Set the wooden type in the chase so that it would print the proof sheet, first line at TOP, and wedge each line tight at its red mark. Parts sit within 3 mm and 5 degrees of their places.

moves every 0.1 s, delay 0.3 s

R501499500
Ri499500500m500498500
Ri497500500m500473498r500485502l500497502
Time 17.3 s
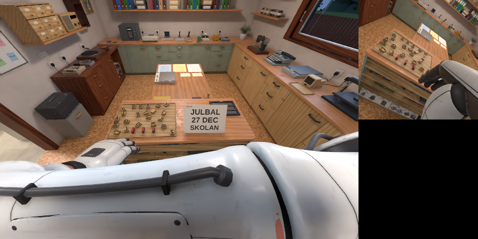C546 R446606287500600500508500600136t521485675i530648677m506649678r482650673l460647646e551531256

Ri494500500m501437479r501441491l502469509
Ri493500499m502424446r502417458l509424494
Rm503447440r503432425l510415454
Rm502480459r502471436l506449436
Rm501496485r501495468l501487452
R502500501m500499491r501500493l500501483
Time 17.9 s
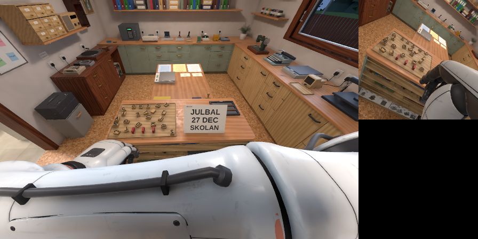C546 R446606287500600500508500600103t521484675i523645677m507571638r484571644l467585648e551531256

Rr501500498l501500495
Rr500501498l501500497 B503503501
B511510505
Rl501501498 B521520509
B530529513
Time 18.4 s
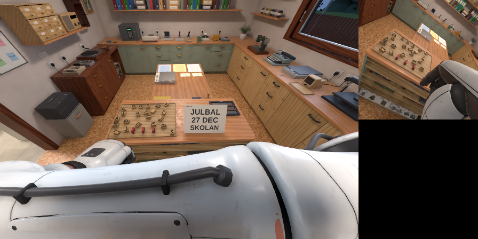C546 R446606287500600500508500600097t521484675i522643678m509562606r486557595l470554588e551531257

Rl500501499 B537535516
Rl500501499 B541539518
B543541519
B543541519
B540538518
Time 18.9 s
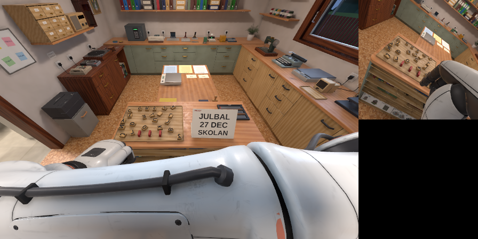C546 R446606288500600500508500600097t521484675i522643678m509561606r486557594l470555585e549531259

B533532515
B525524511
B515514506
hold
hold
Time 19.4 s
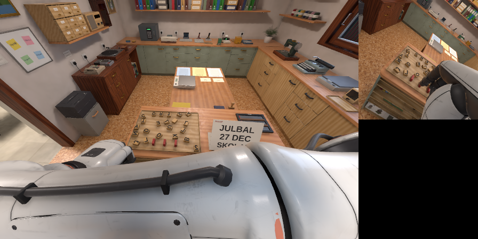C546 R446606287500600500508500600097t521484675i522643678m509561606r486557594l470556585e551531257

R500500502500502500500t500501500i500503499 B500500500
R497503509500504500500t500503501i500498500m500500499
R495506517500508500500t500513504i500489503m500500496r500500497l500500497
R495507522500513500500t500507502i500501500m500500499r500499500l500500499
R494509526500516500500t500513503i500497501m500500498r500500498l501500498
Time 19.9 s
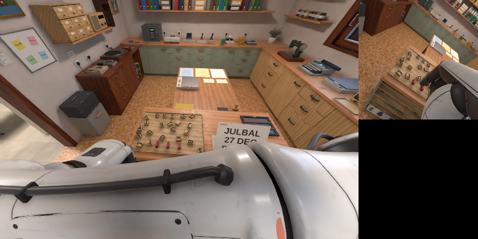C546 R446606289500600500510500599096t521485675i522643678m509561606r486557594l470556585e549531257

R492511529501517500500t500499499i500504498m500500502r500500502l501500501
R493512530501518500500t500498498i500502498
R494512530501518501500t500496498i500505498
R494512530501518501500t499501499i499505497
R493513529501518500500t499505500i499503498
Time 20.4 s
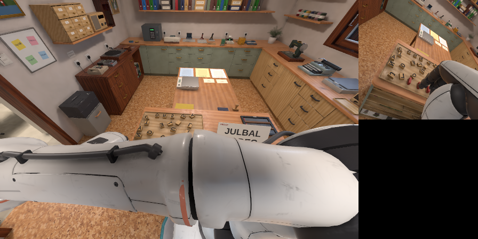C546 R442611301500600500536500593079t522496678i522633681m509561604r486557593l470556584e534531257

R493515528501518500500t500505500i500497498
R494516528501518500500t500505500i500498499
R496515526501517500500t500504500i500498500
R497514524500517500500t500504500i500496500
R498514524500518500500t500504500
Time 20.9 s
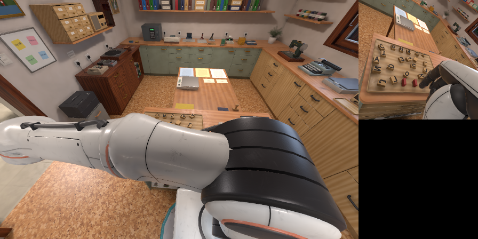C546 R437619317500600500566500575077t521499677i521633678m509561605r486557594l470556584e516535264

R499516524501518500500t500504500
R499517523501518500500t500504500i500496500
R499517521500518501500t500504500
R499518520500518501500t500504500i500496500
R499518519500517500500t500504500i500496500
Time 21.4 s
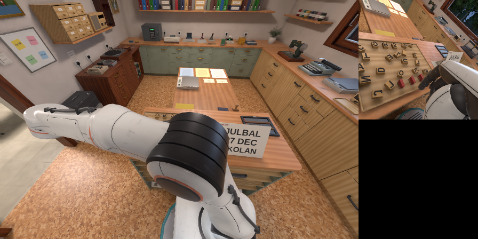C546 R435628331501600500588499548068t521506677i521628678m509561605r486557594l470556584e501543273

R499518519500517500500t500504500i500496500
R499518519500518501500t500504500i500496500
R500519519501518501500t500504500i500496500
R500519518501518500500t500506500i500494500
R500521516500518500500t500504500
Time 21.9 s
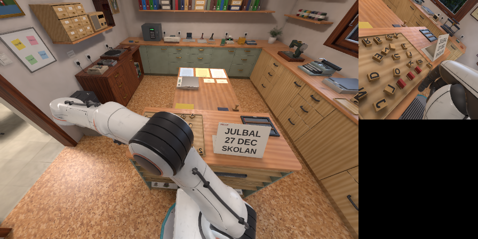C546 R434639343501600500599499511058t521512677i522621678m509561605r486557594l470556584e490554285

R501521516500517501500t500506500i500496500
R502519514500515501500t500504500i500495500
R503516511500514501500t500506500i500495500
R503511507500510501500i500495500
R502506503500505501500t500504500i500495500
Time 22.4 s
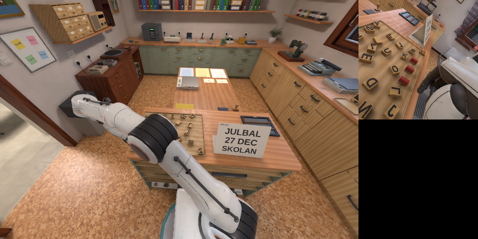C546 R433650352501600500598499478046t521520677i522613678m509561605r486557594l470556584e484567296

Rt500504500i500496500
Rt500505499i500494499m500500499r500500499
Rt501512498i501487498m500500496r500500496l500500497
R501499499t500501500i499500500m500500501r500500501l500500501
Ri499504501r500500502l500500501
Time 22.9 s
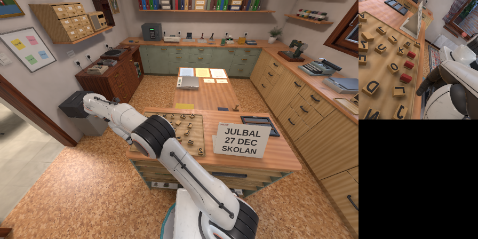C546 R434654354501600500595499468037t521526677i522607678m509561605r486557594l470556584e483570299

Rt499494501
hold
R502498498t500499500
hold
hold
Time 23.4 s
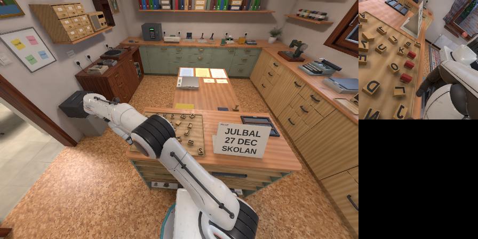C546 R434654354500600500595500469035t521528676i521605678m509561606r486557594l469556584e483570299

hold
R501502500
R501504501t500501500i500499500
R501509502500501499500
R500513502i500498500
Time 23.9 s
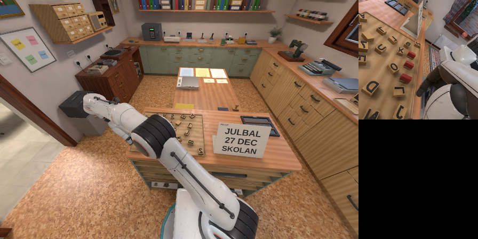C546 R434654354500600500595500469035t521527676i521606678m509561606r486557594l469556584e483570299

R500516502500500499500t500501500i500499500
R500518501i500498499
R500517502500500499500t500501500
R500514502t500501500i500499500
R501509501t500503500i500497500m500501499r500500499
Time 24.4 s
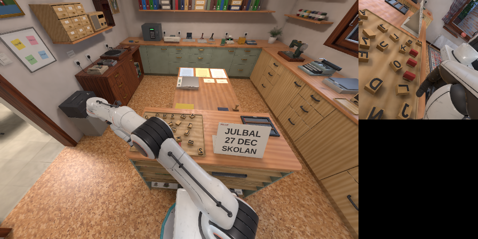C546 R434662355502600500595498468033t521528676i522604678m509561606r486557594l469556584e481575301

R501505500t500501500i499500500m500501500r500501500
Rt500504500i500496500m500500499r500500499
Rt500499500i500501500m500500501r500500501
Rt500499500
Rm500500501
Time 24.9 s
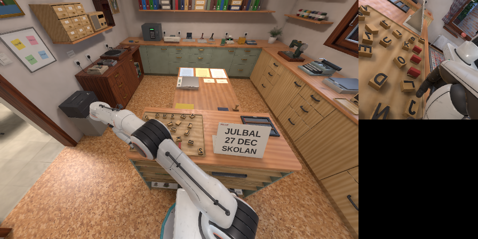C546 R434667356503600500595497468029t521532676i522602678m509562605r486557594l470556584e480578303

hold
R501501498
R502503498r500500499
R501505498
R501505499
R501504499
R501503499
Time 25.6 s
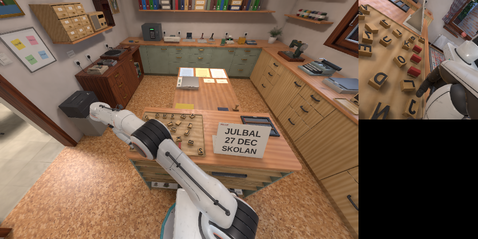C546 R434668356503600500595497468031t521530676i522603678m509562606r486557594l470556584e479578303

R500503499
R500503499
R501502499
R501501499
R501501499
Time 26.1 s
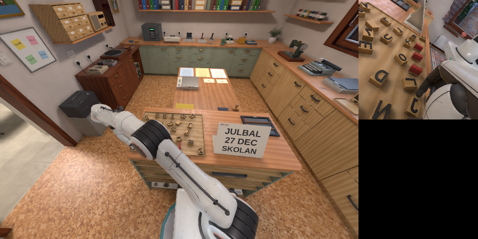C546 R433671356503600500595497468031t521530676i522603678m509562606r486557594l470556584e479579303

R502502499
R502502499
hold
R501499499
hold
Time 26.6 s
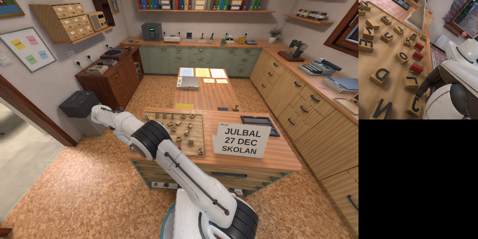C546 R434672356503600500595497468031t521530676i522603678m509562606r486557594l470556584e479579303

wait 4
R501498500t500501500
R502497500t500505500i500496500m500500497r500500498l501500498
Rt500509499i500492499m500499495r500500496l501501496
Rt501509499i501491499r500500496
Rt500501500i500499500m500500503r500500502l500499502
Rt499497501i499503501m500501504
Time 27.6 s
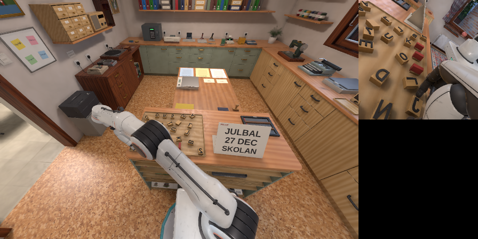C546 R434672356503600500595497468024t521535676i522599678m509561603r486557592l470556582e479579303

Rt500501500i500499500m500501502r500500502l500500502
Rt500507499i500492499m500500496r500501496l501501497
Rt501510498i501490498r500500496
Rt500499500i499501500m500500502r500500502l500500502
Rt500503500i500499500m500501503r500500503l500499502
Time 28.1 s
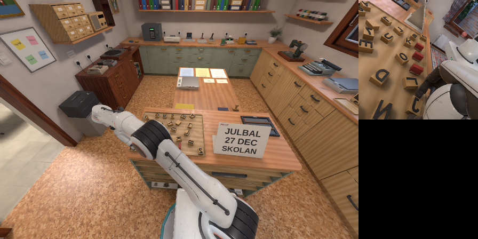C546 R434672356503600500595497468020t522538676i522596678m509561603r486557592l470556583e479579303

Rt500507499i500495499m500501498r499501498l500500499
Rt501509498i501491498m500500495r500500496l501501496
Rr500500496
Rt500508498i501491498m500500496r500500496l501501497
Rm500500496r500501496l501501497
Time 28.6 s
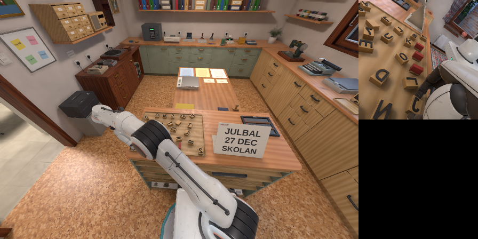C546 R434672356503600500595497468019t521539676i522596678m509562600r486557590l470556581e479579303

Rm500500496r500501496l500501497
R501499499500499500500m500500496r500501496l500501497
Rm500500496r499501496l500501497
R501498499500500500500m500501496r499501496l500501497
R501494499
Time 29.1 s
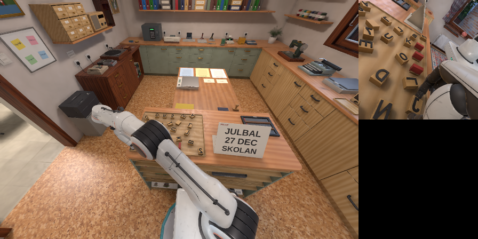C546 R434672356503600500595497468018t521539676i522596677m509562594r486558584l470558576e479579303

R501488499m500502498r500502498l500501498
R503476500500499500500
R506468504500497500500
R516470513500491500500
R526479522500485500500
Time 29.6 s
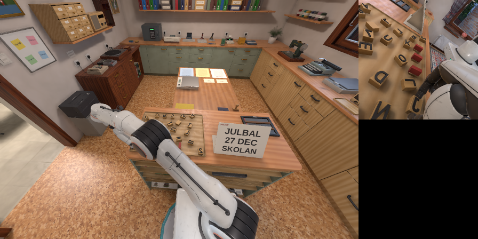C546 R434666356503600499595497469019t521539676i522596677m509564589r486560580l469560572e480577302

R530485527500482499500
R531487529500482499500
R532490527500482499500
R535492528501482499500
R534493527501482499500
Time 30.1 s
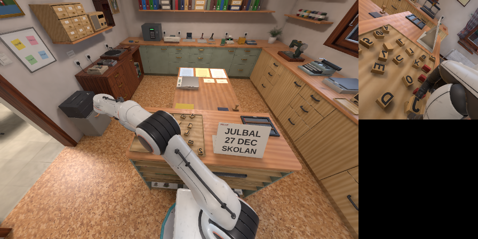C546 R446655368503600500600497495019t521539676i522596677m509564589r486560579l469560572e488565301

R536493528501482499500
R540495528501482500500
R543497527501482500500
R546497525501483499500
R547497523501483499500
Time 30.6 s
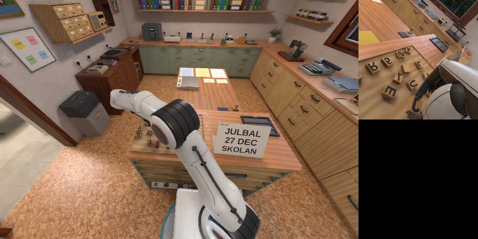C546 R465652384503600500596497529019t521539676i522596677m509564589r486560579l469560572e501554299

R547499520502484500500
R547500519502485500500
R547500518501486500500
R548500518501487500500
R551500517502487500500
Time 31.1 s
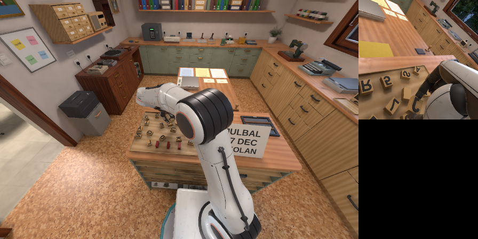C546 R490652397503600501582497558019t521539676i522596677m509564589r486560579l469560572e516544295

R552500516502487500500
R551500515501488500500
R550500514501489499500
R551499513502489499500
R551499512502489500500
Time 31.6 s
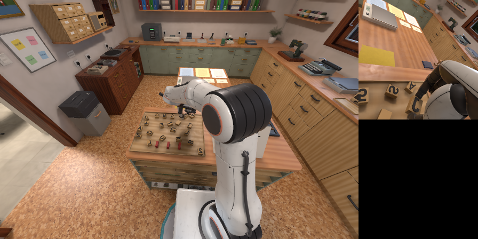C546 R517652407502600502565498576019t521539676i522596677m509564589r486560579l469560572e529540292

R553499510501490500500
R551499509501490500500
R551498508501491500500
R551498506501492500500
R545499504501493500500
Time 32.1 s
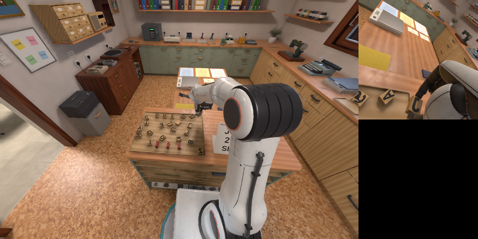C546 R544653414502600502547497588019t521539676i522596677m509564589r486560579l469560572e539538291

R540499502501493500500
R534499501501494500500
R532498501501495500500
R530499501501496499500
R529500500501496499500
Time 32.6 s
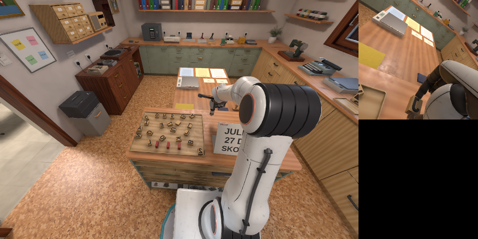C546 R567653416501600503534497594019t521539676i522596677m509564589r486560579l469560572e547539292

R528500500501496500500
R527499500501496500500
R528500500500496500500
R530501500500496500500
R534502500501495500500
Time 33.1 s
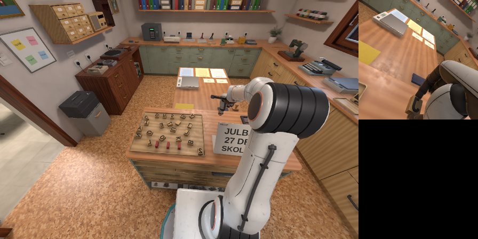C546 R582653417501600504526496596019t521539676i522596677m509564589r486560579l469560572e553541294

R537502499501495500500
R543502499500495500500
R546501500500495500500
R550501500501496500500
R552502499501497500500
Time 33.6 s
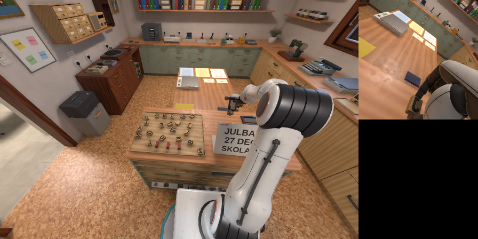C546 R601654418500600503517497598019t521539676i522596677m509564589r486560579l469560572e562545299

R553503499501497500500
R552504499
R552505499500499499500
R550506498500499499500
R550507497501499499500
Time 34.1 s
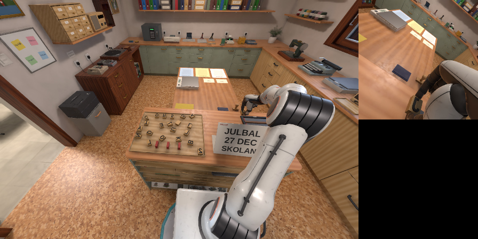C546 R630656418499600504511496599019t521539676i522596677m509564589r486560579l469560572e576554304

R550507496501499499500
R549508496
R549509496
R543508497501500500500
R536506497
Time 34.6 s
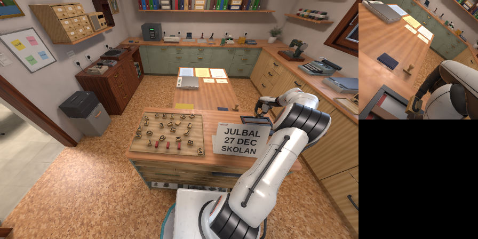C546 R658660417500600503508497600019t521539676i522596677m509564589r486560579l469560572e592570309

R525504497501500499500
R514502498
R506500500
hold
hold
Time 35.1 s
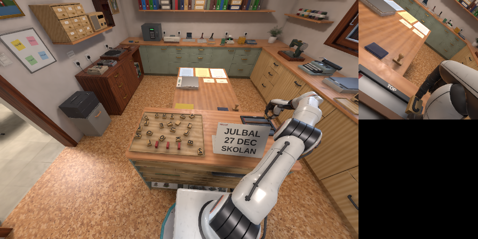C546 R675664416500600504507496600019t521539676i522596677m509564589r486560579l469560572e602587311

hold
hold
hold
R498498499
R497498499
hold
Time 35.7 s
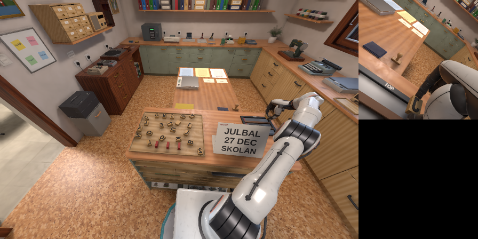C546 R676665416500600504508496600019t521539676i522596677m509564589r486560579l469560572e602587311

hold
hold
R499499498
R499500497
R499502497
R500504498
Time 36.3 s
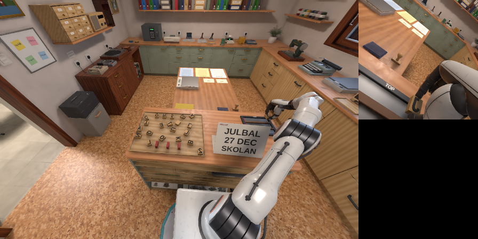C546 R675665416500600504508496600019t521539676i522596677m509564589r486560579l469560572e602586311

R500506498500501499500
R500505497
R499503497
hold
R499500499
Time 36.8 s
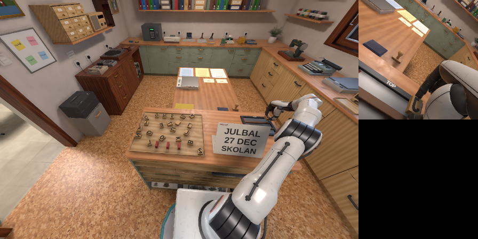C546 R676668415501600504508496600019t521539676i522596677m509564589r486560579l469560572e602586311

hold
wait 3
R499499499500501500500
R499500499
R499501499
R498502499
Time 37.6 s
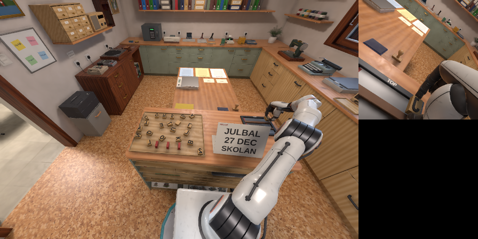C546 R676668415501600504509496600019t521539676i522596677m509564589r486560579l469560572e602586311

hold
R499500499
hold
R499500498
R499500499
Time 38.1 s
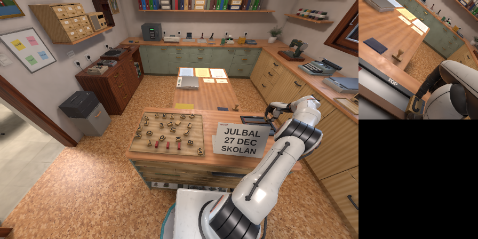C546 R675670415501600504509496599019t521539676i522596677m509564589r486560579l469560572e602586311

R499501499
R499498499
hold
hold
hold
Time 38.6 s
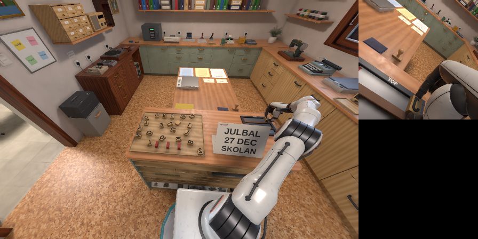C546 R676670415501600504509496599019t521540676i522596677m509564589r486560579l469560572e602586311

hold
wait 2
R498498500
hold
R499499500
R500500499
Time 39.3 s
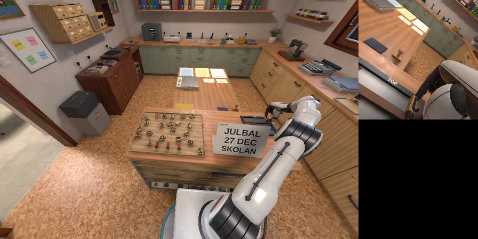C546 R676670415501600504509496599019t521540676i522596677m509564589r486560579l469560572e602586311

R499500499
R499500499501501500500
hold
R499499499500500500500
hold
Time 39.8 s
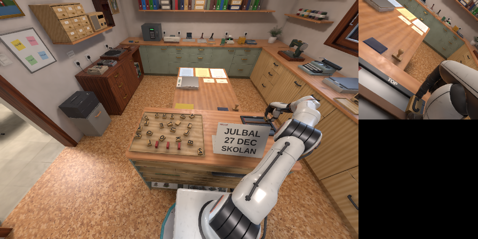C546 R676670415501600504510496599019t521540676i522596677m509564589r486560579l469560572e602586311

hold
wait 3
R500498499
hold
R500499499
Rt501506499i501493499
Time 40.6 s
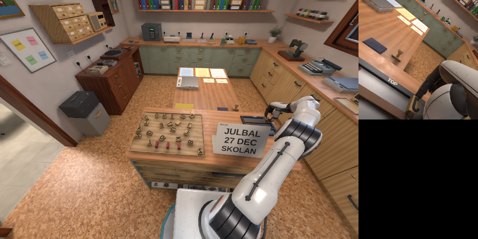C546 R676670415501600504510496599019t521540676i522596677m509564589r486560579l469560572e602586311

Rt500502500i500498500
Rt500499500i500501500
Rt500499500i500501500
Rt500498500i500501500
Rt500497500i500502500
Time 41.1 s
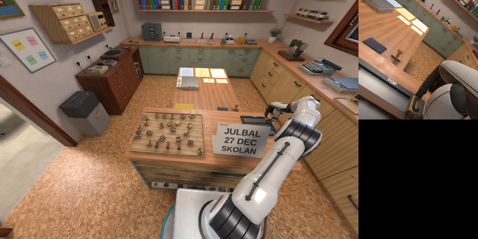C546 R676670415501600504510496599021t521538676i521598678m509564589r486560579l469560572e602586311

Rt500496500i500503500
Ri500502500
Rt500497500i500499500
hold
Rt500497500i500499500m500499504r500499502l500499502
Ri500501500m500498509r500496505l501496504
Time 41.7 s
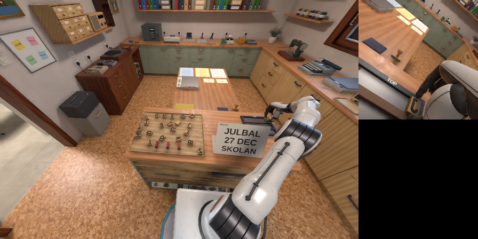C546 R676670415501600504510496599026t521535676i521600678m509564589r486560579l469560572e602586311

Rt501498501i500502500m500498511r500498508l500498506
Ri500502500m499500509r500499506l501497505
Rm500500503r500500504l501499507
R499498499m500500503r500500503l501499506
R499493499m500500503r500500503l500501504
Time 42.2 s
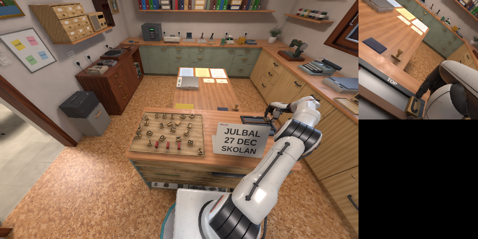C546 R676670415501600504510496599029t521531677i522601678m509562601r486557587l469556578e602586311

R498487499r500500503l500500502
R493479499m500500502r500500503
R484475500r500500503
R469480502500501500500l501500500
R455489503500502500500
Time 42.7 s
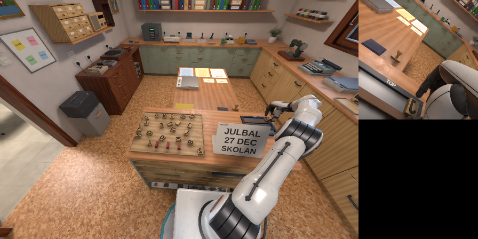C546 R675666415501600504510496599029t521531677i522602678m509562605r486557592l469555584e601583310

R448494502499502500500
R447495501499502500500
R447495500499502500500
R448496499499502500500t500499500
R449495501500502501500
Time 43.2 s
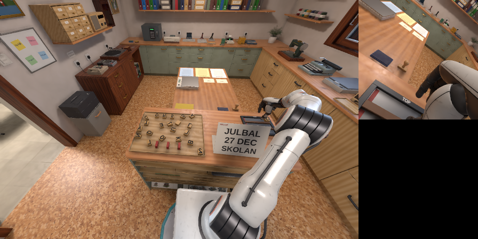C546 R650659416501600504514496599029t521531677i522602678m509561605r486557594l470555584e587564307

R449496503500502501500
R449496503499502501500
R451496502499503500500
R450495500499504500500
R450495498500504500500i500501500
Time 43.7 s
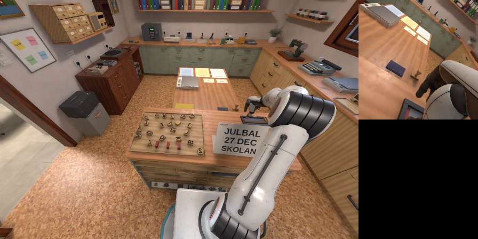C546 R625658417501600504518496598030t521531677i522602678m509561605r486557594l470555584e572551303

R456496496500504500500
R465498496499505501500
R471498497499505501500
R474498497500505500500
R477498496500505500500
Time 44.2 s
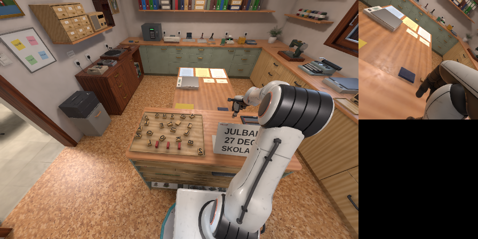C546 R601656416502600504527496596030t521531677i522603678m509561605r486557594l470555584e560544298

R479498496500505501500
R480498496499505501500
R480498497499505500500
R479499497499506500500
R479499496500506500500
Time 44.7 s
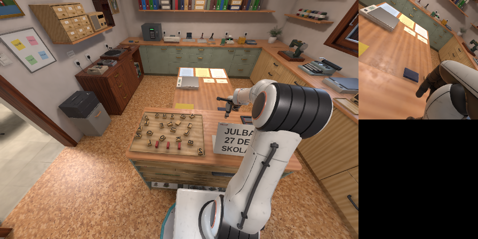C546 R588656415501600504536496593030t521531677i522603678m509561605r486557594l470555584e554541295

R478497496500506500500
R475497495500507500500t500499500i500501500
R471498495500509500500
R467498494500511500500
R460498492499514500500
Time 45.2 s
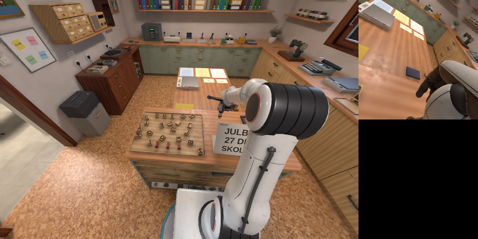C546 R576655413502600504547496588030t521531677i522603678m509561605r486557594l470555584e548539292

R454497490499516500500
R451498489499517500500
R451499488499517500500t500499500
R455501488499517500500
R458503488499518501500
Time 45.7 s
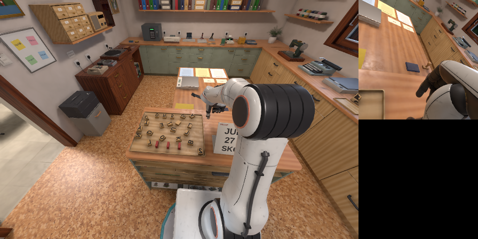C546 R554654409503600503569495572031t521530677i522604678m509562605r486557594l470555584e539538291

R460503488499518501500
R462503487498518501500
R464502488498518501500
R465503489498518501500
R464503488499518501500
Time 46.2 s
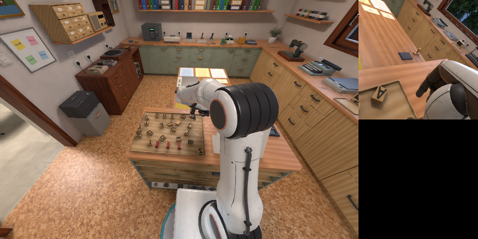C546 R531655403504600503589495545032t521529677i522604678m509562605r486557594l470555584e529542296

R464503487499518501500
R463504486498518501500
R464506486498518501500
R461507485499518502500
R460508486499517502500
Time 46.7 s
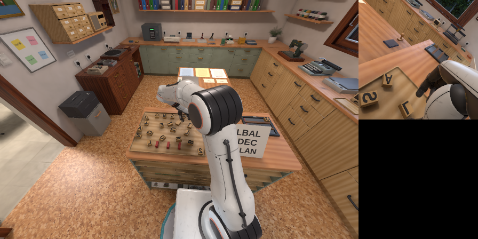C546 R512656397505600502599495512032t521529677i522604678m509562605r486557594l470555584e518549303

R462514486498515501500
R469519488498511501500
R480517492499506502500
R489511495499503502500
R495505497
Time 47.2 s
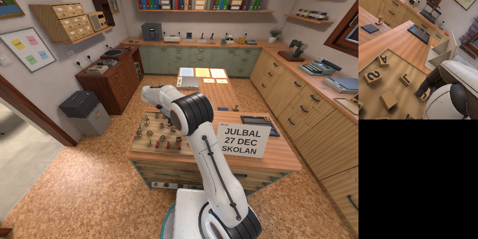C546 R491663390506600500598494482032t521529677i522604678m509562605r486557594l470555584e507559310

hold
hold
hold
hold
hold
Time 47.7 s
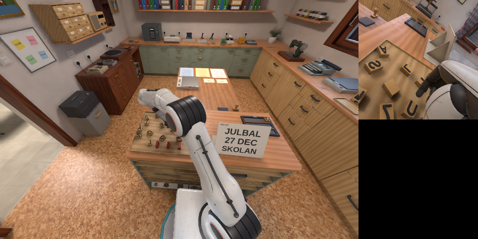C546 R489665389504600499598495480032t521529677i522604678m509562605r486557594l470555584e505562312

R502499499
hold
R502499498
hold
R501499499
hold
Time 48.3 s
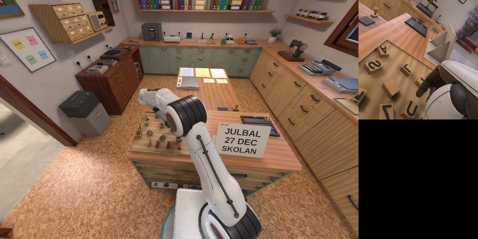C546 R489665389504600499598496480032t521529677i522604678m509562605r486557594l470555584e506561312

R500502499500502500500
R500504499501505501500
R500506499501505501500
R500507499500504500500
R500508499
R501508499
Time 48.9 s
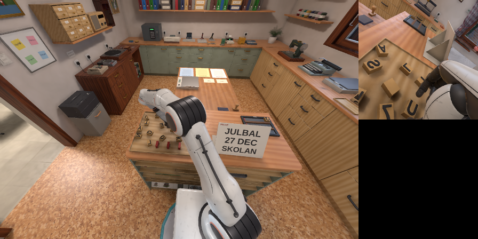C546 R489667389503600500597497476032t521529677i522604678m509562605r486557594l470555584e505563313

R501505499
R501503499
hold
hold
Rt500504500i499498500
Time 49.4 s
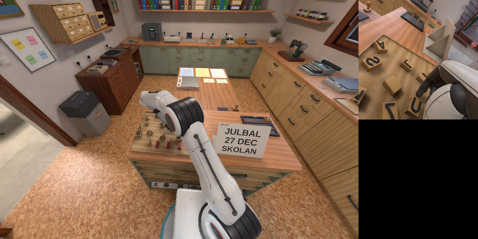C546 R488671389504600499596496473032t521529677i522604678m509562605r486557594l470555584e504565314

Rt500506500i499496500
Ri500495500
Rt500505500i500495500
Rt500504500i500495500
Rt500504500i500495500
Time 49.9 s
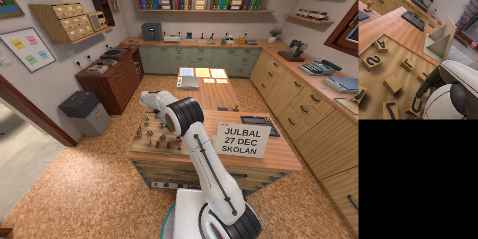C546 R488671389504600499596496473025t521534677i521600678m509561605r486557594l470555584e504565314

Rt500504500i500495500
Rt500501499i500498499
Rt500505499i500494499m500500498r500500498l500500499
Rt500509498i501491498m500499495r500500496l501500496
Rt501510498i501491498r500500496
Rt501511498i501490498m500500495r500500496l501501496
Rm500500495r500500496l501501496
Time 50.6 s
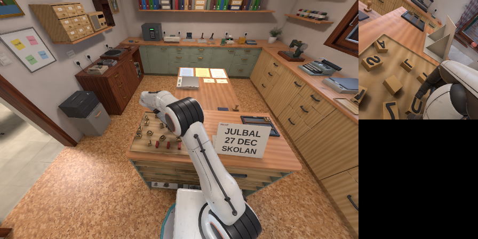C546 R488671389504600499596496473019t521538677i521595678m509561603r486557592l470555583e504565314

Rr500500496
Rm500500496r500501496l500501497
Rm500500496r500501496l500500497
R501495499m500500496r499501496l500501497
R501491498m500501496r499501497l500501497
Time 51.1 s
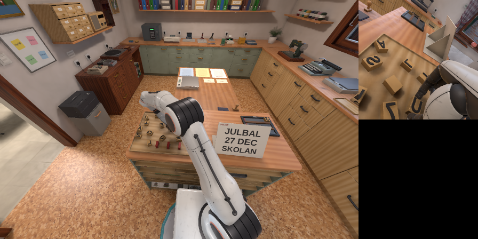C546 R488671389504600499596496473018t521539677i521595678m510561596r486557585l471557577e504565314

R501487498
R501487499m500502498r500502498l500501498
R501491500
R501497499
Rm500501499r499502499l500501500
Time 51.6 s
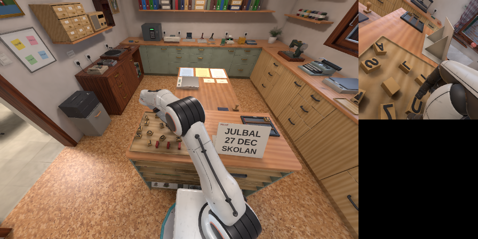C546 R488667389504600499596496473019t521539677i521595678m510562590r486559581l469558573e505563313

hold
R501498499
R501494499
R503489500
R511484503501495500500
R521483506500489500500
R530485509500485501500
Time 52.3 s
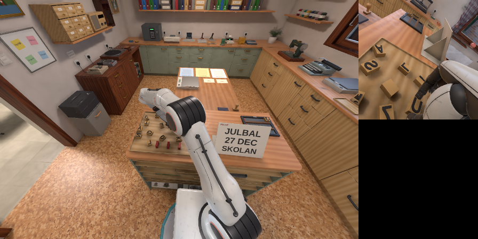C546 R489665389504600499596496473019t521539677i521595678m510564589r485561580l469560572e506562313

R535489511500483500500
R536491511500483500500
R537492511501482499500
R537493510501482499500
R537495509501482500500
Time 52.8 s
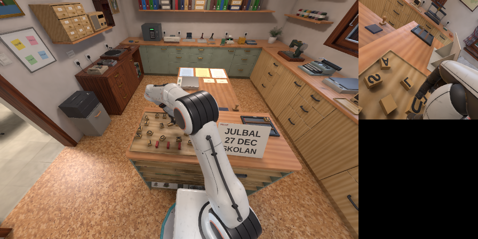C546 R502658394503600499600497497019t521539677i521595678m510564589r485561580l469560572e515552306

R538496509501482500500
R539496509501482499500
R540496510501482499500
R540496510501482500500
R540496510501483500500
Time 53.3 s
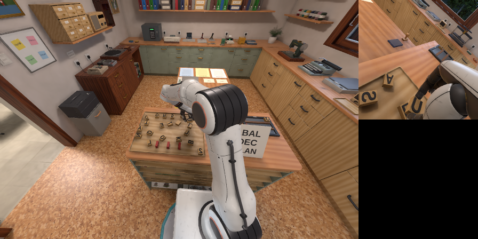C546 R522656400503600500595497531019t521539677i521595678m510564589r485561580l469560572e526544299

R542497511502482500500
R545498511502482500500
R548498509501482500500
R549499508501483500500
R550499509502483500500
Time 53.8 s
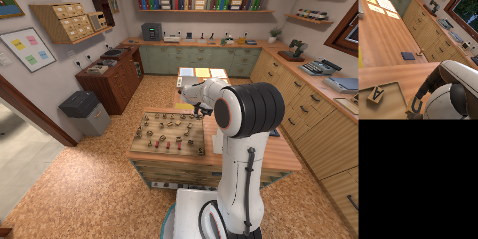C546 R544655406502600501578498562019t521539677i521595678m510564589r485561580l469560572e537539293

R547500508502484500500
R542500506502487500500
R536499505502489500500
R530499505501491500500
R527500504501493499500
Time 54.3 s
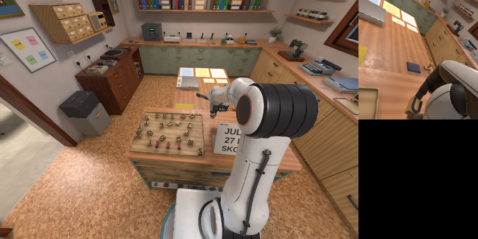C546 R570655412501600502555498584019t521539677i521595678m510564589r485561580l469560572e547539292

R525500502501494499500
R522500501501494500500
R521500502501495500500
R520501502501495500500
R520501501501495500500
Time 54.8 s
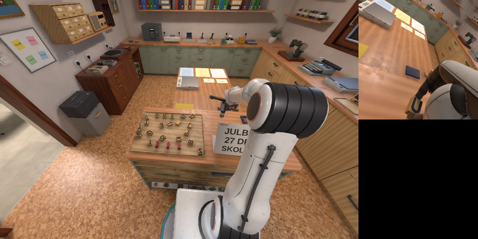C546 R586656414501600503540497592019t521539677i521595678m510564589r485561580l469560572e553541294

R521499501501495500500
R523500501500495500500
R525500502500495500500
R528500502501494500500
R533501501501494500500
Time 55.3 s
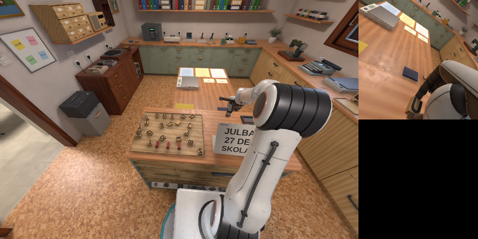C546 R596657416501600503531497595019t521539677i521595678m510564589r485561580l469560572e558543297

R538502500501494500500
R544502499500494500500
R548502499500495500500
R551502499501495500500
R551503499501495500500t500510498i502489498
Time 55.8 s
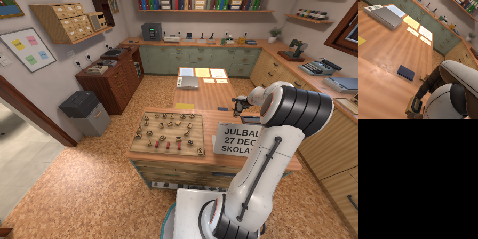C546 R614658417500600503520497598019t521539677i521595678m510564589r485561580l469560572e568549302

R551502498501496500500
R552502496501497500500
R552504495501497500500
R549506495
R542510495
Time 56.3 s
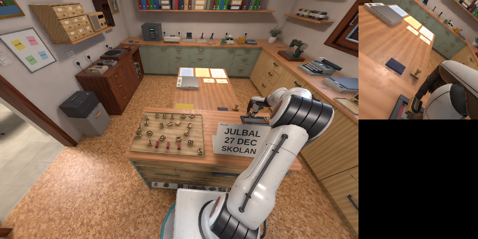C546 R642659416500600503511497599019t521539677i521595678m510564589r485561580l469560572e584561307

R534512496
R521512497
R512509498
R504503499
hold
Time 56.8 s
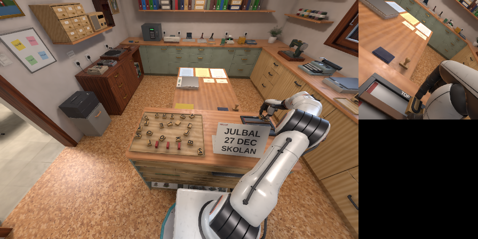C546 R665665414499600503509497600019t521539677i521595678m510564589r485561580l469560572e597576309

hold
hold
hold
hold
hold
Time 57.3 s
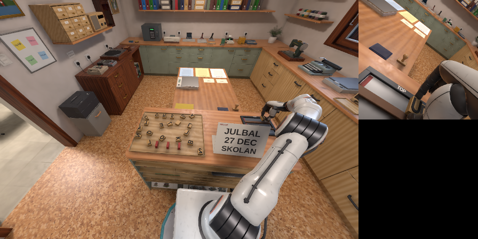C546 R667667414499600504509497600019t521539677i521595678m510564589r485561580l469560572e597577310

R497498500
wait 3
R500499499
R501499501500500499500
R501500502
R500500501501501499500
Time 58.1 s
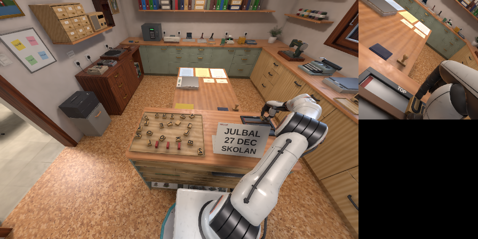C546 R667667415500600504509497600019t521539677i521595678m510564589r485561580l469560572e597577310

R500500500
R500499500
R500500500
R499501499
R499500499t502510497
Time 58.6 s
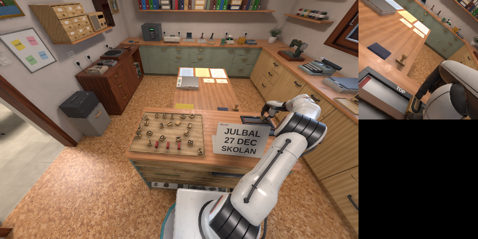C546 R668667416501600504510496599019t521539677i521595678m510564589r485561580l469560572e597577310

R499500499
hold
R499500499
R499500499
R498500499
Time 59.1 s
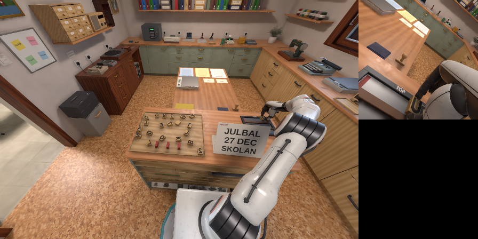C546 R668668416501600504510496599019t522539676i521595678m510564589r485561580l469560572e597578310

R498500499
R499500499
hold
R499500499
hold
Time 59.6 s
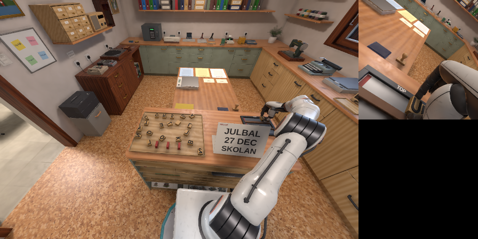C546 R668669416501600504510496599019t522539676i521595678m510564589r485561580l469560572e597578310

hold
hold
R499500499
hold
R500500499
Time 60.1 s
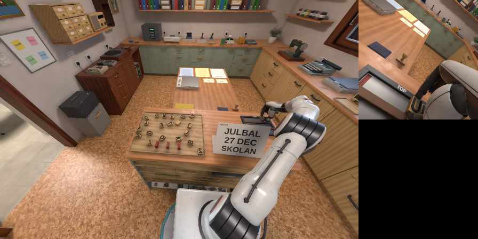C546 R668670416501600504510496599019t522539676i521595678m510564589r485561580l469560572e597578310

R500501499
hold
R499498499
hold
hold
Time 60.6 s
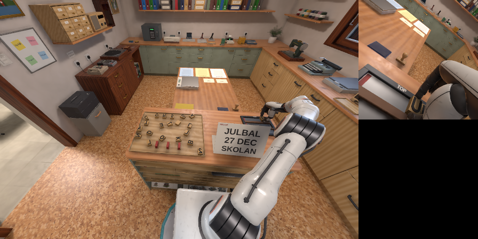C546 R668670416501600504510496599019t522539676i521595679m510564589r485561580l469560572e598579310

hold
hold
hold
R500499499
hold
R501499499t500509499i501489497
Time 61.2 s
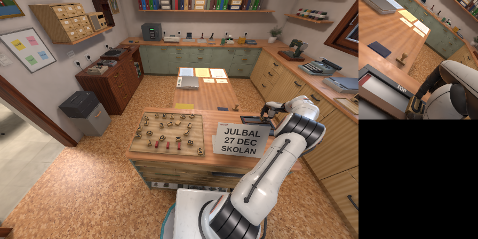C546 R668670416501600504510496599019t522539676i521595679m510564589r485561580l469560572e598578310

Rt500507499i501491498
Rt500503500i500497500
Rt500500499i500501500
Rt500499499i500501500
Rt500498500i500502500
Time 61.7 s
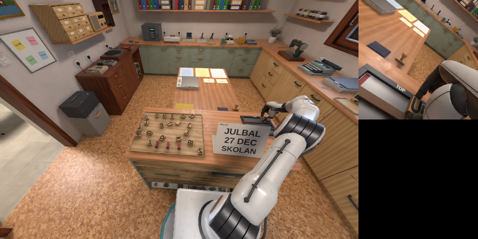C546 R668670416501600504510496599020t522539677i521596679m510564589r485561580l469560572e598579310

Rt500498500i500502500
Rt500495500i500506499m500499503r500499502l500499502
Rt500496500i500504499m500499508r500500505
Rt500497501m499499508r500499506l501497507
Rm499500509r501495506l502496506
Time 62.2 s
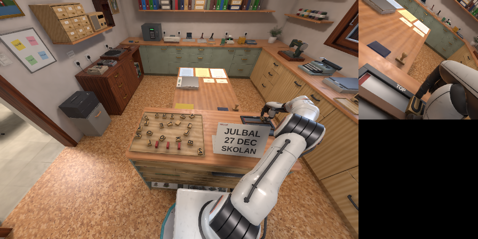C546 R668670416501600504510496599025t521535676i521600678m510564589r485561580l469559573e598579310

Rt500499500i500499500m499500508r500496506l501498507
Rt500499500m500498506r500499507l501499506
Rm500500503l500501504
Rm500500502r500500503l500500502
Rm500501502r500500501
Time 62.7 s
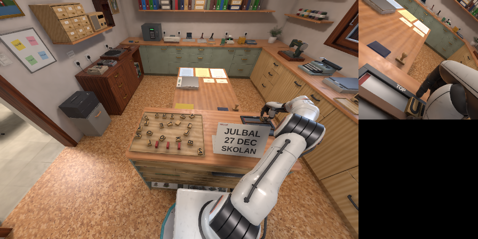C546 R668670416501600504510496599029t521532677i521603678m509562603r486556591l470555582e598579310

R499497499
R499493499
R498487499l501500500
R492479499
R483475499500499499500
R468480501499499498500
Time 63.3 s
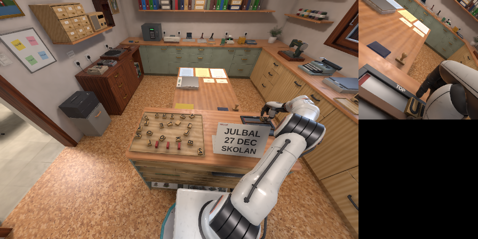C546 R668668416501600504510496599029t521531677i521602678m509562605r486557594l469555585e598578310

R455489502499499498500
R447495503499498498500
R448496502499498498500
R449497501499498498500
R449496501
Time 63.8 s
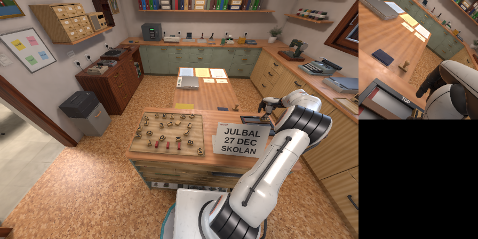C546 R653660416503600504508495600030t521531677i521602678m509562605r486557594l470555585e586563307

R449497501499499499500
R448497500499498498500
R448497498499498498500
R447496498500498498500t500499500i500500501
R448496497500498498500i500500501
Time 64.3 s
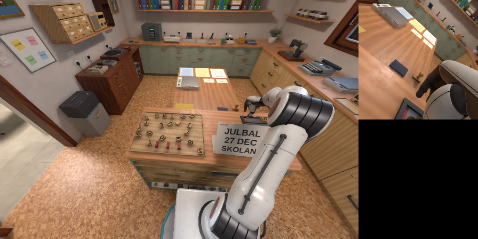C546 R625658418507600503506496600030t521531677i521602678m509562605r486557594l470555585e571551303

R449495496i500499500
R449495495499499498500i500499499
R449496494499498498500
R450497493499498498500
R453497492499498498500i500501500
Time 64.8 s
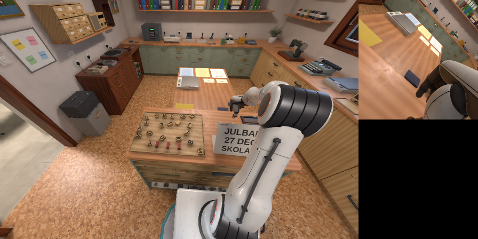C546 R597657416512599504503496600030t521530677i521602678m509562605r486557594l470555585e558543297

R456496492
R457496492500499499500
R458497492500498499500
R457498491
R455499489500498500500
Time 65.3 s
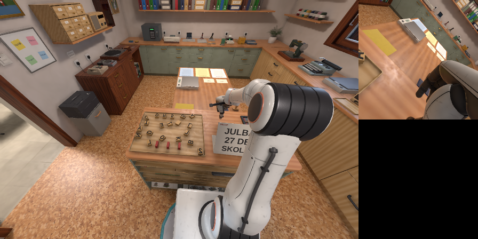C546 R572655413516599504500496600031t521530677i522603678m509562605r486557594l470555585e548538290

R452500487499498500500t500499500
R451499485499497501500
R451499483500497501500
R453499482500496501500
R454500481499496501500
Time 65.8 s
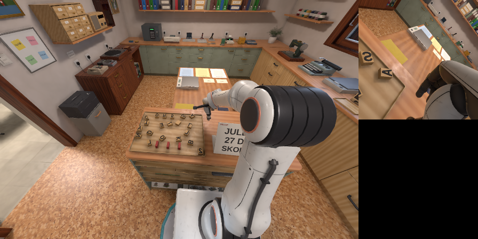C546 R548654407518598504496496600031t521530677i522603678m509562605r486557594l470555585e541536284

R454501480499496501500
R454502477499496501500i499501500
R454502477500496501500
R456503477499496501500i500501500
R456502477499495501500
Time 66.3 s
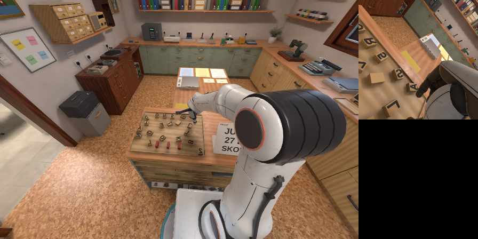C546 R519654396517598506488496599031t521530677i522603678m509562605r486557594l470555585e537534277

R456502475499495501500t500499500
R455503473499495501500
R457504474499495501500
R457504475499495501500
R457503476499496501500
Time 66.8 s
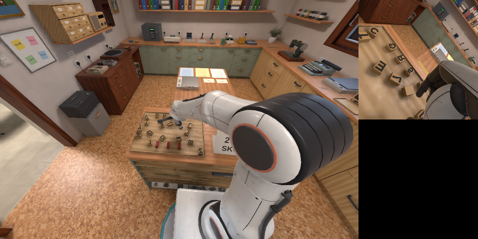C546 R497655385517598507480496598032t521529677i522604678m509562605r486557594l470555585e534533272

R456503476499496501500
R456503476499496501500i500501500
R455505475499496501500
R457508476500497500500
R463512481500497501500
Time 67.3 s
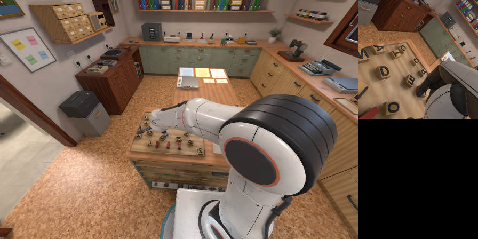C546 R472657372516598509473496596033t521529677i522604678m509562605r486557594l470555585e528533272

R469514485
R480512490499499501500
R488509494499499501500
R496504497
hold
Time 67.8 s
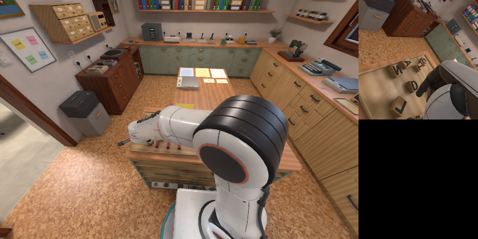C546 R452663361516598510468496595033t521529677i522605678m509562605r486557594l470555585e519536275

hold
hold
hold
hold
R502500500
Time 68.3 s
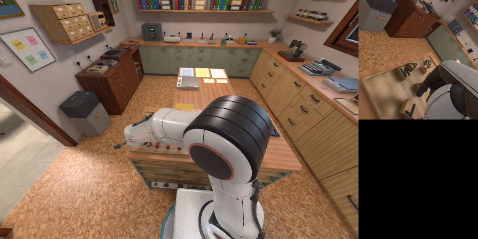C546 R449665360515598509468496595033t521529677i522605678m509562605r486557594l470555585e518536275

R503500500
hold
hold
R501502499500501500500
R501505499
R500507498500501500500
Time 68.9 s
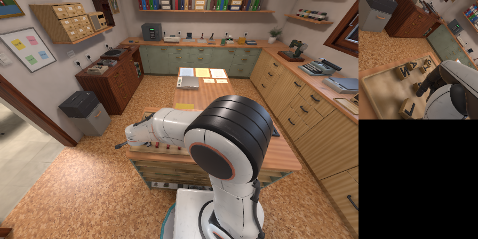C546 R450665360515598509467496595033t521529677i522605678m509562605r486557594l470555585e518536275

R500509498501502500500
R501510498
R501509499500500500500
R501506500
R501503501
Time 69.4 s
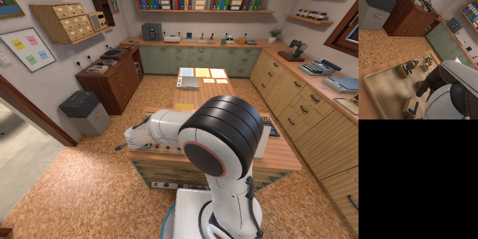C546 R450670360515598509470496595033t521529677i522605678m509562605r486557594l470555585e516538277

R501501500
hold
hold
Rt500503500i499498500
Rt500505500i499496500
Rt501505500i500495500
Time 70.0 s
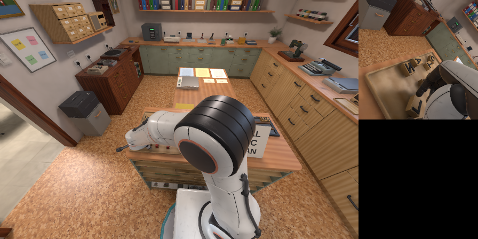C546 R450672360515598509470496595033t521529677i522605678m509562605r486557594l470555585e514538278

Rt500505500i500495500
Rt500504500i500495500
Rt500504500i500495500
Rt500504500i500495500
Rt500504500i500495500
Rt500501499i500497499
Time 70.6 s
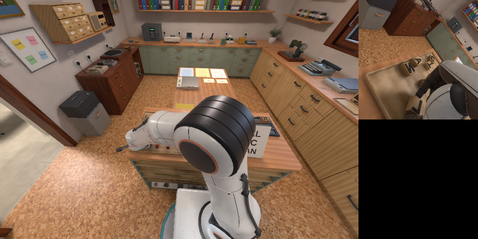C546 R450672360515598509470496595022t521537677i521598678m509562605r486557594l470555585e514538278

Rt500505498i500494498m500500498r500500498l500500498
Rt501509498i501491498m500499495r500500496l501500496
Rt501510498r500500496
Rm500500495r500500496l501501496
Ri501491498m500500495r500500496l501501496
Rr500501496
Rm500500496r500501496l500501497
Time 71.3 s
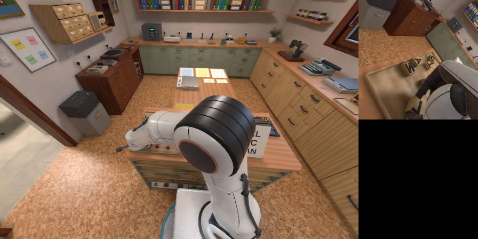C546 R450672360515598509470496595018t522539676i522595678m509561601r486557590l471556581e514538278

Rm500500496r500501496l500500497
Rm500500496r500501496l500501497
R500494500m500501496r500501497l500501497
R501487500
R504477501500501500500m500502498r499502498l500501499
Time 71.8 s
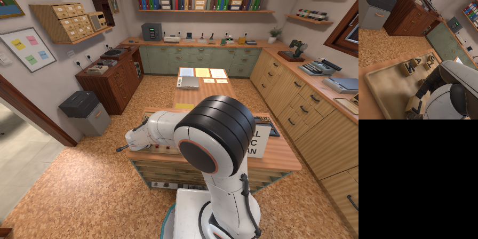C546 R450672360515598509470496595018t522539676i522595678m509562593r486558583l470557575e514538278

R511472505
R525476513500502500500
R538485520500503500500m500500499r500502499l500501499
R544491523500504500500
R546492524500505500500
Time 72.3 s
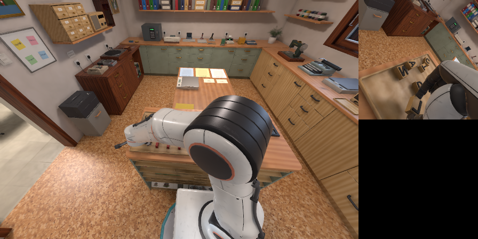C546 R453662362515598509471496595020t522539676i522595678m509564590r486560580l469559573e522535274

R547494523500505499500
R547493524500504499500
R546494524500504500500
R546495524501504500500
R547497523501504499500
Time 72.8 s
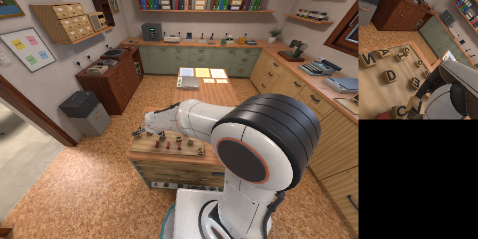C546 R477658374516598507478497598019t522539676i522595678m509564589r486561579l469560572e530533273

R548498521501504499500
R548497522501504499500
R546496522501504499500
R545496522501504499500
R546496522501504499500
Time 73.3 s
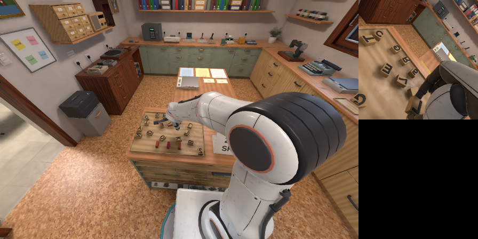C546 R502656387516599506485497599019t522539676i521595678m509564589r486561579l469560572e535533275

R545497521501504499500
R546497521501504500500
R548497518501504500500
R548497516501503499500
R548497515501503499500
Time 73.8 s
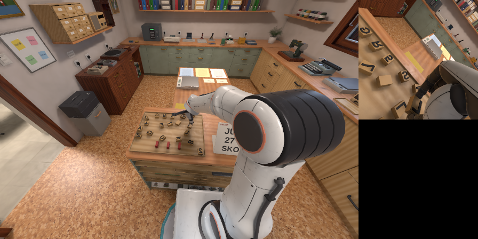C546 R527655400517598505492497600019t522539676i522595678m509564589r486561579l469560572e538535281

R548497515500503499500
R549498513500503499500
R549499511
R549500509501502499500
R549500508501502499500
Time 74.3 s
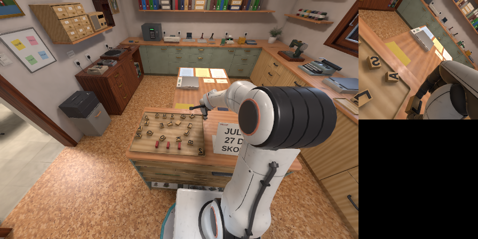C546 R552655409517599503498497600019t522539676i522595678m509564589r486561579l469560572e544537287

R550501507501502499500
R550502507501502500500
R551501506
R553501505501502499500
R553502504
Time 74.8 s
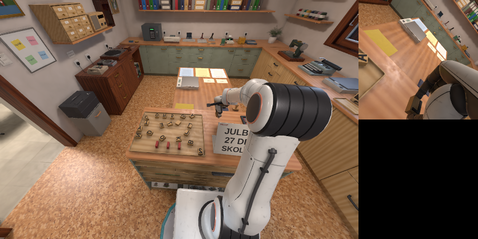C546 R579656414517599503501497600019t522539676i522595678m509564589r486561579l469560572e552540294

R553503503
R552504501500502499500
R551503500
R549504500501502499500
R548505499
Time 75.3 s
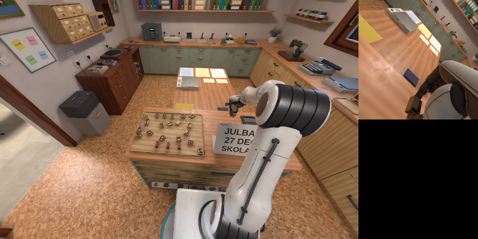C546 R608657417517599503504497600019t522539676i522595678m509564589r486561579l469560572e563546300

R548505498501502500500
R549504498
R550504498501502499500
R550505497
R542510497
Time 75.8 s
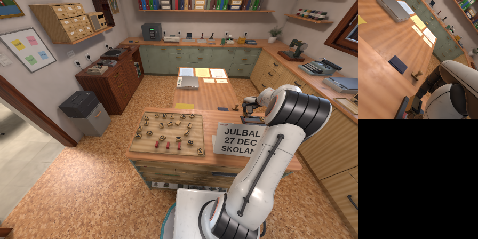C546 R635660417517599502507497600019t522539676i522595678m509564589r486561579l469560572e576555305

R533514497
R521513497
R511507497
R504503499
hold
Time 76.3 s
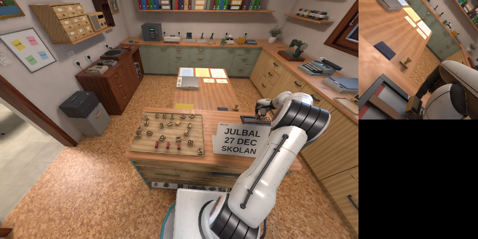C546 R658666416517599502508497600019t522539676i521595678m509564589r486561579l469560572e587565309

R499499499
hold
hold
hold
R498498499
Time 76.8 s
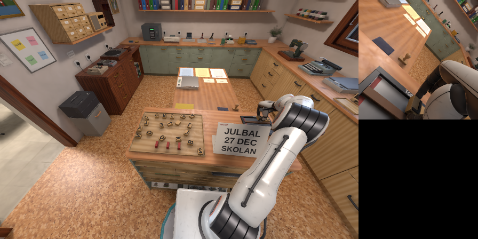C546 R660668416517598503508496600019t522539676i521595678m509564589r486561579l469560572e588566309

R497498499
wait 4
R500498500
R501499501500500499500
hold
R500500500
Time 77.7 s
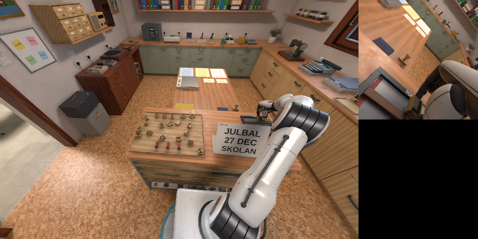C546 R660668416518598503508496600019t522539676i522595678m509564589r486561579l469560572e588566309

R500500500
R499501500
hold
R499500499
R499500499t499509498i501490498
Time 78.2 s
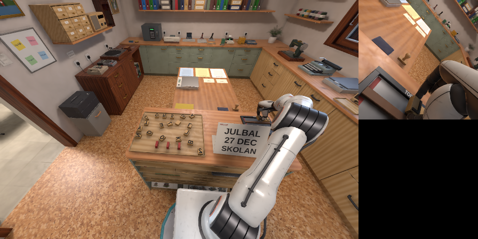C546 R660669417518598503508496600019t522539676i522595678m509564589r486561579l469560572e588567309

R499500499
R499500499
R499500499
R499500500
R499500500
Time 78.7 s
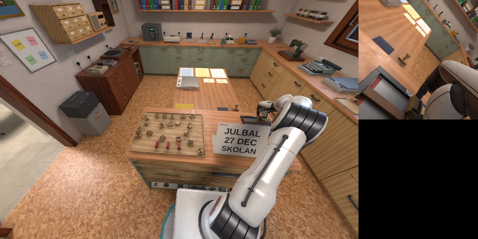C546 R660669417518598503508496600019t520539676i521595678m509564589r486561579l469560572e588567309

R499500499
R499501498
hold
R499499499t502508499
hold
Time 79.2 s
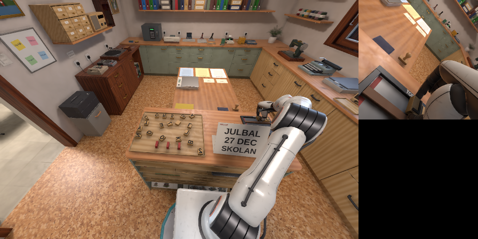C546 R660670417518598503508496600019t520539676i521595678m509564589r486561579l469560572e588567310

hold
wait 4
R499499498
hold
R500499499t501507498i501493498
Rt500502500i500498500
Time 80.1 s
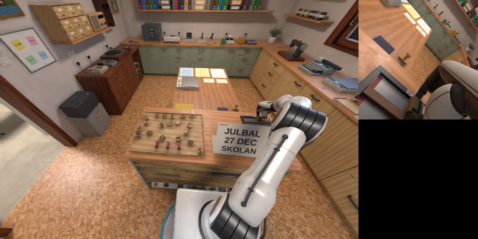C546 R660670417518598502508496600019t521539677i521595678m509564589r486561579l469560572e588567310

Rt499500500i500501500
Rt499499500i500501500
Rt500498500i500501500
Rt500497500i500502500
Rt500493500i500505500m500499503r500499502l500499502
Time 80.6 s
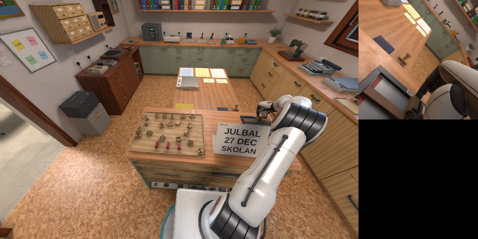C546 R660670416518598502508496600021t521538677i521597678m509564589r486561579l469560572e588567310

Rt500493500m500499508
Rt501494500m500497510r500497508l501497507
Rt501499500m500499510r500498505l502496506
Rm500500508r500496506l501498507
Rt500501500r500497505l501499505
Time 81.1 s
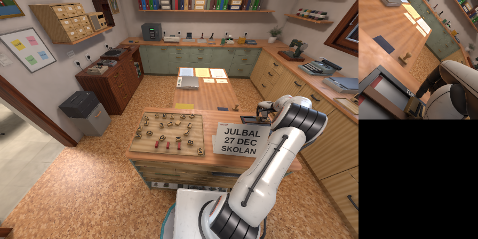C546 R660670416518598502508496600030t521530677i521602678m509562596r486559583l469558575e588567310

Rt500501500i500499500m499501503l500501504
Rr500500503l500500503
Rr500501502
Rm500500501
R499498498r500501502
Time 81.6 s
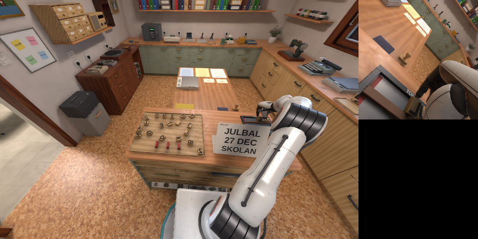C546 R660670416518598503508496600030t521531677i521602678m509562605r486555592l470556584e588567310

R499498496
R499498495
R499498495
R499499496
R499499496
hold
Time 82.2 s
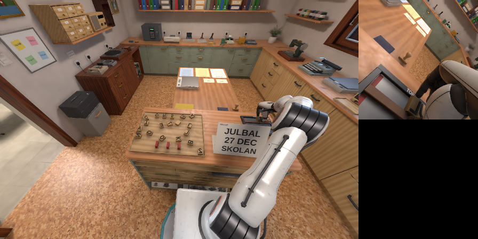C546 R660670415519598503508496600029t521531677i521602678m509561605r486557594l470555585e588566309

hold
R499499498
hold
R500499498
hold
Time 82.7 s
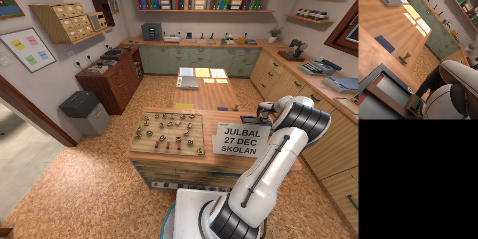C546 R660670414518598503508496600030t521531677i521603678m509561605r486557594l470555585e588565308

R500499500i500498499
R500499502i500497499
R499499503
R499499502i500499500
R499499501i500500501
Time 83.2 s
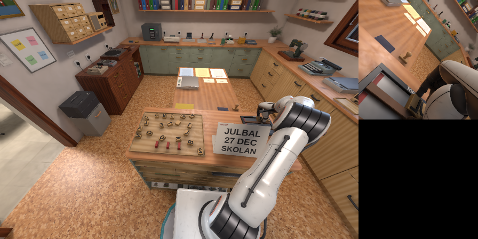C546 R661670415518598503508496600029t521531677i521601678m509562605r486557594l470555585e588566308

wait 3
Ri500500499
R499499498
R499499496
R499498496
R499498497
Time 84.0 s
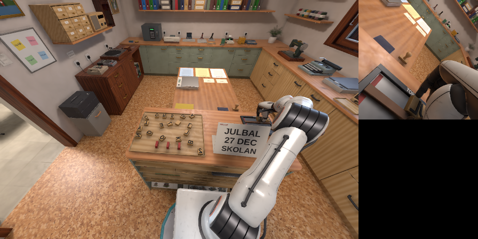C546 R660670415518598503508496600029t521531677i522601678m509562605r486557594l470555585e588566309

hold
R499499498
R499499498
R499499497
Ri499499501
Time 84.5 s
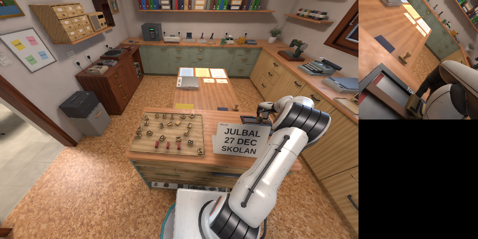C546 R660670414518598503508496600030t521531677i522602678m509562605r486557594l470555585e588566308

hold
Ri499497500
hold
Ri500496499
R499499499
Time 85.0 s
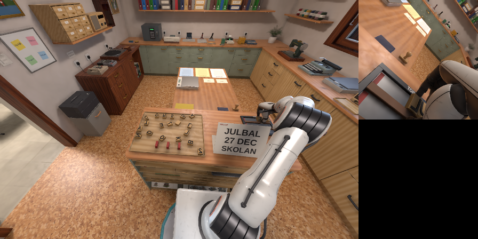C546 R660670414518598503508496600030t521531677i521604679m509562605r486557594l470555585e588565308

Ri500496499
Ri501496499
R499499500
R499499501i501496500
R499499502
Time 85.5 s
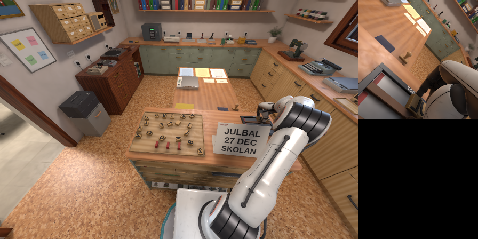C546 R660670414518598503508496600030t521531677i521602678m509562605r486557594l470555585e588565308

R500499502
R499499502
Ri499499500
Ri499501500
Ri499502500
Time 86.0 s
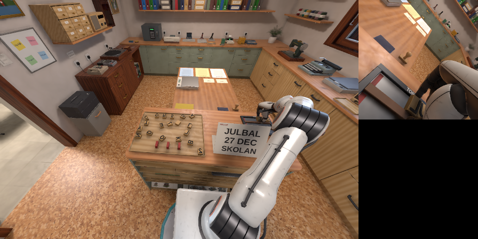C546 R660670415518598502508496600028t521531677i522599678m509562605r486557594l470555585e588566309

R500498499i500502500
R499497499
R499495499
R498493499
R498493498
R499494498
R499494497
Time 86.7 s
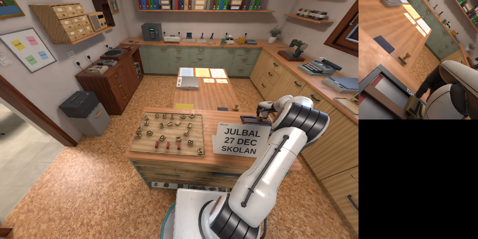C546 R660669415518598503508496600029t521531677i522601678m509562605r486557594l470555585e588566309

R499494496
R499496495
R499498495
R500500496
hold
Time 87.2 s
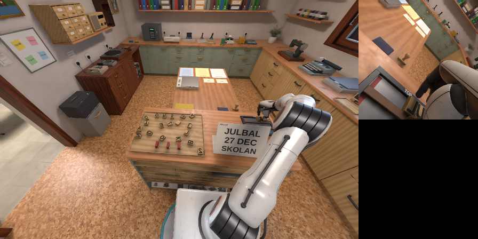C546 R660666414518598503508496600029t521531677i522601678m509562605r486557594l470555585e587564307

R499501498
hold
R499500499
R499501499
hold
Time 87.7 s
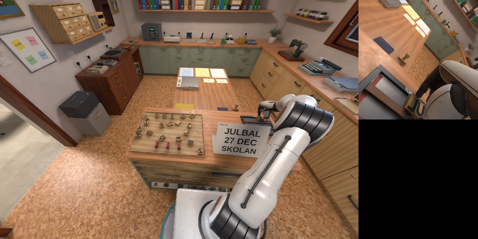C546 R660667413518598503508496600029t521531677i522601678m509562605r486557594l470555585e587564307

R499501498
hold
R499501498
hold
hold
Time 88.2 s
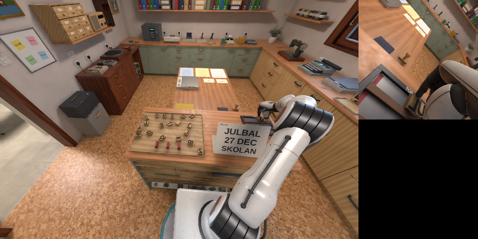C546 R660667413518598503508496600029t521531677i522602678m509562605r486557594l470555585e587564307

hold
R499493499
R498487499
R492480501
R483478502500501501500
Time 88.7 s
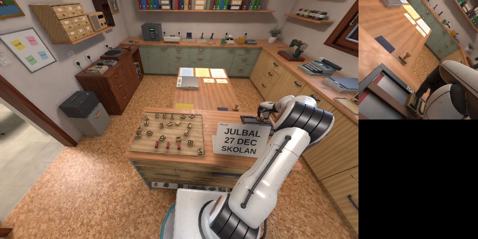C546 R660666413518598503508496600029t521531677i522602678m509562605r486557594l470555585e587564307

R468482503500502502500
R455490503500502502500
R449496504500503502500
R450498505500503503500
R450498506500503503500
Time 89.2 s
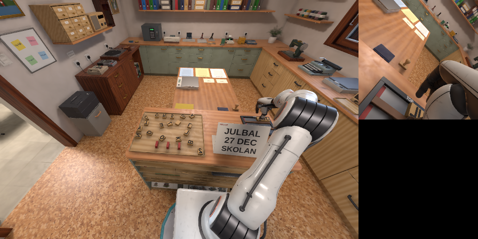C546 R644658414516599503511495599029t521531677i522602678m509562605r486557594l470555585e579556304

R450497506500504503500
R450497504500504503500
R452497503500505503500
R456497502500505503500
R462497500500505502500
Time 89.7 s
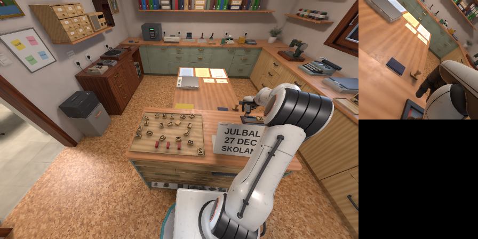C546 R617658417511599502519495598029t521531677i522602678m509562605r486557594l470555585e567548302

R465497499500505502500
R467497498500505502500t500499500i500501500
R470497498500505502500
R472497498500506502500
R473498497500506502500
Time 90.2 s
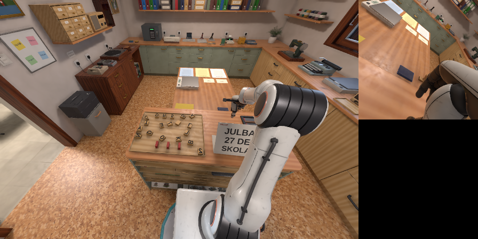C546 R599657417508600502528495596030t521531677i522602678m509562605r486557594l470555585e558544298

R473499497500506502500
R473499497500506502500
R471499496500507502500
R469498495501509501500
R466498494501510501500
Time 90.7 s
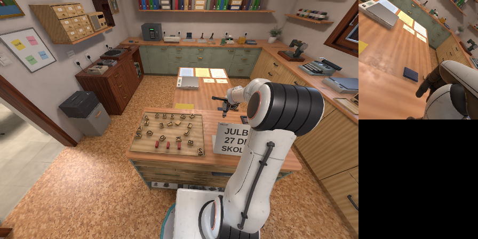C546 R584656416505600502539496592031t521530677i522603678m509562605r486557594l470555585e551541296

R462497493501511502500
R458496491500513502500t500499500
R457497488500516501500
R459499485500517501500
R465500481500517501500
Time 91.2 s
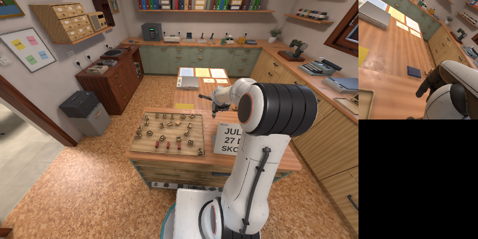C546 R564655413503600503557495582031t521530677i522603678m509562605r486557594l470555585e543539293

R472501479499518501500i499501500
R477501477498518501500
R479502475498518500500i500501500
R480501474498518500500
R481501473498518501500
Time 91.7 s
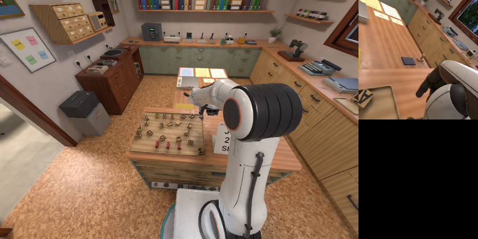C546 R546655403503600504581495558032t521530677i521603678m509562605r486557594l470555585e536538291

R482501472498518501500
R483502472498517501500t500499500
R483503471498518501500
R484503470498518501500
R484504470498518501500
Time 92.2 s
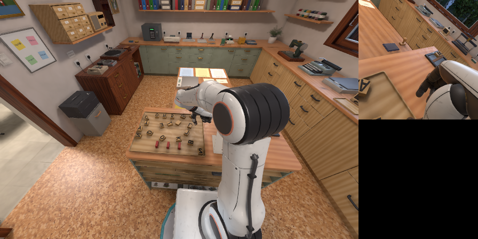C546 R536655389504600503596495528032t521530677i522604678m509562605r486557594l470555585e531539290

R482504469498519501500
R481506468498518501500
R480508466498518501500
R481514468498515501500
R484518475498512501500
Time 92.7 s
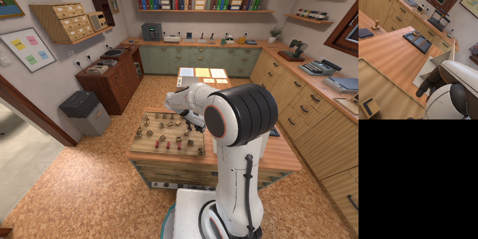C546 R526657373505600501600495494033t521529676i522604678m509562605r486557594l470555585e527539290

R489517483498508501500
R494512490
R498506494499501501500
hold
hold
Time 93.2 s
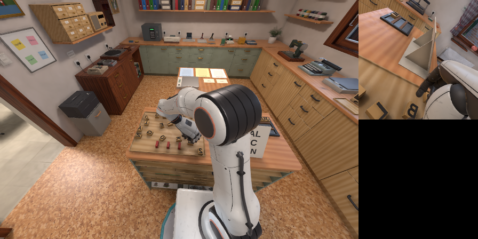C546 R519665362505600499597495475033t521529676i522604678m509562605r486557594l470555585e522541292

hold
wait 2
R502500499
hold
R502500499
hold
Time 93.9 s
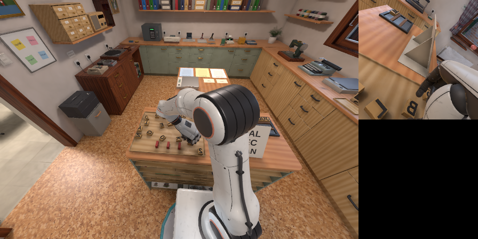C546 R519665362504600499597495475033t521529676i522604678m509562605r486557594l470555585e522541292

hold
R501502498500501501500
R502505498500502501500
R502507498
R501508498500502500500
R501509498
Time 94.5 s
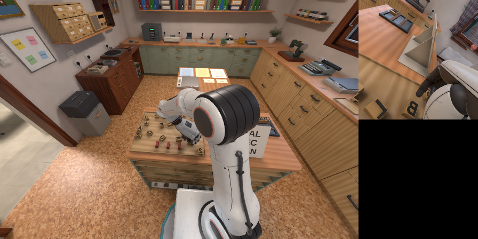C546 R519666361504600499597496474033t521529676i522604678m509562605r486557594l470555585e523541293

R501508499
R501506499
R501503499
hold
R501500500
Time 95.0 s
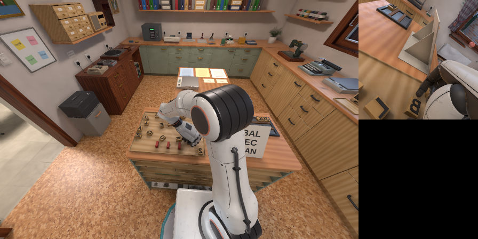C546 R519671361504600499596496472033t521529676i522604678m509562605r486557594l470555585e521543295

Rt501503500i500497500
Rt501505500i500495500
Rt500505500i499495500
Rt500504500i499495500
Rt500504500i500494500
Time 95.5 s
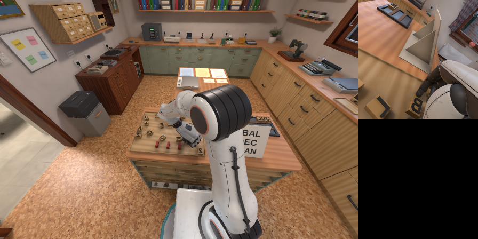C546 R519672361504600499596496472030t521530677i522602678m509562605r486557594l470555585e521543296

Ri500494500
Rt500504500i500494500
Rt499500500i500498499
Rt500504499i500495498m500500499r500501498l501500499
Rt501508498i501491498m500500495r500500496l501501496
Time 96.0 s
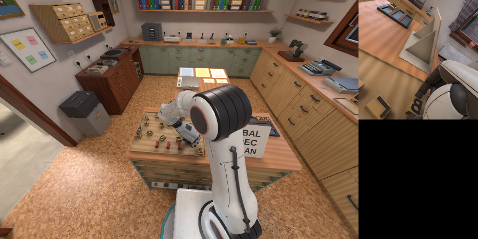C546 R519672361504600499596496472021t522536677i521595679m509562605r486557594l470555585e521543296

Rt501511498i501491498r500500496
Rt501510498i501491498m500500495r500500496l501501496
Rt501510498i501490498m500500496r500500496l501501496
Rm500500496r500500496
Rm500500496r499501496l500500497
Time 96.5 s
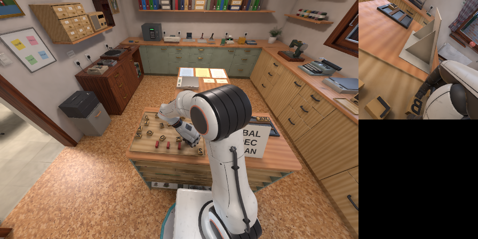C546 R519672361504600499596496472019t522537676i522593678m509562601r486557590l470556581e521543296

R501498499m500500496r499501496l500500497
R501494499m500500496r500501496l500501497
R501488499m500500496r500501497l500501497
R502478502500498501500
R504472507500495501500m500501497r499502498l500501498
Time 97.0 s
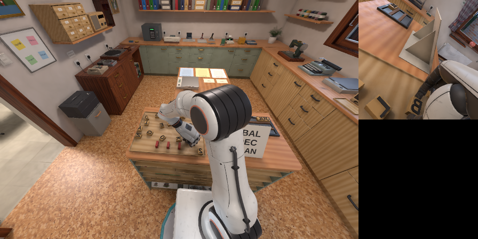C546 R519671361504600499596496472019t522537676i522593678m509562594r486557583l470557576e521543295

R510476516500490500500
R515484525500486499500
R518489529500483500500m500501499r500502499
R519492529501482500500
R519493528501482499500
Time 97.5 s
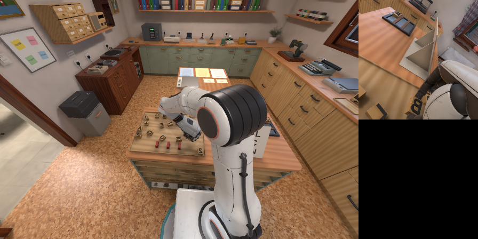C546 R522660367503600499599497483020t522537676i521593678m509563589r486559580l469559572e525540291

R518494529501482499500
R519495529501482500500
R520496527502482500500
R521496527502482500500
R522496527502482500500
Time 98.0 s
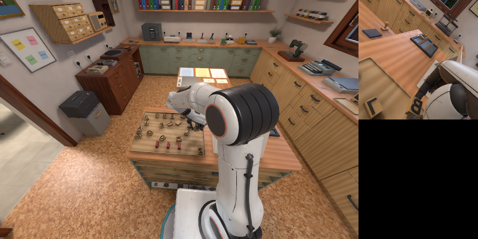C546 R531657383503600499598497517020t522537676i521593678m509564588r486561579l469559572e530539290

R523496527502482500500
R522496525501483500500
R523496525501483500500
R524498523502482500500
R527499521502482500500
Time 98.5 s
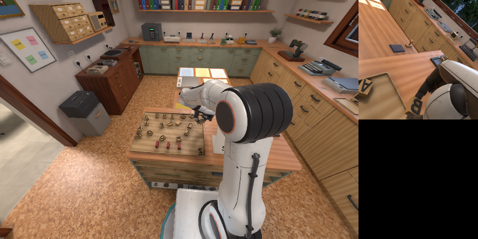C546 R543655398503600500587497549020t522537676i521593678m509564588r486561579l469559572e535539291

R530499518502483500500
R534499515501484501500
R538499511501484501500
R538499509501487501500
R535501506501489501500
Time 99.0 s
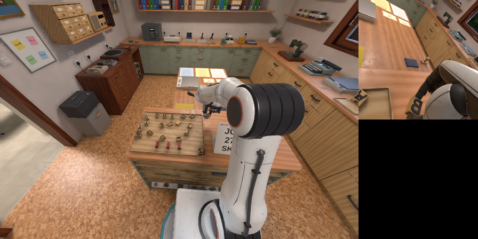C546 R557655410502600501566498575020t522537676i521593678m509564588r486561579l469559572e542539293

R531502503500491501500
R528501501500493501500
R527500502500493501500
R527500502500494501500
R526500501500494500500
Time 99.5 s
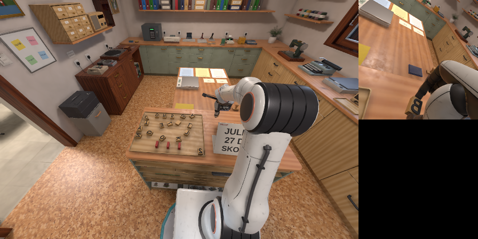C546 R576655415500600499547500588020t522537676i521593678m509564588r486561579l469559572e549540295

R526500500500494500500
R526501501500494500500
R527502501500494501500
R529501501500494501500
R532501500499494500500
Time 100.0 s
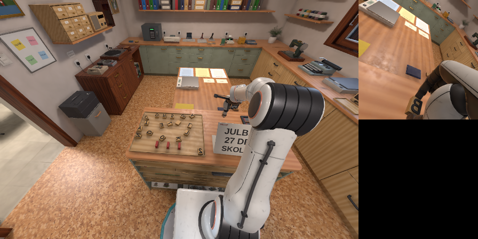C546 R590656416499600498536502593020t522537676i521593678m509564588r486561579l469559572e556543298

R535501500499494500500
R539503500500493500500
R544503501501492500500
R548503501501492500500
R550503500500493500500
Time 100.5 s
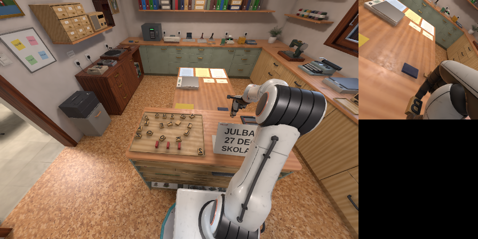C546 R610658417499600496523504597020t522537676i521593678m509564588r486561579l469559572e565548303

R549504499500494500500
R549505498501495500500
R547507497501497500500
R542511497
R535514497501499499500
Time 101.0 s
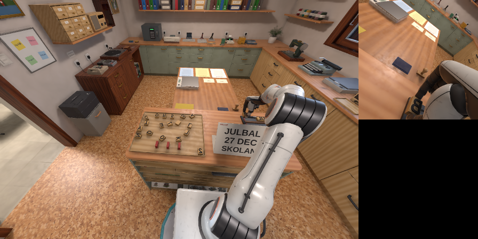C546 R634660417499600495511505599020t522537676i521593678m509564588r486561579l469559572e581560308

R523512497
R512508498
R504503499
hold
hold
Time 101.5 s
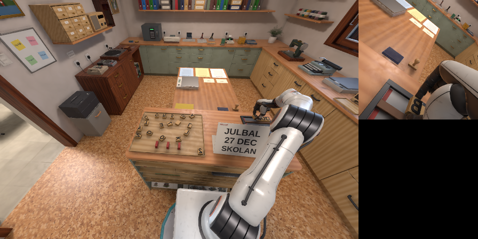C546 R652667416499600496507504600020t522537676i521593678m509564588r486561579l469559572e590571311

hold
hold
Rt500510498
R498498499
hold
R498498500
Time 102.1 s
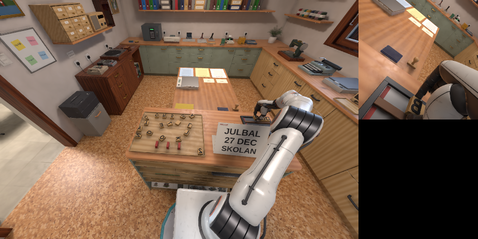C546 R653667416500600496508504600020t522537676i521593678m509564588r486561579l469559572e590571311

hold
hold
hold
R499499499500501500500
R499500501500502500500
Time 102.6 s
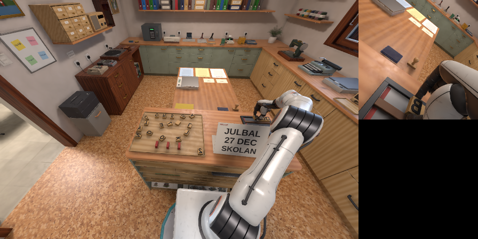C546 R653667416500600496508504600020t521537676i521593678m509564588r486561579l469559572e590571311

R499501502500503500500
R499503501
R499503500
R499503499
R499501499
R499501499
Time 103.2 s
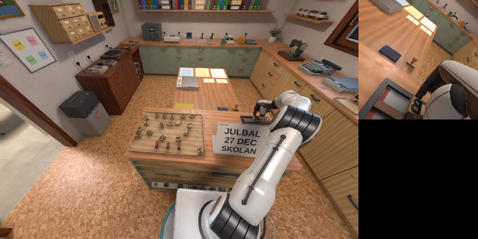C546 R653669417499600496511504599020t521537676i521593678m509564588r486561579l469559572e590572312

R499500500
hold
R499499500
hold
hold
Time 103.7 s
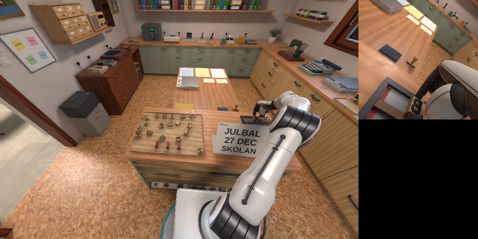C546 R653670417499600496511504599020t521537676i521593678m509564588r486561579l469559572e590572312

R499498500
hold
R499499500
hold
R499499500
R499498500
hold
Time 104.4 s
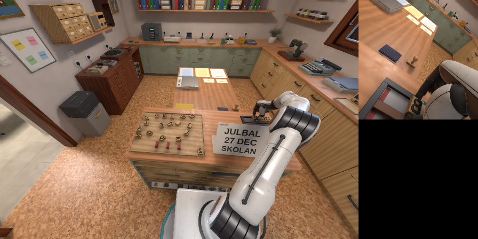C546 R653670418499600496511504599020t521537676i521593678m509564588r486561579l469559572e590572312

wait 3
R500499499
hold
R500500498501501500500
R500500498502501500500
R499501498502500499500
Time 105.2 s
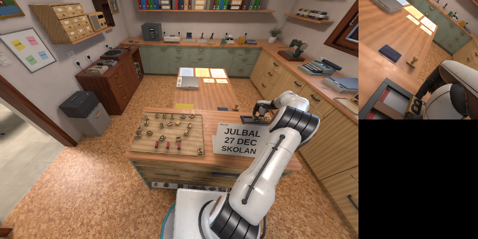C546 R653670418499600496511504599020t521537676i521593678m509564588r486561579l469559572e590573313

hold
R499499499500500500500
hold
hold
hold
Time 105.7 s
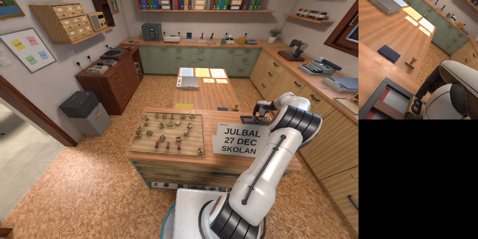C546 R653670418500600499512501599020t521537676i521593678m509564588r486561579l469559572e590571312

hold
hold
R499499500
hold
R499499499
hold
R499500498
hold
R499501499
R499499499
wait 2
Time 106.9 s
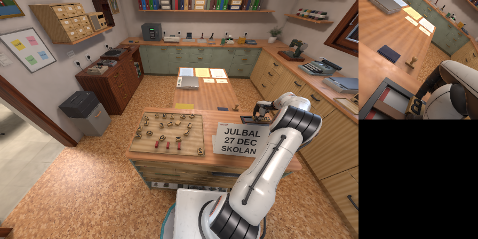C546 R653670418500600499512502599020t521537676i521593678m509564588r486561579l469559572e590571312

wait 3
R500499499
R500499500
R501499500
Rt501508498i501493498
R500499499t500503500i500498500
Rt500499500i500501500
Ri500502500
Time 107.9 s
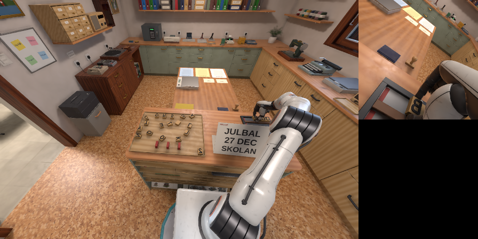C546 R653670418500600498512502599020t521537676i521593678m509564588r486561579l469559572e591572312

Rt500499500i500502500
Rt500498500i500503500
Rt501495500i500508500m500499503r500499502l500499502
Ri500508500m500499508
Rt500498500i500506500m500499508r500497508l501497507
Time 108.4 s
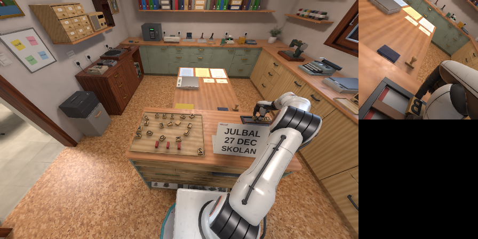C546 R654670418500600498512502599024t521534677i521595678m509564588r486561579l469559572e591572312

Rt500501500i500501500m500500509r500498506l501498505
Rt500501500i500499500m500500508
Rm499499507r500500503l501498504
Ri500499500m499500503
Rm500500502r500500503l501499503
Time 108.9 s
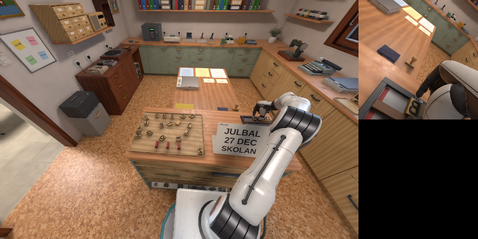C546 R654670418500600498512502599030t521531677i521603678m509562601r486558587l469556579e590572312

Rr500500503l500501502
R499497499r500500503
R499493499r500500503l500501502
R498488499r500499502
R493480499501499500500
R485474499
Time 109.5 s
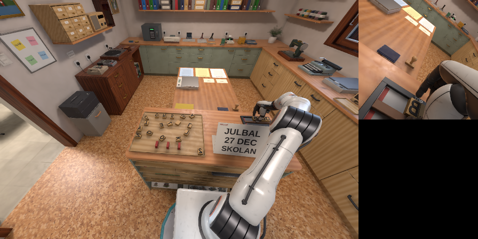C546 R654670418500600498512502599030t521531677i522602678m509562605r486558592l470555584e590571312

R470477497502498499500
R456485496502497499500t500501500i500499500
R450493496502497500500
R451496497501497501500
R451497498501497501500i500499500
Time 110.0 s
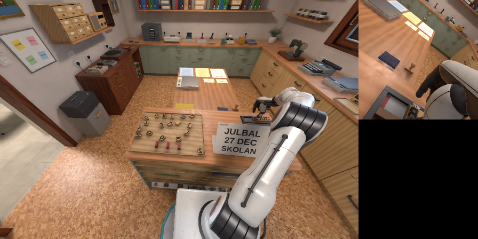C546 R644660417500600501509499600030t521531677i522602678m509562605r486557594l470555585e582560307

R451497499501496500500t500501500
R450498499501495500500
R450499500500495501500i500499500
R451499501500494501500
R451499503500492501500
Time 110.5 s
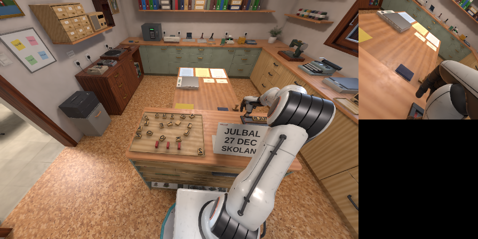C546 R618658417501600504503496600028t522532677i522602678m509562605r486557594l470556585e570550302

R451499503499491501500i500499500
R451498503500490501500
R451498502500489501500t500504499i500496499m500500499r500500499l500500499
R451498502500489501500t500501500i500499500m500500501r499500500l501500500
R450500503500488501500t500504499i500496499m500500499r500500499l500500499
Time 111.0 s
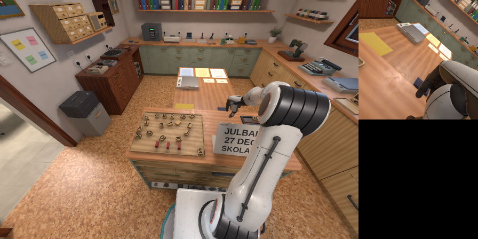C546 R591658418500600504490496599027t522533677i522601678m509562605r486557594l470556585e561546300

R451502503500488501500t499499500i499500500m500500501r500500501l500500501
R452500504500488501500t500502500i500498500m499500500r500500499l500500499
R452498505500487501500t500499501i500500501m500500501r500500501l500500501
R451498506500487501500t500502500i500498500r500500499l501500500
R450499505500486501500t499500500i499500500r500500501l500500501
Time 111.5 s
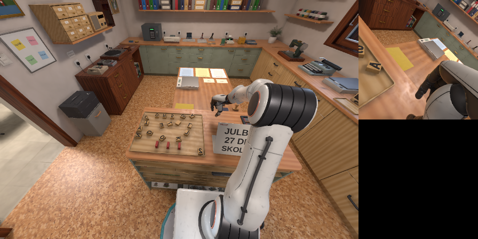C546 R564658420500600504468496595023t521535676i522598678m509562605r486557594l470555584e554545301

R452500503500486501500t500499500
R455501503500487501500
R462509503500489502500
R472515502500491502500
R485515500500495501500
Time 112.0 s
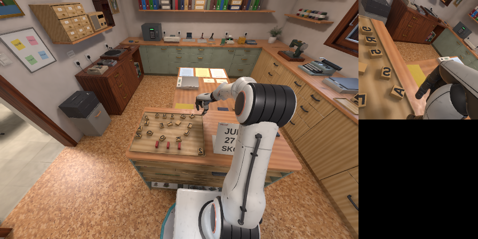C546 R537658423499600503445497584023t521535676i521598678m509562605r486557594l470555585e548547306

R495511500501498501500
R499506499
hold
hold
hold
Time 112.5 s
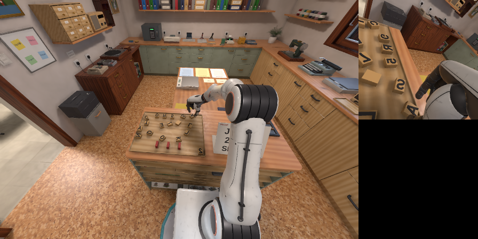C546 R526665424498600503436496577024t521535677i521598678m509562605r486557594l470555585e546550311

hold
R501499499
R502500499
hold
hold
hold
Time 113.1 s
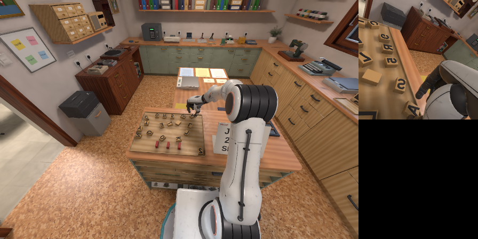C546 R527665424497600503436496577024t521535677i521598678m509562605r486557594l470555585e546550311

R501501499
R501504498500499500500
R501508498
R501510499500499500500
R500509499
R500507499
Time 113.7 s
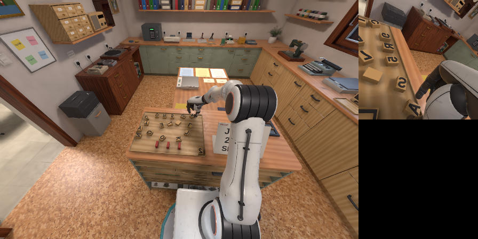C546 R527667424497600503435496576024t521535677i521598678m509562605r486557594l470555585e547551312

R500505498
R501504499
hold
hold
Rt500503500i500497500
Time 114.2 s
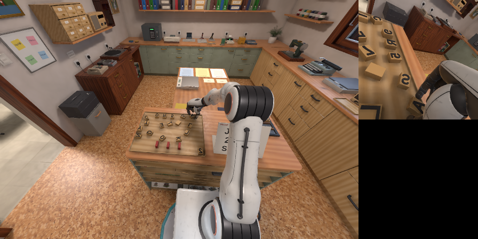C546 R527672423497600503435496576024t521535677i521598678m509562605r486557594l470555585e547553313

Rt500505500i500495500
Ri500494500
Rt500504500i500494500
Rt500504500i500494500
Rt500504500i501494500
Rt500499500i500498500
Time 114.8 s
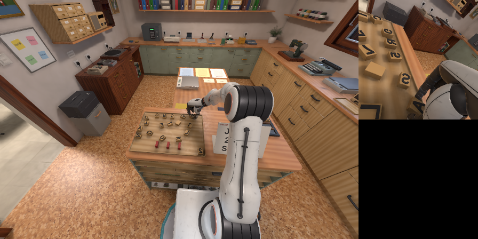C546 R527672424497600503435496576016t521540677i522592678m509562605r486557594l470555585e547553314

Rt500503499i500495498m499500499r500500499l501500499
Rt501507498i501492497m500500496r500500496l501500496
Rt501511497i501491497m500499495
Rm500500495r500500496l501501496
Rm500500495r500500496l501501496
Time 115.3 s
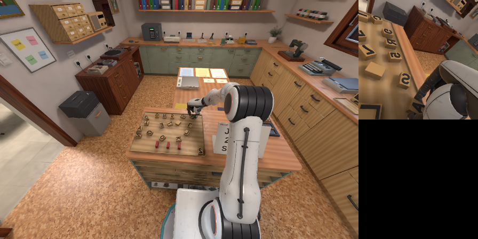C546 R527672424497600503435496576013t522541677i522588678m509562604r486557593l470556583e547553314

Ri501491498m500500496r500500496
Rm500500496r500501496l500501497
Rm500500496r500501496l500501497
Rm500500496r500501496l500501497
R500498498m500500496r500501496l500501497
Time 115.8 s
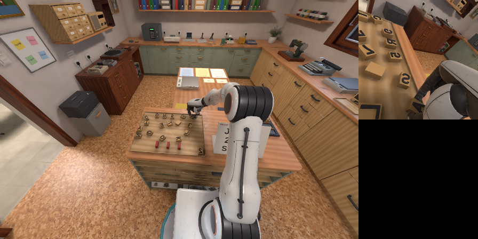C546 R527672424497600503435496576012t522542676i522589678m509562596r486557586l470557577e547553314

R501496497500502500500
R501494495500505500500m500501497r499502498l500501498
R501493493500508500500
R502494490500510499500
R502496488500512499500m500501499r500502499
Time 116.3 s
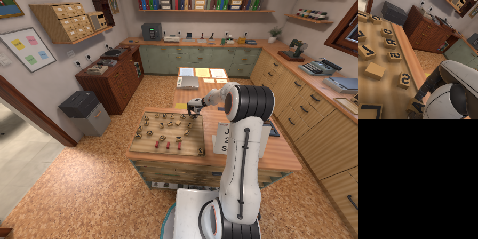C546 R527670422497600503439496579012t522542676i522589678m510563590r486559581l469559573e546551312

R502498488500513500500
R503500488500513500500
R503501488500513500500
R503501488500512499500
R503502489500511499500
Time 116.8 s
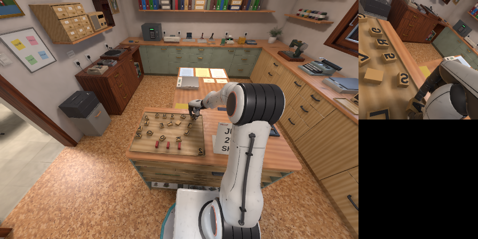C546 R528669417498600503457496590013t522542676i522589678m510564589r486561580l469559572e544545304

R502503490500509499500
R501504493500505499500
R501503497500502500500t500507499i501493498
R501502499t500502500i500498500
Rt500499500i500501500
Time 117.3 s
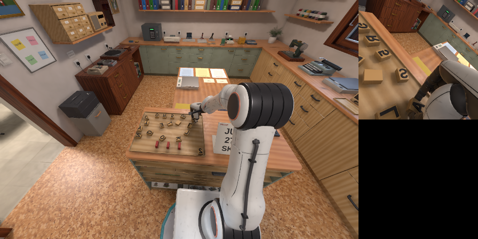C546 R529671412499600504474496597013t522542676i522589678m510564589r486561580l469559572e543543300

Ri500501500
Rt500498500i500502500
Rt500498500i500502500
Rt500494500i499507500m500499502r500499502l500499502
Rt500495500i500507500m500500503r500498506l501497504
Rt500497500m499498510r500498505l501497507
Ri500501500m499500508r500498509l500499504
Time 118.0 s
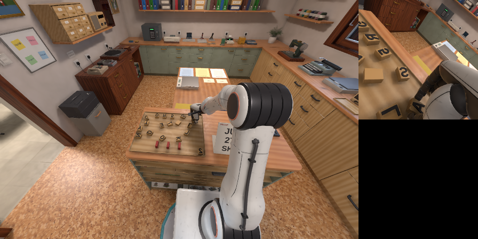C546 R529672412499600503475496597018t521539676i522592678m510564589r486561580l469559572e543543300

Rm499501507l500499502
Rm500502505r500499506l500500502
Rm500500503l501500502
Rm500500503r500500502l501500502
Rm500500502l501500502
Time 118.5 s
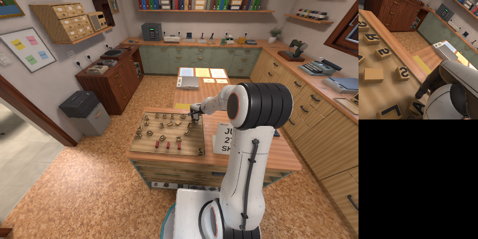C546 R529672412499600503475496597025t521535676i521599678m509563599r486557591l469556579e543543300

R500498499m500500503l500500503
R500496499
R501492499m500499502l500500502
R500486499500499499500
R500482499500497500500
R500486499500492500500
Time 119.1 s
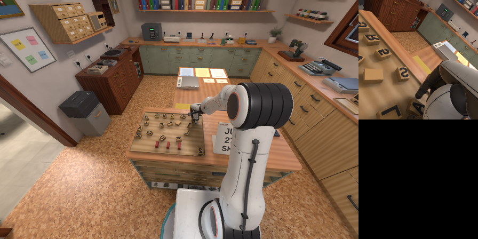C546 R529670412499600504475496597024t521535676i521598678m509562605r486557594l470556584e543542299

R501493499500487500500t500499500i500500499
R501497499500484500500
R502498500500483501500i500501500
R502498500500483501500
R502499500500483501500t500499500i499502500
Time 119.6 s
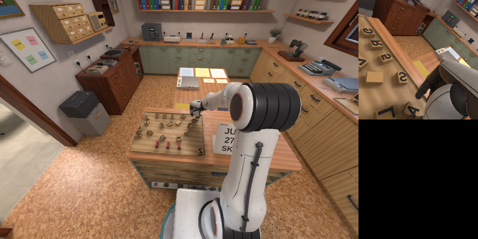C546 R529665412499600503461496592024t521535676i522598678m509562605r486557594l470556584e544542298

R502498500500483501500
R502499500499484501500t500498500i500501500
R502499500499484500500t500499500i500501500
R501499500500483500500t500499500i500501500
R501499499500483501500
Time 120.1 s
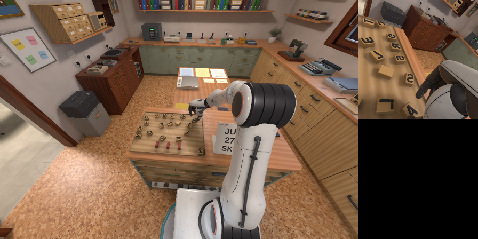C546 R530664413497600503431496572026t521533676i521600678m509562605r486557594l470556584e548546304

R502499499499483501500t500498500i500501500
R501500500499483500500i500501500
R501500500499484500500i500502500
R501500499499483501500
R501500499499483501500t501499500
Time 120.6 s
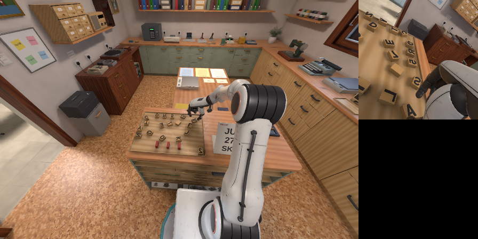C546 R530664413497600502411496546029t521531676i522601678m509562605r486557594l470556584e550551311

R501500499500483500500
R500500500500484500500t500498500i499501500
R500500500499484500500i500501500
R501501500499483500500i500502500
R501501499499483500500i500501500
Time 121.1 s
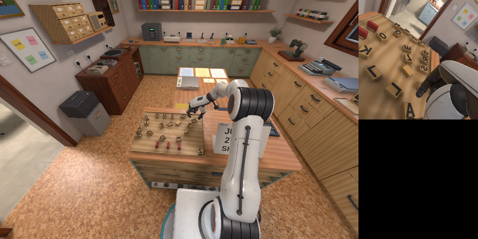C546 R530664413497600502402496518031t522530676i522603678m509562605r486557594l470556584e552558319

R500501499499484500500
R500500500499485500500
R500500500499487500500
R500500500499491500500
R500500499500495500500
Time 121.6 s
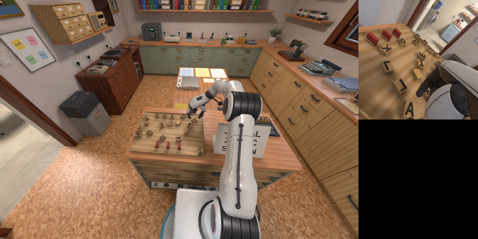C546 R530665413496600500401496487033t521529676i521604678m509562605r486557594l470556584e551568327

R500500499500498500500
hold
hold
R502502499500498500500
R503505498500497500500
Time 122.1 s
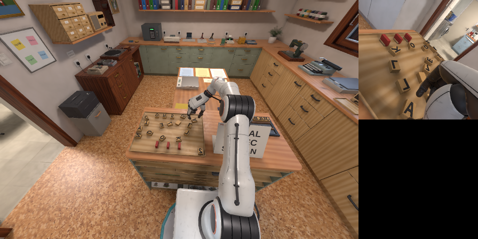C546 R530665414496600499403496475033t521529676i521604678m509562605r486557594l470556584e551571329

R503507498499497499500
R502508498499497499500
R501509498
R501508499
R501506498
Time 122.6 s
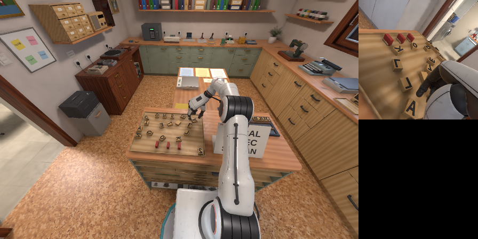C546 R531668413497600498405497470033t521529676i521604678m509562605r486557594l470556584e551574331

R500504498
hold
hold
R501499499t500502500i500498500
Rt500505500i500496500
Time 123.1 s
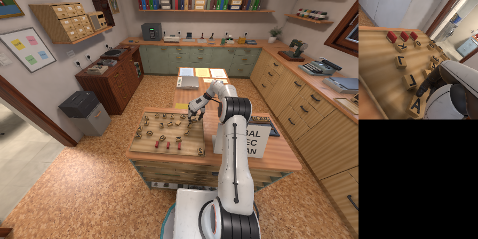C546 R531672413497600498405497470033t521529676i521604678m509562605r486557594l470556584e551575332

Ri500496500
Rt500504500i500496500
Rt500503500i500496500
Rt500503500i500496500
Rt500503500i500495500
Rt500503500i500495500
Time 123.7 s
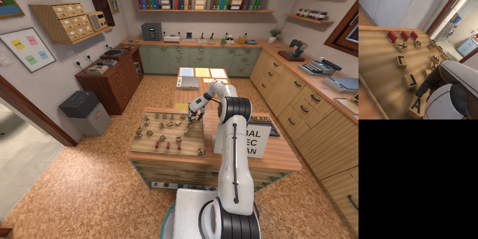C546 R532672413497600498405497470025t521534676i522600678m509562605r486557594l470556584e551575332

Rt500503500i500495500
Rt500501500i500498500
Rt500505499i500495499m500500497r500500498l500500498
Rt501509498i501491497m500499495r500500496l501501496
Rr500500496
Rt501511498i501490498m500500495r500500496l501501496
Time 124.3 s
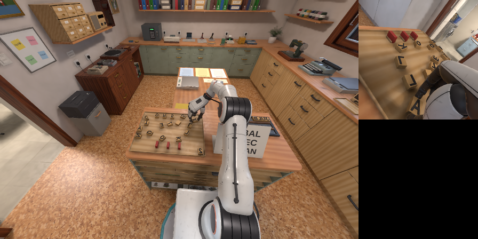C546 R531672413497600498405497470020t522537677i522595678m509562605r486557593l470556584e551575332

Rm500500495r500500496l501501497
Rm500500496r500500496l500501497
Rt500510498m500500496r500501496l500501497
Rm500500496r500501496l500501497
R500494499m500500496r499501496l500501497
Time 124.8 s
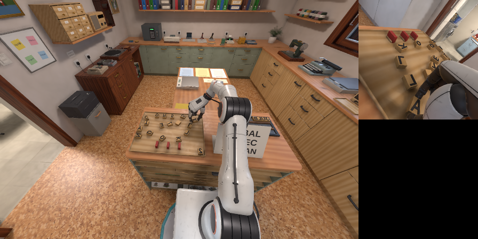C546 R532672413497600498405497470018t522538677i522595678m509561596r486557586l470557578e551575332

R500487499m500501497r499501497l500501497
R501477499500502500500
R502472499500505500500m500502498r500502498
R505475499500510500500
R508484498500515501500
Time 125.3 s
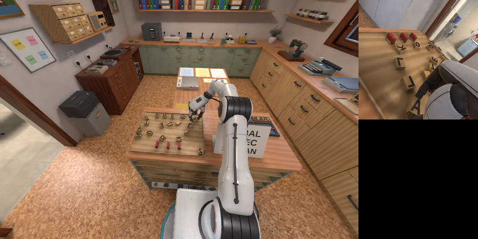C546 R532667413497600498404497471019t521538677i522595678m509562591r486558581l469559573e551573330

R510490498500518501500t501510498r499502499
R510493498501518500500
R510494498501518500500
R510495498500518500500
R511495498500518500500
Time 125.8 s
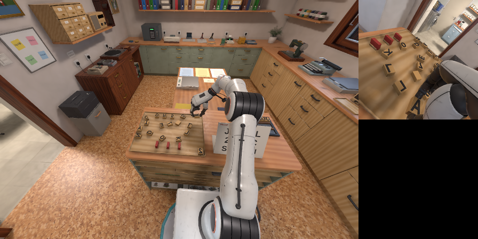C546 R536658413497600499400496498020t521538677i522595678m509564590r485561580l469559573e554562322

R512495498501518500500
R511495498501518500500
R512495498501518500500
R512496498501518499500
R512496497501518499500
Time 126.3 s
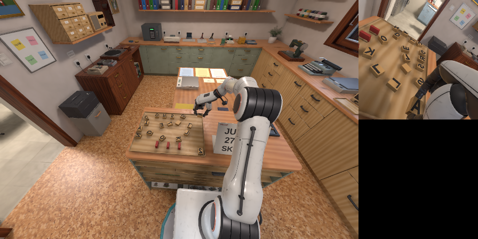C546 R541656412496600499406496533020t521538677i522595678m509564589r485561580l469559573e555554313

R513496497501517500500
R515497497501518500500
R517498497501518499500
R518498497501517499500
R523498498500517499500
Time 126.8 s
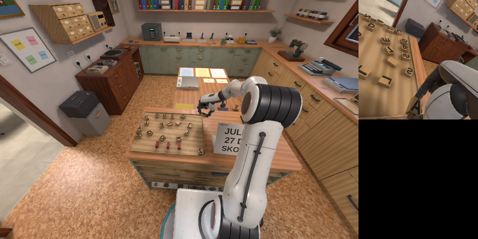C546 R549655412496600501422496563020t521538677i522595678m509564589r485561580l469559573e555547304

R528499500500518499500
R536500501500518499500
R543501502499517498500
R548503503498516498500
R549503504498515498500
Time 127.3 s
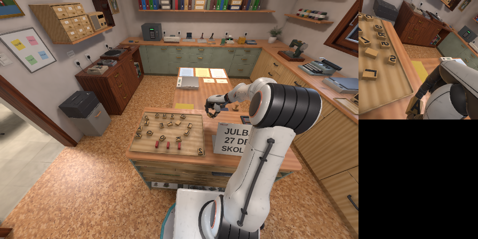C546 R563655412497600502448497585020t521538677i522595678m509564589r485561580l469559573e557543298

R550502505499514498500
R550501506499513498500
R549502506499512498500
R552502506499512498500
R551502506499512498500
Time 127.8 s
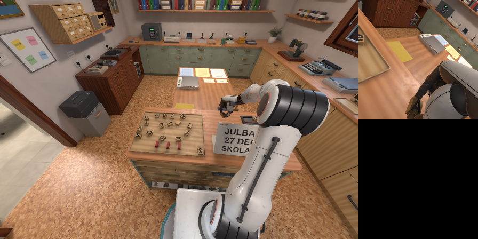C546 R590656414499600498474501597019t521538677i522595678m509564589r485561580l469559573e563547301

R551503505499511498500
R550504504500511499500
R550505503501511499500
R549506502501510498500
R548508500500508498500
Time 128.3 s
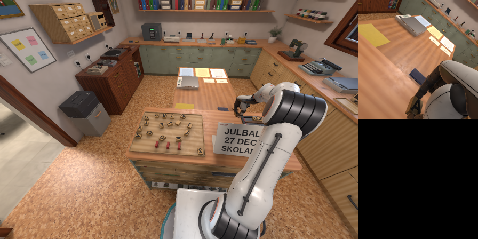C546 R618658417499600496497504600019t521538677i522595678m509564589r485561580l469559573e574554306

R544512499
R534516499
R522514499501500499500
R512509498
R504503498
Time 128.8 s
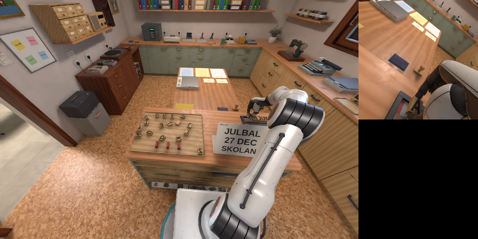C546 R642665418499600496508504600019t521538676i522594678m509564589r485561580l469559573e585565311

R500500499
hold
hold
hold
hold
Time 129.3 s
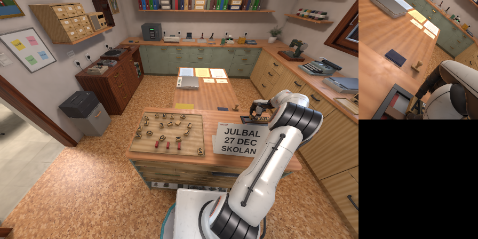C546 R645667418499600497508503600019t521538676i522594678m509564589r485561580l469559573e587567311

R498498499
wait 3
R499499500
R498500500500501500500
R498501500
R498501500
R499502500
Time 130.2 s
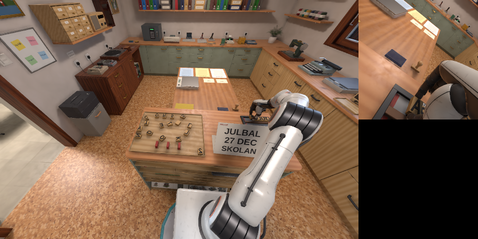C546 R645667418499600497508503600019t521538676i522594678m509564589r485561580l469559573e586567311

R499502499
R499502499
R499501499
R499501499
hold
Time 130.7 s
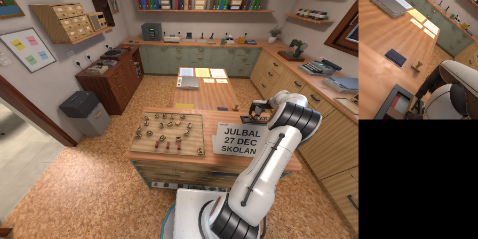C546 R645669418499600497509503600019t521538676i522594678m509564589r485561580l469559573e586568312

R499500499
R499500499
R499501499
R499501499
R499499499
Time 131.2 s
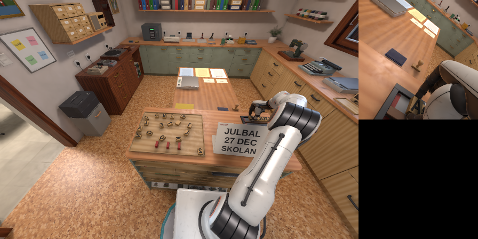C546 R645670418499600497509503600019t521538677i522594678m509564589r485561580l469559573e587568312

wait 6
R500499499
R501499498501500499500
R502499498503500499500t501507498i501492498
R501499498t500502500i500497500l500501500
Rt500499500i500501500l500500501
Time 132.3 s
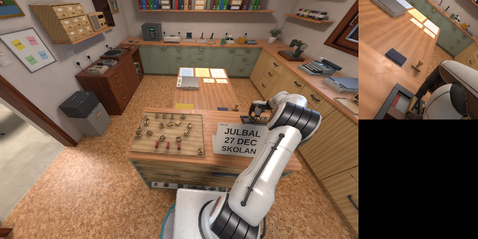C546 R645670418500600497509503600019t521538677i522594678m509564589r485561580l469559573e587568311

Rt500499500i500501500l500499500
Rt500499500i500502500l501499500
Rt500498500i500502500l501500500
Rt500495500i500506500m500499502r500499502l501499502
Ri500506500m500499508r500500505l501498505
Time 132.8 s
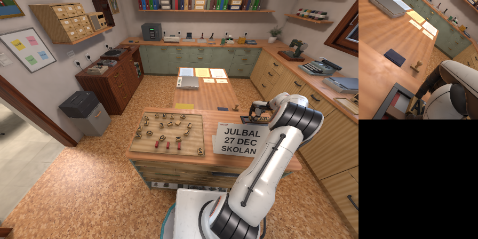C546 R646670418500600499509501600023t521536677i521596678m509564589r485561579l468559573e587567311

Ri500503500m500499508r500499506l500499504
Rm500500509r500499504l501498507
Rm499500508r501496506
Rm499500503r501497506l501499505
Rm500500503r500498505
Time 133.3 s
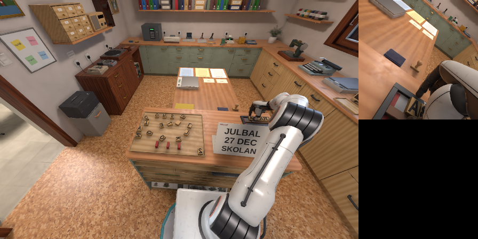C546 R646670418500600499509501600029t521531677i521602678m509562599r485560586l469557578e587567311

Rm500500503r500500503l501500502
Rr500500502
R499498499l500500501
R499494499
R498488499
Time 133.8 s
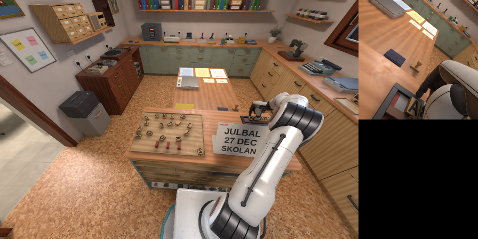C546 R646670418500600499509501600029t521531677i522602678m509562605r486557593l470556584e587567311

R492479499500502500500
R483475499501504500500
R468479499501507500500
R456487498501510500500
R453493499501511499500
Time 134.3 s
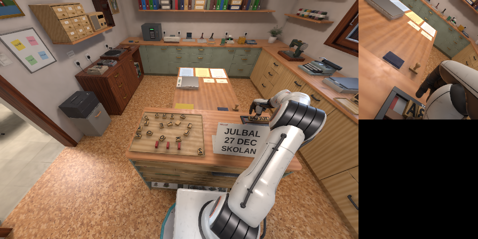C546 R642662418500600500512500599030t521531677i522602678m509562605r486557593l470556584e583562308

R457495500501510499500
R463496500501509500500
R468498499501508500500
R473498499500507500500
R476498499500507500500
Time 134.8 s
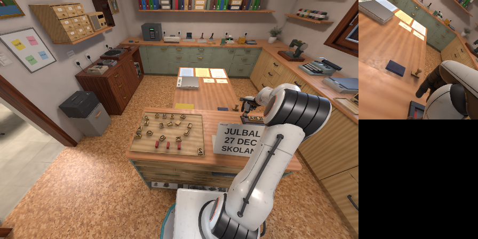C546 R620658418501600503531497595030t521531677i522602678m509562605r486557593l470556584e568549302

R480498499500507500500
R482497498500506500500
R483497498499506500500
R483498498499506500500
R482499499499507500500
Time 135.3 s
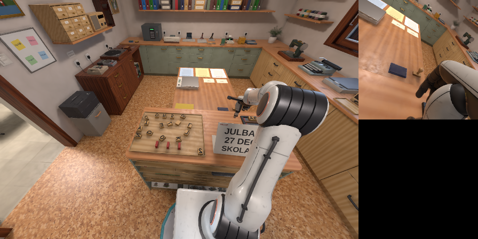C546 R607658418501600504544496590030t521531677i522602678m509562605r486557593l470556584e561545300

R482498499500507500500
R480497499500508500500
R478497498500510500500i500501500
R475497499500512500500
R472498498499514500500
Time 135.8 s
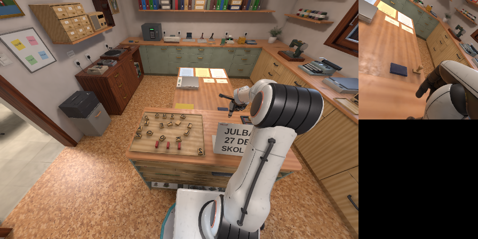C546 R598657417502600504555496583030t521531677i522602678m509562605r486557593l470556584e555543299

R470499498499516500500
R468499499500517500500
R468498498500517500500
R468497497499518500500
R470498497499518500500
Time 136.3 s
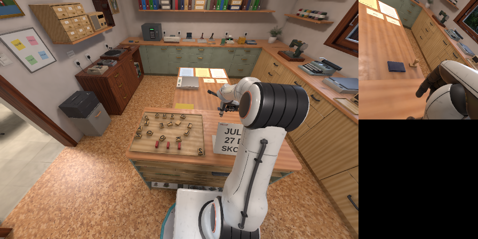C546 R582656417502600504576496565030t521531677i522603678m509562606r486557593l470556584e548543300

R472499497499518500500t500499500
R475498497498517500500
R475498496498517501500
R476499496499518501500
R477500496499518501500
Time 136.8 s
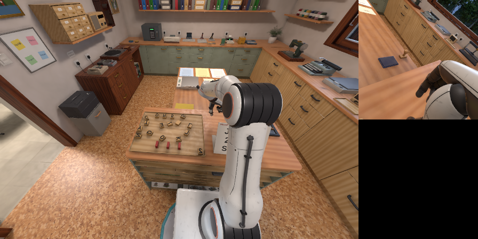C546 R567655416504600503593495535031t521531677i522603678m509562606r486557593l470556584e540546305

R479500495499518501500
R481501494499518501500
R482501494499518501500
R481501495498518501500
R482502495498518501500
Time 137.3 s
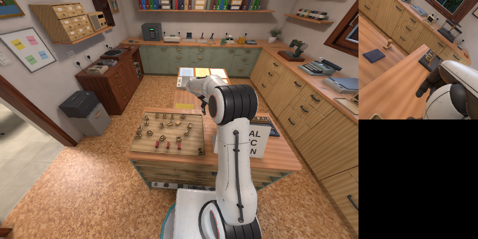C546 R555654414505600502600495502031t521530677i522603678m509562606r486557593l470556584e534552312

R482502495499518501500
R483502494499518501500
R484502494499518501500
R484502494499518502500
R485502493499518502500
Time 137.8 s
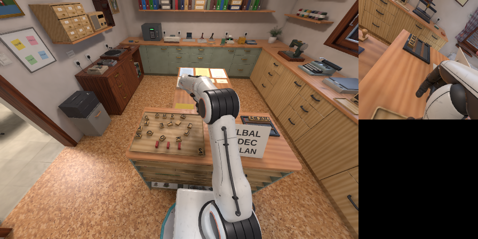C546 R544655411505600500593495465031t521530677i522603678m509562606r486557593l470556584e529560320

R487502493499517501500
R487503493499518501500t501499500i500501500
R487503493499518502500
R488503493500518502500t500499500
R489502493500518501500
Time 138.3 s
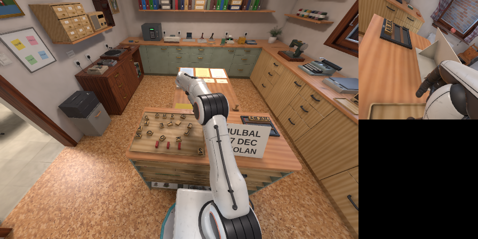C546 R537655408505600499578495438031t521530677i522603678m509562606r486557593l470556584e527569327

R490502494499518501500
R490502494499518502500
R491502494500517502500
R491502493500517501500
R492502494499518501500
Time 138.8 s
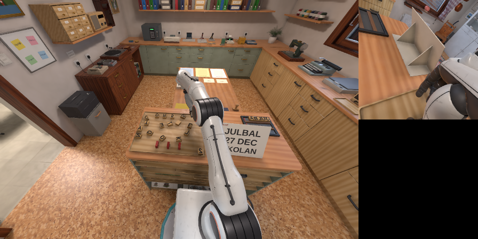C546 R531657405504600497552496415032t521529677i522604679m509562606r486557593l470556584e527577332

R493502494500518501500
R493503494500518501500
R493503494500518501500
R494505495500517501500
R494506494500517502500
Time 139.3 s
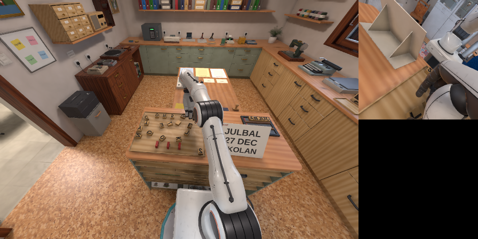C546 R526658403503600496520496402032t521529677i522604679m509562606r486557593l470556584e529582335

R494506494500518502500
R495506495500518501500
R495507495501518501500
R496507496501516501500
R498505496501514501500
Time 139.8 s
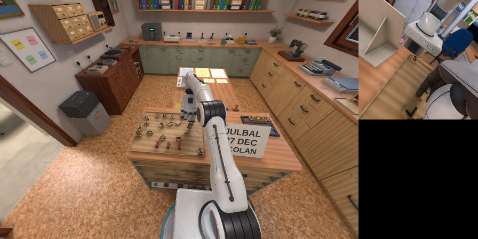C546 R522662401501600495486496401032t521529677i522604679m509562606r486557593l470556584e533582335

R500503497501509501500
R500502497501505502500
hold
R501499499500501501500
hold
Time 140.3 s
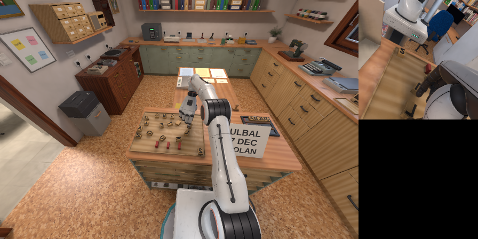C546 R520665399500600496465496406032t521529677i522604679m509562606r486557593l470556584e536578334

hold
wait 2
R501499498
R502500498
hold
hold
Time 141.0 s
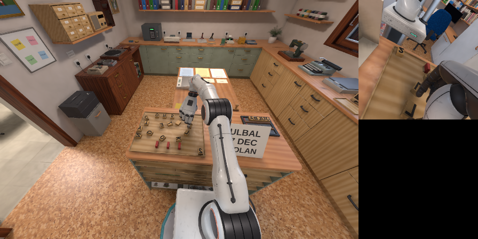C546 R521665399499600496464496407032t521529677i522604679m509562606r486557593l470556584e536578334

hold
R501501500501500500500
R501504501
R500507501
R500509501
R500508500
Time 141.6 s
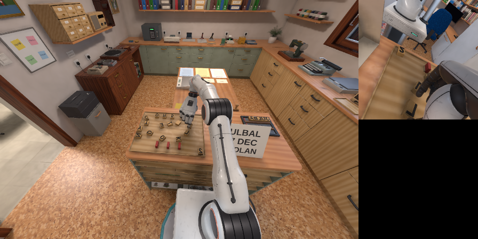C546 R521666400499600496464496407032t521529677i522604679m509562606r486557593l470556584e536578334

R501508499
R501506499
R501503499
hold
hold
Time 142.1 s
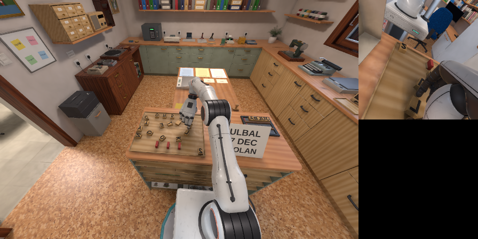C546 R521671400499600496464496407032t521529677i522604679m509562606r486557593l470556584e536581335

hold
Rt500505500i499494500
hold
Rt500505500i500493500
Rt500504500i500493499
Rt500504500i500493499
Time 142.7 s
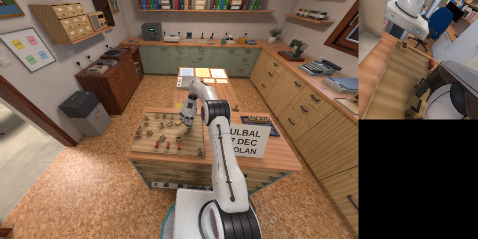C546 R521671400499600496464496407027t521533677i521600679m509562606r486557593l470556584e536581335

Rt500504500i500494500
Rt500502499i500498499
Rt500505498i500494498m500500498r500501498l501500498
R501500499t500509498i501491498m500499495r500500496l501501496
Rt501510498i501491498r500500496
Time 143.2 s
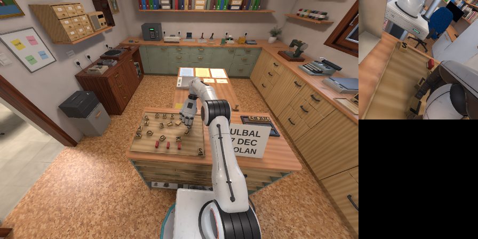C546 R521671400499600497464496407021t521536677i522594678m509562606r486557593l470556584e536581335

Rm500500495r500500496l501501496
R500499499t501510498i501491498m500500495r500500496l501501497
Rr499501496l500501497
Rm500500496r499501496l500500497
Rm500500496r500501496l500500497
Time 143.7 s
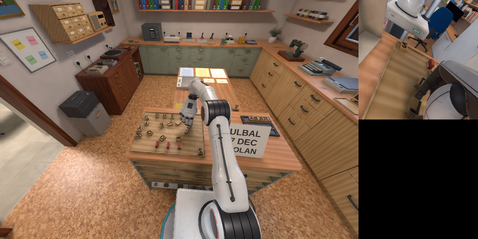C546 R521671400499600497464496407019t521537676i522593678m509562598r486557587l470557579e536581335

R501496499m500500496r500501496l500501497
R500491499m500500496l500501497
R501482500501499500500m500501497r499502498
R502474500500497500500
R504474500500492500500m500502498r500502499l500501499
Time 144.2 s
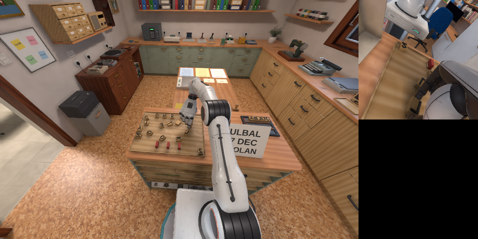C546 R521670400499600497464496407019t521537676i522593678m509562592r486558581l469559574e536580335

R506482501500486500500
R507490502499483499500
R508494503499483499500
R509496503499482499500
R510497502499481499500
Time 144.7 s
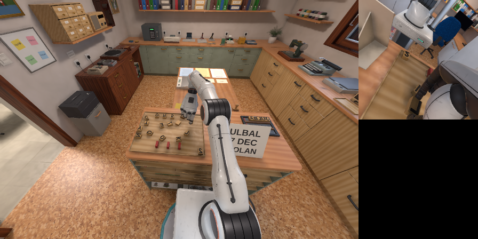C546 R523659402499600497482497402020t521537676i521593678m509564589r486560580l469560572e534580334

R510498502500481499500
R510499502500482499500
R510498502500482499500
R511498502500482499500
R511498502500482499500
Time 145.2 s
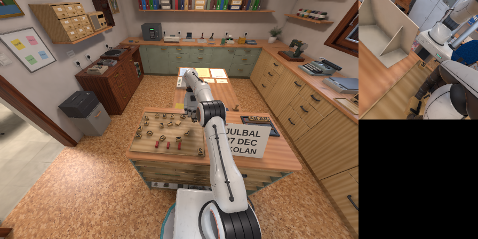C546 R528657404500600497520497402020t521537676i521593678m509564589r486560580l469560572e531582335

R511498503500482499500
R511497503500482499500
R512497503500483499500
R513497504500483499500
R513498504500482500500
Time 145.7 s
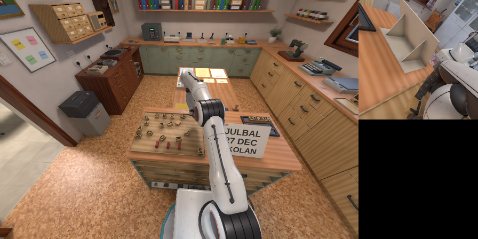C546 R533657406501600497550497413020t521537676i521593678m509564589r486560580l469560572e529578333

R513497504501482500500
R514497503501482499500
R515497503501482499500
R515498504501482500500
R516498504501482500500
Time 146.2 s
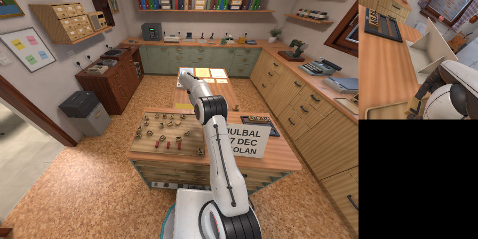C546 R540656408502600497576496435020t521537676i521593678m509564589r486560580l469560572e529570328

R516497504500482499500
R517497503501482499500
R518498503501482500500
R518498502501483500500
R518497503501483500500
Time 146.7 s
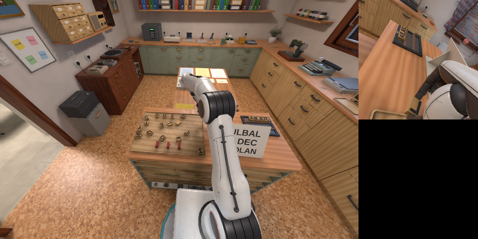C546 R549655411503600498594496465020t521537676i521593678m509564589r486560580l469560572e531561321

R519497503501482500500
R519498502501482499500
R519499502501483499500
R519499502501483500500
R520498503501482500500
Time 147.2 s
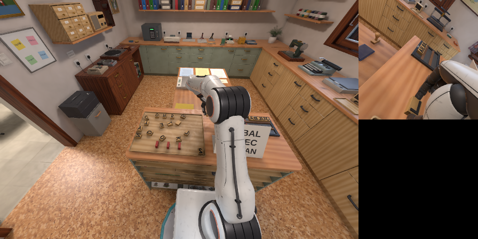C546 R558655413503600500600497499020t521537676i521593678m509564589r486560580l469560572e535553314

R521499503501482500500
R521499502501483500500
R522499502501483500500
R523499502501482501500
R524500502501482501500
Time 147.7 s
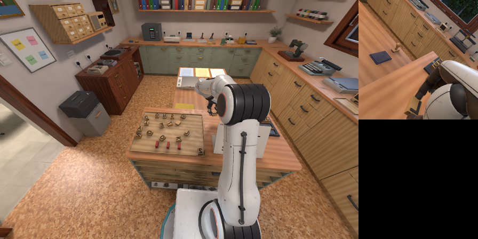C546 R569655415503600500595497532020t521537676i521593678m509564589r486560580l469560572e540547307

R525500502500482501500
R525501501500483501500
R526500501500483501500
R526499501500483501500
R525499501501484501500
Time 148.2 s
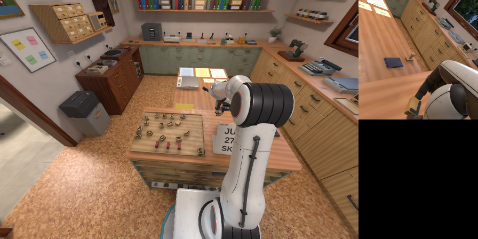C546 R581656417501600500578499562020t521537676i521593678m509564589r486560580l469560572e547544302

R523500501501486501500
R522500501500488501500
R520500501500489501500
R518500500501490501500
R517500500501492501500
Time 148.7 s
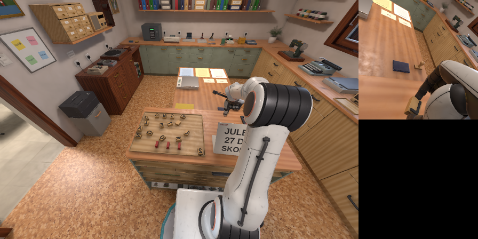C546 R595657418500600498555502583020t521537676i521593678m509564589r486560580l469560572e554545301

R517500500500492500500
R516501500500492500500
R516500500501492501500
R517501499500491501500
R519501500500491500500
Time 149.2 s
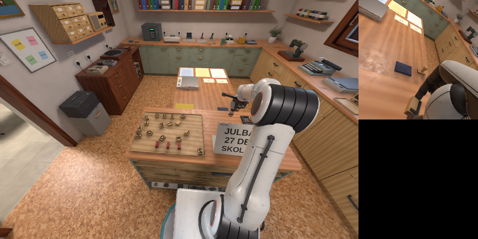C546 R603657419500600498542502591020t521537676i521593678m509564589r486560580l469560572e560547302

R520501500500491500500
R521502500500490501500
R524502500500489501500
R529503500500489500500
R536504500500489500500
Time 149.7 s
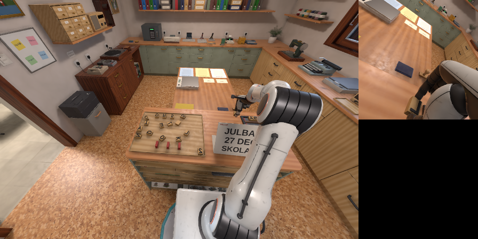C546 R614659419499600497525503597020t521537676i521593678m509564589r486560580l469560572e567551305

R540509498500491501500
R538514496
R528515496
R518511498
R509506499501500499500
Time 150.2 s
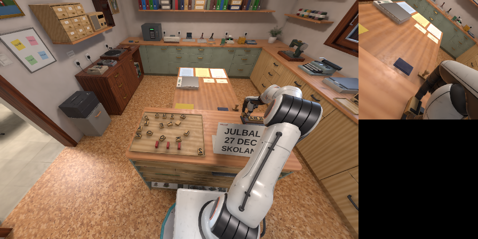C546 R632663419499600496508505600020t521537676i521593678m509564589r486560580l469560572e580561310

R502502499
hold
hold
hold
hold
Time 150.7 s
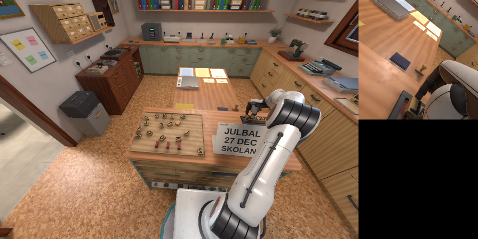C546 R638667419499600496508504600020t521537676i521593678m509564589r486560580l469560572e583564311

hold
R498498499
hold
R498499500
hold
R499499499
R500499498
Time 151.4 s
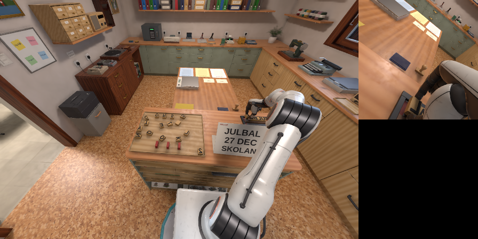C546 R637667419499600496508504600020t521537676i521593678m509564589r486560580l469560572e583564311

R501500498
R501501498
R500502498
R499503498
R499503499
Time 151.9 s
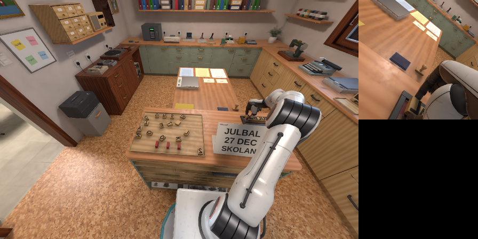C546 R638667419499600496508504600020t521537676i521593678m509564589r486560580l469560572e583564311

R499502499
hold
R499500499
R499500499
R499501499
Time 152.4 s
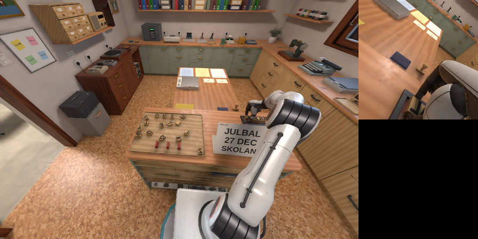C546 R638669419499600496508504600020t521537676i521593678m509564589r486560580l469560572e583565311

hold
R500500499
hold
R499499499
R499499499
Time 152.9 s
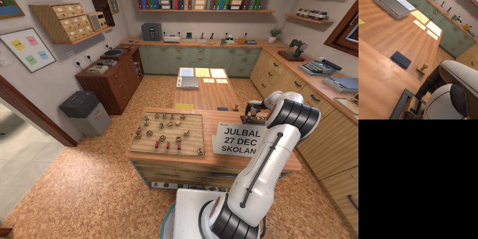C546 R638670419499600496508504600020t521537676i521593678m509564589r486560580l469560572e583565311

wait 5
R500499500
R501499500
R502499500
R503499499501501500500
R502499498502501500500t500509499i502490498r499501499
R502499498502500499500
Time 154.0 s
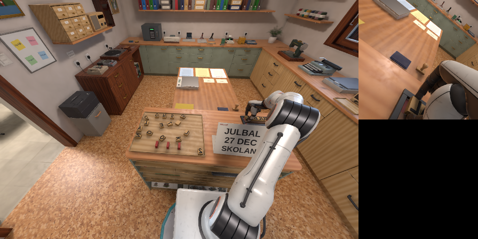C546 R638670419499600496508504600020t521537676i521593678m509564589r486560580l469560572e584565312

hold
R500499499501500500500t500507498i500493498
Rt500503499i500498499
Rt500499500i500501500
Ri500501500
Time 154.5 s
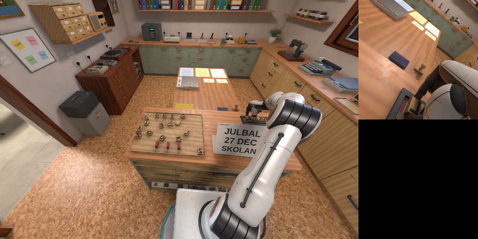C546 R639670419500600499508501600021t521536677i522593678m509564589r485561579l469560572e584565311

Rt500498500i500502500
Rt500498500i500503500
Rt500495500i500507500m500499503r500499502l500499502
Rt501497500m500499508l500500504
Rm500497510r500497508l501498505
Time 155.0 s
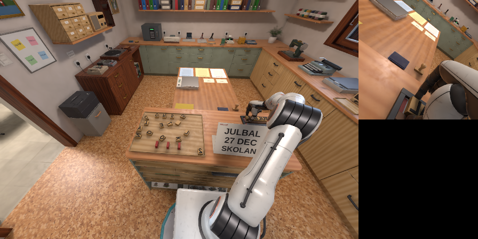C546 R639670419500600499509501600025t521533677i522597678m509564589r485561579l469560572e584565311

Rm500499510r500498505l502497508
Rm500500508r501496506l501497506
Rr500498505l500500502
Rm499500503l500500503
Rr500500503
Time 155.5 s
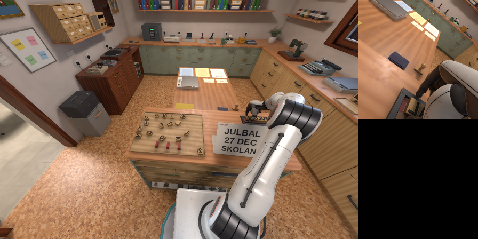C546 R639670419500600499509501600029t522531677i522602678m509561602r486557587l469556581e584565311

Rm500500501r500501502
R499498499r500501502l501499501
R499493499
R498487499
R493478499
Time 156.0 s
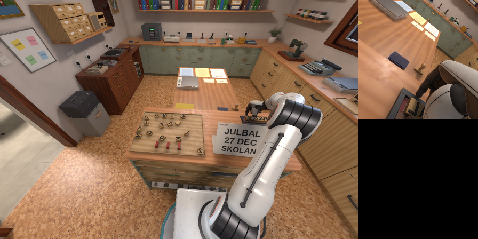C546 R639670419500600499509501600030t522531677i522602678m509561605r486556593l469556584e584565311

R484474499501501500500
R469479497501502500500
R456488495501503500500
R450492494502504499500
R451494494502504499500t500501500
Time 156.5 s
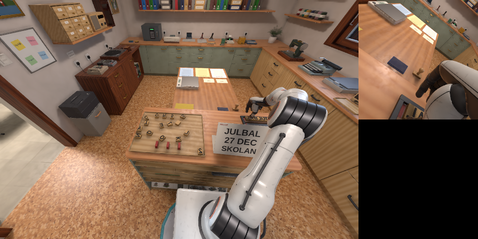C546 R632660418499600501510499599030t522531677i522602678m509561605r486557593l470555585e578558307

R450495494501505500500t500505499i500496499m500500499r500501499l500500499
R451496495500505501500t500501500i500499500m500501500r500500501l500501500
R456496496500505501500t500503500i500498500r500501500
R465497497500505500500t500499500i499500500m500500501r500500501l500500501
R470498498499505500500t500502500i500498500r500500499l501500500
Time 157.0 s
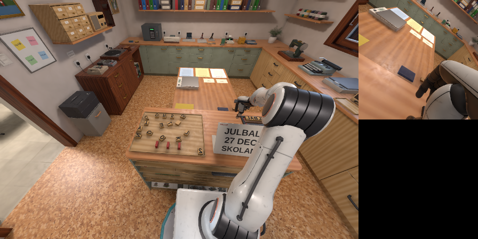C546 R606657416501600504519496598026t522534676i522600678m509562605r486557593l470555584e563545299

R474499498499505500500t500499500i500501500r500500501
R478499499500505500500i500500501
R479499498500505501500
R480498498500505501500i500499500
R481498498500504500500
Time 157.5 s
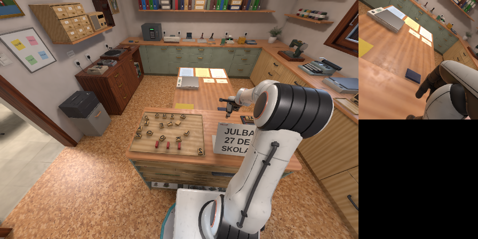C546 R590657415501600504529496596026t522534676i522601678m509562605r486557594l470556585e555541295

R480498499500505500500
R480498498499506500500
R479498497499506500500
R477498497500506500500
R475498496500508500500t500504499i500496499m500500499r500500498l500500499
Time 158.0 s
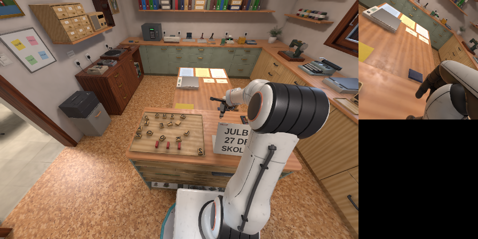C546 R579656414501600504538496592026t522533676i522600678m509562605r486557594l470556585e550540293

R472498495500509500500t500501500i500499500m499500500r500500499l500499500
R466498493500512500500t500502500i500497500m500500499
R461498491499514500500t499499501i499500501m500500501r500500501
R459498488499516500500t500502500i500498500m500501500r499500500
R462499484500517500500t500499500i500501500m500500501
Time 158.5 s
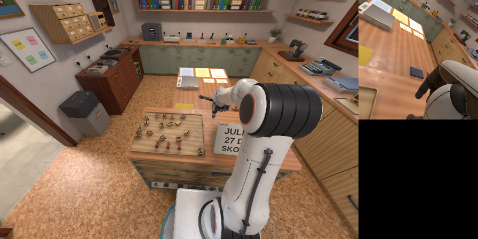C546 R564656412502600504553496585024t522535676i522598678m509561605r486557593l470555584e544539291

R467500479500518500500
R472501473499518501500t500499500i499500500
R475501468498518501500r501500500
R475502463498518501500t500501500
R475503459498517500500
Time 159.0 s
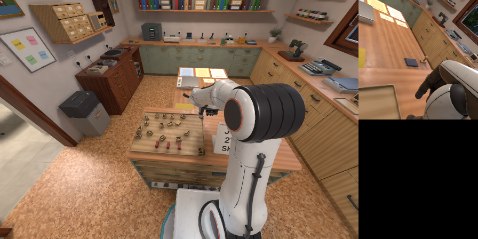C546 R545655403503600504578495563024t521534676i522598678m509561606r485557593l470555585e536538289

R477504457498517500500t500499500i500499500
R480504455498518501500t500501500
R483504454498517501500
R484505451497517501500
R487506451497515501500t500499500i500499500
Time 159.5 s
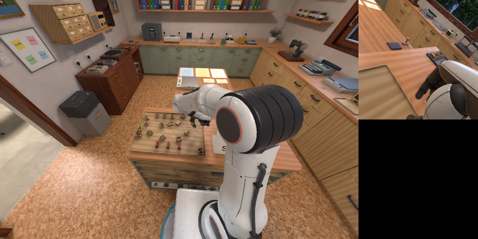C546 R532656382504600504594495533024t521535676i521598678m509561606r486557593l470555585e531536284

R494510451498514501500t500501500
R503513452498512502500
R511513460498509502500t500501500
R515512466498507501500
R512509476
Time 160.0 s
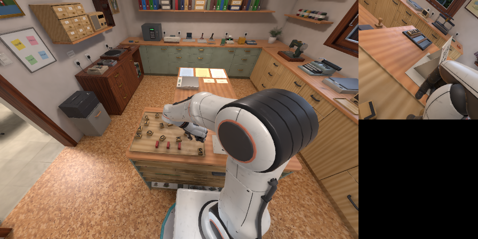C546 R527660356505600503600495507022t522536676i522597678m509561606r486557593l470555585e531534276

R508506485498502500500
R504503493
hold
R501500499
hold
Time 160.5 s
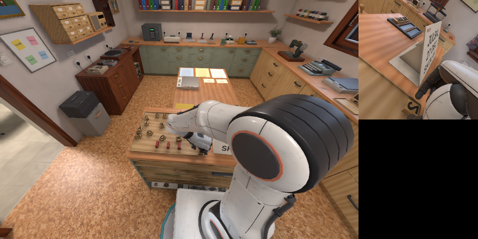C546 R532665345504600501600496500022t522536676i522597678m509561606r486557593l470555585e533533272

hold
hold
R502500500
hold
R502500499
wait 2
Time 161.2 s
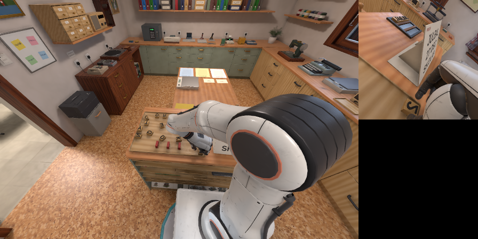C546 R533665345504600500600496500022t522536676i522597678m509561606r486557593l470555585e533533272

hold
R500501500
R500503499500500501500
R501505499
R501505499
R501505499
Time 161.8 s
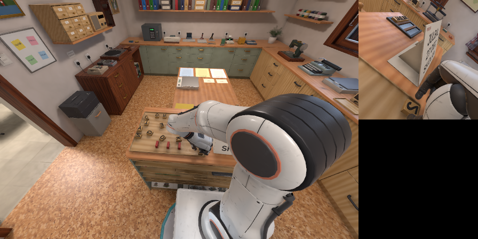C546 R533666345504600500600496500022t522536676i522597678m509561606r486557593l470555585e533533272

R501505499500499500500
R501505499
R500505499
R500505499
R500504499
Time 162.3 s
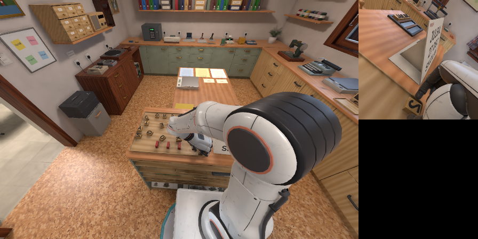C546 R533669345504600500600496501022t522536676i522597678m509561606r486557593l470555585e532533274

R500503499
R500502499
R499502499
R499502499
hold
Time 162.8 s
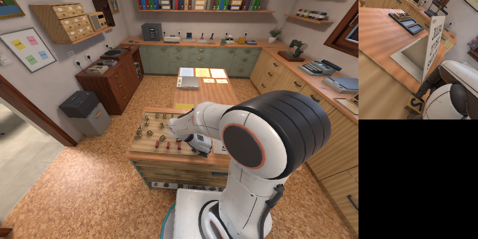C546 R532671345504600500600496501021t522536676i522597678m509561606r486557593l470555585e531534276

hold
R501499500
R501499501t500502500i500497499
Rt500504500i500494500
R501499500i500495500
Rt500504500i500496500
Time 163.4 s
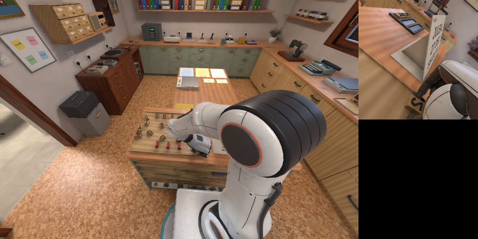C546 R532672345504600500600496501021t522537676i522596678m509561606r486557593l470555585e531534276

Rt499504500i500495500
Ri500495500
Rt500501500i500498500
Rt501504499i501496498m500500498r499500499l500501499
Rt501508498i501492497m500499495r500500496l501500496
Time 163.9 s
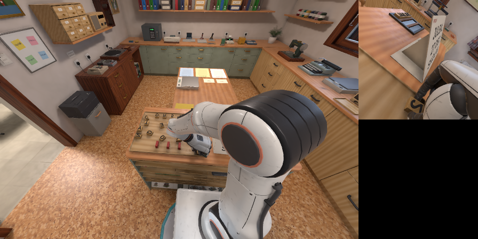C546 R532671345504600500600496501013t521542677i522590679m509561606r486557593l470555585e531534276

Rt501510497i501491497r500500496l501501496
Ri501491498m500500495r500500496l501501496
R500498499m500500495r500500496l501501496
R501494500r500500496
R501488501m500500496r500501496l500501497
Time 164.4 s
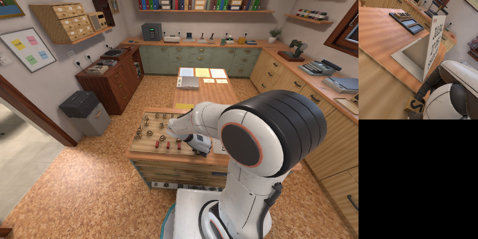C546 R532672345504600500600496501011t522542676i522589678m509561600r486557589l470556580e531534276

R500479504m500500496r500501496l500501497
R497473509
R494477525500501500500m500501496r499501497l500501497
R491485541
R492491548499501500500t501509498m500501497r499502498l500501498
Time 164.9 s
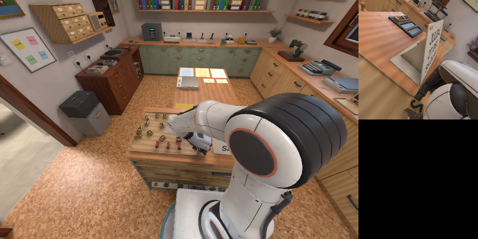C546 R531663347503600501600497501011t522543676i522589678m510561594r487558583l470558575e533533272

R496494550m500502498l500501499
R503495548501501500500
R510494548r500502499
R516494547
R520495544501500500500
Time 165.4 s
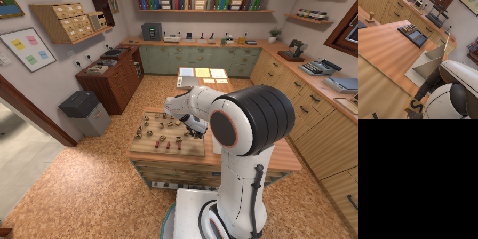C546 R529657374503600499600497498013t522543676i522589678m510564589r486560580l469559572e528538288

R524496542
R527496541
R531497540502500500500
R534498537
R539498532502501500500
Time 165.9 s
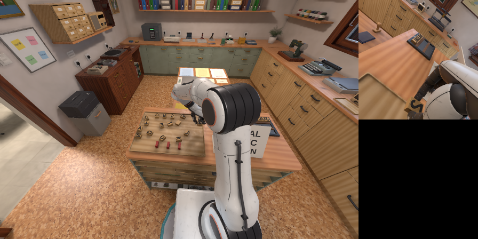C546 R539655396503600498600497498013t522543676i522589678m510564589r486561580l469559572e529546303

R543498524
R546500514501501499500
R549501506500501499500
R550500501
R551500500500501499500
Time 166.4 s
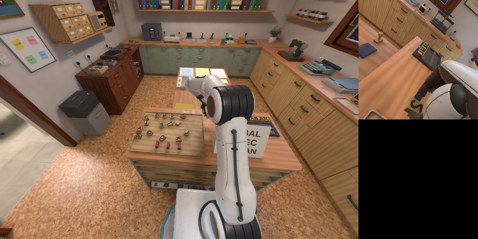C546 R560655412503600498600497496013t522543676i522589678m510564589r486561580l469559572e536553313

R551500499499502499500
R551500499
R550500497500501500500
R549500496500501500500
R548501495499502499500
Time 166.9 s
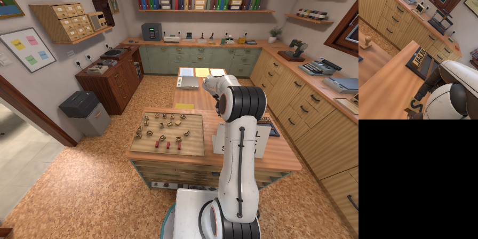C546 R587656412503600496600497494012t522543676i522589678m510564589r486561580l469559572e546554315

R550502494
R551502492500501499500
R551501490500501499500
R551501490500501499500
R549501491500501499500
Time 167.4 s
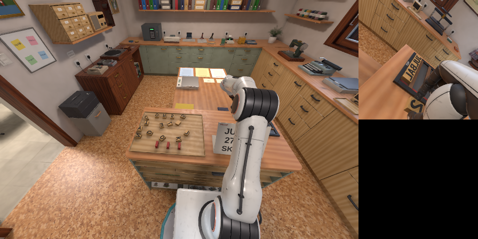C546 R614657410502600494600497492012t522543676i522589678m510564589r486561580l469559572e557557317

R547501491
R548503491501501499500
R549503491501502499500
R548504491
R548505491
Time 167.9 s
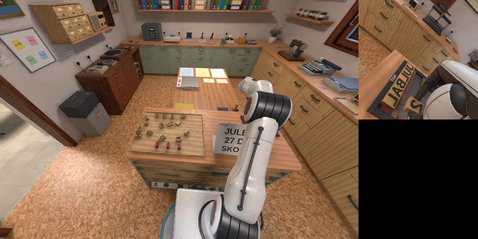C546 R642658405502600494600497490012t522543676i522589678m510564589r486561580l469559572e568562317

R547506491
R541510493
R532513496500500499500
R521512498
R512508498
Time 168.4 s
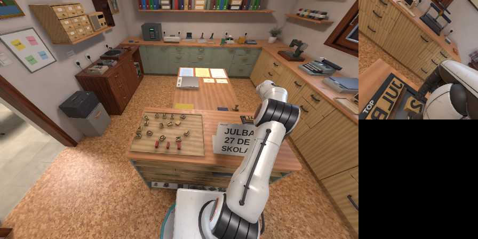C546 R667662401502600493599498489012t522543676i522589678m510564589r486561580l469559572e581572319

R504503499
hold
hold
hold
hold
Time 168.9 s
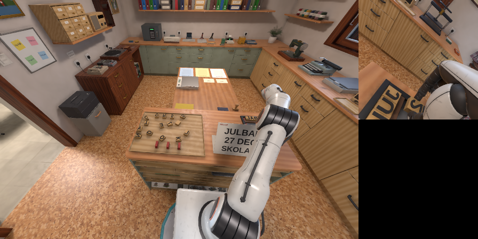C546 R674667401502600493599497489012t522543676i522589678m510564589r486561580l469559572e584577320

hold
R498498499
R497498499
hold
R499498500
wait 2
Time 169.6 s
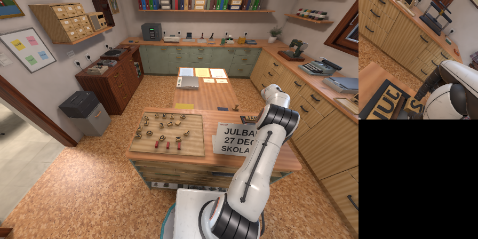C546 R674667401502600493599497489012t522543676i522589678m510564589r486561580l469559572e584576320

R500500499
R501501499500501500500
R502502499
R501502500
R500503500
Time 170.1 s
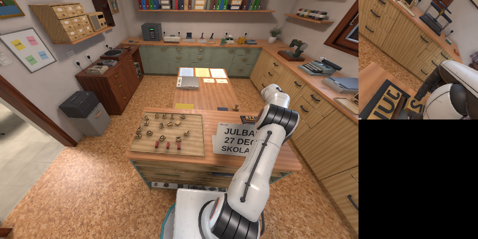C546 R674667401502600493599497488012t522543676i522589678m510564589r486561580l469559572e584577320

R499503499
R499503499
R499501499
R499501499
R498500499
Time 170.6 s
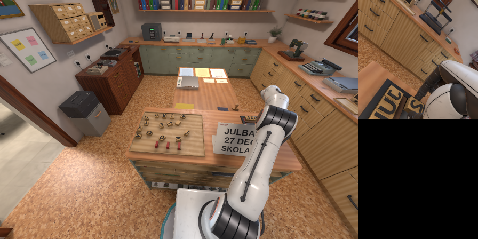C546 R675669401502600493599497488012t522543676i522589678m510564589r486561580l469559572e585578321

R498500499
R499500499
hold
R499500499
R499500499
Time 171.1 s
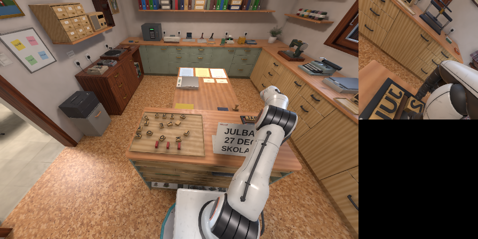C546 R674670401502600493599497488012t522543676i522589678m510564589r486561580l469559572e585578321

R500501499
hold
R499499499
hold
hold
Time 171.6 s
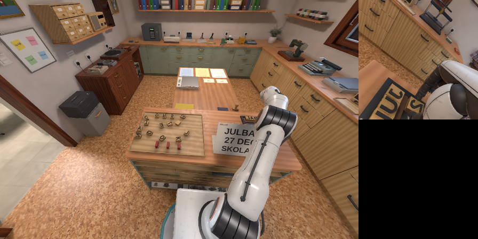C546 R675670401503600493599497488013t522542676i522589678m510564589r486561580l469559572e585579321

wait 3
R500499499
hold
R501498499
Rt501507499i500493498
R500499499t500502500i500498500
Rt500499500i500501500
Ri500501500
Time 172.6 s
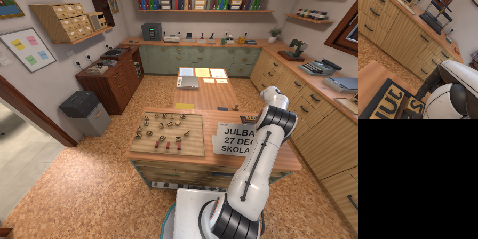C546 R675670401502600493599497488013t522542676i522589678m510564589r486561580l469559572e585579321

Rt500498500i500502500
Rt500498500i500502500
Rt500495500i500506500m500499502r500499502l500499502
Rt500496500i500507500m500500503r500498506l500500504
Rt500498500i500505500m499498509r500498505l501497507
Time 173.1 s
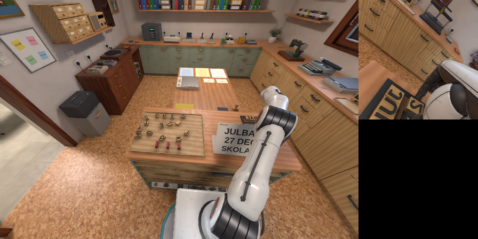C546 R675670401502600493599497488017t522539676i522592678m510564589r486561580l469559572e585579321

Ri500501500m499500508r500498509l501499504
Rm500499506l501498506
Rm500500503r500499506l501498504
Rm500500503l501498504
Rm500500503r500500502l500500502
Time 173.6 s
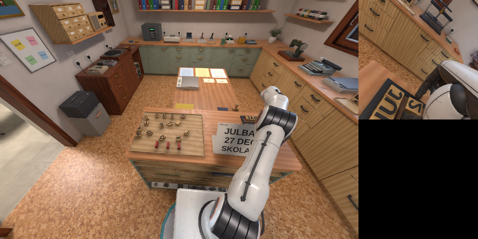C546 R675670401502600493599497488023t521536676i522598678m509562598r486557590l469557580e585579321

Rm500500503l500500502
R499498498m500500503
R499497498m500500503
R499495497
R499493496
R499493496
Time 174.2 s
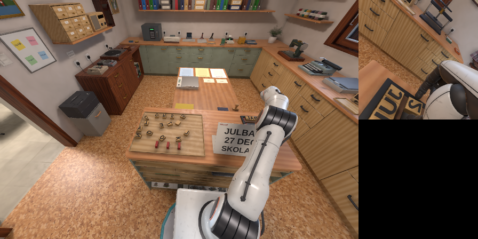C546 R675670401502600493599497488022t521536676i522597678m509562604r486557594l470555585e585579321

R499494496
R498496496
R496496495
R495496495
R495496495
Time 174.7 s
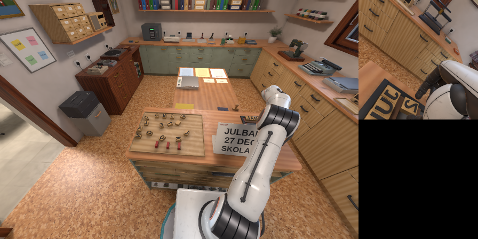C546 R675667399502600493599497488022t521536676i522597678m509562605r486557594l470555585e584576320

R496497495
R496497495
R496496495
R495496494
R495497495
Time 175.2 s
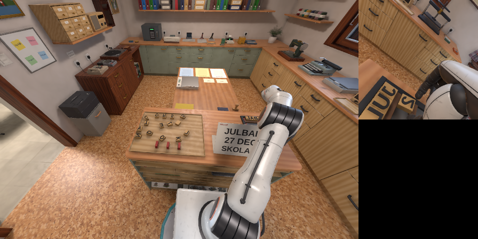C546 R673666397502600493599497488022t521536676i522597678m509562605r486557594l470555585e583572318

R495497497
R494499499
R493499500
R493499500
R494498499
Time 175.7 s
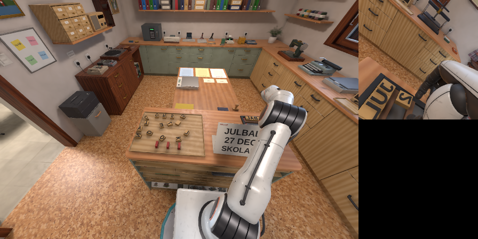C546 R670665395502600493599497488022t521536676i522597678m509562605r486557594l470555585e582569317

R494498499
R494498500
R494500501
R495501501
R497502501
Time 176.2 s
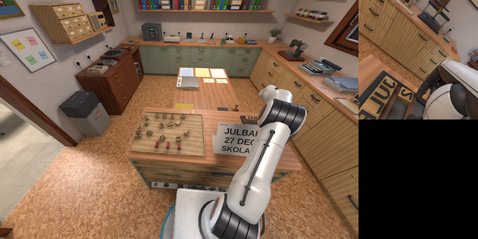C546 R667665396503600493599497488022t521536676i522597678m509562605r486557594l470555585e580568316

R499502500
R499501500
hold
R499499500
R500500500
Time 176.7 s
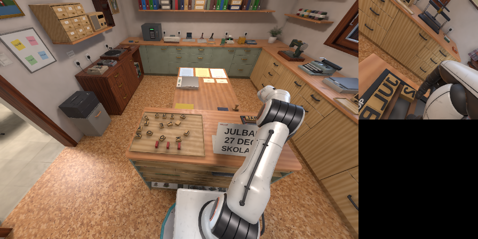C546 R666667397502600493599497488022t521536676i522597678m509562605r486557594l470555585e580569317

R499501500i499499500
R499501500
R499501500
hold
hold
hold
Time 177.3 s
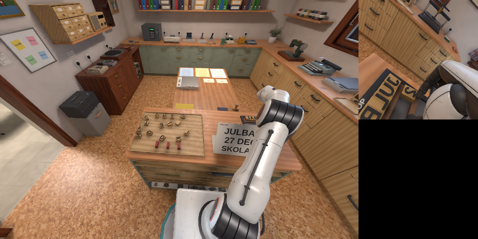C546 R666667397502600493599497488022t521536676i521597678m509562605r486557594l470555585e580569318

Ri501498499
hold
hold
R499500501
hold
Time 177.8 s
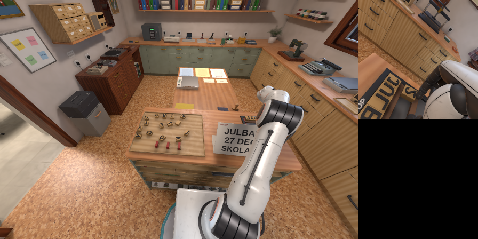C546 R666667397502600493599497488022t521536676i521597678m509562605r486557594l470555585e580569318

Ri501498500
R499499500
R500498500
R500496500i501498500
R500496502
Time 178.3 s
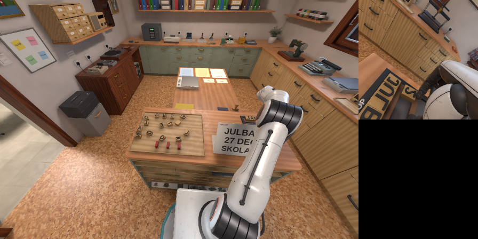C546 R666668397503600493599497488022t521536676i521597678m509562605r486557594l470555585e580569318

R500496503
R500499503
Ri501499501
R500502502
R500502502501499500500i501500501
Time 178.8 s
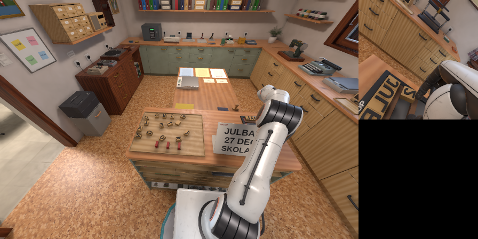C546 R667666398503600493599497487021t521536676i521595678m509562605r486557594l470555585e580570318

R500502502
R499502502
R499502502
R499502502i501501499
R499502502
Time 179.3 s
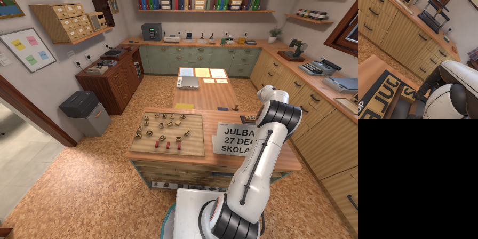C546 R667667398503600493599496487021t521536676i521595679m509562605r486557594l470555585e580570319

R499502502
R499502503
hold
R500501502
R500501501
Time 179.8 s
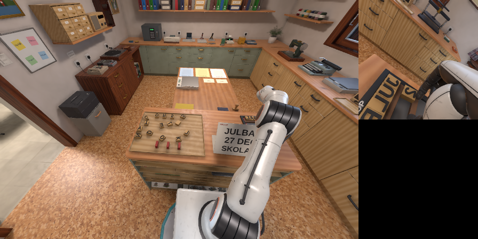C546 R667668398503600493599496487022t521536676i521597678m509562605r486557594l470555585e581571319

Ri501500501
R499500501
hold
Ri501499500
hold
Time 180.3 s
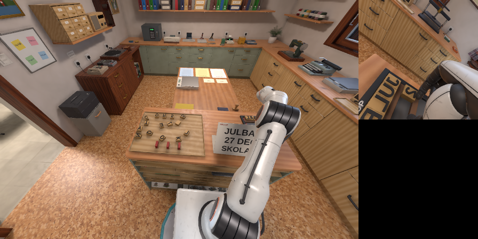C546 R667669398503600493599497487022t521536676i521597678m509562605r486557594l470555585e581572319

R499495498
R498490496
R494479496i501499500
R486473499i499500500
R471476507501498500500
R457487513500497500500
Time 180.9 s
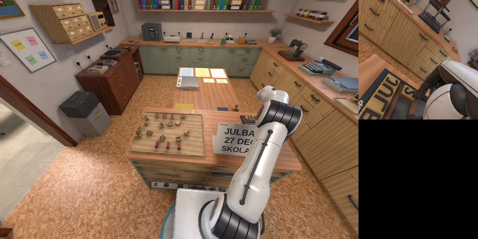C546 R667666397503600493599497488022t521536676i522596678m509562605r486557594l470555585e579568317

R452493515500496500500
R451494515501496500500t500499500i500501500
R451495514501496500500
R450496515500496501500i500501500
R452497514500496501500t500499500
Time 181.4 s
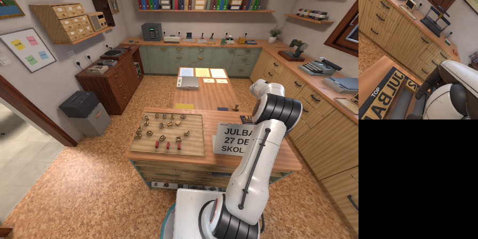C546 R648657403504600495600496493022t521536676i521597678m509562605r486557594l470555585e569560315

R452497512501496501500t500499500i500501500
R451497510501496501500
R451497509501496501500t500499500i500501500
R451497508501496501500
R451499505501495501500t500499500i499501500
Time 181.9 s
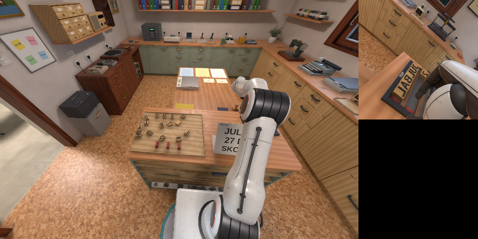C546 R621656411504600497600496500024t521535676i522598678m509562605r486557594l470555585e557555315

R449498502501495501500t500499500
R449498499501495501500t500499500i500502500
R448498498501495501500t500499500
R449499497500495501500t500498500
R449499496500495501500
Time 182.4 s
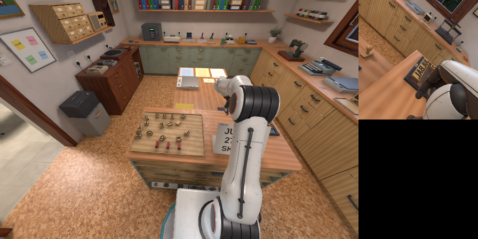C546 R591655414505600500599495510026t521534676i521599678m509562605r486557594l470555585e547551311

R450499495500494501500
R450499496500495501500
R452499496500496501500t500499500i499501499
R452500496500496502500
R452499495500495502500i500502500
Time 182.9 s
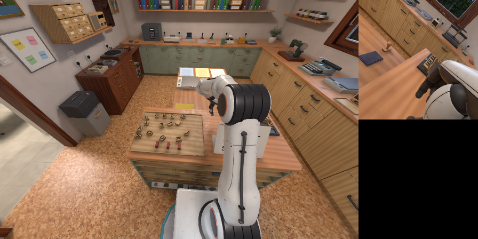C546 R565655413505600501598495519028t521532676i522600678m509562605r486557594l470555585e537548307

R452499494500495501500
R451500494500496501500t500499500
R450501493499496501500
R450502492499496501500t501498500i500501500
R450502492500496501500
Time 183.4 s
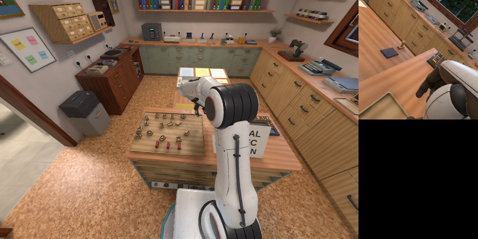C546 R538655411504600502596495527030t521531676i522602678m509562605r486557594l470555585e528547305

R452502492500496501500
R452503491499496501500t500499500
R452504492500497501500i500501500
R451505493500497501500
R452507494500497501500
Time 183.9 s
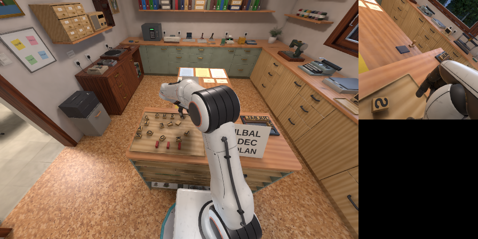C546 R511656406504600502594496533032t522529676i522603678m509562605r486557594l470555585e518550305

R459513496500497501500
R470517498
R480515498
R490508499
R497503499
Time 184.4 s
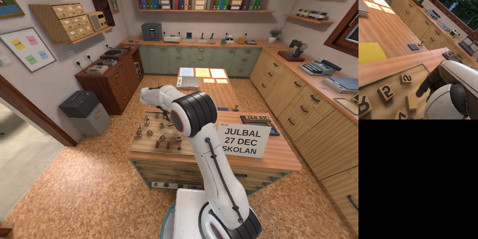C546 R486661404504600503592495538033t521529676i522604678m509562605r486557594l470555585e507557307

R500500499500499501500
R501499499
hold
hold
hold
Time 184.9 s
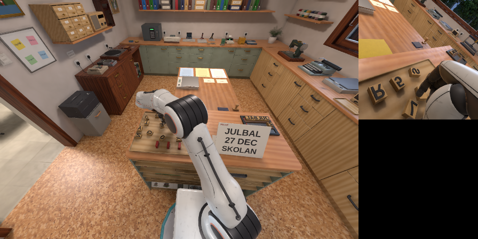C546 R481665403503600502592496539033t521529676i522604678m509562605r486557594l470555585e505558308

R502499499
R503499499
hold
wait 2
R501501498t500501500i500498500
R501504497t500505499i500494499m500500499r500500498l501501498
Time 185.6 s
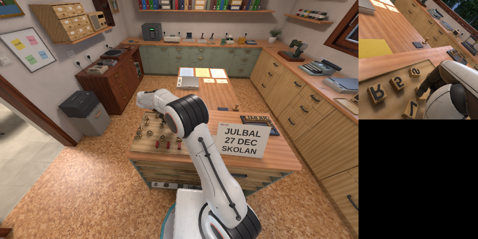C546 R482665404503600502592496539033t521529676i522604678m509562605r486557594l470555585e506558308

R501507497499501500500t500501500i500499500m500500501r499500500l501500500
R501508498t500504500i500496500m500500499r500500499l500500499
R501509499t500500501i500501501m499500501r500500501l500500501
R501507498t500502500i500497500m499500500
R501505498t500499500i500501500m500500501
R501503499t500499500
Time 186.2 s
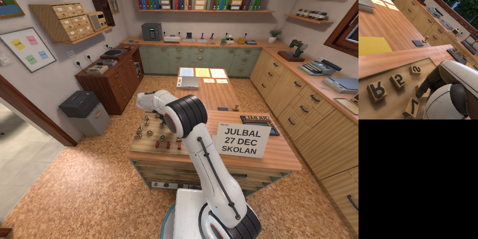C546 R482669403503600501592496538027t522532676i522600678m509562604r486557593l470555584e505560309

hold
hold
Rt500502500i500497500
Rt500505500i500494500
hold
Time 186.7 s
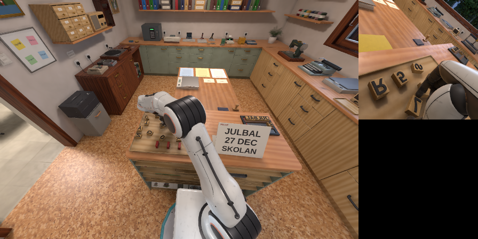C546 R482671403503600501592497538028t521532676i522601678m509562605r486557594l470556585e504560310

Rt499504500i499494500
Rt499504500i499494500
Rt500501500i500498499
Rt501504499i501495498m500500498r500500499l500500499
Rt501508498i501492497m500499495r500500496l501500496
Rt501510498i501491498
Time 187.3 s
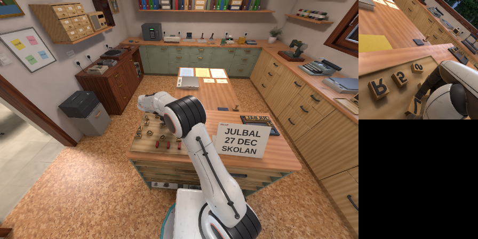C546 R482671403503600501592497538021t521536677i522595678m509562605r486557594l470556585e504560310

Rt501510498i501491498m500500495r500500496l501501496
Rm500500495r500500496l501501496
Rr500500496
Rm500500496r500501496l500501497
R501498499m500500496r500501496l500501497
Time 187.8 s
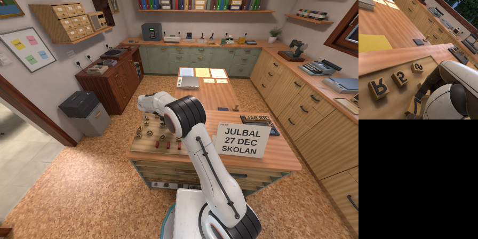C546 R482671403503600501592497538019t521537676i522594678m509561597r486557587l470557578e504560310

R501494499
R502487499m500501496r500501496l500501497
R504477500500498500500
R510471500500496500500
R524476500500490500500m500502498r499502499l500501499
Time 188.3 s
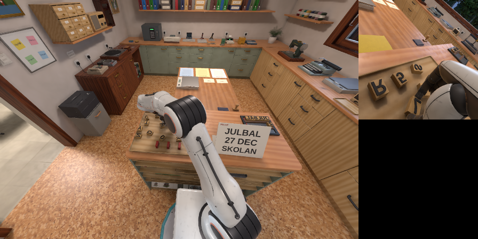C546 R482669403503600501592497538019t521537676i522594678m510561592r486558582l470558574e505559309

R539484502500485500500
R548489502500483500500
R549491501501482500500r500502499
R548492501501482500500
R550493502501483500500
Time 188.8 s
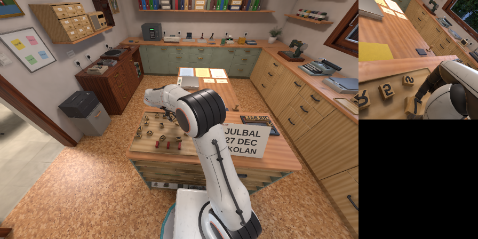C546 R497658404503600501582497557020t521537676i522594678m509564589r486560580l469559572e517547301

R553495502500483500500
R553495501500483500500
R552495502501484500500
R552495503501485500500
R551496504501486500500
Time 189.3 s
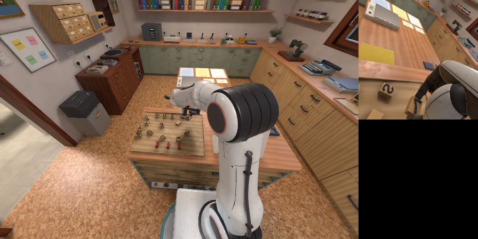C546 R527655406502600502556498583020t521537676i522594678m509564589r486561579l469559572e532539290

R550497504501488500500
R546497504501491500500
R541498505501493500500
R536499505501495500500
R533499504501496500500
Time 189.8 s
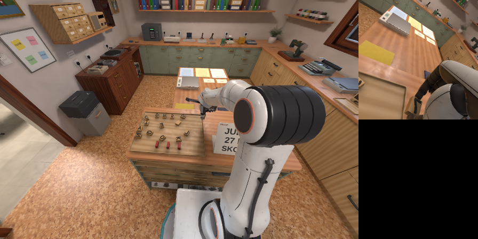C546 R550655408501600502536498593020t521537676i522594678m509564589r486561579l469559572e542537287

R531499504500497500500
R530500504499497500500
R529500506
R530500506500498500500
R533500507499497500500
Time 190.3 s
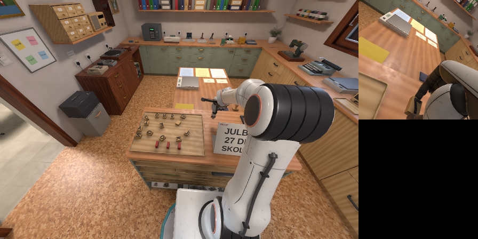C546 R568655412500600502529498596020t521537676i522594678m509564589r486561579l469559572e548538290

R537500508499497500500
R541502508499497500500
R545502507499496500500
R548502505499496500500
R549502502499497500500
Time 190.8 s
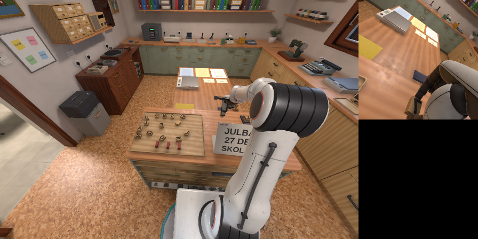C546 R587656416499600499523501597020t521537676i522594678m509564589r486561579l469559572e556543297

R550502498499497500500
R548500494500496500500
R548501489501496500500
R548502486501496499500
R549503485501496499500
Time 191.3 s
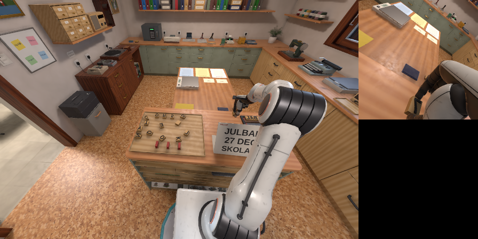C546 R613657417499600496516504599020t521537676i522594678m509564589r486561579l469559572e568550303

R549503485501496500500
R550503484500497500500
R549503483500497500500
R549502484500497499500
R548503487
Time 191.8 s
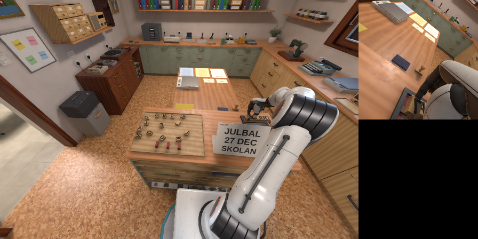C546 R640659409499600497508503600020t521537676i522594678m509564589r486561579l469559572e581557304

R541508492
R534513495500500500500
R521512498
R511508500
R504503500
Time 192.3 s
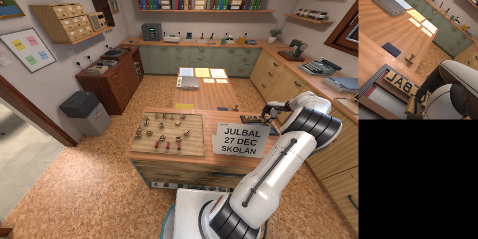C546 R664663404499600496505504600020t521537676i522594678m509564589r486561579l469559572e595570306

hold
R499498499501500499500
hold
hold
hold
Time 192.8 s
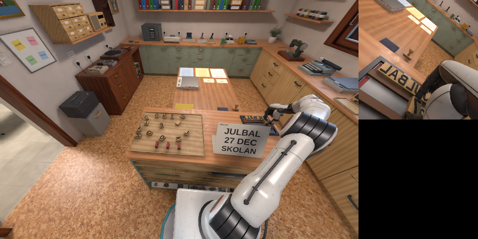C546 R668666404499600497505503600020t521537676i522594678m509564589r486561579l469559572e597573306

hold
R498499500
R497499500
R497499499
hold
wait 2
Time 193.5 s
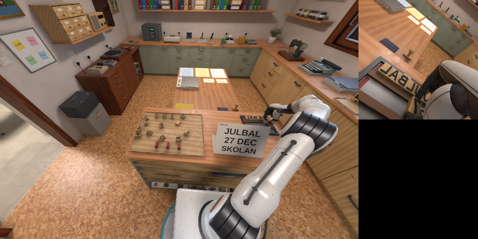C546 R667666404500600497505503600020t521537676i522594678m509564589r486561579l469559572e597573306

R500499498
R500500497500501500500
R500502497t500510498i501492499
R499504498
R499505499
R499504499
R499502499
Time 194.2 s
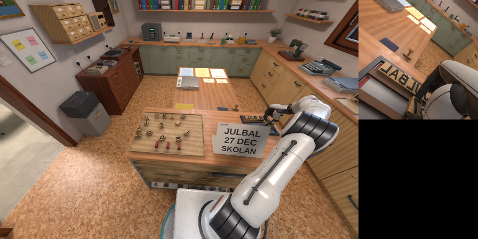C546 R668667403500600497506503600020t521538676i522594678m509564589r486561579l469559572e597573306

hold
R499499499
R499500499
hold
R499500499
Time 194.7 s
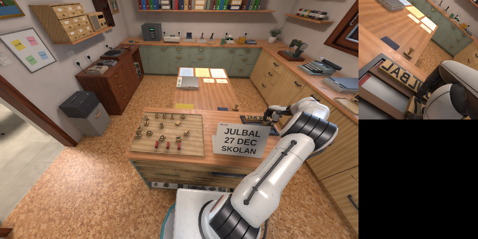C546 R668669403500600497506503600020t521538676i521594678m509564589r486561579l469559572e597573306

hold
R499500500
hold
R499499499
hold
hold
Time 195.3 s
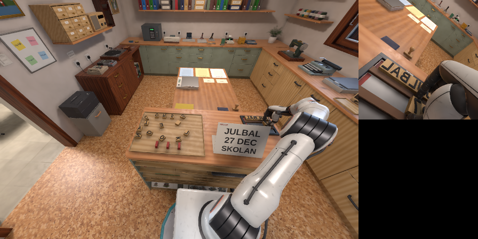C546 R668670403500600497506503600020t521538676i522594678m509564589r486561579l469559572e598573306

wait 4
R500499499
hold
R501499499501501500500
R501499498502501500500
R501499498502500500500
Rt501507498i501493498
R499499498t500502500i500498500
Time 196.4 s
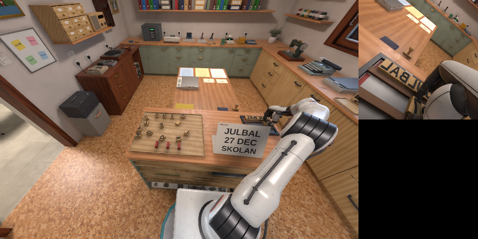C546 R668670403499600499506501600020t521538676i522594678m509564589r486561579l469559572e598573306

R498498496t500499500i500501500
Rt500499500i500501500
Rt500498500i500501500
Rt500498500i500501500
hold
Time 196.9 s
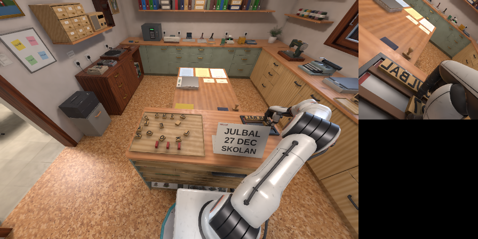C546 R668670403499600500506500600022t521537676i521597679m509564589r486561579l469559572e598572305

hold
R499499499
hold
R499499500
R499498500
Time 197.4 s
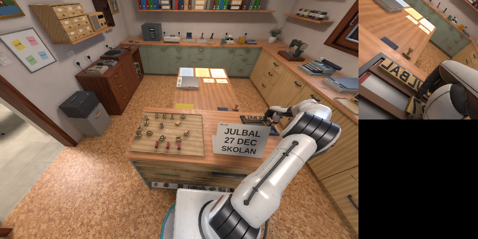C546 R668670402499600499506501600024t521535676i521598679m509564589r486561579l469559572e598572305

R499496500
R498493500
R497491500
R497490499i500501500m500499503r500499502l500499502
R498493499m500499508r500500505
Rm500499508r500499506l501497507
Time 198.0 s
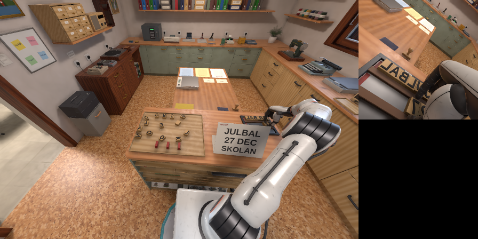C546 R668668403499600499506501600024t521535676i521598679m509564589r486561579l469559572e597572305

Ri500500499m499500509r500495507l501499504
Rm499502505r500496506l501498507
R498497499m500500503r500499506l501499506
R496493499t501500500i500499500m500500503r500501505
R493489499m500500503r500500503
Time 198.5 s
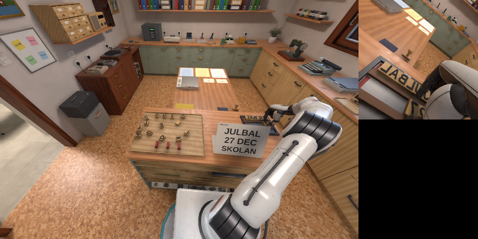C546 R668667403499600499506501600024t521535676i521599678m509563600r486557589l469557579e597571305

R483486501m500500503l500500501
R472486505
R461487510501500499500m500499502
R455492512501501500500
R452495512501501500500
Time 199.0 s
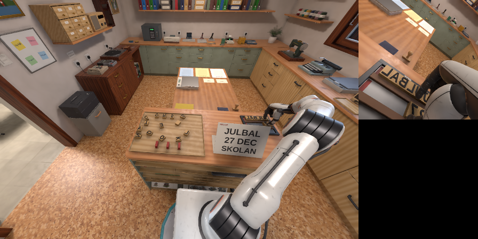C546 R662662403499600500507500600024t521535676i522598678m509563604r486557593l470556584e592565304

R452497511501501500500t500499500
R452496511501501500500
R452496512501501500500i500501500
R452497513501502500500
R451498512501502500500t500499500
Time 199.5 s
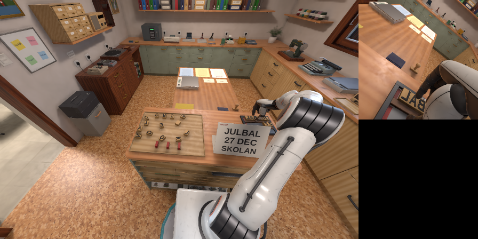C546 R636659411500600502509498600024t521534676i522598678m509562605r486557593l470556584e579554302

R453498510501501500500
R453497508501501500500
R452496504500502501500
R451495500500503501500t500499500i499501500
R450495496500503500500
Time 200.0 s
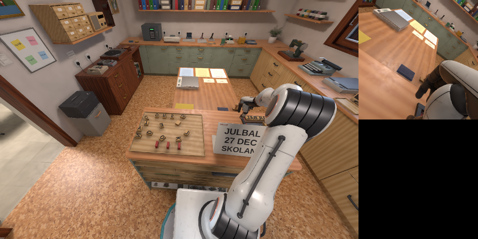C546 R613658417501600504512496599026t521534676i522599678m509562605r486557593l470556584e566548301

R451496492500502500500i500501500
R455496491500502500500
R460496491500503500500t500499500i500501500
R464496491499503501500
R467497491499503501500t500499500
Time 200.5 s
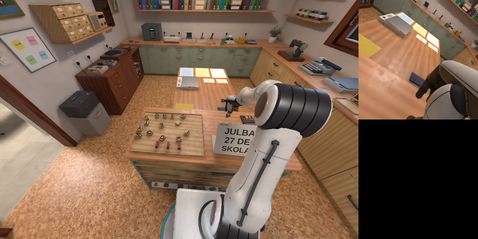C546 R584656415501600504517495598027t521533676i522600678m509562605r486557593l470556584e555541295

R471497492
R473497493500502500500i500501500
R474498493500503501500
R474498494499503501500t501499500i500501500
R473499494499503500500t500499500
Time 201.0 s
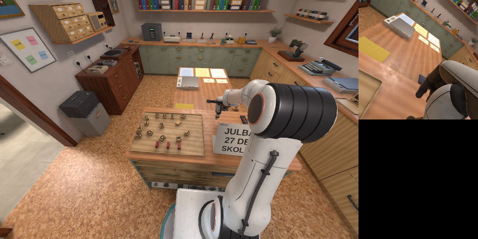C546 R568655411501600504522496597028t521532676i522601678m509562605r486557593l470556584e548538289

R471499495500503500500t500498500i500501500
R469499496500503500500
R466500496500504500500
R462501496500505501500
R458502495500506501500t500499500i499501500
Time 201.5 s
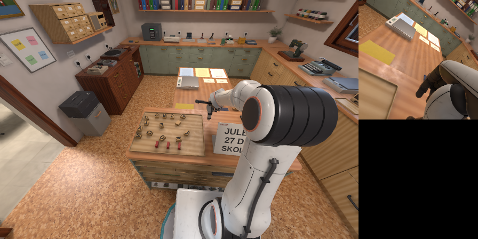C546 R553654409501600504528496596030t521531676i522602678m509562605r486557593l470556584e543536286

R456502497499507500500
R453503498499508500500i500501500
R452504498500509500500
R452504497500508500500t500499500i500501500
R453505498500507501500
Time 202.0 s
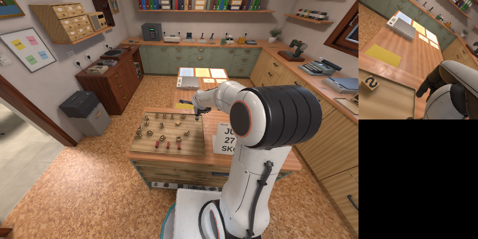C546 R531655407502600504539496592032t521530676i521603678m509562605r486557593l470556584e536537287

R455508498500507501500
R462514498499506501500
R471518498499504500500
R483516498
R492510498
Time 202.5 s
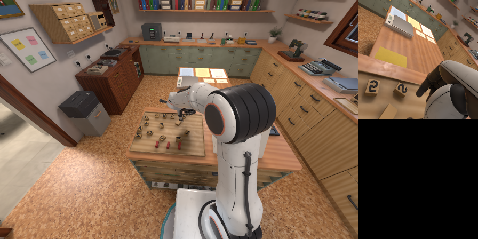C546 R505659406502600504553496585033t521529676i521604678m509562605r486557593l470556584e525542294

R498504498
hold
hold
hold
hold
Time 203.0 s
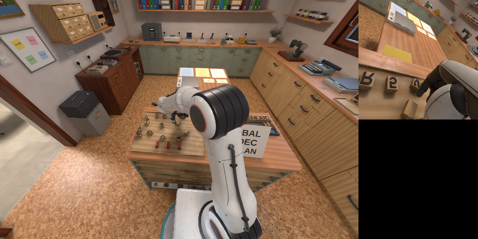C546 R498665406503600503555496584033t521529676i521604678m509562605r486557593l470556584e521544297

hold
R502499499
R503499499
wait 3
R500501498501501501500
R500504498501502501500
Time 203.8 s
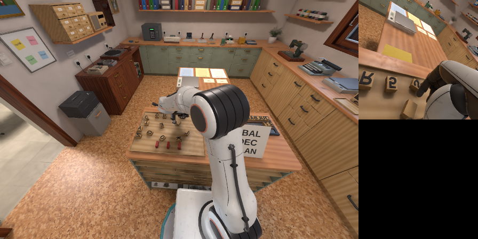C546 R498666406502600503555496584033t521529676i521604678m509562605r486557593l470556584e521544297

R500507498
R500508499500501500500
R500508498
R500508498
R500505499
R501503499
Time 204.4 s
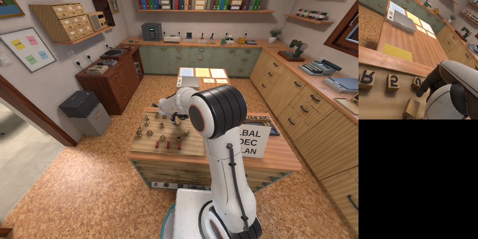C546 R498669405502600504556496582033t521529676i521604678m509562605r486557593l470556584e520545299

hold
hold
hold
Rt500502500i500497500
Rt500505500i500495500
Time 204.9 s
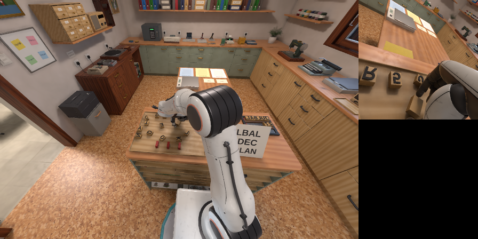C546 R498672405502600504556496582033t521529676i521604678m509562605r486557593l470556584e520546300

Ri500495500
Rt500504500i500495500
Rt500503500i500495500
Rt500503500i500495500
Rt500503500i500495500
Rt500503500i500495500
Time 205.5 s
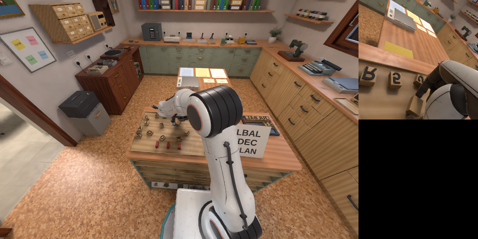C546 R498672405502600504556496582025t521534676i522598678m509562605r486557593l470556584e520546300

Rt500501500i500498499
Rt500504499i500495498m500500499r500500499l500500499
Rt501508498i501492497m500499495r500500496l501500496
Rt501510498i501491498
Rm500500495r500500496l501501496
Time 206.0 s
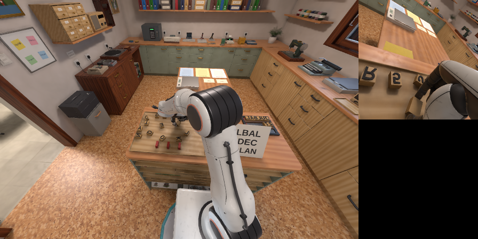C546 R498672405502600504556496582021t521536677i522594678m509562605r486557593l470556584e520546300

R501498499m500500495r500500496l501501496
R501493499r500500496
R501486498m500500496r500501496l500501497
R504477499m500500496r500501496l500501497
R510472500500498501500
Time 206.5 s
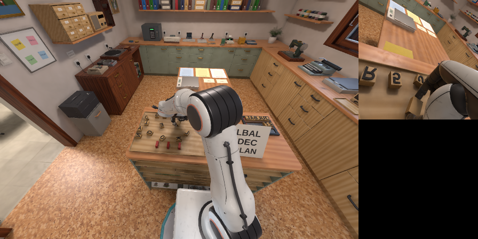C546 R498670405502600504556496582019t522537676i522593678m509561596r486557586l471557577e520546299

R525475501500495501500m500501496r499501497l500501497
R540482500500493500500
R550488500500492500500
R551490501500492500500m500502498r500502498l500501499
R551492502500492500500
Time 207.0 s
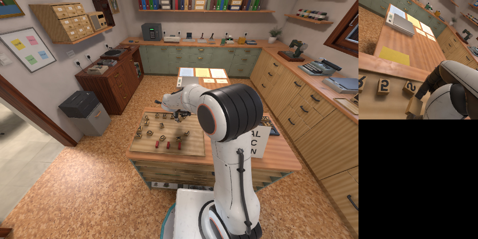C546 R508659406501600504551496586020t522537676i522593678m509562591r486558581l470558573e527540292

R551494502500492500500
R551495501500492500500r499502499
R549495501501493500500
R545495501501494500500
R540497502501495499500
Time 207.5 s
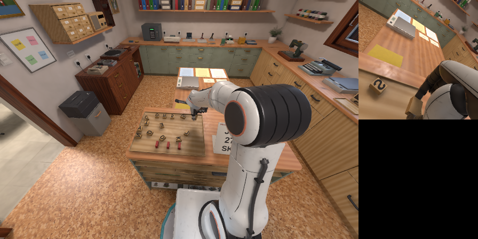C546 R535656407500600503536497593021t522537676i522593678m509564589r486560580l469560572e538537286

R536498503500496499500
R533499503500497500500
R530499504500497500500
R529499504
R529498504500498499500
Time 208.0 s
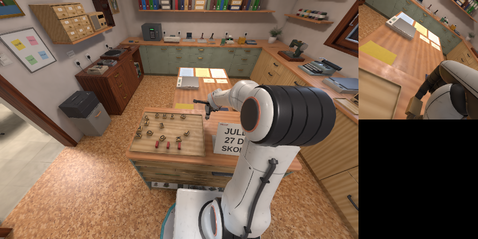C546 R558655409500600503527497596021t522537676i522593678m509564589r485561579l469560572e545537287

R529500503500497500500
R532500505499497500500
R534500506499497500500
R539500508499497500500
R544501509499497500500
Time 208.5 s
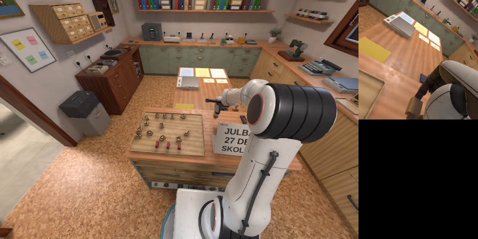C546 R572655412499600502522498597021t522537676i522593678m509564589r485561579l469560572e550539291

R547502509498497500500
R548502507498496500500
R549502504499496500500
R550502500500497500500
R548503495500498499500
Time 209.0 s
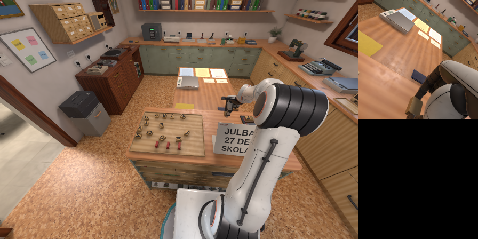C546 R596656417499600498516503599021t522537676i522593678m509564589r485561579l469560572e561545300

R548503490500498499500
R548502485501497499500
R548502481501497500500
R546503481500498500500
R547503481500498499500
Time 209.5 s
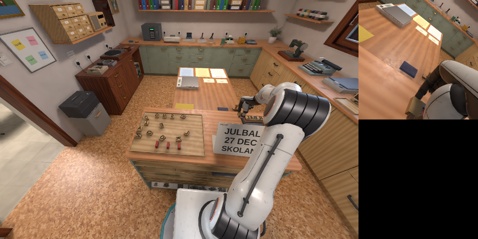C546 R623658414499600497510503599021t522537676i522593678m509564589r485561579l469560572e573552303

R546504482
R545505484500499500500
R539510489
R533514494
R522512497
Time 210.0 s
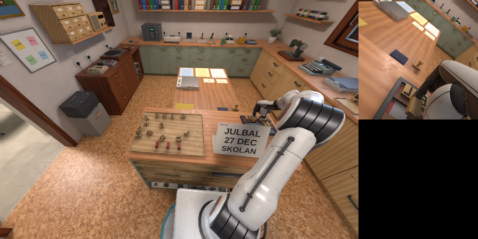C546 R649661404499600497506503600021t522537676i522593678m509564589r485561579l469560572e586559303

R512507498
R504502499
hold
hold
hold
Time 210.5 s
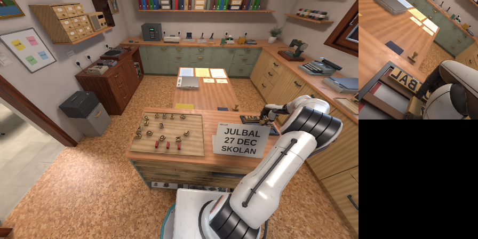C546 R660667403499600496506504600021t522537676i522593678m509564589r485561579l469560572e593567305

Rt499509498
hold
R497498500
hold
hold
hold
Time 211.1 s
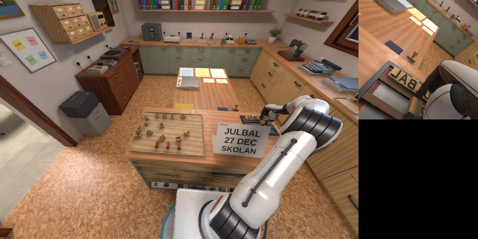C546 R660667403499600497506503600021t520537676i522594678m509564589r485561579l469560572e593567305

hold
R499500500500501500500
R500501502500502500500
R500502502500502500500t502509498
R499503501500502500500
R499503500
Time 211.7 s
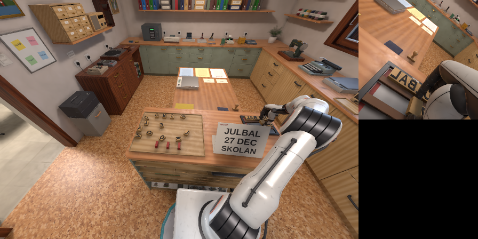C546 R659667404499600497507504600021t520537676i522594678m509564589r485561579l469560572e593567305

R499503499
R499502499
hold
R499500499
R499500499
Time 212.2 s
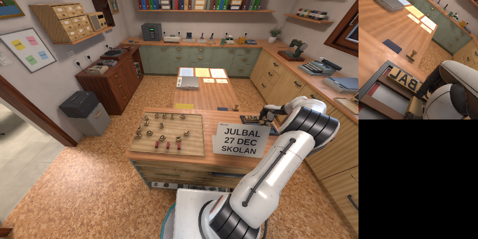C546 R660669404499600496509504600020t521537676i522594678m509564589r485561579l469560572e593568306

R499501500
R498501500
R499499499
hold
R499499499
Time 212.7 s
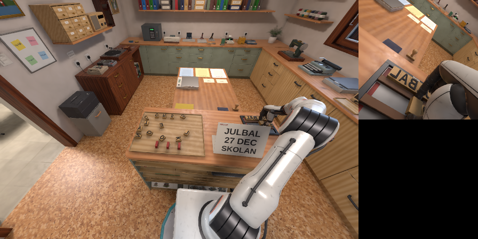C546 R660670404499600497509503600021t521537676i522593678m509564589r485561579l469560572e593568306

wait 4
R499498499500499500500
hold
R500498498500499500500
R500499498
hold
R499500499
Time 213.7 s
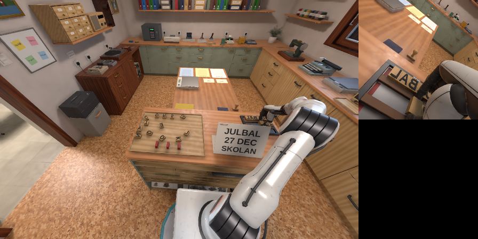C546 R660669404499600496508504600021t521537676i522593678m509564589r485561579l469560572e593568306

R499500499
R499500499
R499500499
hold
R499500499
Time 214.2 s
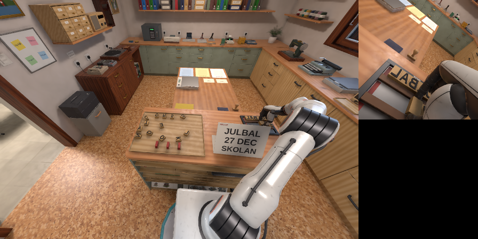C546 R660670404499600496508504600021t521537676i522593678m509564589r485561579l469560572e593568306

R499499499
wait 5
R500499500
hold
R500499499502500499500
R500499497504500499500
hold
Rt501507499i501494499
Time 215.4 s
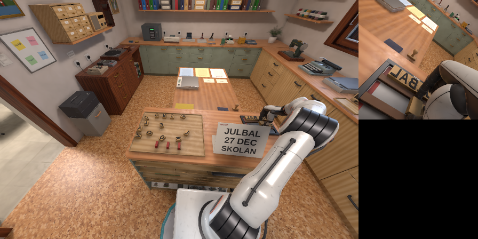C546 R660670404499600498508502600021t521537676i522593678m509564589r485561579l469560572e593568306

R500499498t500502500i500498500
R499499497t500499500i500501500
Rt500498500
Rt500499500
hold
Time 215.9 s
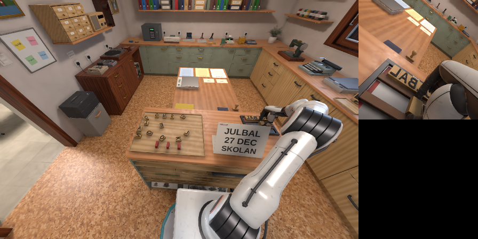C546 R660670403499600500508500600022t521536676i522595678m509564589r485561579l469560572e593567305

hold
Rt500501500
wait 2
R499498500
R499497500
R499494500
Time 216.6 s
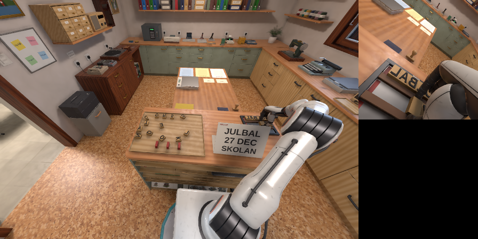C546 R660670403499600500508500600023t521536676i522596678m509564589r485561579l469560572e593567304

R498491500i500498499
R496489500
hold
R498497499t500501499
hold
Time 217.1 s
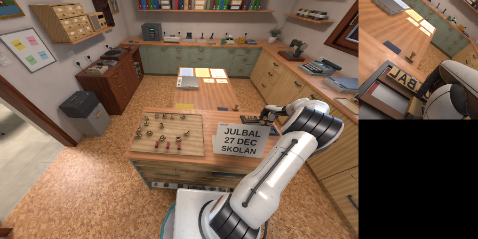C546 R660667404499600500508500600023t521535676i521595677m509564589r485561579l469560572e592566304

hold
Ri501499500
Rt501500500i500501500m499498517r500496514l501496512
Rt501504500i501498500m499497515r500496513l501496511
Rt501507499i501494499m500499506r500499505l501499505
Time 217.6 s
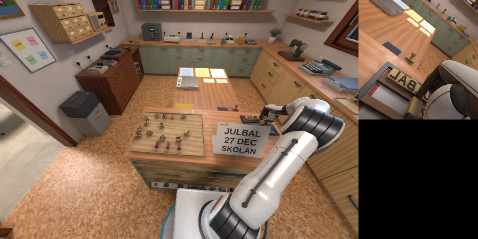C546 R660667404499600500508500600023t521535676i522595677m509564589r485561579l469560572e592566304

Rt501508499i501492499m500500495r500500496l501501496
Rt500507499i500492498r500500496l501501496
Rt500508499i500492498m500500496r500501496l501501497
Rm500500496r500501496l500501497
Rm500500496r500501496l500501497
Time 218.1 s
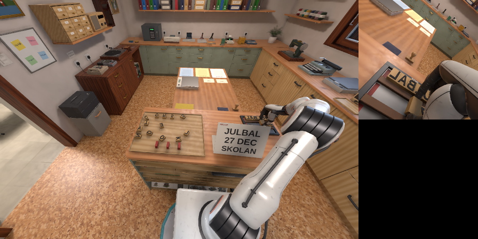C546 R660667404499600500508500600019t522537676i522594678m509561597r486557587l470557579e592566304

Rt501509498m500500496r500501496l500501497
hold
R500499499m500501497r500501497l500501498
R501500498
R501501498500501500500m500502498r500502498l500501499
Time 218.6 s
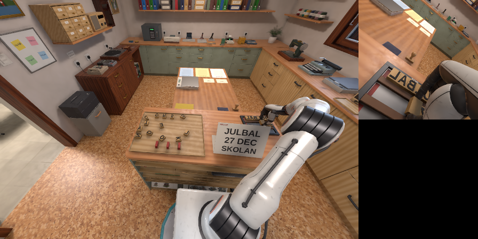C546 R660667404499600500508500600019t522537676i522594677m509562591r486559581l470558574e592566304

R500502499
R499502499
R499502499
R499501499
R499501499
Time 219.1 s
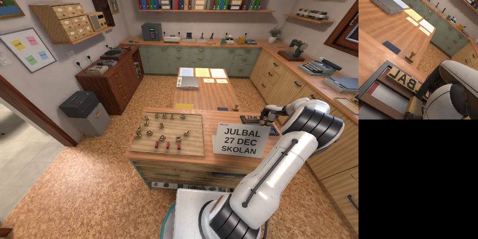C546 R660668403499600500508500600020t522537676i521594677m509564589r486561579l469560572e593566304

hold
R499500500
hold
R499500499
R499500499
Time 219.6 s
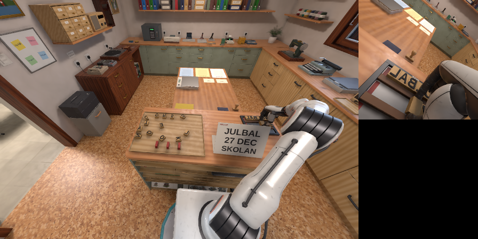C546 R660669403499600500508500600020t522537676i521594677m509564589r486561579l469560572e593567304

hold
R499500500
R500500500
R499499499
hold
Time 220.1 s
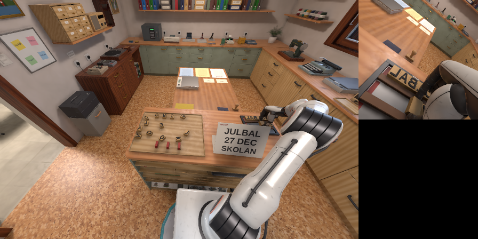C546 R660670404499600500508500600020t522537676i521594677m509564589r486561579l469560572e593567305

hold
hold
hold
hold
Rt500508499r499501500
hold
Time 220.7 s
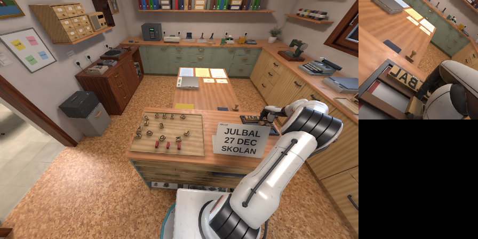C546 R660670403499600500508500600020t522537676i521594677m509564589r486561579l469560572e593567305

R500498500501499500500
hold
R500499500
R500499500500500500500
R499500499
hold
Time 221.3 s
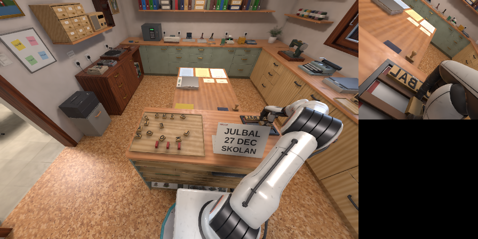C546 R660670404499600500507500600021t521537677i522593677m509564589r485561580l469560573e594567305

hold
R500499499
Rt500507498i501495499
R500498498t500502500i500498500
R500498497t500499500i500501500
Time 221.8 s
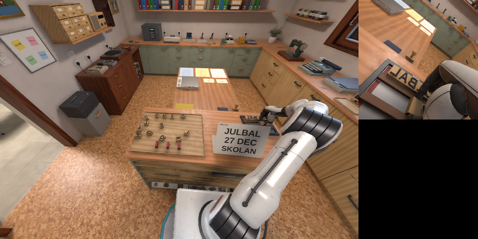C546 R661670404499600500507500600021t521537677i522593677m509564589r485561580l469560573e594567305

Rt500498500i500501500
Rt500498500i500501500
Rt500497500i500502500
Rt500497500i500503500
hold
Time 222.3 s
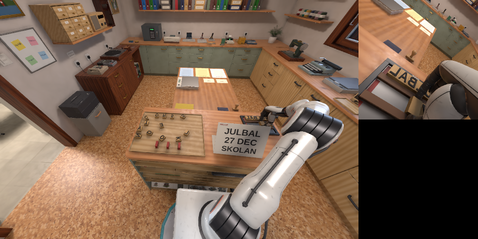C546 R661670403499600500507500600024t521535677i522595678m509564589r485561580l469560573e594567304

hold
hold
hold
R498496499
R498494499i500502500
R498491500
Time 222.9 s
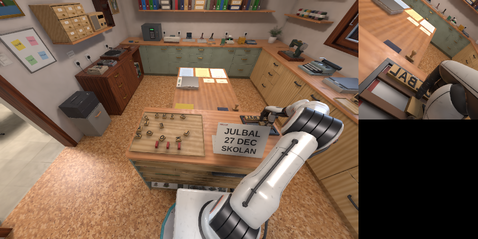C546 R661670403499600500507500600027t521532677i522597677m509564589r485561580l469560573e594567304

R497490500i500500499
Ri500501500m500498507r500497504l501497504
R498497499m500499508r500498505l500498504
Ri500502501m500500508r500497509l500499506
Rm500500509l501499503
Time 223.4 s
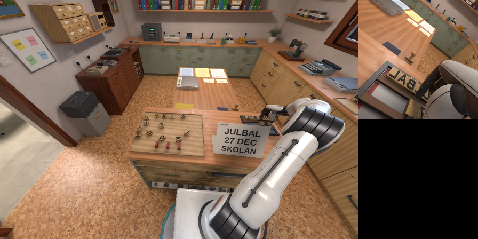C546 R660667403499600500507500600028t521532677i522599677m509563590r485560581l469559574e593566304

R499498499m500500503r500500505l501500502
R497494498m500500503r500500503l500500502
R494488498m500500503r500500503l500500502
R484484501r500500503l500500502
R472484506500501501500m500500503r500500502l501500502
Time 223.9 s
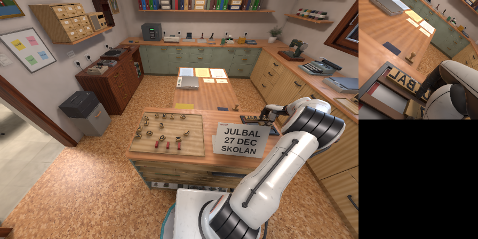C546 R660666403499600500507500600029t521532677i522601678m509562601r486558590l469557580e592565303

R461488511501502502500
R455492514501503503500l500499502
R452495515502504504500l500499501
R452495515502504504500l500499501
R452496513502504504500l501499501
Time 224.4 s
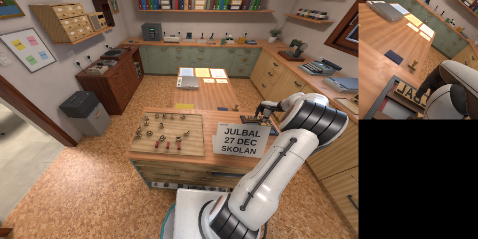C546 R644660407496600502511499599028t521532677i522601678m509562605r486557593l469557583e583557302

R452496513502505504500
R452497512501505504500
R453496510501505504500
R451496507501505504500
R451496503501505504500
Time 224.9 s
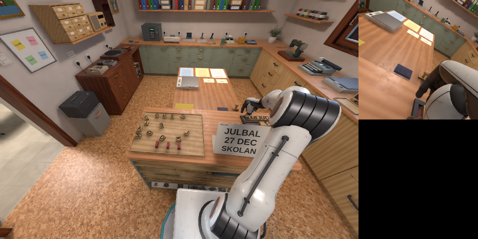C546 R618658415489599506520497598028t521532677i522601678m509562605r486557593l470555584e572550301

R452496498501506504500
R453496495502506504500i500501500
R452496493502506504500
R452496491501506504500
R456496490500506503500
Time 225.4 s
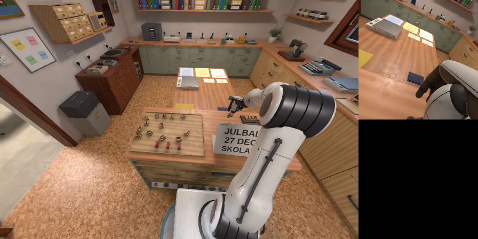C546 R591656417483598510531496595029t521532677i522601678m509562605r486557593l470555584e560543297

R463497489500505503500t500499500
R469497491500504503500
R474497492500504502500
R479498494500503501500
R483499494500503501500
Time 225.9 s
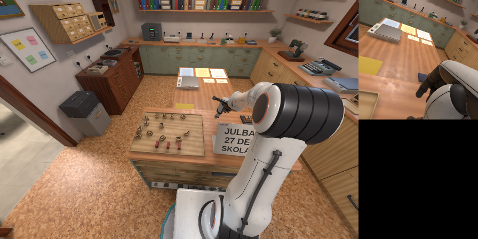C546 R569655412479597514542496591030t521531677i522602678m509562605r486557593l470555584e551538289

R485498495500503501500
R486498496500503501500
R487499497500502500500
R487500496500502500500
R487499496500502500500
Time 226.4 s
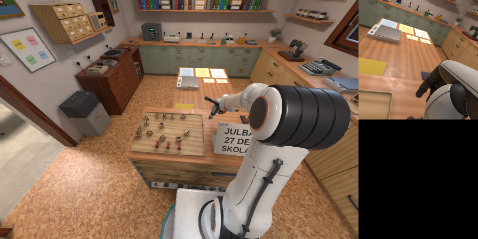C546 R559654410479596516547496588030t521531676i522602678m509562605r486557593l470555584e547536285

R487498497500503500500
R487499498500503500500
R486500497500503501500
R484500496500504501500
R482500495500504500500t501499500i500501500
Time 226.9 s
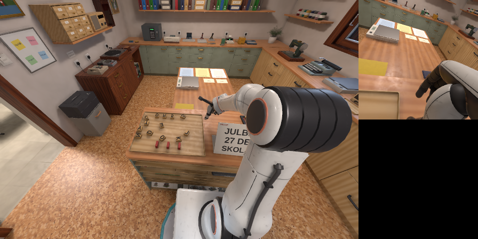C546 R551654409480596517552496585030t521531676i522602678m509562605r486557593l470555584e544535283

R478499494499505500500
R473499493499508500500
R466499491500511500500
R461500490500514500500
R456501488500516500500
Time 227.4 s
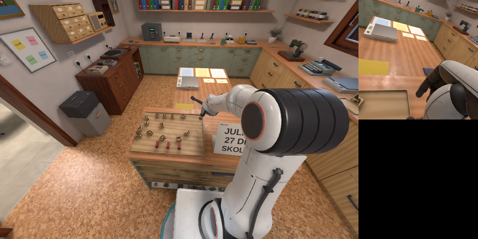C546 R541654406481597518560497580031t522530677i522603678m509562605r486557593l470555584e541535281

R454503488500517500500t500499500
R454503487499517500500
R456503488499517501500
R458502488499517501500
R458502488498517501500i500501500
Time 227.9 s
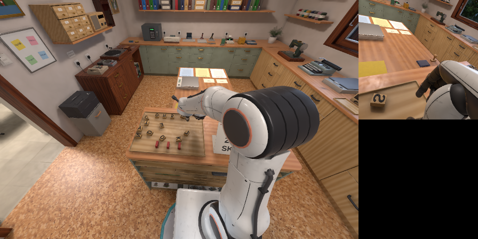C546 R518655401488596524581495558032t521530676i522603678m509562605r486557593l470555584e532536283

R457503487498517501500
R458504487499517501500
R458504487499518501500
R459504488498517501500
R459504488498517501500
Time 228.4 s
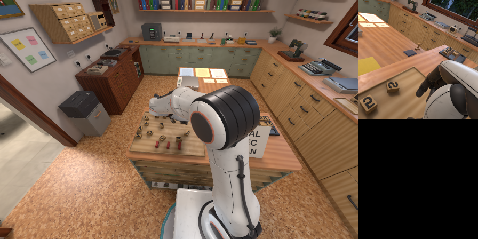C546 R495656395497596527596495528032t521529676i522604678m509562605r486557593l470555584e518542291

R459503488499517501500t500499500
R455504487499517501500
R453505486499517501500
R453507486499515501500
R454510487499514502500
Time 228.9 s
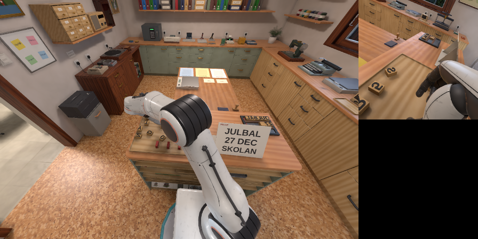C546 R472657388506596527600495494033t521529676i522604678m509562605r486557593l470555584e500555300

R460514488499511502500
R468516490499507502500
R478513494499504502500
R487509497499502502500
R494505499
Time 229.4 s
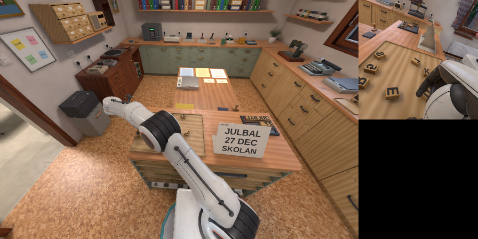C546 R450662382512596525595495470033t521529676i522604678m509562605r486557593l470555584e485574306

hold
hold
hold
hold
hold
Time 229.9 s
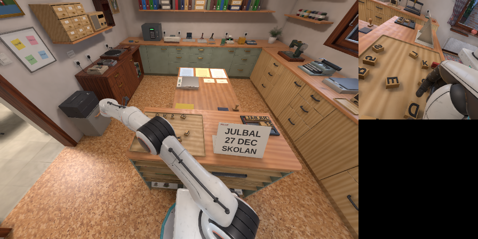C546 R446665381512596524595496468033t521529676i522604678m509562605r486557593l470555584e482579307

R502499498
R503499498
R502499499
hold
hold
R500501499500501500500
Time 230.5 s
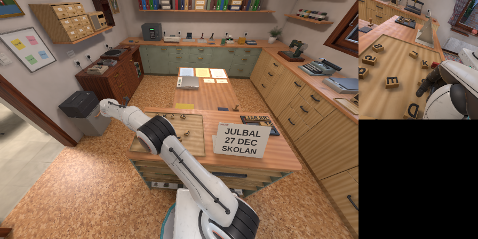C546 R446665381511597524595497469033t521529676i522604678m509562605r486557593l470555584e483578307

R499504500500502500500
R499507500
R500509499500501500500
R500509499
R501508499
R501506498
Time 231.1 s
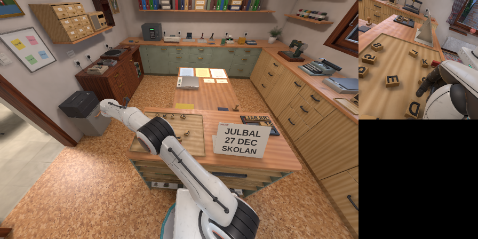C546 R446668381512597523594496467033t521529676i522604678m509562605r486557593l470555584e482581308

R501504498
R501501499500500500500
hold
hold
Rt500503500i499498500
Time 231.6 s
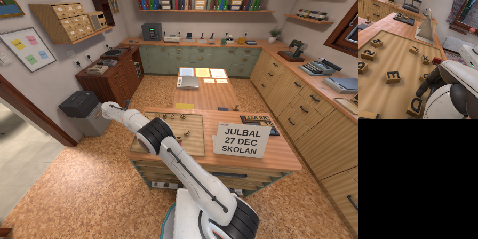C546 R446672381512597523594496466033t521529676i522604678m509562605r486557593l470555584e481583308

Rt500505500i499496500
Rt500505500i500495500
Rt500504500i500495500
Rt500504500i500495500
Ri500495500
Rt500504500i500495500
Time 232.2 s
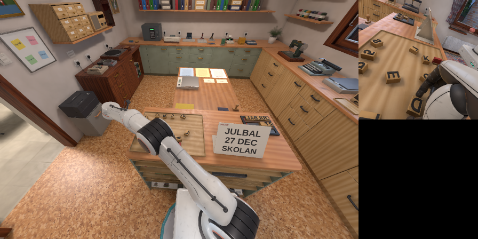C546 R446672381512597523594496466026t522534676i521600678m509562605r486557593l470555584e481583308

Rt500504500i500495500
Rt500501499i500497499
Rt500505499i501494498m500500498r500500498l500500498
Rt500509498i501491498m500499495r500500496l501501496
Rt501510498r500500496
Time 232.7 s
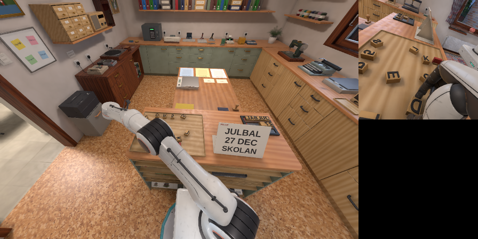C546 R446672381512597523594496466021t522536676i522595678m509562605r486557593l470555584e481583308

Rt501510498i501491498m500500495r500500496l501501496
Rt501510498i501490498m500500495r500500496l501501497
Rr500501496l500501497
Rm500500496r500501496l500501497
Rm500500496r500501496l500501497
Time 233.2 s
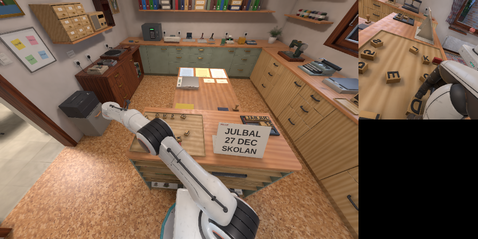C546 R446672381512597523594496466019t522537676i522594678m510562598r486557587l470557579e481583308

R501498499
R501494499m500501496r500501496l500501497
R502488499
R505478499500499500500
R511472501500496500500m499501498r499502499
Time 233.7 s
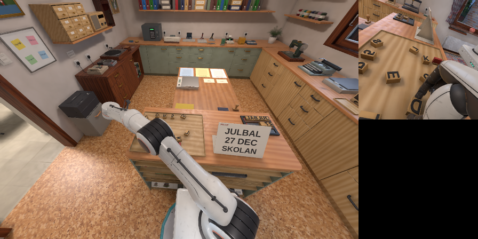C546 R446671381512597523594496466019t521537676i522594678m510562592r486559582l470558574e481582308

R525476505500490500500
R538485508500485500500
R544490510500483500500
R545491510500483499500
R546492511501482499500
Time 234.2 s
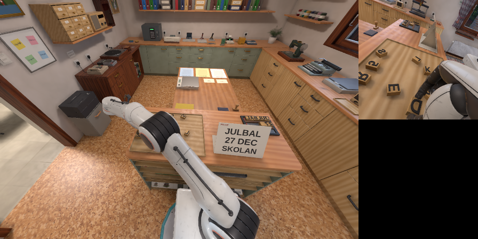C546 R456661384508597525598497480020t521537676i521594678m509564589r486560580l469559573e490567304

R545493511501482499500
R545494511500483499500
R547495511500482499500
R549495511500482500500
R548494511501483500500
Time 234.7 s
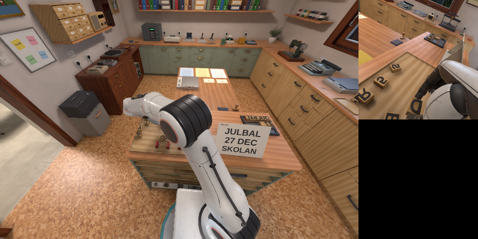C546 R479657390500597526599497514020t521537676i521594678m509564589r485560580l469559573e508548296

R548495511501483499500
R550496511501482499500
R551496512501482499500
R553496512501482499500
R554497512501483500500
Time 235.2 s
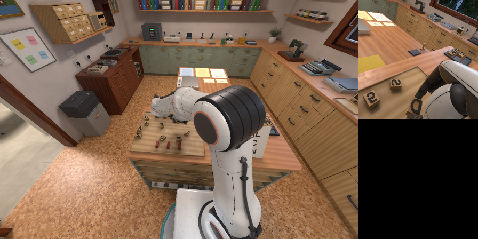C546 R504656397490597524588497547020t521537676i521594678m509564589r485560580l469559573e525538286

R553498511501484500500
R553498512501484500500
R551497512501485499500
R545498510501488499500
R537499508501491500500
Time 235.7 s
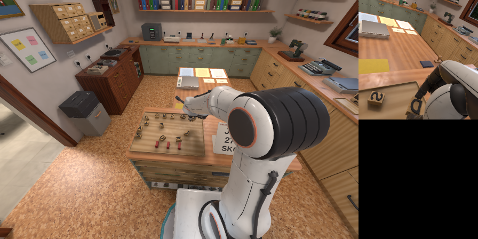C546 R532655403482597519567498574020t521537676i521593678m509564589r485560580l469559573e538535281

R529499506501494500500
R524497504501496499500
R519497503501497499500
R517497503501497500500
R515498502501497500500
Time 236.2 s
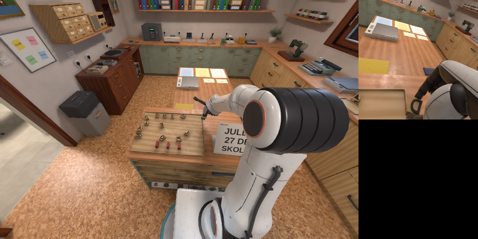C546 R549655407480597516554497584020t521537676i521593678m509564589r485560580l469559573e544535283

R515498502501498500500
R513499502500498500500
R513499502500498500500
R514499502500498500500
R514499502500498500500
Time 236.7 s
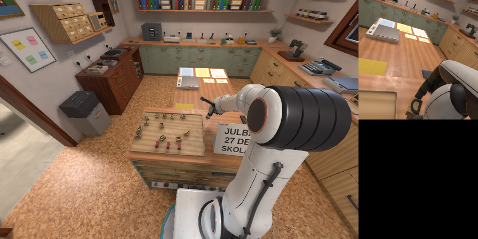C546 R557655409479596516549497587020t521537676i521593678m509564589r485560580l469559573e546536285

R514499502500497500500
R516499502500497500500
R519499503500497500500
R523499504500496500500
R531500506499495500500
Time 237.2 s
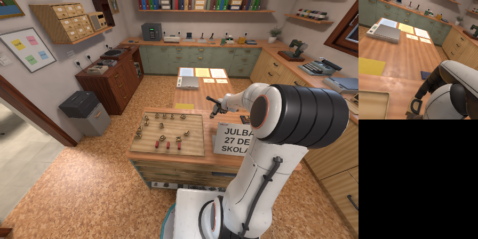C546 R565655411478596514545497589020t521537676i521593678m509564589r485560580l469559573e549537287

R539500509499495501500
R545501510499494501500
R548502509498493501500
R551502507498493501500
R552502505499494500500
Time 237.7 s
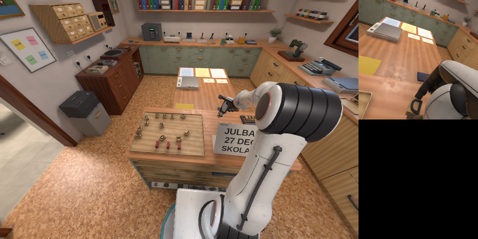C546 R583656415476596510536500593020t521537676i521593678m509564589r485560580l469559573e558542294

R550503501499494500500
R551504497500493500500
R550504491500492500500
R548502485500492500500
R547501480501492500500
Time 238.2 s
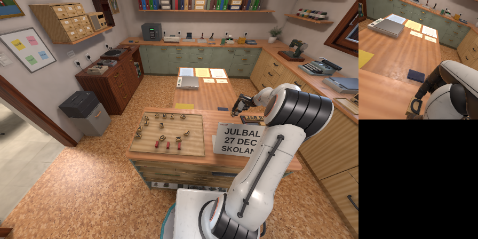C546 R610658417474596503523504597020t521537676i521593678m509564589r485560580l469559573e573552304

R546501478501492500500
R545502478500493500500
R543505482500495500500
R539511488
R533515494
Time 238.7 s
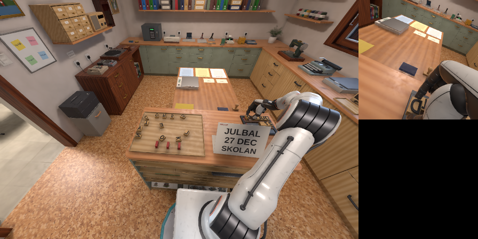C546 R636659407473596499508503600020t522537676i521593678m509564589r485560580l469559573e588562304

R522514497
R511509499
R504504500
hold
R499499499500500499500
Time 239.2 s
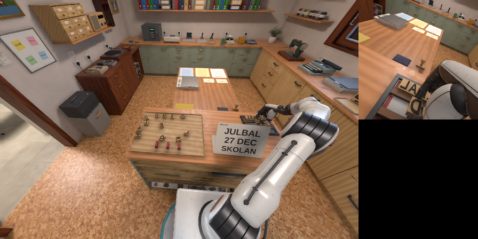C546 R652666404473596498505503600020t521537676i521593678m509564589r485560580l469559573e598574306

hold
hold
R500500500
R501501500
R501503499
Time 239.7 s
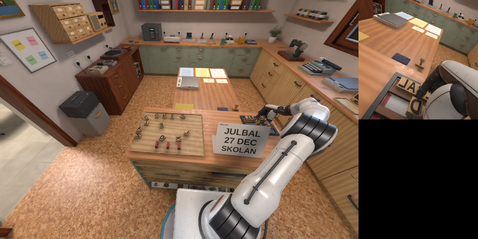C546 R652666404474596498505503600020t521537676i521593678m509564588r485560580l469559573e598574306

R501504499
R501504499
R500503499
R499501499
R499500499
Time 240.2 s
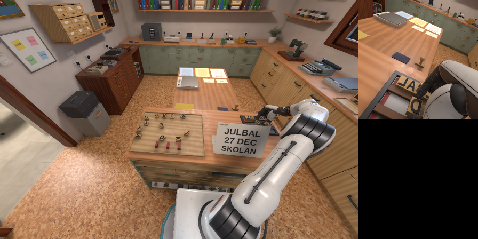C546 R653669404474596498505503600020t521537676i521593678m509564588r485560580l469559573e599576307

R499500499
R500500499
R499500500
R499500500
hold
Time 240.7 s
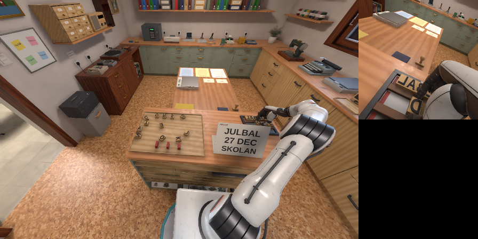C546 R654670404474596498505503600020t521537676i521593678m509564588r485560580l469559573e599576307

R500501499
R500502499
R499499499
hold
hold
hold
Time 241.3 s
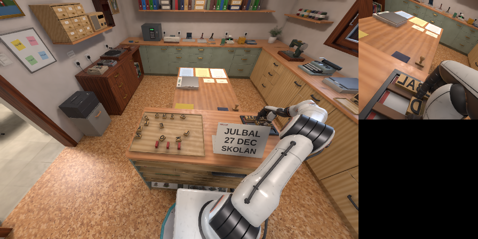C546 R654670404474596498506503600020t522537676i522593678m509564588r485560580l469559573e600577307

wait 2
R499499498
hold
R499499498501500500500
R499499498503500500500
R499499498
R499499498t501508498i501493498
R499499497t500502500i500498500
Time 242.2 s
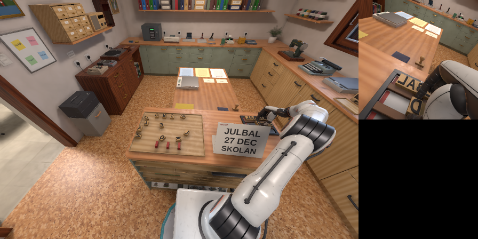C546 R654670404474596500506501600020t522537676i522593678m509564588r485560580l469559573e600576306

Rt500499500i500501500
R499499497t500498500
Rt500497500i500500499
Rt500497500i500501500
Rt500495500i500506500m500499503r500499502l500499502
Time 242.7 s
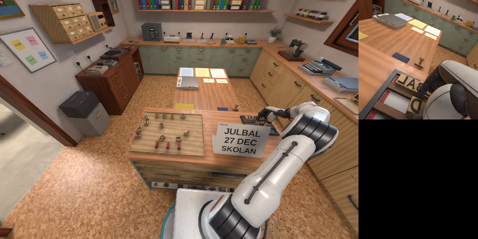C546 R654670403474596501506500600022t522537676i521596679m509564588r485560580l469559573e599575306

Rt500496500m500499508r500498506l500498505
Rt500499500m500497510r500499505
R497499500i500503500m500499510r500498509l501498507
R496499500i500503500m500500507l501499506
Ri500504500m500502505r500499506l501499506
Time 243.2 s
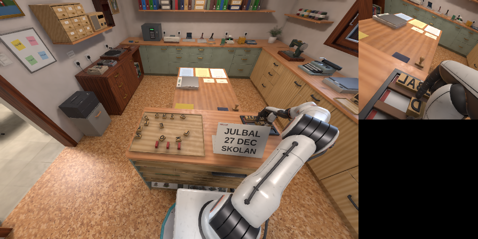C546 R654670403474596501506501600028t521531676i522599678m509562596r486559585l469557577e600575306

Rm500500503r500500503l501500503
Rm500500503
Ri499504501
hold
R498497499501500500500
R499495498502500500500
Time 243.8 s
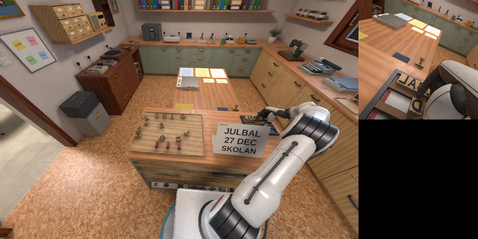C546 R653670403474596501506500600027t521532676i522600677m509561605r486557593l470556584e599575306

R499494499502500500500
R499493500502500500500
R500493500503500500500i499502500
R500493501503500500500
R500494501503500499500i499501500
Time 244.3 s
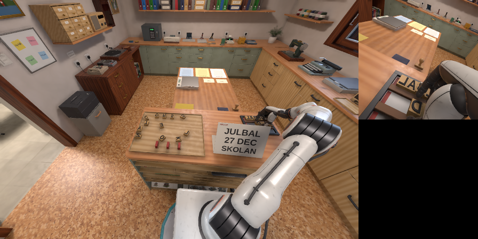C546 R653668403474596504506498600028t521532676i521602678m509561606r486557593l470556584e599573305

R500494502503500499500i500498500
R500495502503500500500
R500497503503500500500
R499499503i500498500
R499500501501500500500
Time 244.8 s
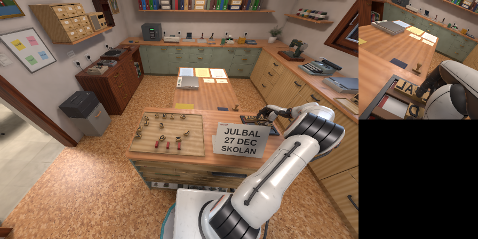C546 R654666405474596510506491599028t521532676i521602678m509561606r486557593l470556584e599572304

R499500501
R500500501
R499500501
R499500501
R499500500
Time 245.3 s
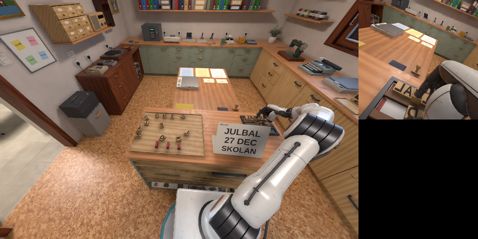C546 R654666406474596511506490599028t521532676i521601678m509561606r486557593l470556584e599573304

R499500500
R499501500
hold
R498501499
hold
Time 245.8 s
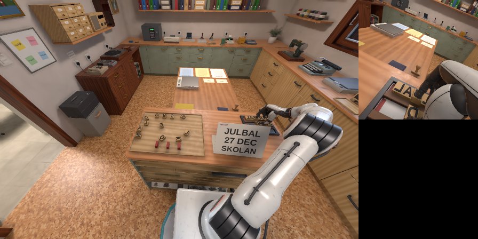C546 R654667407474596511506490599028t522532676i521601678m509561606r486557593l470556584e599573305

hold
hold
hold
R498493499
R495488499
R485484501500500500500
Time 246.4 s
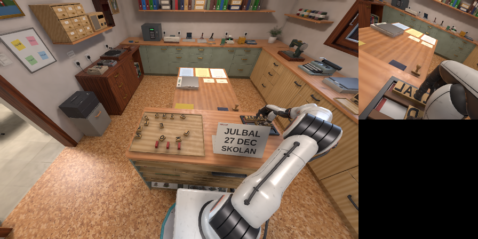C546 R654667407474596511506490599028t522532676i521601678m509561606r486557593l470556584e599573305

R474485504499500501500
R462486509498500501500
R456491512497499501500
R452494514497499502500
R452495514497499502500t500499500i500500499
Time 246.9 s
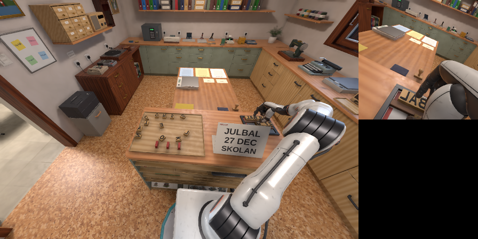C546 R643660409473596510506491599028t521532676i521601678m509561606r486557593l470556584e593566304

R451495512
R449495511499499502500
R450495508
R452496506500499501500i500501501
R453496501500499502500
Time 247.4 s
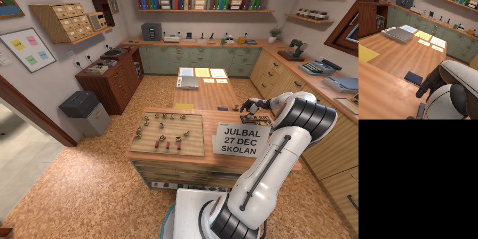C546 R617658416470595506505496600029t521531676i521601677m509561606r486557593l470556584e581558305

R452495497500498502500
R452495494500498502500
R450496492500498502500
R450497490
R450497488500498501500
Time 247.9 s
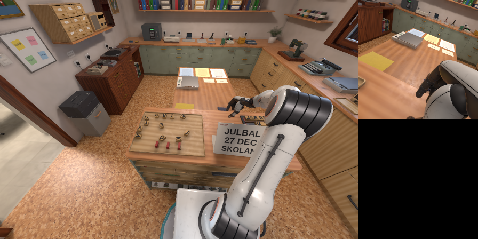C546 R591656416468595505503496600030t521531676i522602678m509561606r486557593l470556584e569549302

R450498487500497502500
R452499488500497502500t500499500i500500499
R452499490499497501500
R451499492499497501500i500501500
R450499492500496501500
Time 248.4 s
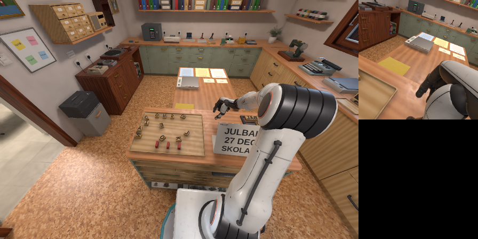C546 R564656411466594504499496600030t521531676i522602678m509561606r486557593l470556584e558542295

R450499492500496501500t500499500
R450499493500496500500
R450500494500495500500
R451500495500494501500
R451501495500494501500
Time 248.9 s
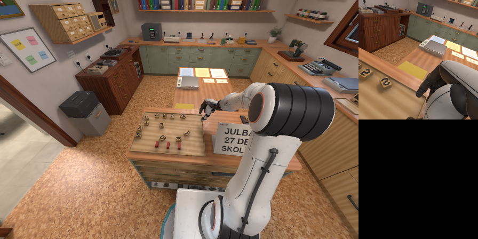C546 R536656407466594501493496600031t521530676i522603678m509561606r486557593l470556584e549539291

R451501494500494501500
R451500493500493501500
R452501493501493501500
R451503493501494501500t500499500i499501500
R451503493500494501500
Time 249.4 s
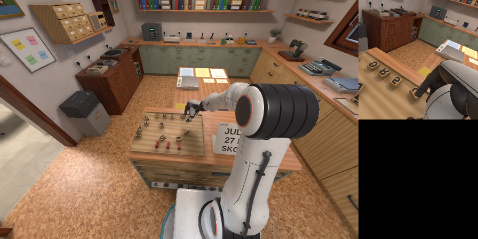C546 R509657404466594496481497598031t521530676i522603678m509561606r486557593l470556584e542538291

R452502494500494501500i500501500
R453502494500495501500
R455505494500495501500
R459510495501496501500
R468515497501498501500
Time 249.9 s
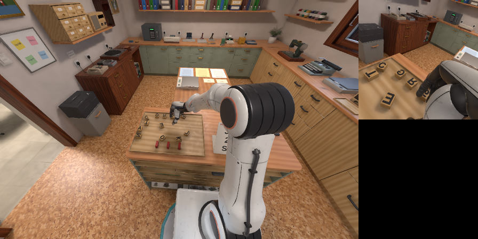C546 R480659400467594492469497595033t521529676i522604678m509561606r486557593l470556584e535540294

R479513498
R488508499
R495502499
R500500499
R502499499500500500500
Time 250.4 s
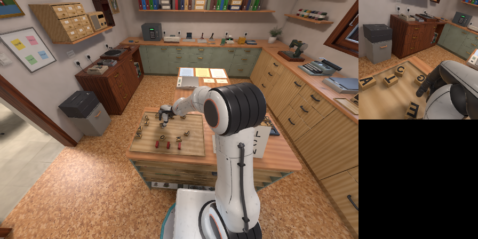C546 R467665399467594491466497594033t521529676i522604678m509561606r486557593l470556584e529543298

hold
hold
R501499499
hold
R502499499
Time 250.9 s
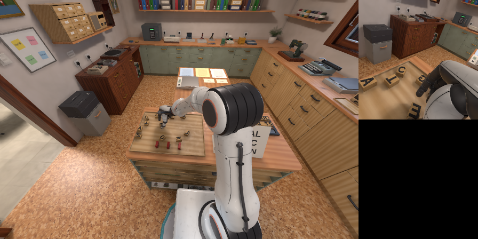C546 R466666399467594491466497594033t521529676i522604678m509561606r486557593l470556584e528543299

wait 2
R502499498
hold
R501498499
R501499499
R502502498500499500500
R503505498
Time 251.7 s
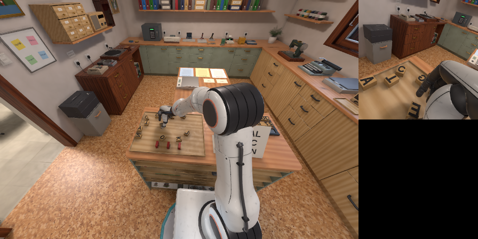C546 R467666399467594491466497594033t521529676i522604678m509561606r486557593l470556584e528543298

R503507499500499501500
R503508499
R502508499
R501506499501500500500
R501504498
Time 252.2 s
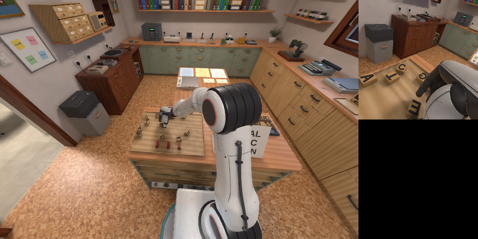C546 R468669398466594491465497594033t521529676i522604678m509561606r486557593l470556584e528544301

R501502498
hold
hold
hold
Rt500505500i499495500
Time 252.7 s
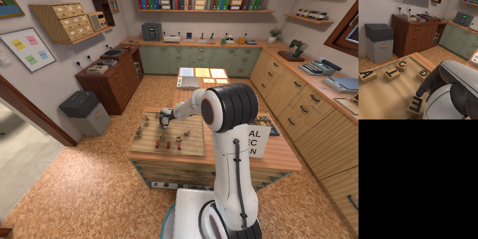C546 R468672398466594491465496594033t521529676i522604678m509561606r486557593l470556584e528545302

hold
Ri500495500
Rt500503500i500494500
Rt500503500i500494500
Rt500503500i500494500
Rt500504500i500494500
Rt500499500i500498499
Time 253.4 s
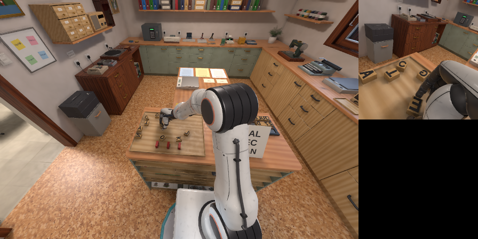C546 R468672398466594491465496594024t521535676i521598678m509561605r486557593l470556584e528545302

Rt500503499i500495498m500500499
Rt501507499i501492498m500500496r500501496l500500497
Rt501511498i501491498m500499495r500500496l501500496
Rm500500495r500500496
Rt501511498i501491498m500500495r500500496l501501496
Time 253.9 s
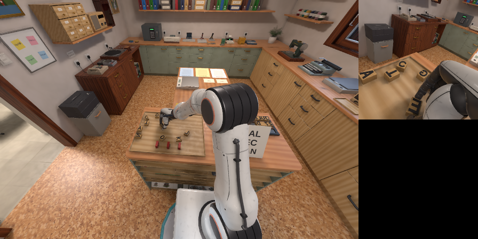C546 R468672398466594491465496594021t521535676i522593678m509562605r486557593l470556584e528545302

Rm500500495r500501496
Rm500500496r500501496l500501497
Ri501490498m500500496r500501496l500501497
Rm500500496r500501496l500501497
R501497499m500500496r500501496l500501497
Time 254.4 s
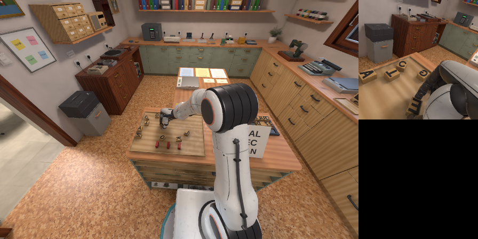C546 R468672398466594491465496594019t522537677i522593678m509561596r486558586l470557577e528545302

R501493499
R502485499m500502498r499502498l500501498
R503476500
R512472501500501500500
R530477502500504500500
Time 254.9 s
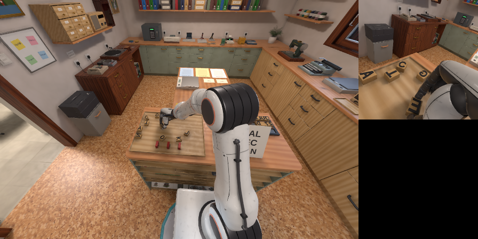C546 R468670398466594491465496594019t522537677i521593678m509562591r486559581l469558573e529544300

R544484503500506500500
R549490504499506500500
R549494505499505500500
R550495505500505500500
R551495503500506499500
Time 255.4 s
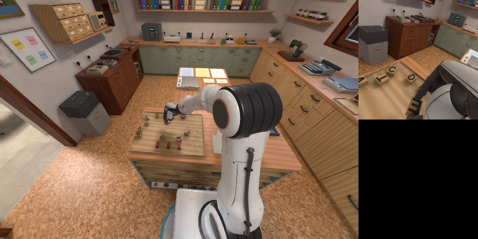C546 R482659400465594494471495596020t522537677i521593678m509563590r485560580l469559573e535539293

R551495502500506499500
R549496502499505499500
R549496504499505500500
R550496506500505500500
R551496506500505499500
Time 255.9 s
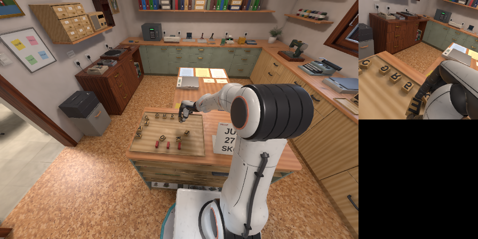C546 R509656403465594498482496598020t522537677i521593678m509563590r485560580l469559573e543538290

R550496505500505499500
R551497505500505499500
R550499505500504499500
R550499505500504499500
R550499505499504500500
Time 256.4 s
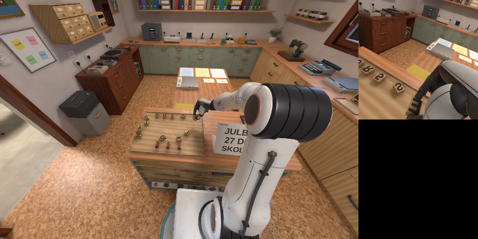C546 R536654407465594501491496600020t522537677i521593678m509563590r485560580l469559573e550539291

R549499506499503500500
R547499508499502499500
R548500508499502499500
R548501509499503499500
R546502510498503500500
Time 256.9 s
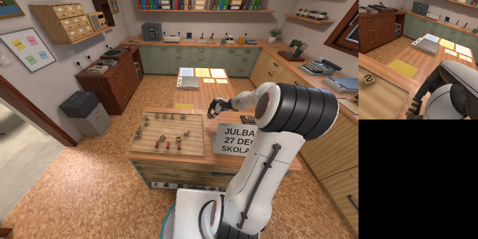C546 R565654411465594502498497600020t522537677i521593678m509563590r485560580l469559573e559543296

R547503510498502499500
R549504510498502499500
R549503508498502499500
R549503504
R549503498499501500500
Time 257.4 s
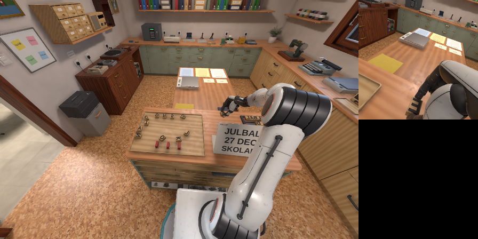C546 R589656416465594500502501600020t522537677i521593678m509563590r485560580l469559573e571552304

R546504493
R546504487500501499500
R545503479
R543503475
R541505476500501500500
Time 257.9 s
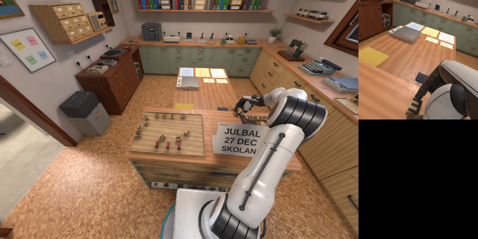C546 R616658416465594498503504600020t522537677i521593678m509563590r485560580l469559573e584562308

R539509481500501500500
R536513489
R527514496
R517511499
R508506499t500510498m500501499r500501499
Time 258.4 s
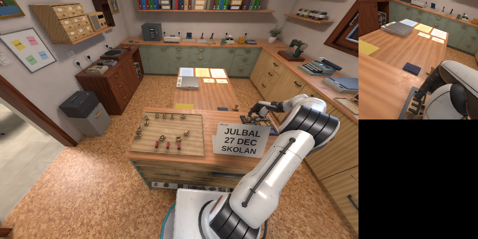C546 R639662405465594499505503600020t522537677i521593678m509563590r485560580l469559573e595570306

hold
R499500499
hold
hold
hold
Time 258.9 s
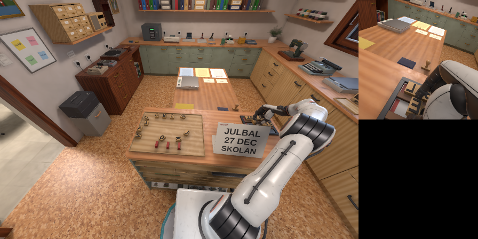C546 R646667405465594498505504600020t521537676i521593678m509564589r486561580l469559572e599575307

hold
R497498500
hold
hold
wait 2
R499500498
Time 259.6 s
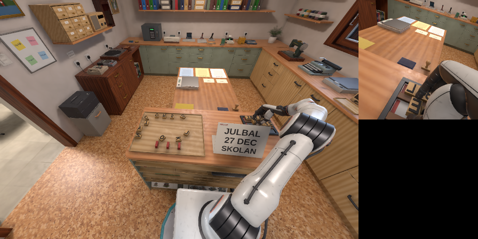C546 R646666405465594498505504600020t521537676i521593678m509564589r486561580l469559572e598575307

R499502497500501500500
R500503498
R500503499
R499504499
R498503499
R498501499
R499500499
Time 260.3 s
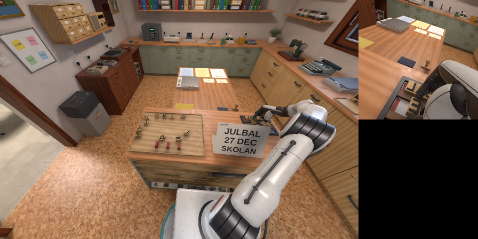C546 R646668404465594498505504600020t521537676i521593678m509564589r486561580l469559572e598575307

R499500499
R499500499
R499500499
R499500499
R499500499
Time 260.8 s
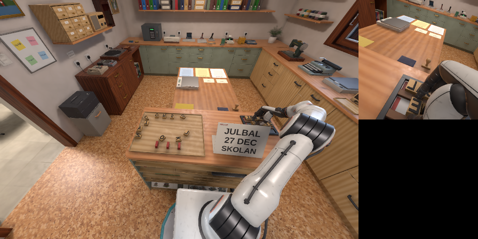C546 R646670404465594498505504600020t521537676i521593678m509564589r486561580l469559572e599575307

R499500499
R499501499
R499499499
hold
hold
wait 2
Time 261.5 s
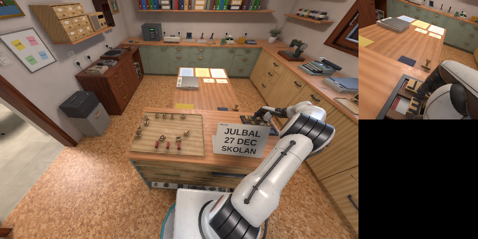C546 R646670404465594499505504600020t521537677i521593678m509564589r486561580l469559572e599576307

hold
R500498500
hold
R500499499502500500500
R500499498504500499500
hold
R500499498t501508498i501493498
Rt500503500i500498500
Rt500499500i500501500
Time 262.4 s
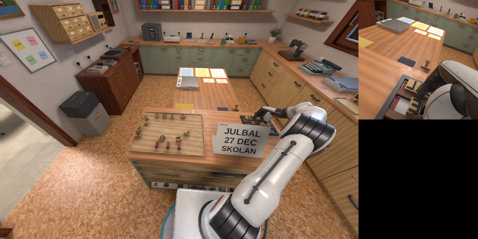C546 R646670404466594502505500600020t521537677i521593678m509564589r486561580l469559572e599575306

Rt500498500i500501500
Rt500498500i500501500
Rt500497500i500502500
Ri500502500
Rt500497500i500502500
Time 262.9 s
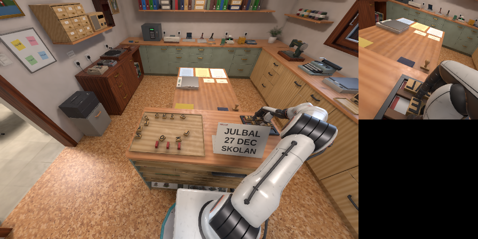C546 R647670404466594502505500600023t521535677i521595678m509564589r486561580l469559572e599575306

Ri500502500
Ri500502500
Ri500503500
Rt500501500
Rt500502500
Rt500499500i500507500m500499503r500499502l500499502
R498499499t500499500i500508500m500499508
R498498498t500499500m500499508r500497508l501497507
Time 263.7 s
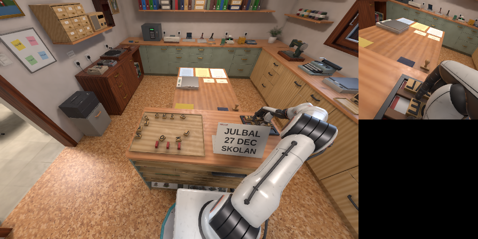C546 R647670404466594502506500600026t521533677i522597678m509564589r486561580l469559572e599575306

R498496498i499508501m499500509r500498506l501499504
R498494499i499507501m499499508l502497505
R498491499i499506501m500498506r500500503l501498504
R497489500m500500503
R497492499i499500500m500500502r500500503l500500503
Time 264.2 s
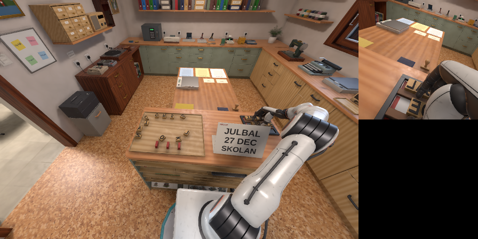C546 R646669404466594502506500600029t521532677i522602678m509562601r486558587l470556579e598574306

Ri500496500r500500503
R499499499i500495500r500500503l500501502
Rr500500503
R499498499r500499502
R497494499
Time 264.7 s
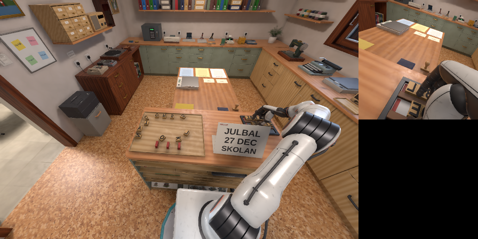C546 R646667404466594502506500600029t521532677i521603678m509561605r486558592l470555584e598572305

R494489499
R485484502501503500500
R477482505501507500500
R474485508501512500500
R475489509501516500500
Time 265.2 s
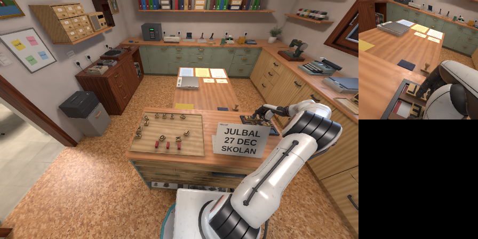C546 R641662404466594504509499600029t521532677i521602678m509561605r486557594l470555584e595568304

R478493508501517499500
R479494508502517499500
R479496507501517499500
R480497505501518499500
R478497505501518499500
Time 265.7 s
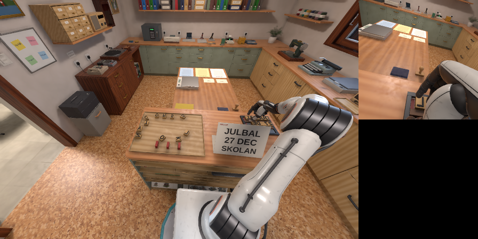C546 R630658410468594515535497593029t521532677i521602678m509561605r486557594l470555584e581554300

R477498504500517499500
R479498503500514499500
R482499502500512499500
R485499501499509500500
R487499500499507500500
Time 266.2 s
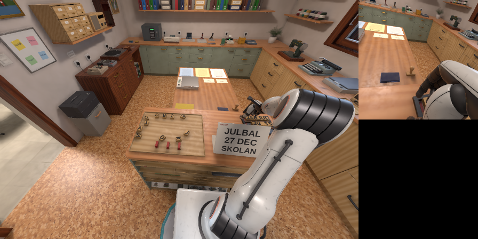C546 R620657413475593525563496577029t521532677i521602678m509561605r486557594l470555584e569546296

R491499499500506499500
R492499499500505500500
R493499499500504500500
R493500498500504500500
R494499498500504500500
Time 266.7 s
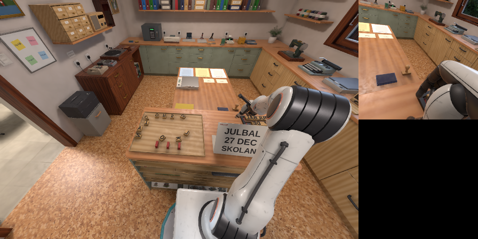C546 R614657414479594528574496567029t521532677i521602678m509561605r486557594l470555584e564543295

R495498499500503500500
R495499499499503500500
R495500499499503500500
R495499499500503500500
R494499499500504500500
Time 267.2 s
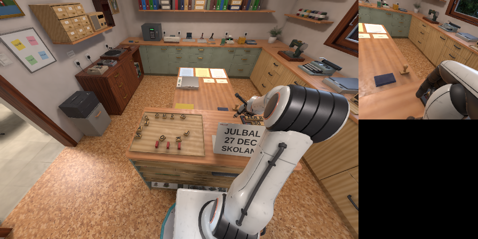C546 R611657414481594529578496562029t521532677i521602678m509561605r486557594l470555584e561542294

R494499499500504500500
R494499499500504500500
R493499499500505500500
R491499499500506500500
R489499498500507500500
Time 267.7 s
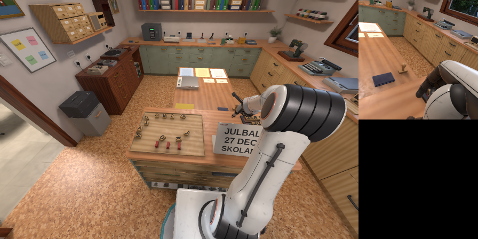C546 R608657414483594530582497557029t521532677i521602678m509561605r486557594l470555584e559541294

R487499497500509500500
R482499498500512500500
R478500498500515500500
R475500498500517499500
R473500497500517499500
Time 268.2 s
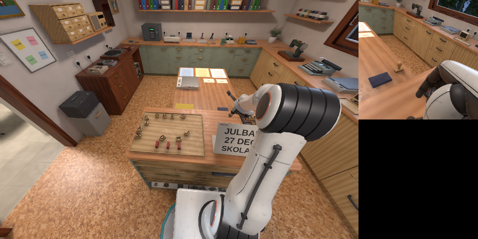C546 R602657413488594533590497543029t521532677i521602678m509561605r486557594l470555584e554540293

R474500496499517500500
R476501496499518501500
R476501497499518501500
R476501498499517500500
R477501499499517500500
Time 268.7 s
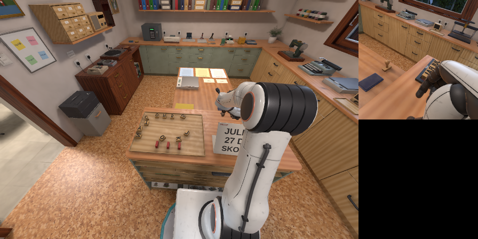C546 R589657412500593536599496511029t521532677i521602678m509561605r486557594l470555584e547541296

R478501499499518501500
R478501499499518501500
R479500499499518501500
R480501499499518501500
R481501499499517501500
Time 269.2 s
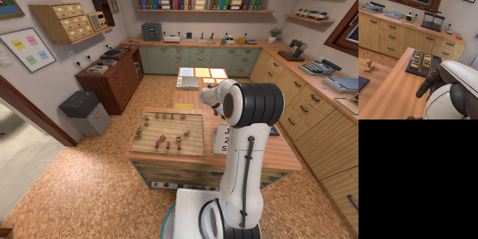C546 R577657412512593534597495477029t521532677i521602678m509561605r486557594l470555584e540546305

R481502499499517501500
R482501499500518501500
R482502499500518501500
R484502499499517501500
R484502499499518501500
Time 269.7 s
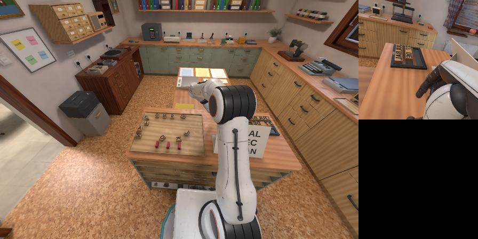C546 R568657412523593528584496446029t521532677i521602678m509561605r486557594l470555584e534554315

R484502500499518501500
R484502499500518501500
R485502499500517502500
R488502499500515502500
R491503499500513501500
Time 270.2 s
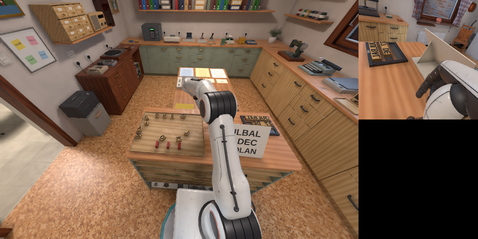C546 R559657411531593519560496420029t521532677i521602678m509561605r486557594l470555584e531566325

R494503499499510501500
R496501499499506501500
hold
hold
hold
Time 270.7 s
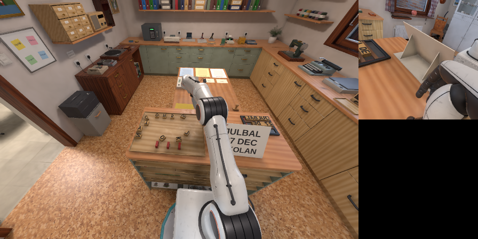C546 R554658411534593511542495409029t521532677i521602678m509561605r486557594l470555584e530576332

R501500499
hold
R502500498
R503500498
hold
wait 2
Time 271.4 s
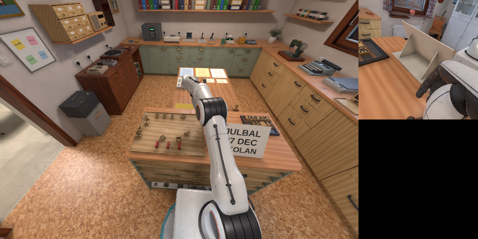C546 R555658410534594511542496409029t521532677i521602678m509561605r486557594l470555584e530576332

B500503500
B500510500
B500519500
B500527500
B500535500
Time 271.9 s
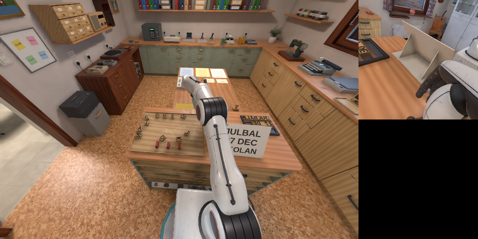C546 R555658411533594511542496409029t521532677i521602678m509561605r486557594l470555584e530576332

B500543500
B500549500
B500556499
B499561499
B499565500
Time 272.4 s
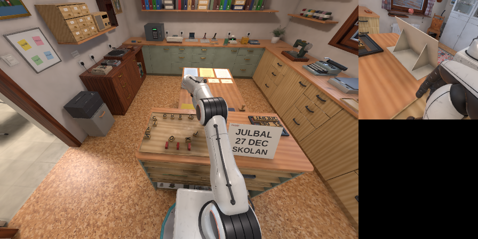C546 R555658411533594511542496409029t521532677i521602678m509561605r486557594l470555584e530576332

B500568500
B500569500
B500570500
B500569500
B500568499
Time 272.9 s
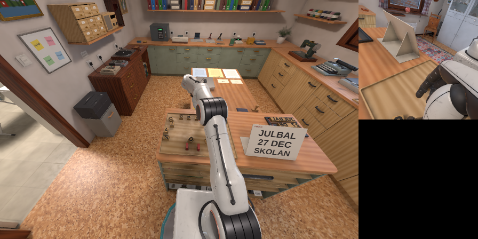C546 R555658411533594511542496409029t521532677i521602678m509561605r486557594l470555584e530576332

B500565500
B499561500
B499555500
B500549500
B500543500
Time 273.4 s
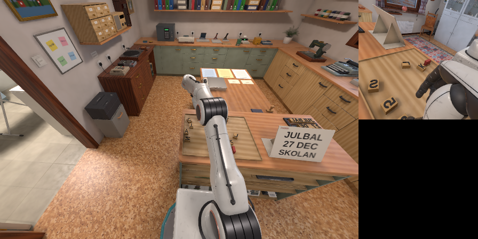C546 R555658410534594511542495409029t521532677i521602678m509561605r486557594l470555584e531576332

B500536500
B500528500
B500519499
B500510499
hold
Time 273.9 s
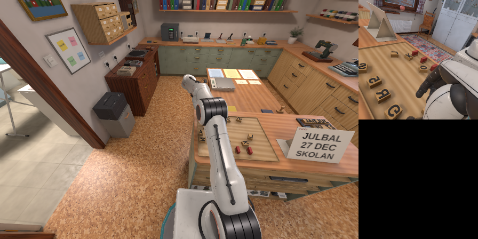C546 R555658410534594511542496409029t521532677i521602678m509561605r486557594l470555584e531576332

hold
hold
hold
R499500499
R498502500
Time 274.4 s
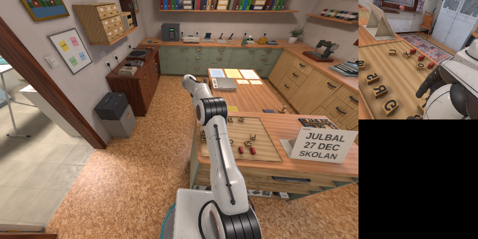C546 R555658410533594511542496409029t521532677i521602678m509561605r486557594l470555584e530576332

R495506501
R493509501
R493511501501500501500
R495511500
R498509499
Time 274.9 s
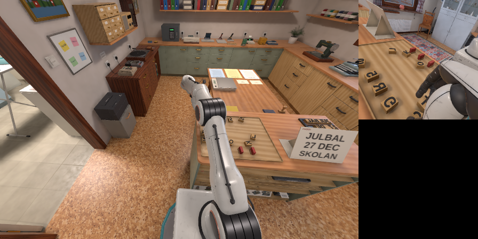C546 R553661411534594511542495409029t521532677i521602678m509561605r486557594l470555584e529578333

R500506499
hold
R501500499
hold
hold
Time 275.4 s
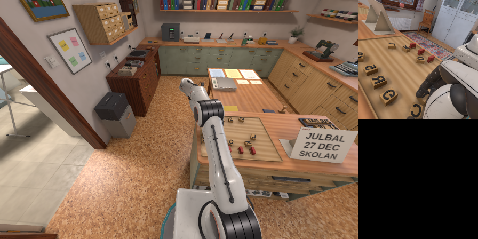C546 R551666412533594512542497409029t521532677i521602678m509561605r486557594l470555584e529580334

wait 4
R500498499
hold
hold
hold
R501501499
R501503500
R501504501500499500500
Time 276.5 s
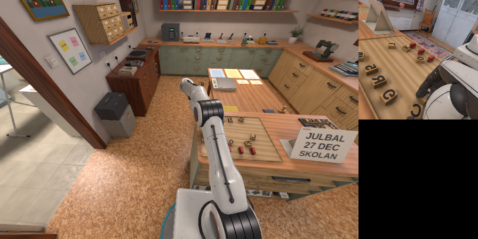C546 R551665412533594512542497409029t521532677i521602678m509561605r486557594l470555584e529580334

R501504500
R501504499500500500500
R501504499
R501504499
R501504499
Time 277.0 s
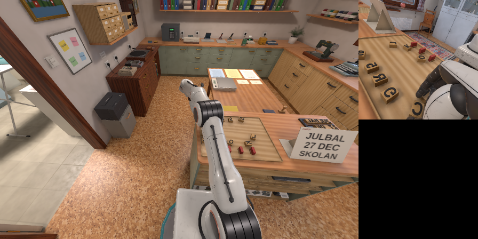C546 R551668412533594511542496409029t521532677i521602678m509561605r486557594l470555584e529581334

R501504499
R500504499
R498503498
R497502498
R498501498
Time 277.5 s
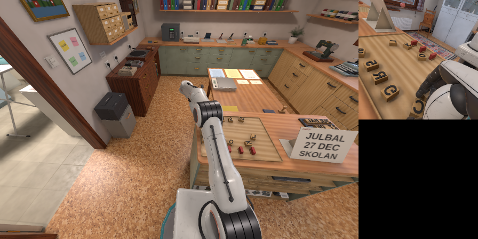C546 R551670412533594511542496409029t521532677i521602678m509561605r486557594l470555584e529582335

R498501498
hold
hold
hold
Rt500505500i500494500
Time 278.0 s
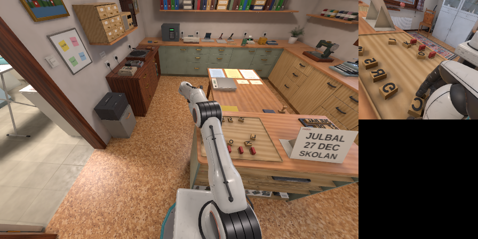C546 R550672412533594511542496409029t521532677i521602678m509561605r486557594l470555584e528583335

hold
Rt500505500i500493500
Rt500504500i500493500
Rt500504500i500497500
Rt500502500i500496499r500500499
Rt501506499i501492498m500500497r500501497l500501498
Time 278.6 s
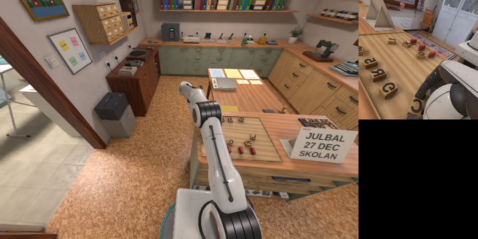C546 R550672412533594511542496409021t521537677i521596679m509561605r486557594l470555584e528583335

Rt501510498i501489497m500499495r500500496l501501496
Rt501510497r500500496
Rt501512497i501488497m500500495r500500496l501501496
Rm500500495r500500496l501501497
Rt501511498m500500496r500501496l500501497
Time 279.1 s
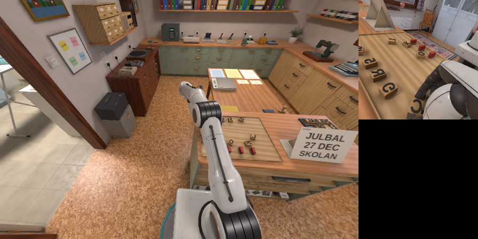C546 R550672412533594511542496409019t521537677i521594678m509561601r486557590l470556581e528583335

Rm500500496r500501496l500501497
R501498499m500500496r500501496l500501497
R501494499m500500496r500501496l500501497
R501489499m500501497r499501497l500501497
R500484498
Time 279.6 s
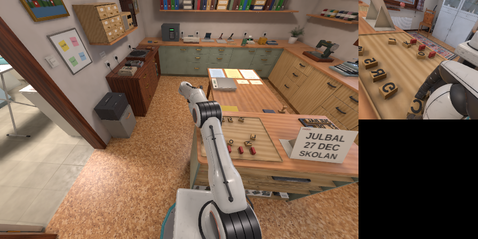C546 R550672412533594511542496409019t521537677i521593678m509561594r486558584l470558576e528583335

R500480498m500502498r499502498
R501478499
R501481499
R500487499
R500492499
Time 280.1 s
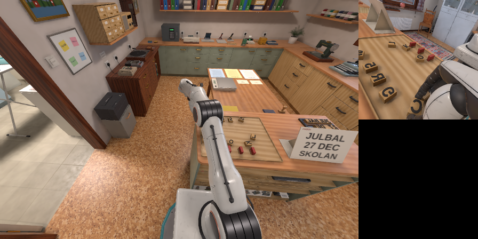C546 R550664412533594512542497410020t521537677i521593678m509563590r485560580l469559573e528579333

hold
R501499499
hold
hold
B500498500
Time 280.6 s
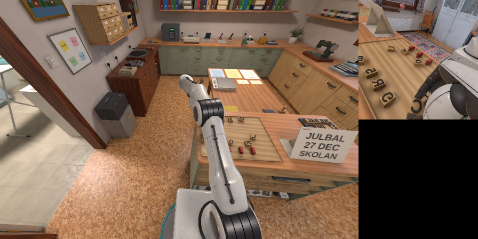C546 R549659412533594511542496409020t521537677i521593678m509563589r485560580l469559573e528578333

B500493500
B500485500
B500475500
B500467500
B500459501
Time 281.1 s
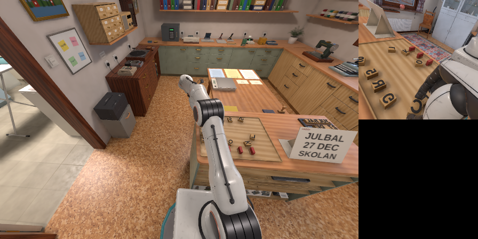C546 R550659412533594511542496409020t521537677i521593678m509563589r485560580l469559573e529578333

B500452501
Rt500511498m500501499r500501499 B501447500
B501442500
B500437500
B500434500
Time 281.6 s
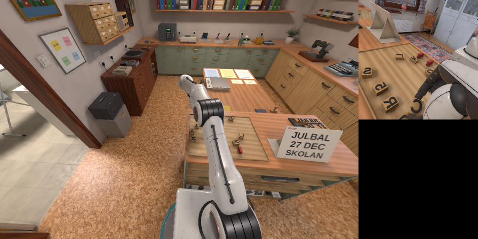C546 R550659412533594511542496409020t521537677i521593678m509564589r486560580l469559572e525578333

B500431501
B500431501
B500431500
B501432500
B501433500
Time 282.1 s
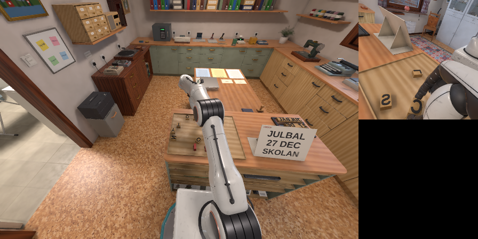C546 R549659412533594511542496409020t521537677i521593678m509564588r486561580l469559572e528578333

B500436500
B500443501
B500449501
R499499499 B500453500
B500460500
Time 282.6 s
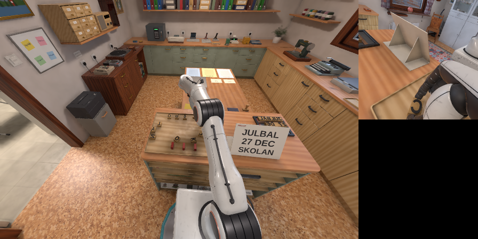C546 R549659412532594512542496409020t521537677i521593678m509564588r486561580l469559572e525578333

B500468500
B500478500
B500486500
hold
hold
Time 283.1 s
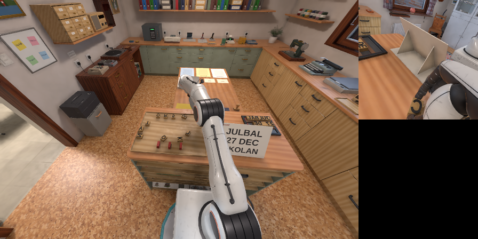C546 R549659412532594511542496409020t521537677i521593678m509564588r486561580l469559572e527578333

hold
R503499499500498500500
R506499498500496500500
R509498498500492500500
R511498497500488500500
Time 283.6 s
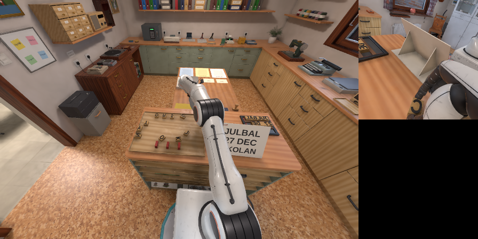C546 R550659412533594512543496410020t521537677i521593678m509564588r486561580l469559572e528578332

R514496497500485500500
R517496497500483500500
R518496497500482500500
R518497497500482500500
R518497498501483500500
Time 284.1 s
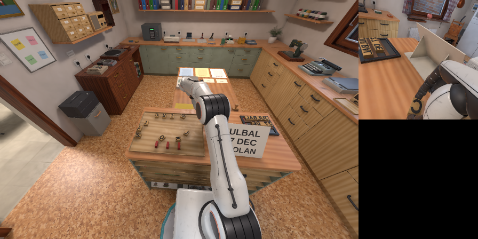C546 R556659412529594519563496423020t521537677i521593678m509564588r486561580l469559572e530566326

R518498499501483500500
R518498498500483500500
R518497497500482500500
R518497498500483500500
R520497498500483499500
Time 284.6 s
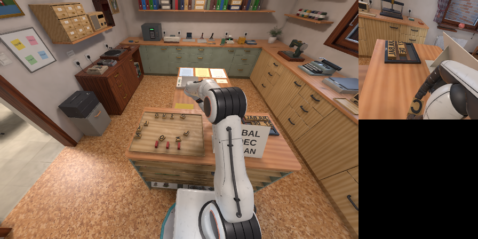C546 R565658412520594528585497448020t521537677i521593678m509564588r486561580l469559572e534554315

R520498499500482499500
R519499499501482500500
R519499500501483500500
R520498501500483500500
R520498501500483500500
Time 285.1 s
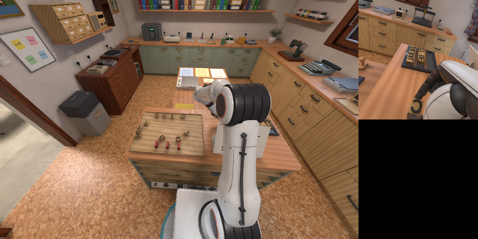C546 R575658412509594533599497483020t521537677i521593678m509564588r486561580l469559572e539546305

R520498501501483500500
R521498501501482500500
R521498502500483500500
R522498503500483500500
R522498504501482501500
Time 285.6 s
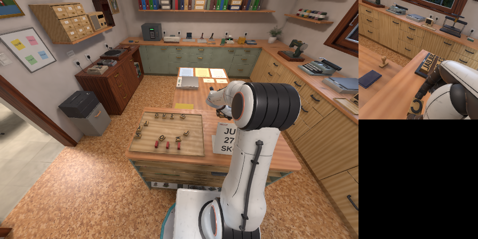C546 R584658413498594534599497514020t521537677i521593678m509564588r486561580l469559572e546541297

R522498503501483501500
R521497502501484500500
R517497502501486500500
R514498502500489500500
R511498501500492500500
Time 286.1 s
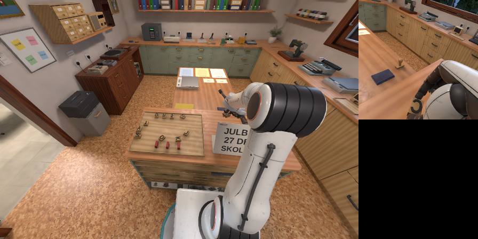C546 R595658415485594531588498547020t521537677i521593678m509564588r486561580l469559572e553541294

R509498501501493500500
R508498500501494500500
R507498500500495501500
R506498500500496501500
R505499499500496500500
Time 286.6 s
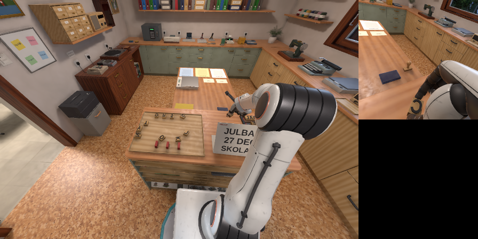C546 R600658416481594528581499559020t521537677i521593678m509564588r486561580l469559572e557542295

R504500499500496500500
R505499499500496500500
R505499499500496500500t501512497i502490498
R504498499501496500500
R505499499501496500500
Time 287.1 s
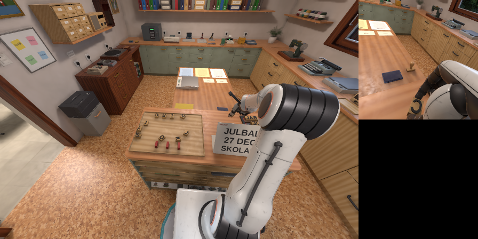C546 R603658416478594526576500566020t521537677i521593678m509564588r486561580l469559572e560542295

R506499499500495500500
R506499499500494500500
R506499498500494501500
R508499498500493501500
R510498498500492500500
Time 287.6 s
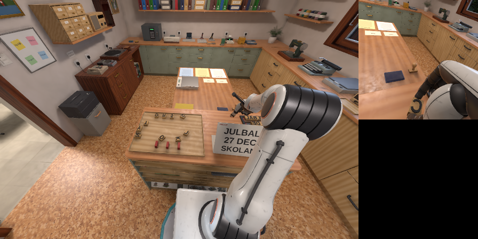C546 R606658416475594524569500572020t521538676i522594678m509564588r486561580l469559572e562543296

R511498497500490500500
R512499496500487500500
R512500494500485501500
R513499493500484501500
R514500491500483501500
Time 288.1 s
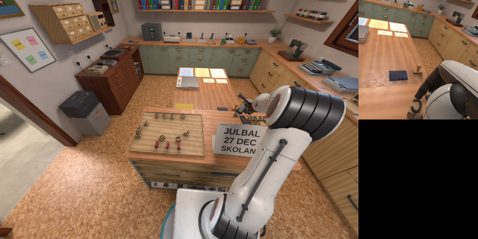C546 R611658415471594518553501585020t521538676i522594678m509564588r486561580l469559572e568546298

R514501490499482501500
R514502489499482501500
R516502488499483501500
R522504486499483501500
R527507486499485501500
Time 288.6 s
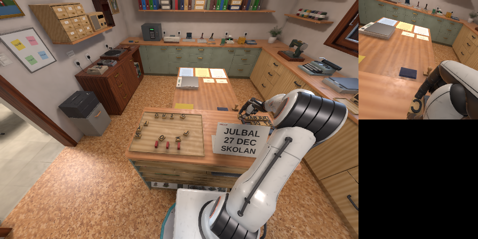C546 R618659410466594507526502597020t521538676i522594678m509564588r486561580l469559572e578553301

R530513489499491500500
R531516493
R521513497
R512508499
R505503499
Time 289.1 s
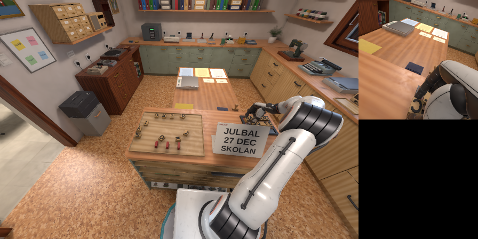C546 R633664404466594498505504600020t521538676i522594678m509564588r486561580l469559572e590565305

hold
hold
hold
hold
R498499500
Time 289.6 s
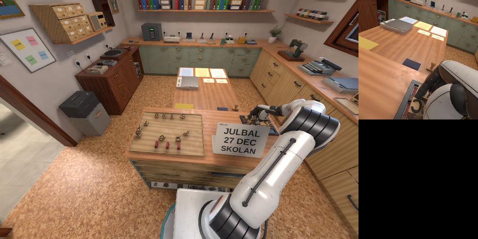C546 R636667404465594498505504600020t521538676i522594678m509564588r486561580l469559572e593567306

hold
R498498500
hold
hold
R499499499
hold
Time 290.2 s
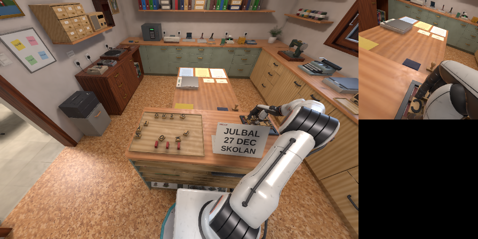C546 R636666405466594498505504600020t521538676i522594678m509564588r486561580l469559572e593567306

R500500499500501500500
R502501499500502500500
R502503499500502500500
R500504499
R499504499500501500500
R499503499
hold
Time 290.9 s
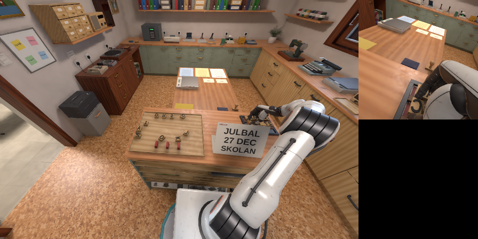C546 R637668404465594499508504600020t521538676i522594678m509564588r486561580l469559572e593568306

R499500499
R499500499
R499501499
hold
R499500500
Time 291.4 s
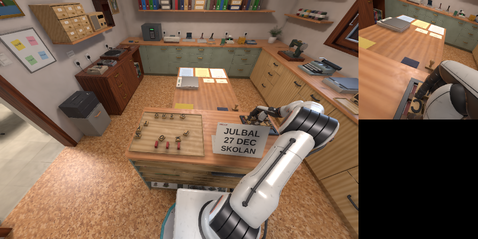C546 R637670404465594499508504600020t521538676i522594678m509564588r486561580l469559572e593568306

R499500500
R499501499
R499499499
hold
hold
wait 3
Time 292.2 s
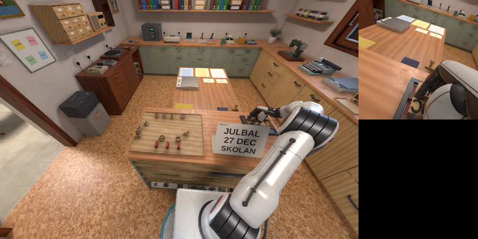C546 R637670405465594499508504600020t521538676i522594678m509564588r486561580l469559572e593568306

R501499499
R501499499501500500500
R501499498502500500500
R501499498503500500500
R500499498503500500500t502511498
Rt502508498i501491498
Rt500503499i500497499
Rt499500500i500501500
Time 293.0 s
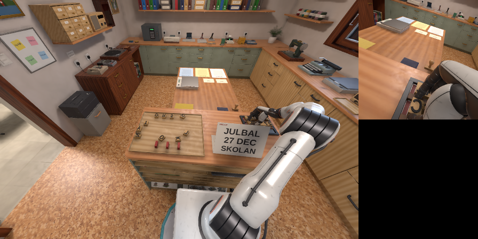C546 R638670405465594502508501600020t521538676i522594678m509564588r486561580l469559572e594568305

Rt499499500i500501500
Rt500498500i501502500
Rt500498500i500502500
Rt500497500i500503500
Rt500499500
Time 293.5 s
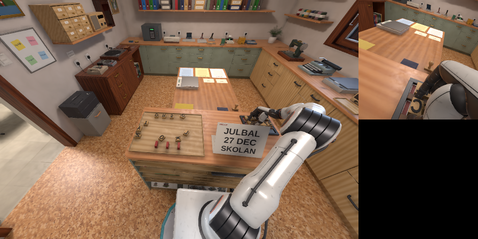C546 R638670404465594503508500600023t521536676i522596679m509564588r486561580l469559572e594568305

hold
Rt500501500i500503500
hold
hold
hold
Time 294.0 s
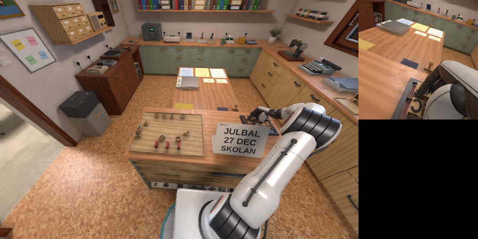C546 R638670404465594503508500600025t521534676i522597678m509564588r486561580l469559572e594568305

R499499498t500497500i499507500m500498506r500500504l500498504
R499498497i499508500m500497510r500498505
R499496497m499498512r500497510l501498508
R499493498t501499500i499506501m499500509l501498506
R498490499t501500500m500501506r500500505l500500504
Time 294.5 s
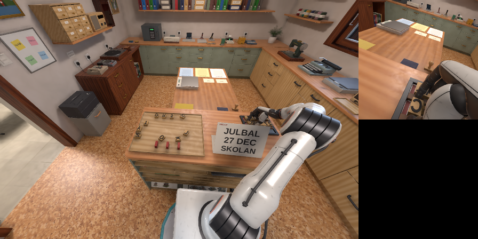C546 R638670404465594503508500600026t521533676i522599678m509563592r486560582l469558575e594568305

R497489500m500500503r500500503l500500502
Ri499501500m500500502r500500503l500500503
R498497499i500497500l501500502
Ri500496499l501499502
Ri500496499r500499501
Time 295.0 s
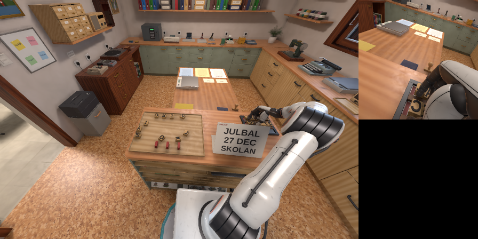C546 R637666404465594503508500600030t521532676i521606679m509561604r486558592l469556582e593566304

Ri500497500
R500498501502500500500
R501496502504500499500
R502496503505500499500
R501497503505500500500
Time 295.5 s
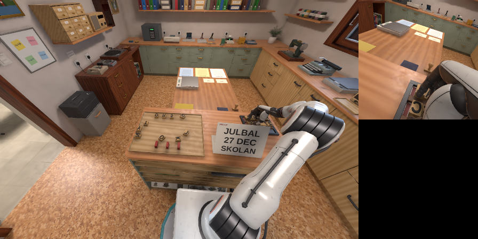C546 R637666404465594504508499600028t521532676i521602678m509561605r486557594l470555585e593566304

R500498503505500500500
R500499502504500499500
R501500501
R500500501501500500500
R499500501
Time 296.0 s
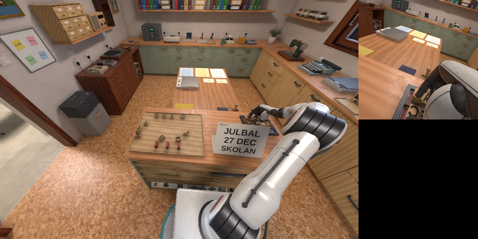C546 R638665406466593511508491599028t521532676i521602678m509561605r486557594l470555585e593565303

R499500500
R499501499
R499501499
hold
hold
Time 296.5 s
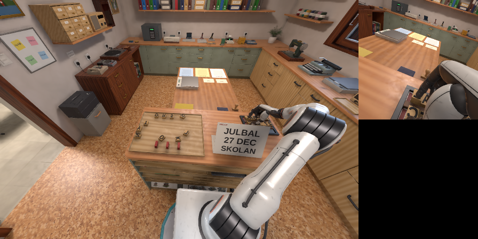C546 R638666407466593512508490599028t521532676i521602678m509561605r486557594l470555585e594566303

hold
R499498500
R499496500
R499495501
R499496502499500500500
R499499502
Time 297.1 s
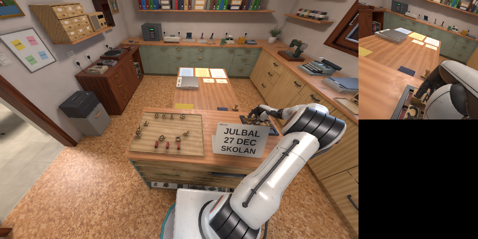C546 R638666407466593512508490599028t521532676i521602678m509561605r486557594l470555585e593566304

R499501501498500500500
R499501500498500500500
R499502500498500500500
R499503499498500500500
R499503499498500500500
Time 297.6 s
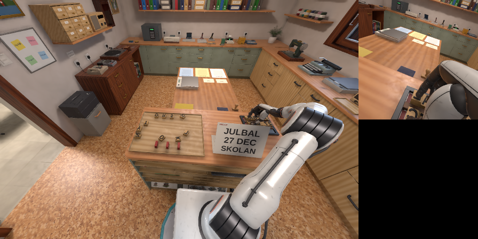C546 R638666408466594510508493599028t521532676i521602678m509561605r486557594l470555585e594567305

R499501499
R499500499499500500500
R499501498
hold
hold
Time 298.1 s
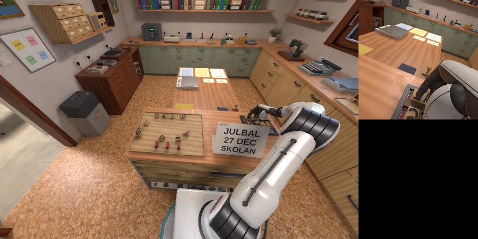C546 R638667408466594507508495600028t521532676i521601678m509561605r486557594l470555585e594569306

hold
R498496498
R496490499499501500500i500498499
R487482501500504500500i500499499
R478478502500507500500
R470482504500512499500i500501500
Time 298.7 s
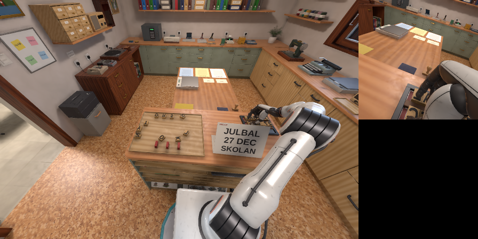C546 R638666408466594507508496600028t521532676i521601678m509561605r486557594l470555585e593567305

R466488505499516499500m500500501
R464494504499517500500
R463495504500518500500t500501500
R463496504500518499500t500505500i500497500m500500498r500501498l500501498
R465496504499517499500t500501500i500501500m500501500r500501500l500501500
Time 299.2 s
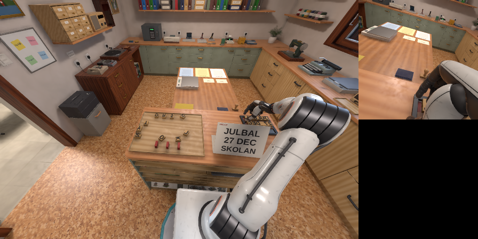C546 R623658411468594514532497595028t521532676i522601678m509561605r486557594l470555585e579552300

R468498504499515500500t500498500i500500501
R472499503500513500500i500501500m500500501r500500501l500499501
R479499502500510499500
R483498500499508499500
R487499500499506500500
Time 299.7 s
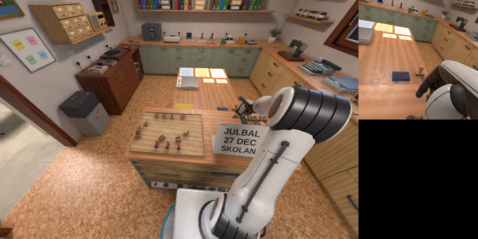C546 R605658414474594523560497580028t521532676i522602678m509562605r486558594l470556585e564543295

R489500500500505500500
R491499500500504500500
R492498499500503500500t500499500i499501500
R493499499500503500500
R494500499500503500500
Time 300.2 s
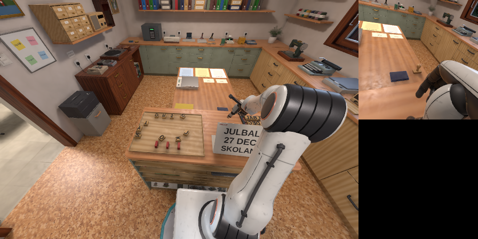C546 R598657414478594526569497572028t521532676i522601678m509562605r486558594l470555585e559541293

R495499500500503500500
R495499500500503500500
R495499499500503500500
R494499498500503500500
R493499498500503500500
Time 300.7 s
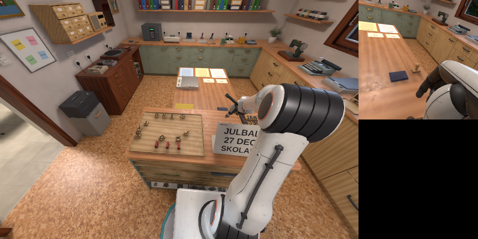C546 R595657415479594527573496568030t521531676i521602678m509562605r486558594l470555585e557541293

R493499499500503500500t500499500i500501500
R493498500500504500500
R492498500500505500500
R489499499500505500500
R487500498500506500500
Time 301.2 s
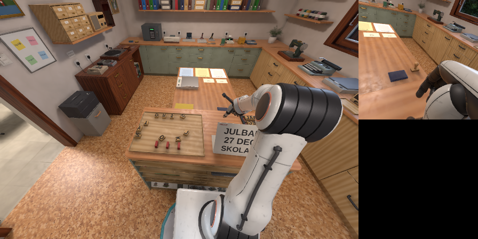C546 R592657415481594528577497564030t521530676i521603678m509562605r486558594l470555585e554540292

R482500498500510500500
R475499498500513500500
R469498499500515500500
R464499498500517500500t500499500i500501500
R462500499499518500500
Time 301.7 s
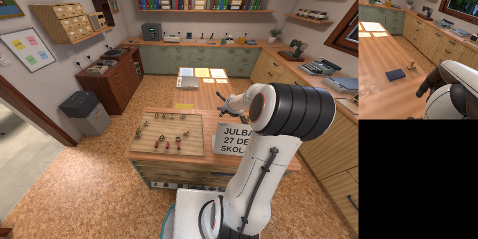C546 R584657415485594531586497551031t521530676i521603678m509562605r486558594l470555585e550539292

R460500501499518500500
R458501503499518500500
R457501504499518501500
R455502505499518501500
R453502506499518501500
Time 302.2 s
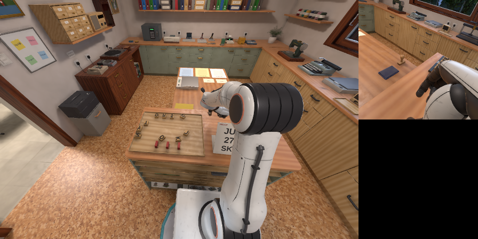C546 R564657415498594535598496519032t521530676i522604678m509562605r486558594l470555585e539541297

R450502507499518501500
R450502507499517501500t500499500
R449503507499517501500
R450504508499518501500
R449506508499517501500
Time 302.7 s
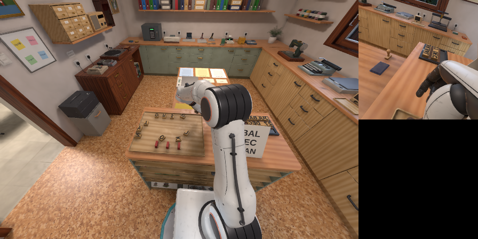C546 R538657419510594534599496484032t521529676i522604678m509562605r486558594l470555585e526552310

R452508506500516501500
R458513504500514502500
R466518503500511502500
R477518502499507502500
R487512500500503501500
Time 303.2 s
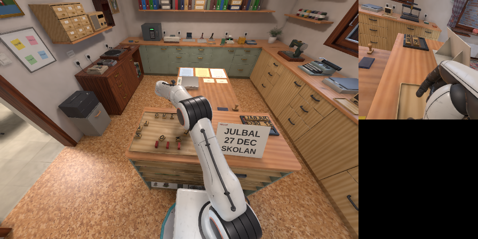C546 R513660423520593529588496453033t521529676i522604678m509562605r486558594l470555585e511574325

R495506499
hold
hold
hold
hold
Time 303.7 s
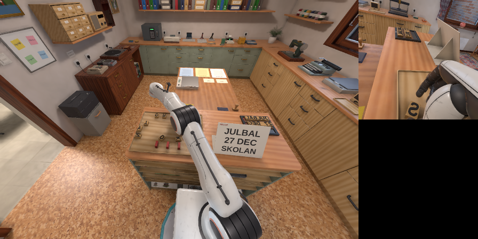C546 R506666423522594528585496447033t521529676i522604678m509562605r486558594l470555585e506584328

hold
R502499499
hold
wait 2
R501501499
R501503499500499501500
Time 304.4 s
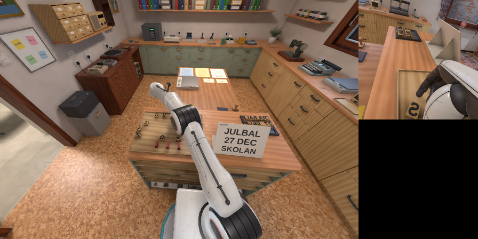C546 R506666423521594528585497447033t521529676i522604678m509562605r486558594l470555585e507583328

R500506499499498501500
R500507499
R500508499
R501507499
R502505499
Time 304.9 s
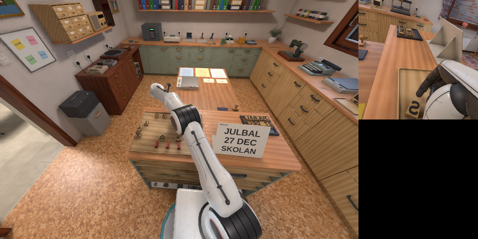C546 R506669423520594527586497449033t521529676i522604678m509562605r486558594l470555585e507584329

R502503499
hold
hold
Rt501502500i500498500
Rt501505500i500496500
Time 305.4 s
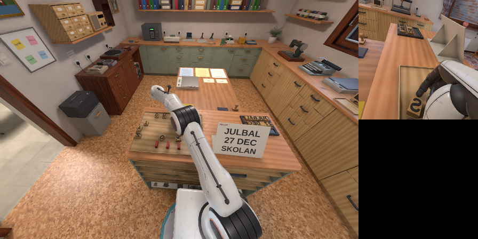C546 R506672424520594527586497449033t521529676i522604678m509562605r486558594l470555585e507585329

Rt500505500
Rt500504500i500496500
Rt500503500i500496500
Rt500503500
Rt500503500i500496500
Rt499503500i499496500
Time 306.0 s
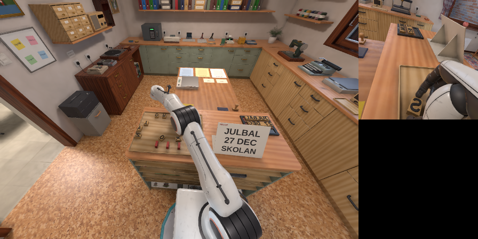C546 R506671424520594527586497449024t522535676i522598678m509562605r486558594l470555585e507585329

Rt499503500i499496500
Rt500501500i500499500
Rt501504499i501496499m500500499r500500498l501501498
Rt501508498i501492498m500499495r500500496l501501496
Rt501509498i501491498r500500496
Rt501509498i501491498m500500495r500500496l501501496
Rm500500495r500500496l501501496
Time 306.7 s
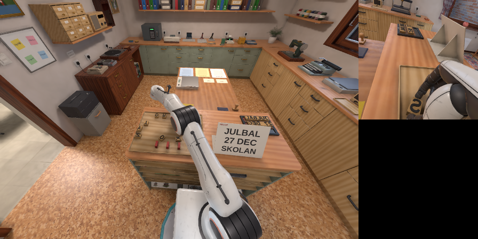C546 R506671424520594527586497449019t522538676i522595678m509561603r486558592l470556583e507585329

Ri501491498r500501496
Rm500500496r500501496l500500497
R501498499m500500496r500501496l500500497
R500493499
R501487499m500501496r499501496l500501497
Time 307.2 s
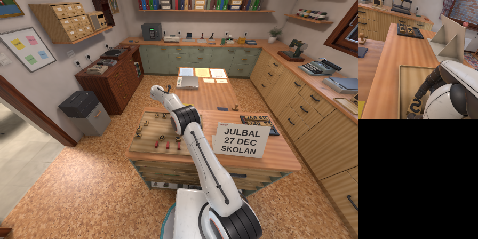C546 R506672424520594527586497449018t522538676i522595678m509561595r486558585l470557576e507585329

R504478498500499500500
R510472497500497500500
R522475496501492500500m500502498r500502498l500501499
R534483493500488499500
R542489491500486500500
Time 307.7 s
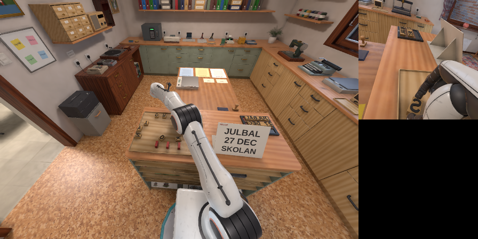C546 R508663423519594528587497451019t522538676i522595678m509562590r486559581l469558573e508579327

R545492491500484500500
R547494491500483500500
R546495491500483500500
R544496491500483499500
R545497491500483499500
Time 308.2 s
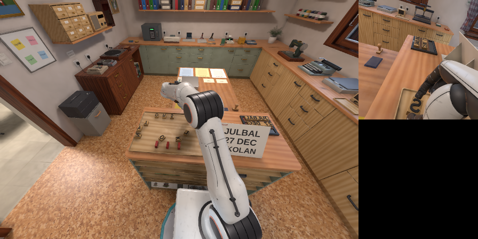C546 R529658420510594533597497478020t522538676i522595678m509564589r486561579l469559572e521556314

R545497492501483500500
R546496493501483500500
R544497493500483499500
R541498494500483499500
R540499494500483500500
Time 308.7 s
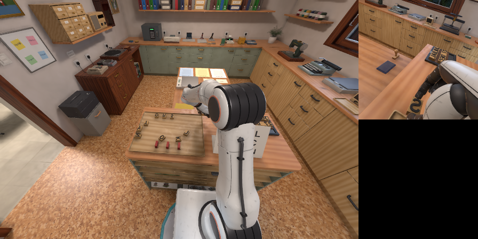C546 R553657417499594535599497511020t522539676i522595678m509564589r486561579l469559572e535543300

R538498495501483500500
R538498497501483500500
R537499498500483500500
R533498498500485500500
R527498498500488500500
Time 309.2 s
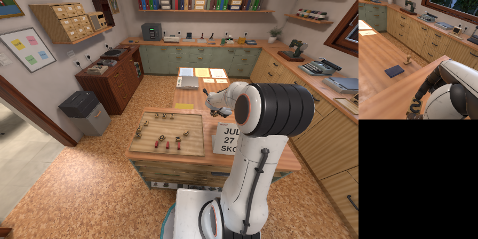C546 R573657414487594532590498543019t522539676i522595678m509564589r486561579l469559572e545539292

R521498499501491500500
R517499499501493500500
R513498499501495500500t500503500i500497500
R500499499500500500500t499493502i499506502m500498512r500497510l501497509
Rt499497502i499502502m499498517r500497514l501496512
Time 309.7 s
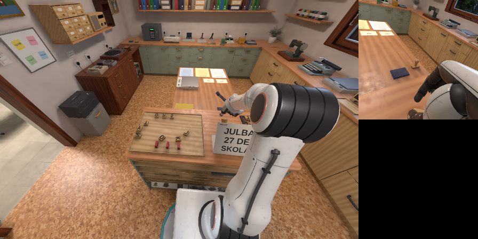C546 R586657414480594528578498562008t523546674i523587676m509564589r486561579l469559572e552539291

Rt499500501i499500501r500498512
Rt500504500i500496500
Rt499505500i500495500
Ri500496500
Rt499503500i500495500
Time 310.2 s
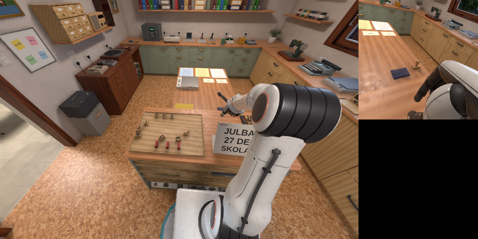C546 R586657414480594527578498562008t522545676i522588678m509562605r486557593l470555584e552539291

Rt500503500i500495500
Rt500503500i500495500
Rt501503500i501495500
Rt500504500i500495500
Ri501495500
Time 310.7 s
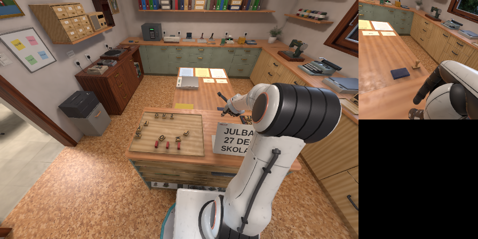C546 R586657414480594528578498562000t521550676i523580678m508562605r486557594l470555584e552539291

Rt500499500i500501500
R500499499500501500500t500492500i498515501
R500499499500502499500t500487500i498513499
R500499499499505499500t500484500i499513499
R501499498497508498500t500486500i499514499
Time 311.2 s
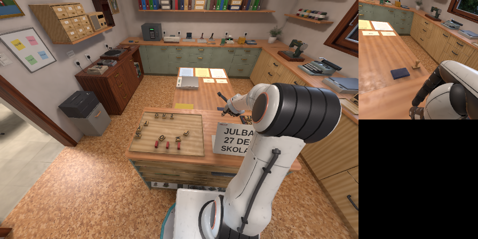C546 R586657414480594528579499562000t521551676i523580679m508562605r486557594l470555584e552539291

R501499498496512497500t500492500
R502500497495515497500
R503500496495515497500
R503500495495515497500
R503501495494516497500
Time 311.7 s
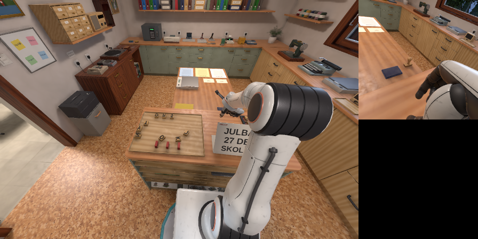C546 R587657413488596525589498547026t521533676i521600678m509562606r486557594l470555584e550540293

R504501494494516497500
R505502494494516498500
R505502493494515498500
R506502492493515499500
R507502491493516499500
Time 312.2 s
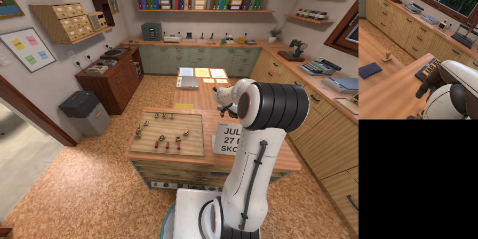C546 R590657410499598518598497518027t521533676i521600678m509562606r486557594l470555584e548543300

R507505489493516500500
R507510487493515500500
R508514486494514500500
R507516485495512500500
R506513488496509500500
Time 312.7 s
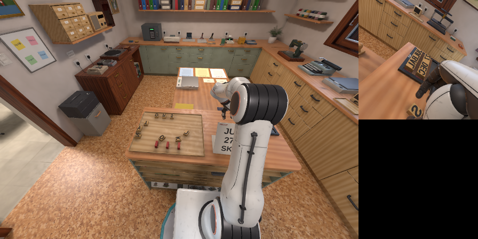C546 R594660404504600506599497489027t521533676i521600678m509562606r486557594l470555584e548549308

R504507492498505500500
R502503496
hold
hold
hold
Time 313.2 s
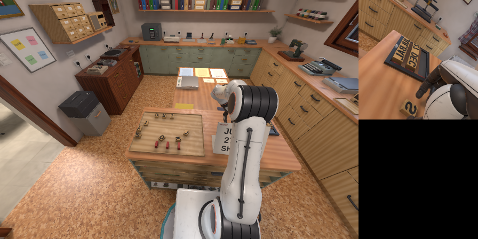C546 R596666399504600500597496475027t521533676i521600678m509562606r486557594l470555584e549552313

R500501499499503501500
R500504500499506501500
R501508501500505500500
R501509501500504500500
R500509500
R500509499
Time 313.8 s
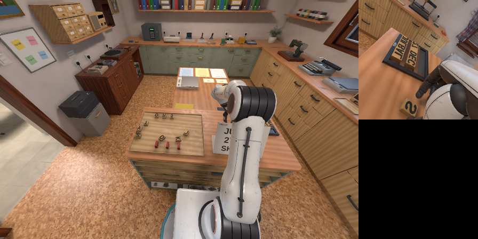C546 R596668400504600499595496470027t521533676i521600678m509562606r486557594l470555584e550555316

R500507499
R500504499
hold
hold
Rt500504500i500499500
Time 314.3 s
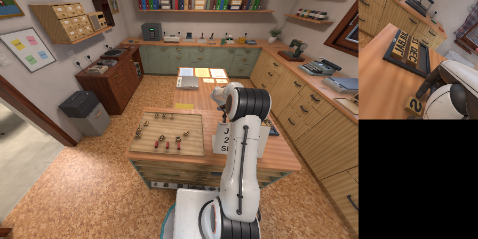C546 R596672400504600498595496468027t521533676i521600678m509562606r486557594l470555584e550557318

Rt500506500i500496500
hold
Rt500504500i500496500
Rt500503500i500496500
Rt500503500
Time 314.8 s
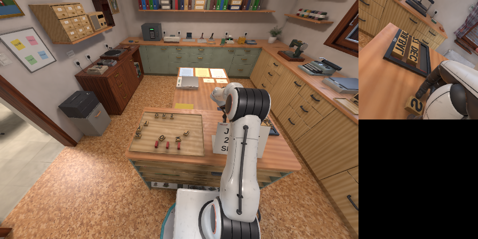C546 R596672400503600498595496468020t521538676i522598678m509562605r486557594l470555584e550557318

Rt500503500i499496500
Rt500503500i499496500
Rt500503500i500496500
Rt500503500i501495500
Rt500501500i500497500
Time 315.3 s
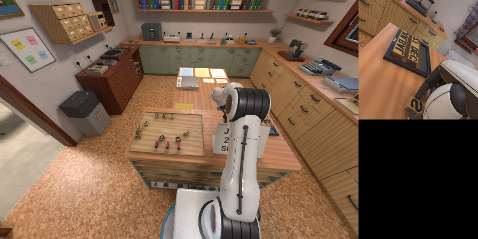C546 R596672400503600498595496468013t521543676i521592678m509562605r486557594l470555584e550557318

Rt500504498i500494498m500500498r500500498l500501499
Rt501508497i501491497m500500495r500500496l501501496
Rt501509497r500500496
Rt501510498m500500495r500500496l501501496
Rm500500496r500500496l501501497
Rm500500496r500501496l501501497
Ri501492498m500500496r500501496l500501497
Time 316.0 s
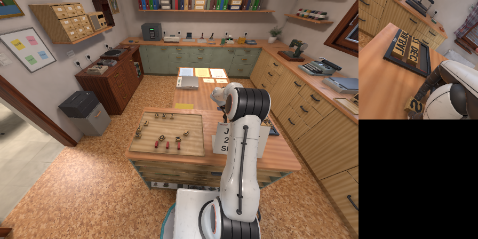C546 R596672400503600498595496468011t522543676i522590678m509562601r486557590l470556580e550557318

Rm500500496r500501496l500500497
Rm500500496r500501496l500501497
R500495499m500500496r499501496l500501497
R500490499
R503484498m500501497r499502498l499501498
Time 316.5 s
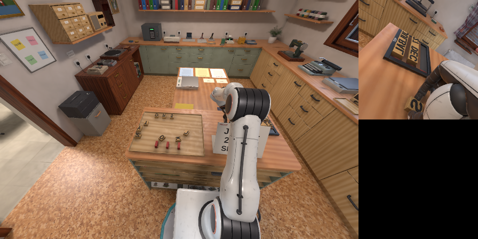C546 R596672400503600498595496468011t522544676i522590678m509562594r486558583l470557575e550557318

R509480497500499500500
R522482496500498500500
R534489495500496500500
R539494494500495500500
R539496493501496500500
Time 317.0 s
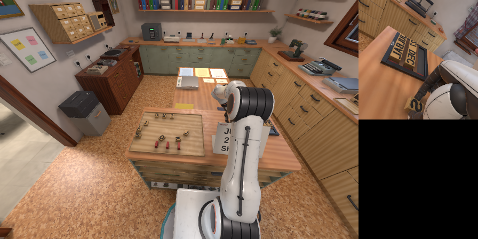C546 R601665399504600498595496469012t522544676i522590678m509563589r485560580l468559572e552554315

R538497493501496500500
R539498493501496499500
R539498494501496499500
R538498495500496499500
R538498494500496499500
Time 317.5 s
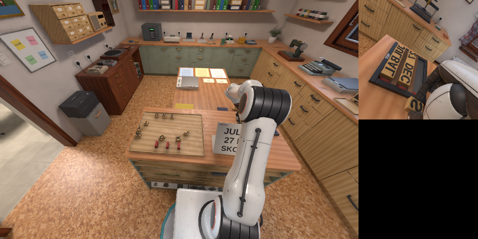C546 R620663396503600499597497477012t522544676i522590678m509563589r485560580l468559572e559553311

R538499492501496499500
R538499490501496499500
R536500490501495499500
R537501491501495499500
R537502491501496499500
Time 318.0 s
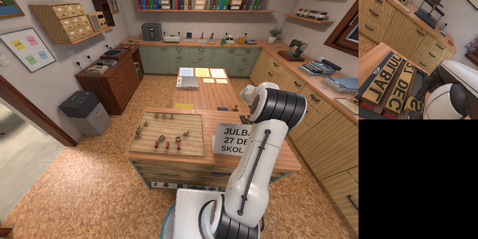C546 R641663393503600499599497484012t522544676i522590678m509563589r485560580l468559572e568554310

R537502492
R537503492501498499500
R531506495
R525508497
R517506499
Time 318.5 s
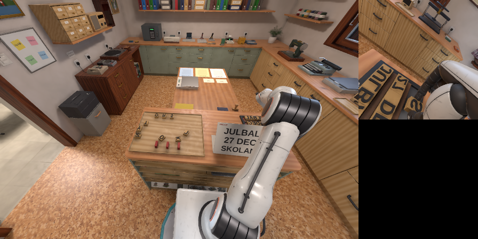C546 R662664389503600500600497491012t522544676i522590678m509563589r485560580l468559572e577558308

R510504500
R504502500
hold
hold
hold
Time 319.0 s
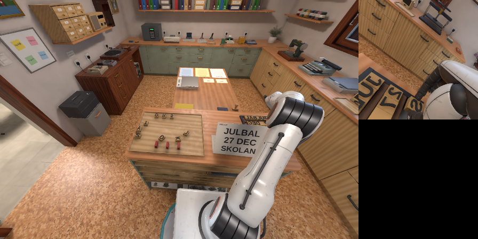C546 R673668388503600500600497492012t522544676i522590678m509563589r485560580l468559572e582562310

hold
hold
R498498500
R497498500
hold
hold
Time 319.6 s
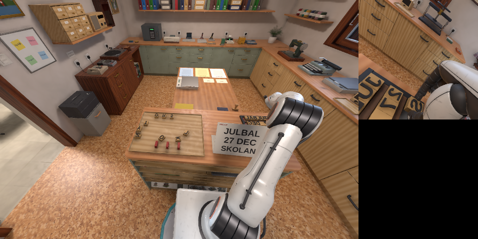C546 R673668388503600500600497492012t522544676i522590678m509563589r485560580l468559572e581562310

hold
R500500498
R501500498500501500500
R501501499
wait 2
R499499499t502508498m500501500r500501499
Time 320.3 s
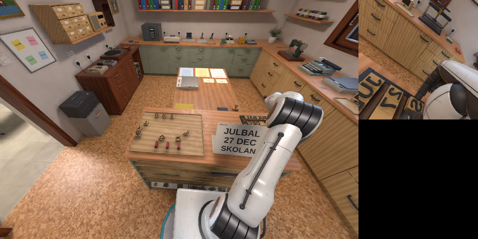C546 R673669388503600500600497491012t522544676i522590678m509563589r485560580l468559572e582562310

hold
hold
hold
R500499499
R500499498500499500500
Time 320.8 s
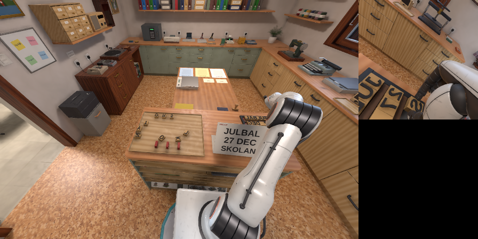C546 R673669388503600500600497491012t523544676i522590678m509564589r486561579l468559572e582563310

R500499499
R499499499
R499500500
hold
R499500499
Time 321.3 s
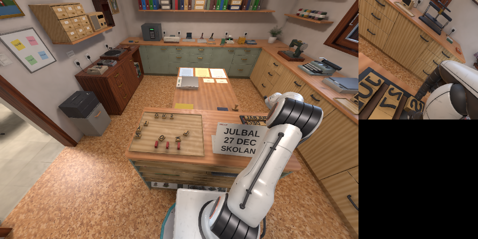C546 R673669388503600500600497492012t523544676i522590678m509564589r486561579l468559572e582563310

R499500499
hold
R499500500
R499501499
R499499499
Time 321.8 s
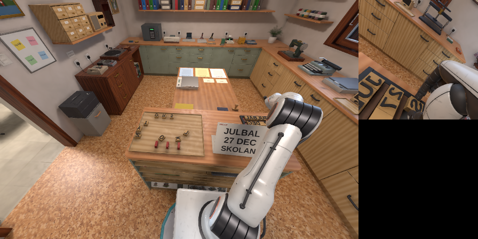C546 R673670388503600500600497492012t523544676i522590678m509564589r486561579l468559572e582563310

hold
hold
hold
hold
hold
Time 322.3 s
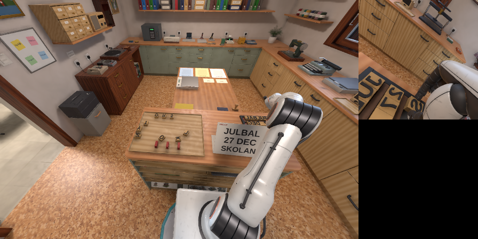C546 R673670388503600500600497492012t522544676i522591678m509564589r486561579l468559572e582563310

hold
R500498499
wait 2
R499499499
R499500499
hold
R499500499
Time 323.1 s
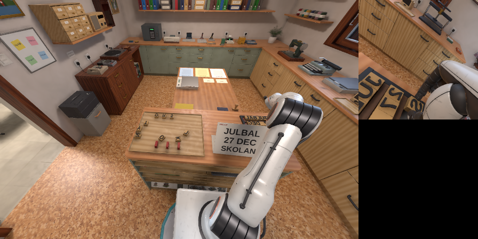C546 R673670388503600500600497492012t523544676i522591678m509564589r486561579l468559572e582563310

R499500499
R499501499
hold
R499499499
hold
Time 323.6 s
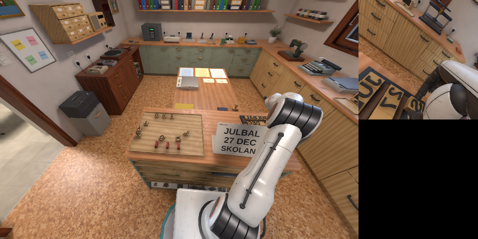C546 R673670388503600500600497492012t522544676i522591678m509564589r486561579l468559572e582563310

R499497499
hold
Rt500508498
hold
hold
R499499499
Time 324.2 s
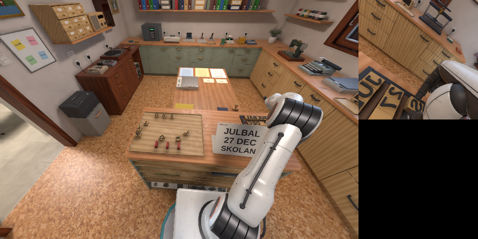C546 R673670388503600500600497492012t523544676i522591678m509564589r486561579l468559572e582563310

R499500499500499500500
hold
R500500499
hold
hold
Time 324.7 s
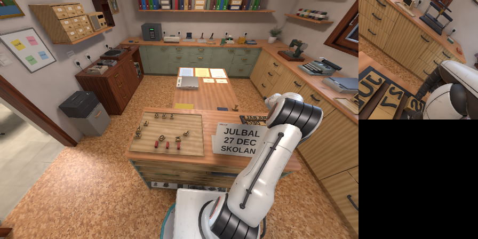C546 R673670388503600500600497493012t522544676i522591678m509564589r486561579l468559572e582563310

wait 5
R499500498
hold
hold
R500500499500501500500
Rt500506499i501494499
R500499499t500502500i500498500
Rt500500499i500501500
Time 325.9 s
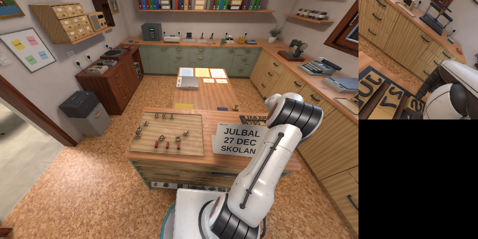C546 R673670388504600500600496493012t522544676i522590678m509564589r486561579l468559572e582563310

Rt500499500i500502500
Rt500499500i500502500
Rt500498500i500503500
Rt501497500i500504500
Ri500504500
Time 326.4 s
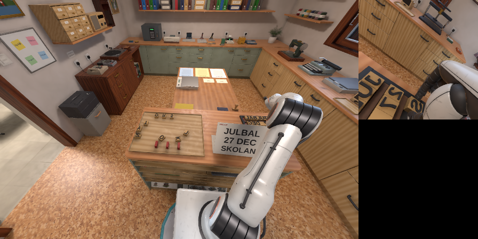C546 R674670388504600500600496492015t522542676i522592678m509564589r486561579l468559572e582563310

Rt500499500i500504500
hold
Rt499499500i499501500m500499502r500499502l500499502
Rt499498500i499499500m500499508l502496504
Rm500497511r500497509l501499506
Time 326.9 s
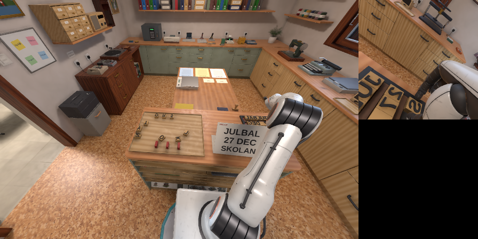C546 R674671388503600500600497492020t522539676i522597678m509564589r486561579l468559572e582563310

Rm500499510r500498506l502497506
Rt500499500m500500507r500496506l501499507
Rm500500503r500498505l501499506
R500494499m500500503
R499487500l500500502
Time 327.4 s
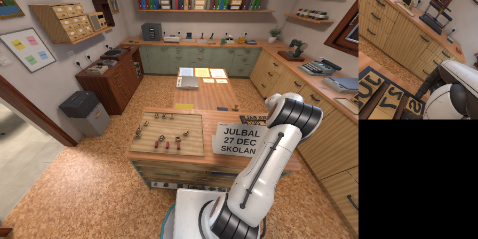C546 R674671388503600500600497492020t522537676i521597678m509561601r486558587l470556579e582563310

R495477502501499500500r500501502
R488472506501496500500m499501501r500501502
R475477513501492500500
R462485520503488500500
R455492523503485500500m500500501
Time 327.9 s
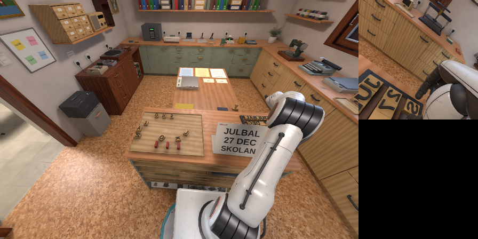C546 R672664389504600501600497494021t522537676i521597678m509561604r486556592l470555584e580559308

R454494522503484500500t500499500i500501500
R454497521503484501500
R452498520504483502500
R453498518504483502500
R453497516504483502500t500499500
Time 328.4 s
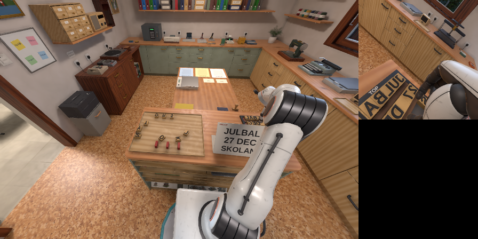C546 R651658400503600506598496519022t522536676i522597678m509561605r486557593l470555584e569551304

R454497513503482502500
R455497509503481502500
R457497507503482503500
R459497505503482503500t500499500
R463498505502483503500
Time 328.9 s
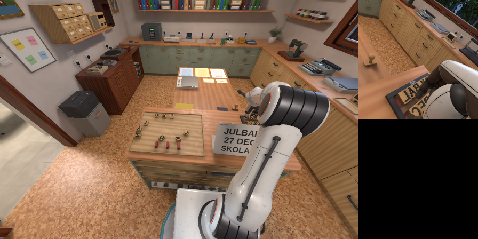C546 R626657410499599511587495549023t522535676i522598678m509562606r486557593l470555584e562545299

R466498504502484503500i500501500
R472498503502487503500
R476498502501489502500
R479498502501489502500i499500500
R480498501501490502500t500499500i499501500
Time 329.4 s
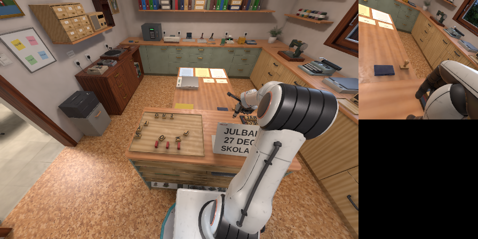C546 R604656413491599514566496575024t521535676i522599678m509562606r486557593l470555584e558542295

R481498500501491502500
R481497501501490502500
R482498501501490502500
R482499502501490502500t500499500
R479498502500489502500
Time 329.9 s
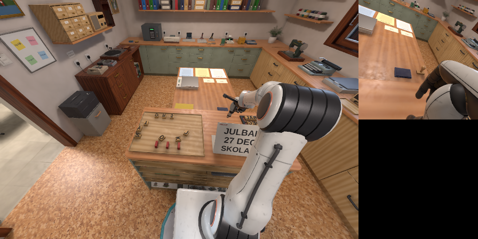C546 R594655414487598513552496585025t521534676i521599678m509562606r486557593l470555584e557541293

R476497502500488502500i500501500
R473497502501486503500
R471498502501484503500
R470499503501482503500
R469500503500482503500t500499500i500501500
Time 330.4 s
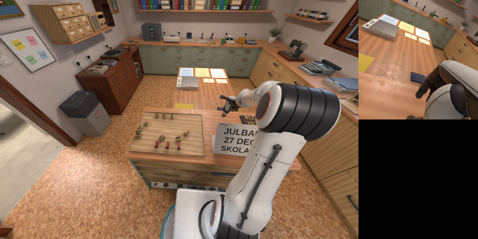C546 R582655415483598510533496594026t521533676i522600678m509562606r486557593l470555584e556541294

R469499502500482502500
R468498501500482502500
R467499499500482502500
R468500498500482502500t500499500
R468500495500482503500
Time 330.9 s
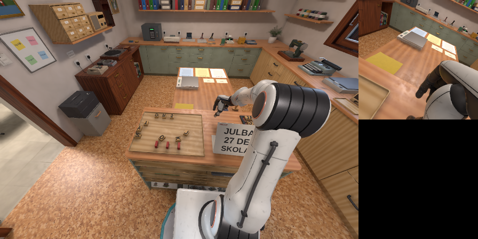C546 R565654417478598503500497600027t521533676i522601678m509562606r486557593l470555584e555543297

R468499492500482503500
R468499489500482502500
R467500488499481502500t500499500i499501500
R468501487499481502500
R468501485499482501500
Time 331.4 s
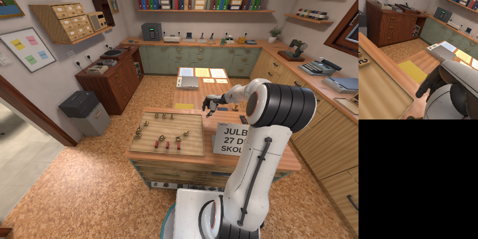C546 R547654414476597496466496594028t521532676i522601678m509562606r486557593l470555584e554544301

R469500483499482501500t500499501i500501500
R470499483499482502500
R471499482498482502500
R474499482498482501500i500501500
R476498482499482501500
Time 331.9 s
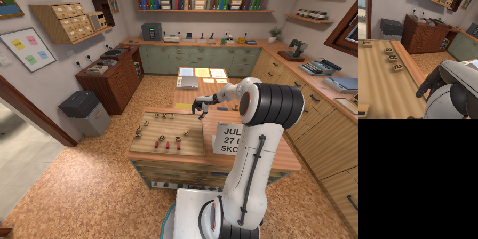C546 R528655406479597487434496575030t521530677i521602678m509562606r486557593l470555584e551546304

R477499481499482501500t501499500
R479500480499482501500
R482501478499482500500t500499500
R483501477498482500500
R483501476498481500500i500501500
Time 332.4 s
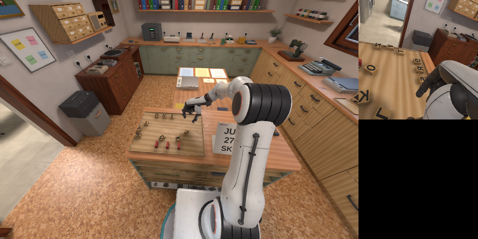C546 R516654397484597480414496551031t521530677i522603678m509562606r486557593l470555584e547547306

R484502475499481500500
R485503473499482500500
R484503471498482500500
R484505470498482500500
R485514473498486500500
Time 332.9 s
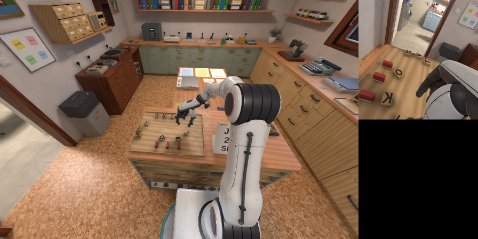C546 R507655384492597476402496519032t521529677i522604678m509562606r486557593l470555584e543547307

R487522476498490500500
R492520484499494500500
R497513491499497501500
R500506495
R501501498500500500500
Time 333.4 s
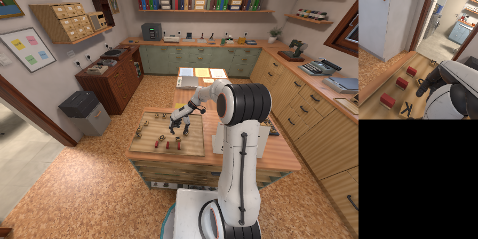C546 R499663371499596474400497492032t521529677i522604678m509562606r486557593l470555584e538548308

hold
hold
hold
hold
R502499499
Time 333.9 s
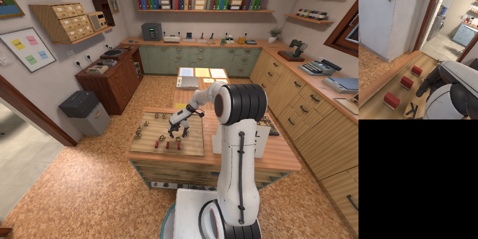C546 R499665370499596473400496491032t521529677i522604678m509562606r486557593l470555584e538548308

hold
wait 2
R502502498
R502505497
R502508498500501500500
R501509498
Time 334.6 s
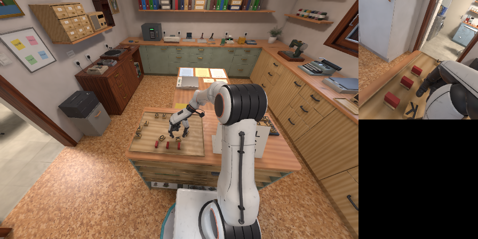C546 R499666369499596473400497491032t521529677i522604678m509562606r486557593l470555584e538549309

R501510498
R501509498
R501507499
R501504499
hold
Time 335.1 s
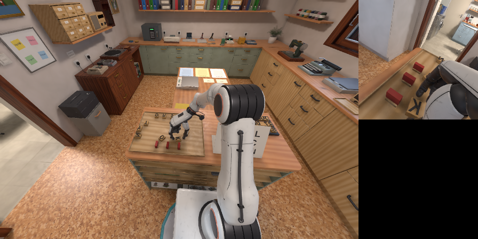C546 R499671369499596473400497492032t521529677i522604678m509562606r486557593l470555584e538550311

hold
Rt500499500
Rt500506500i500495500
hold
Ri500495500
Rt500505500i500495500
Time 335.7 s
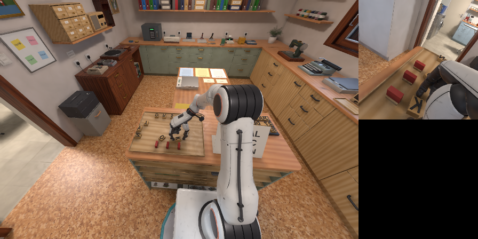C546 R499672369499596473400497492029t521532677i522602678m509562606r486557593l470555584e538551311

Rt500505500i500495500
Rt499505500i499495500
Rt499502500i499498500
Rt500504499i500496499m500500499
R500500499t500508498i501492498m500500496r500501497l501501497
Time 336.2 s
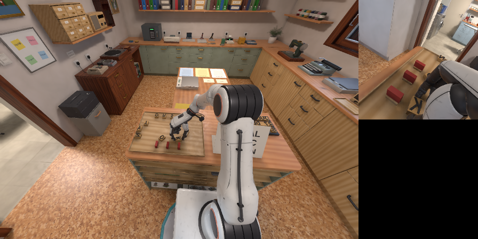C546 R499672369499596473400497492020t522537677i521596679m509562606r486557593l470555584e538551311

Rt500511497i501490497m500499495r500500496l501501496
Rm500500495r500500496
Ri501492498m500500495r500500496l501501496
Rt500506499i500495499m500500496r500500496
Rt500505499m500500496r500501496l500501497
Rm500501497r500501497l500501497
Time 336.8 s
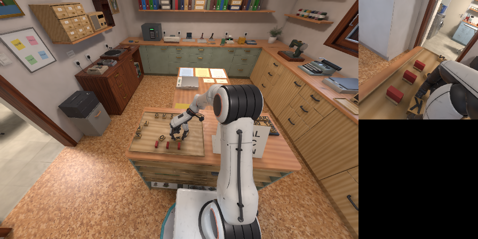C546 R499672369499596473400497492018t522539677i522595678m509562598r486557588l470557579e538551311

Rr500502498l500501498
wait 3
Rl500499501
Rt500503500i501497500
Rt500501500i500499500l500501500
Rt500499500i500501500l500501499
Rt500498500i500501500
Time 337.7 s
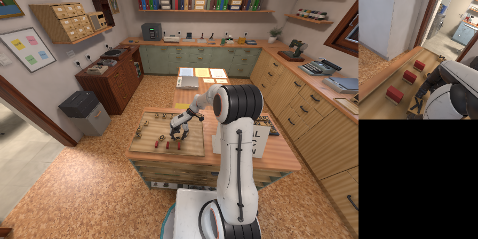C546 R499672369499596473400497492019t522538677i521596678m509562594r486559584l469558576e538551311

Rt500497500i500502500
Rt500497500i500502500
Rt500497500
Rt500497500i500500499
Rt500497500
Rt500497500
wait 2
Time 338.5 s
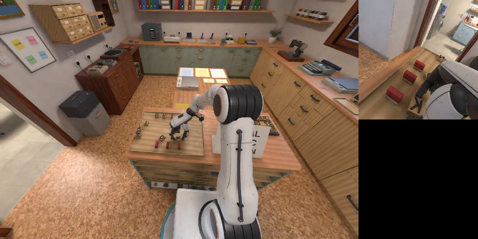C546 R499672369499596473400497492025t522534677i521599677m509562594r486559584l469558576e538551311

R501498499
hold
R501498499t500504500i500498501m500499511r500498510l501497509
Rt500505500
Rt500505500i500497500
Rt500504500i500494500
Rt500504500
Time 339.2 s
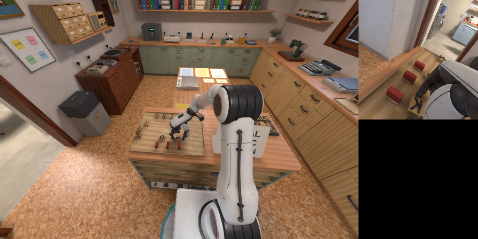C546 R499672369499596473400497492022t522536677i521598678m509561603r486557592l470555583e538550311

Rt500502499i500497499
R500499499t500506498i501494498m500501497r500500497l500501497
Rt500510497i501491497m500499495r500500496l501501496
Ri501492498m500500495r500500496
Ri501491498m500500495r500500496l501501496
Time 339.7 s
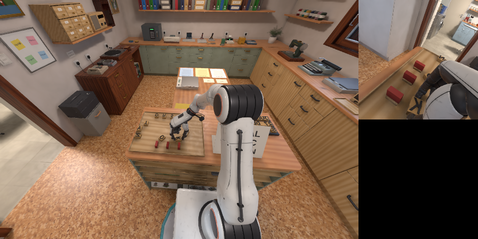C546 R499672369499596473400497492020t522538676i522595678m509562604r486557593l470556584e538550311

Rm500500495r500500496
R501499499m500500496r500500496l500501497
Rm500500496r500501496l500501497
R501496499m500500496r499501496l500501497
R501491499m500500496r499501496l500501497
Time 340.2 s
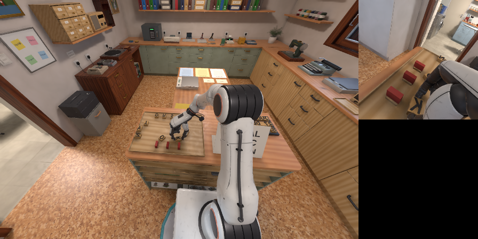C546 R499672369499596473400497492018t521539676i522595678m509561596r486557586l470557578e538550311

R502483500
R503473501500501500500t501509498m500502498r500502497l500501498
R506469506500505500500
R513475516500512500500
R519484524500517500500m500501499r499502499
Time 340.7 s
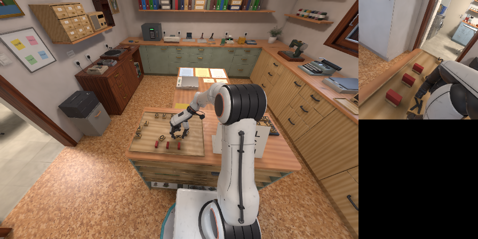C546 R500665369499596474400497492019t521539676i522595678m509562591r486559581l469559573e539548308

R520490526500518501500
R519493525500517500500
R519495524500517500500
R520496523501518500500
R521497522501518500500
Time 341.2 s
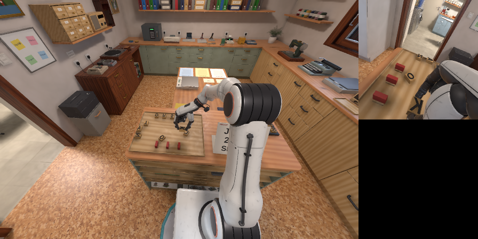C546 R508656381491596475402496520020t521539676i522595678m509564589r485561579l469559572e544546306

R523497522501518500500
R524498522501517499500
R526498522501518499500
R527499521501518499500
R532500520502517499500
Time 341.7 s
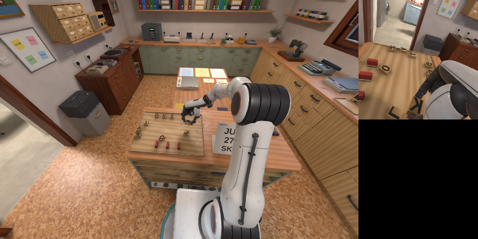C546 R519654395483596478414497552020t521539676i522595678m509564589r485561579l469559572e549547305

R537500520502518499500
R541500519501518500500
R543501518501518499500
R544501517501517499500
R545500514500516499500
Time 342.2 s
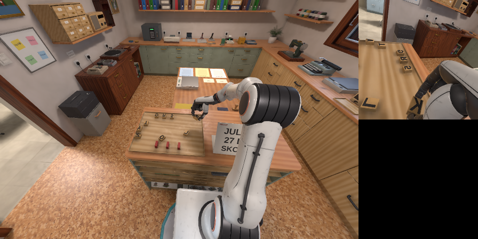C546 R537654407477596485436497577020t522539676i522595678m509564589r485561579l469559572e554547305

R547500512500516499500
R548501510501515499500
R549502506500514499500
R549502502500513498500
R549501497500511498500
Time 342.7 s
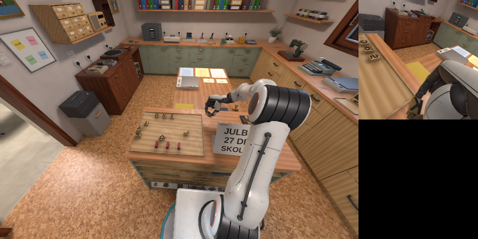C546 R562655415474596492462497593020t522539676i522595678m509564589r485561579l469559572e561549305

R550501493500510499500
R549501491500509499500
R547501490499508499500
R546501489499507499500
R548501489499506499500
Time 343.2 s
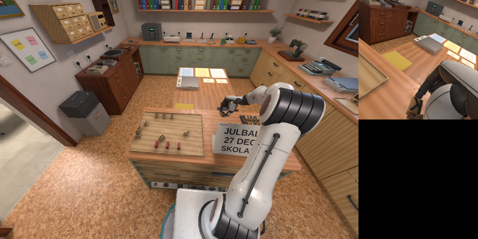C546 R589656414473596497483498598020t522539676i522595678m509564589r485561579l469559572e570551304

R548501489499506499500
R547501490499505499500
R546501490498505499500
R547501490498505499500
R547502489499504499500
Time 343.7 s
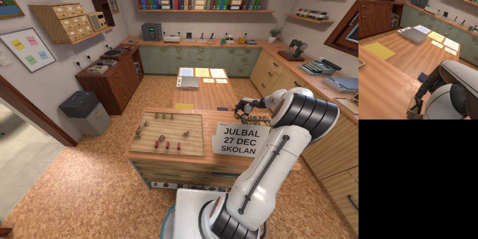C546 R615657409473596498494500600020t522539676i522595678m509564589r485561579l469559572e580555303

R546504486500503499500
R542504481500503499500
R538503474499503499500
R536503469499503499500
R536504468
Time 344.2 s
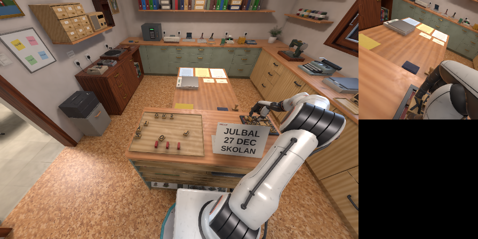C546 R641659402473596498502503600020t522539676i522595678m509564589r485561579l469559572e591563303

R537507473500501500500
R534513485
R527515495
R516511500
R508505501t502509498
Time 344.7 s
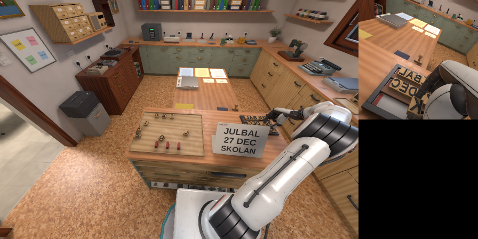C546 R661663388473596498505503600019t522539676i522595678m509564589r485561579l469559572e601570299

R502502500
hold
hold
hold
hold
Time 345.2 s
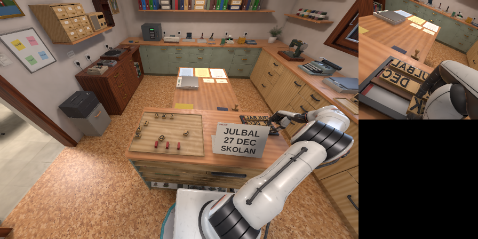C546 R666667388473596498505503600019t523539676i522595678m509564589r485561579l469559572e605576300

hold
R498498500
R497498500
hold
R499498499
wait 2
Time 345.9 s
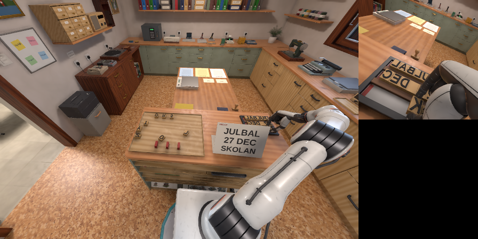C546 R666667389474596498505503600019t523539676i522595678m509564589r485561579l469559572e604576300

R500500499
R501501499500499500500
R501502499t500508498
R500502499
R499503499
R499503499
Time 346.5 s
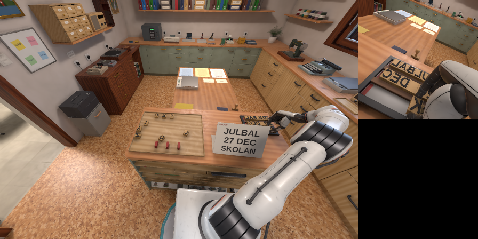C546 R666667389474596498504504600019t523539676i522595678m509564589r485561579l469559572e605577300

R499502499
R499501499
hold
R499500500
R499500500
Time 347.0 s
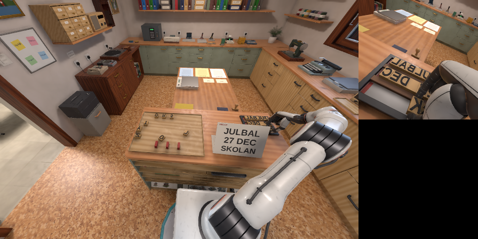C546 R666669388474596498504503600020t522539676i522595678m509564589r485561579l469559572e605578300

hold
R498500499
hold
R499500499
R499499499
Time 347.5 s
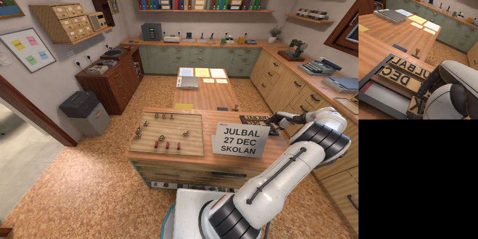C546 R666670389474596498504503600020t522539676i522595678m509564589r485561579l469559572e606578301

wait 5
R500499500
R501499500
R501499499503499499500
R501500498505500499500
hold
Rt500507499i501494499
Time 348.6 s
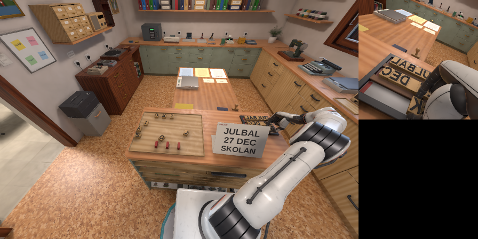C546 R667670389474596498504503600020t522538676i522594678m509564589r485561579l469559572e606578300

Rt500502500i500498500
Rt500499500i500501500
Rt500499500i500501500
Rt500499500i500502500
hold
hold
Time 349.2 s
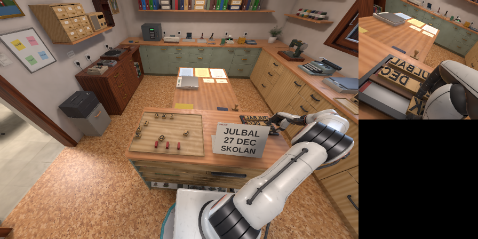C546 R667670389474597502504499600022t523536676i522595678m509564589r485561579l469559572e606577300

hold
R498499499t500498500i500504500
R498499498t500497500
R498499498i500505500
R498499498
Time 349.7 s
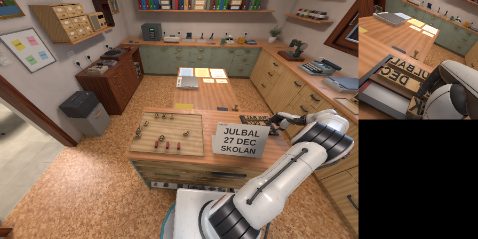C546 R667670389474597502504499600023t523536676i522596677m509564589r485561579l469559572e606577300

R499499498
Rt500501500
hold
hold
R499498499i499502501
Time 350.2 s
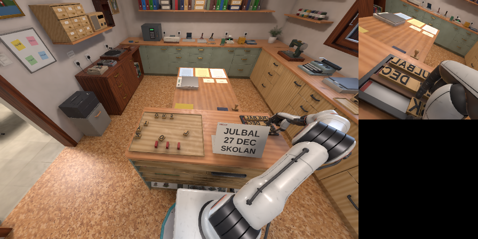C546 R667670388474597502504499600026t523534676i522598677m509564589r485561579l469559572e606577299

R499497498
R499493498
R498487499
R494478502500499500500t499499500m500498506r500497504l501497503
R488473506m500499508r501496505l500498504
R475478515500498501500m499500508r500500507l501498508
R463486524501497501500m499500508r500499505l501499506
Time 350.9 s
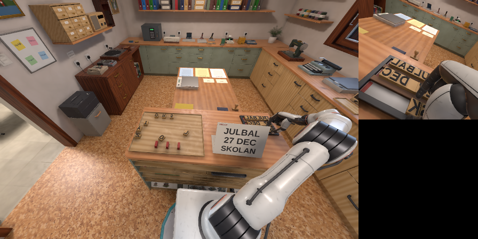C546 R666665388474597502504499600026t522534676i521600678m509563591r485560581l469559573e604574298

R458491528500496501500t499499501m500499507l500500503
R458493526500496501500m500499505r500500503l500500502
R457495522501496501500t500499500m500500503r500500503l500500502
R456495518501495501500m500500502r500500503l501500502
R453495515501494501500r500500503l501500502
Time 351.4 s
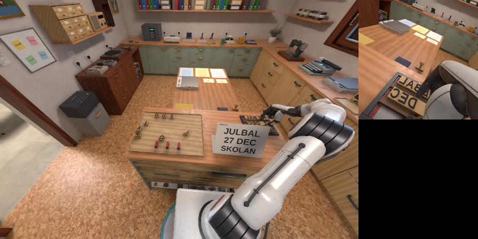C546 R650658399473596501499499600027t521533677i521601678m509562603r486557588l469556581e596568303

R452496512500493501500r500500503
R451496510500492501500l500499501
R448496510501491502500l500499501
R449497509501491502500
R449497508500490501500
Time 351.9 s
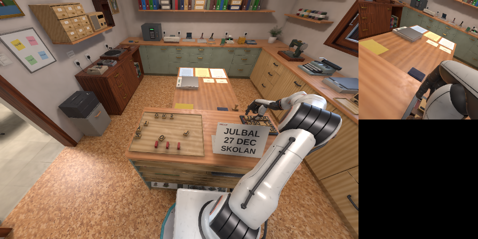C546 R625656408472596498488498599028t521532676i521601678m509561605r486558593l470556584e586561305

R449497508500488501500
R450498508500487502500
R451499506500487502500
R451498505500487502500
R450497506500486502500
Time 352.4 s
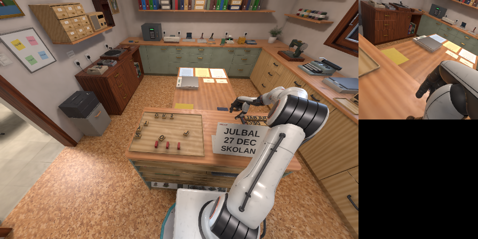C546 R598655413471596493468497595028t521532676i521601678m509561605r486557594l470555585e576558309

R451498507500485501500
R452499505500484501500
R452498503500483502500
R454498500499482502500
R456499496499482501500
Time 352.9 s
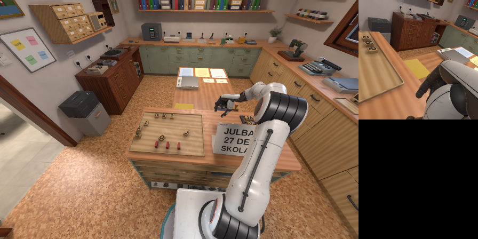C546 R571655416473595485444497583028t521532676i521601678m509561605r486557594l470555585e568559314

R459499493499482501500
R463500491499483502500
R465500489499483502500
R465500487499482501500
R465499485499482501500
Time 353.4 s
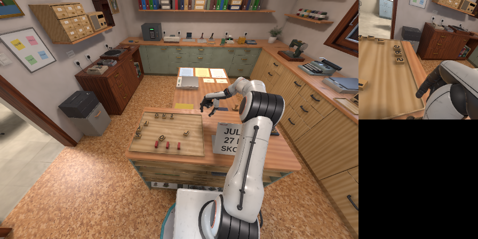C546 R548654414479595476420497559028t521532676i521601678m509561605r486557594l470555585e561563321

R465499484498482501500
R466499484498482501500
R465499485499482501500
R466499485499483500500
R467500484499482500500
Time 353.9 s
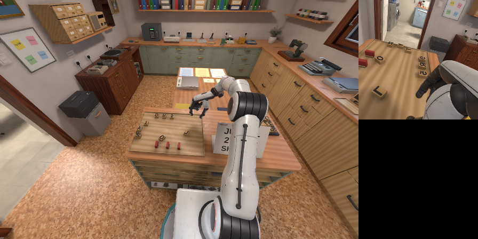C546 R529655407487594469404497529028t521532676i521601678m509561605r486557594l470555585e552565325

R467499484499482500500
R468499484499483500500
R467499484499482501500
R467500485499482501500
R468501485499482500500
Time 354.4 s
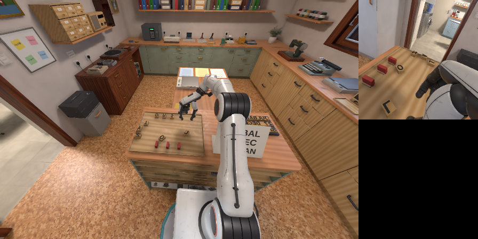C546 R511654399499594466400497496028t521532676i521601678m509561605r486557594l470555585e542568327

R470501485499483500500
R470502484499483500500
R471502484499483500500
R471502482500482500500
R471503481500482500500t500499500i500501500
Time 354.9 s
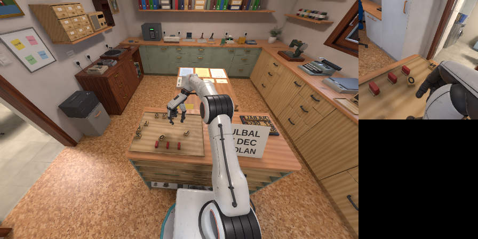C546 R493655391510594467407496463028t521532676i521601678m509561605r486557594l470555585e530572330

R470503478499482500500
R471506476499483500500
R474512477499486500500
R480518480499489500500
R488516486500493500500
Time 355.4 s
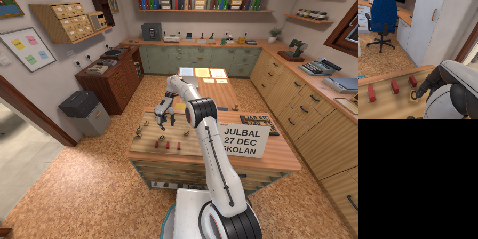C546 R477657381521594472425497433029t521531676i521602678m509561605r486557594l470555585e516576328

R494510490500496500500
R498504494
R500501498500500501500
hold
hold
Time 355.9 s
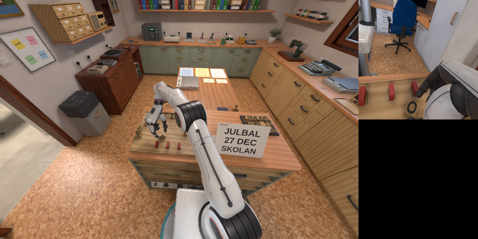C546 R469665373526593475437497422029t521531676i521602678m509562605r486557594l470555585e511577327

hold
hold
R502499499
R503499498
hold
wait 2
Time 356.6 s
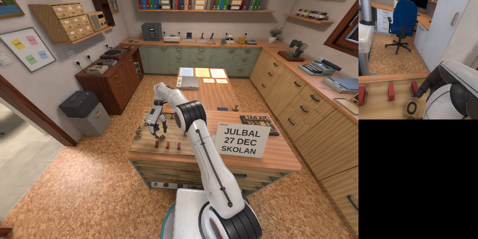C546 R470665373525594475437496423029t521531676i521602678m509562605r486557594l470555585e511577327

R501500499
R501502499
R502503498
R502504498
R501504498
R501505499
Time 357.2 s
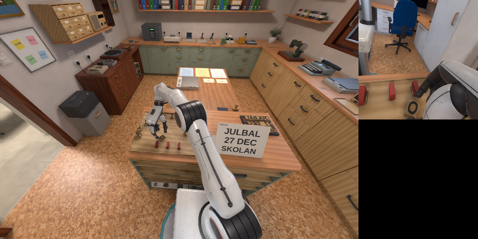C546 R470666373525594475437496423029t521531676i521602678m509562605r486557594l470555585e511577327

R501505499
R501505499
R501504499
R502503500
R503502500
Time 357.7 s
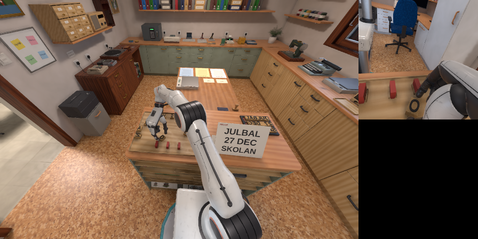C546 R470669373525594475437496423029t521531676i521602678m509562605r486557594l470555585e511578327

R503502500
R503501500
R503501500
R503500500
R502500499
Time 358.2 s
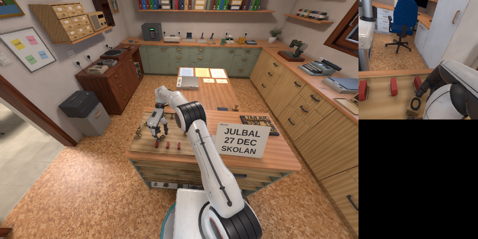C546 R471671373525594475437496423029t521531676i521602678m509562605r486557594l470555585e511579328

hold
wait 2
Rt500505500i500494500
hold
Ri500494500
Rt500504500i500494500
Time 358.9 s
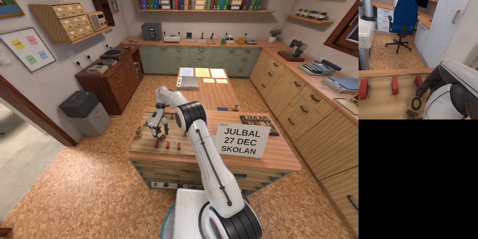C546 R471672373525594475437496423029t521531676i521602678m509562605r486557594l470555585e511579328

Ri500494499
Rt500499500i500498499
Rt500503499i500495498m500500499r500500499l500500499
Rt501508498i501492498m500500496r500500496l501500496
Rt501511498i501491498m500500495l501501496
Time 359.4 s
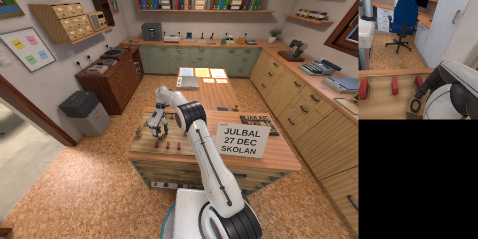C546 R471672373525594475437496423020t522536677i521595678m509562605r486557594l470555585e511579328

Rm500500495r500500496l501501496
Rm500500495r500500496l501501496
Ri501491498m500500496r500500496
Rm500500496r500501496l500501497
Rm500500496r500501496l500501497
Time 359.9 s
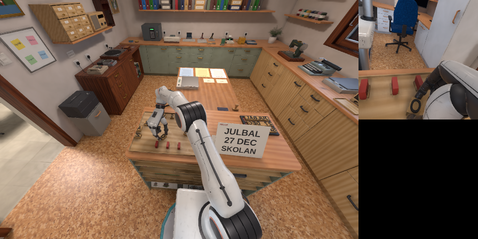C546 R471672373525594475437496423019t522537676i522594678m509562599r486557589l470556580e511579328

Rm500500496r500501496l500501497
R501496499m500500496r500501496l500501497
R501490500
R503481502m500502498r499502498l500501498
R506470505500501500500
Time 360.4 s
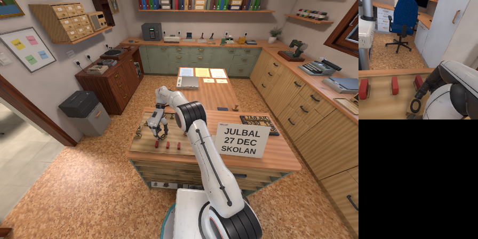C546 R471671373525594475437496423019t522537676i522593678m510562592r486558582l470558574e511579328

R514470510500505500500
R523477517500512500500
R530487520500517500500
R531491519500518500500
R530494517500518500500
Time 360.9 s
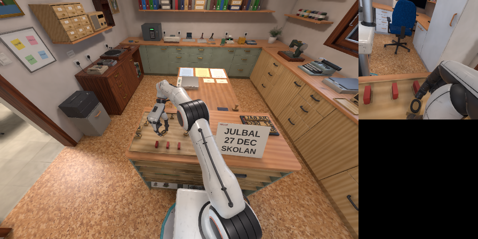C546 R475660377523594474433496426020t522537676i521594678m510564590r486560580l469559572e516575328

R530495517500519500500
R530496516500519500500
R529496515501518500500
R530496515501518500500
R531496515501518500500
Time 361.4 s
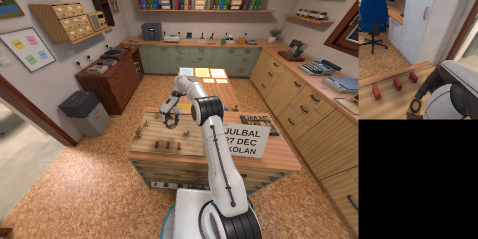C546 R491656387513594467411496454020t522537676i521594678m510564590r486560580l469559572e529572329

R531497514501518500500
R532499513501518500500
R533499513501518500500
R534499514501518500500
R535499514501518500500
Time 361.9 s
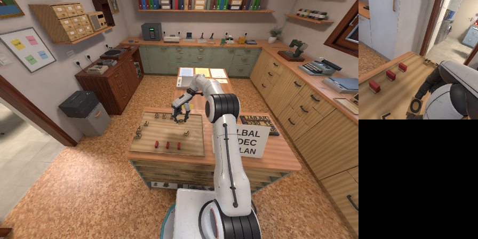C546 R508655397500593464400496491020t522537676i521594678m510564590r486560580l469559572e541568328

R534499514501517500500
R533499514502517499500
R534499515501518499500
R536499514501518499500
R538500513501519499500
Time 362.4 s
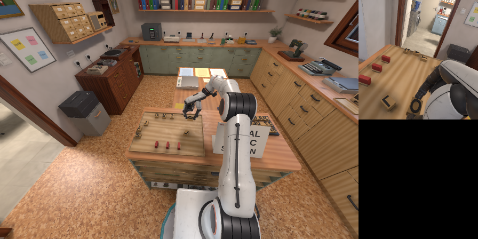C546 R524654404489593466402496521020t522537676i521594678m510564590r486560580l469559572e552566325

R538500512501519499500
R538500511501518499500
R539499510501518499500
R542499508501518499500
R543499506501518499500
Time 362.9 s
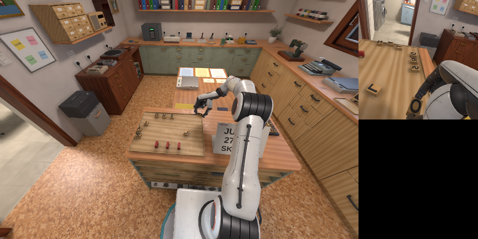C546 R545655413478593472418497557020t522537676i521594678m510564590r486560580l469559572e561564322

R543499503501518499500
R546499500501518499500
R549500496500518498500
R550500493500517498500
R551500491500516498500
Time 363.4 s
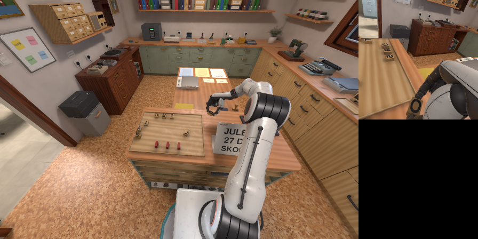C546 R566654417471593480439498579020t522537676i521594678m510564590r486560580l469559572e570562316

R550501490500515499500
R551502490499514499500
R551502490499514498500
R549502490499513498500t499510498m500500499r500501499
R549502489499512499500
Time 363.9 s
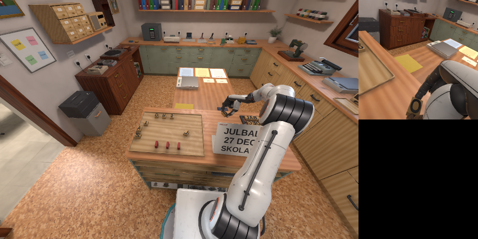C546 R594655414466593489467499594020t522537676i521593678m510564590r486560580l469559572e579560310

R550502489499511499500
R550503488499510499500
R547503485499509499500
R544504478499508499500
R539503470500507499500
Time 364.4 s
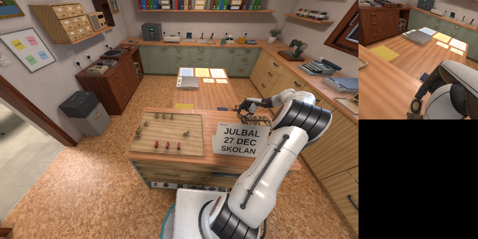C546 R621656409465594495489502599020t520537676i521594678m510564589r486561579l469559572e588564307

R536504465500506498500t502509498
R535506465499505499500
R535510473
R534515485
R527515494500500499500
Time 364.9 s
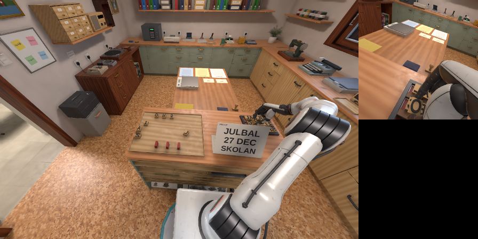C546 R644659395465594499503503600020t521537676i521594678m510564589r486561579l469559572e596565300

R517511499
R508505500
hold
hold
hold
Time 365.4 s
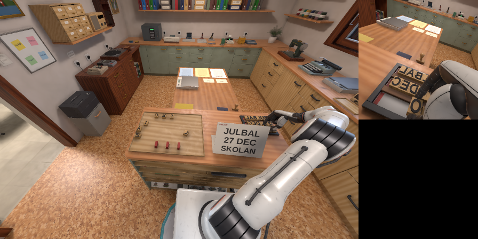C546 R659666389465594499505503600020t521537676i521594678m510564589r486561579l469559572e604575300

hold
hold
R498499500
hold
hold
hold
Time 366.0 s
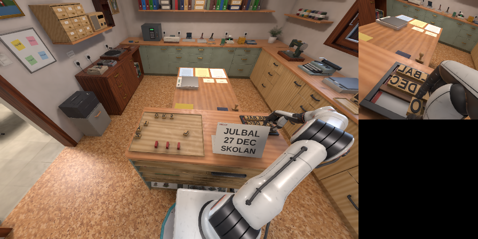C546 R659667389466594499505503600020t521537676i521594678m510564589r486561579l469559572e604575300

hold
R499500499
R499501499
R499502498
R499503499
R499503499
R499502500
R499501499
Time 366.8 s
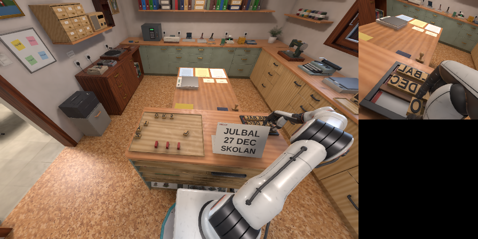C546 R659668389466594499505503600020t521537676i521594678m510564589r486561579l469559572e604575300

R498501499
hold
R499500500
hold
R499500499
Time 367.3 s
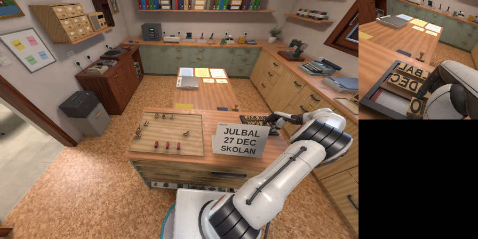C546 R659670389466594499505503600020t521537676i521594678m510564589r486561579l469559572e604576300

R499500499
R499500499
R499500499
hold
R499500499
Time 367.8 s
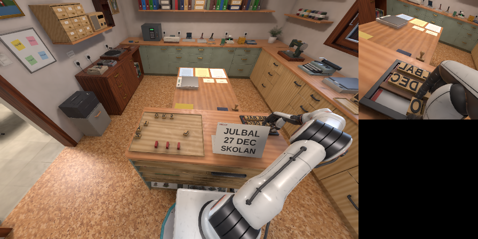C546 R659670389466594499505503600020t521537676i521593678m510564589r486561579l469559572e604576301

hold
R499499499
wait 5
R500498499
hold
R500499499
R500499499501500500500
R500499499502500500500
Rt501508498i501494499
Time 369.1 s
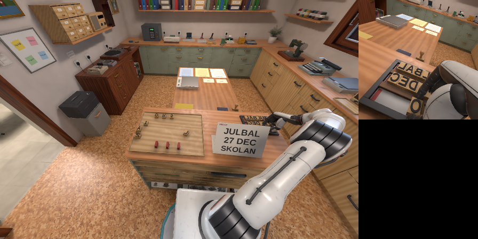C546 R659670389466594499505503600020t521537676i521593678m510564589r486561579l469559572e604576301

Rt500503500i500498500
Rt500499500i500501500
Rt500499500i500501500
Rt500498500i500502500
Ri500503500
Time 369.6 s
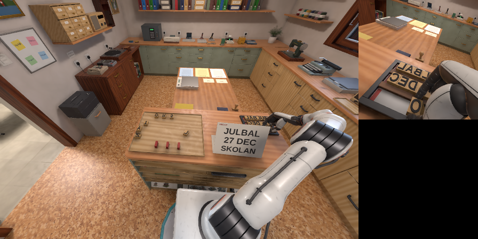C546 R660670389466594500505501600021t522536677i521594678m510564589r486561579l469559572e605576300

Rt500499500
Ri500503500
Ri500503500
Ri500504501
hold
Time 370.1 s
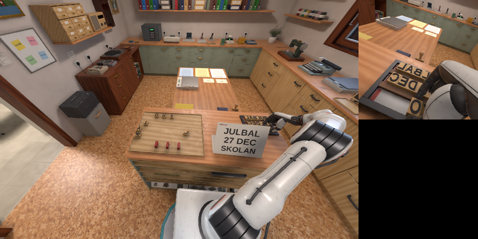C546 R660670389466594500505501600024t521534677i522595677m510564589r486561579l469559572e605576300

Ri499504501
hold
Ri499505500
R499498498
R499497497
R499493498i499505501
R498487500i500503501
R494478503i500501500m500500501r500500501l500500501
R488473507i501498500m500499507r500497504l500499502
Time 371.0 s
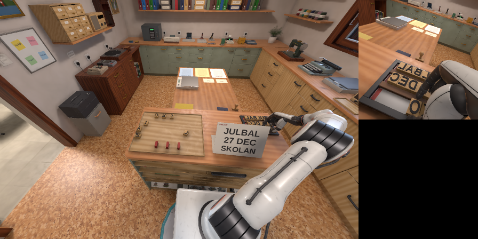C546 R659669389466594501505501600026t521534677i521600678m510564589r486561579l469559572e604576300

R477478515m500497510r500497508l501497507
R467487523501500499500m499498511r500499506l501498505
R460493526502500499500m499500508r500499503l501498507
R458493524502501499500r500500503l501499505
R457494521m500500503l501499505
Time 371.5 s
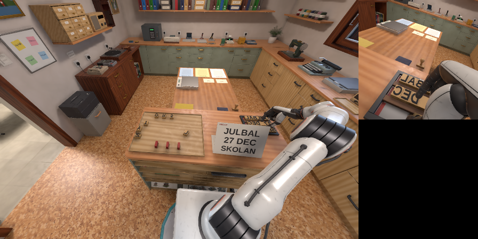C546 R650659396466594501505501600025t521534677i522599678m509561599r486558587l469556578e598568301

R455495518i499500500m500500503r500500503
R452496515501501499500r500500503l500500502
R451496513r500500503
R450495512501502499500r500500503
R453495512501502499500t500499500i500501500
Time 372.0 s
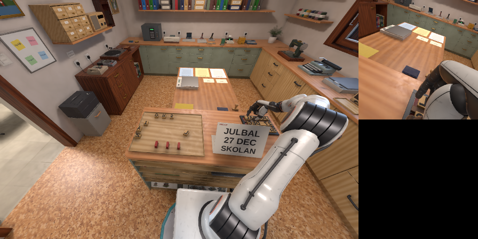C546 R627657407468595503507499600025t521534677i521600678m509561605r486558591l470555584e585558302

R453495511501502499500
R452497510501503499500
R452497509501503499500i500499500
R453496509501503499500t500499500i500500499
R452497510500504499500
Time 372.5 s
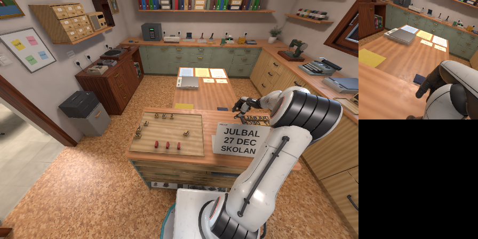C546 R600655414470595506511497599027t521533677i521601678m509561605r486557594l470555585e571549300

R451498509500504499500
R451499504500504499500
R450499498500505499500t500499500i500501501
R451499493500505499500
R452498489500505499500
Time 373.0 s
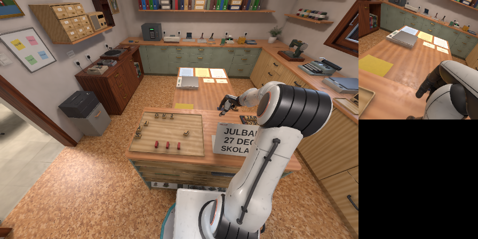C546 R574655419472596508519497598028t521532677i522601677m509562606r486557594l470555585e558543297

R458498487500505499500
R463499486500505500500
R471500488500504500500
R477500489500503500500
R482499490499502500500
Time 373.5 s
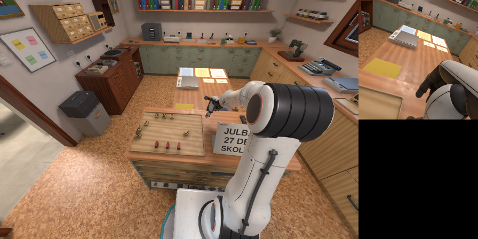C546 R550654414475596511529496596029t521532677i522602678m509562606r486557594l470555585e548538289

R485499491499502500500t500499500i499500500
R487499492499502500500
R488500491499502500500
R489499492500502500500
R489498492500502500500t500499500i500501500
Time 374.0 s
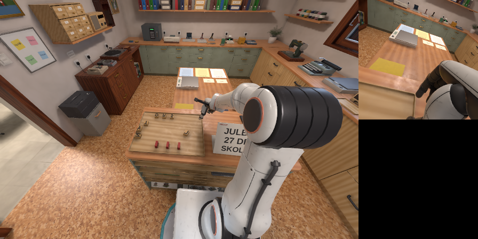C546 R540655409476596512534497594030t521531676i521602678m509562606r486557594l470555585e544536284

R490499491
R491499492500502500500
R491500491500502500500
R490500490499502500500t500499500
R491500489499502500500
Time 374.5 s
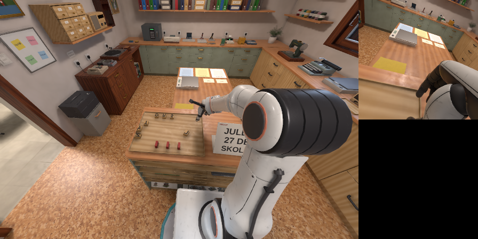C546 R535654405477596513537496593031t521530676i521603678m509562606r486557594l470555585e542535281

R490500487500502500500
R489501484500503499500
R487502481500503499500i500501499
R485503477500504500500
R482506473499504500500i500501500
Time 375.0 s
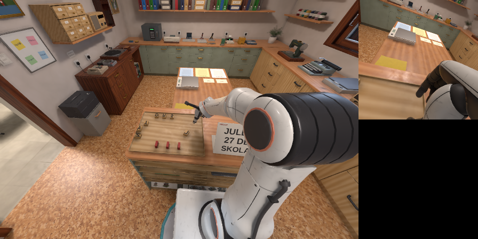C546 R530655399478597514541496591032t521530676i521603678m509562606r486557594l470555585e540533276

R476509472499504500500
R473513474499503500500
R477517480499502500500
R484518487
R490516492
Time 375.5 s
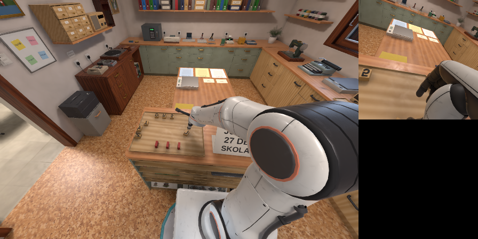C546 R518658386480597515548496588032t521530676i521605678m509562606r486557594l470555585e539532268

R494511495
hold
hold
hold
hold
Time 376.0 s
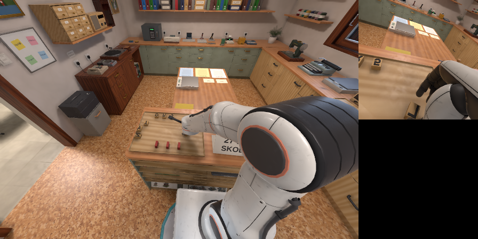C546 R513665381480597515548496588032t521529676i521605678m509562606r486557594l470555585e537532271

hold
R502500500
R503500500
R502500499
hold
hold
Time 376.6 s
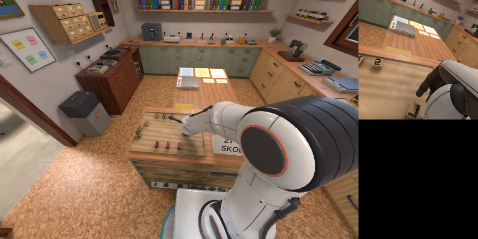C546 R513665382480597514548497588032t521529676i521605678m509562606r486557594l470555585e537533272

R500501499501501500500
R500504498501502500500
R500507497500502500500
R500509497
R501509498500501500500
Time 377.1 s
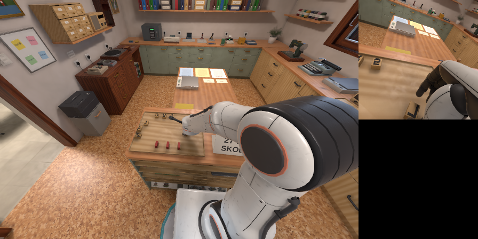C546 R513666381480597515549496587032t521529676i521605678m509562606r486557594l470555585e537533272

R501508499
R501506499
R501504499
hold
hold
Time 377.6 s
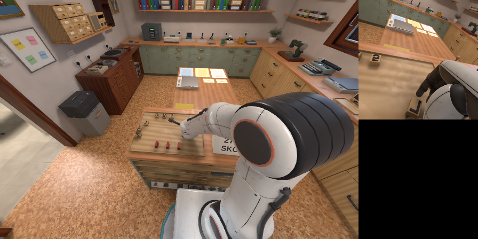C546 R513671381481597515551496586032t521529676i521605678m509562606r486557594l470555585e535533276

hold
Rt501505500i500495500
hold
Ri500495500
Rt500503500i500495500
Rt500503500i500495500
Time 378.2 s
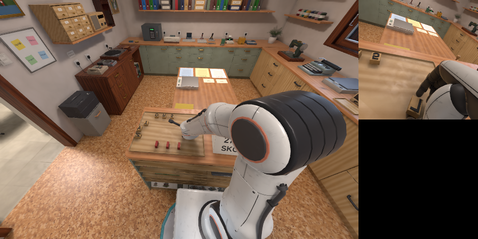C546 R513672381481597516551496586029t521532676i522602678m509561606r486557594l470555585e535534276

Rt500503500i500494500
Rt500504500i500494500
Rt500499500i500499500
Rt500503499i500496498m500500499r500500499l500500499
Rt500507498i500492497m500500496r500500496l501501497
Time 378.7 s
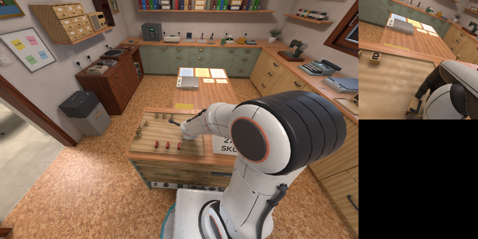C546 R513672381481597516551496586021t522536677i522596679m509561605r486557594l470555585e535534276

Rt501510498i501491498m500499495l501501496
Rm500500495r500500496l501501496
Rm500500495r500500496l501501496
Rm500500496r500500496
Rm500500496r500501496l500501497
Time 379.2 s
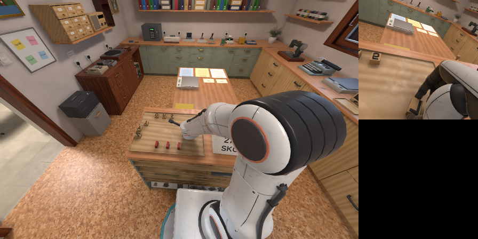C546 R513672381481597516551496586019t522537676i522594678m509561601r486558590l470556581e535534276

Rm500500496r500501496l500500497
Rm500500496r500501496l500501497
R501498500m500500496r499501496l500501497
R501495500
R501489499m500501497r499502498l499501498
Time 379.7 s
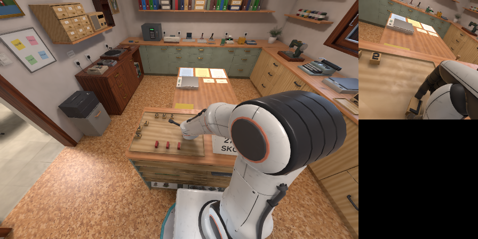C546 R513672381481597516551496586019t522537676i522594678m509562593r486558583l470558575e535534276

R500483499
R501480501m500502498r500502498
R504478505500499500500
R509479512500498500500
R515482522500496500500
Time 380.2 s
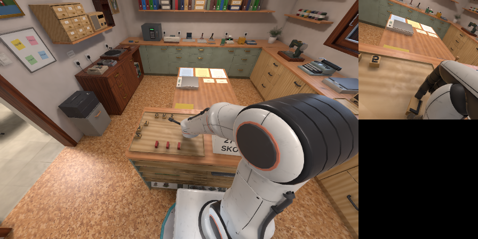C546 R513666381481597516551496586020t522537676i522594678m509563589r485560580l468559572e537532271

R518488526500495500500
R519491526500496500500
R518492524500496500500
R516493520501497500500
R515494517501497500500
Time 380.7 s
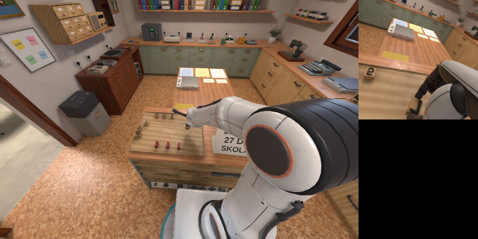C546 R521657392480597514545497589020t522537676i522594678m509564589r486561579l468559572e539533272

R514495515501497500500
R514495514501498500500
R513496511501498500500
R512497509500498500500
R512497507500498500500
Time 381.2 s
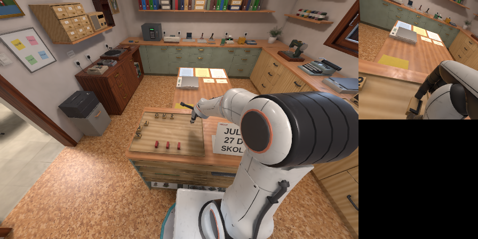C546 R527655401479597513540496592020t522537676i522594678m509564589r486561579l468559572e540534278

R512497507
R511498506501499499500
R510499505501498499500
R510498505501498500500
R511498506
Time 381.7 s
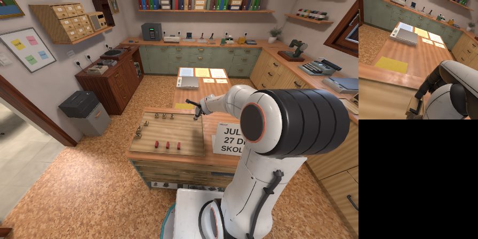C546 R533655406478597512537497593020t522537676i522594678m509564589r486561579l468559572e541535282

R511499506500499500500
R511500505500498500500
R513499505500498500500
R513499504500498500500
R513499505500498500500
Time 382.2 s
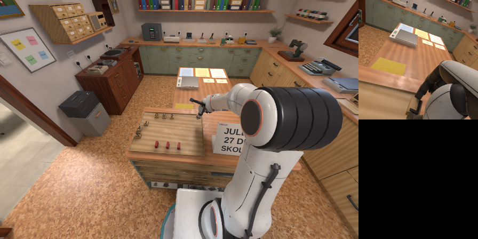C546 R538654410478597512534496594020t522537676i522594678m509564589r486561579l468559572e543536285

R515499505500498500500
R517499505501498500500
R519498506501498500500
R522499507500497500500
R528498508500496500500
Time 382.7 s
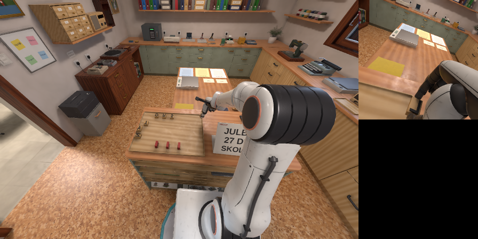C546 R546654413478597510530497595020t522537676i522594678m509564589r486561579l468559572e546537288

R534498509500496500500
R541497509500496500500
R547498509500495500500
R549499503500495500500
R549499495500495500500
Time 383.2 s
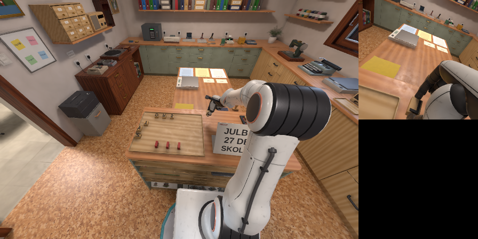C546 R561654418477597508523497597020t522537676i522594678m509564589r486561579l468559572e552541294

R549499491500496501500
R549501490499497500500
R549503489498496500500
R547503489498496500500
R549503487499497500500
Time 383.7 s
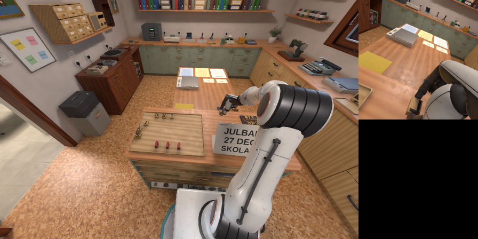C546 R588654417476597505514498599020t522537676i522594678m509564589r486561579l468559572e564546299

R548503486499498500500
R548504484498498500500
R548505483
R546506477499499499500
R539505470
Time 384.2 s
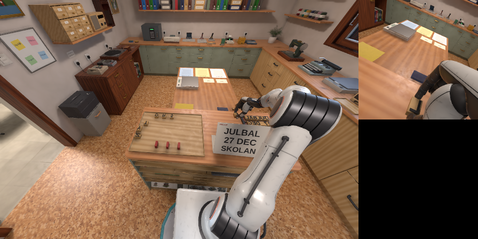C546 R614656410475597501508501600020t522537676i522594678m509564589r486561579l468559572e577553302

R535506464499499500500
R534506463
R532509472
R532513485
R526514495
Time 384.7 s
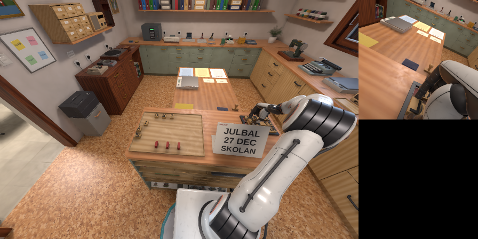C546 R637660395475597499505503600020t522537676i522594678m509564589r486561579l468559572e588557298

R517511499
R508505500
hold
hold
hold
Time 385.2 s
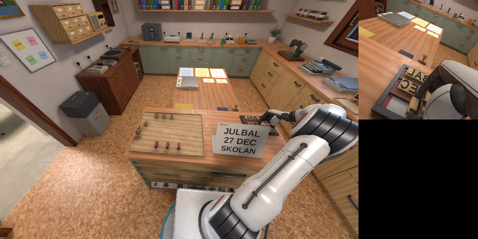C546 R651667390474597498505503600020t522537676i522594678m509564589r486561579l468559572e596564299

hold
hold
R497498499
hold
hold
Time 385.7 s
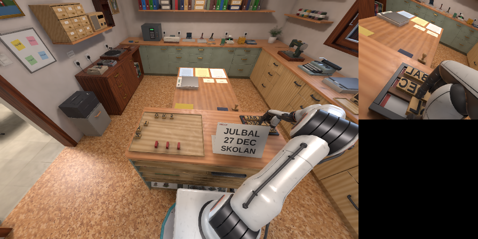C546 R651667390475597498505503600020t522537676i522594678m509564589r486561579l468559572e595564299

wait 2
R500500499
R501501498500501500500
R501502498
R500503499
R500504499
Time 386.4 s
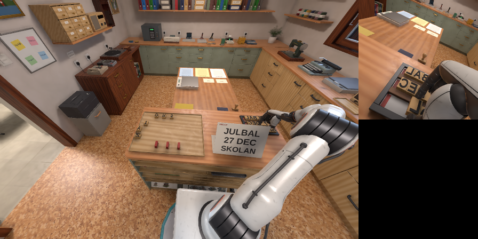C546 R651667390475597498506503600020t522537676i522594678m509564589r486561579l468559572e595564299

R499505499
R499503499
R499501499
hold
R499500499
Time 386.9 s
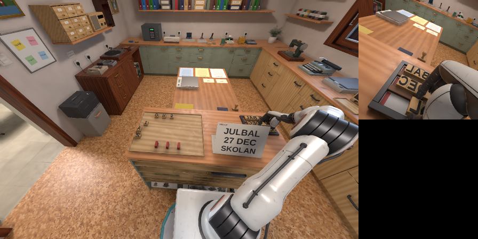C546 R651670390475597498506503600020t522537676i522594678m509564589r486561579l468559572e596565299

hold
R499501499
hold
R499499499
hold
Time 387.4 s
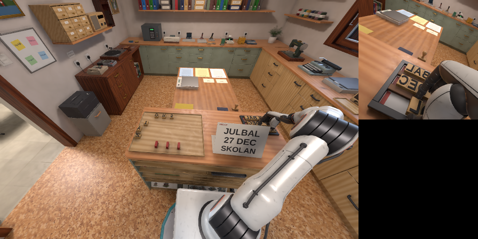C546 R651670390475597498506503600020t522537676i522594678m509564589r486561579l468559572e596565299

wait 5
R499498499
R500498499500499500500
R501499499501499500500
R501499499503500499500
hold
R499499499501500500500t500507499i500494499
Rt500502500i500498500
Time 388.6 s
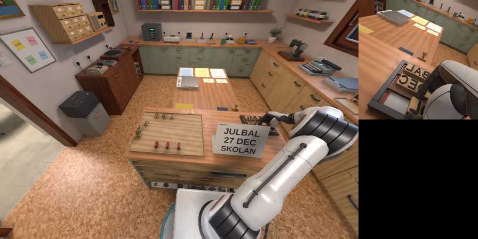C546 R652670390475597499505502600020t522537676i522593678m509564589r486561579l468559572e597565299

Rt500499500i500501500
Rt500499500
Rt500499500i500503500
Rt500499500
Ri500504500
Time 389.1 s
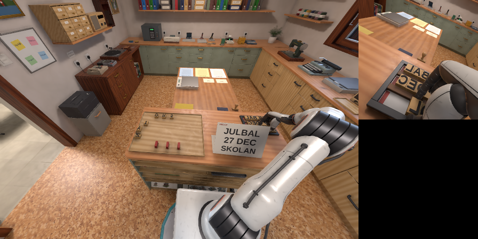C546 R652670390475597501505501600022t522535677i522594678m509564589r486561579l468559572e597565299

hold
Rt501499499i500504500
Ri500505501
Rt500501500
Ri500505501
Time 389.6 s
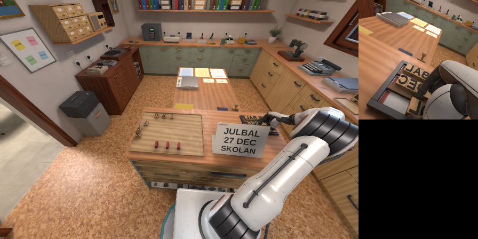C546 R652670390475597501505501600024t522534677i522594677m509564589r486561579l468559572e597565299

Ri500506501
hold
Ri499506501
Ri499507501
R499498498
R498497497
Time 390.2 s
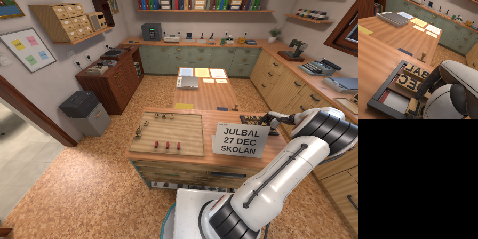C546 R652670390475597501505501600024t522535676i523595678m509564589r486561579l468559572e597565299

R498493498i499507501
R498487500i499505501
R495479504
R489474509i500499500
R477479519500500501500i500497499m500498507r500499502l500499502
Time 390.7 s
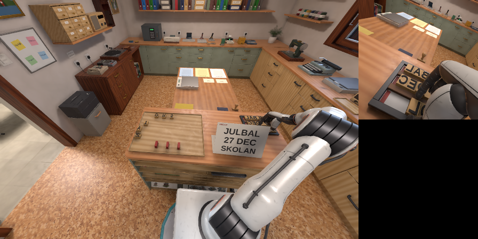C546 R652668389475597501506501600027t522535677i522601679m509564589r486561579l468559572e596564298

R465486528501500501500t499499500i500497499m500497510r500497509l501497508
R459493530501500501500m500498511r500498506l501498505
R459493527501500501500m500500509r500499504l501498508
R457494524502500501500m500500503r500497505l501499506
R455495520502500501500m500500503
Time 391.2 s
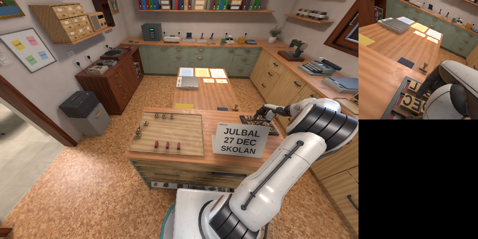C546 R639659400474597501506500600025t521534677i521599678m509561598r486558586l469557578e589559300

R452495516502500502500m499501503r500499504
R451495512r500501502l501500501
R451495510501500502500r500501502
R451495509501500502500r500501502
R452496509501500502500
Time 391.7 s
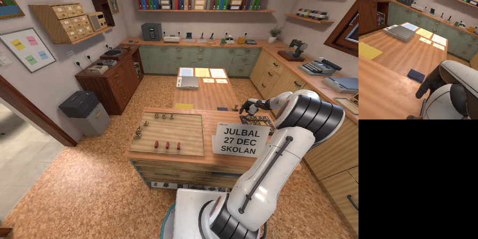C546 R614657411472596503506498600026t521534677i522600678m509561605r486556592l470555584e577553302

R452497509501500502500
R450497510501500502500
R450497509501500502500
R451498506
R452498503t500499500
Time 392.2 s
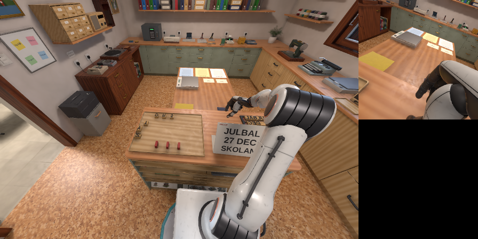C546 R587655417469595505506497600026t521534677i522600678m508562605r486557594l470555585e566547301

R451498499500500501500
R451498494
R451499491501500501500
R451499488
R451499486500501501500
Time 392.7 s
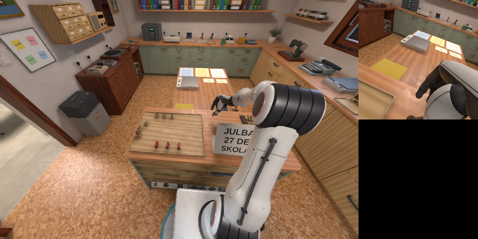C546 R557655417467594505506497600027t521533677i522600678m508562605r486557594l470555585e556543298

R451499485
R451499486
R450499488i499500500
R451498489
R451498490500500501500
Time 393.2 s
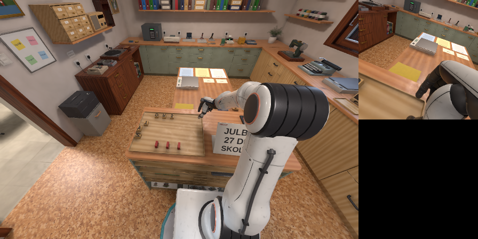C546 R533655411467594506508496600027t521533677i522600678m508562605r486557594l470555585e546538290

R451499491
R452500492
R456501492
R463501492
R469499494
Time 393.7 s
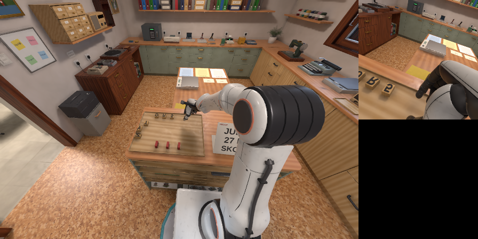C546 R504655406467594506508496600027t521533677i521600678m508562605r486557594l470555585e539536286

R476498496t500499500
R479497496
R482498496
R484498496
R485499496
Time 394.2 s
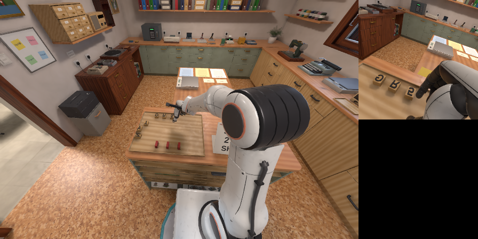C546 R490655403466594506508496600027t521532677i521601678m508562605r486557594l470555585e534537286

R485499496500501500500
R484499496
R484499496
R484499495i500501500
R484499496
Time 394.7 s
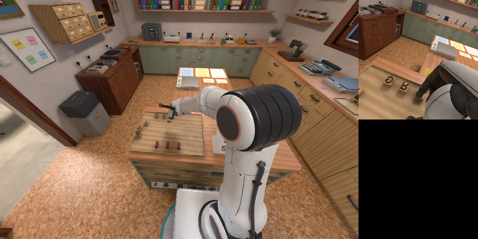C546 R481655402466594506508497600028t521532677i521601678m508562605r486557594l470555585e532537286

R481500496
R477500495
R473500494
R466499493
R459499492
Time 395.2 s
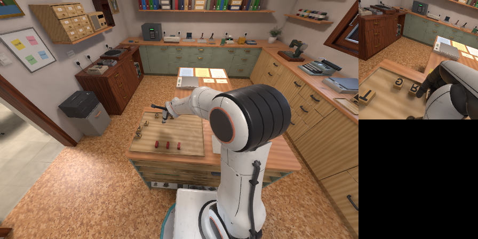C546 R470656400467594506509497600028t521532676i521602678m508562605r486557594l470555585e528538286

R455500490
R453502489t500499500
R452504488500500501500
R454507489
R461513491
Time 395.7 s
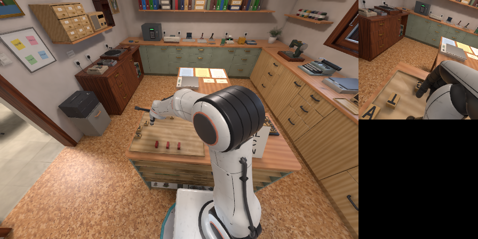C546 R447657396467594506509497600029t521532676i521602678m508562605r486557594l470555585e519540288

R469517493
R480515495
R489509497
R496503499
hold
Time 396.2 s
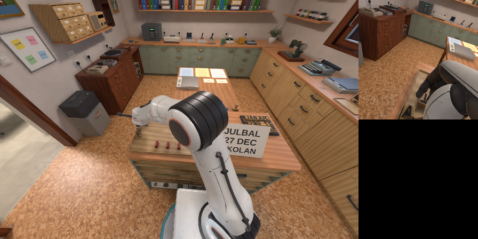C546 R428664391467594506509497600029t521531676i521602678m508562605r486557594l470555585e509546292

hold
hold
hold
hold
R503499499
hold
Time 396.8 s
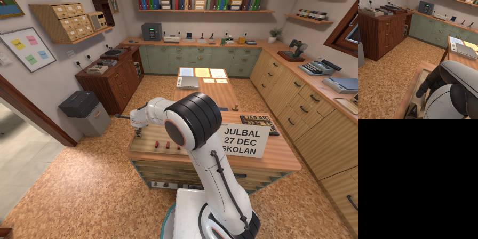C546 R427665391466594506509497600029t521531676i521602678m508562605r486557594l470555585e508547293

hold
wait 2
R501502499
R501504499
R501506499
R501505499
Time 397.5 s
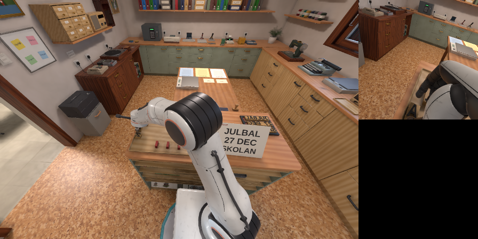C546 R427666391466594506509497600029t521531676i521602678m508562605r486557594l470555585e508547293

R502505499
R502505499
R501505500
R500504500
R500503500
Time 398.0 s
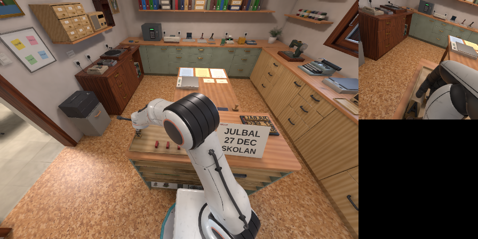C546 R427670391466594506509497600029t521531676i521602678m508562605r486557594l470555585e507548294

R501502500
R501502501
R501502501
R501501500
hold
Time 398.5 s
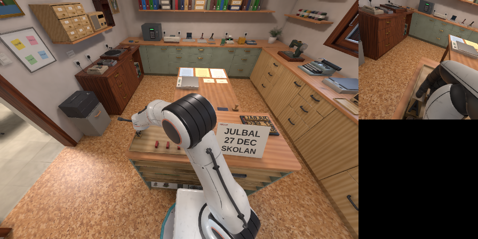C546 R427672392466594506509497600029t521531676i521602678m508562605r486557594l470555585e506549296

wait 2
Rt500504500i500496500
Rt500505500i500495500
Ri500495500
Rt500504500i500495500
Rt500504500i499495500
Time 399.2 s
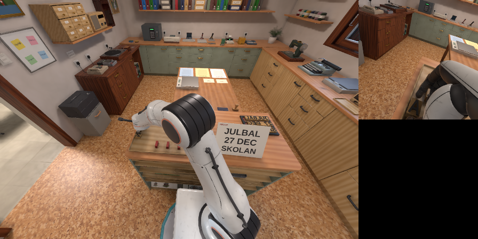C546 R427672392466594506509497600025t521534676i522599678m508562605r486557594l470555585e506550296

Rt500504500i499494500
Rt500502500i500497499
Rt500505499i501493498m500500497r500501497l500500497
Rt501509497i502490497m500500495r500500496l501500496
Rr500500496
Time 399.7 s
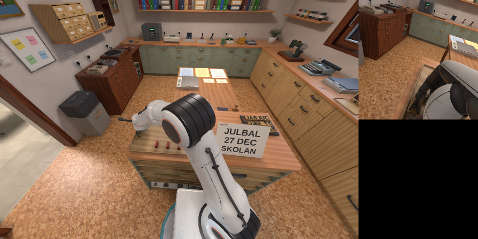C546 R427672392466594506509497600020t521537677i521595679m508562605r486557594l470555585e506549296

Rt501511498i501490498m500500495r500500496l501501496
Rm500500496r500500496
Rm500500496r500501496l501501497
Rm500500496r500501496l500501497
Rm500500496r500501496l500501497
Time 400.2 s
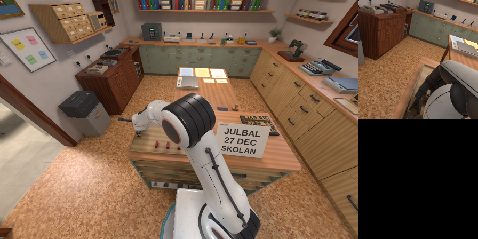C546 R427672392466594506509497600019t521538676i522594678m509562598r486557587l470556579e506550296

R501498499m500500496r499501496l500501497
R502494499m500500496r499501497l500501497
R502489499
R501480499m500502498r500502498l500501498
R504474501
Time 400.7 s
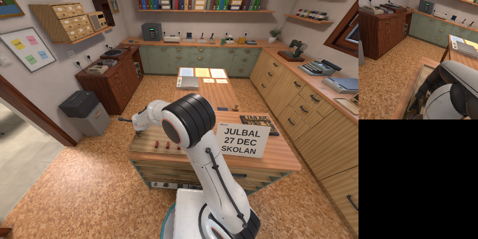C546 R427671392466594506509497600019t521538677i522594678m509562591r486559581l470558574e506549295

R519474503
R535479505
R544486506
R547491506
R549494507
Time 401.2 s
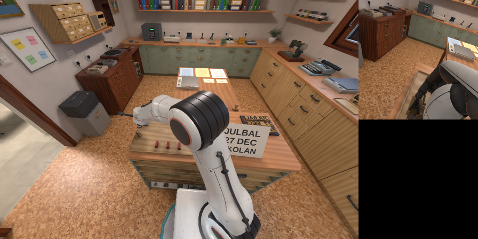C546 R435660394466594506509496600020t521538677i522594678m509564589r486560580l469559572e513544291

R548495508
R544496508
R537497507
R530497505
R524497503
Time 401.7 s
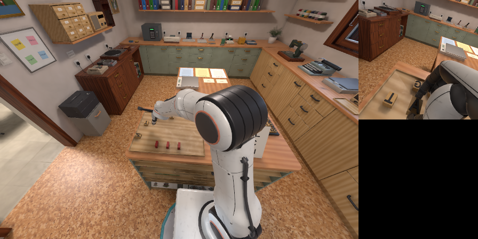C546 R462657399465594506509497600020t521538677i522594678m509564589r486560580l469559572e525539288

R521496503
R519497503
R518498502
R517499501501500499500
R515498501
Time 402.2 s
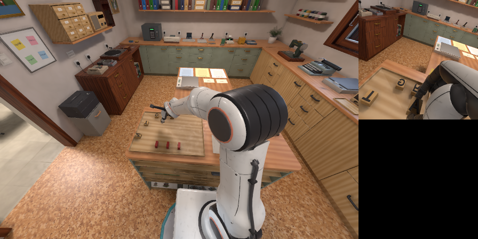C546 R474656401466594506509497600020t521538677i522594678m509564589r486560580l469559572e529537287

R514497502500500500500
R514498502
R513499502
R513498501
R514497501
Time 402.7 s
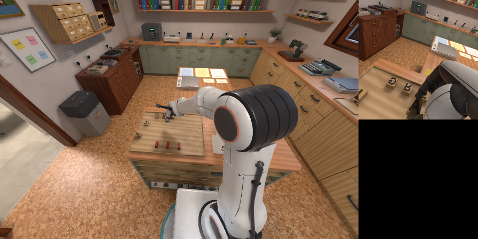C546 R481655402466594507509496600020t521538677i522594678m509564589r486560580l469559572e532537286

R515498501
R516499501
R517499501
R518499502
R519500502
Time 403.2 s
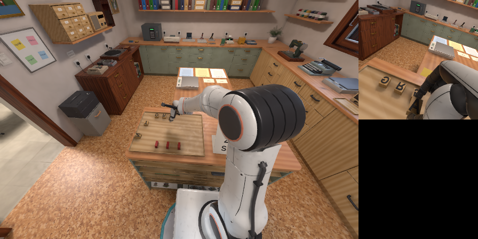C546 R488655403466594507509496600020t521538677i522594678m509564589r486560580l469559572e534537286

R523500503
R526498504
R532497505
R539498506
R545500507500499500500
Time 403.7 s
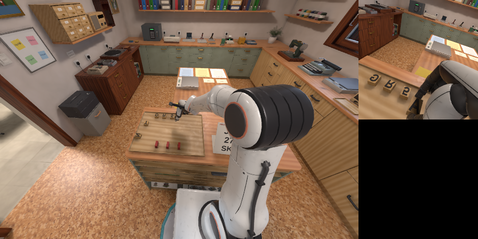C546 R499655405466594507509496600020t521538677i522594678m509564589r486560580l469559572e537536286

R549500508
R550499509
R550499510
R552500511
R550499512
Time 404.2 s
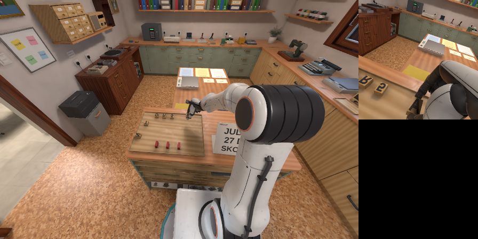C546 R526654411466594506508496600020t521538677i522594678m509564589r486560580l469559572e543537289

R551500512500500499500
R550501512
R549501511500500500500t499510498r499501499
R548499508499500500500
R550498504
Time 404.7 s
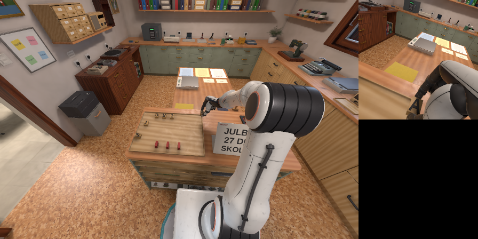C546 R553655418466594505507497600020t521538677i522594678m509564589r486560580l469559572e553542296

R551497500500500499500
R552498496
R550499493500500500500t502510498
R549501490499500500500
R549501489498500500500
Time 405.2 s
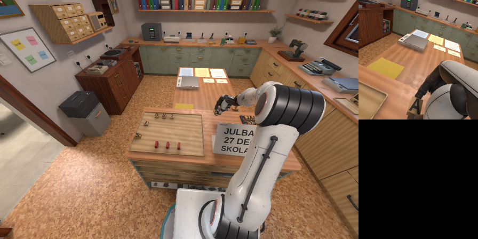C546 R581655419466594504506498600020t520538677i522594678m509564589r485561579l469559572e563547301

R549502487498500500500
R551503485498500499500
R549503484
R547504484499500500500
R545506480
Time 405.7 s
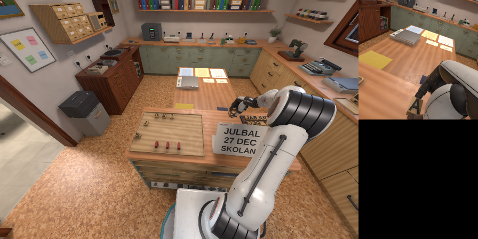C546 R606656413466594501506501600020t520538677i522594678m509564589r485561579l469559572e576553303

R538505471499499500500
R532503463
R530505461499500499500
R530509466
R530514479
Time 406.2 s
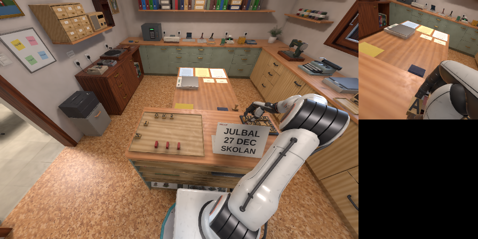C546 R628659399465594500505502600020t521538677i522594678m509564589r485561579l469559572e586557300

R528515491
R519511498
R509506500
R503502500
hold
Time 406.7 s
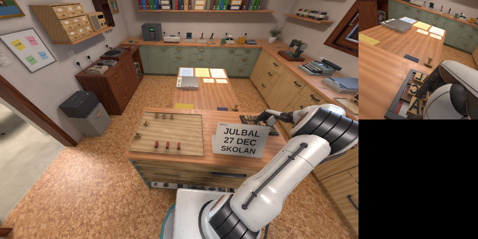C546 R644666389465594499505503600020t521538677i522594678m509564589r485561579l469559572e595563298

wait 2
R498498499500500500500
hold
R498499499
R498501500
R498502500
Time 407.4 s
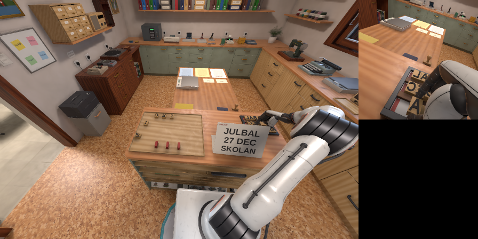C546 R645667389466594499505503600020t521538677i522594678m509564589r485561579l469559572e596564299

R498503500
R498503499
R499504499
R499503499
hold
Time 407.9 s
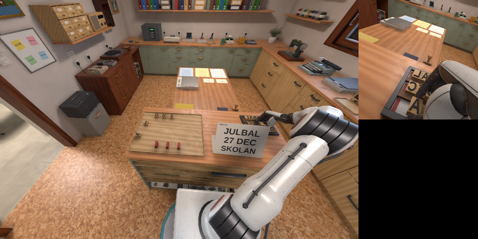C546 R644668390466594499505503600020t521538677i522594678m509564589r485561579l469559572e596565299

R499500499
R499501499
hold
R498500499
R498501499
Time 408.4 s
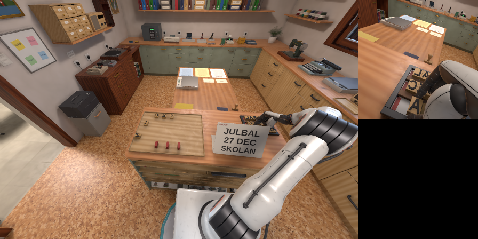C546 R644670390466594499505503600020t521538677i522594678m509564589r485561579l469559572e596565299

hold
R499499499
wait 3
Rt502511498
hold
hold
R499498500
R500498499
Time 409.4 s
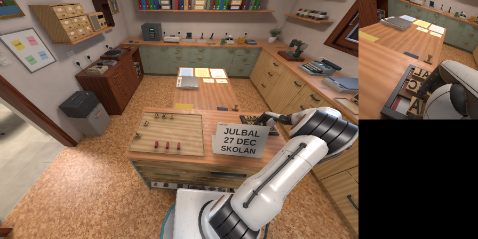C546 R644670390466594499505503600020t521538677i522594678m509564589r485561579l469559572e596565299

R500499498502500500500
R501499497504501500500
R500499498
Rt501506499i501494499
R499499499t500501500i500499500
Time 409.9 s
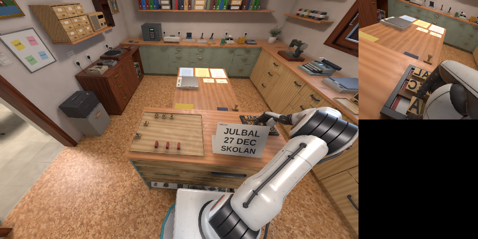C546 R644670390466594501505501600020t521538677i522594678m509564589r485561579l469559572e596565299

Rt500499500i500501500
Rt500498500i500501500
Rt500498500i500502500
Rt500497500i500503500
Rt500497500i500504500
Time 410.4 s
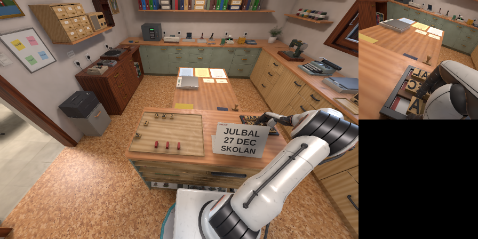C546 R645670390466594502506500600022t521537677i522596678m509564589r485561579l469559572e596565299

Rt500497500i500504500
Rt500497500i500504500
Rt500499500i500505500
Rt500501500
Rt500501500
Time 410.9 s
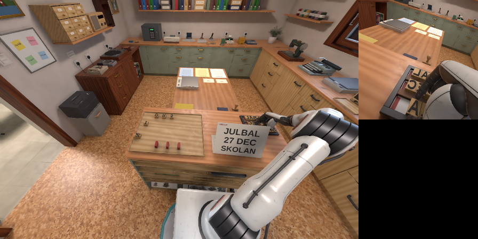C546 R645670390466594502506500600027t521533677i522597678m509564589r485561579l469559572e596565299

Ri499505501
Ri499505501
Ri499506501
hold
R499499498
R499498496i499506501
R500495497499499500500
R501490499
R504486501498500500500
R508486502496500500500i500497500m500498506r500498505l501498505
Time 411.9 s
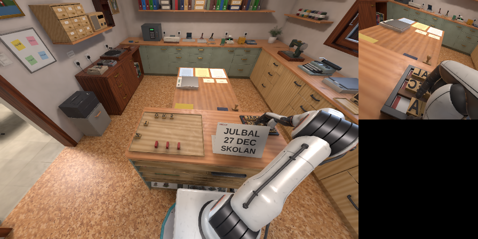C546 R645670388466594502506500600029t521533677i521602678m509564589r485561579l469559572e596564298

R513488505495500500500i500496500m500499508l500498504
R515491508496500500500t500501500m500500508r501496506l501498508
R512496507497500500500m500500504r500499507l501499504
R507499504498500500500i500498499m500500503r500499506
Rm500500503r500501505l500500502
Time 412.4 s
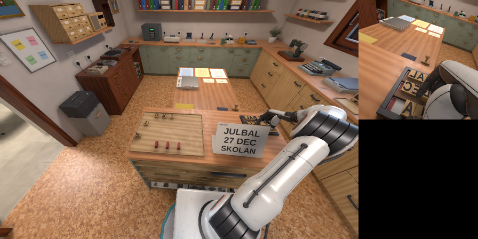C546 R650663391465594496506507600027t521533677i521601679m509563597r486558585l469557577e599569300

Rm500500503r500500503
Rm500500503r500500503l500500502
Rm500500503l500500502
Rm500500503l501500502
Rm500500503
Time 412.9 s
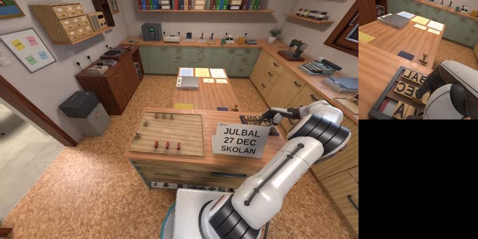C546 R652663392465594494506509599026t521534677i521599678m509562602r486557593l469556582e600572302

Rl501499501
Rl500499501
R498498499
R497498499
hold
hold
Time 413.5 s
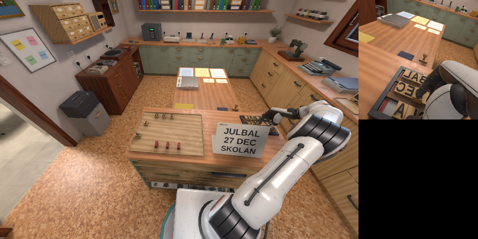C546 R652663392465594494506508599025t521534677i521599678m509562605r486557594l470555584e600571302

hold
R499500500
R500502500
R500504500
R500504499
R499503498
R499503498
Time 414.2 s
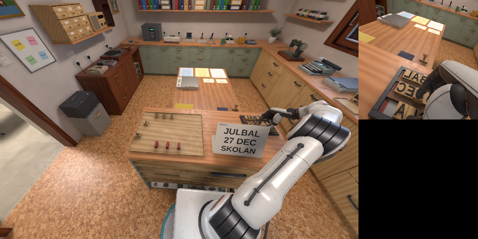C546 R652664392465594494506508599025t521534677i521599678m509562605r486557594l470555584e600572302

R499502499
R499502500
hold
R499501499
R499501499i500501501
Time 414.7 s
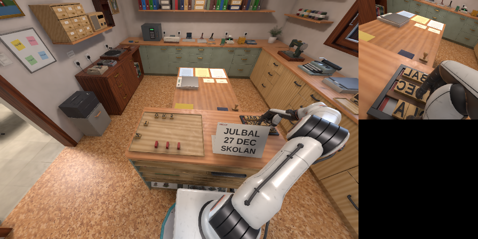C546 R652666392465593494506508599025t521534677i521599678m509562605r486557594l470555584e600573302

R499501499
hold
Ri499504501
hold
hold
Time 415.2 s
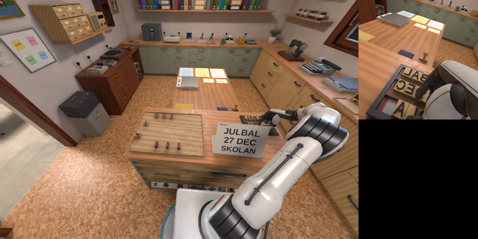C546 R653667392465594494506508600024t521534677i522596678m509562605r486557594l470555584e601573302

R499495499i499505500
R497488501i499506500
R492481507i499505500
R484479515501500500500i500499500
R474483525502500500500
R468489530502500500500i500497500
R463492528502500500500
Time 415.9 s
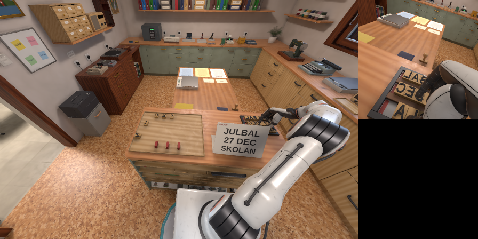C546 R650662394465594494506508600027t521534677i521602678m509562605r486557594l470555584e598570303

R460492522503500499500
R455493515503500499500
R451494510503500500500
R450495508503500500500
R450495507502499500500
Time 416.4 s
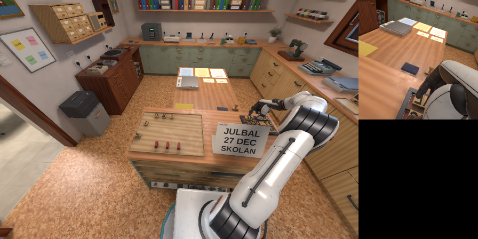C546 R632657409466594498506504600026t521534677i521600678m509562605r486557594l470555584e588563306

R450495508502499500500
R452495510502499500500
R451497509
R451499508501498500500t500499500
R450499507501497501500
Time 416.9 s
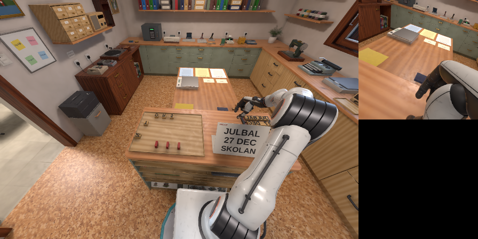C546 R605655414466594502505500600026t521534677i521599678m509562605r486557594l470555584e574552303

R451499506501497501500
R452500504501496500500
R451499502501494500500
R450499499501493501500
R451499497501492501500
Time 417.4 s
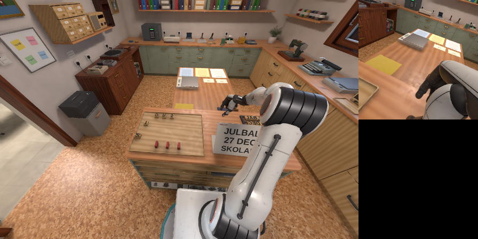C546 R578655418466594501500499600026t521533677i521599678m509562605r486557594l470555584e564548302

R452499494501490501500
R452499491500489501500i500501500
R452499489500489501500
R453499488500489501500
R453499489500489501500
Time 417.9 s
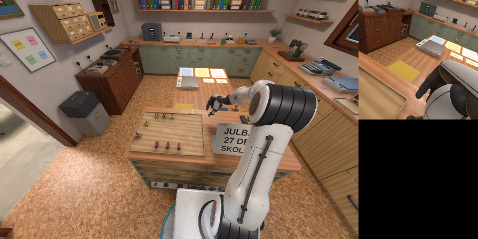C546 R551655417466594497485497599026t521533677i521600678m509562605r486557594l470555584e555545301

R452498490500488501500i500499500
R452498490500488501500
R452498490500489501500
R452498489500489501500
R452499489500488501500i500501500
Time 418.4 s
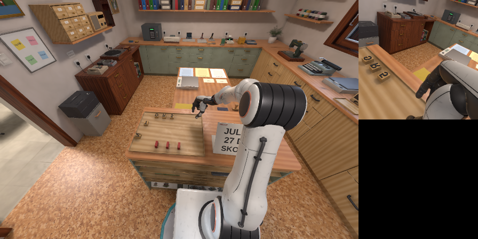C546 R525654411467594490464497593027t521533677i522600678m509562605r486557594l470555584e548544301

R453500488500488501500
R454500486500488501500
R454499484500488501500
R454500483500487501500
R454501483500487501500
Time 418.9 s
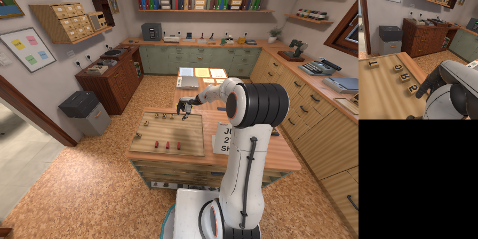C546 R497655404471594482442497582027t521533677i522601678m509562605r486557594l470555584e541544302

R453502483500487501500
R453502483500487501500
R454502483500487501500t500499500
R455502482500487501500
R454502481500486501500
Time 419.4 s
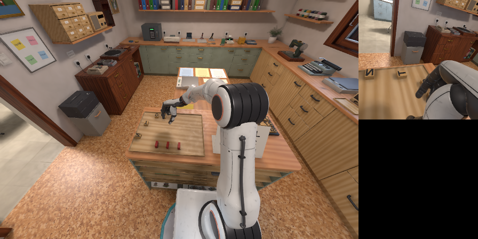C546 R473656396476594476425498566027t521533677i522601678m509562605r486557594l470555584e532547305

R455504480500485501500
R456505480500484501500
R457507481500484501500
R458510482500484501500
R464513483500485502500
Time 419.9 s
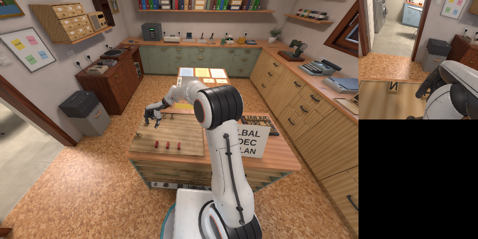C546 R446658384484594470408498540028t521532677i522601678m509562605r486557594l470555584e521552309

R471514485500487502500
R481511489500491501500
R490506493500495501500
R497502497500498501500
hold
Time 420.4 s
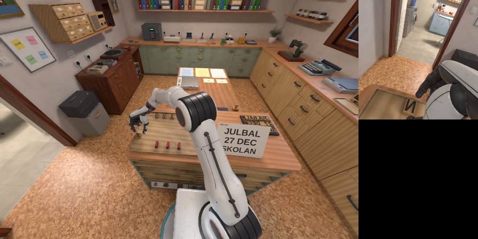C546 R429665377492594467401497516028t521532677i522601678m509562605r486557594l470555584e510562315

hold
R501499499
hold
hold
R502499499
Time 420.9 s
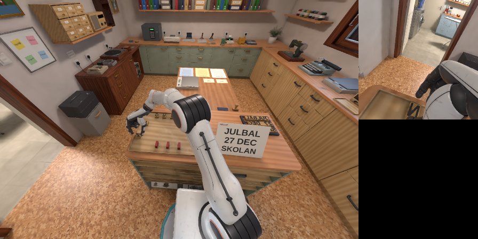C546 R427666376493594466401497513028t521532677i522601678m509562605r486557594l470555584e510563316

R503499499
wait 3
R501500499
R502502499500499500500
R504504499
R504505499500499501500
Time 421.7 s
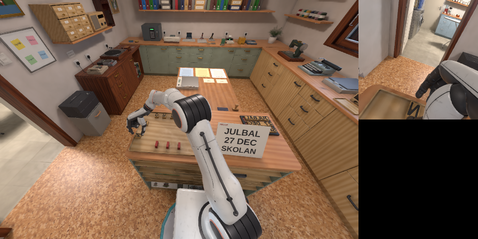C546 R428666376492594466401497514028t521532677i522601678m509562605r486557594l470555584e510563316

R502504499
R501504499
R501504499
R502503499
R503502499
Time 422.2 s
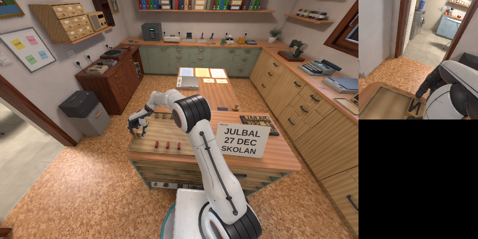C546 R428669376492594466401496512028t521532677i522601678m509562605r486557594l470555584e510564317

R505501499
R506500498
R507499498
R506500498
R505500498
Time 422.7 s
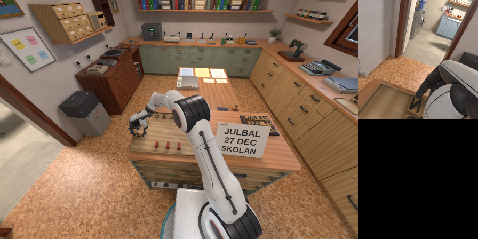C546 R430671376492594466401496512028t521532677i522601678m509562605r486557594l470555584e510564317

R504500498
R503500499
R502501500
hold
R501500499
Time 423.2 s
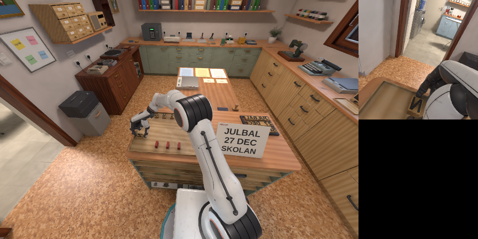C546 R432671375492594466401496512028t521532677i522601678m509562605r486557594l470555584e511563317

hold
hold
Rt500502500i500497500
R501498499t500506500i500494500
Ri499494500
Rt500505500i500493500
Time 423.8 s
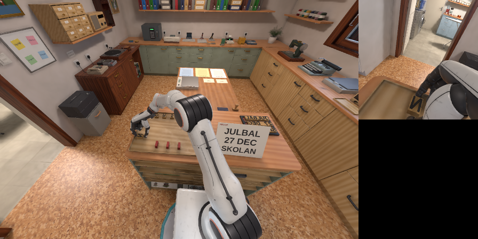C546 R432672375492594466401496512027t521533677i522601678m509562605r486557594l470555584e511564317

Rt500500499i500497500
Rt500504499i500494498m500500499r500500499
Rt501508498i501491497m500500496r500500496l501501497
Rt501511498i501490497m500499495l501501496
Rm500500495r500500496
Rt501511498i501492498m500500495r500500496l501501496
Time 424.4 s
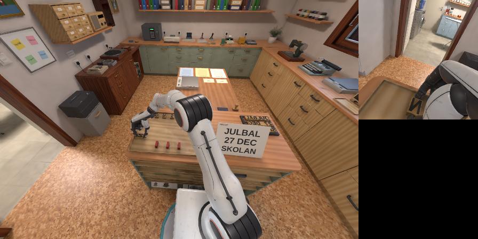C546 R432672375492594466401496512020t521536677i521594678m509562604r486557592l470556583e511564317

Rm500500496r500500496
Rm500500496r500501496l500501497
Ri501491498m500500496r500501496l500501497
Rm500500496r500501496l500501497
R501494499m500500496r500501496l500501497
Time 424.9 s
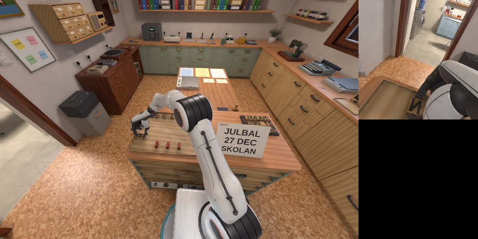C546 R432672375492594466401496512019t521537677i521594678m510562597r486557586l470557578e511564317

R501489499
R503479499500501500500m500501497r499502498l500501498
R506470500499502500500
R519472507500506500500
R534483514500512500500t500510498m500501500r500502499
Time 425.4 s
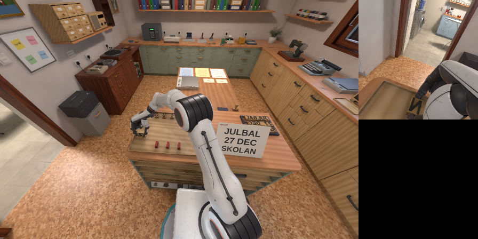C546 R432669375492594466401496512019t521537677i521594678m510562591r486559581l469559573e512562316

R544490519499516500500
R547492522500516500500
R546493521500516499500
R546494519500516499500
R545494517500515499500
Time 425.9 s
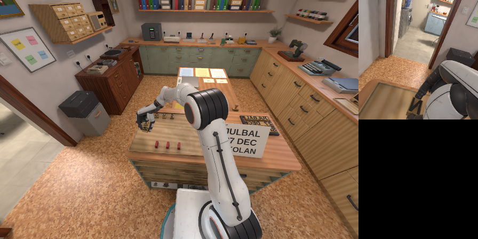C546 R447658382485594468405496532020t521537677i521594678m510564589r486561580l469559572e523553311

R546495516500515499500
R547496517501516499500
R546497517501516500500
R546497517500515499500
R548497516500515499500
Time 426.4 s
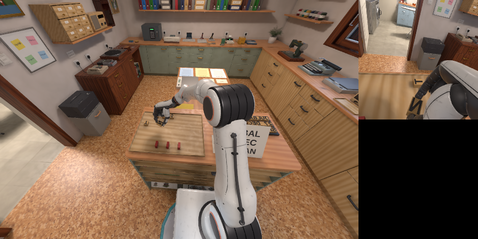C546 R472656393476593473419496559020t521537677i521594678m510564589r486561580l469559572e534547306

R548498517500515499500
R547498517500515499500
R546498515500514499500
R547497513501514499500
R547498511501513499500
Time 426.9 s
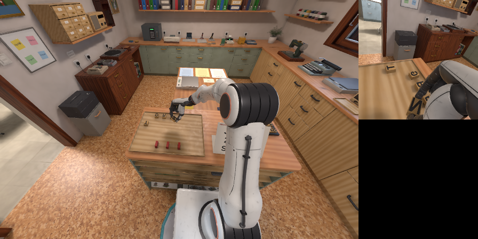C546 R496655404469593481440496580020t521537677i521594678m510564589r486561580l469559572e542545303

R548499510500513499500
R548500511500513499500
R548500512500512499500
R545500512500512499500
R545499512500512498500
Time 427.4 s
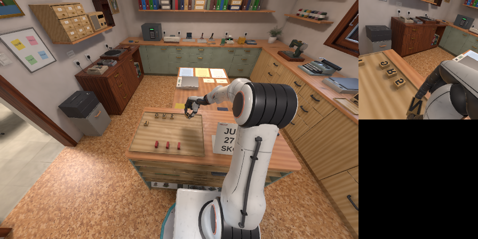C546 R522654411466593490463497593020t521537677i521594678m510564589r486561580l469559572e549544301

R547499511499512498500
R549499510499511499500
R550500508499510499500
R547499506500509499500
R548499502500508499500
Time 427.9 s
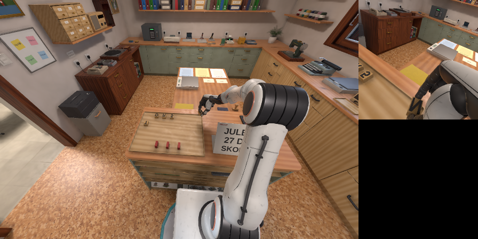C546 R548654418465594496485499599020t521538677i521594678m510564589r486561580l469559572e556546303

R549500498499507499500
R547500494499505499500
R546500491499503499500
R547500489500502499500
R548501488500502500500
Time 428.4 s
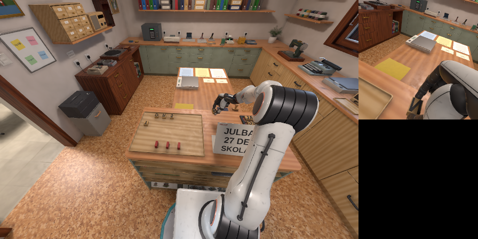C546 R574655420465594500500500600020t521538677i521594678m510564589r486561580l469559572e565549304

R547503488499502500500
R547503489
R547503489499501499500
R546502488499501499500
R544503483499501500500
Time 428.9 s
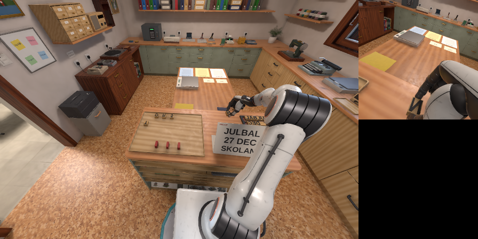C546 R600656415465594500504501600020t521538677i521594678m510564589r486561580l469559572e575554304

R540505476
R534507468499500499500
R529507462
R525511465
R522515472
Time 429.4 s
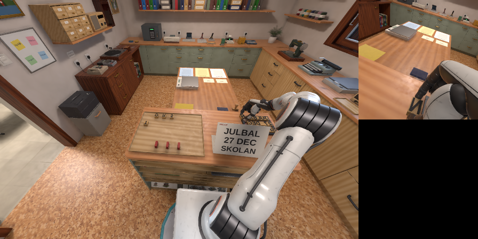C546 R624659405465594499505503600020t521538677i521594678m510564589r486561580l469559572e586558302

R515514483
R509510490
R504505495
R500501498
hold
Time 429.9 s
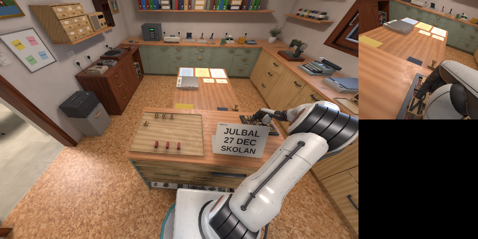C546 R636665391465594499505503600020t521538677i521594678m510564589r486561580l469559572e591560298

hold
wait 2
R498498499
R497498499
hold
hold
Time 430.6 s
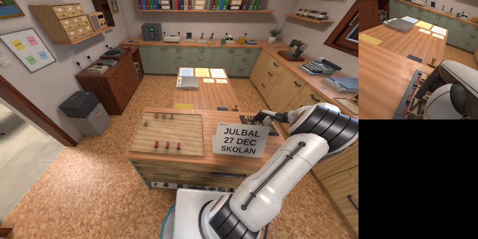C546 R637667390465594498505503600020t521538677i521594678m510564589r486561580l469559572e591560298

hold
R499500499t501511497
R499501499
R498502498
R498503498500501500500
R499503499
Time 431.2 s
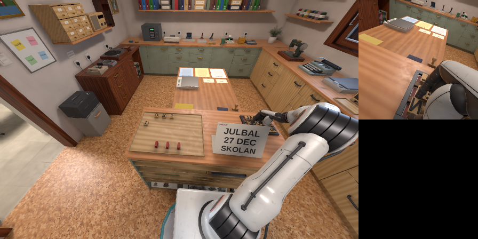C546 R636667390465594498505503600019t521538676i521594678m510564589r486561580l469559572e591560298

R499504499
R499503499
R499502499
R499500499
R499500499
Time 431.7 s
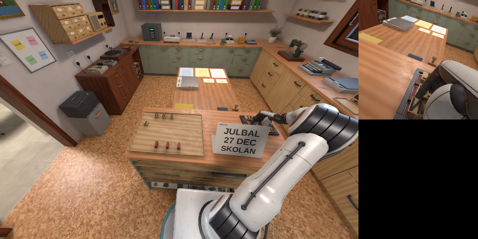C546 R636669390465594499506504600019t521538676i521594678m510564589r486561580l469559572e592561299

R499500499
R499501499
hold
R499500499
R499499499
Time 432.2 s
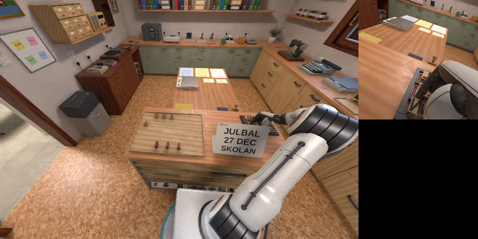C546 R636670390465594499506504600019t521538676i521594678m510564589r486561580l469559572e592561299

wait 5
R500499499
R501499498
R502499498501500500500
R502499498502500500500
R502499498502500500500
R501499498502500500500
hold
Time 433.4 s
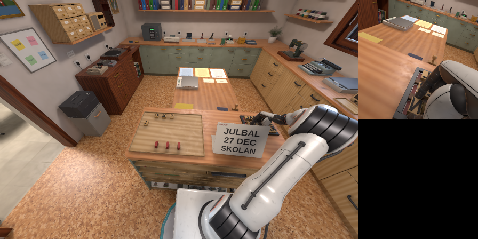C546 R637670390465594500506503600019t521538676i521594678m510564589r486561580l469559572e592561299

R500499499501500500500t501507499i501493499
Rt500502500i500498500
Rt500499500i500501500
Rt500499500
Rt500498500i500502500
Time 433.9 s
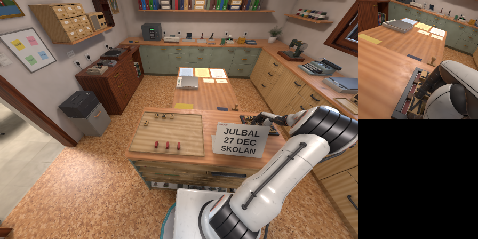C546 R638670390465594502505500600020t521538676i521595678m510564589r486561580l469559572e593561298

Rt500498500
Ri500502500
Rt500498500
Ri500502500
Ri500503500
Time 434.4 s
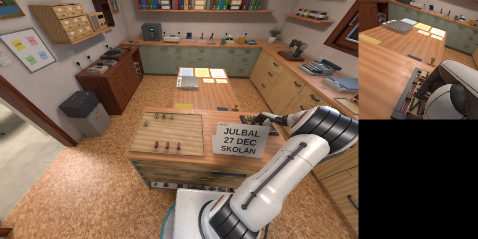C546 R638670390465594502506500600023t521535676i521596678m510564589r486561580l469559572e593561298

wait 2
Rt500501500
hold
Ri500503500
hold
R499499498i499503500
R498498496
R499493496
R499487499m500499502r500499501l500499501
R497478505i500499500m500499508r500496504l501498505
R493472512500500499500t500499500m499499508r500496506l500498504
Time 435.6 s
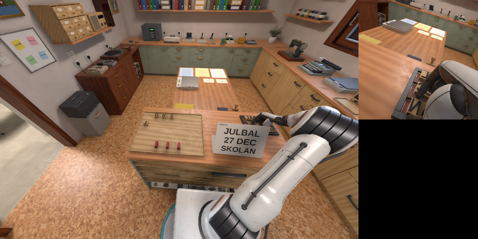C546 R637670389465594502506500600026t521535676i521600678m510564589r486561580l469559572e592560297

R485475525500500498500m499500509r500498508l501498507
R477483536500500498500m500500503l500499505
R469488539499500497500m500500503r500500504l500500504
R464490534500501496500i500499500m500500503r500500503l500500502
R457490523501501495500r500500503l501500502
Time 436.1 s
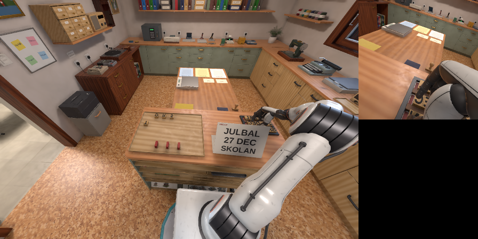C546 R633659397467594502506500600025t521534676i521600678m509562599r486557588l469556579e587558300

R451492513500500495500t500499500i500500501m500500503r500500503l501499503
R448493508500500495500m500500503
R448495507500500495500
R450495507500500495500r500500501
R450496508499500495500i500500499
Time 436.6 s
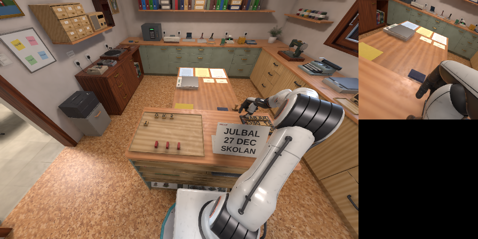C546 R611654411474597501506501600026t521534676i521600678m509562603r486557593l470556584e573550301

R450497508499499495500
R451497508499499495500
R451498507499500495500
R449498505499500495500t500499500
R449499499500500495500
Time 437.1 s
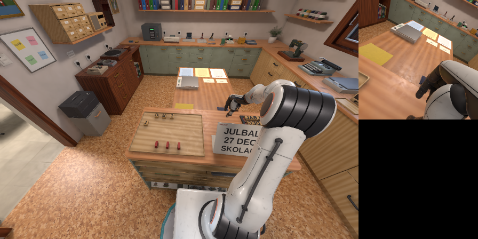C546 R585653416484599500506501600026t521533676i521600678m509562605r486557594l470555585e559544298

R449499494500500495500
R452499491499500495500
R456498490499500496500t500499500i500501500
R460499488499500497500
R461500485499500497500
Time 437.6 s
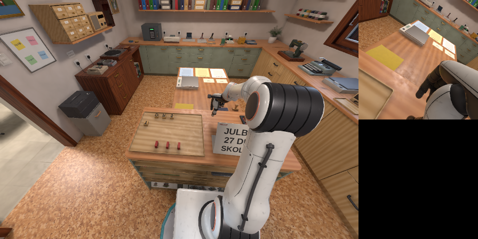C546 R558653416494600498507502600027t521533676i521600678m509562605r486557594l470555585e548540293

R462500483499500497500
R461499481499500497500t501499500i500501500
R461499477499500497500
R460499473499500497500
R462500468500500497500
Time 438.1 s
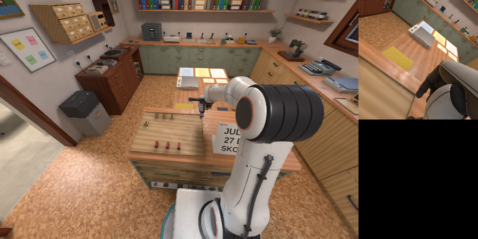C546 R534653407501600497508503600029t521532676i521601678m509562605r486557594l470555585e540536286

R466501465500500498500
R469501461500500499500
R472501459499500499500
R473503456499500499500
R475505454500500499500t500499500i500501500
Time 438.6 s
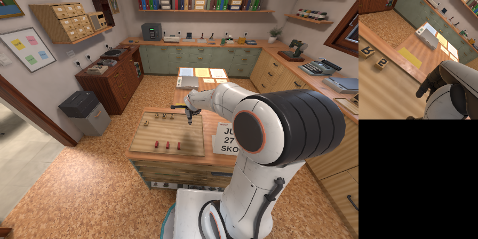C546 R516653392507600498508501600029t522531676i521602678m509562605r486557594l470555585e537533274

R479507452
R483509452
R487512456499500501500
R491513465
R495512475
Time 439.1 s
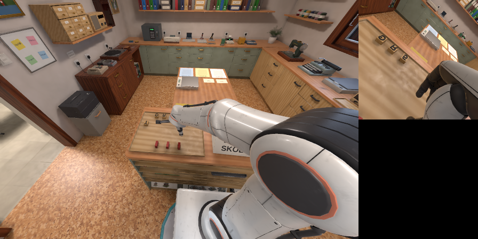C546 R503655368509600500508499600031t521531676i522603678m509562605r486557594l470555585e540531259

R498509485
R500505493
R501502497499500500500
hold
R501500500
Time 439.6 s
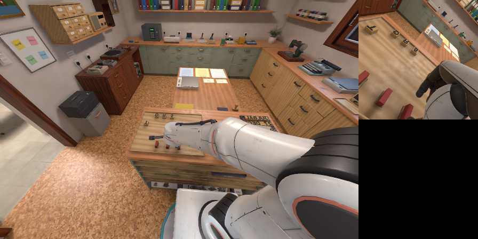C546 R499661354508600500508499600031t521530676i522603678m509562605r486557594l470555585e542531256

hold
hold
R502500500
hold
R502500500
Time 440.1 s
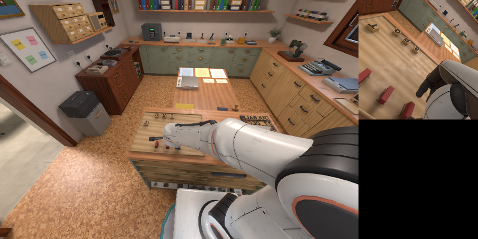C546 R499661354509600500508500600031t521530676i522603678m509562605r486557594l470555585e542531256

hold
hold
R502503499
R504507499
R504510499
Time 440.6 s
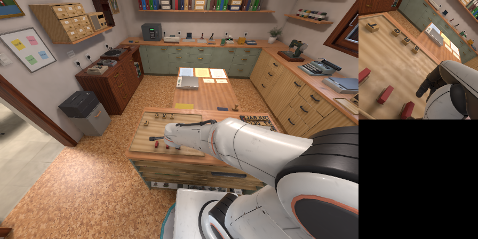C546 R499661354509600500508500600031t521530676i522603678m509562605r486557594l470555585e542531256

R503512499
R502513499
R501512500
R500508500
R501505500
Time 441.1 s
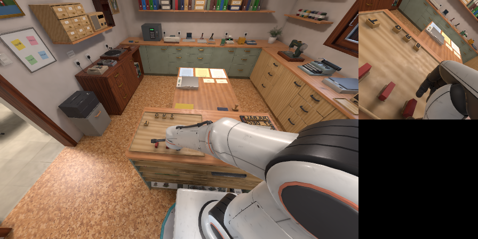C546 R501667353509600499508500600031t521530676i522603678m509562605r486557594l470555585e540531259

R501502500
hold
hold
Rt500502500i500498500
Rt500504500i500496500
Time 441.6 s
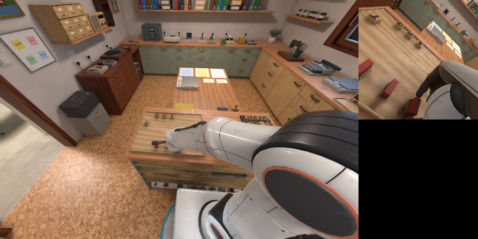C546 R500670354509600500508500600030t521531676i522603678m509562605r486557594l470555585e538531262

R501500499
Rt500503500i500496500
Rt500503500i500496500
Ri500496500
Rt500503500i500496500
Rt499503500i499496500
Ri499500500
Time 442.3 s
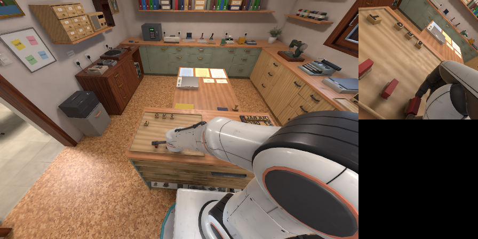C546 R500670354509600500508500600022t522536676i522597678m509562605r486557594l470555585e538531262

Rt500503499i500496499r500500499l500500499
Rt501508498i501490497m500500496r500500496l500500497
Rt501513497i502485496l501501496
Rm500500495r500500496l501501496
R500499500t502514497m500500495r500500496l501501496
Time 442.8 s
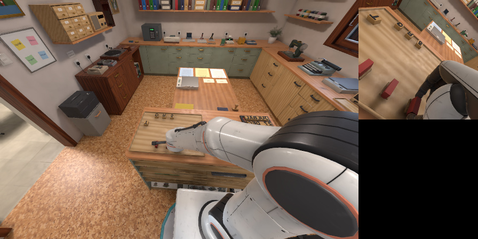C546 R500670354509600500508500600019t521538676i521594677m509562603r486557591l470556582e538531262

R501496500r500500496
R501492500m500500496r500501496l500501497
R501484499m500500496r500501496l500501497
R502478501
R505476513t501514497m500500496r499501496l500501497
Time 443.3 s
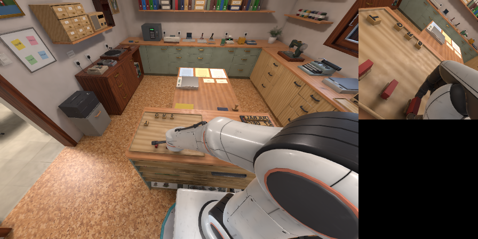C546 R500668354509600500508500600019t522538676i522593677m510562596r486557586l470557577e539531260

R509479526
R513483537499501500500m500501497r499502498l500501498
R516487543499501500500
R518491546499500500500m500502498r500502499l500501499
R520494545
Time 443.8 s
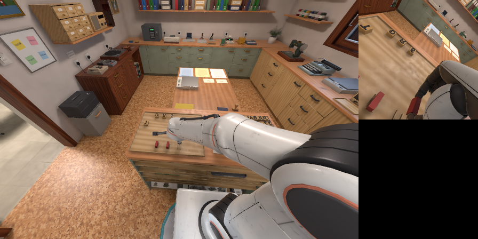C546 R504657364508600499508500600019t522538676i521593677m510562591r486559581l469559573e541531259

R524495542500500500500
R529495540
R533497536501500501500
R536497534
R538497532
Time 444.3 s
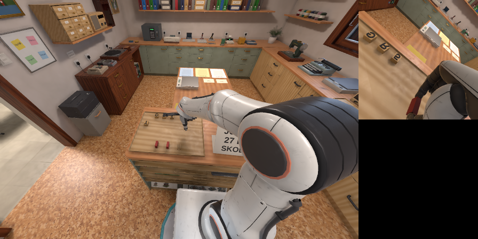C546 R515654387508600496508504600020t522538676i521593677m510564589r486560580l469560572e537533273

R539497530501500500500
R541499525
R542499522
R542499519502500501500
R542500517
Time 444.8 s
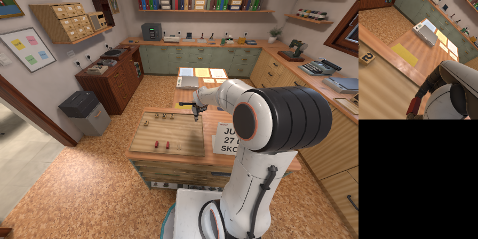C546 R535654405506600495508505600020t522538676i521593677m510564589r486560580l469560572e540536285

R542501515
R542500513
R543500511501500500500
R545501510
R548501510502500500500
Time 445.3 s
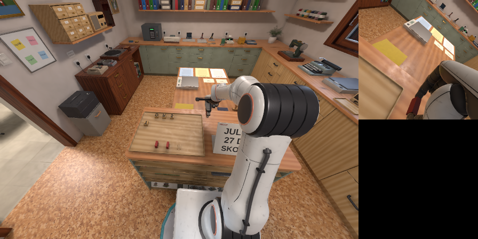C546 R558654415505600496507504600020t522538676i521593677m510564589r486560580l469560572e546540294

R550501509
R550502506501499499500
R549502504
R547503502502500498500
R548504500
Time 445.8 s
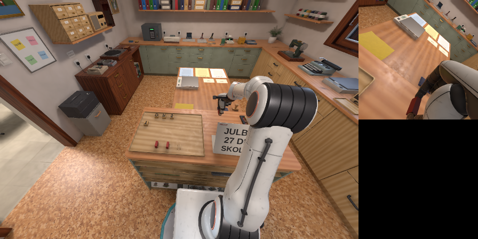C546 R587655420505600497506503600020t522538676i521593677m510564589r486560580l469560572e556545301

R548505497502500498500
R547505496
R546505494501500498500
R545505494
R542507495501500499500
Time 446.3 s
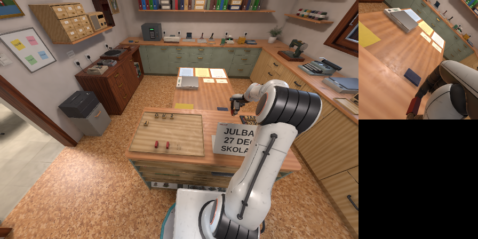C546 R610658420507600499505501600020t522538676i521593677m510564589r486560580l469560572e567550305

R537510496
R525509497
R513506498
R504502499
Rt500514497r500501499
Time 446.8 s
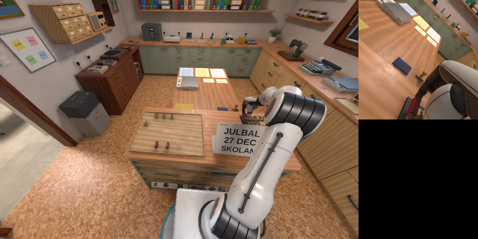C546 R631663418508600499505500600020t522538676i521593677m510564589r486560580l469560572e576557307

hold
hold
hold
hold
R499498499
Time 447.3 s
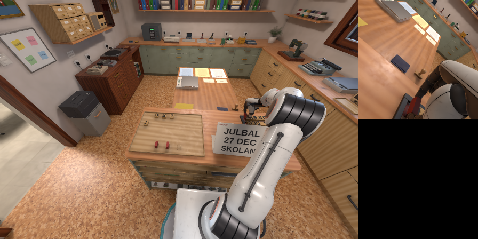C546 R632664419508600500505500600020t521538676i521593677m510564589r486561579l469560572e577557308

hold
hold
R499499499
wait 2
R499499499
R498500499500501499500
R498502499
R498503499
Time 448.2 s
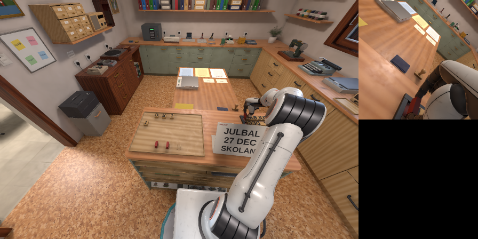C546 R632664419508600500505500600020t521538676i521593677m510564589r486561579l469560572e577557308

R499503498
R500503499
R500503499
R500502499
R499501498
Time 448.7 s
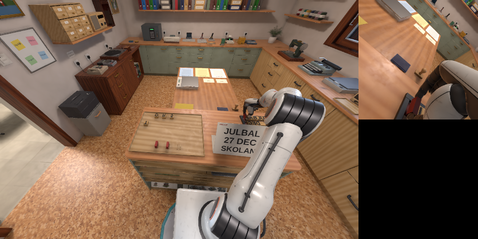C546 R632665418509600500506500600020t521538676i521593677m510564589r486561579l469560572e577557308

hold
R499500499
R500500500
R500501499
R499501499
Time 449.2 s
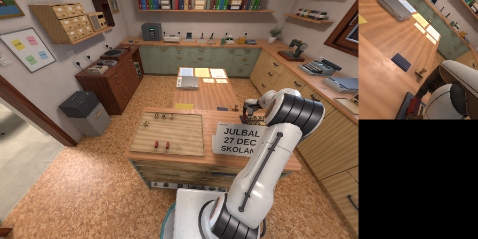C546 R632667418509600499506500600020t521538676i521593677m510564589r486561579l469560572e577557308

R499501499
hold
R500500499
R500500499
R499501499
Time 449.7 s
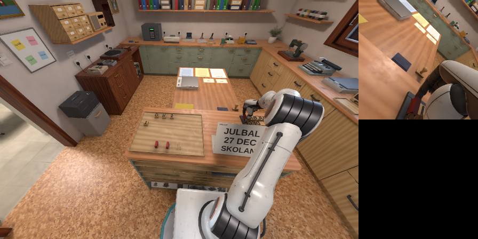C546 R632668418509600499506500600020t521538676i521593677m510564589r486561579l469560572e577558308

R499502499
R499499499
hold
hold
hold
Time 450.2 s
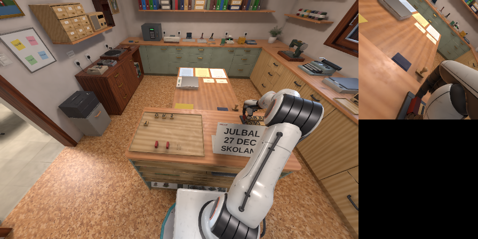C546 R632668418509600499506500600019t521538676i521594677m510564589r486561579l469560572e577558309

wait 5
R500499500
hold
Rt502514497i502488498
R499500499
R499501499
R499502499
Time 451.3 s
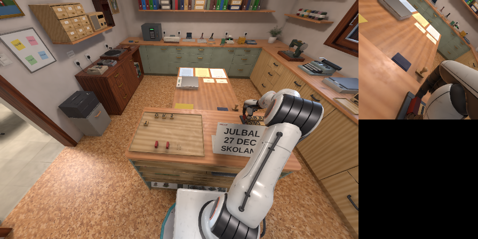C546 R632668419509600499506500600019t521539676i522594678m510564589r486561579l469560572e577558309

hold
R499503499
hold
R499503499
R499499499
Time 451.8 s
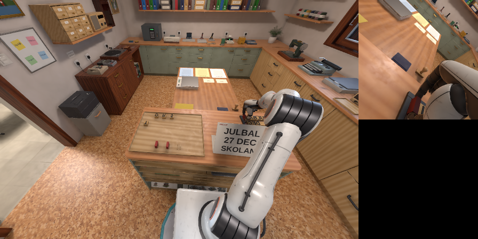C546 R632668419509600499506500600019t521539676i522595678m510564589r486561579l469560572e577558309

hold
hold
hold
hold
hold
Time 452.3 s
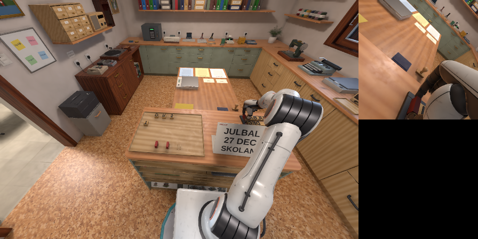C546 R632668419509600499506500600019t521539676i522595678m510564589r486561579l469560572e577558309

Rt503518495i502480494
R500501498t504519495i503479494
Rt503522494i503477493
R500502499
R499503499
R499504499
R499505499
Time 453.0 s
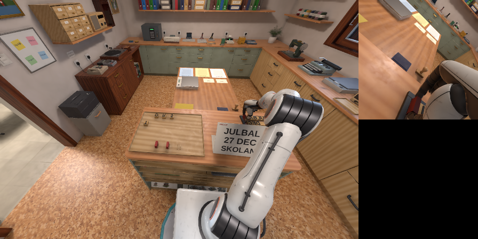C546 R632668419509600500506500600018t522540676i521594678m510564589r486561579l469560572e577558309

R500505499
R500506498
hold
R499507499
hold
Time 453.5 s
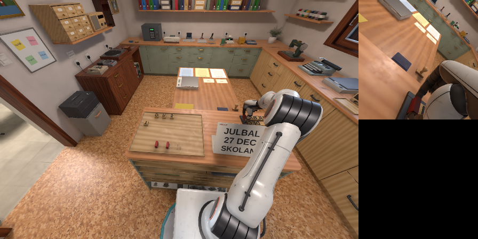C546 R632669419509600499506500600018t521540676i521594678m510564589r486561579l469560572e578559309

R499506498
R499507498
hold
hold
R499504498
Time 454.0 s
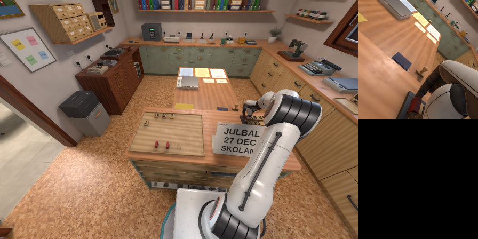C546 R632669419509600499506500600018t521540676i521594678m510564589r486561579l469560572e578559310

R499502498
R499501498
R499499499
R499498499
R499497499
hold
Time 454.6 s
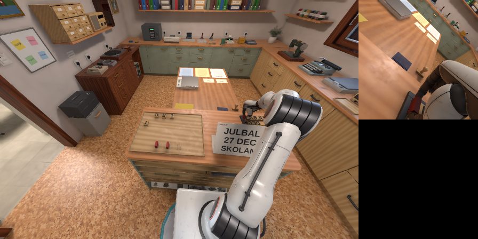C546 R632669419509600499506500600018t521540676i521594678m510564589r486561579l469560572e577559309

R500498500501500500500
hold
hold
hold
hold
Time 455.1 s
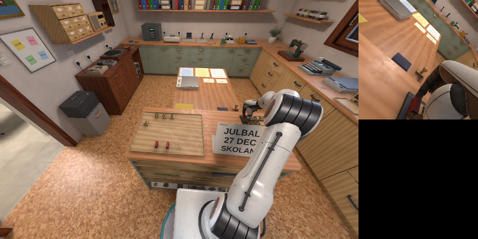C546 R632669419509600500506499600018t522540676i521594678m510564589r486561579l469560572e577559309

hold
R499499499501500500500t501521494
R499499498502500500500
R499499498503500500500
R499499498504500500500
R499500497504500500500
R500500497503500500500
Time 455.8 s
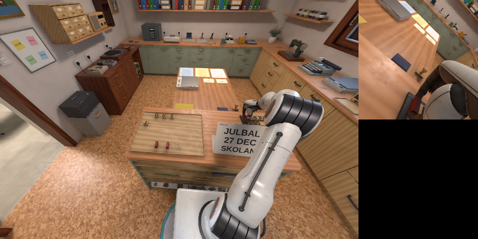C546 R632669419509600502506497600018t522540676i521594678m510564589r486561579l469560572e577558308

R500501498502500500500
R499502499502500500500
R499502498
R500499499
hold
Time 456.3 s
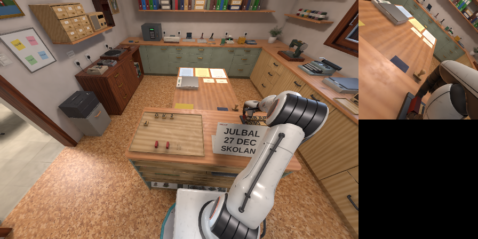C546 R632669419509599508506492599018t522540676i521594678m510564589r486561579l469560572e577557307

hold
hold
hold
hold
hold
R499499499
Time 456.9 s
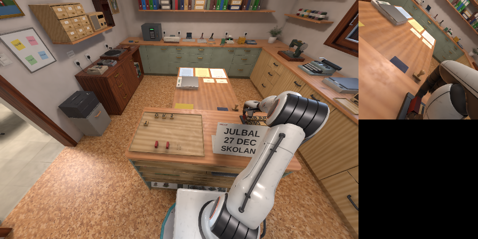C546 R632669419509599508506491599018t521540676i521594678m510564589r486561579l469560572e577557307

R499499499499500500500
R499499500498499500500
R499499501498499500500
R499499501498499500500
R499498501
hold
R500499500
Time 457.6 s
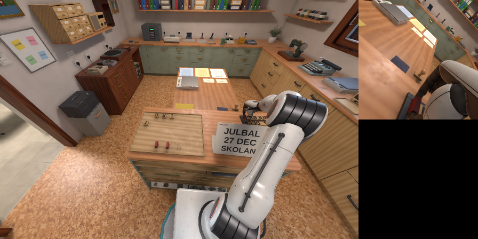C546 R632669419509599506505494600018t521540676i521594678m510564589r486561579l469560572e578558308

R500499500
hold
Rt500521494i504477493
hold
hold
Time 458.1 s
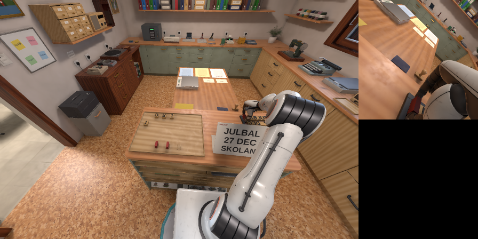C546 R632669419509599505505495600018t521540676i521594678m510564589r486561579l469560572e578558308

hold
hold
R499500499
Rt502521495
R499501498501500500500
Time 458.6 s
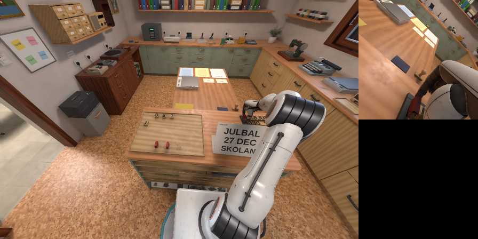C546 R632669419509599505505495600018t520540676i522594678m510564589r486561579l469560572e578558308

hold
R499501498502500500500
hold
R499501498502500500500
Rt503522494i503478494
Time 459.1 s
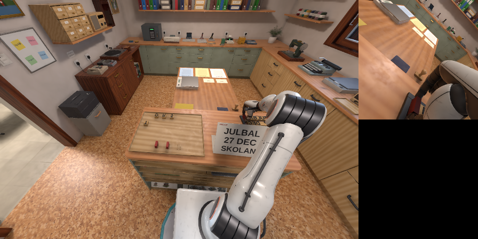C546 R632669419509599506505493600018t520539676i522593678m510564589r486561579l469560572e578558308

R499501498501500500500
R499499499500500500500
hold
R499499500
hold
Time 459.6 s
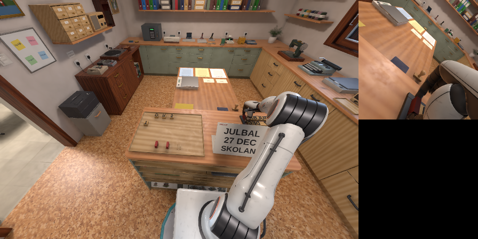C546 R632670419509599509505491599018t520539676i521593678m510564589r486561579l469560572e578557307

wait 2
Rt502512497i502488497
Rt500501500i500499500
Rt500499500i500501500
Rt500499500i500501500
Rt500498500i500501500
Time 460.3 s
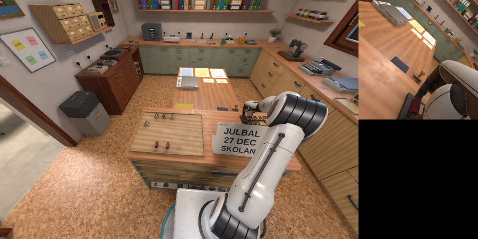C546 R632670419509599509505491599020t520538676i521594678m510564589r486561579l469560572e578557307

Rt500498500i500502500
Rt500494500i500505500m500498505r500499502l500499502
Rt501494500m499499508r500497509l501497507
Rt502494500m499499508r500499507l501498505
Rt502494501m499500509r500499504l501498507
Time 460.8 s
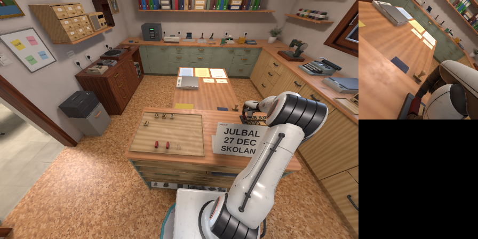C546 R632669419509599508505491599024t520535676i521598678m510564590r486561580l469560573e578557307

Rm500502505r500500503l500500504
Rt501494501m500500503l500500502
Rm500500503r500500503l500500502
Rt501493501i500499500r500500503
Rm500500503
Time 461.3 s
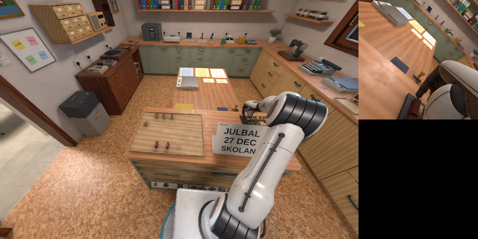C546 R632669419509599509505491599027t521534676i521602678m509563601r486558589l469557581e578557307

Rr500499502l501499501
R499499499t501492501m500499502r500499502l501499501
R500496500l501499501
R500492500499500500500t500498501m500500501
R500488502497500500500t499504500
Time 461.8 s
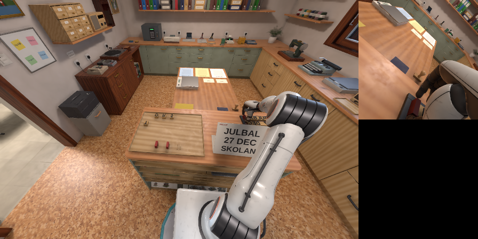C546 R632669419509599508505491599030t522530677i521601678m509562605r486558593l470556584e578557307

R499487504496500500500
R500488506496500500500t499504499
R501491509496500500500
R501494513497500500500
R500497514498500500500
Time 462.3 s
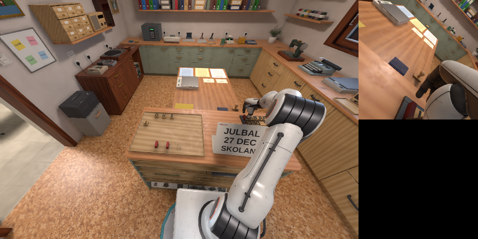C546 R632664421509600503505496600029t522531677i521601678m509562605r486557593l470555584e577558308

R499500511
R499501506
R499500502
hold
hold
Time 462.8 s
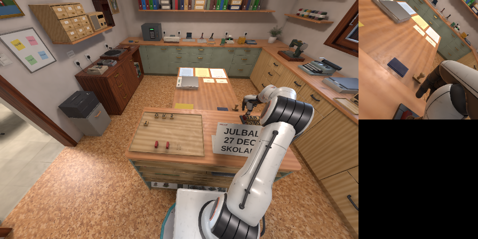C546 R632664427508600499505500600028t521532677i521601678m509562605r486557593l470555584e578563313

hold
R500500499
R500500500
R500501500
R500502500
R500502500
R500502499
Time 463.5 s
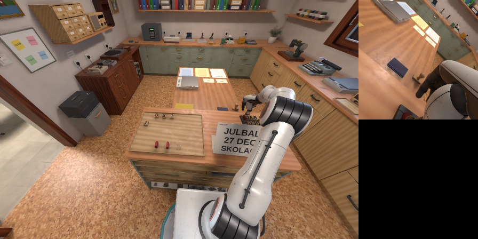C546 R633664428509600500505500600028t521532677i521601678m509562605r486557593l470555584e578563313

R499503499
R499504499
R499505499
R499506499
R499507499
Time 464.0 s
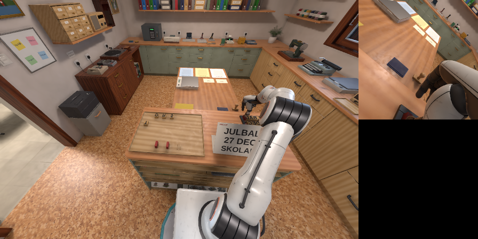C546 R633665428509600500505500600028t521532676i521601678m509562605r486557593l470555584e579564314

R499508499
R499509499
R499510499
R500511498t501501501
R500512498
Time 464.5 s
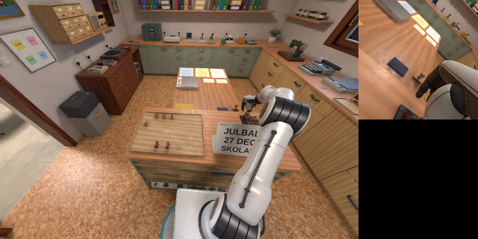C546 R633665428509600499505501600029t521532676i521601678m509562605r486557593l470555584e579564315

hold
R499513499
hold
R500500500500500500500
hold
Rt501499500
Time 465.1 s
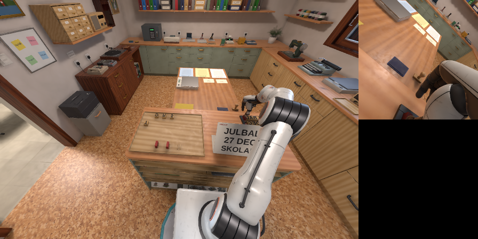C546 R633665428509600498505501600028t521532677i521601678m509562605r486557593l470555584e579565315

hold
hold
Rt500499500
hold
R499497499
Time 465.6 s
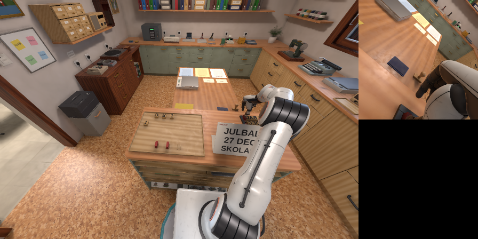C546 R633665428509600498505502600028t522532677i521601678m509562605r486557593l470555584e579565314

R499494498
R498493493
R498495488t500501500i500499500
R498499484
R498501482
R499505485t500501500i500498500
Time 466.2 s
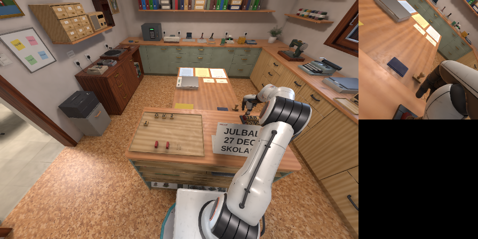C546 R632663426509600498505501600028t521532677i521601678m509562605r486557593l470555584e578562312

R499507491
R499509495
R499509497
R499507498
R499504499
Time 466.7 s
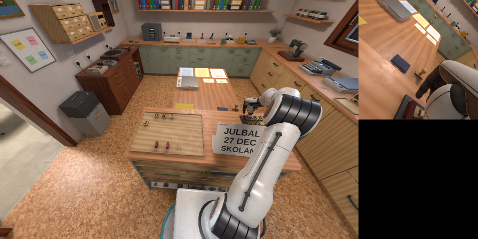C546 R632666420509600499505501600026t522533677i522600678m509562605r486557593l470555584e577559309

hold
hold
hold
Rt500505500i500494500
R500499499
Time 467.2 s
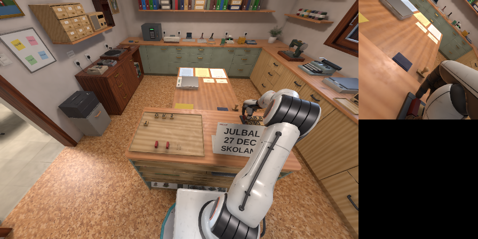C546 R632669419509600498505501600026t522533677i522600678m509562605r486557593l470555584e578559310

Rt500505500i500493500
Rt500501499i500498499
Rt500504499i500494499m500500499r500500499
Rt500508498i501491497m500500495r500500496l500501497
Rt500510498i501489497l501501496
Rm500500495r500500496
R499497499i501490498m500500495r500500496l501501496
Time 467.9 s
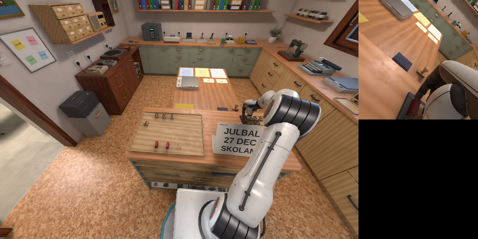C546 R632669419509600498505501600019t522537676i522594678m509562604r486557592l470556583e578559310

Rr500500496
Rm500500496r499501496l500501497
R499496499m500500496r499501496l500501497
hold
R499499499m500500496r500501496l500501497
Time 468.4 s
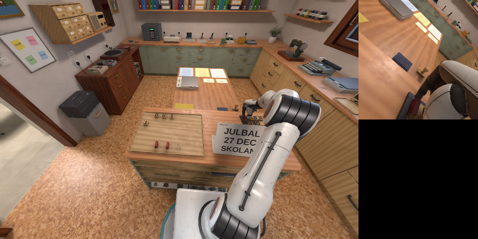C546 R632669419509600498505501600019t522538676i521594678m509562595r486558585l470557577e578559310

hold
Rm500501497r500502498l500501498
hold
Rm500502498r499502499
hold
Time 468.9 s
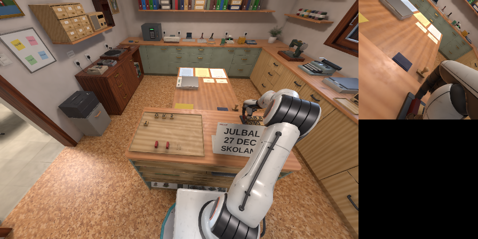C546 R632669419509600498505501600019t521538676i521594678m509563590r486560580l469559573e578559310

Rt500506499i501493499r500501499
Rt500502500i500498500m500499501r501500500
Rt500499500i500501500r500499500
Rt500499500i500501500
Rt500498500i500502500
Rt500498500i500502500
Rt500497500i500503500
Rt500498500m500499505r500499502l500499502
Rm500498510r500498509l500499505
Rm500498510l500498505
Rm499500508r500499505l502496505
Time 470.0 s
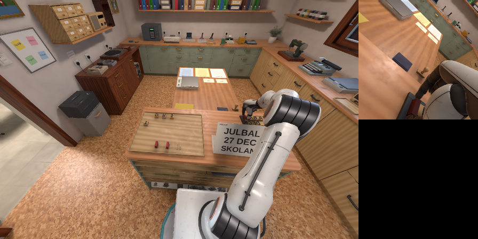C546 R632669419509600498505501600026t521534677i521599679m510563591r486559581l469559573e578559310

Rm499502505r500500503l502497505
Ri500500499m500500503r500500503l501499506
Rm500500503r500500503
Rr500500503
R499498499
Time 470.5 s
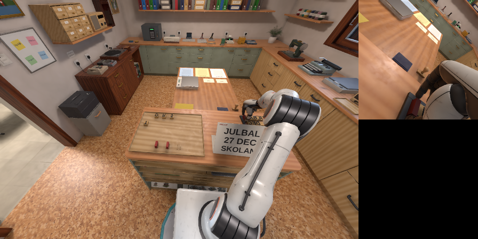C546 R632669419509600498505501600026t521534677i521600678m509562603r486557591l470555582e578559310

R499493499
R497487499
R492479500
R483476501
R469480502500500501500
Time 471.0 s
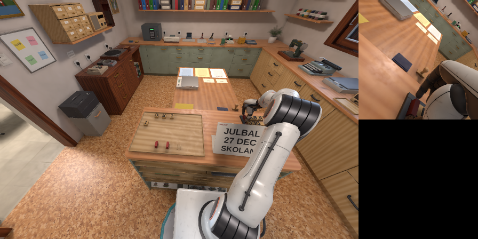C546 R631666419509600498505501600026t521534677i521600678m509561605r486557593l470555585e577558309

R457487503499500501500
R453491504499500501500
R453492504499500501500
R453493503
R452492501499500501500
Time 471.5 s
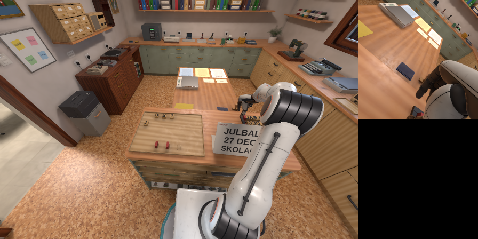C546 R614657421508600498506501600026t521534677i521600678m509561605r486557593l470555585e568551305

R451493499
R451494498
R450495497500500502500
R452496496
R452496494
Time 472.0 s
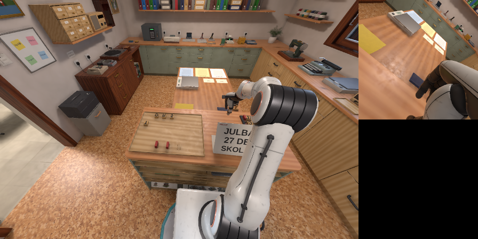C546 R588654422507600497506502600026t521533677i521600678m509561605r486557593l470555585e557545301

R454496492499500501500t500499500
R454497490
R454498488
R453498487500500501500
R454499487i500501500
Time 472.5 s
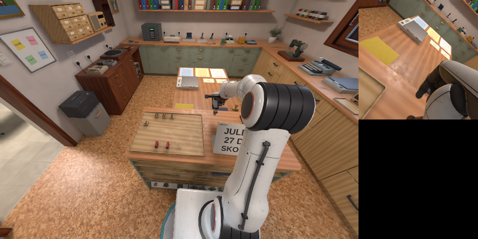C546 R562653418505600497506503600026t521533677i521600678m509561605r486557593l470555585e548541296

R455500486
R454500484499501501500
R455500481
R456500479t501499500
R457500476500500502500
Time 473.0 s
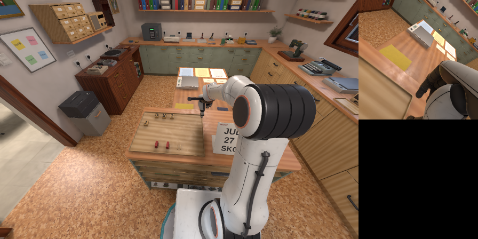C546 R537653411505600497507503600027t521533677i522601678m509562605r486557593l470555585e540538289

R459499474t500499500
R461500470500500502500
R463500467500500503500i500501500
R466501466500500504500
R468502466501500504500
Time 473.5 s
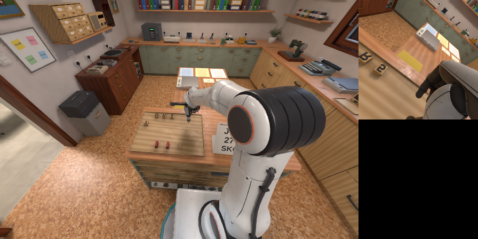C546 R513653398503600498508502600028t521532677i522601678m509562605r486557593l470555585e536535280

R469503464501500504500
R469502461501500504500t500499500
R472503461501500504500
R474505460501500504500
R479509462501500504500
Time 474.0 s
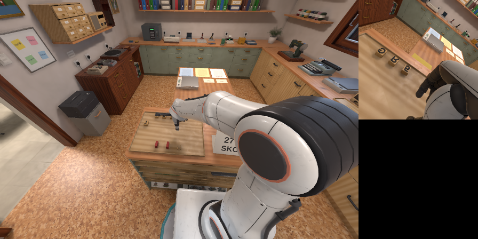C546 R495654379497600501508499600029t521532677i522602678m509562605r486557593l470555585e536532268

R482512464501499504500
R488513470501499503500
R492512476501500502500
R495510484500500502500
R498506491
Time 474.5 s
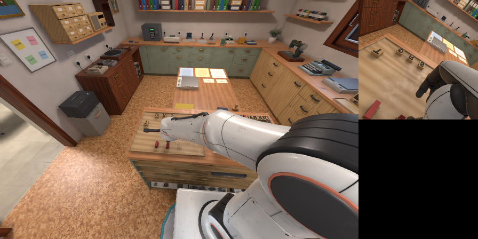C546 R483658360491599506508495600029t521531677i522602678m509562605r486557593l470555585e539531260

hold
hold
R501500500
hold
R501500499
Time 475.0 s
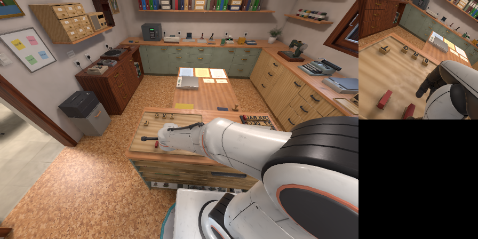C546 R481661356490599506508495600029t521531677i522602678m509562605r486557593l470555585e540531259

R502503498
R502506498
R502509498
R501511498
R501512498
R501511498
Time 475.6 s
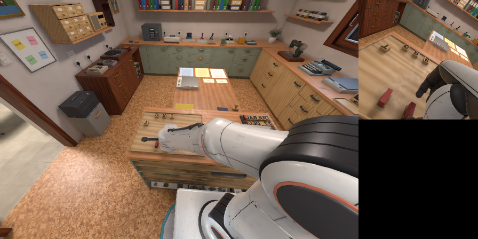C546 R482663355490599506508495600029t521531677i522602678m509562605r486557593l470555585e538531260

R501508499
R501505500
hold
hold
R501499499t500501500
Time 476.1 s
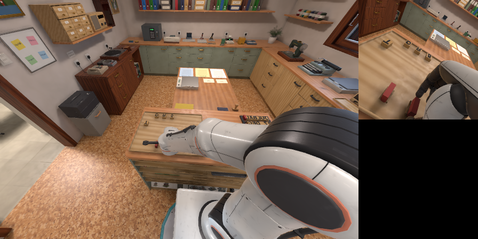C546 R482669354490599506508495600029t521531677i522602678m509562605r486557593l470555585e535532264

Rt500505500i500496500
hold
Rt500505500i500496500
Rt500504500i500496500
Rt500504500
Rt500504500i500496500
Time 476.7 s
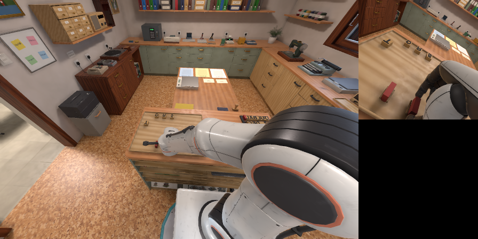C546 R482669354490599506508495600023t521536677i522598678m509561605r486557593l470555585e535532264

Rt500502499i500497499
Rt500507498i500492498m500500497r500500497l500501497
Rt501513497i501487497m500499495r500500496l501500496
Rt501514497i501487497r500500496l501501496
Rt501515497i502487497m500500495r500500496l501501496
Rm500500495r500500496
Ri502486497m500500496r500501496l500501497
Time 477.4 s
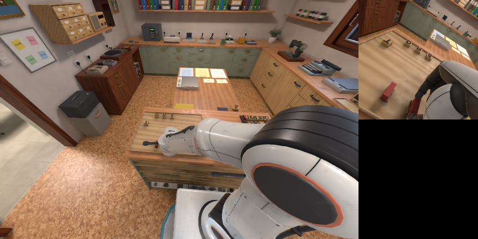C546 R482669354490599506508495600017t522539676i522595678m509561601r486557589l470556581e535532264

Rm500500496r500501496l500501497
Rm500500496r500501496l500501497
Rm500500496r500501496l500501497
Rm500501497l500501497
R502500500m500502498r499502498l500501498
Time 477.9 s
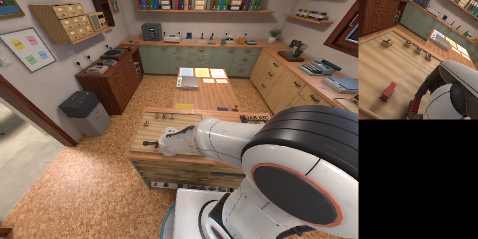C546 R482669354490599506508495600017t521540676i522595678m509561594r486558584l470558576e535532264

hold
R502500500m500502498r499502499
hold
hold
R501497499
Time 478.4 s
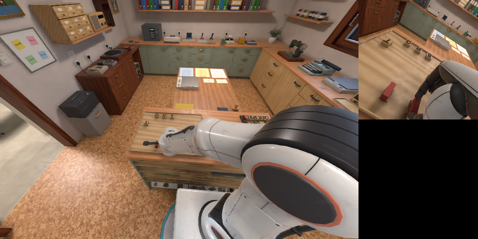C546 R482669355490599506508495600018t522540676i522595678m509563590r486560580l469559573e535532264

R501493499
R501487500
R501482501
R503478503
R505478508
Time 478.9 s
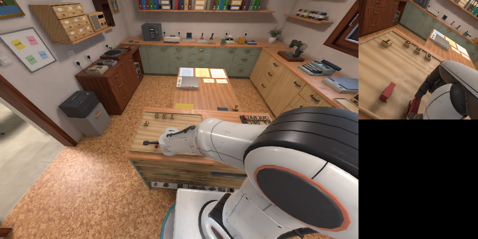C546 R482667354490599506508495600019t522540676i522595678m509564589r485561580l469559573e537531262

R508483517499499499500
R511488525498499498500
R514491530497500498500
R516491533497500498500
R519492535498500498500
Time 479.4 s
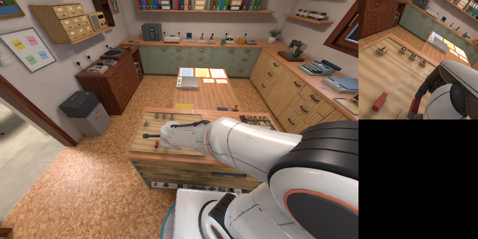C546 R485658360491599505507496600019t521540676i522595678m509564589r485561580l469559573e540531259

R522494536499500497500
R526495536499500497500
R530495535499501497500
R534496534500501497500
R537498534500500496500
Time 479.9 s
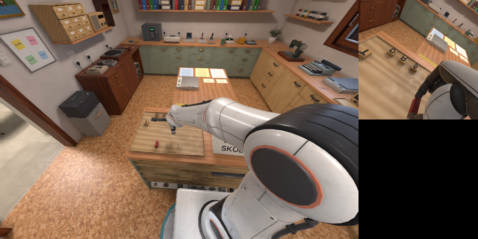C546 R494654379495600499507501600019t521540676i522595678m509564589r485561580l469559573e536532269

R538499532500500497500
R539498530500500498500
R541498527501500498500
R542499524
R542499521
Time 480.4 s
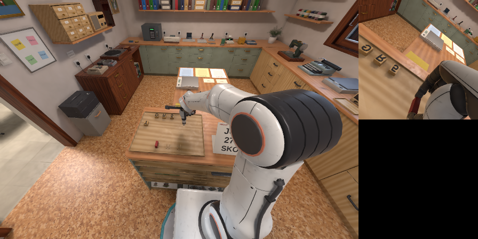C546 R513653397499600496507504600019t521540676i522595678m509564589r485561580l469559573e537535281

R542499518
R541500515501500500500
R541500514
R540499512501500500500
R540499511501500501500
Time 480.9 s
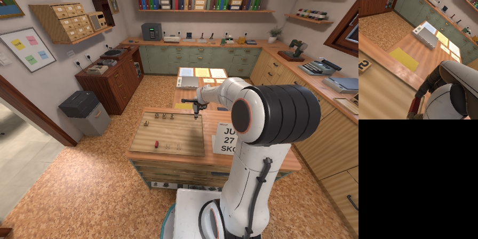C546 R535653410500600497507503600019t521540676i522595678m509564589r485561580l469559573e542538289

R541499510
R542500509502500501500
R542500507502500501500
R543500505501500501500
R544500502501500501500
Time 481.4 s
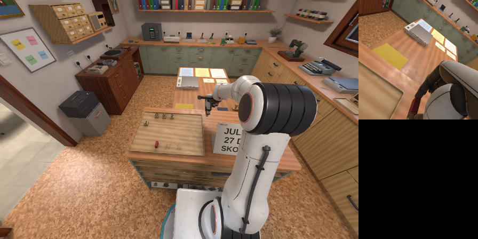C546 R559654417498600497506503600019t521540676i522595678m509564589r485561580l469559573e549541295

R546502497502500501500
R549502492502500501500
R550502490502500502500
R548502489502500502500
R548503489502500501500
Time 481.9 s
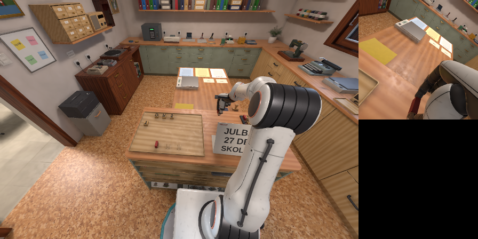C546 R582655418496600499506501600019t521540676i522595678m509564589r485561580l469559573e558544299

R548505488502500501500
R548506487502500502500
R547509483503500502500
R544511480503500502500
R537512481502500501500
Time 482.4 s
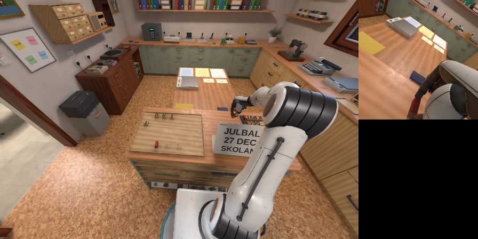C546 R608657413492600502505498600019t521540676i522595678m509564589r485561580l469559573e570548300

R530512486
R521510491
R513507495500500500500
R506502498
hold
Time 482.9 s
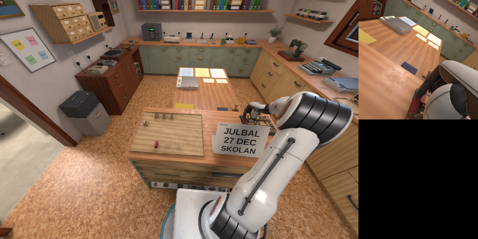C546 R629664405489599506505495600019t521540676i522595678m509564589r485561580l469559573e580553300

R499499499
hold
hold
hold
R498498499
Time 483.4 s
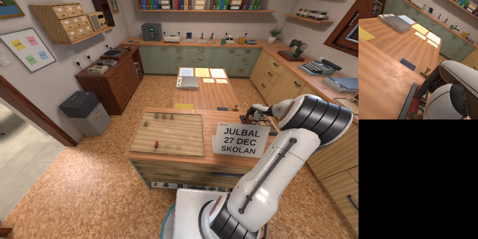C546 R631665404489599506505495600019t521540676i522595678m509564589r485561580l469559573e581554300

hold
hold
R499499499
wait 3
R500500499
R500501499500501499500
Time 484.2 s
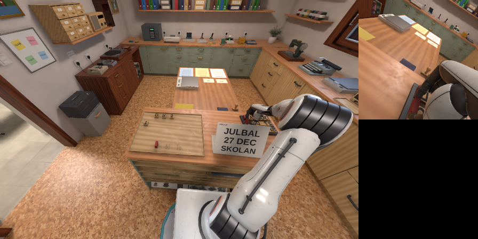C546 R631665404489599506505495600019t521540676i522595678m509564589r485561580l469559573e581554300

R501502499
hold
R500501499
hold
hold
hold
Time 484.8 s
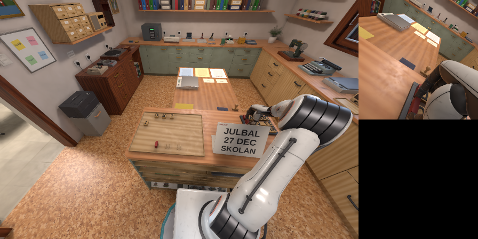C546 R632666404490599506506495600019t521540676i522595678m509564589r485561580l469559573e581554300

R500499499500500499500
hold
R499500499500500499500
R499500498
R499501498
hold
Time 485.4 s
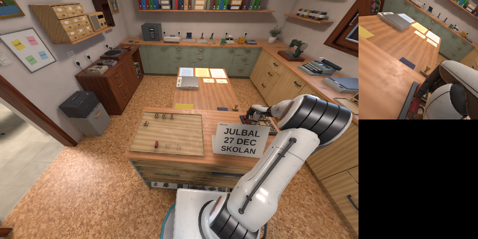C546 R632667404491599506506495600019t521540676i522595678m509564589r485561580l469559573e581554300

R499501499
R500501499
hold
R499500499
R499500499
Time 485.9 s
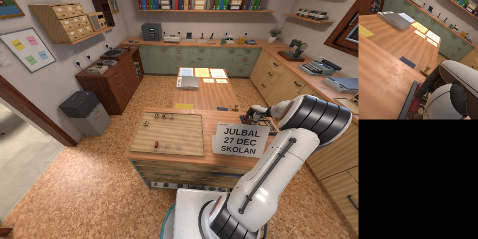C546 R632668404491599506505495600019t521540676i522595678m509564589r485561580l469559573e581554300

R499501499
hold
R499500499
R499500499
hold
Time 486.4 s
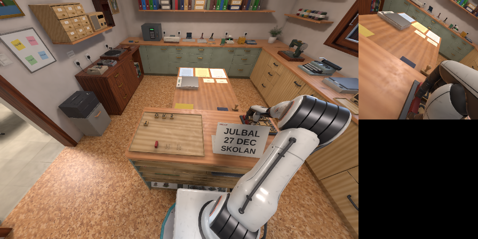C546 R632668404491599506506495600018t521540676i522595678m509564589r485561580l469559573e581554300

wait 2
R500500498t502521494i502479494m500500501
R500501498t503525492i503474492
R500502498t503527492i504473492
R499502498
R499502499
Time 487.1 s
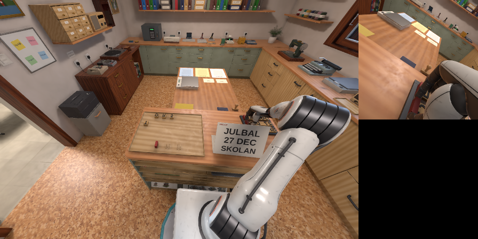C546 R632669404491599506506495600018t522541676i521595678m509564589r485561580l469559573e581554301

R499502499
R499503499
R499504499
R499505499
R499506499
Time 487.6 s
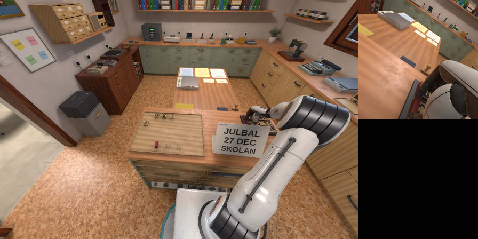C546 R632669404491599506506494600017t522541676i522595678m509564590r485561580l469559573e582555301

R499507499
R499507499
R499508499
hold
hold
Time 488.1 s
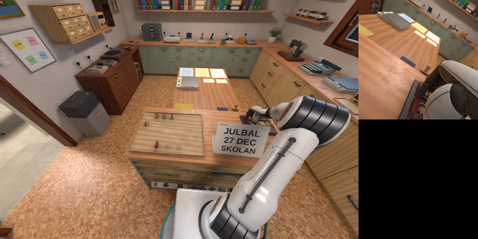C546 R632670404492599507506493600017t522541676i522595678m509564590r485561580l469559573e582555301

hold
hold
R499508499498500500500
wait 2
R498506499t502522494i503478494m500500499r500501499
R498505499t501519495i502481495
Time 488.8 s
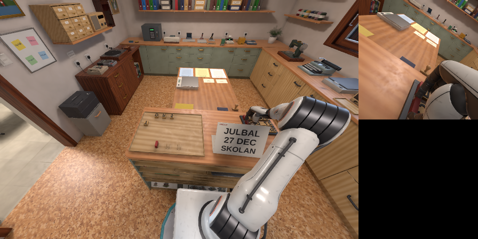C546 R632670405492599508505492600017t522541676i522594678m509564590r485561580l469559573e582555301

R498503499t501516496i502483496
R499501499t501515496i502484496
R499499499t501513497i502485496
R499498499i502486496
Rt501512497i502486496
Rt501512497i502487497
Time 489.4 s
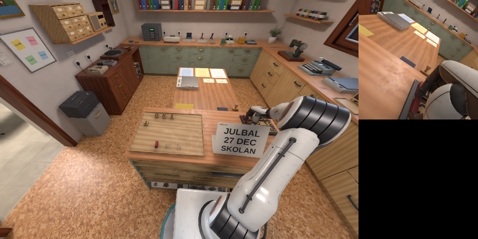C546 R632670404492599507505493600018t521540676i522595678m509564589r486561579l469559572e582555301

hold
Rt501511497
Ri502488497
R499498499
hold
R499497499
hold
R499499499500500500500
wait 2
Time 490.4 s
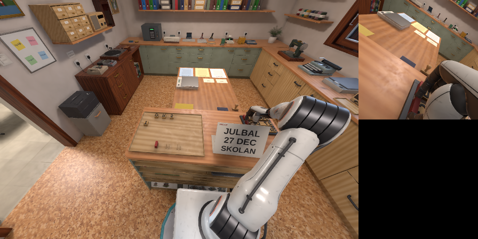C546 R632669404492599506506494600018t521540676i522596678m509564589r486561579l469559572e581555301

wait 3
Rt501510498i501488497
Rt500505499i500494499
Rt500499500i501500500
Ri500501500
Rt500499500i500502500
R498500499t500498500i500502500
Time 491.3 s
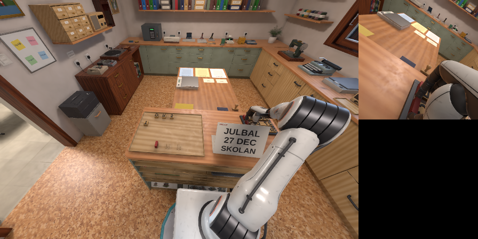C546 R632669404492599507506494600020t521539676i521596678m509564589r486561579l469559572e582555301

hold
R499500499i500502500
R499500499
Ri500503500
Ri501503500
hold
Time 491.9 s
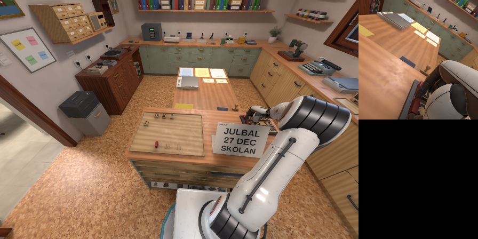C546 R632669404491599507506494600022t521537676i522598678m509564589r486561579l469559572e581554301

hold
Rt501499500i500503500
R498499499
R498498499
R498498500
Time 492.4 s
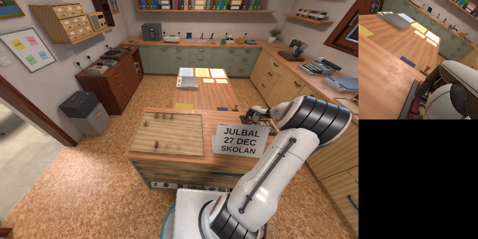C546 R632669404492599507506494600022t521537676i522598678m509564589r486561579l469559572e581554301

R499497500i500502501
hold
Rt499500500
Ri499501500
hold
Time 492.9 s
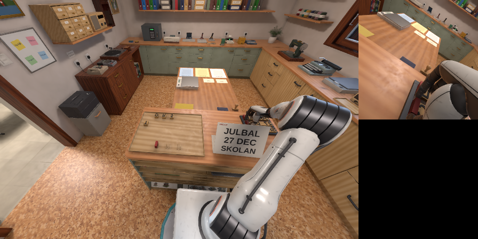C546 R632668404491599507506494600024t522537676i522600679m509564589r486561579l469559572e581554300

hold
R499499499
Rt500504500i500494499m500498517r500496514l501496512
R499500499
Ri500498500
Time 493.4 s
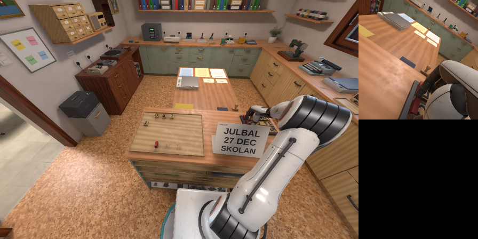C546 R632668404491599506506494600024t521537676i521600678m509564589r486561579l469559572e581554300

R500500498t500499500i500499500
Rt501503499i501495499m499500499r500500499l500501499
Rt501508498i501490498m500499495r500500496l501501496
Rt501510498i501488498r500500496
Rm500500495r500500496l501501496
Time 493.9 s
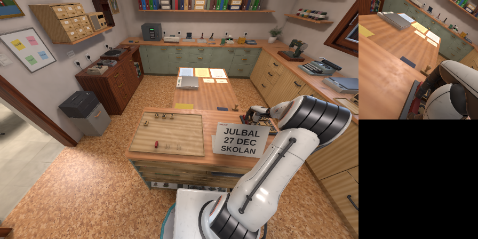C546 R632669404491599506506494600019t521539676i522598678m509562605r486557593l470555584e581554300

Rm500500495r500500496l501501497
Rr500501496l500501497
R499498499i501488497m500500496r500501496l500501497
Rm500500496r500501496l500501497
R499497499
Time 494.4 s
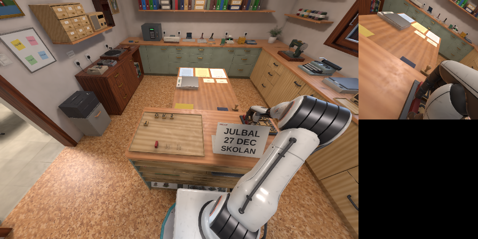C546 R632669404491599506506494600017t521541676i521597678m509561596r486558586l470557577e581554300

Rm500501496r500501496l500501497
R499499499
hold
Rm500502498r499502499
hold
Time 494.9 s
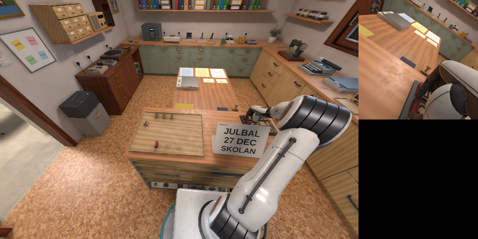C546 R632669404491599506506494600017t521541676i521597678m509562591r486559581l469559573e581554300

hold
hold
R500498499
hold
hold
R500498500
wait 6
R499497499
R499496499
R499495499
R500495499
R499499499
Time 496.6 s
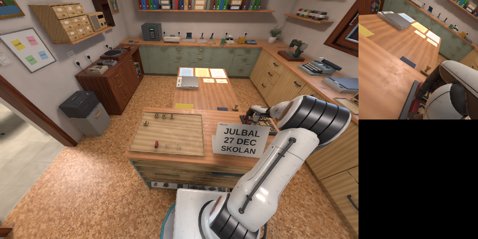C546 R632668404491599506505494600019t521540676i521596678m509564589r485560580l469559573e581554300

hold
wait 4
Rt500507499i502493499
R500499499t500502500i500498500
Rt500499500i500501500
Rt500499500
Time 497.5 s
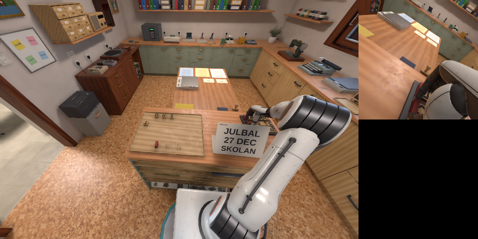C546 R632668404491599506506494600019t521540676i521596678m509564589r485560580l469559573e581554300

Rt500498500i500502500
hold
hold
hold
hold
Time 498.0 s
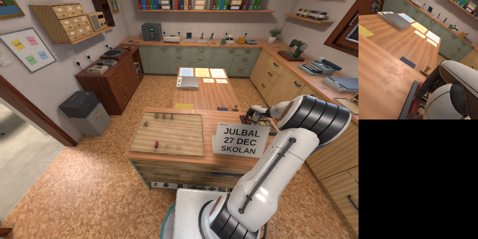C546 R632668404491599506506494600022t521537677i521597678m509564589r485560580l469559573e581554301

Ri499502500
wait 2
Ri500503500
R499499499
R499496498
R499492499t500499500i500503500
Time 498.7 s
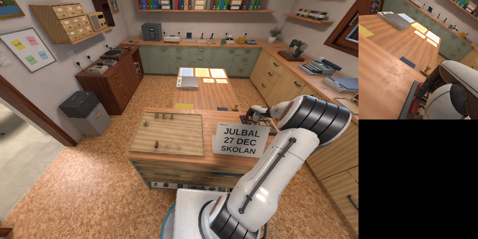C546 R632668404491599506506494600023t521537677i521598678m509564589r485560580l469559573e581554300

R499487500i500501500
R499485503t500497500i500499500m500498507r500499502l500499502
R500487509m500497510r500497509l501497508
R501490516t500497500m500497511r500499507l500498505
R500494525499500500500m499500509r500499504
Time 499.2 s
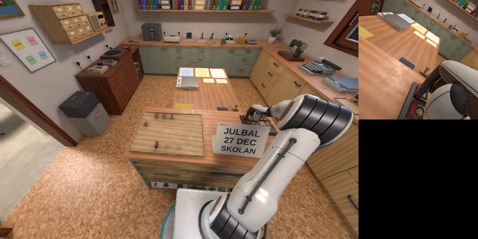C546 R632664404491599507506494600025t521536677i521601678m509564589r485560580l469559573e580553299

R500496533t500498500i500501500m499502505r500500503l500500502
R500499536499500499500m500501503
R501501531m500500502r500500503l501500502
R500502521500500500500m500500502r500500503l501500502
R500502512500500500500r500500503l500500502
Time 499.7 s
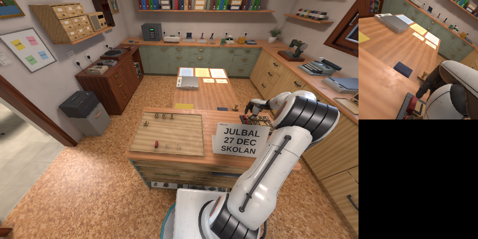C546 R632661417491600505506496600027t521533677i521601678m509562603r486558589l469556580e582561308

R500502506l500500502
R500502502r500499502l500500502
Rr500499501
Rl501499501
hold
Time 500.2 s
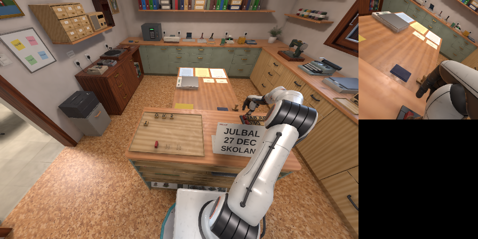C546 R633663426491600503505498600028t521532677i521602678m509562605r486558593l469556583e584566313

hold
hold
R500499502
R500500504
R499502504
R499503502
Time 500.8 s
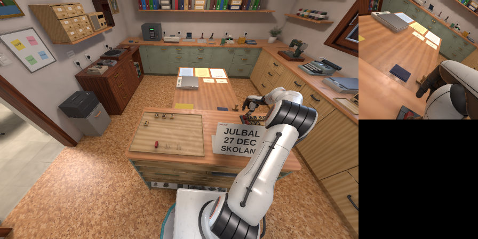C546 R633663427491600503505497600028t521532677i521602678m509562605r486557594l470555584e584567313

R499503501
R500502500
R500503499
R499504499
R499505499
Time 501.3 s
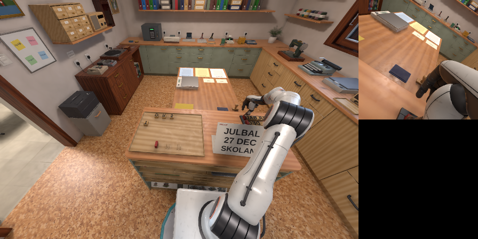C546 R633665428491600503505497600028t521532677i521602678m509562605r486557594l470555584e584568314

R499506499
R499507499
R499508499
R499510499
R499511499
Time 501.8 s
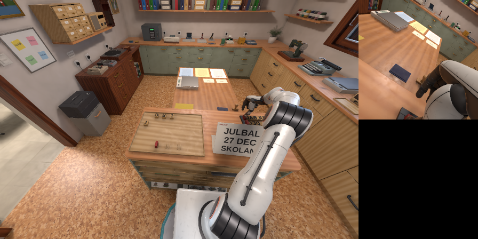C546 R633665429492600503506498600029t521532676i521602678m509562605r486557594l470555584e584569315

R499512498t500501500
hold
R499512499
Rt500500501
hold
R498512499
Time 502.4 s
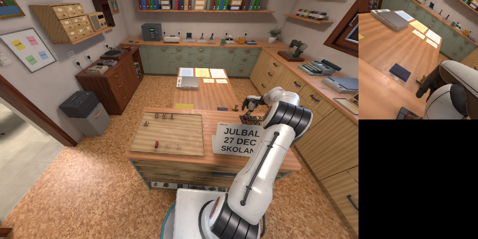C546 R633665429492600502506499600028t522532676i521602678m509562605r486557594l470555584e584569315

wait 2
R498507499
R497499500
R494486500t499499500
R488474499502500500500t500499500
R473474497500500498500
R456484497498500497500
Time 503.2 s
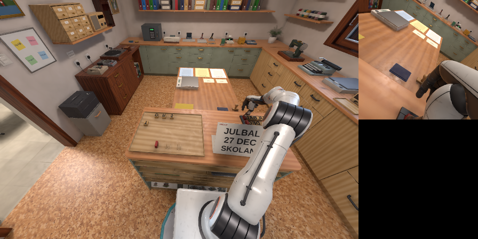C546 R632663428491600502505498600028t521532677i521602678m509562605r486557594l470555584e583568314

R448493497497500497500
R447494496497500498500
R449494495498500498500
R450495495498500497500
R449497495498500497500
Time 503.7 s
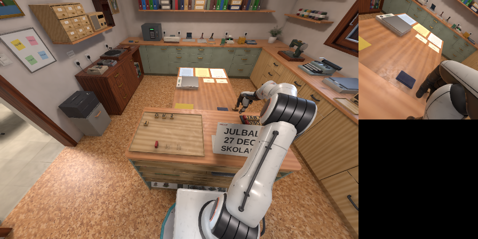C546 R613655427495600500506500600029t521532677i521602678m509562605r486557594l470555584e570555309

R447498495498500497500
R447498494
R446498492499499498500
R448498491499499498500
R450497490
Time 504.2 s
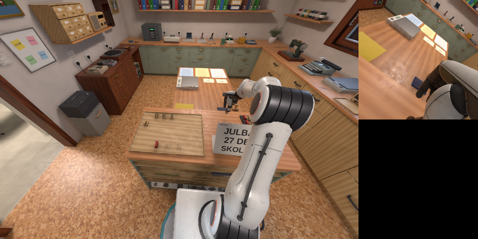C546 R586654425501600498507502600029t521532677i521602678m509562605r486557594l470555584e557546303

R451498490
R450498489
R451499487
R451498486500501501500
R451499485
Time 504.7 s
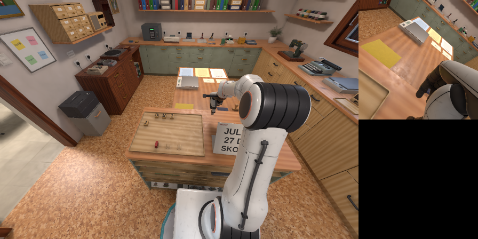C546 R558653420503600497506503600029t521532677i521602678m509562605r486557594l470555584e546541296

R452499484
R452500481499500502500
R454500480
R455500478500501502500
R454500477500501502500
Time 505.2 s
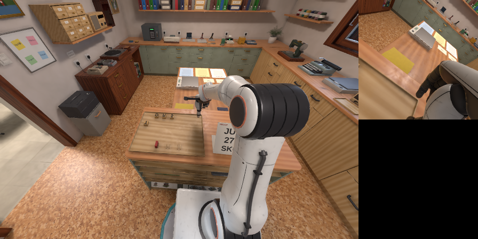C546 R531653412503600498507502600029t521532677i521602678m509562605r486557594l470555584e538538289

R454501475500500503500
R456501474500500504500
R458501472500500505500
R459501470500500505500
R461502468500500506500
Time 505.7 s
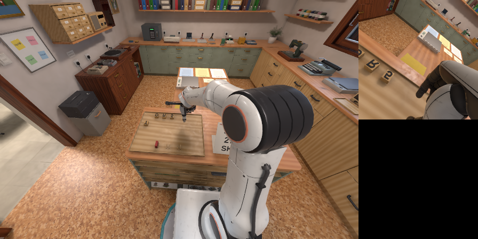C546 R505653400499600498508502600029t521532677i521602678m509562605r486557594l470555584e533535282

R463502467501500507500
R465503465501500508500
R467503464501499509500t500499500i500501500
R472504465501499509500
R476505465501500508500
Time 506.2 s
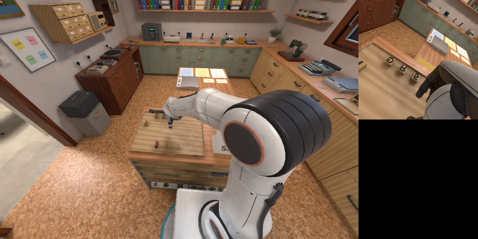C546 R483654383490599501509500600029t521532677i521602678m509562605r486557594l470555584e532533273

R480507469500500507500
R484508474500500507500i500499500
R490510480500500506500
R492510482500499505500
R494509485500499504500
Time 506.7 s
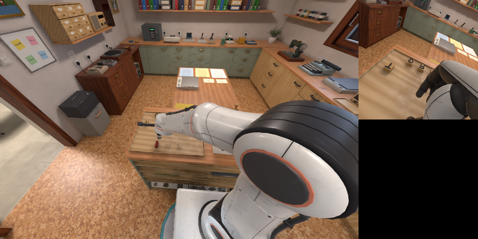C546 R467657365475597504509498600030t521531677i521603678m509562605r486557594l470555584e534532266

R496507488500500504500
R498505491
R500503495
R501501498500500501500
hold
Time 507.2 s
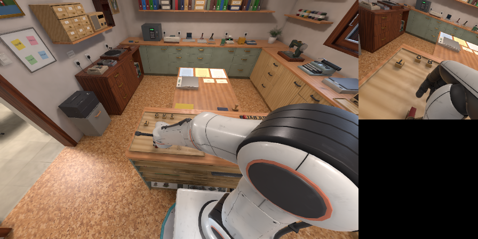C546 R463661358469595505509498600030t521531677i521602678m509562605r486557594l470555584e534532265

hold
hold
hold
hold
R503500500
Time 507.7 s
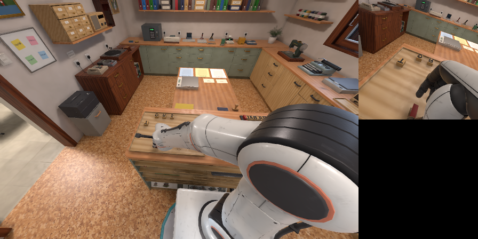C546 R463662357468595505509498600030t521531677i521602678m509562605r486557594l470555584e534532265

hold
hold
hold
R501501499
R501504498
R501508498
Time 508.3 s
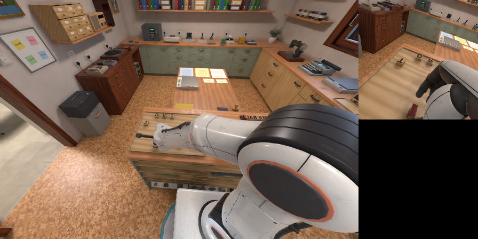C546 R463662357468595505508498600030t521531677i521602678m509562605r486557594l470555584e535532265

R501509498
R501510499
R502509499500499501500
R502506500
R501504499500500500500
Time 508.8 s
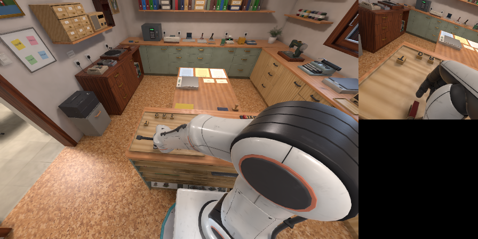C546 R463667356468595505508498600030t521531677i521602678m509562605r486557594l470555584e532532267

hold
hold
hold
Rt501506500i500496500
hold
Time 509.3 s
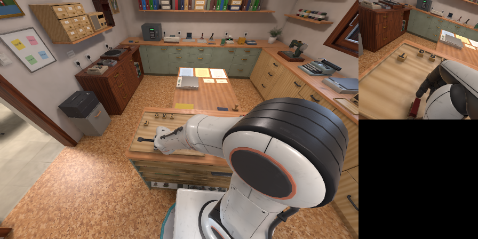C546 R463669356468595504508498600030t521531677i521602678m509562605r486557594l470555584e531533269

Rt500505500i500495500
Rt500504500i500495500
Rt500504500i500495500
Rt500504500i500495500
Rt500503499i500497499
Rt501509498i501491498m500500497r500501496l500501497
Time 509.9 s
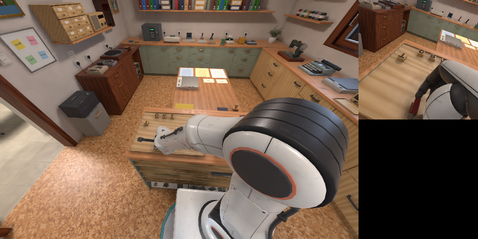C546 R463669356468594504508498600019t522538677i522596679m509562605r486557594l470555584e531533269

Rt501514496i502486496m500500495r500500496l501500496
Rt501514496r500500496l501501496
Rt501515496i502485496m500500495r500500496l501501496
Rt500508499i500493499m500500499r500501499l500500499
Rt500500501i500501500m500500503r500500502l500499502
Rt500499500i500501500m500500503
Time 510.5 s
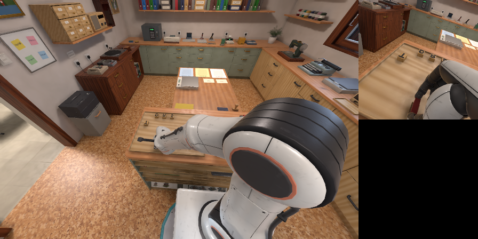C546 R463669356468595504508498600018t522539676i522595678m509562599r486557589l470557579e531533269

Rt500498500i500501500m500500502
Rt500498500i500501500
Ri500501500
hold
Rt500498500m500500502r500500502l500500502
R502500500i499500500m500500503
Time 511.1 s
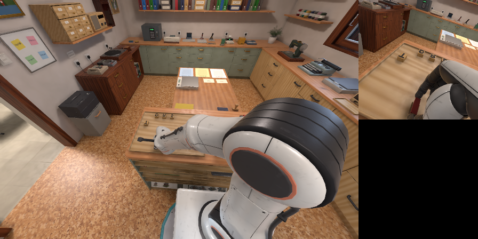C546 R463669356468594504508498600022t521536677i522598678m509562602r486557590l470556581e531533269

R502501500r500500502l500500502
R501502500t500507500i499495500m500500502r500500502l500500502
Rt500507500
R501499499t500506500i500494500
Rt501504499i501495499r500500499
Rt501509497i502490497m500501497r500501496l500501497
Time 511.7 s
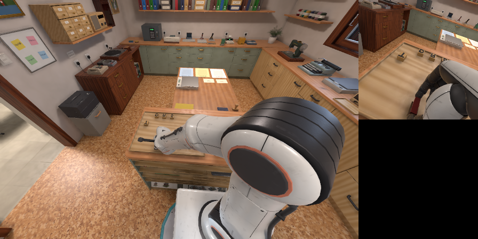C546 R464670356468595504508498600019t521539677i521596679m509561605r486557594l470555585e531533270

Rt501514496i502485496m500499495r500500496l501501496
Rt501515496m500500495r500500496
Rt501516496i501486496m500500495r500500496l501501496
Rm500500495r500500496
Rt501515496m500500496r500501496l500501497
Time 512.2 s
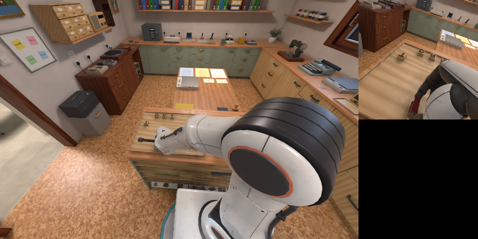C546 R464669356468595504508498600016t521540677i522594678m509561600r486557590l470556581e531533269

Rm500500496r500501496l500501497
R501498500m500500496r500501496l500501497
R501496500m500500496r500501496l500501497
R501493500m500501497l500501497
R502489500m500502498r499502498
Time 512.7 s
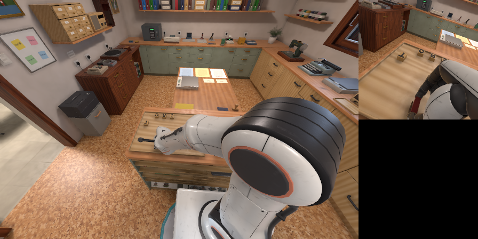C546 R464669356468594504508498600016t521540676i521594678m510562593r486558583l470558576e531533269

R501485500
R501483500
R502484501m500501499r500502499l500500499
R503486504500500499500
R505489508499500498500
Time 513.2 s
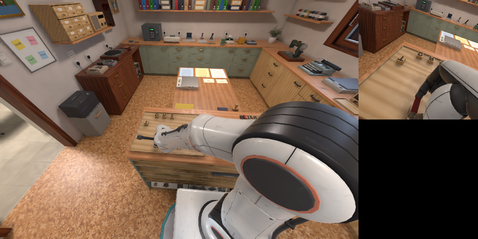C546 R464663357467594504508498600017t521540676i521594678m510563590r486560580l469559573e534532265

R507491512499500497500
R509492515499500497500
R510493517499500497500
R511493519500500496500
R512494520500500495500
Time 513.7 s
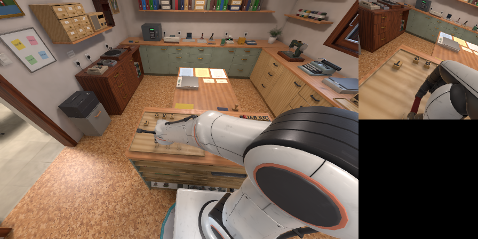C546 R466658362471596503508499600018t521540676i521594678m510564589r486562579l469559572e536532264

R515495522499500495500
R518495526499500494500
R523495527499500494500
R527495528500500494500
R533495529500500493500
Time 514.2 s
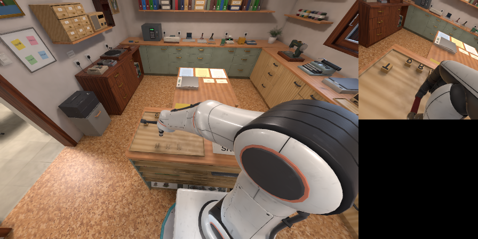C546 R474655374480598501508501600018t521540676i521594678m510564589r486562579l469559572e534532269

R535495528499500493500
R538496528499500494500
R540497528499500494500
R543498527500500494500
R545499525500501495500
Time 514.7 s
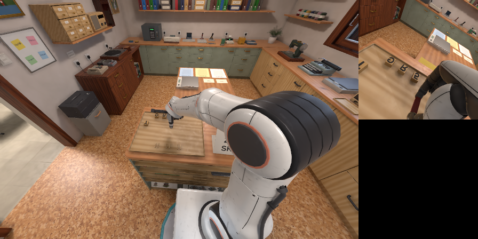C546 R492653390491600498507503600018t521540676i521594678m510564589r486562579l469559572e534534277

R546500522500501496500
R546499519501500497500
R546498518501500498500
R545497518
R542499516501500500500
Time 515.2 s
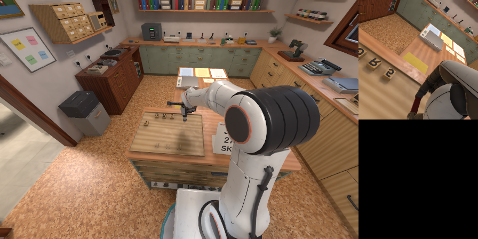C546 R516654403498600496508504600018t521540676i521594678m510564589r486562579l469559572e536536284

R539500515501500501500
R535500513501500501500
R534499512501500501500
R534499510502500502500
R535500510502500502500
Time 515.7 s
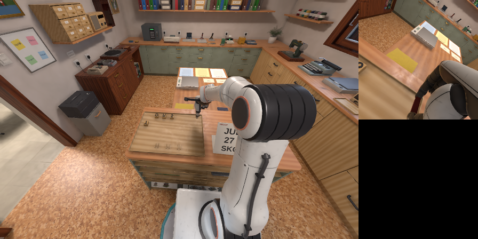C546 R537654412497600496507504600018t521540676i521594678m510564589r486562579l469559572e542538291

R536500510501500502500
R537500509501500503500
R539499507501500503500t500514496i503485496
R542498504501500503500
R544499501502500504500
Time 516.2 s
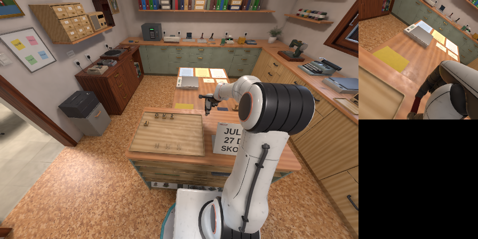C546 R558654419492600498506503600018t521540676i521594678m510564589r486562579l469559572e549541296

R547500498502500504500
R549500495501500504500
R549501492501500505500
R549501489501500505500
R550501486501500505500
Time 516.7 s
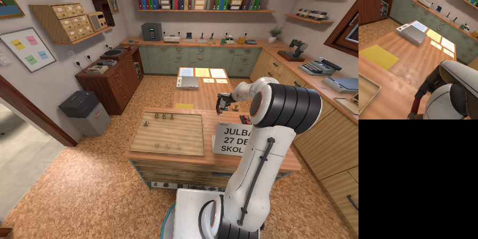C546 R583654419484599499506502600018t520540676i522594678m510564589r486562579l469559572e559545300

R549501483501500506500
R549502481501500506500
R547502478501500505500
R543503474501500505500
R537504468501500504500t502515497
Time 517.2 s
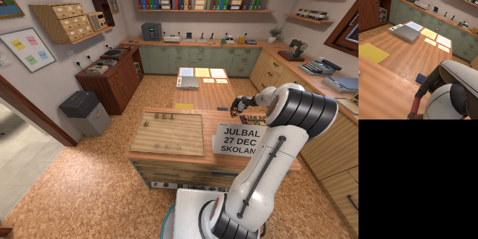C546 R607655412475597501505500600018t520540676i522594678m510564589r486562579l469559572e573550301

R531507462501500504500
R527510464
R523516471500500501500
R516518482
R509516490
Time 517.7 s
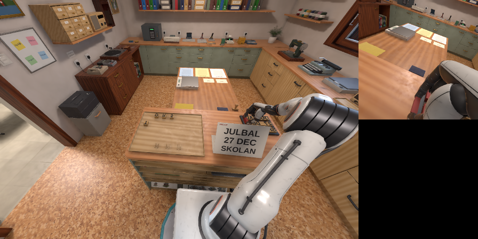C546 R627659394467594504505498600018t521540677i522594678m510564589r486562579l469559572e583553296

R504509496
hold
hold
hold
hold
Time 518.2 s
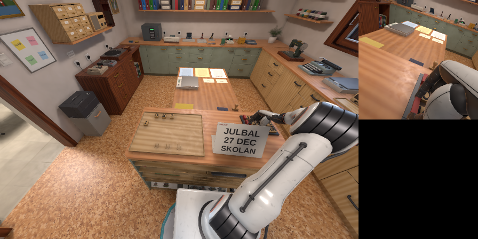C546 R631666390467594503505498600018t521540677i522594678m510564589r486562579l469559572e588556296

hold
R497498499t503515496i501486497
hold
hold
hold
hold
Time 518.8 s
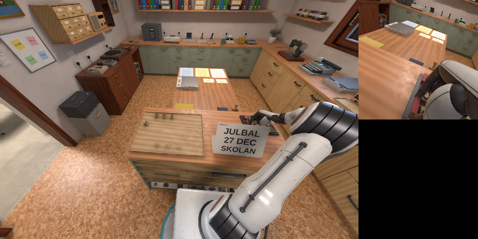C546 R631665390467594503505498600018t522540676i521594678m510564589r486562579l469559572e587555296

R500500499
R501501499
R501502499
R501501499
R500501500
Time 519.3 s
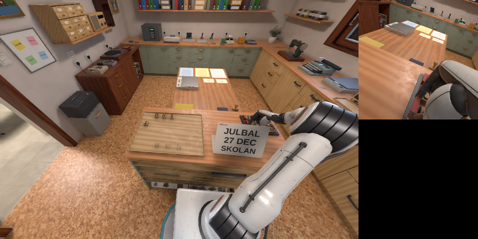C546 R631666390467594503505499600017t522541676i521595678m510564589r486562579l469559572e588556296

hold
R499500499
Rt500514497
hold
hold
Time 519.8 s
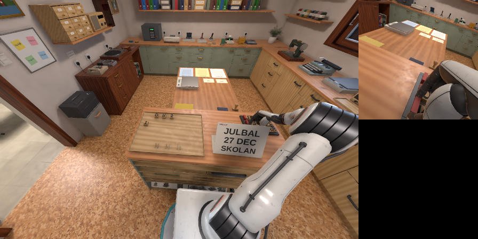C546 R632667390467594503505498600017t522541676i521595678m510564589r486562579l469559572e588556296

hold
R499500499
hold
R500501499
hold
R499501499
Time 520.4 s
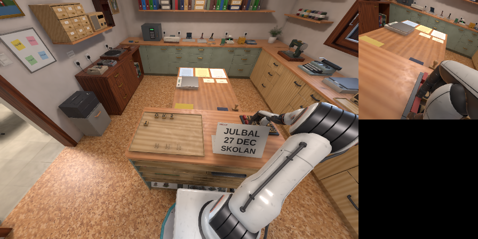C546 R632667390467594503505498600018t521540677i521594678m510564589r486562579l469559572e588556296

hold
R498501499
R499501499
hold
R500500499
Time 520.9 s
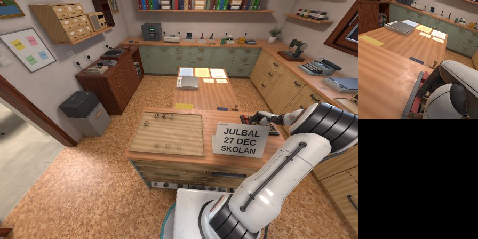C546 R632668390467594503505498600018t521540677i521594678m510564589r486562579l469559572e589557297

R499501499
R499501499
hold
hold
Rt500508498i501492498
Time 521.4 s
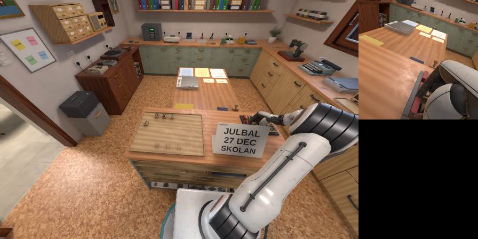C546 R632669390467594503505498600018t521540677i521594678m510564589r486562579l469559572e589557297

R499499498t500501500i500499500
Rt500499500i500501500
Rt500499500i500502500
Rt500498500i500502500
Rt500498500i500503500
Rt500497500i500504500
Rt500498500i500505500
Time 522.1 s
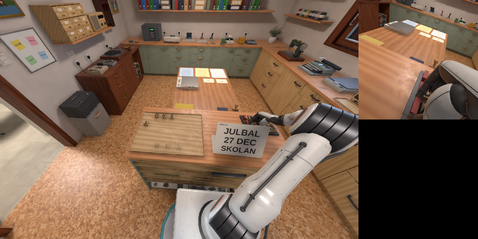C546 R632669389467594503505498600021t521538677i521595678m510564589r486562579l469559572e589557297

hold
R499496500i499505501
R498492500501499500500i499506501
R498488501502499500500
R498486502502500500500
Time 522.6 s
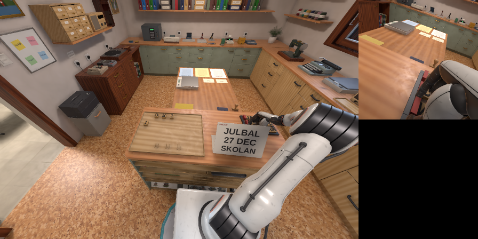C546 R632669389467594503505498600024t521535677i521596677m510564589r486562579l469559572e589557297

R499486506502500500500i500501500m500500501r500500501l500500501
R499489511503500500500i501497500m500499507r500500504l500499502
R499494515503500500500i501496500m499499508r500497508l501497507
R500497516502500500500m499500508r500494507l501498505
R500499513m500500505r500497507l501498507
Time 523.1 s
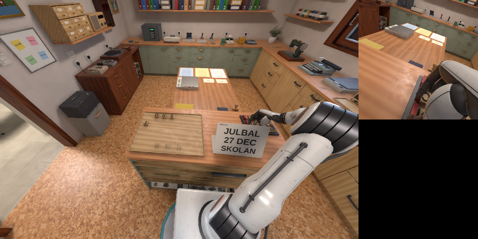C546 R631663392467594506504495600027t521535677i521602678m510564590r486561580l468559572e588555296

R499500508m500500503r500499506l501499506
Rm500500503l501499505
Rm500500503r500500503
Rm500500503
Rm500500503l500500501
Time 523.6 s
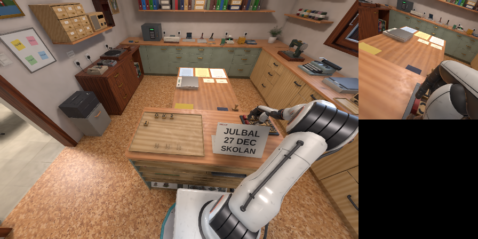C546 R631662399467594508504493600024t521535677i522598678m509563600r486557592l470556583e588558299

hold
R499500499m500499502
R499502498
R499503498
R499502498
R499502499
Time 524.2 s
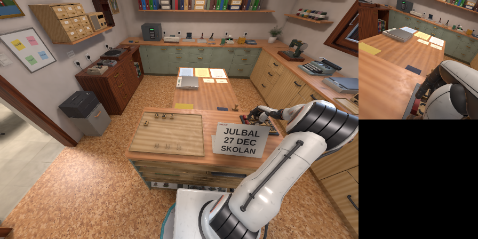C546 R631663399467594508504493600024t521535677i522598678m509562605r486557594l470555585e588558299

R499502499
R499503499
R499504499
R499505499
R498507499
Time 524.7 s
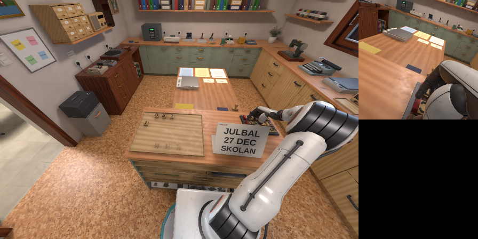C546 R632664398467594508504493600024t521535677i522598678m509562605r486557594l470555585e589558299

R498508499
R498509500t499499500
R498510500501500500500t498499500
Rt497499500
R497512499
Rt496499500
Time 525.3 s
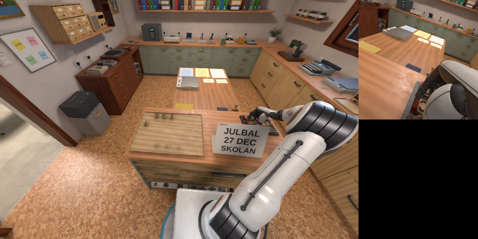C546 R632665399467594508505494600023t524535676i522598678m509562605r486557594l470555585e589559300

R497513499
R500500500500500500500t495498501
hold
R499500501t495497501
Rt498500500
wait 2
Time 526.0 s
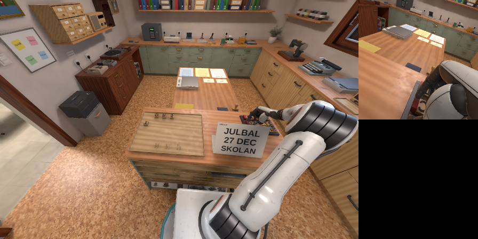C546 R632664399467594507505495600025t520534677i522598678m509562605r486557594l470555585e589559300

R499498499t500501500
R499494498
R498493494
R498495489500500500500t501500500
R498499484499500500500
R498501481t501500500
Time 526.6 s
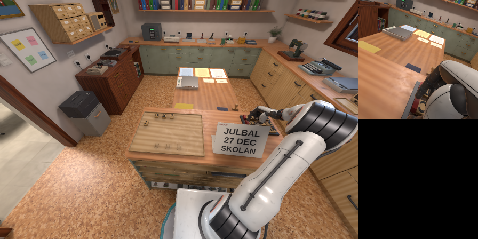C546 R632663398467594507505494600024t520535677i522598678m509562605r486557594l470555585e588558298

R499504483499500500500
R499505488
R499506493
R499504497
hold
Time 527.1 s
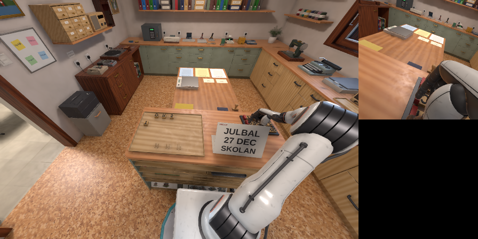C546 R632664390468594506505495600024t521535677i522598678m509562605r486557594l470555585e587555295

R500500499
hold
R499499499
hold
R499501499499500500500
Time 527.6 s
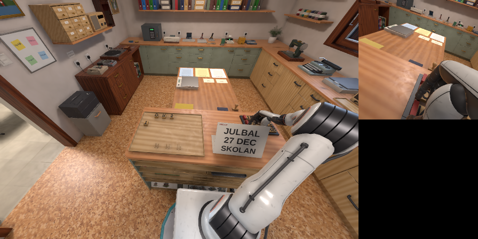C546 R632666389467594506505495600024t521535677i522598678m509562605r486557594l470555585e588555295

R499503499
R499504499
R499504499
R499503499
R499503499
R499502498
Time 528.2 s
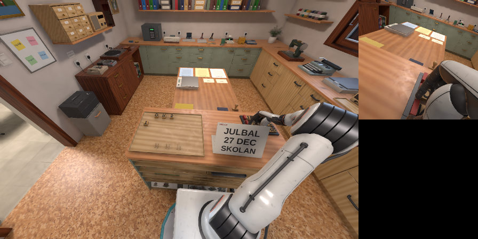C546 R632667389467594505505496600024t521535677i522598678m509562605r486557594l470555585e588556296

R499499499
hold
hold
Ri499499500
hold
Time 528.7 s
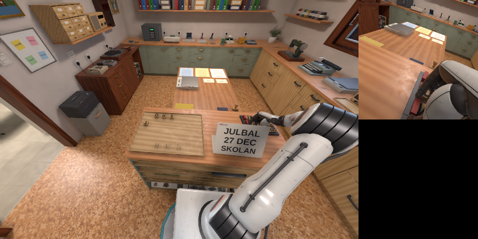C546 R632668389467594505505496600024t521535677i522598678m509562605r486557594l470555585e589556296

hold
Rt501502500i500498500
Rt500506500i500499500
R500499498t500506500
Rt500505500
Rt500505500
Rt500503499i500495499
Rt500507498i501490498m500500498r500501497l501500497
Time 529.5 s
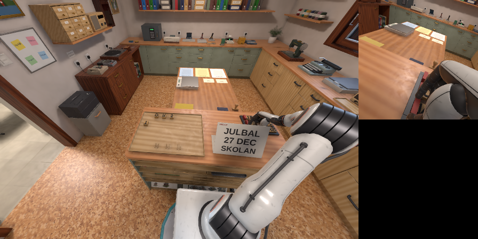C546 R632668389467594505505496600019t521540677i521599679m509562605r486557594l470555585e589556296

Rt501511497i502485497m500499495r500500496l501501496
Rt501512497i502485497r500500496
Rm500500495r500500496l501501496
R499499499m500500495r500500496
R499499500r500501496l500501497
Rm500500496r500501496l500501497
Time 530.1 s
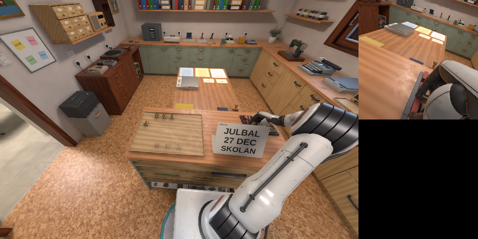C546 R632668389467594505505496600016t521542677i522597678m509561599r486557589l470556580e589556296

R499500500m500500496r500501496l500501497
hold
Rm500501497r499501497l500501497
hold
Rm500502498r499502498
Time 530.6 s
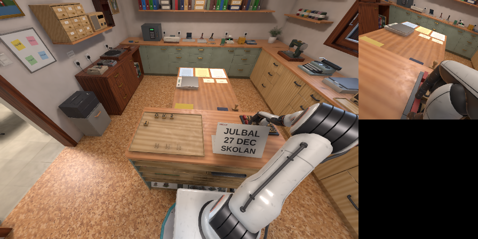C546 R632668389467594505505496600017t522541677i522596678m510561593r486558583l470558575e589556296

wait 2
Rm500501499r500502499l500501499
R500499499
hold
R499499498
R499498498
R499498499
R499497499
hold
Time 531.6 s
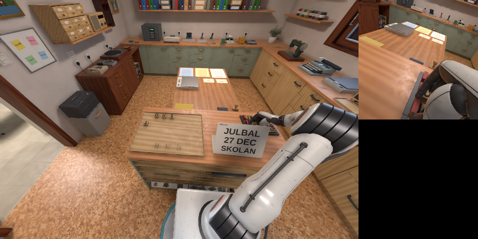C546 R632668389467594505505496600018t521541677i522597678m509564589r486561580l469560572e589556296

R499497499
R499496499
hold
R499499499
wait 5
R499498498t501508498i501491498
Rt500502500i500498500
Rt500499500i500501500
Rt500498500i500501500
Rt500498500i500501500
Rt500497500i500502500
hold
Ri500503500
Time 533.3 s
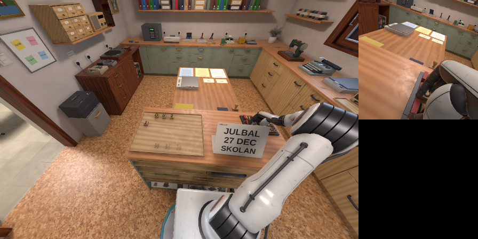C546 R632668389467594505505496600021t521539677i521599679m509564589r486561580l469560572e588556296

hold
R500494499
R500488499
R502479500i501502500
R505473502499500499500t500498500i500498500m500498507r500497504l501498505
R517475505499500496500i500496500m500499508r500498504l500498504
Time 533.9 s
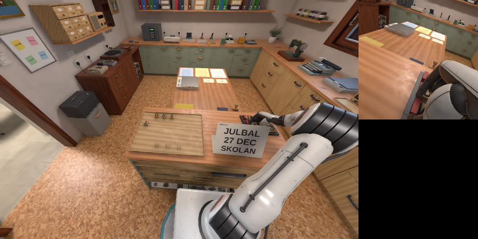C546 R632667389467594505505496600025t521537677i521602679m509564589r486561580l469560572e588555295

R530482508499500493500t501496500i500499500m499500508r500497509l501497507
R537490509498500492500t501491500i500506500m499500504r500500506l500500505
R539492509498500491500t500498500i500500499m500500503r500500505l500501504
R539492507499500490500t500496500i500504500m500500503r500500503l500500502
R539491505499500490500t500499500i500501500m500500503r500500503l500500502
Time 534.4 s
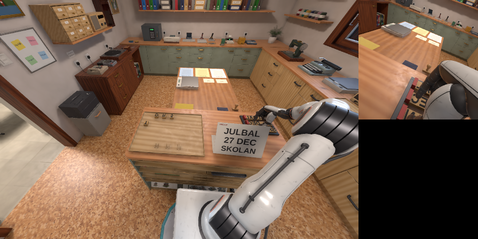C546 R644655392476597503505498600029t521532677i522602679m509563598r486558588l469557580e590557296

R539491504499500491500t500493500i500507500m500500503r500500503
R539491505500500491500t500499500i500501500m500500503r500499502l501499502
R536493504500500491500t500494500i500505500l501499501
R530495503500501493500t500498500i500501500m500499502r500499501l501499501
R521496501500501494500t500493500i500506500m500499502l501499501
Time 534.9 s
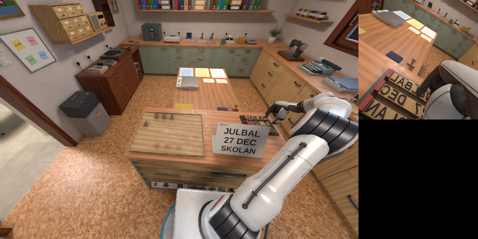C546 R667651396491600500504500600038t521526677i522607678m509563603r486558593l469557583e597567300

R513497500t500489500i500510500
Rt500485500i500515500
R501499499t500483500i500517500
R499499499500500499500t500483500i500517500
Rt500484500i500517500
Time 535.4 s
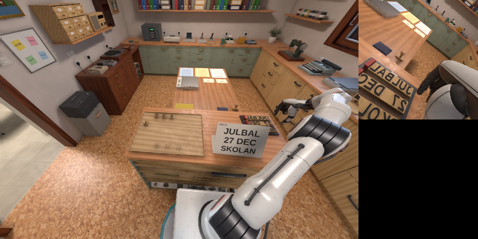C546 R678650397499600499505501600052t521516677i522617678m509562606r486557594l470556584e601573302

Rt501487499i500515498
Rt500488498i500511498
hold
hold
hold
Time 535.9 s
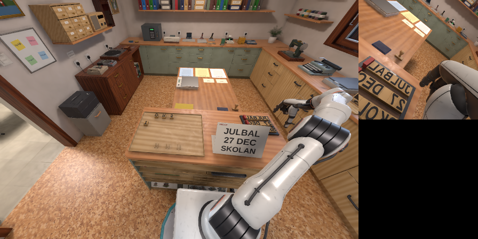C546 R678650397500600499505501600091t522491677i521644677m509562606r486557594l470556584e601572302

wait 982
R500495497t500505502i500498501
R500491494t500507502
R501482489t500510503i500494502m500500498r500500498l500500499
R502475484t501501500i500498501m500501500r499500500l500500501
R503468481501500500500r500500501l500500501
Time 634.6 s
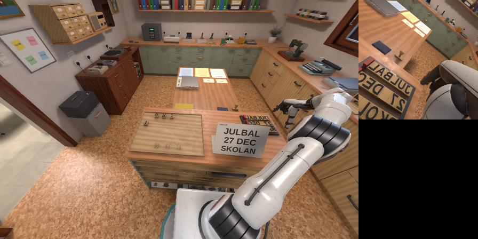C546 R678649396500600499505501600096t521487676i521646677m509562606r486557594l470556584e600572301

R503467479t500496499m500500501r500500501
R503468479
R502472483500499500500
R501480488
R500488492
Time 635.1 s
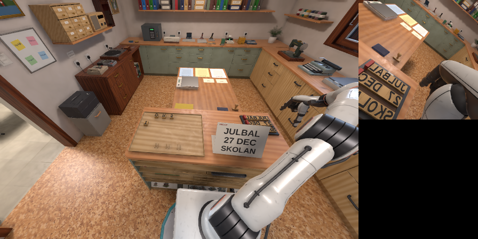C546 R681634387500600501505499600091t521489677i522641679m509562606r486557594l470556585e599564295

R500495496
R499497498
hold
hold
hold
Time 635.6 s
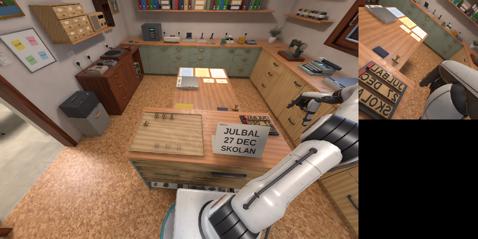C546 R682627383500600501504499600091t521489677i522641679m509562606r486557594l470556585e598563293

hold
hold
hold
R499499499
hold
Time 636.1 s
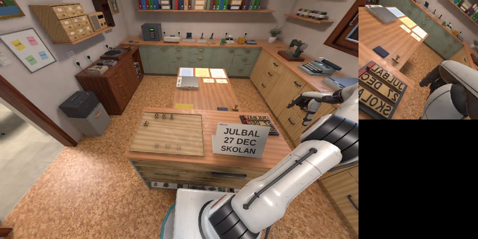C546 R681627383500600501504499600091t521489677i522641679m509562606r486557594l470556585e598563293

hold
hold
hold
hold
hold
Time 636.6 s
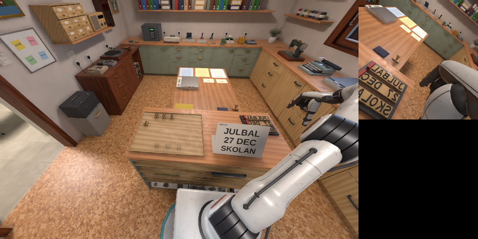C546 R681627383500600501504499600091t521489677i522641679m509562606r486557594l470556585e598563293

done
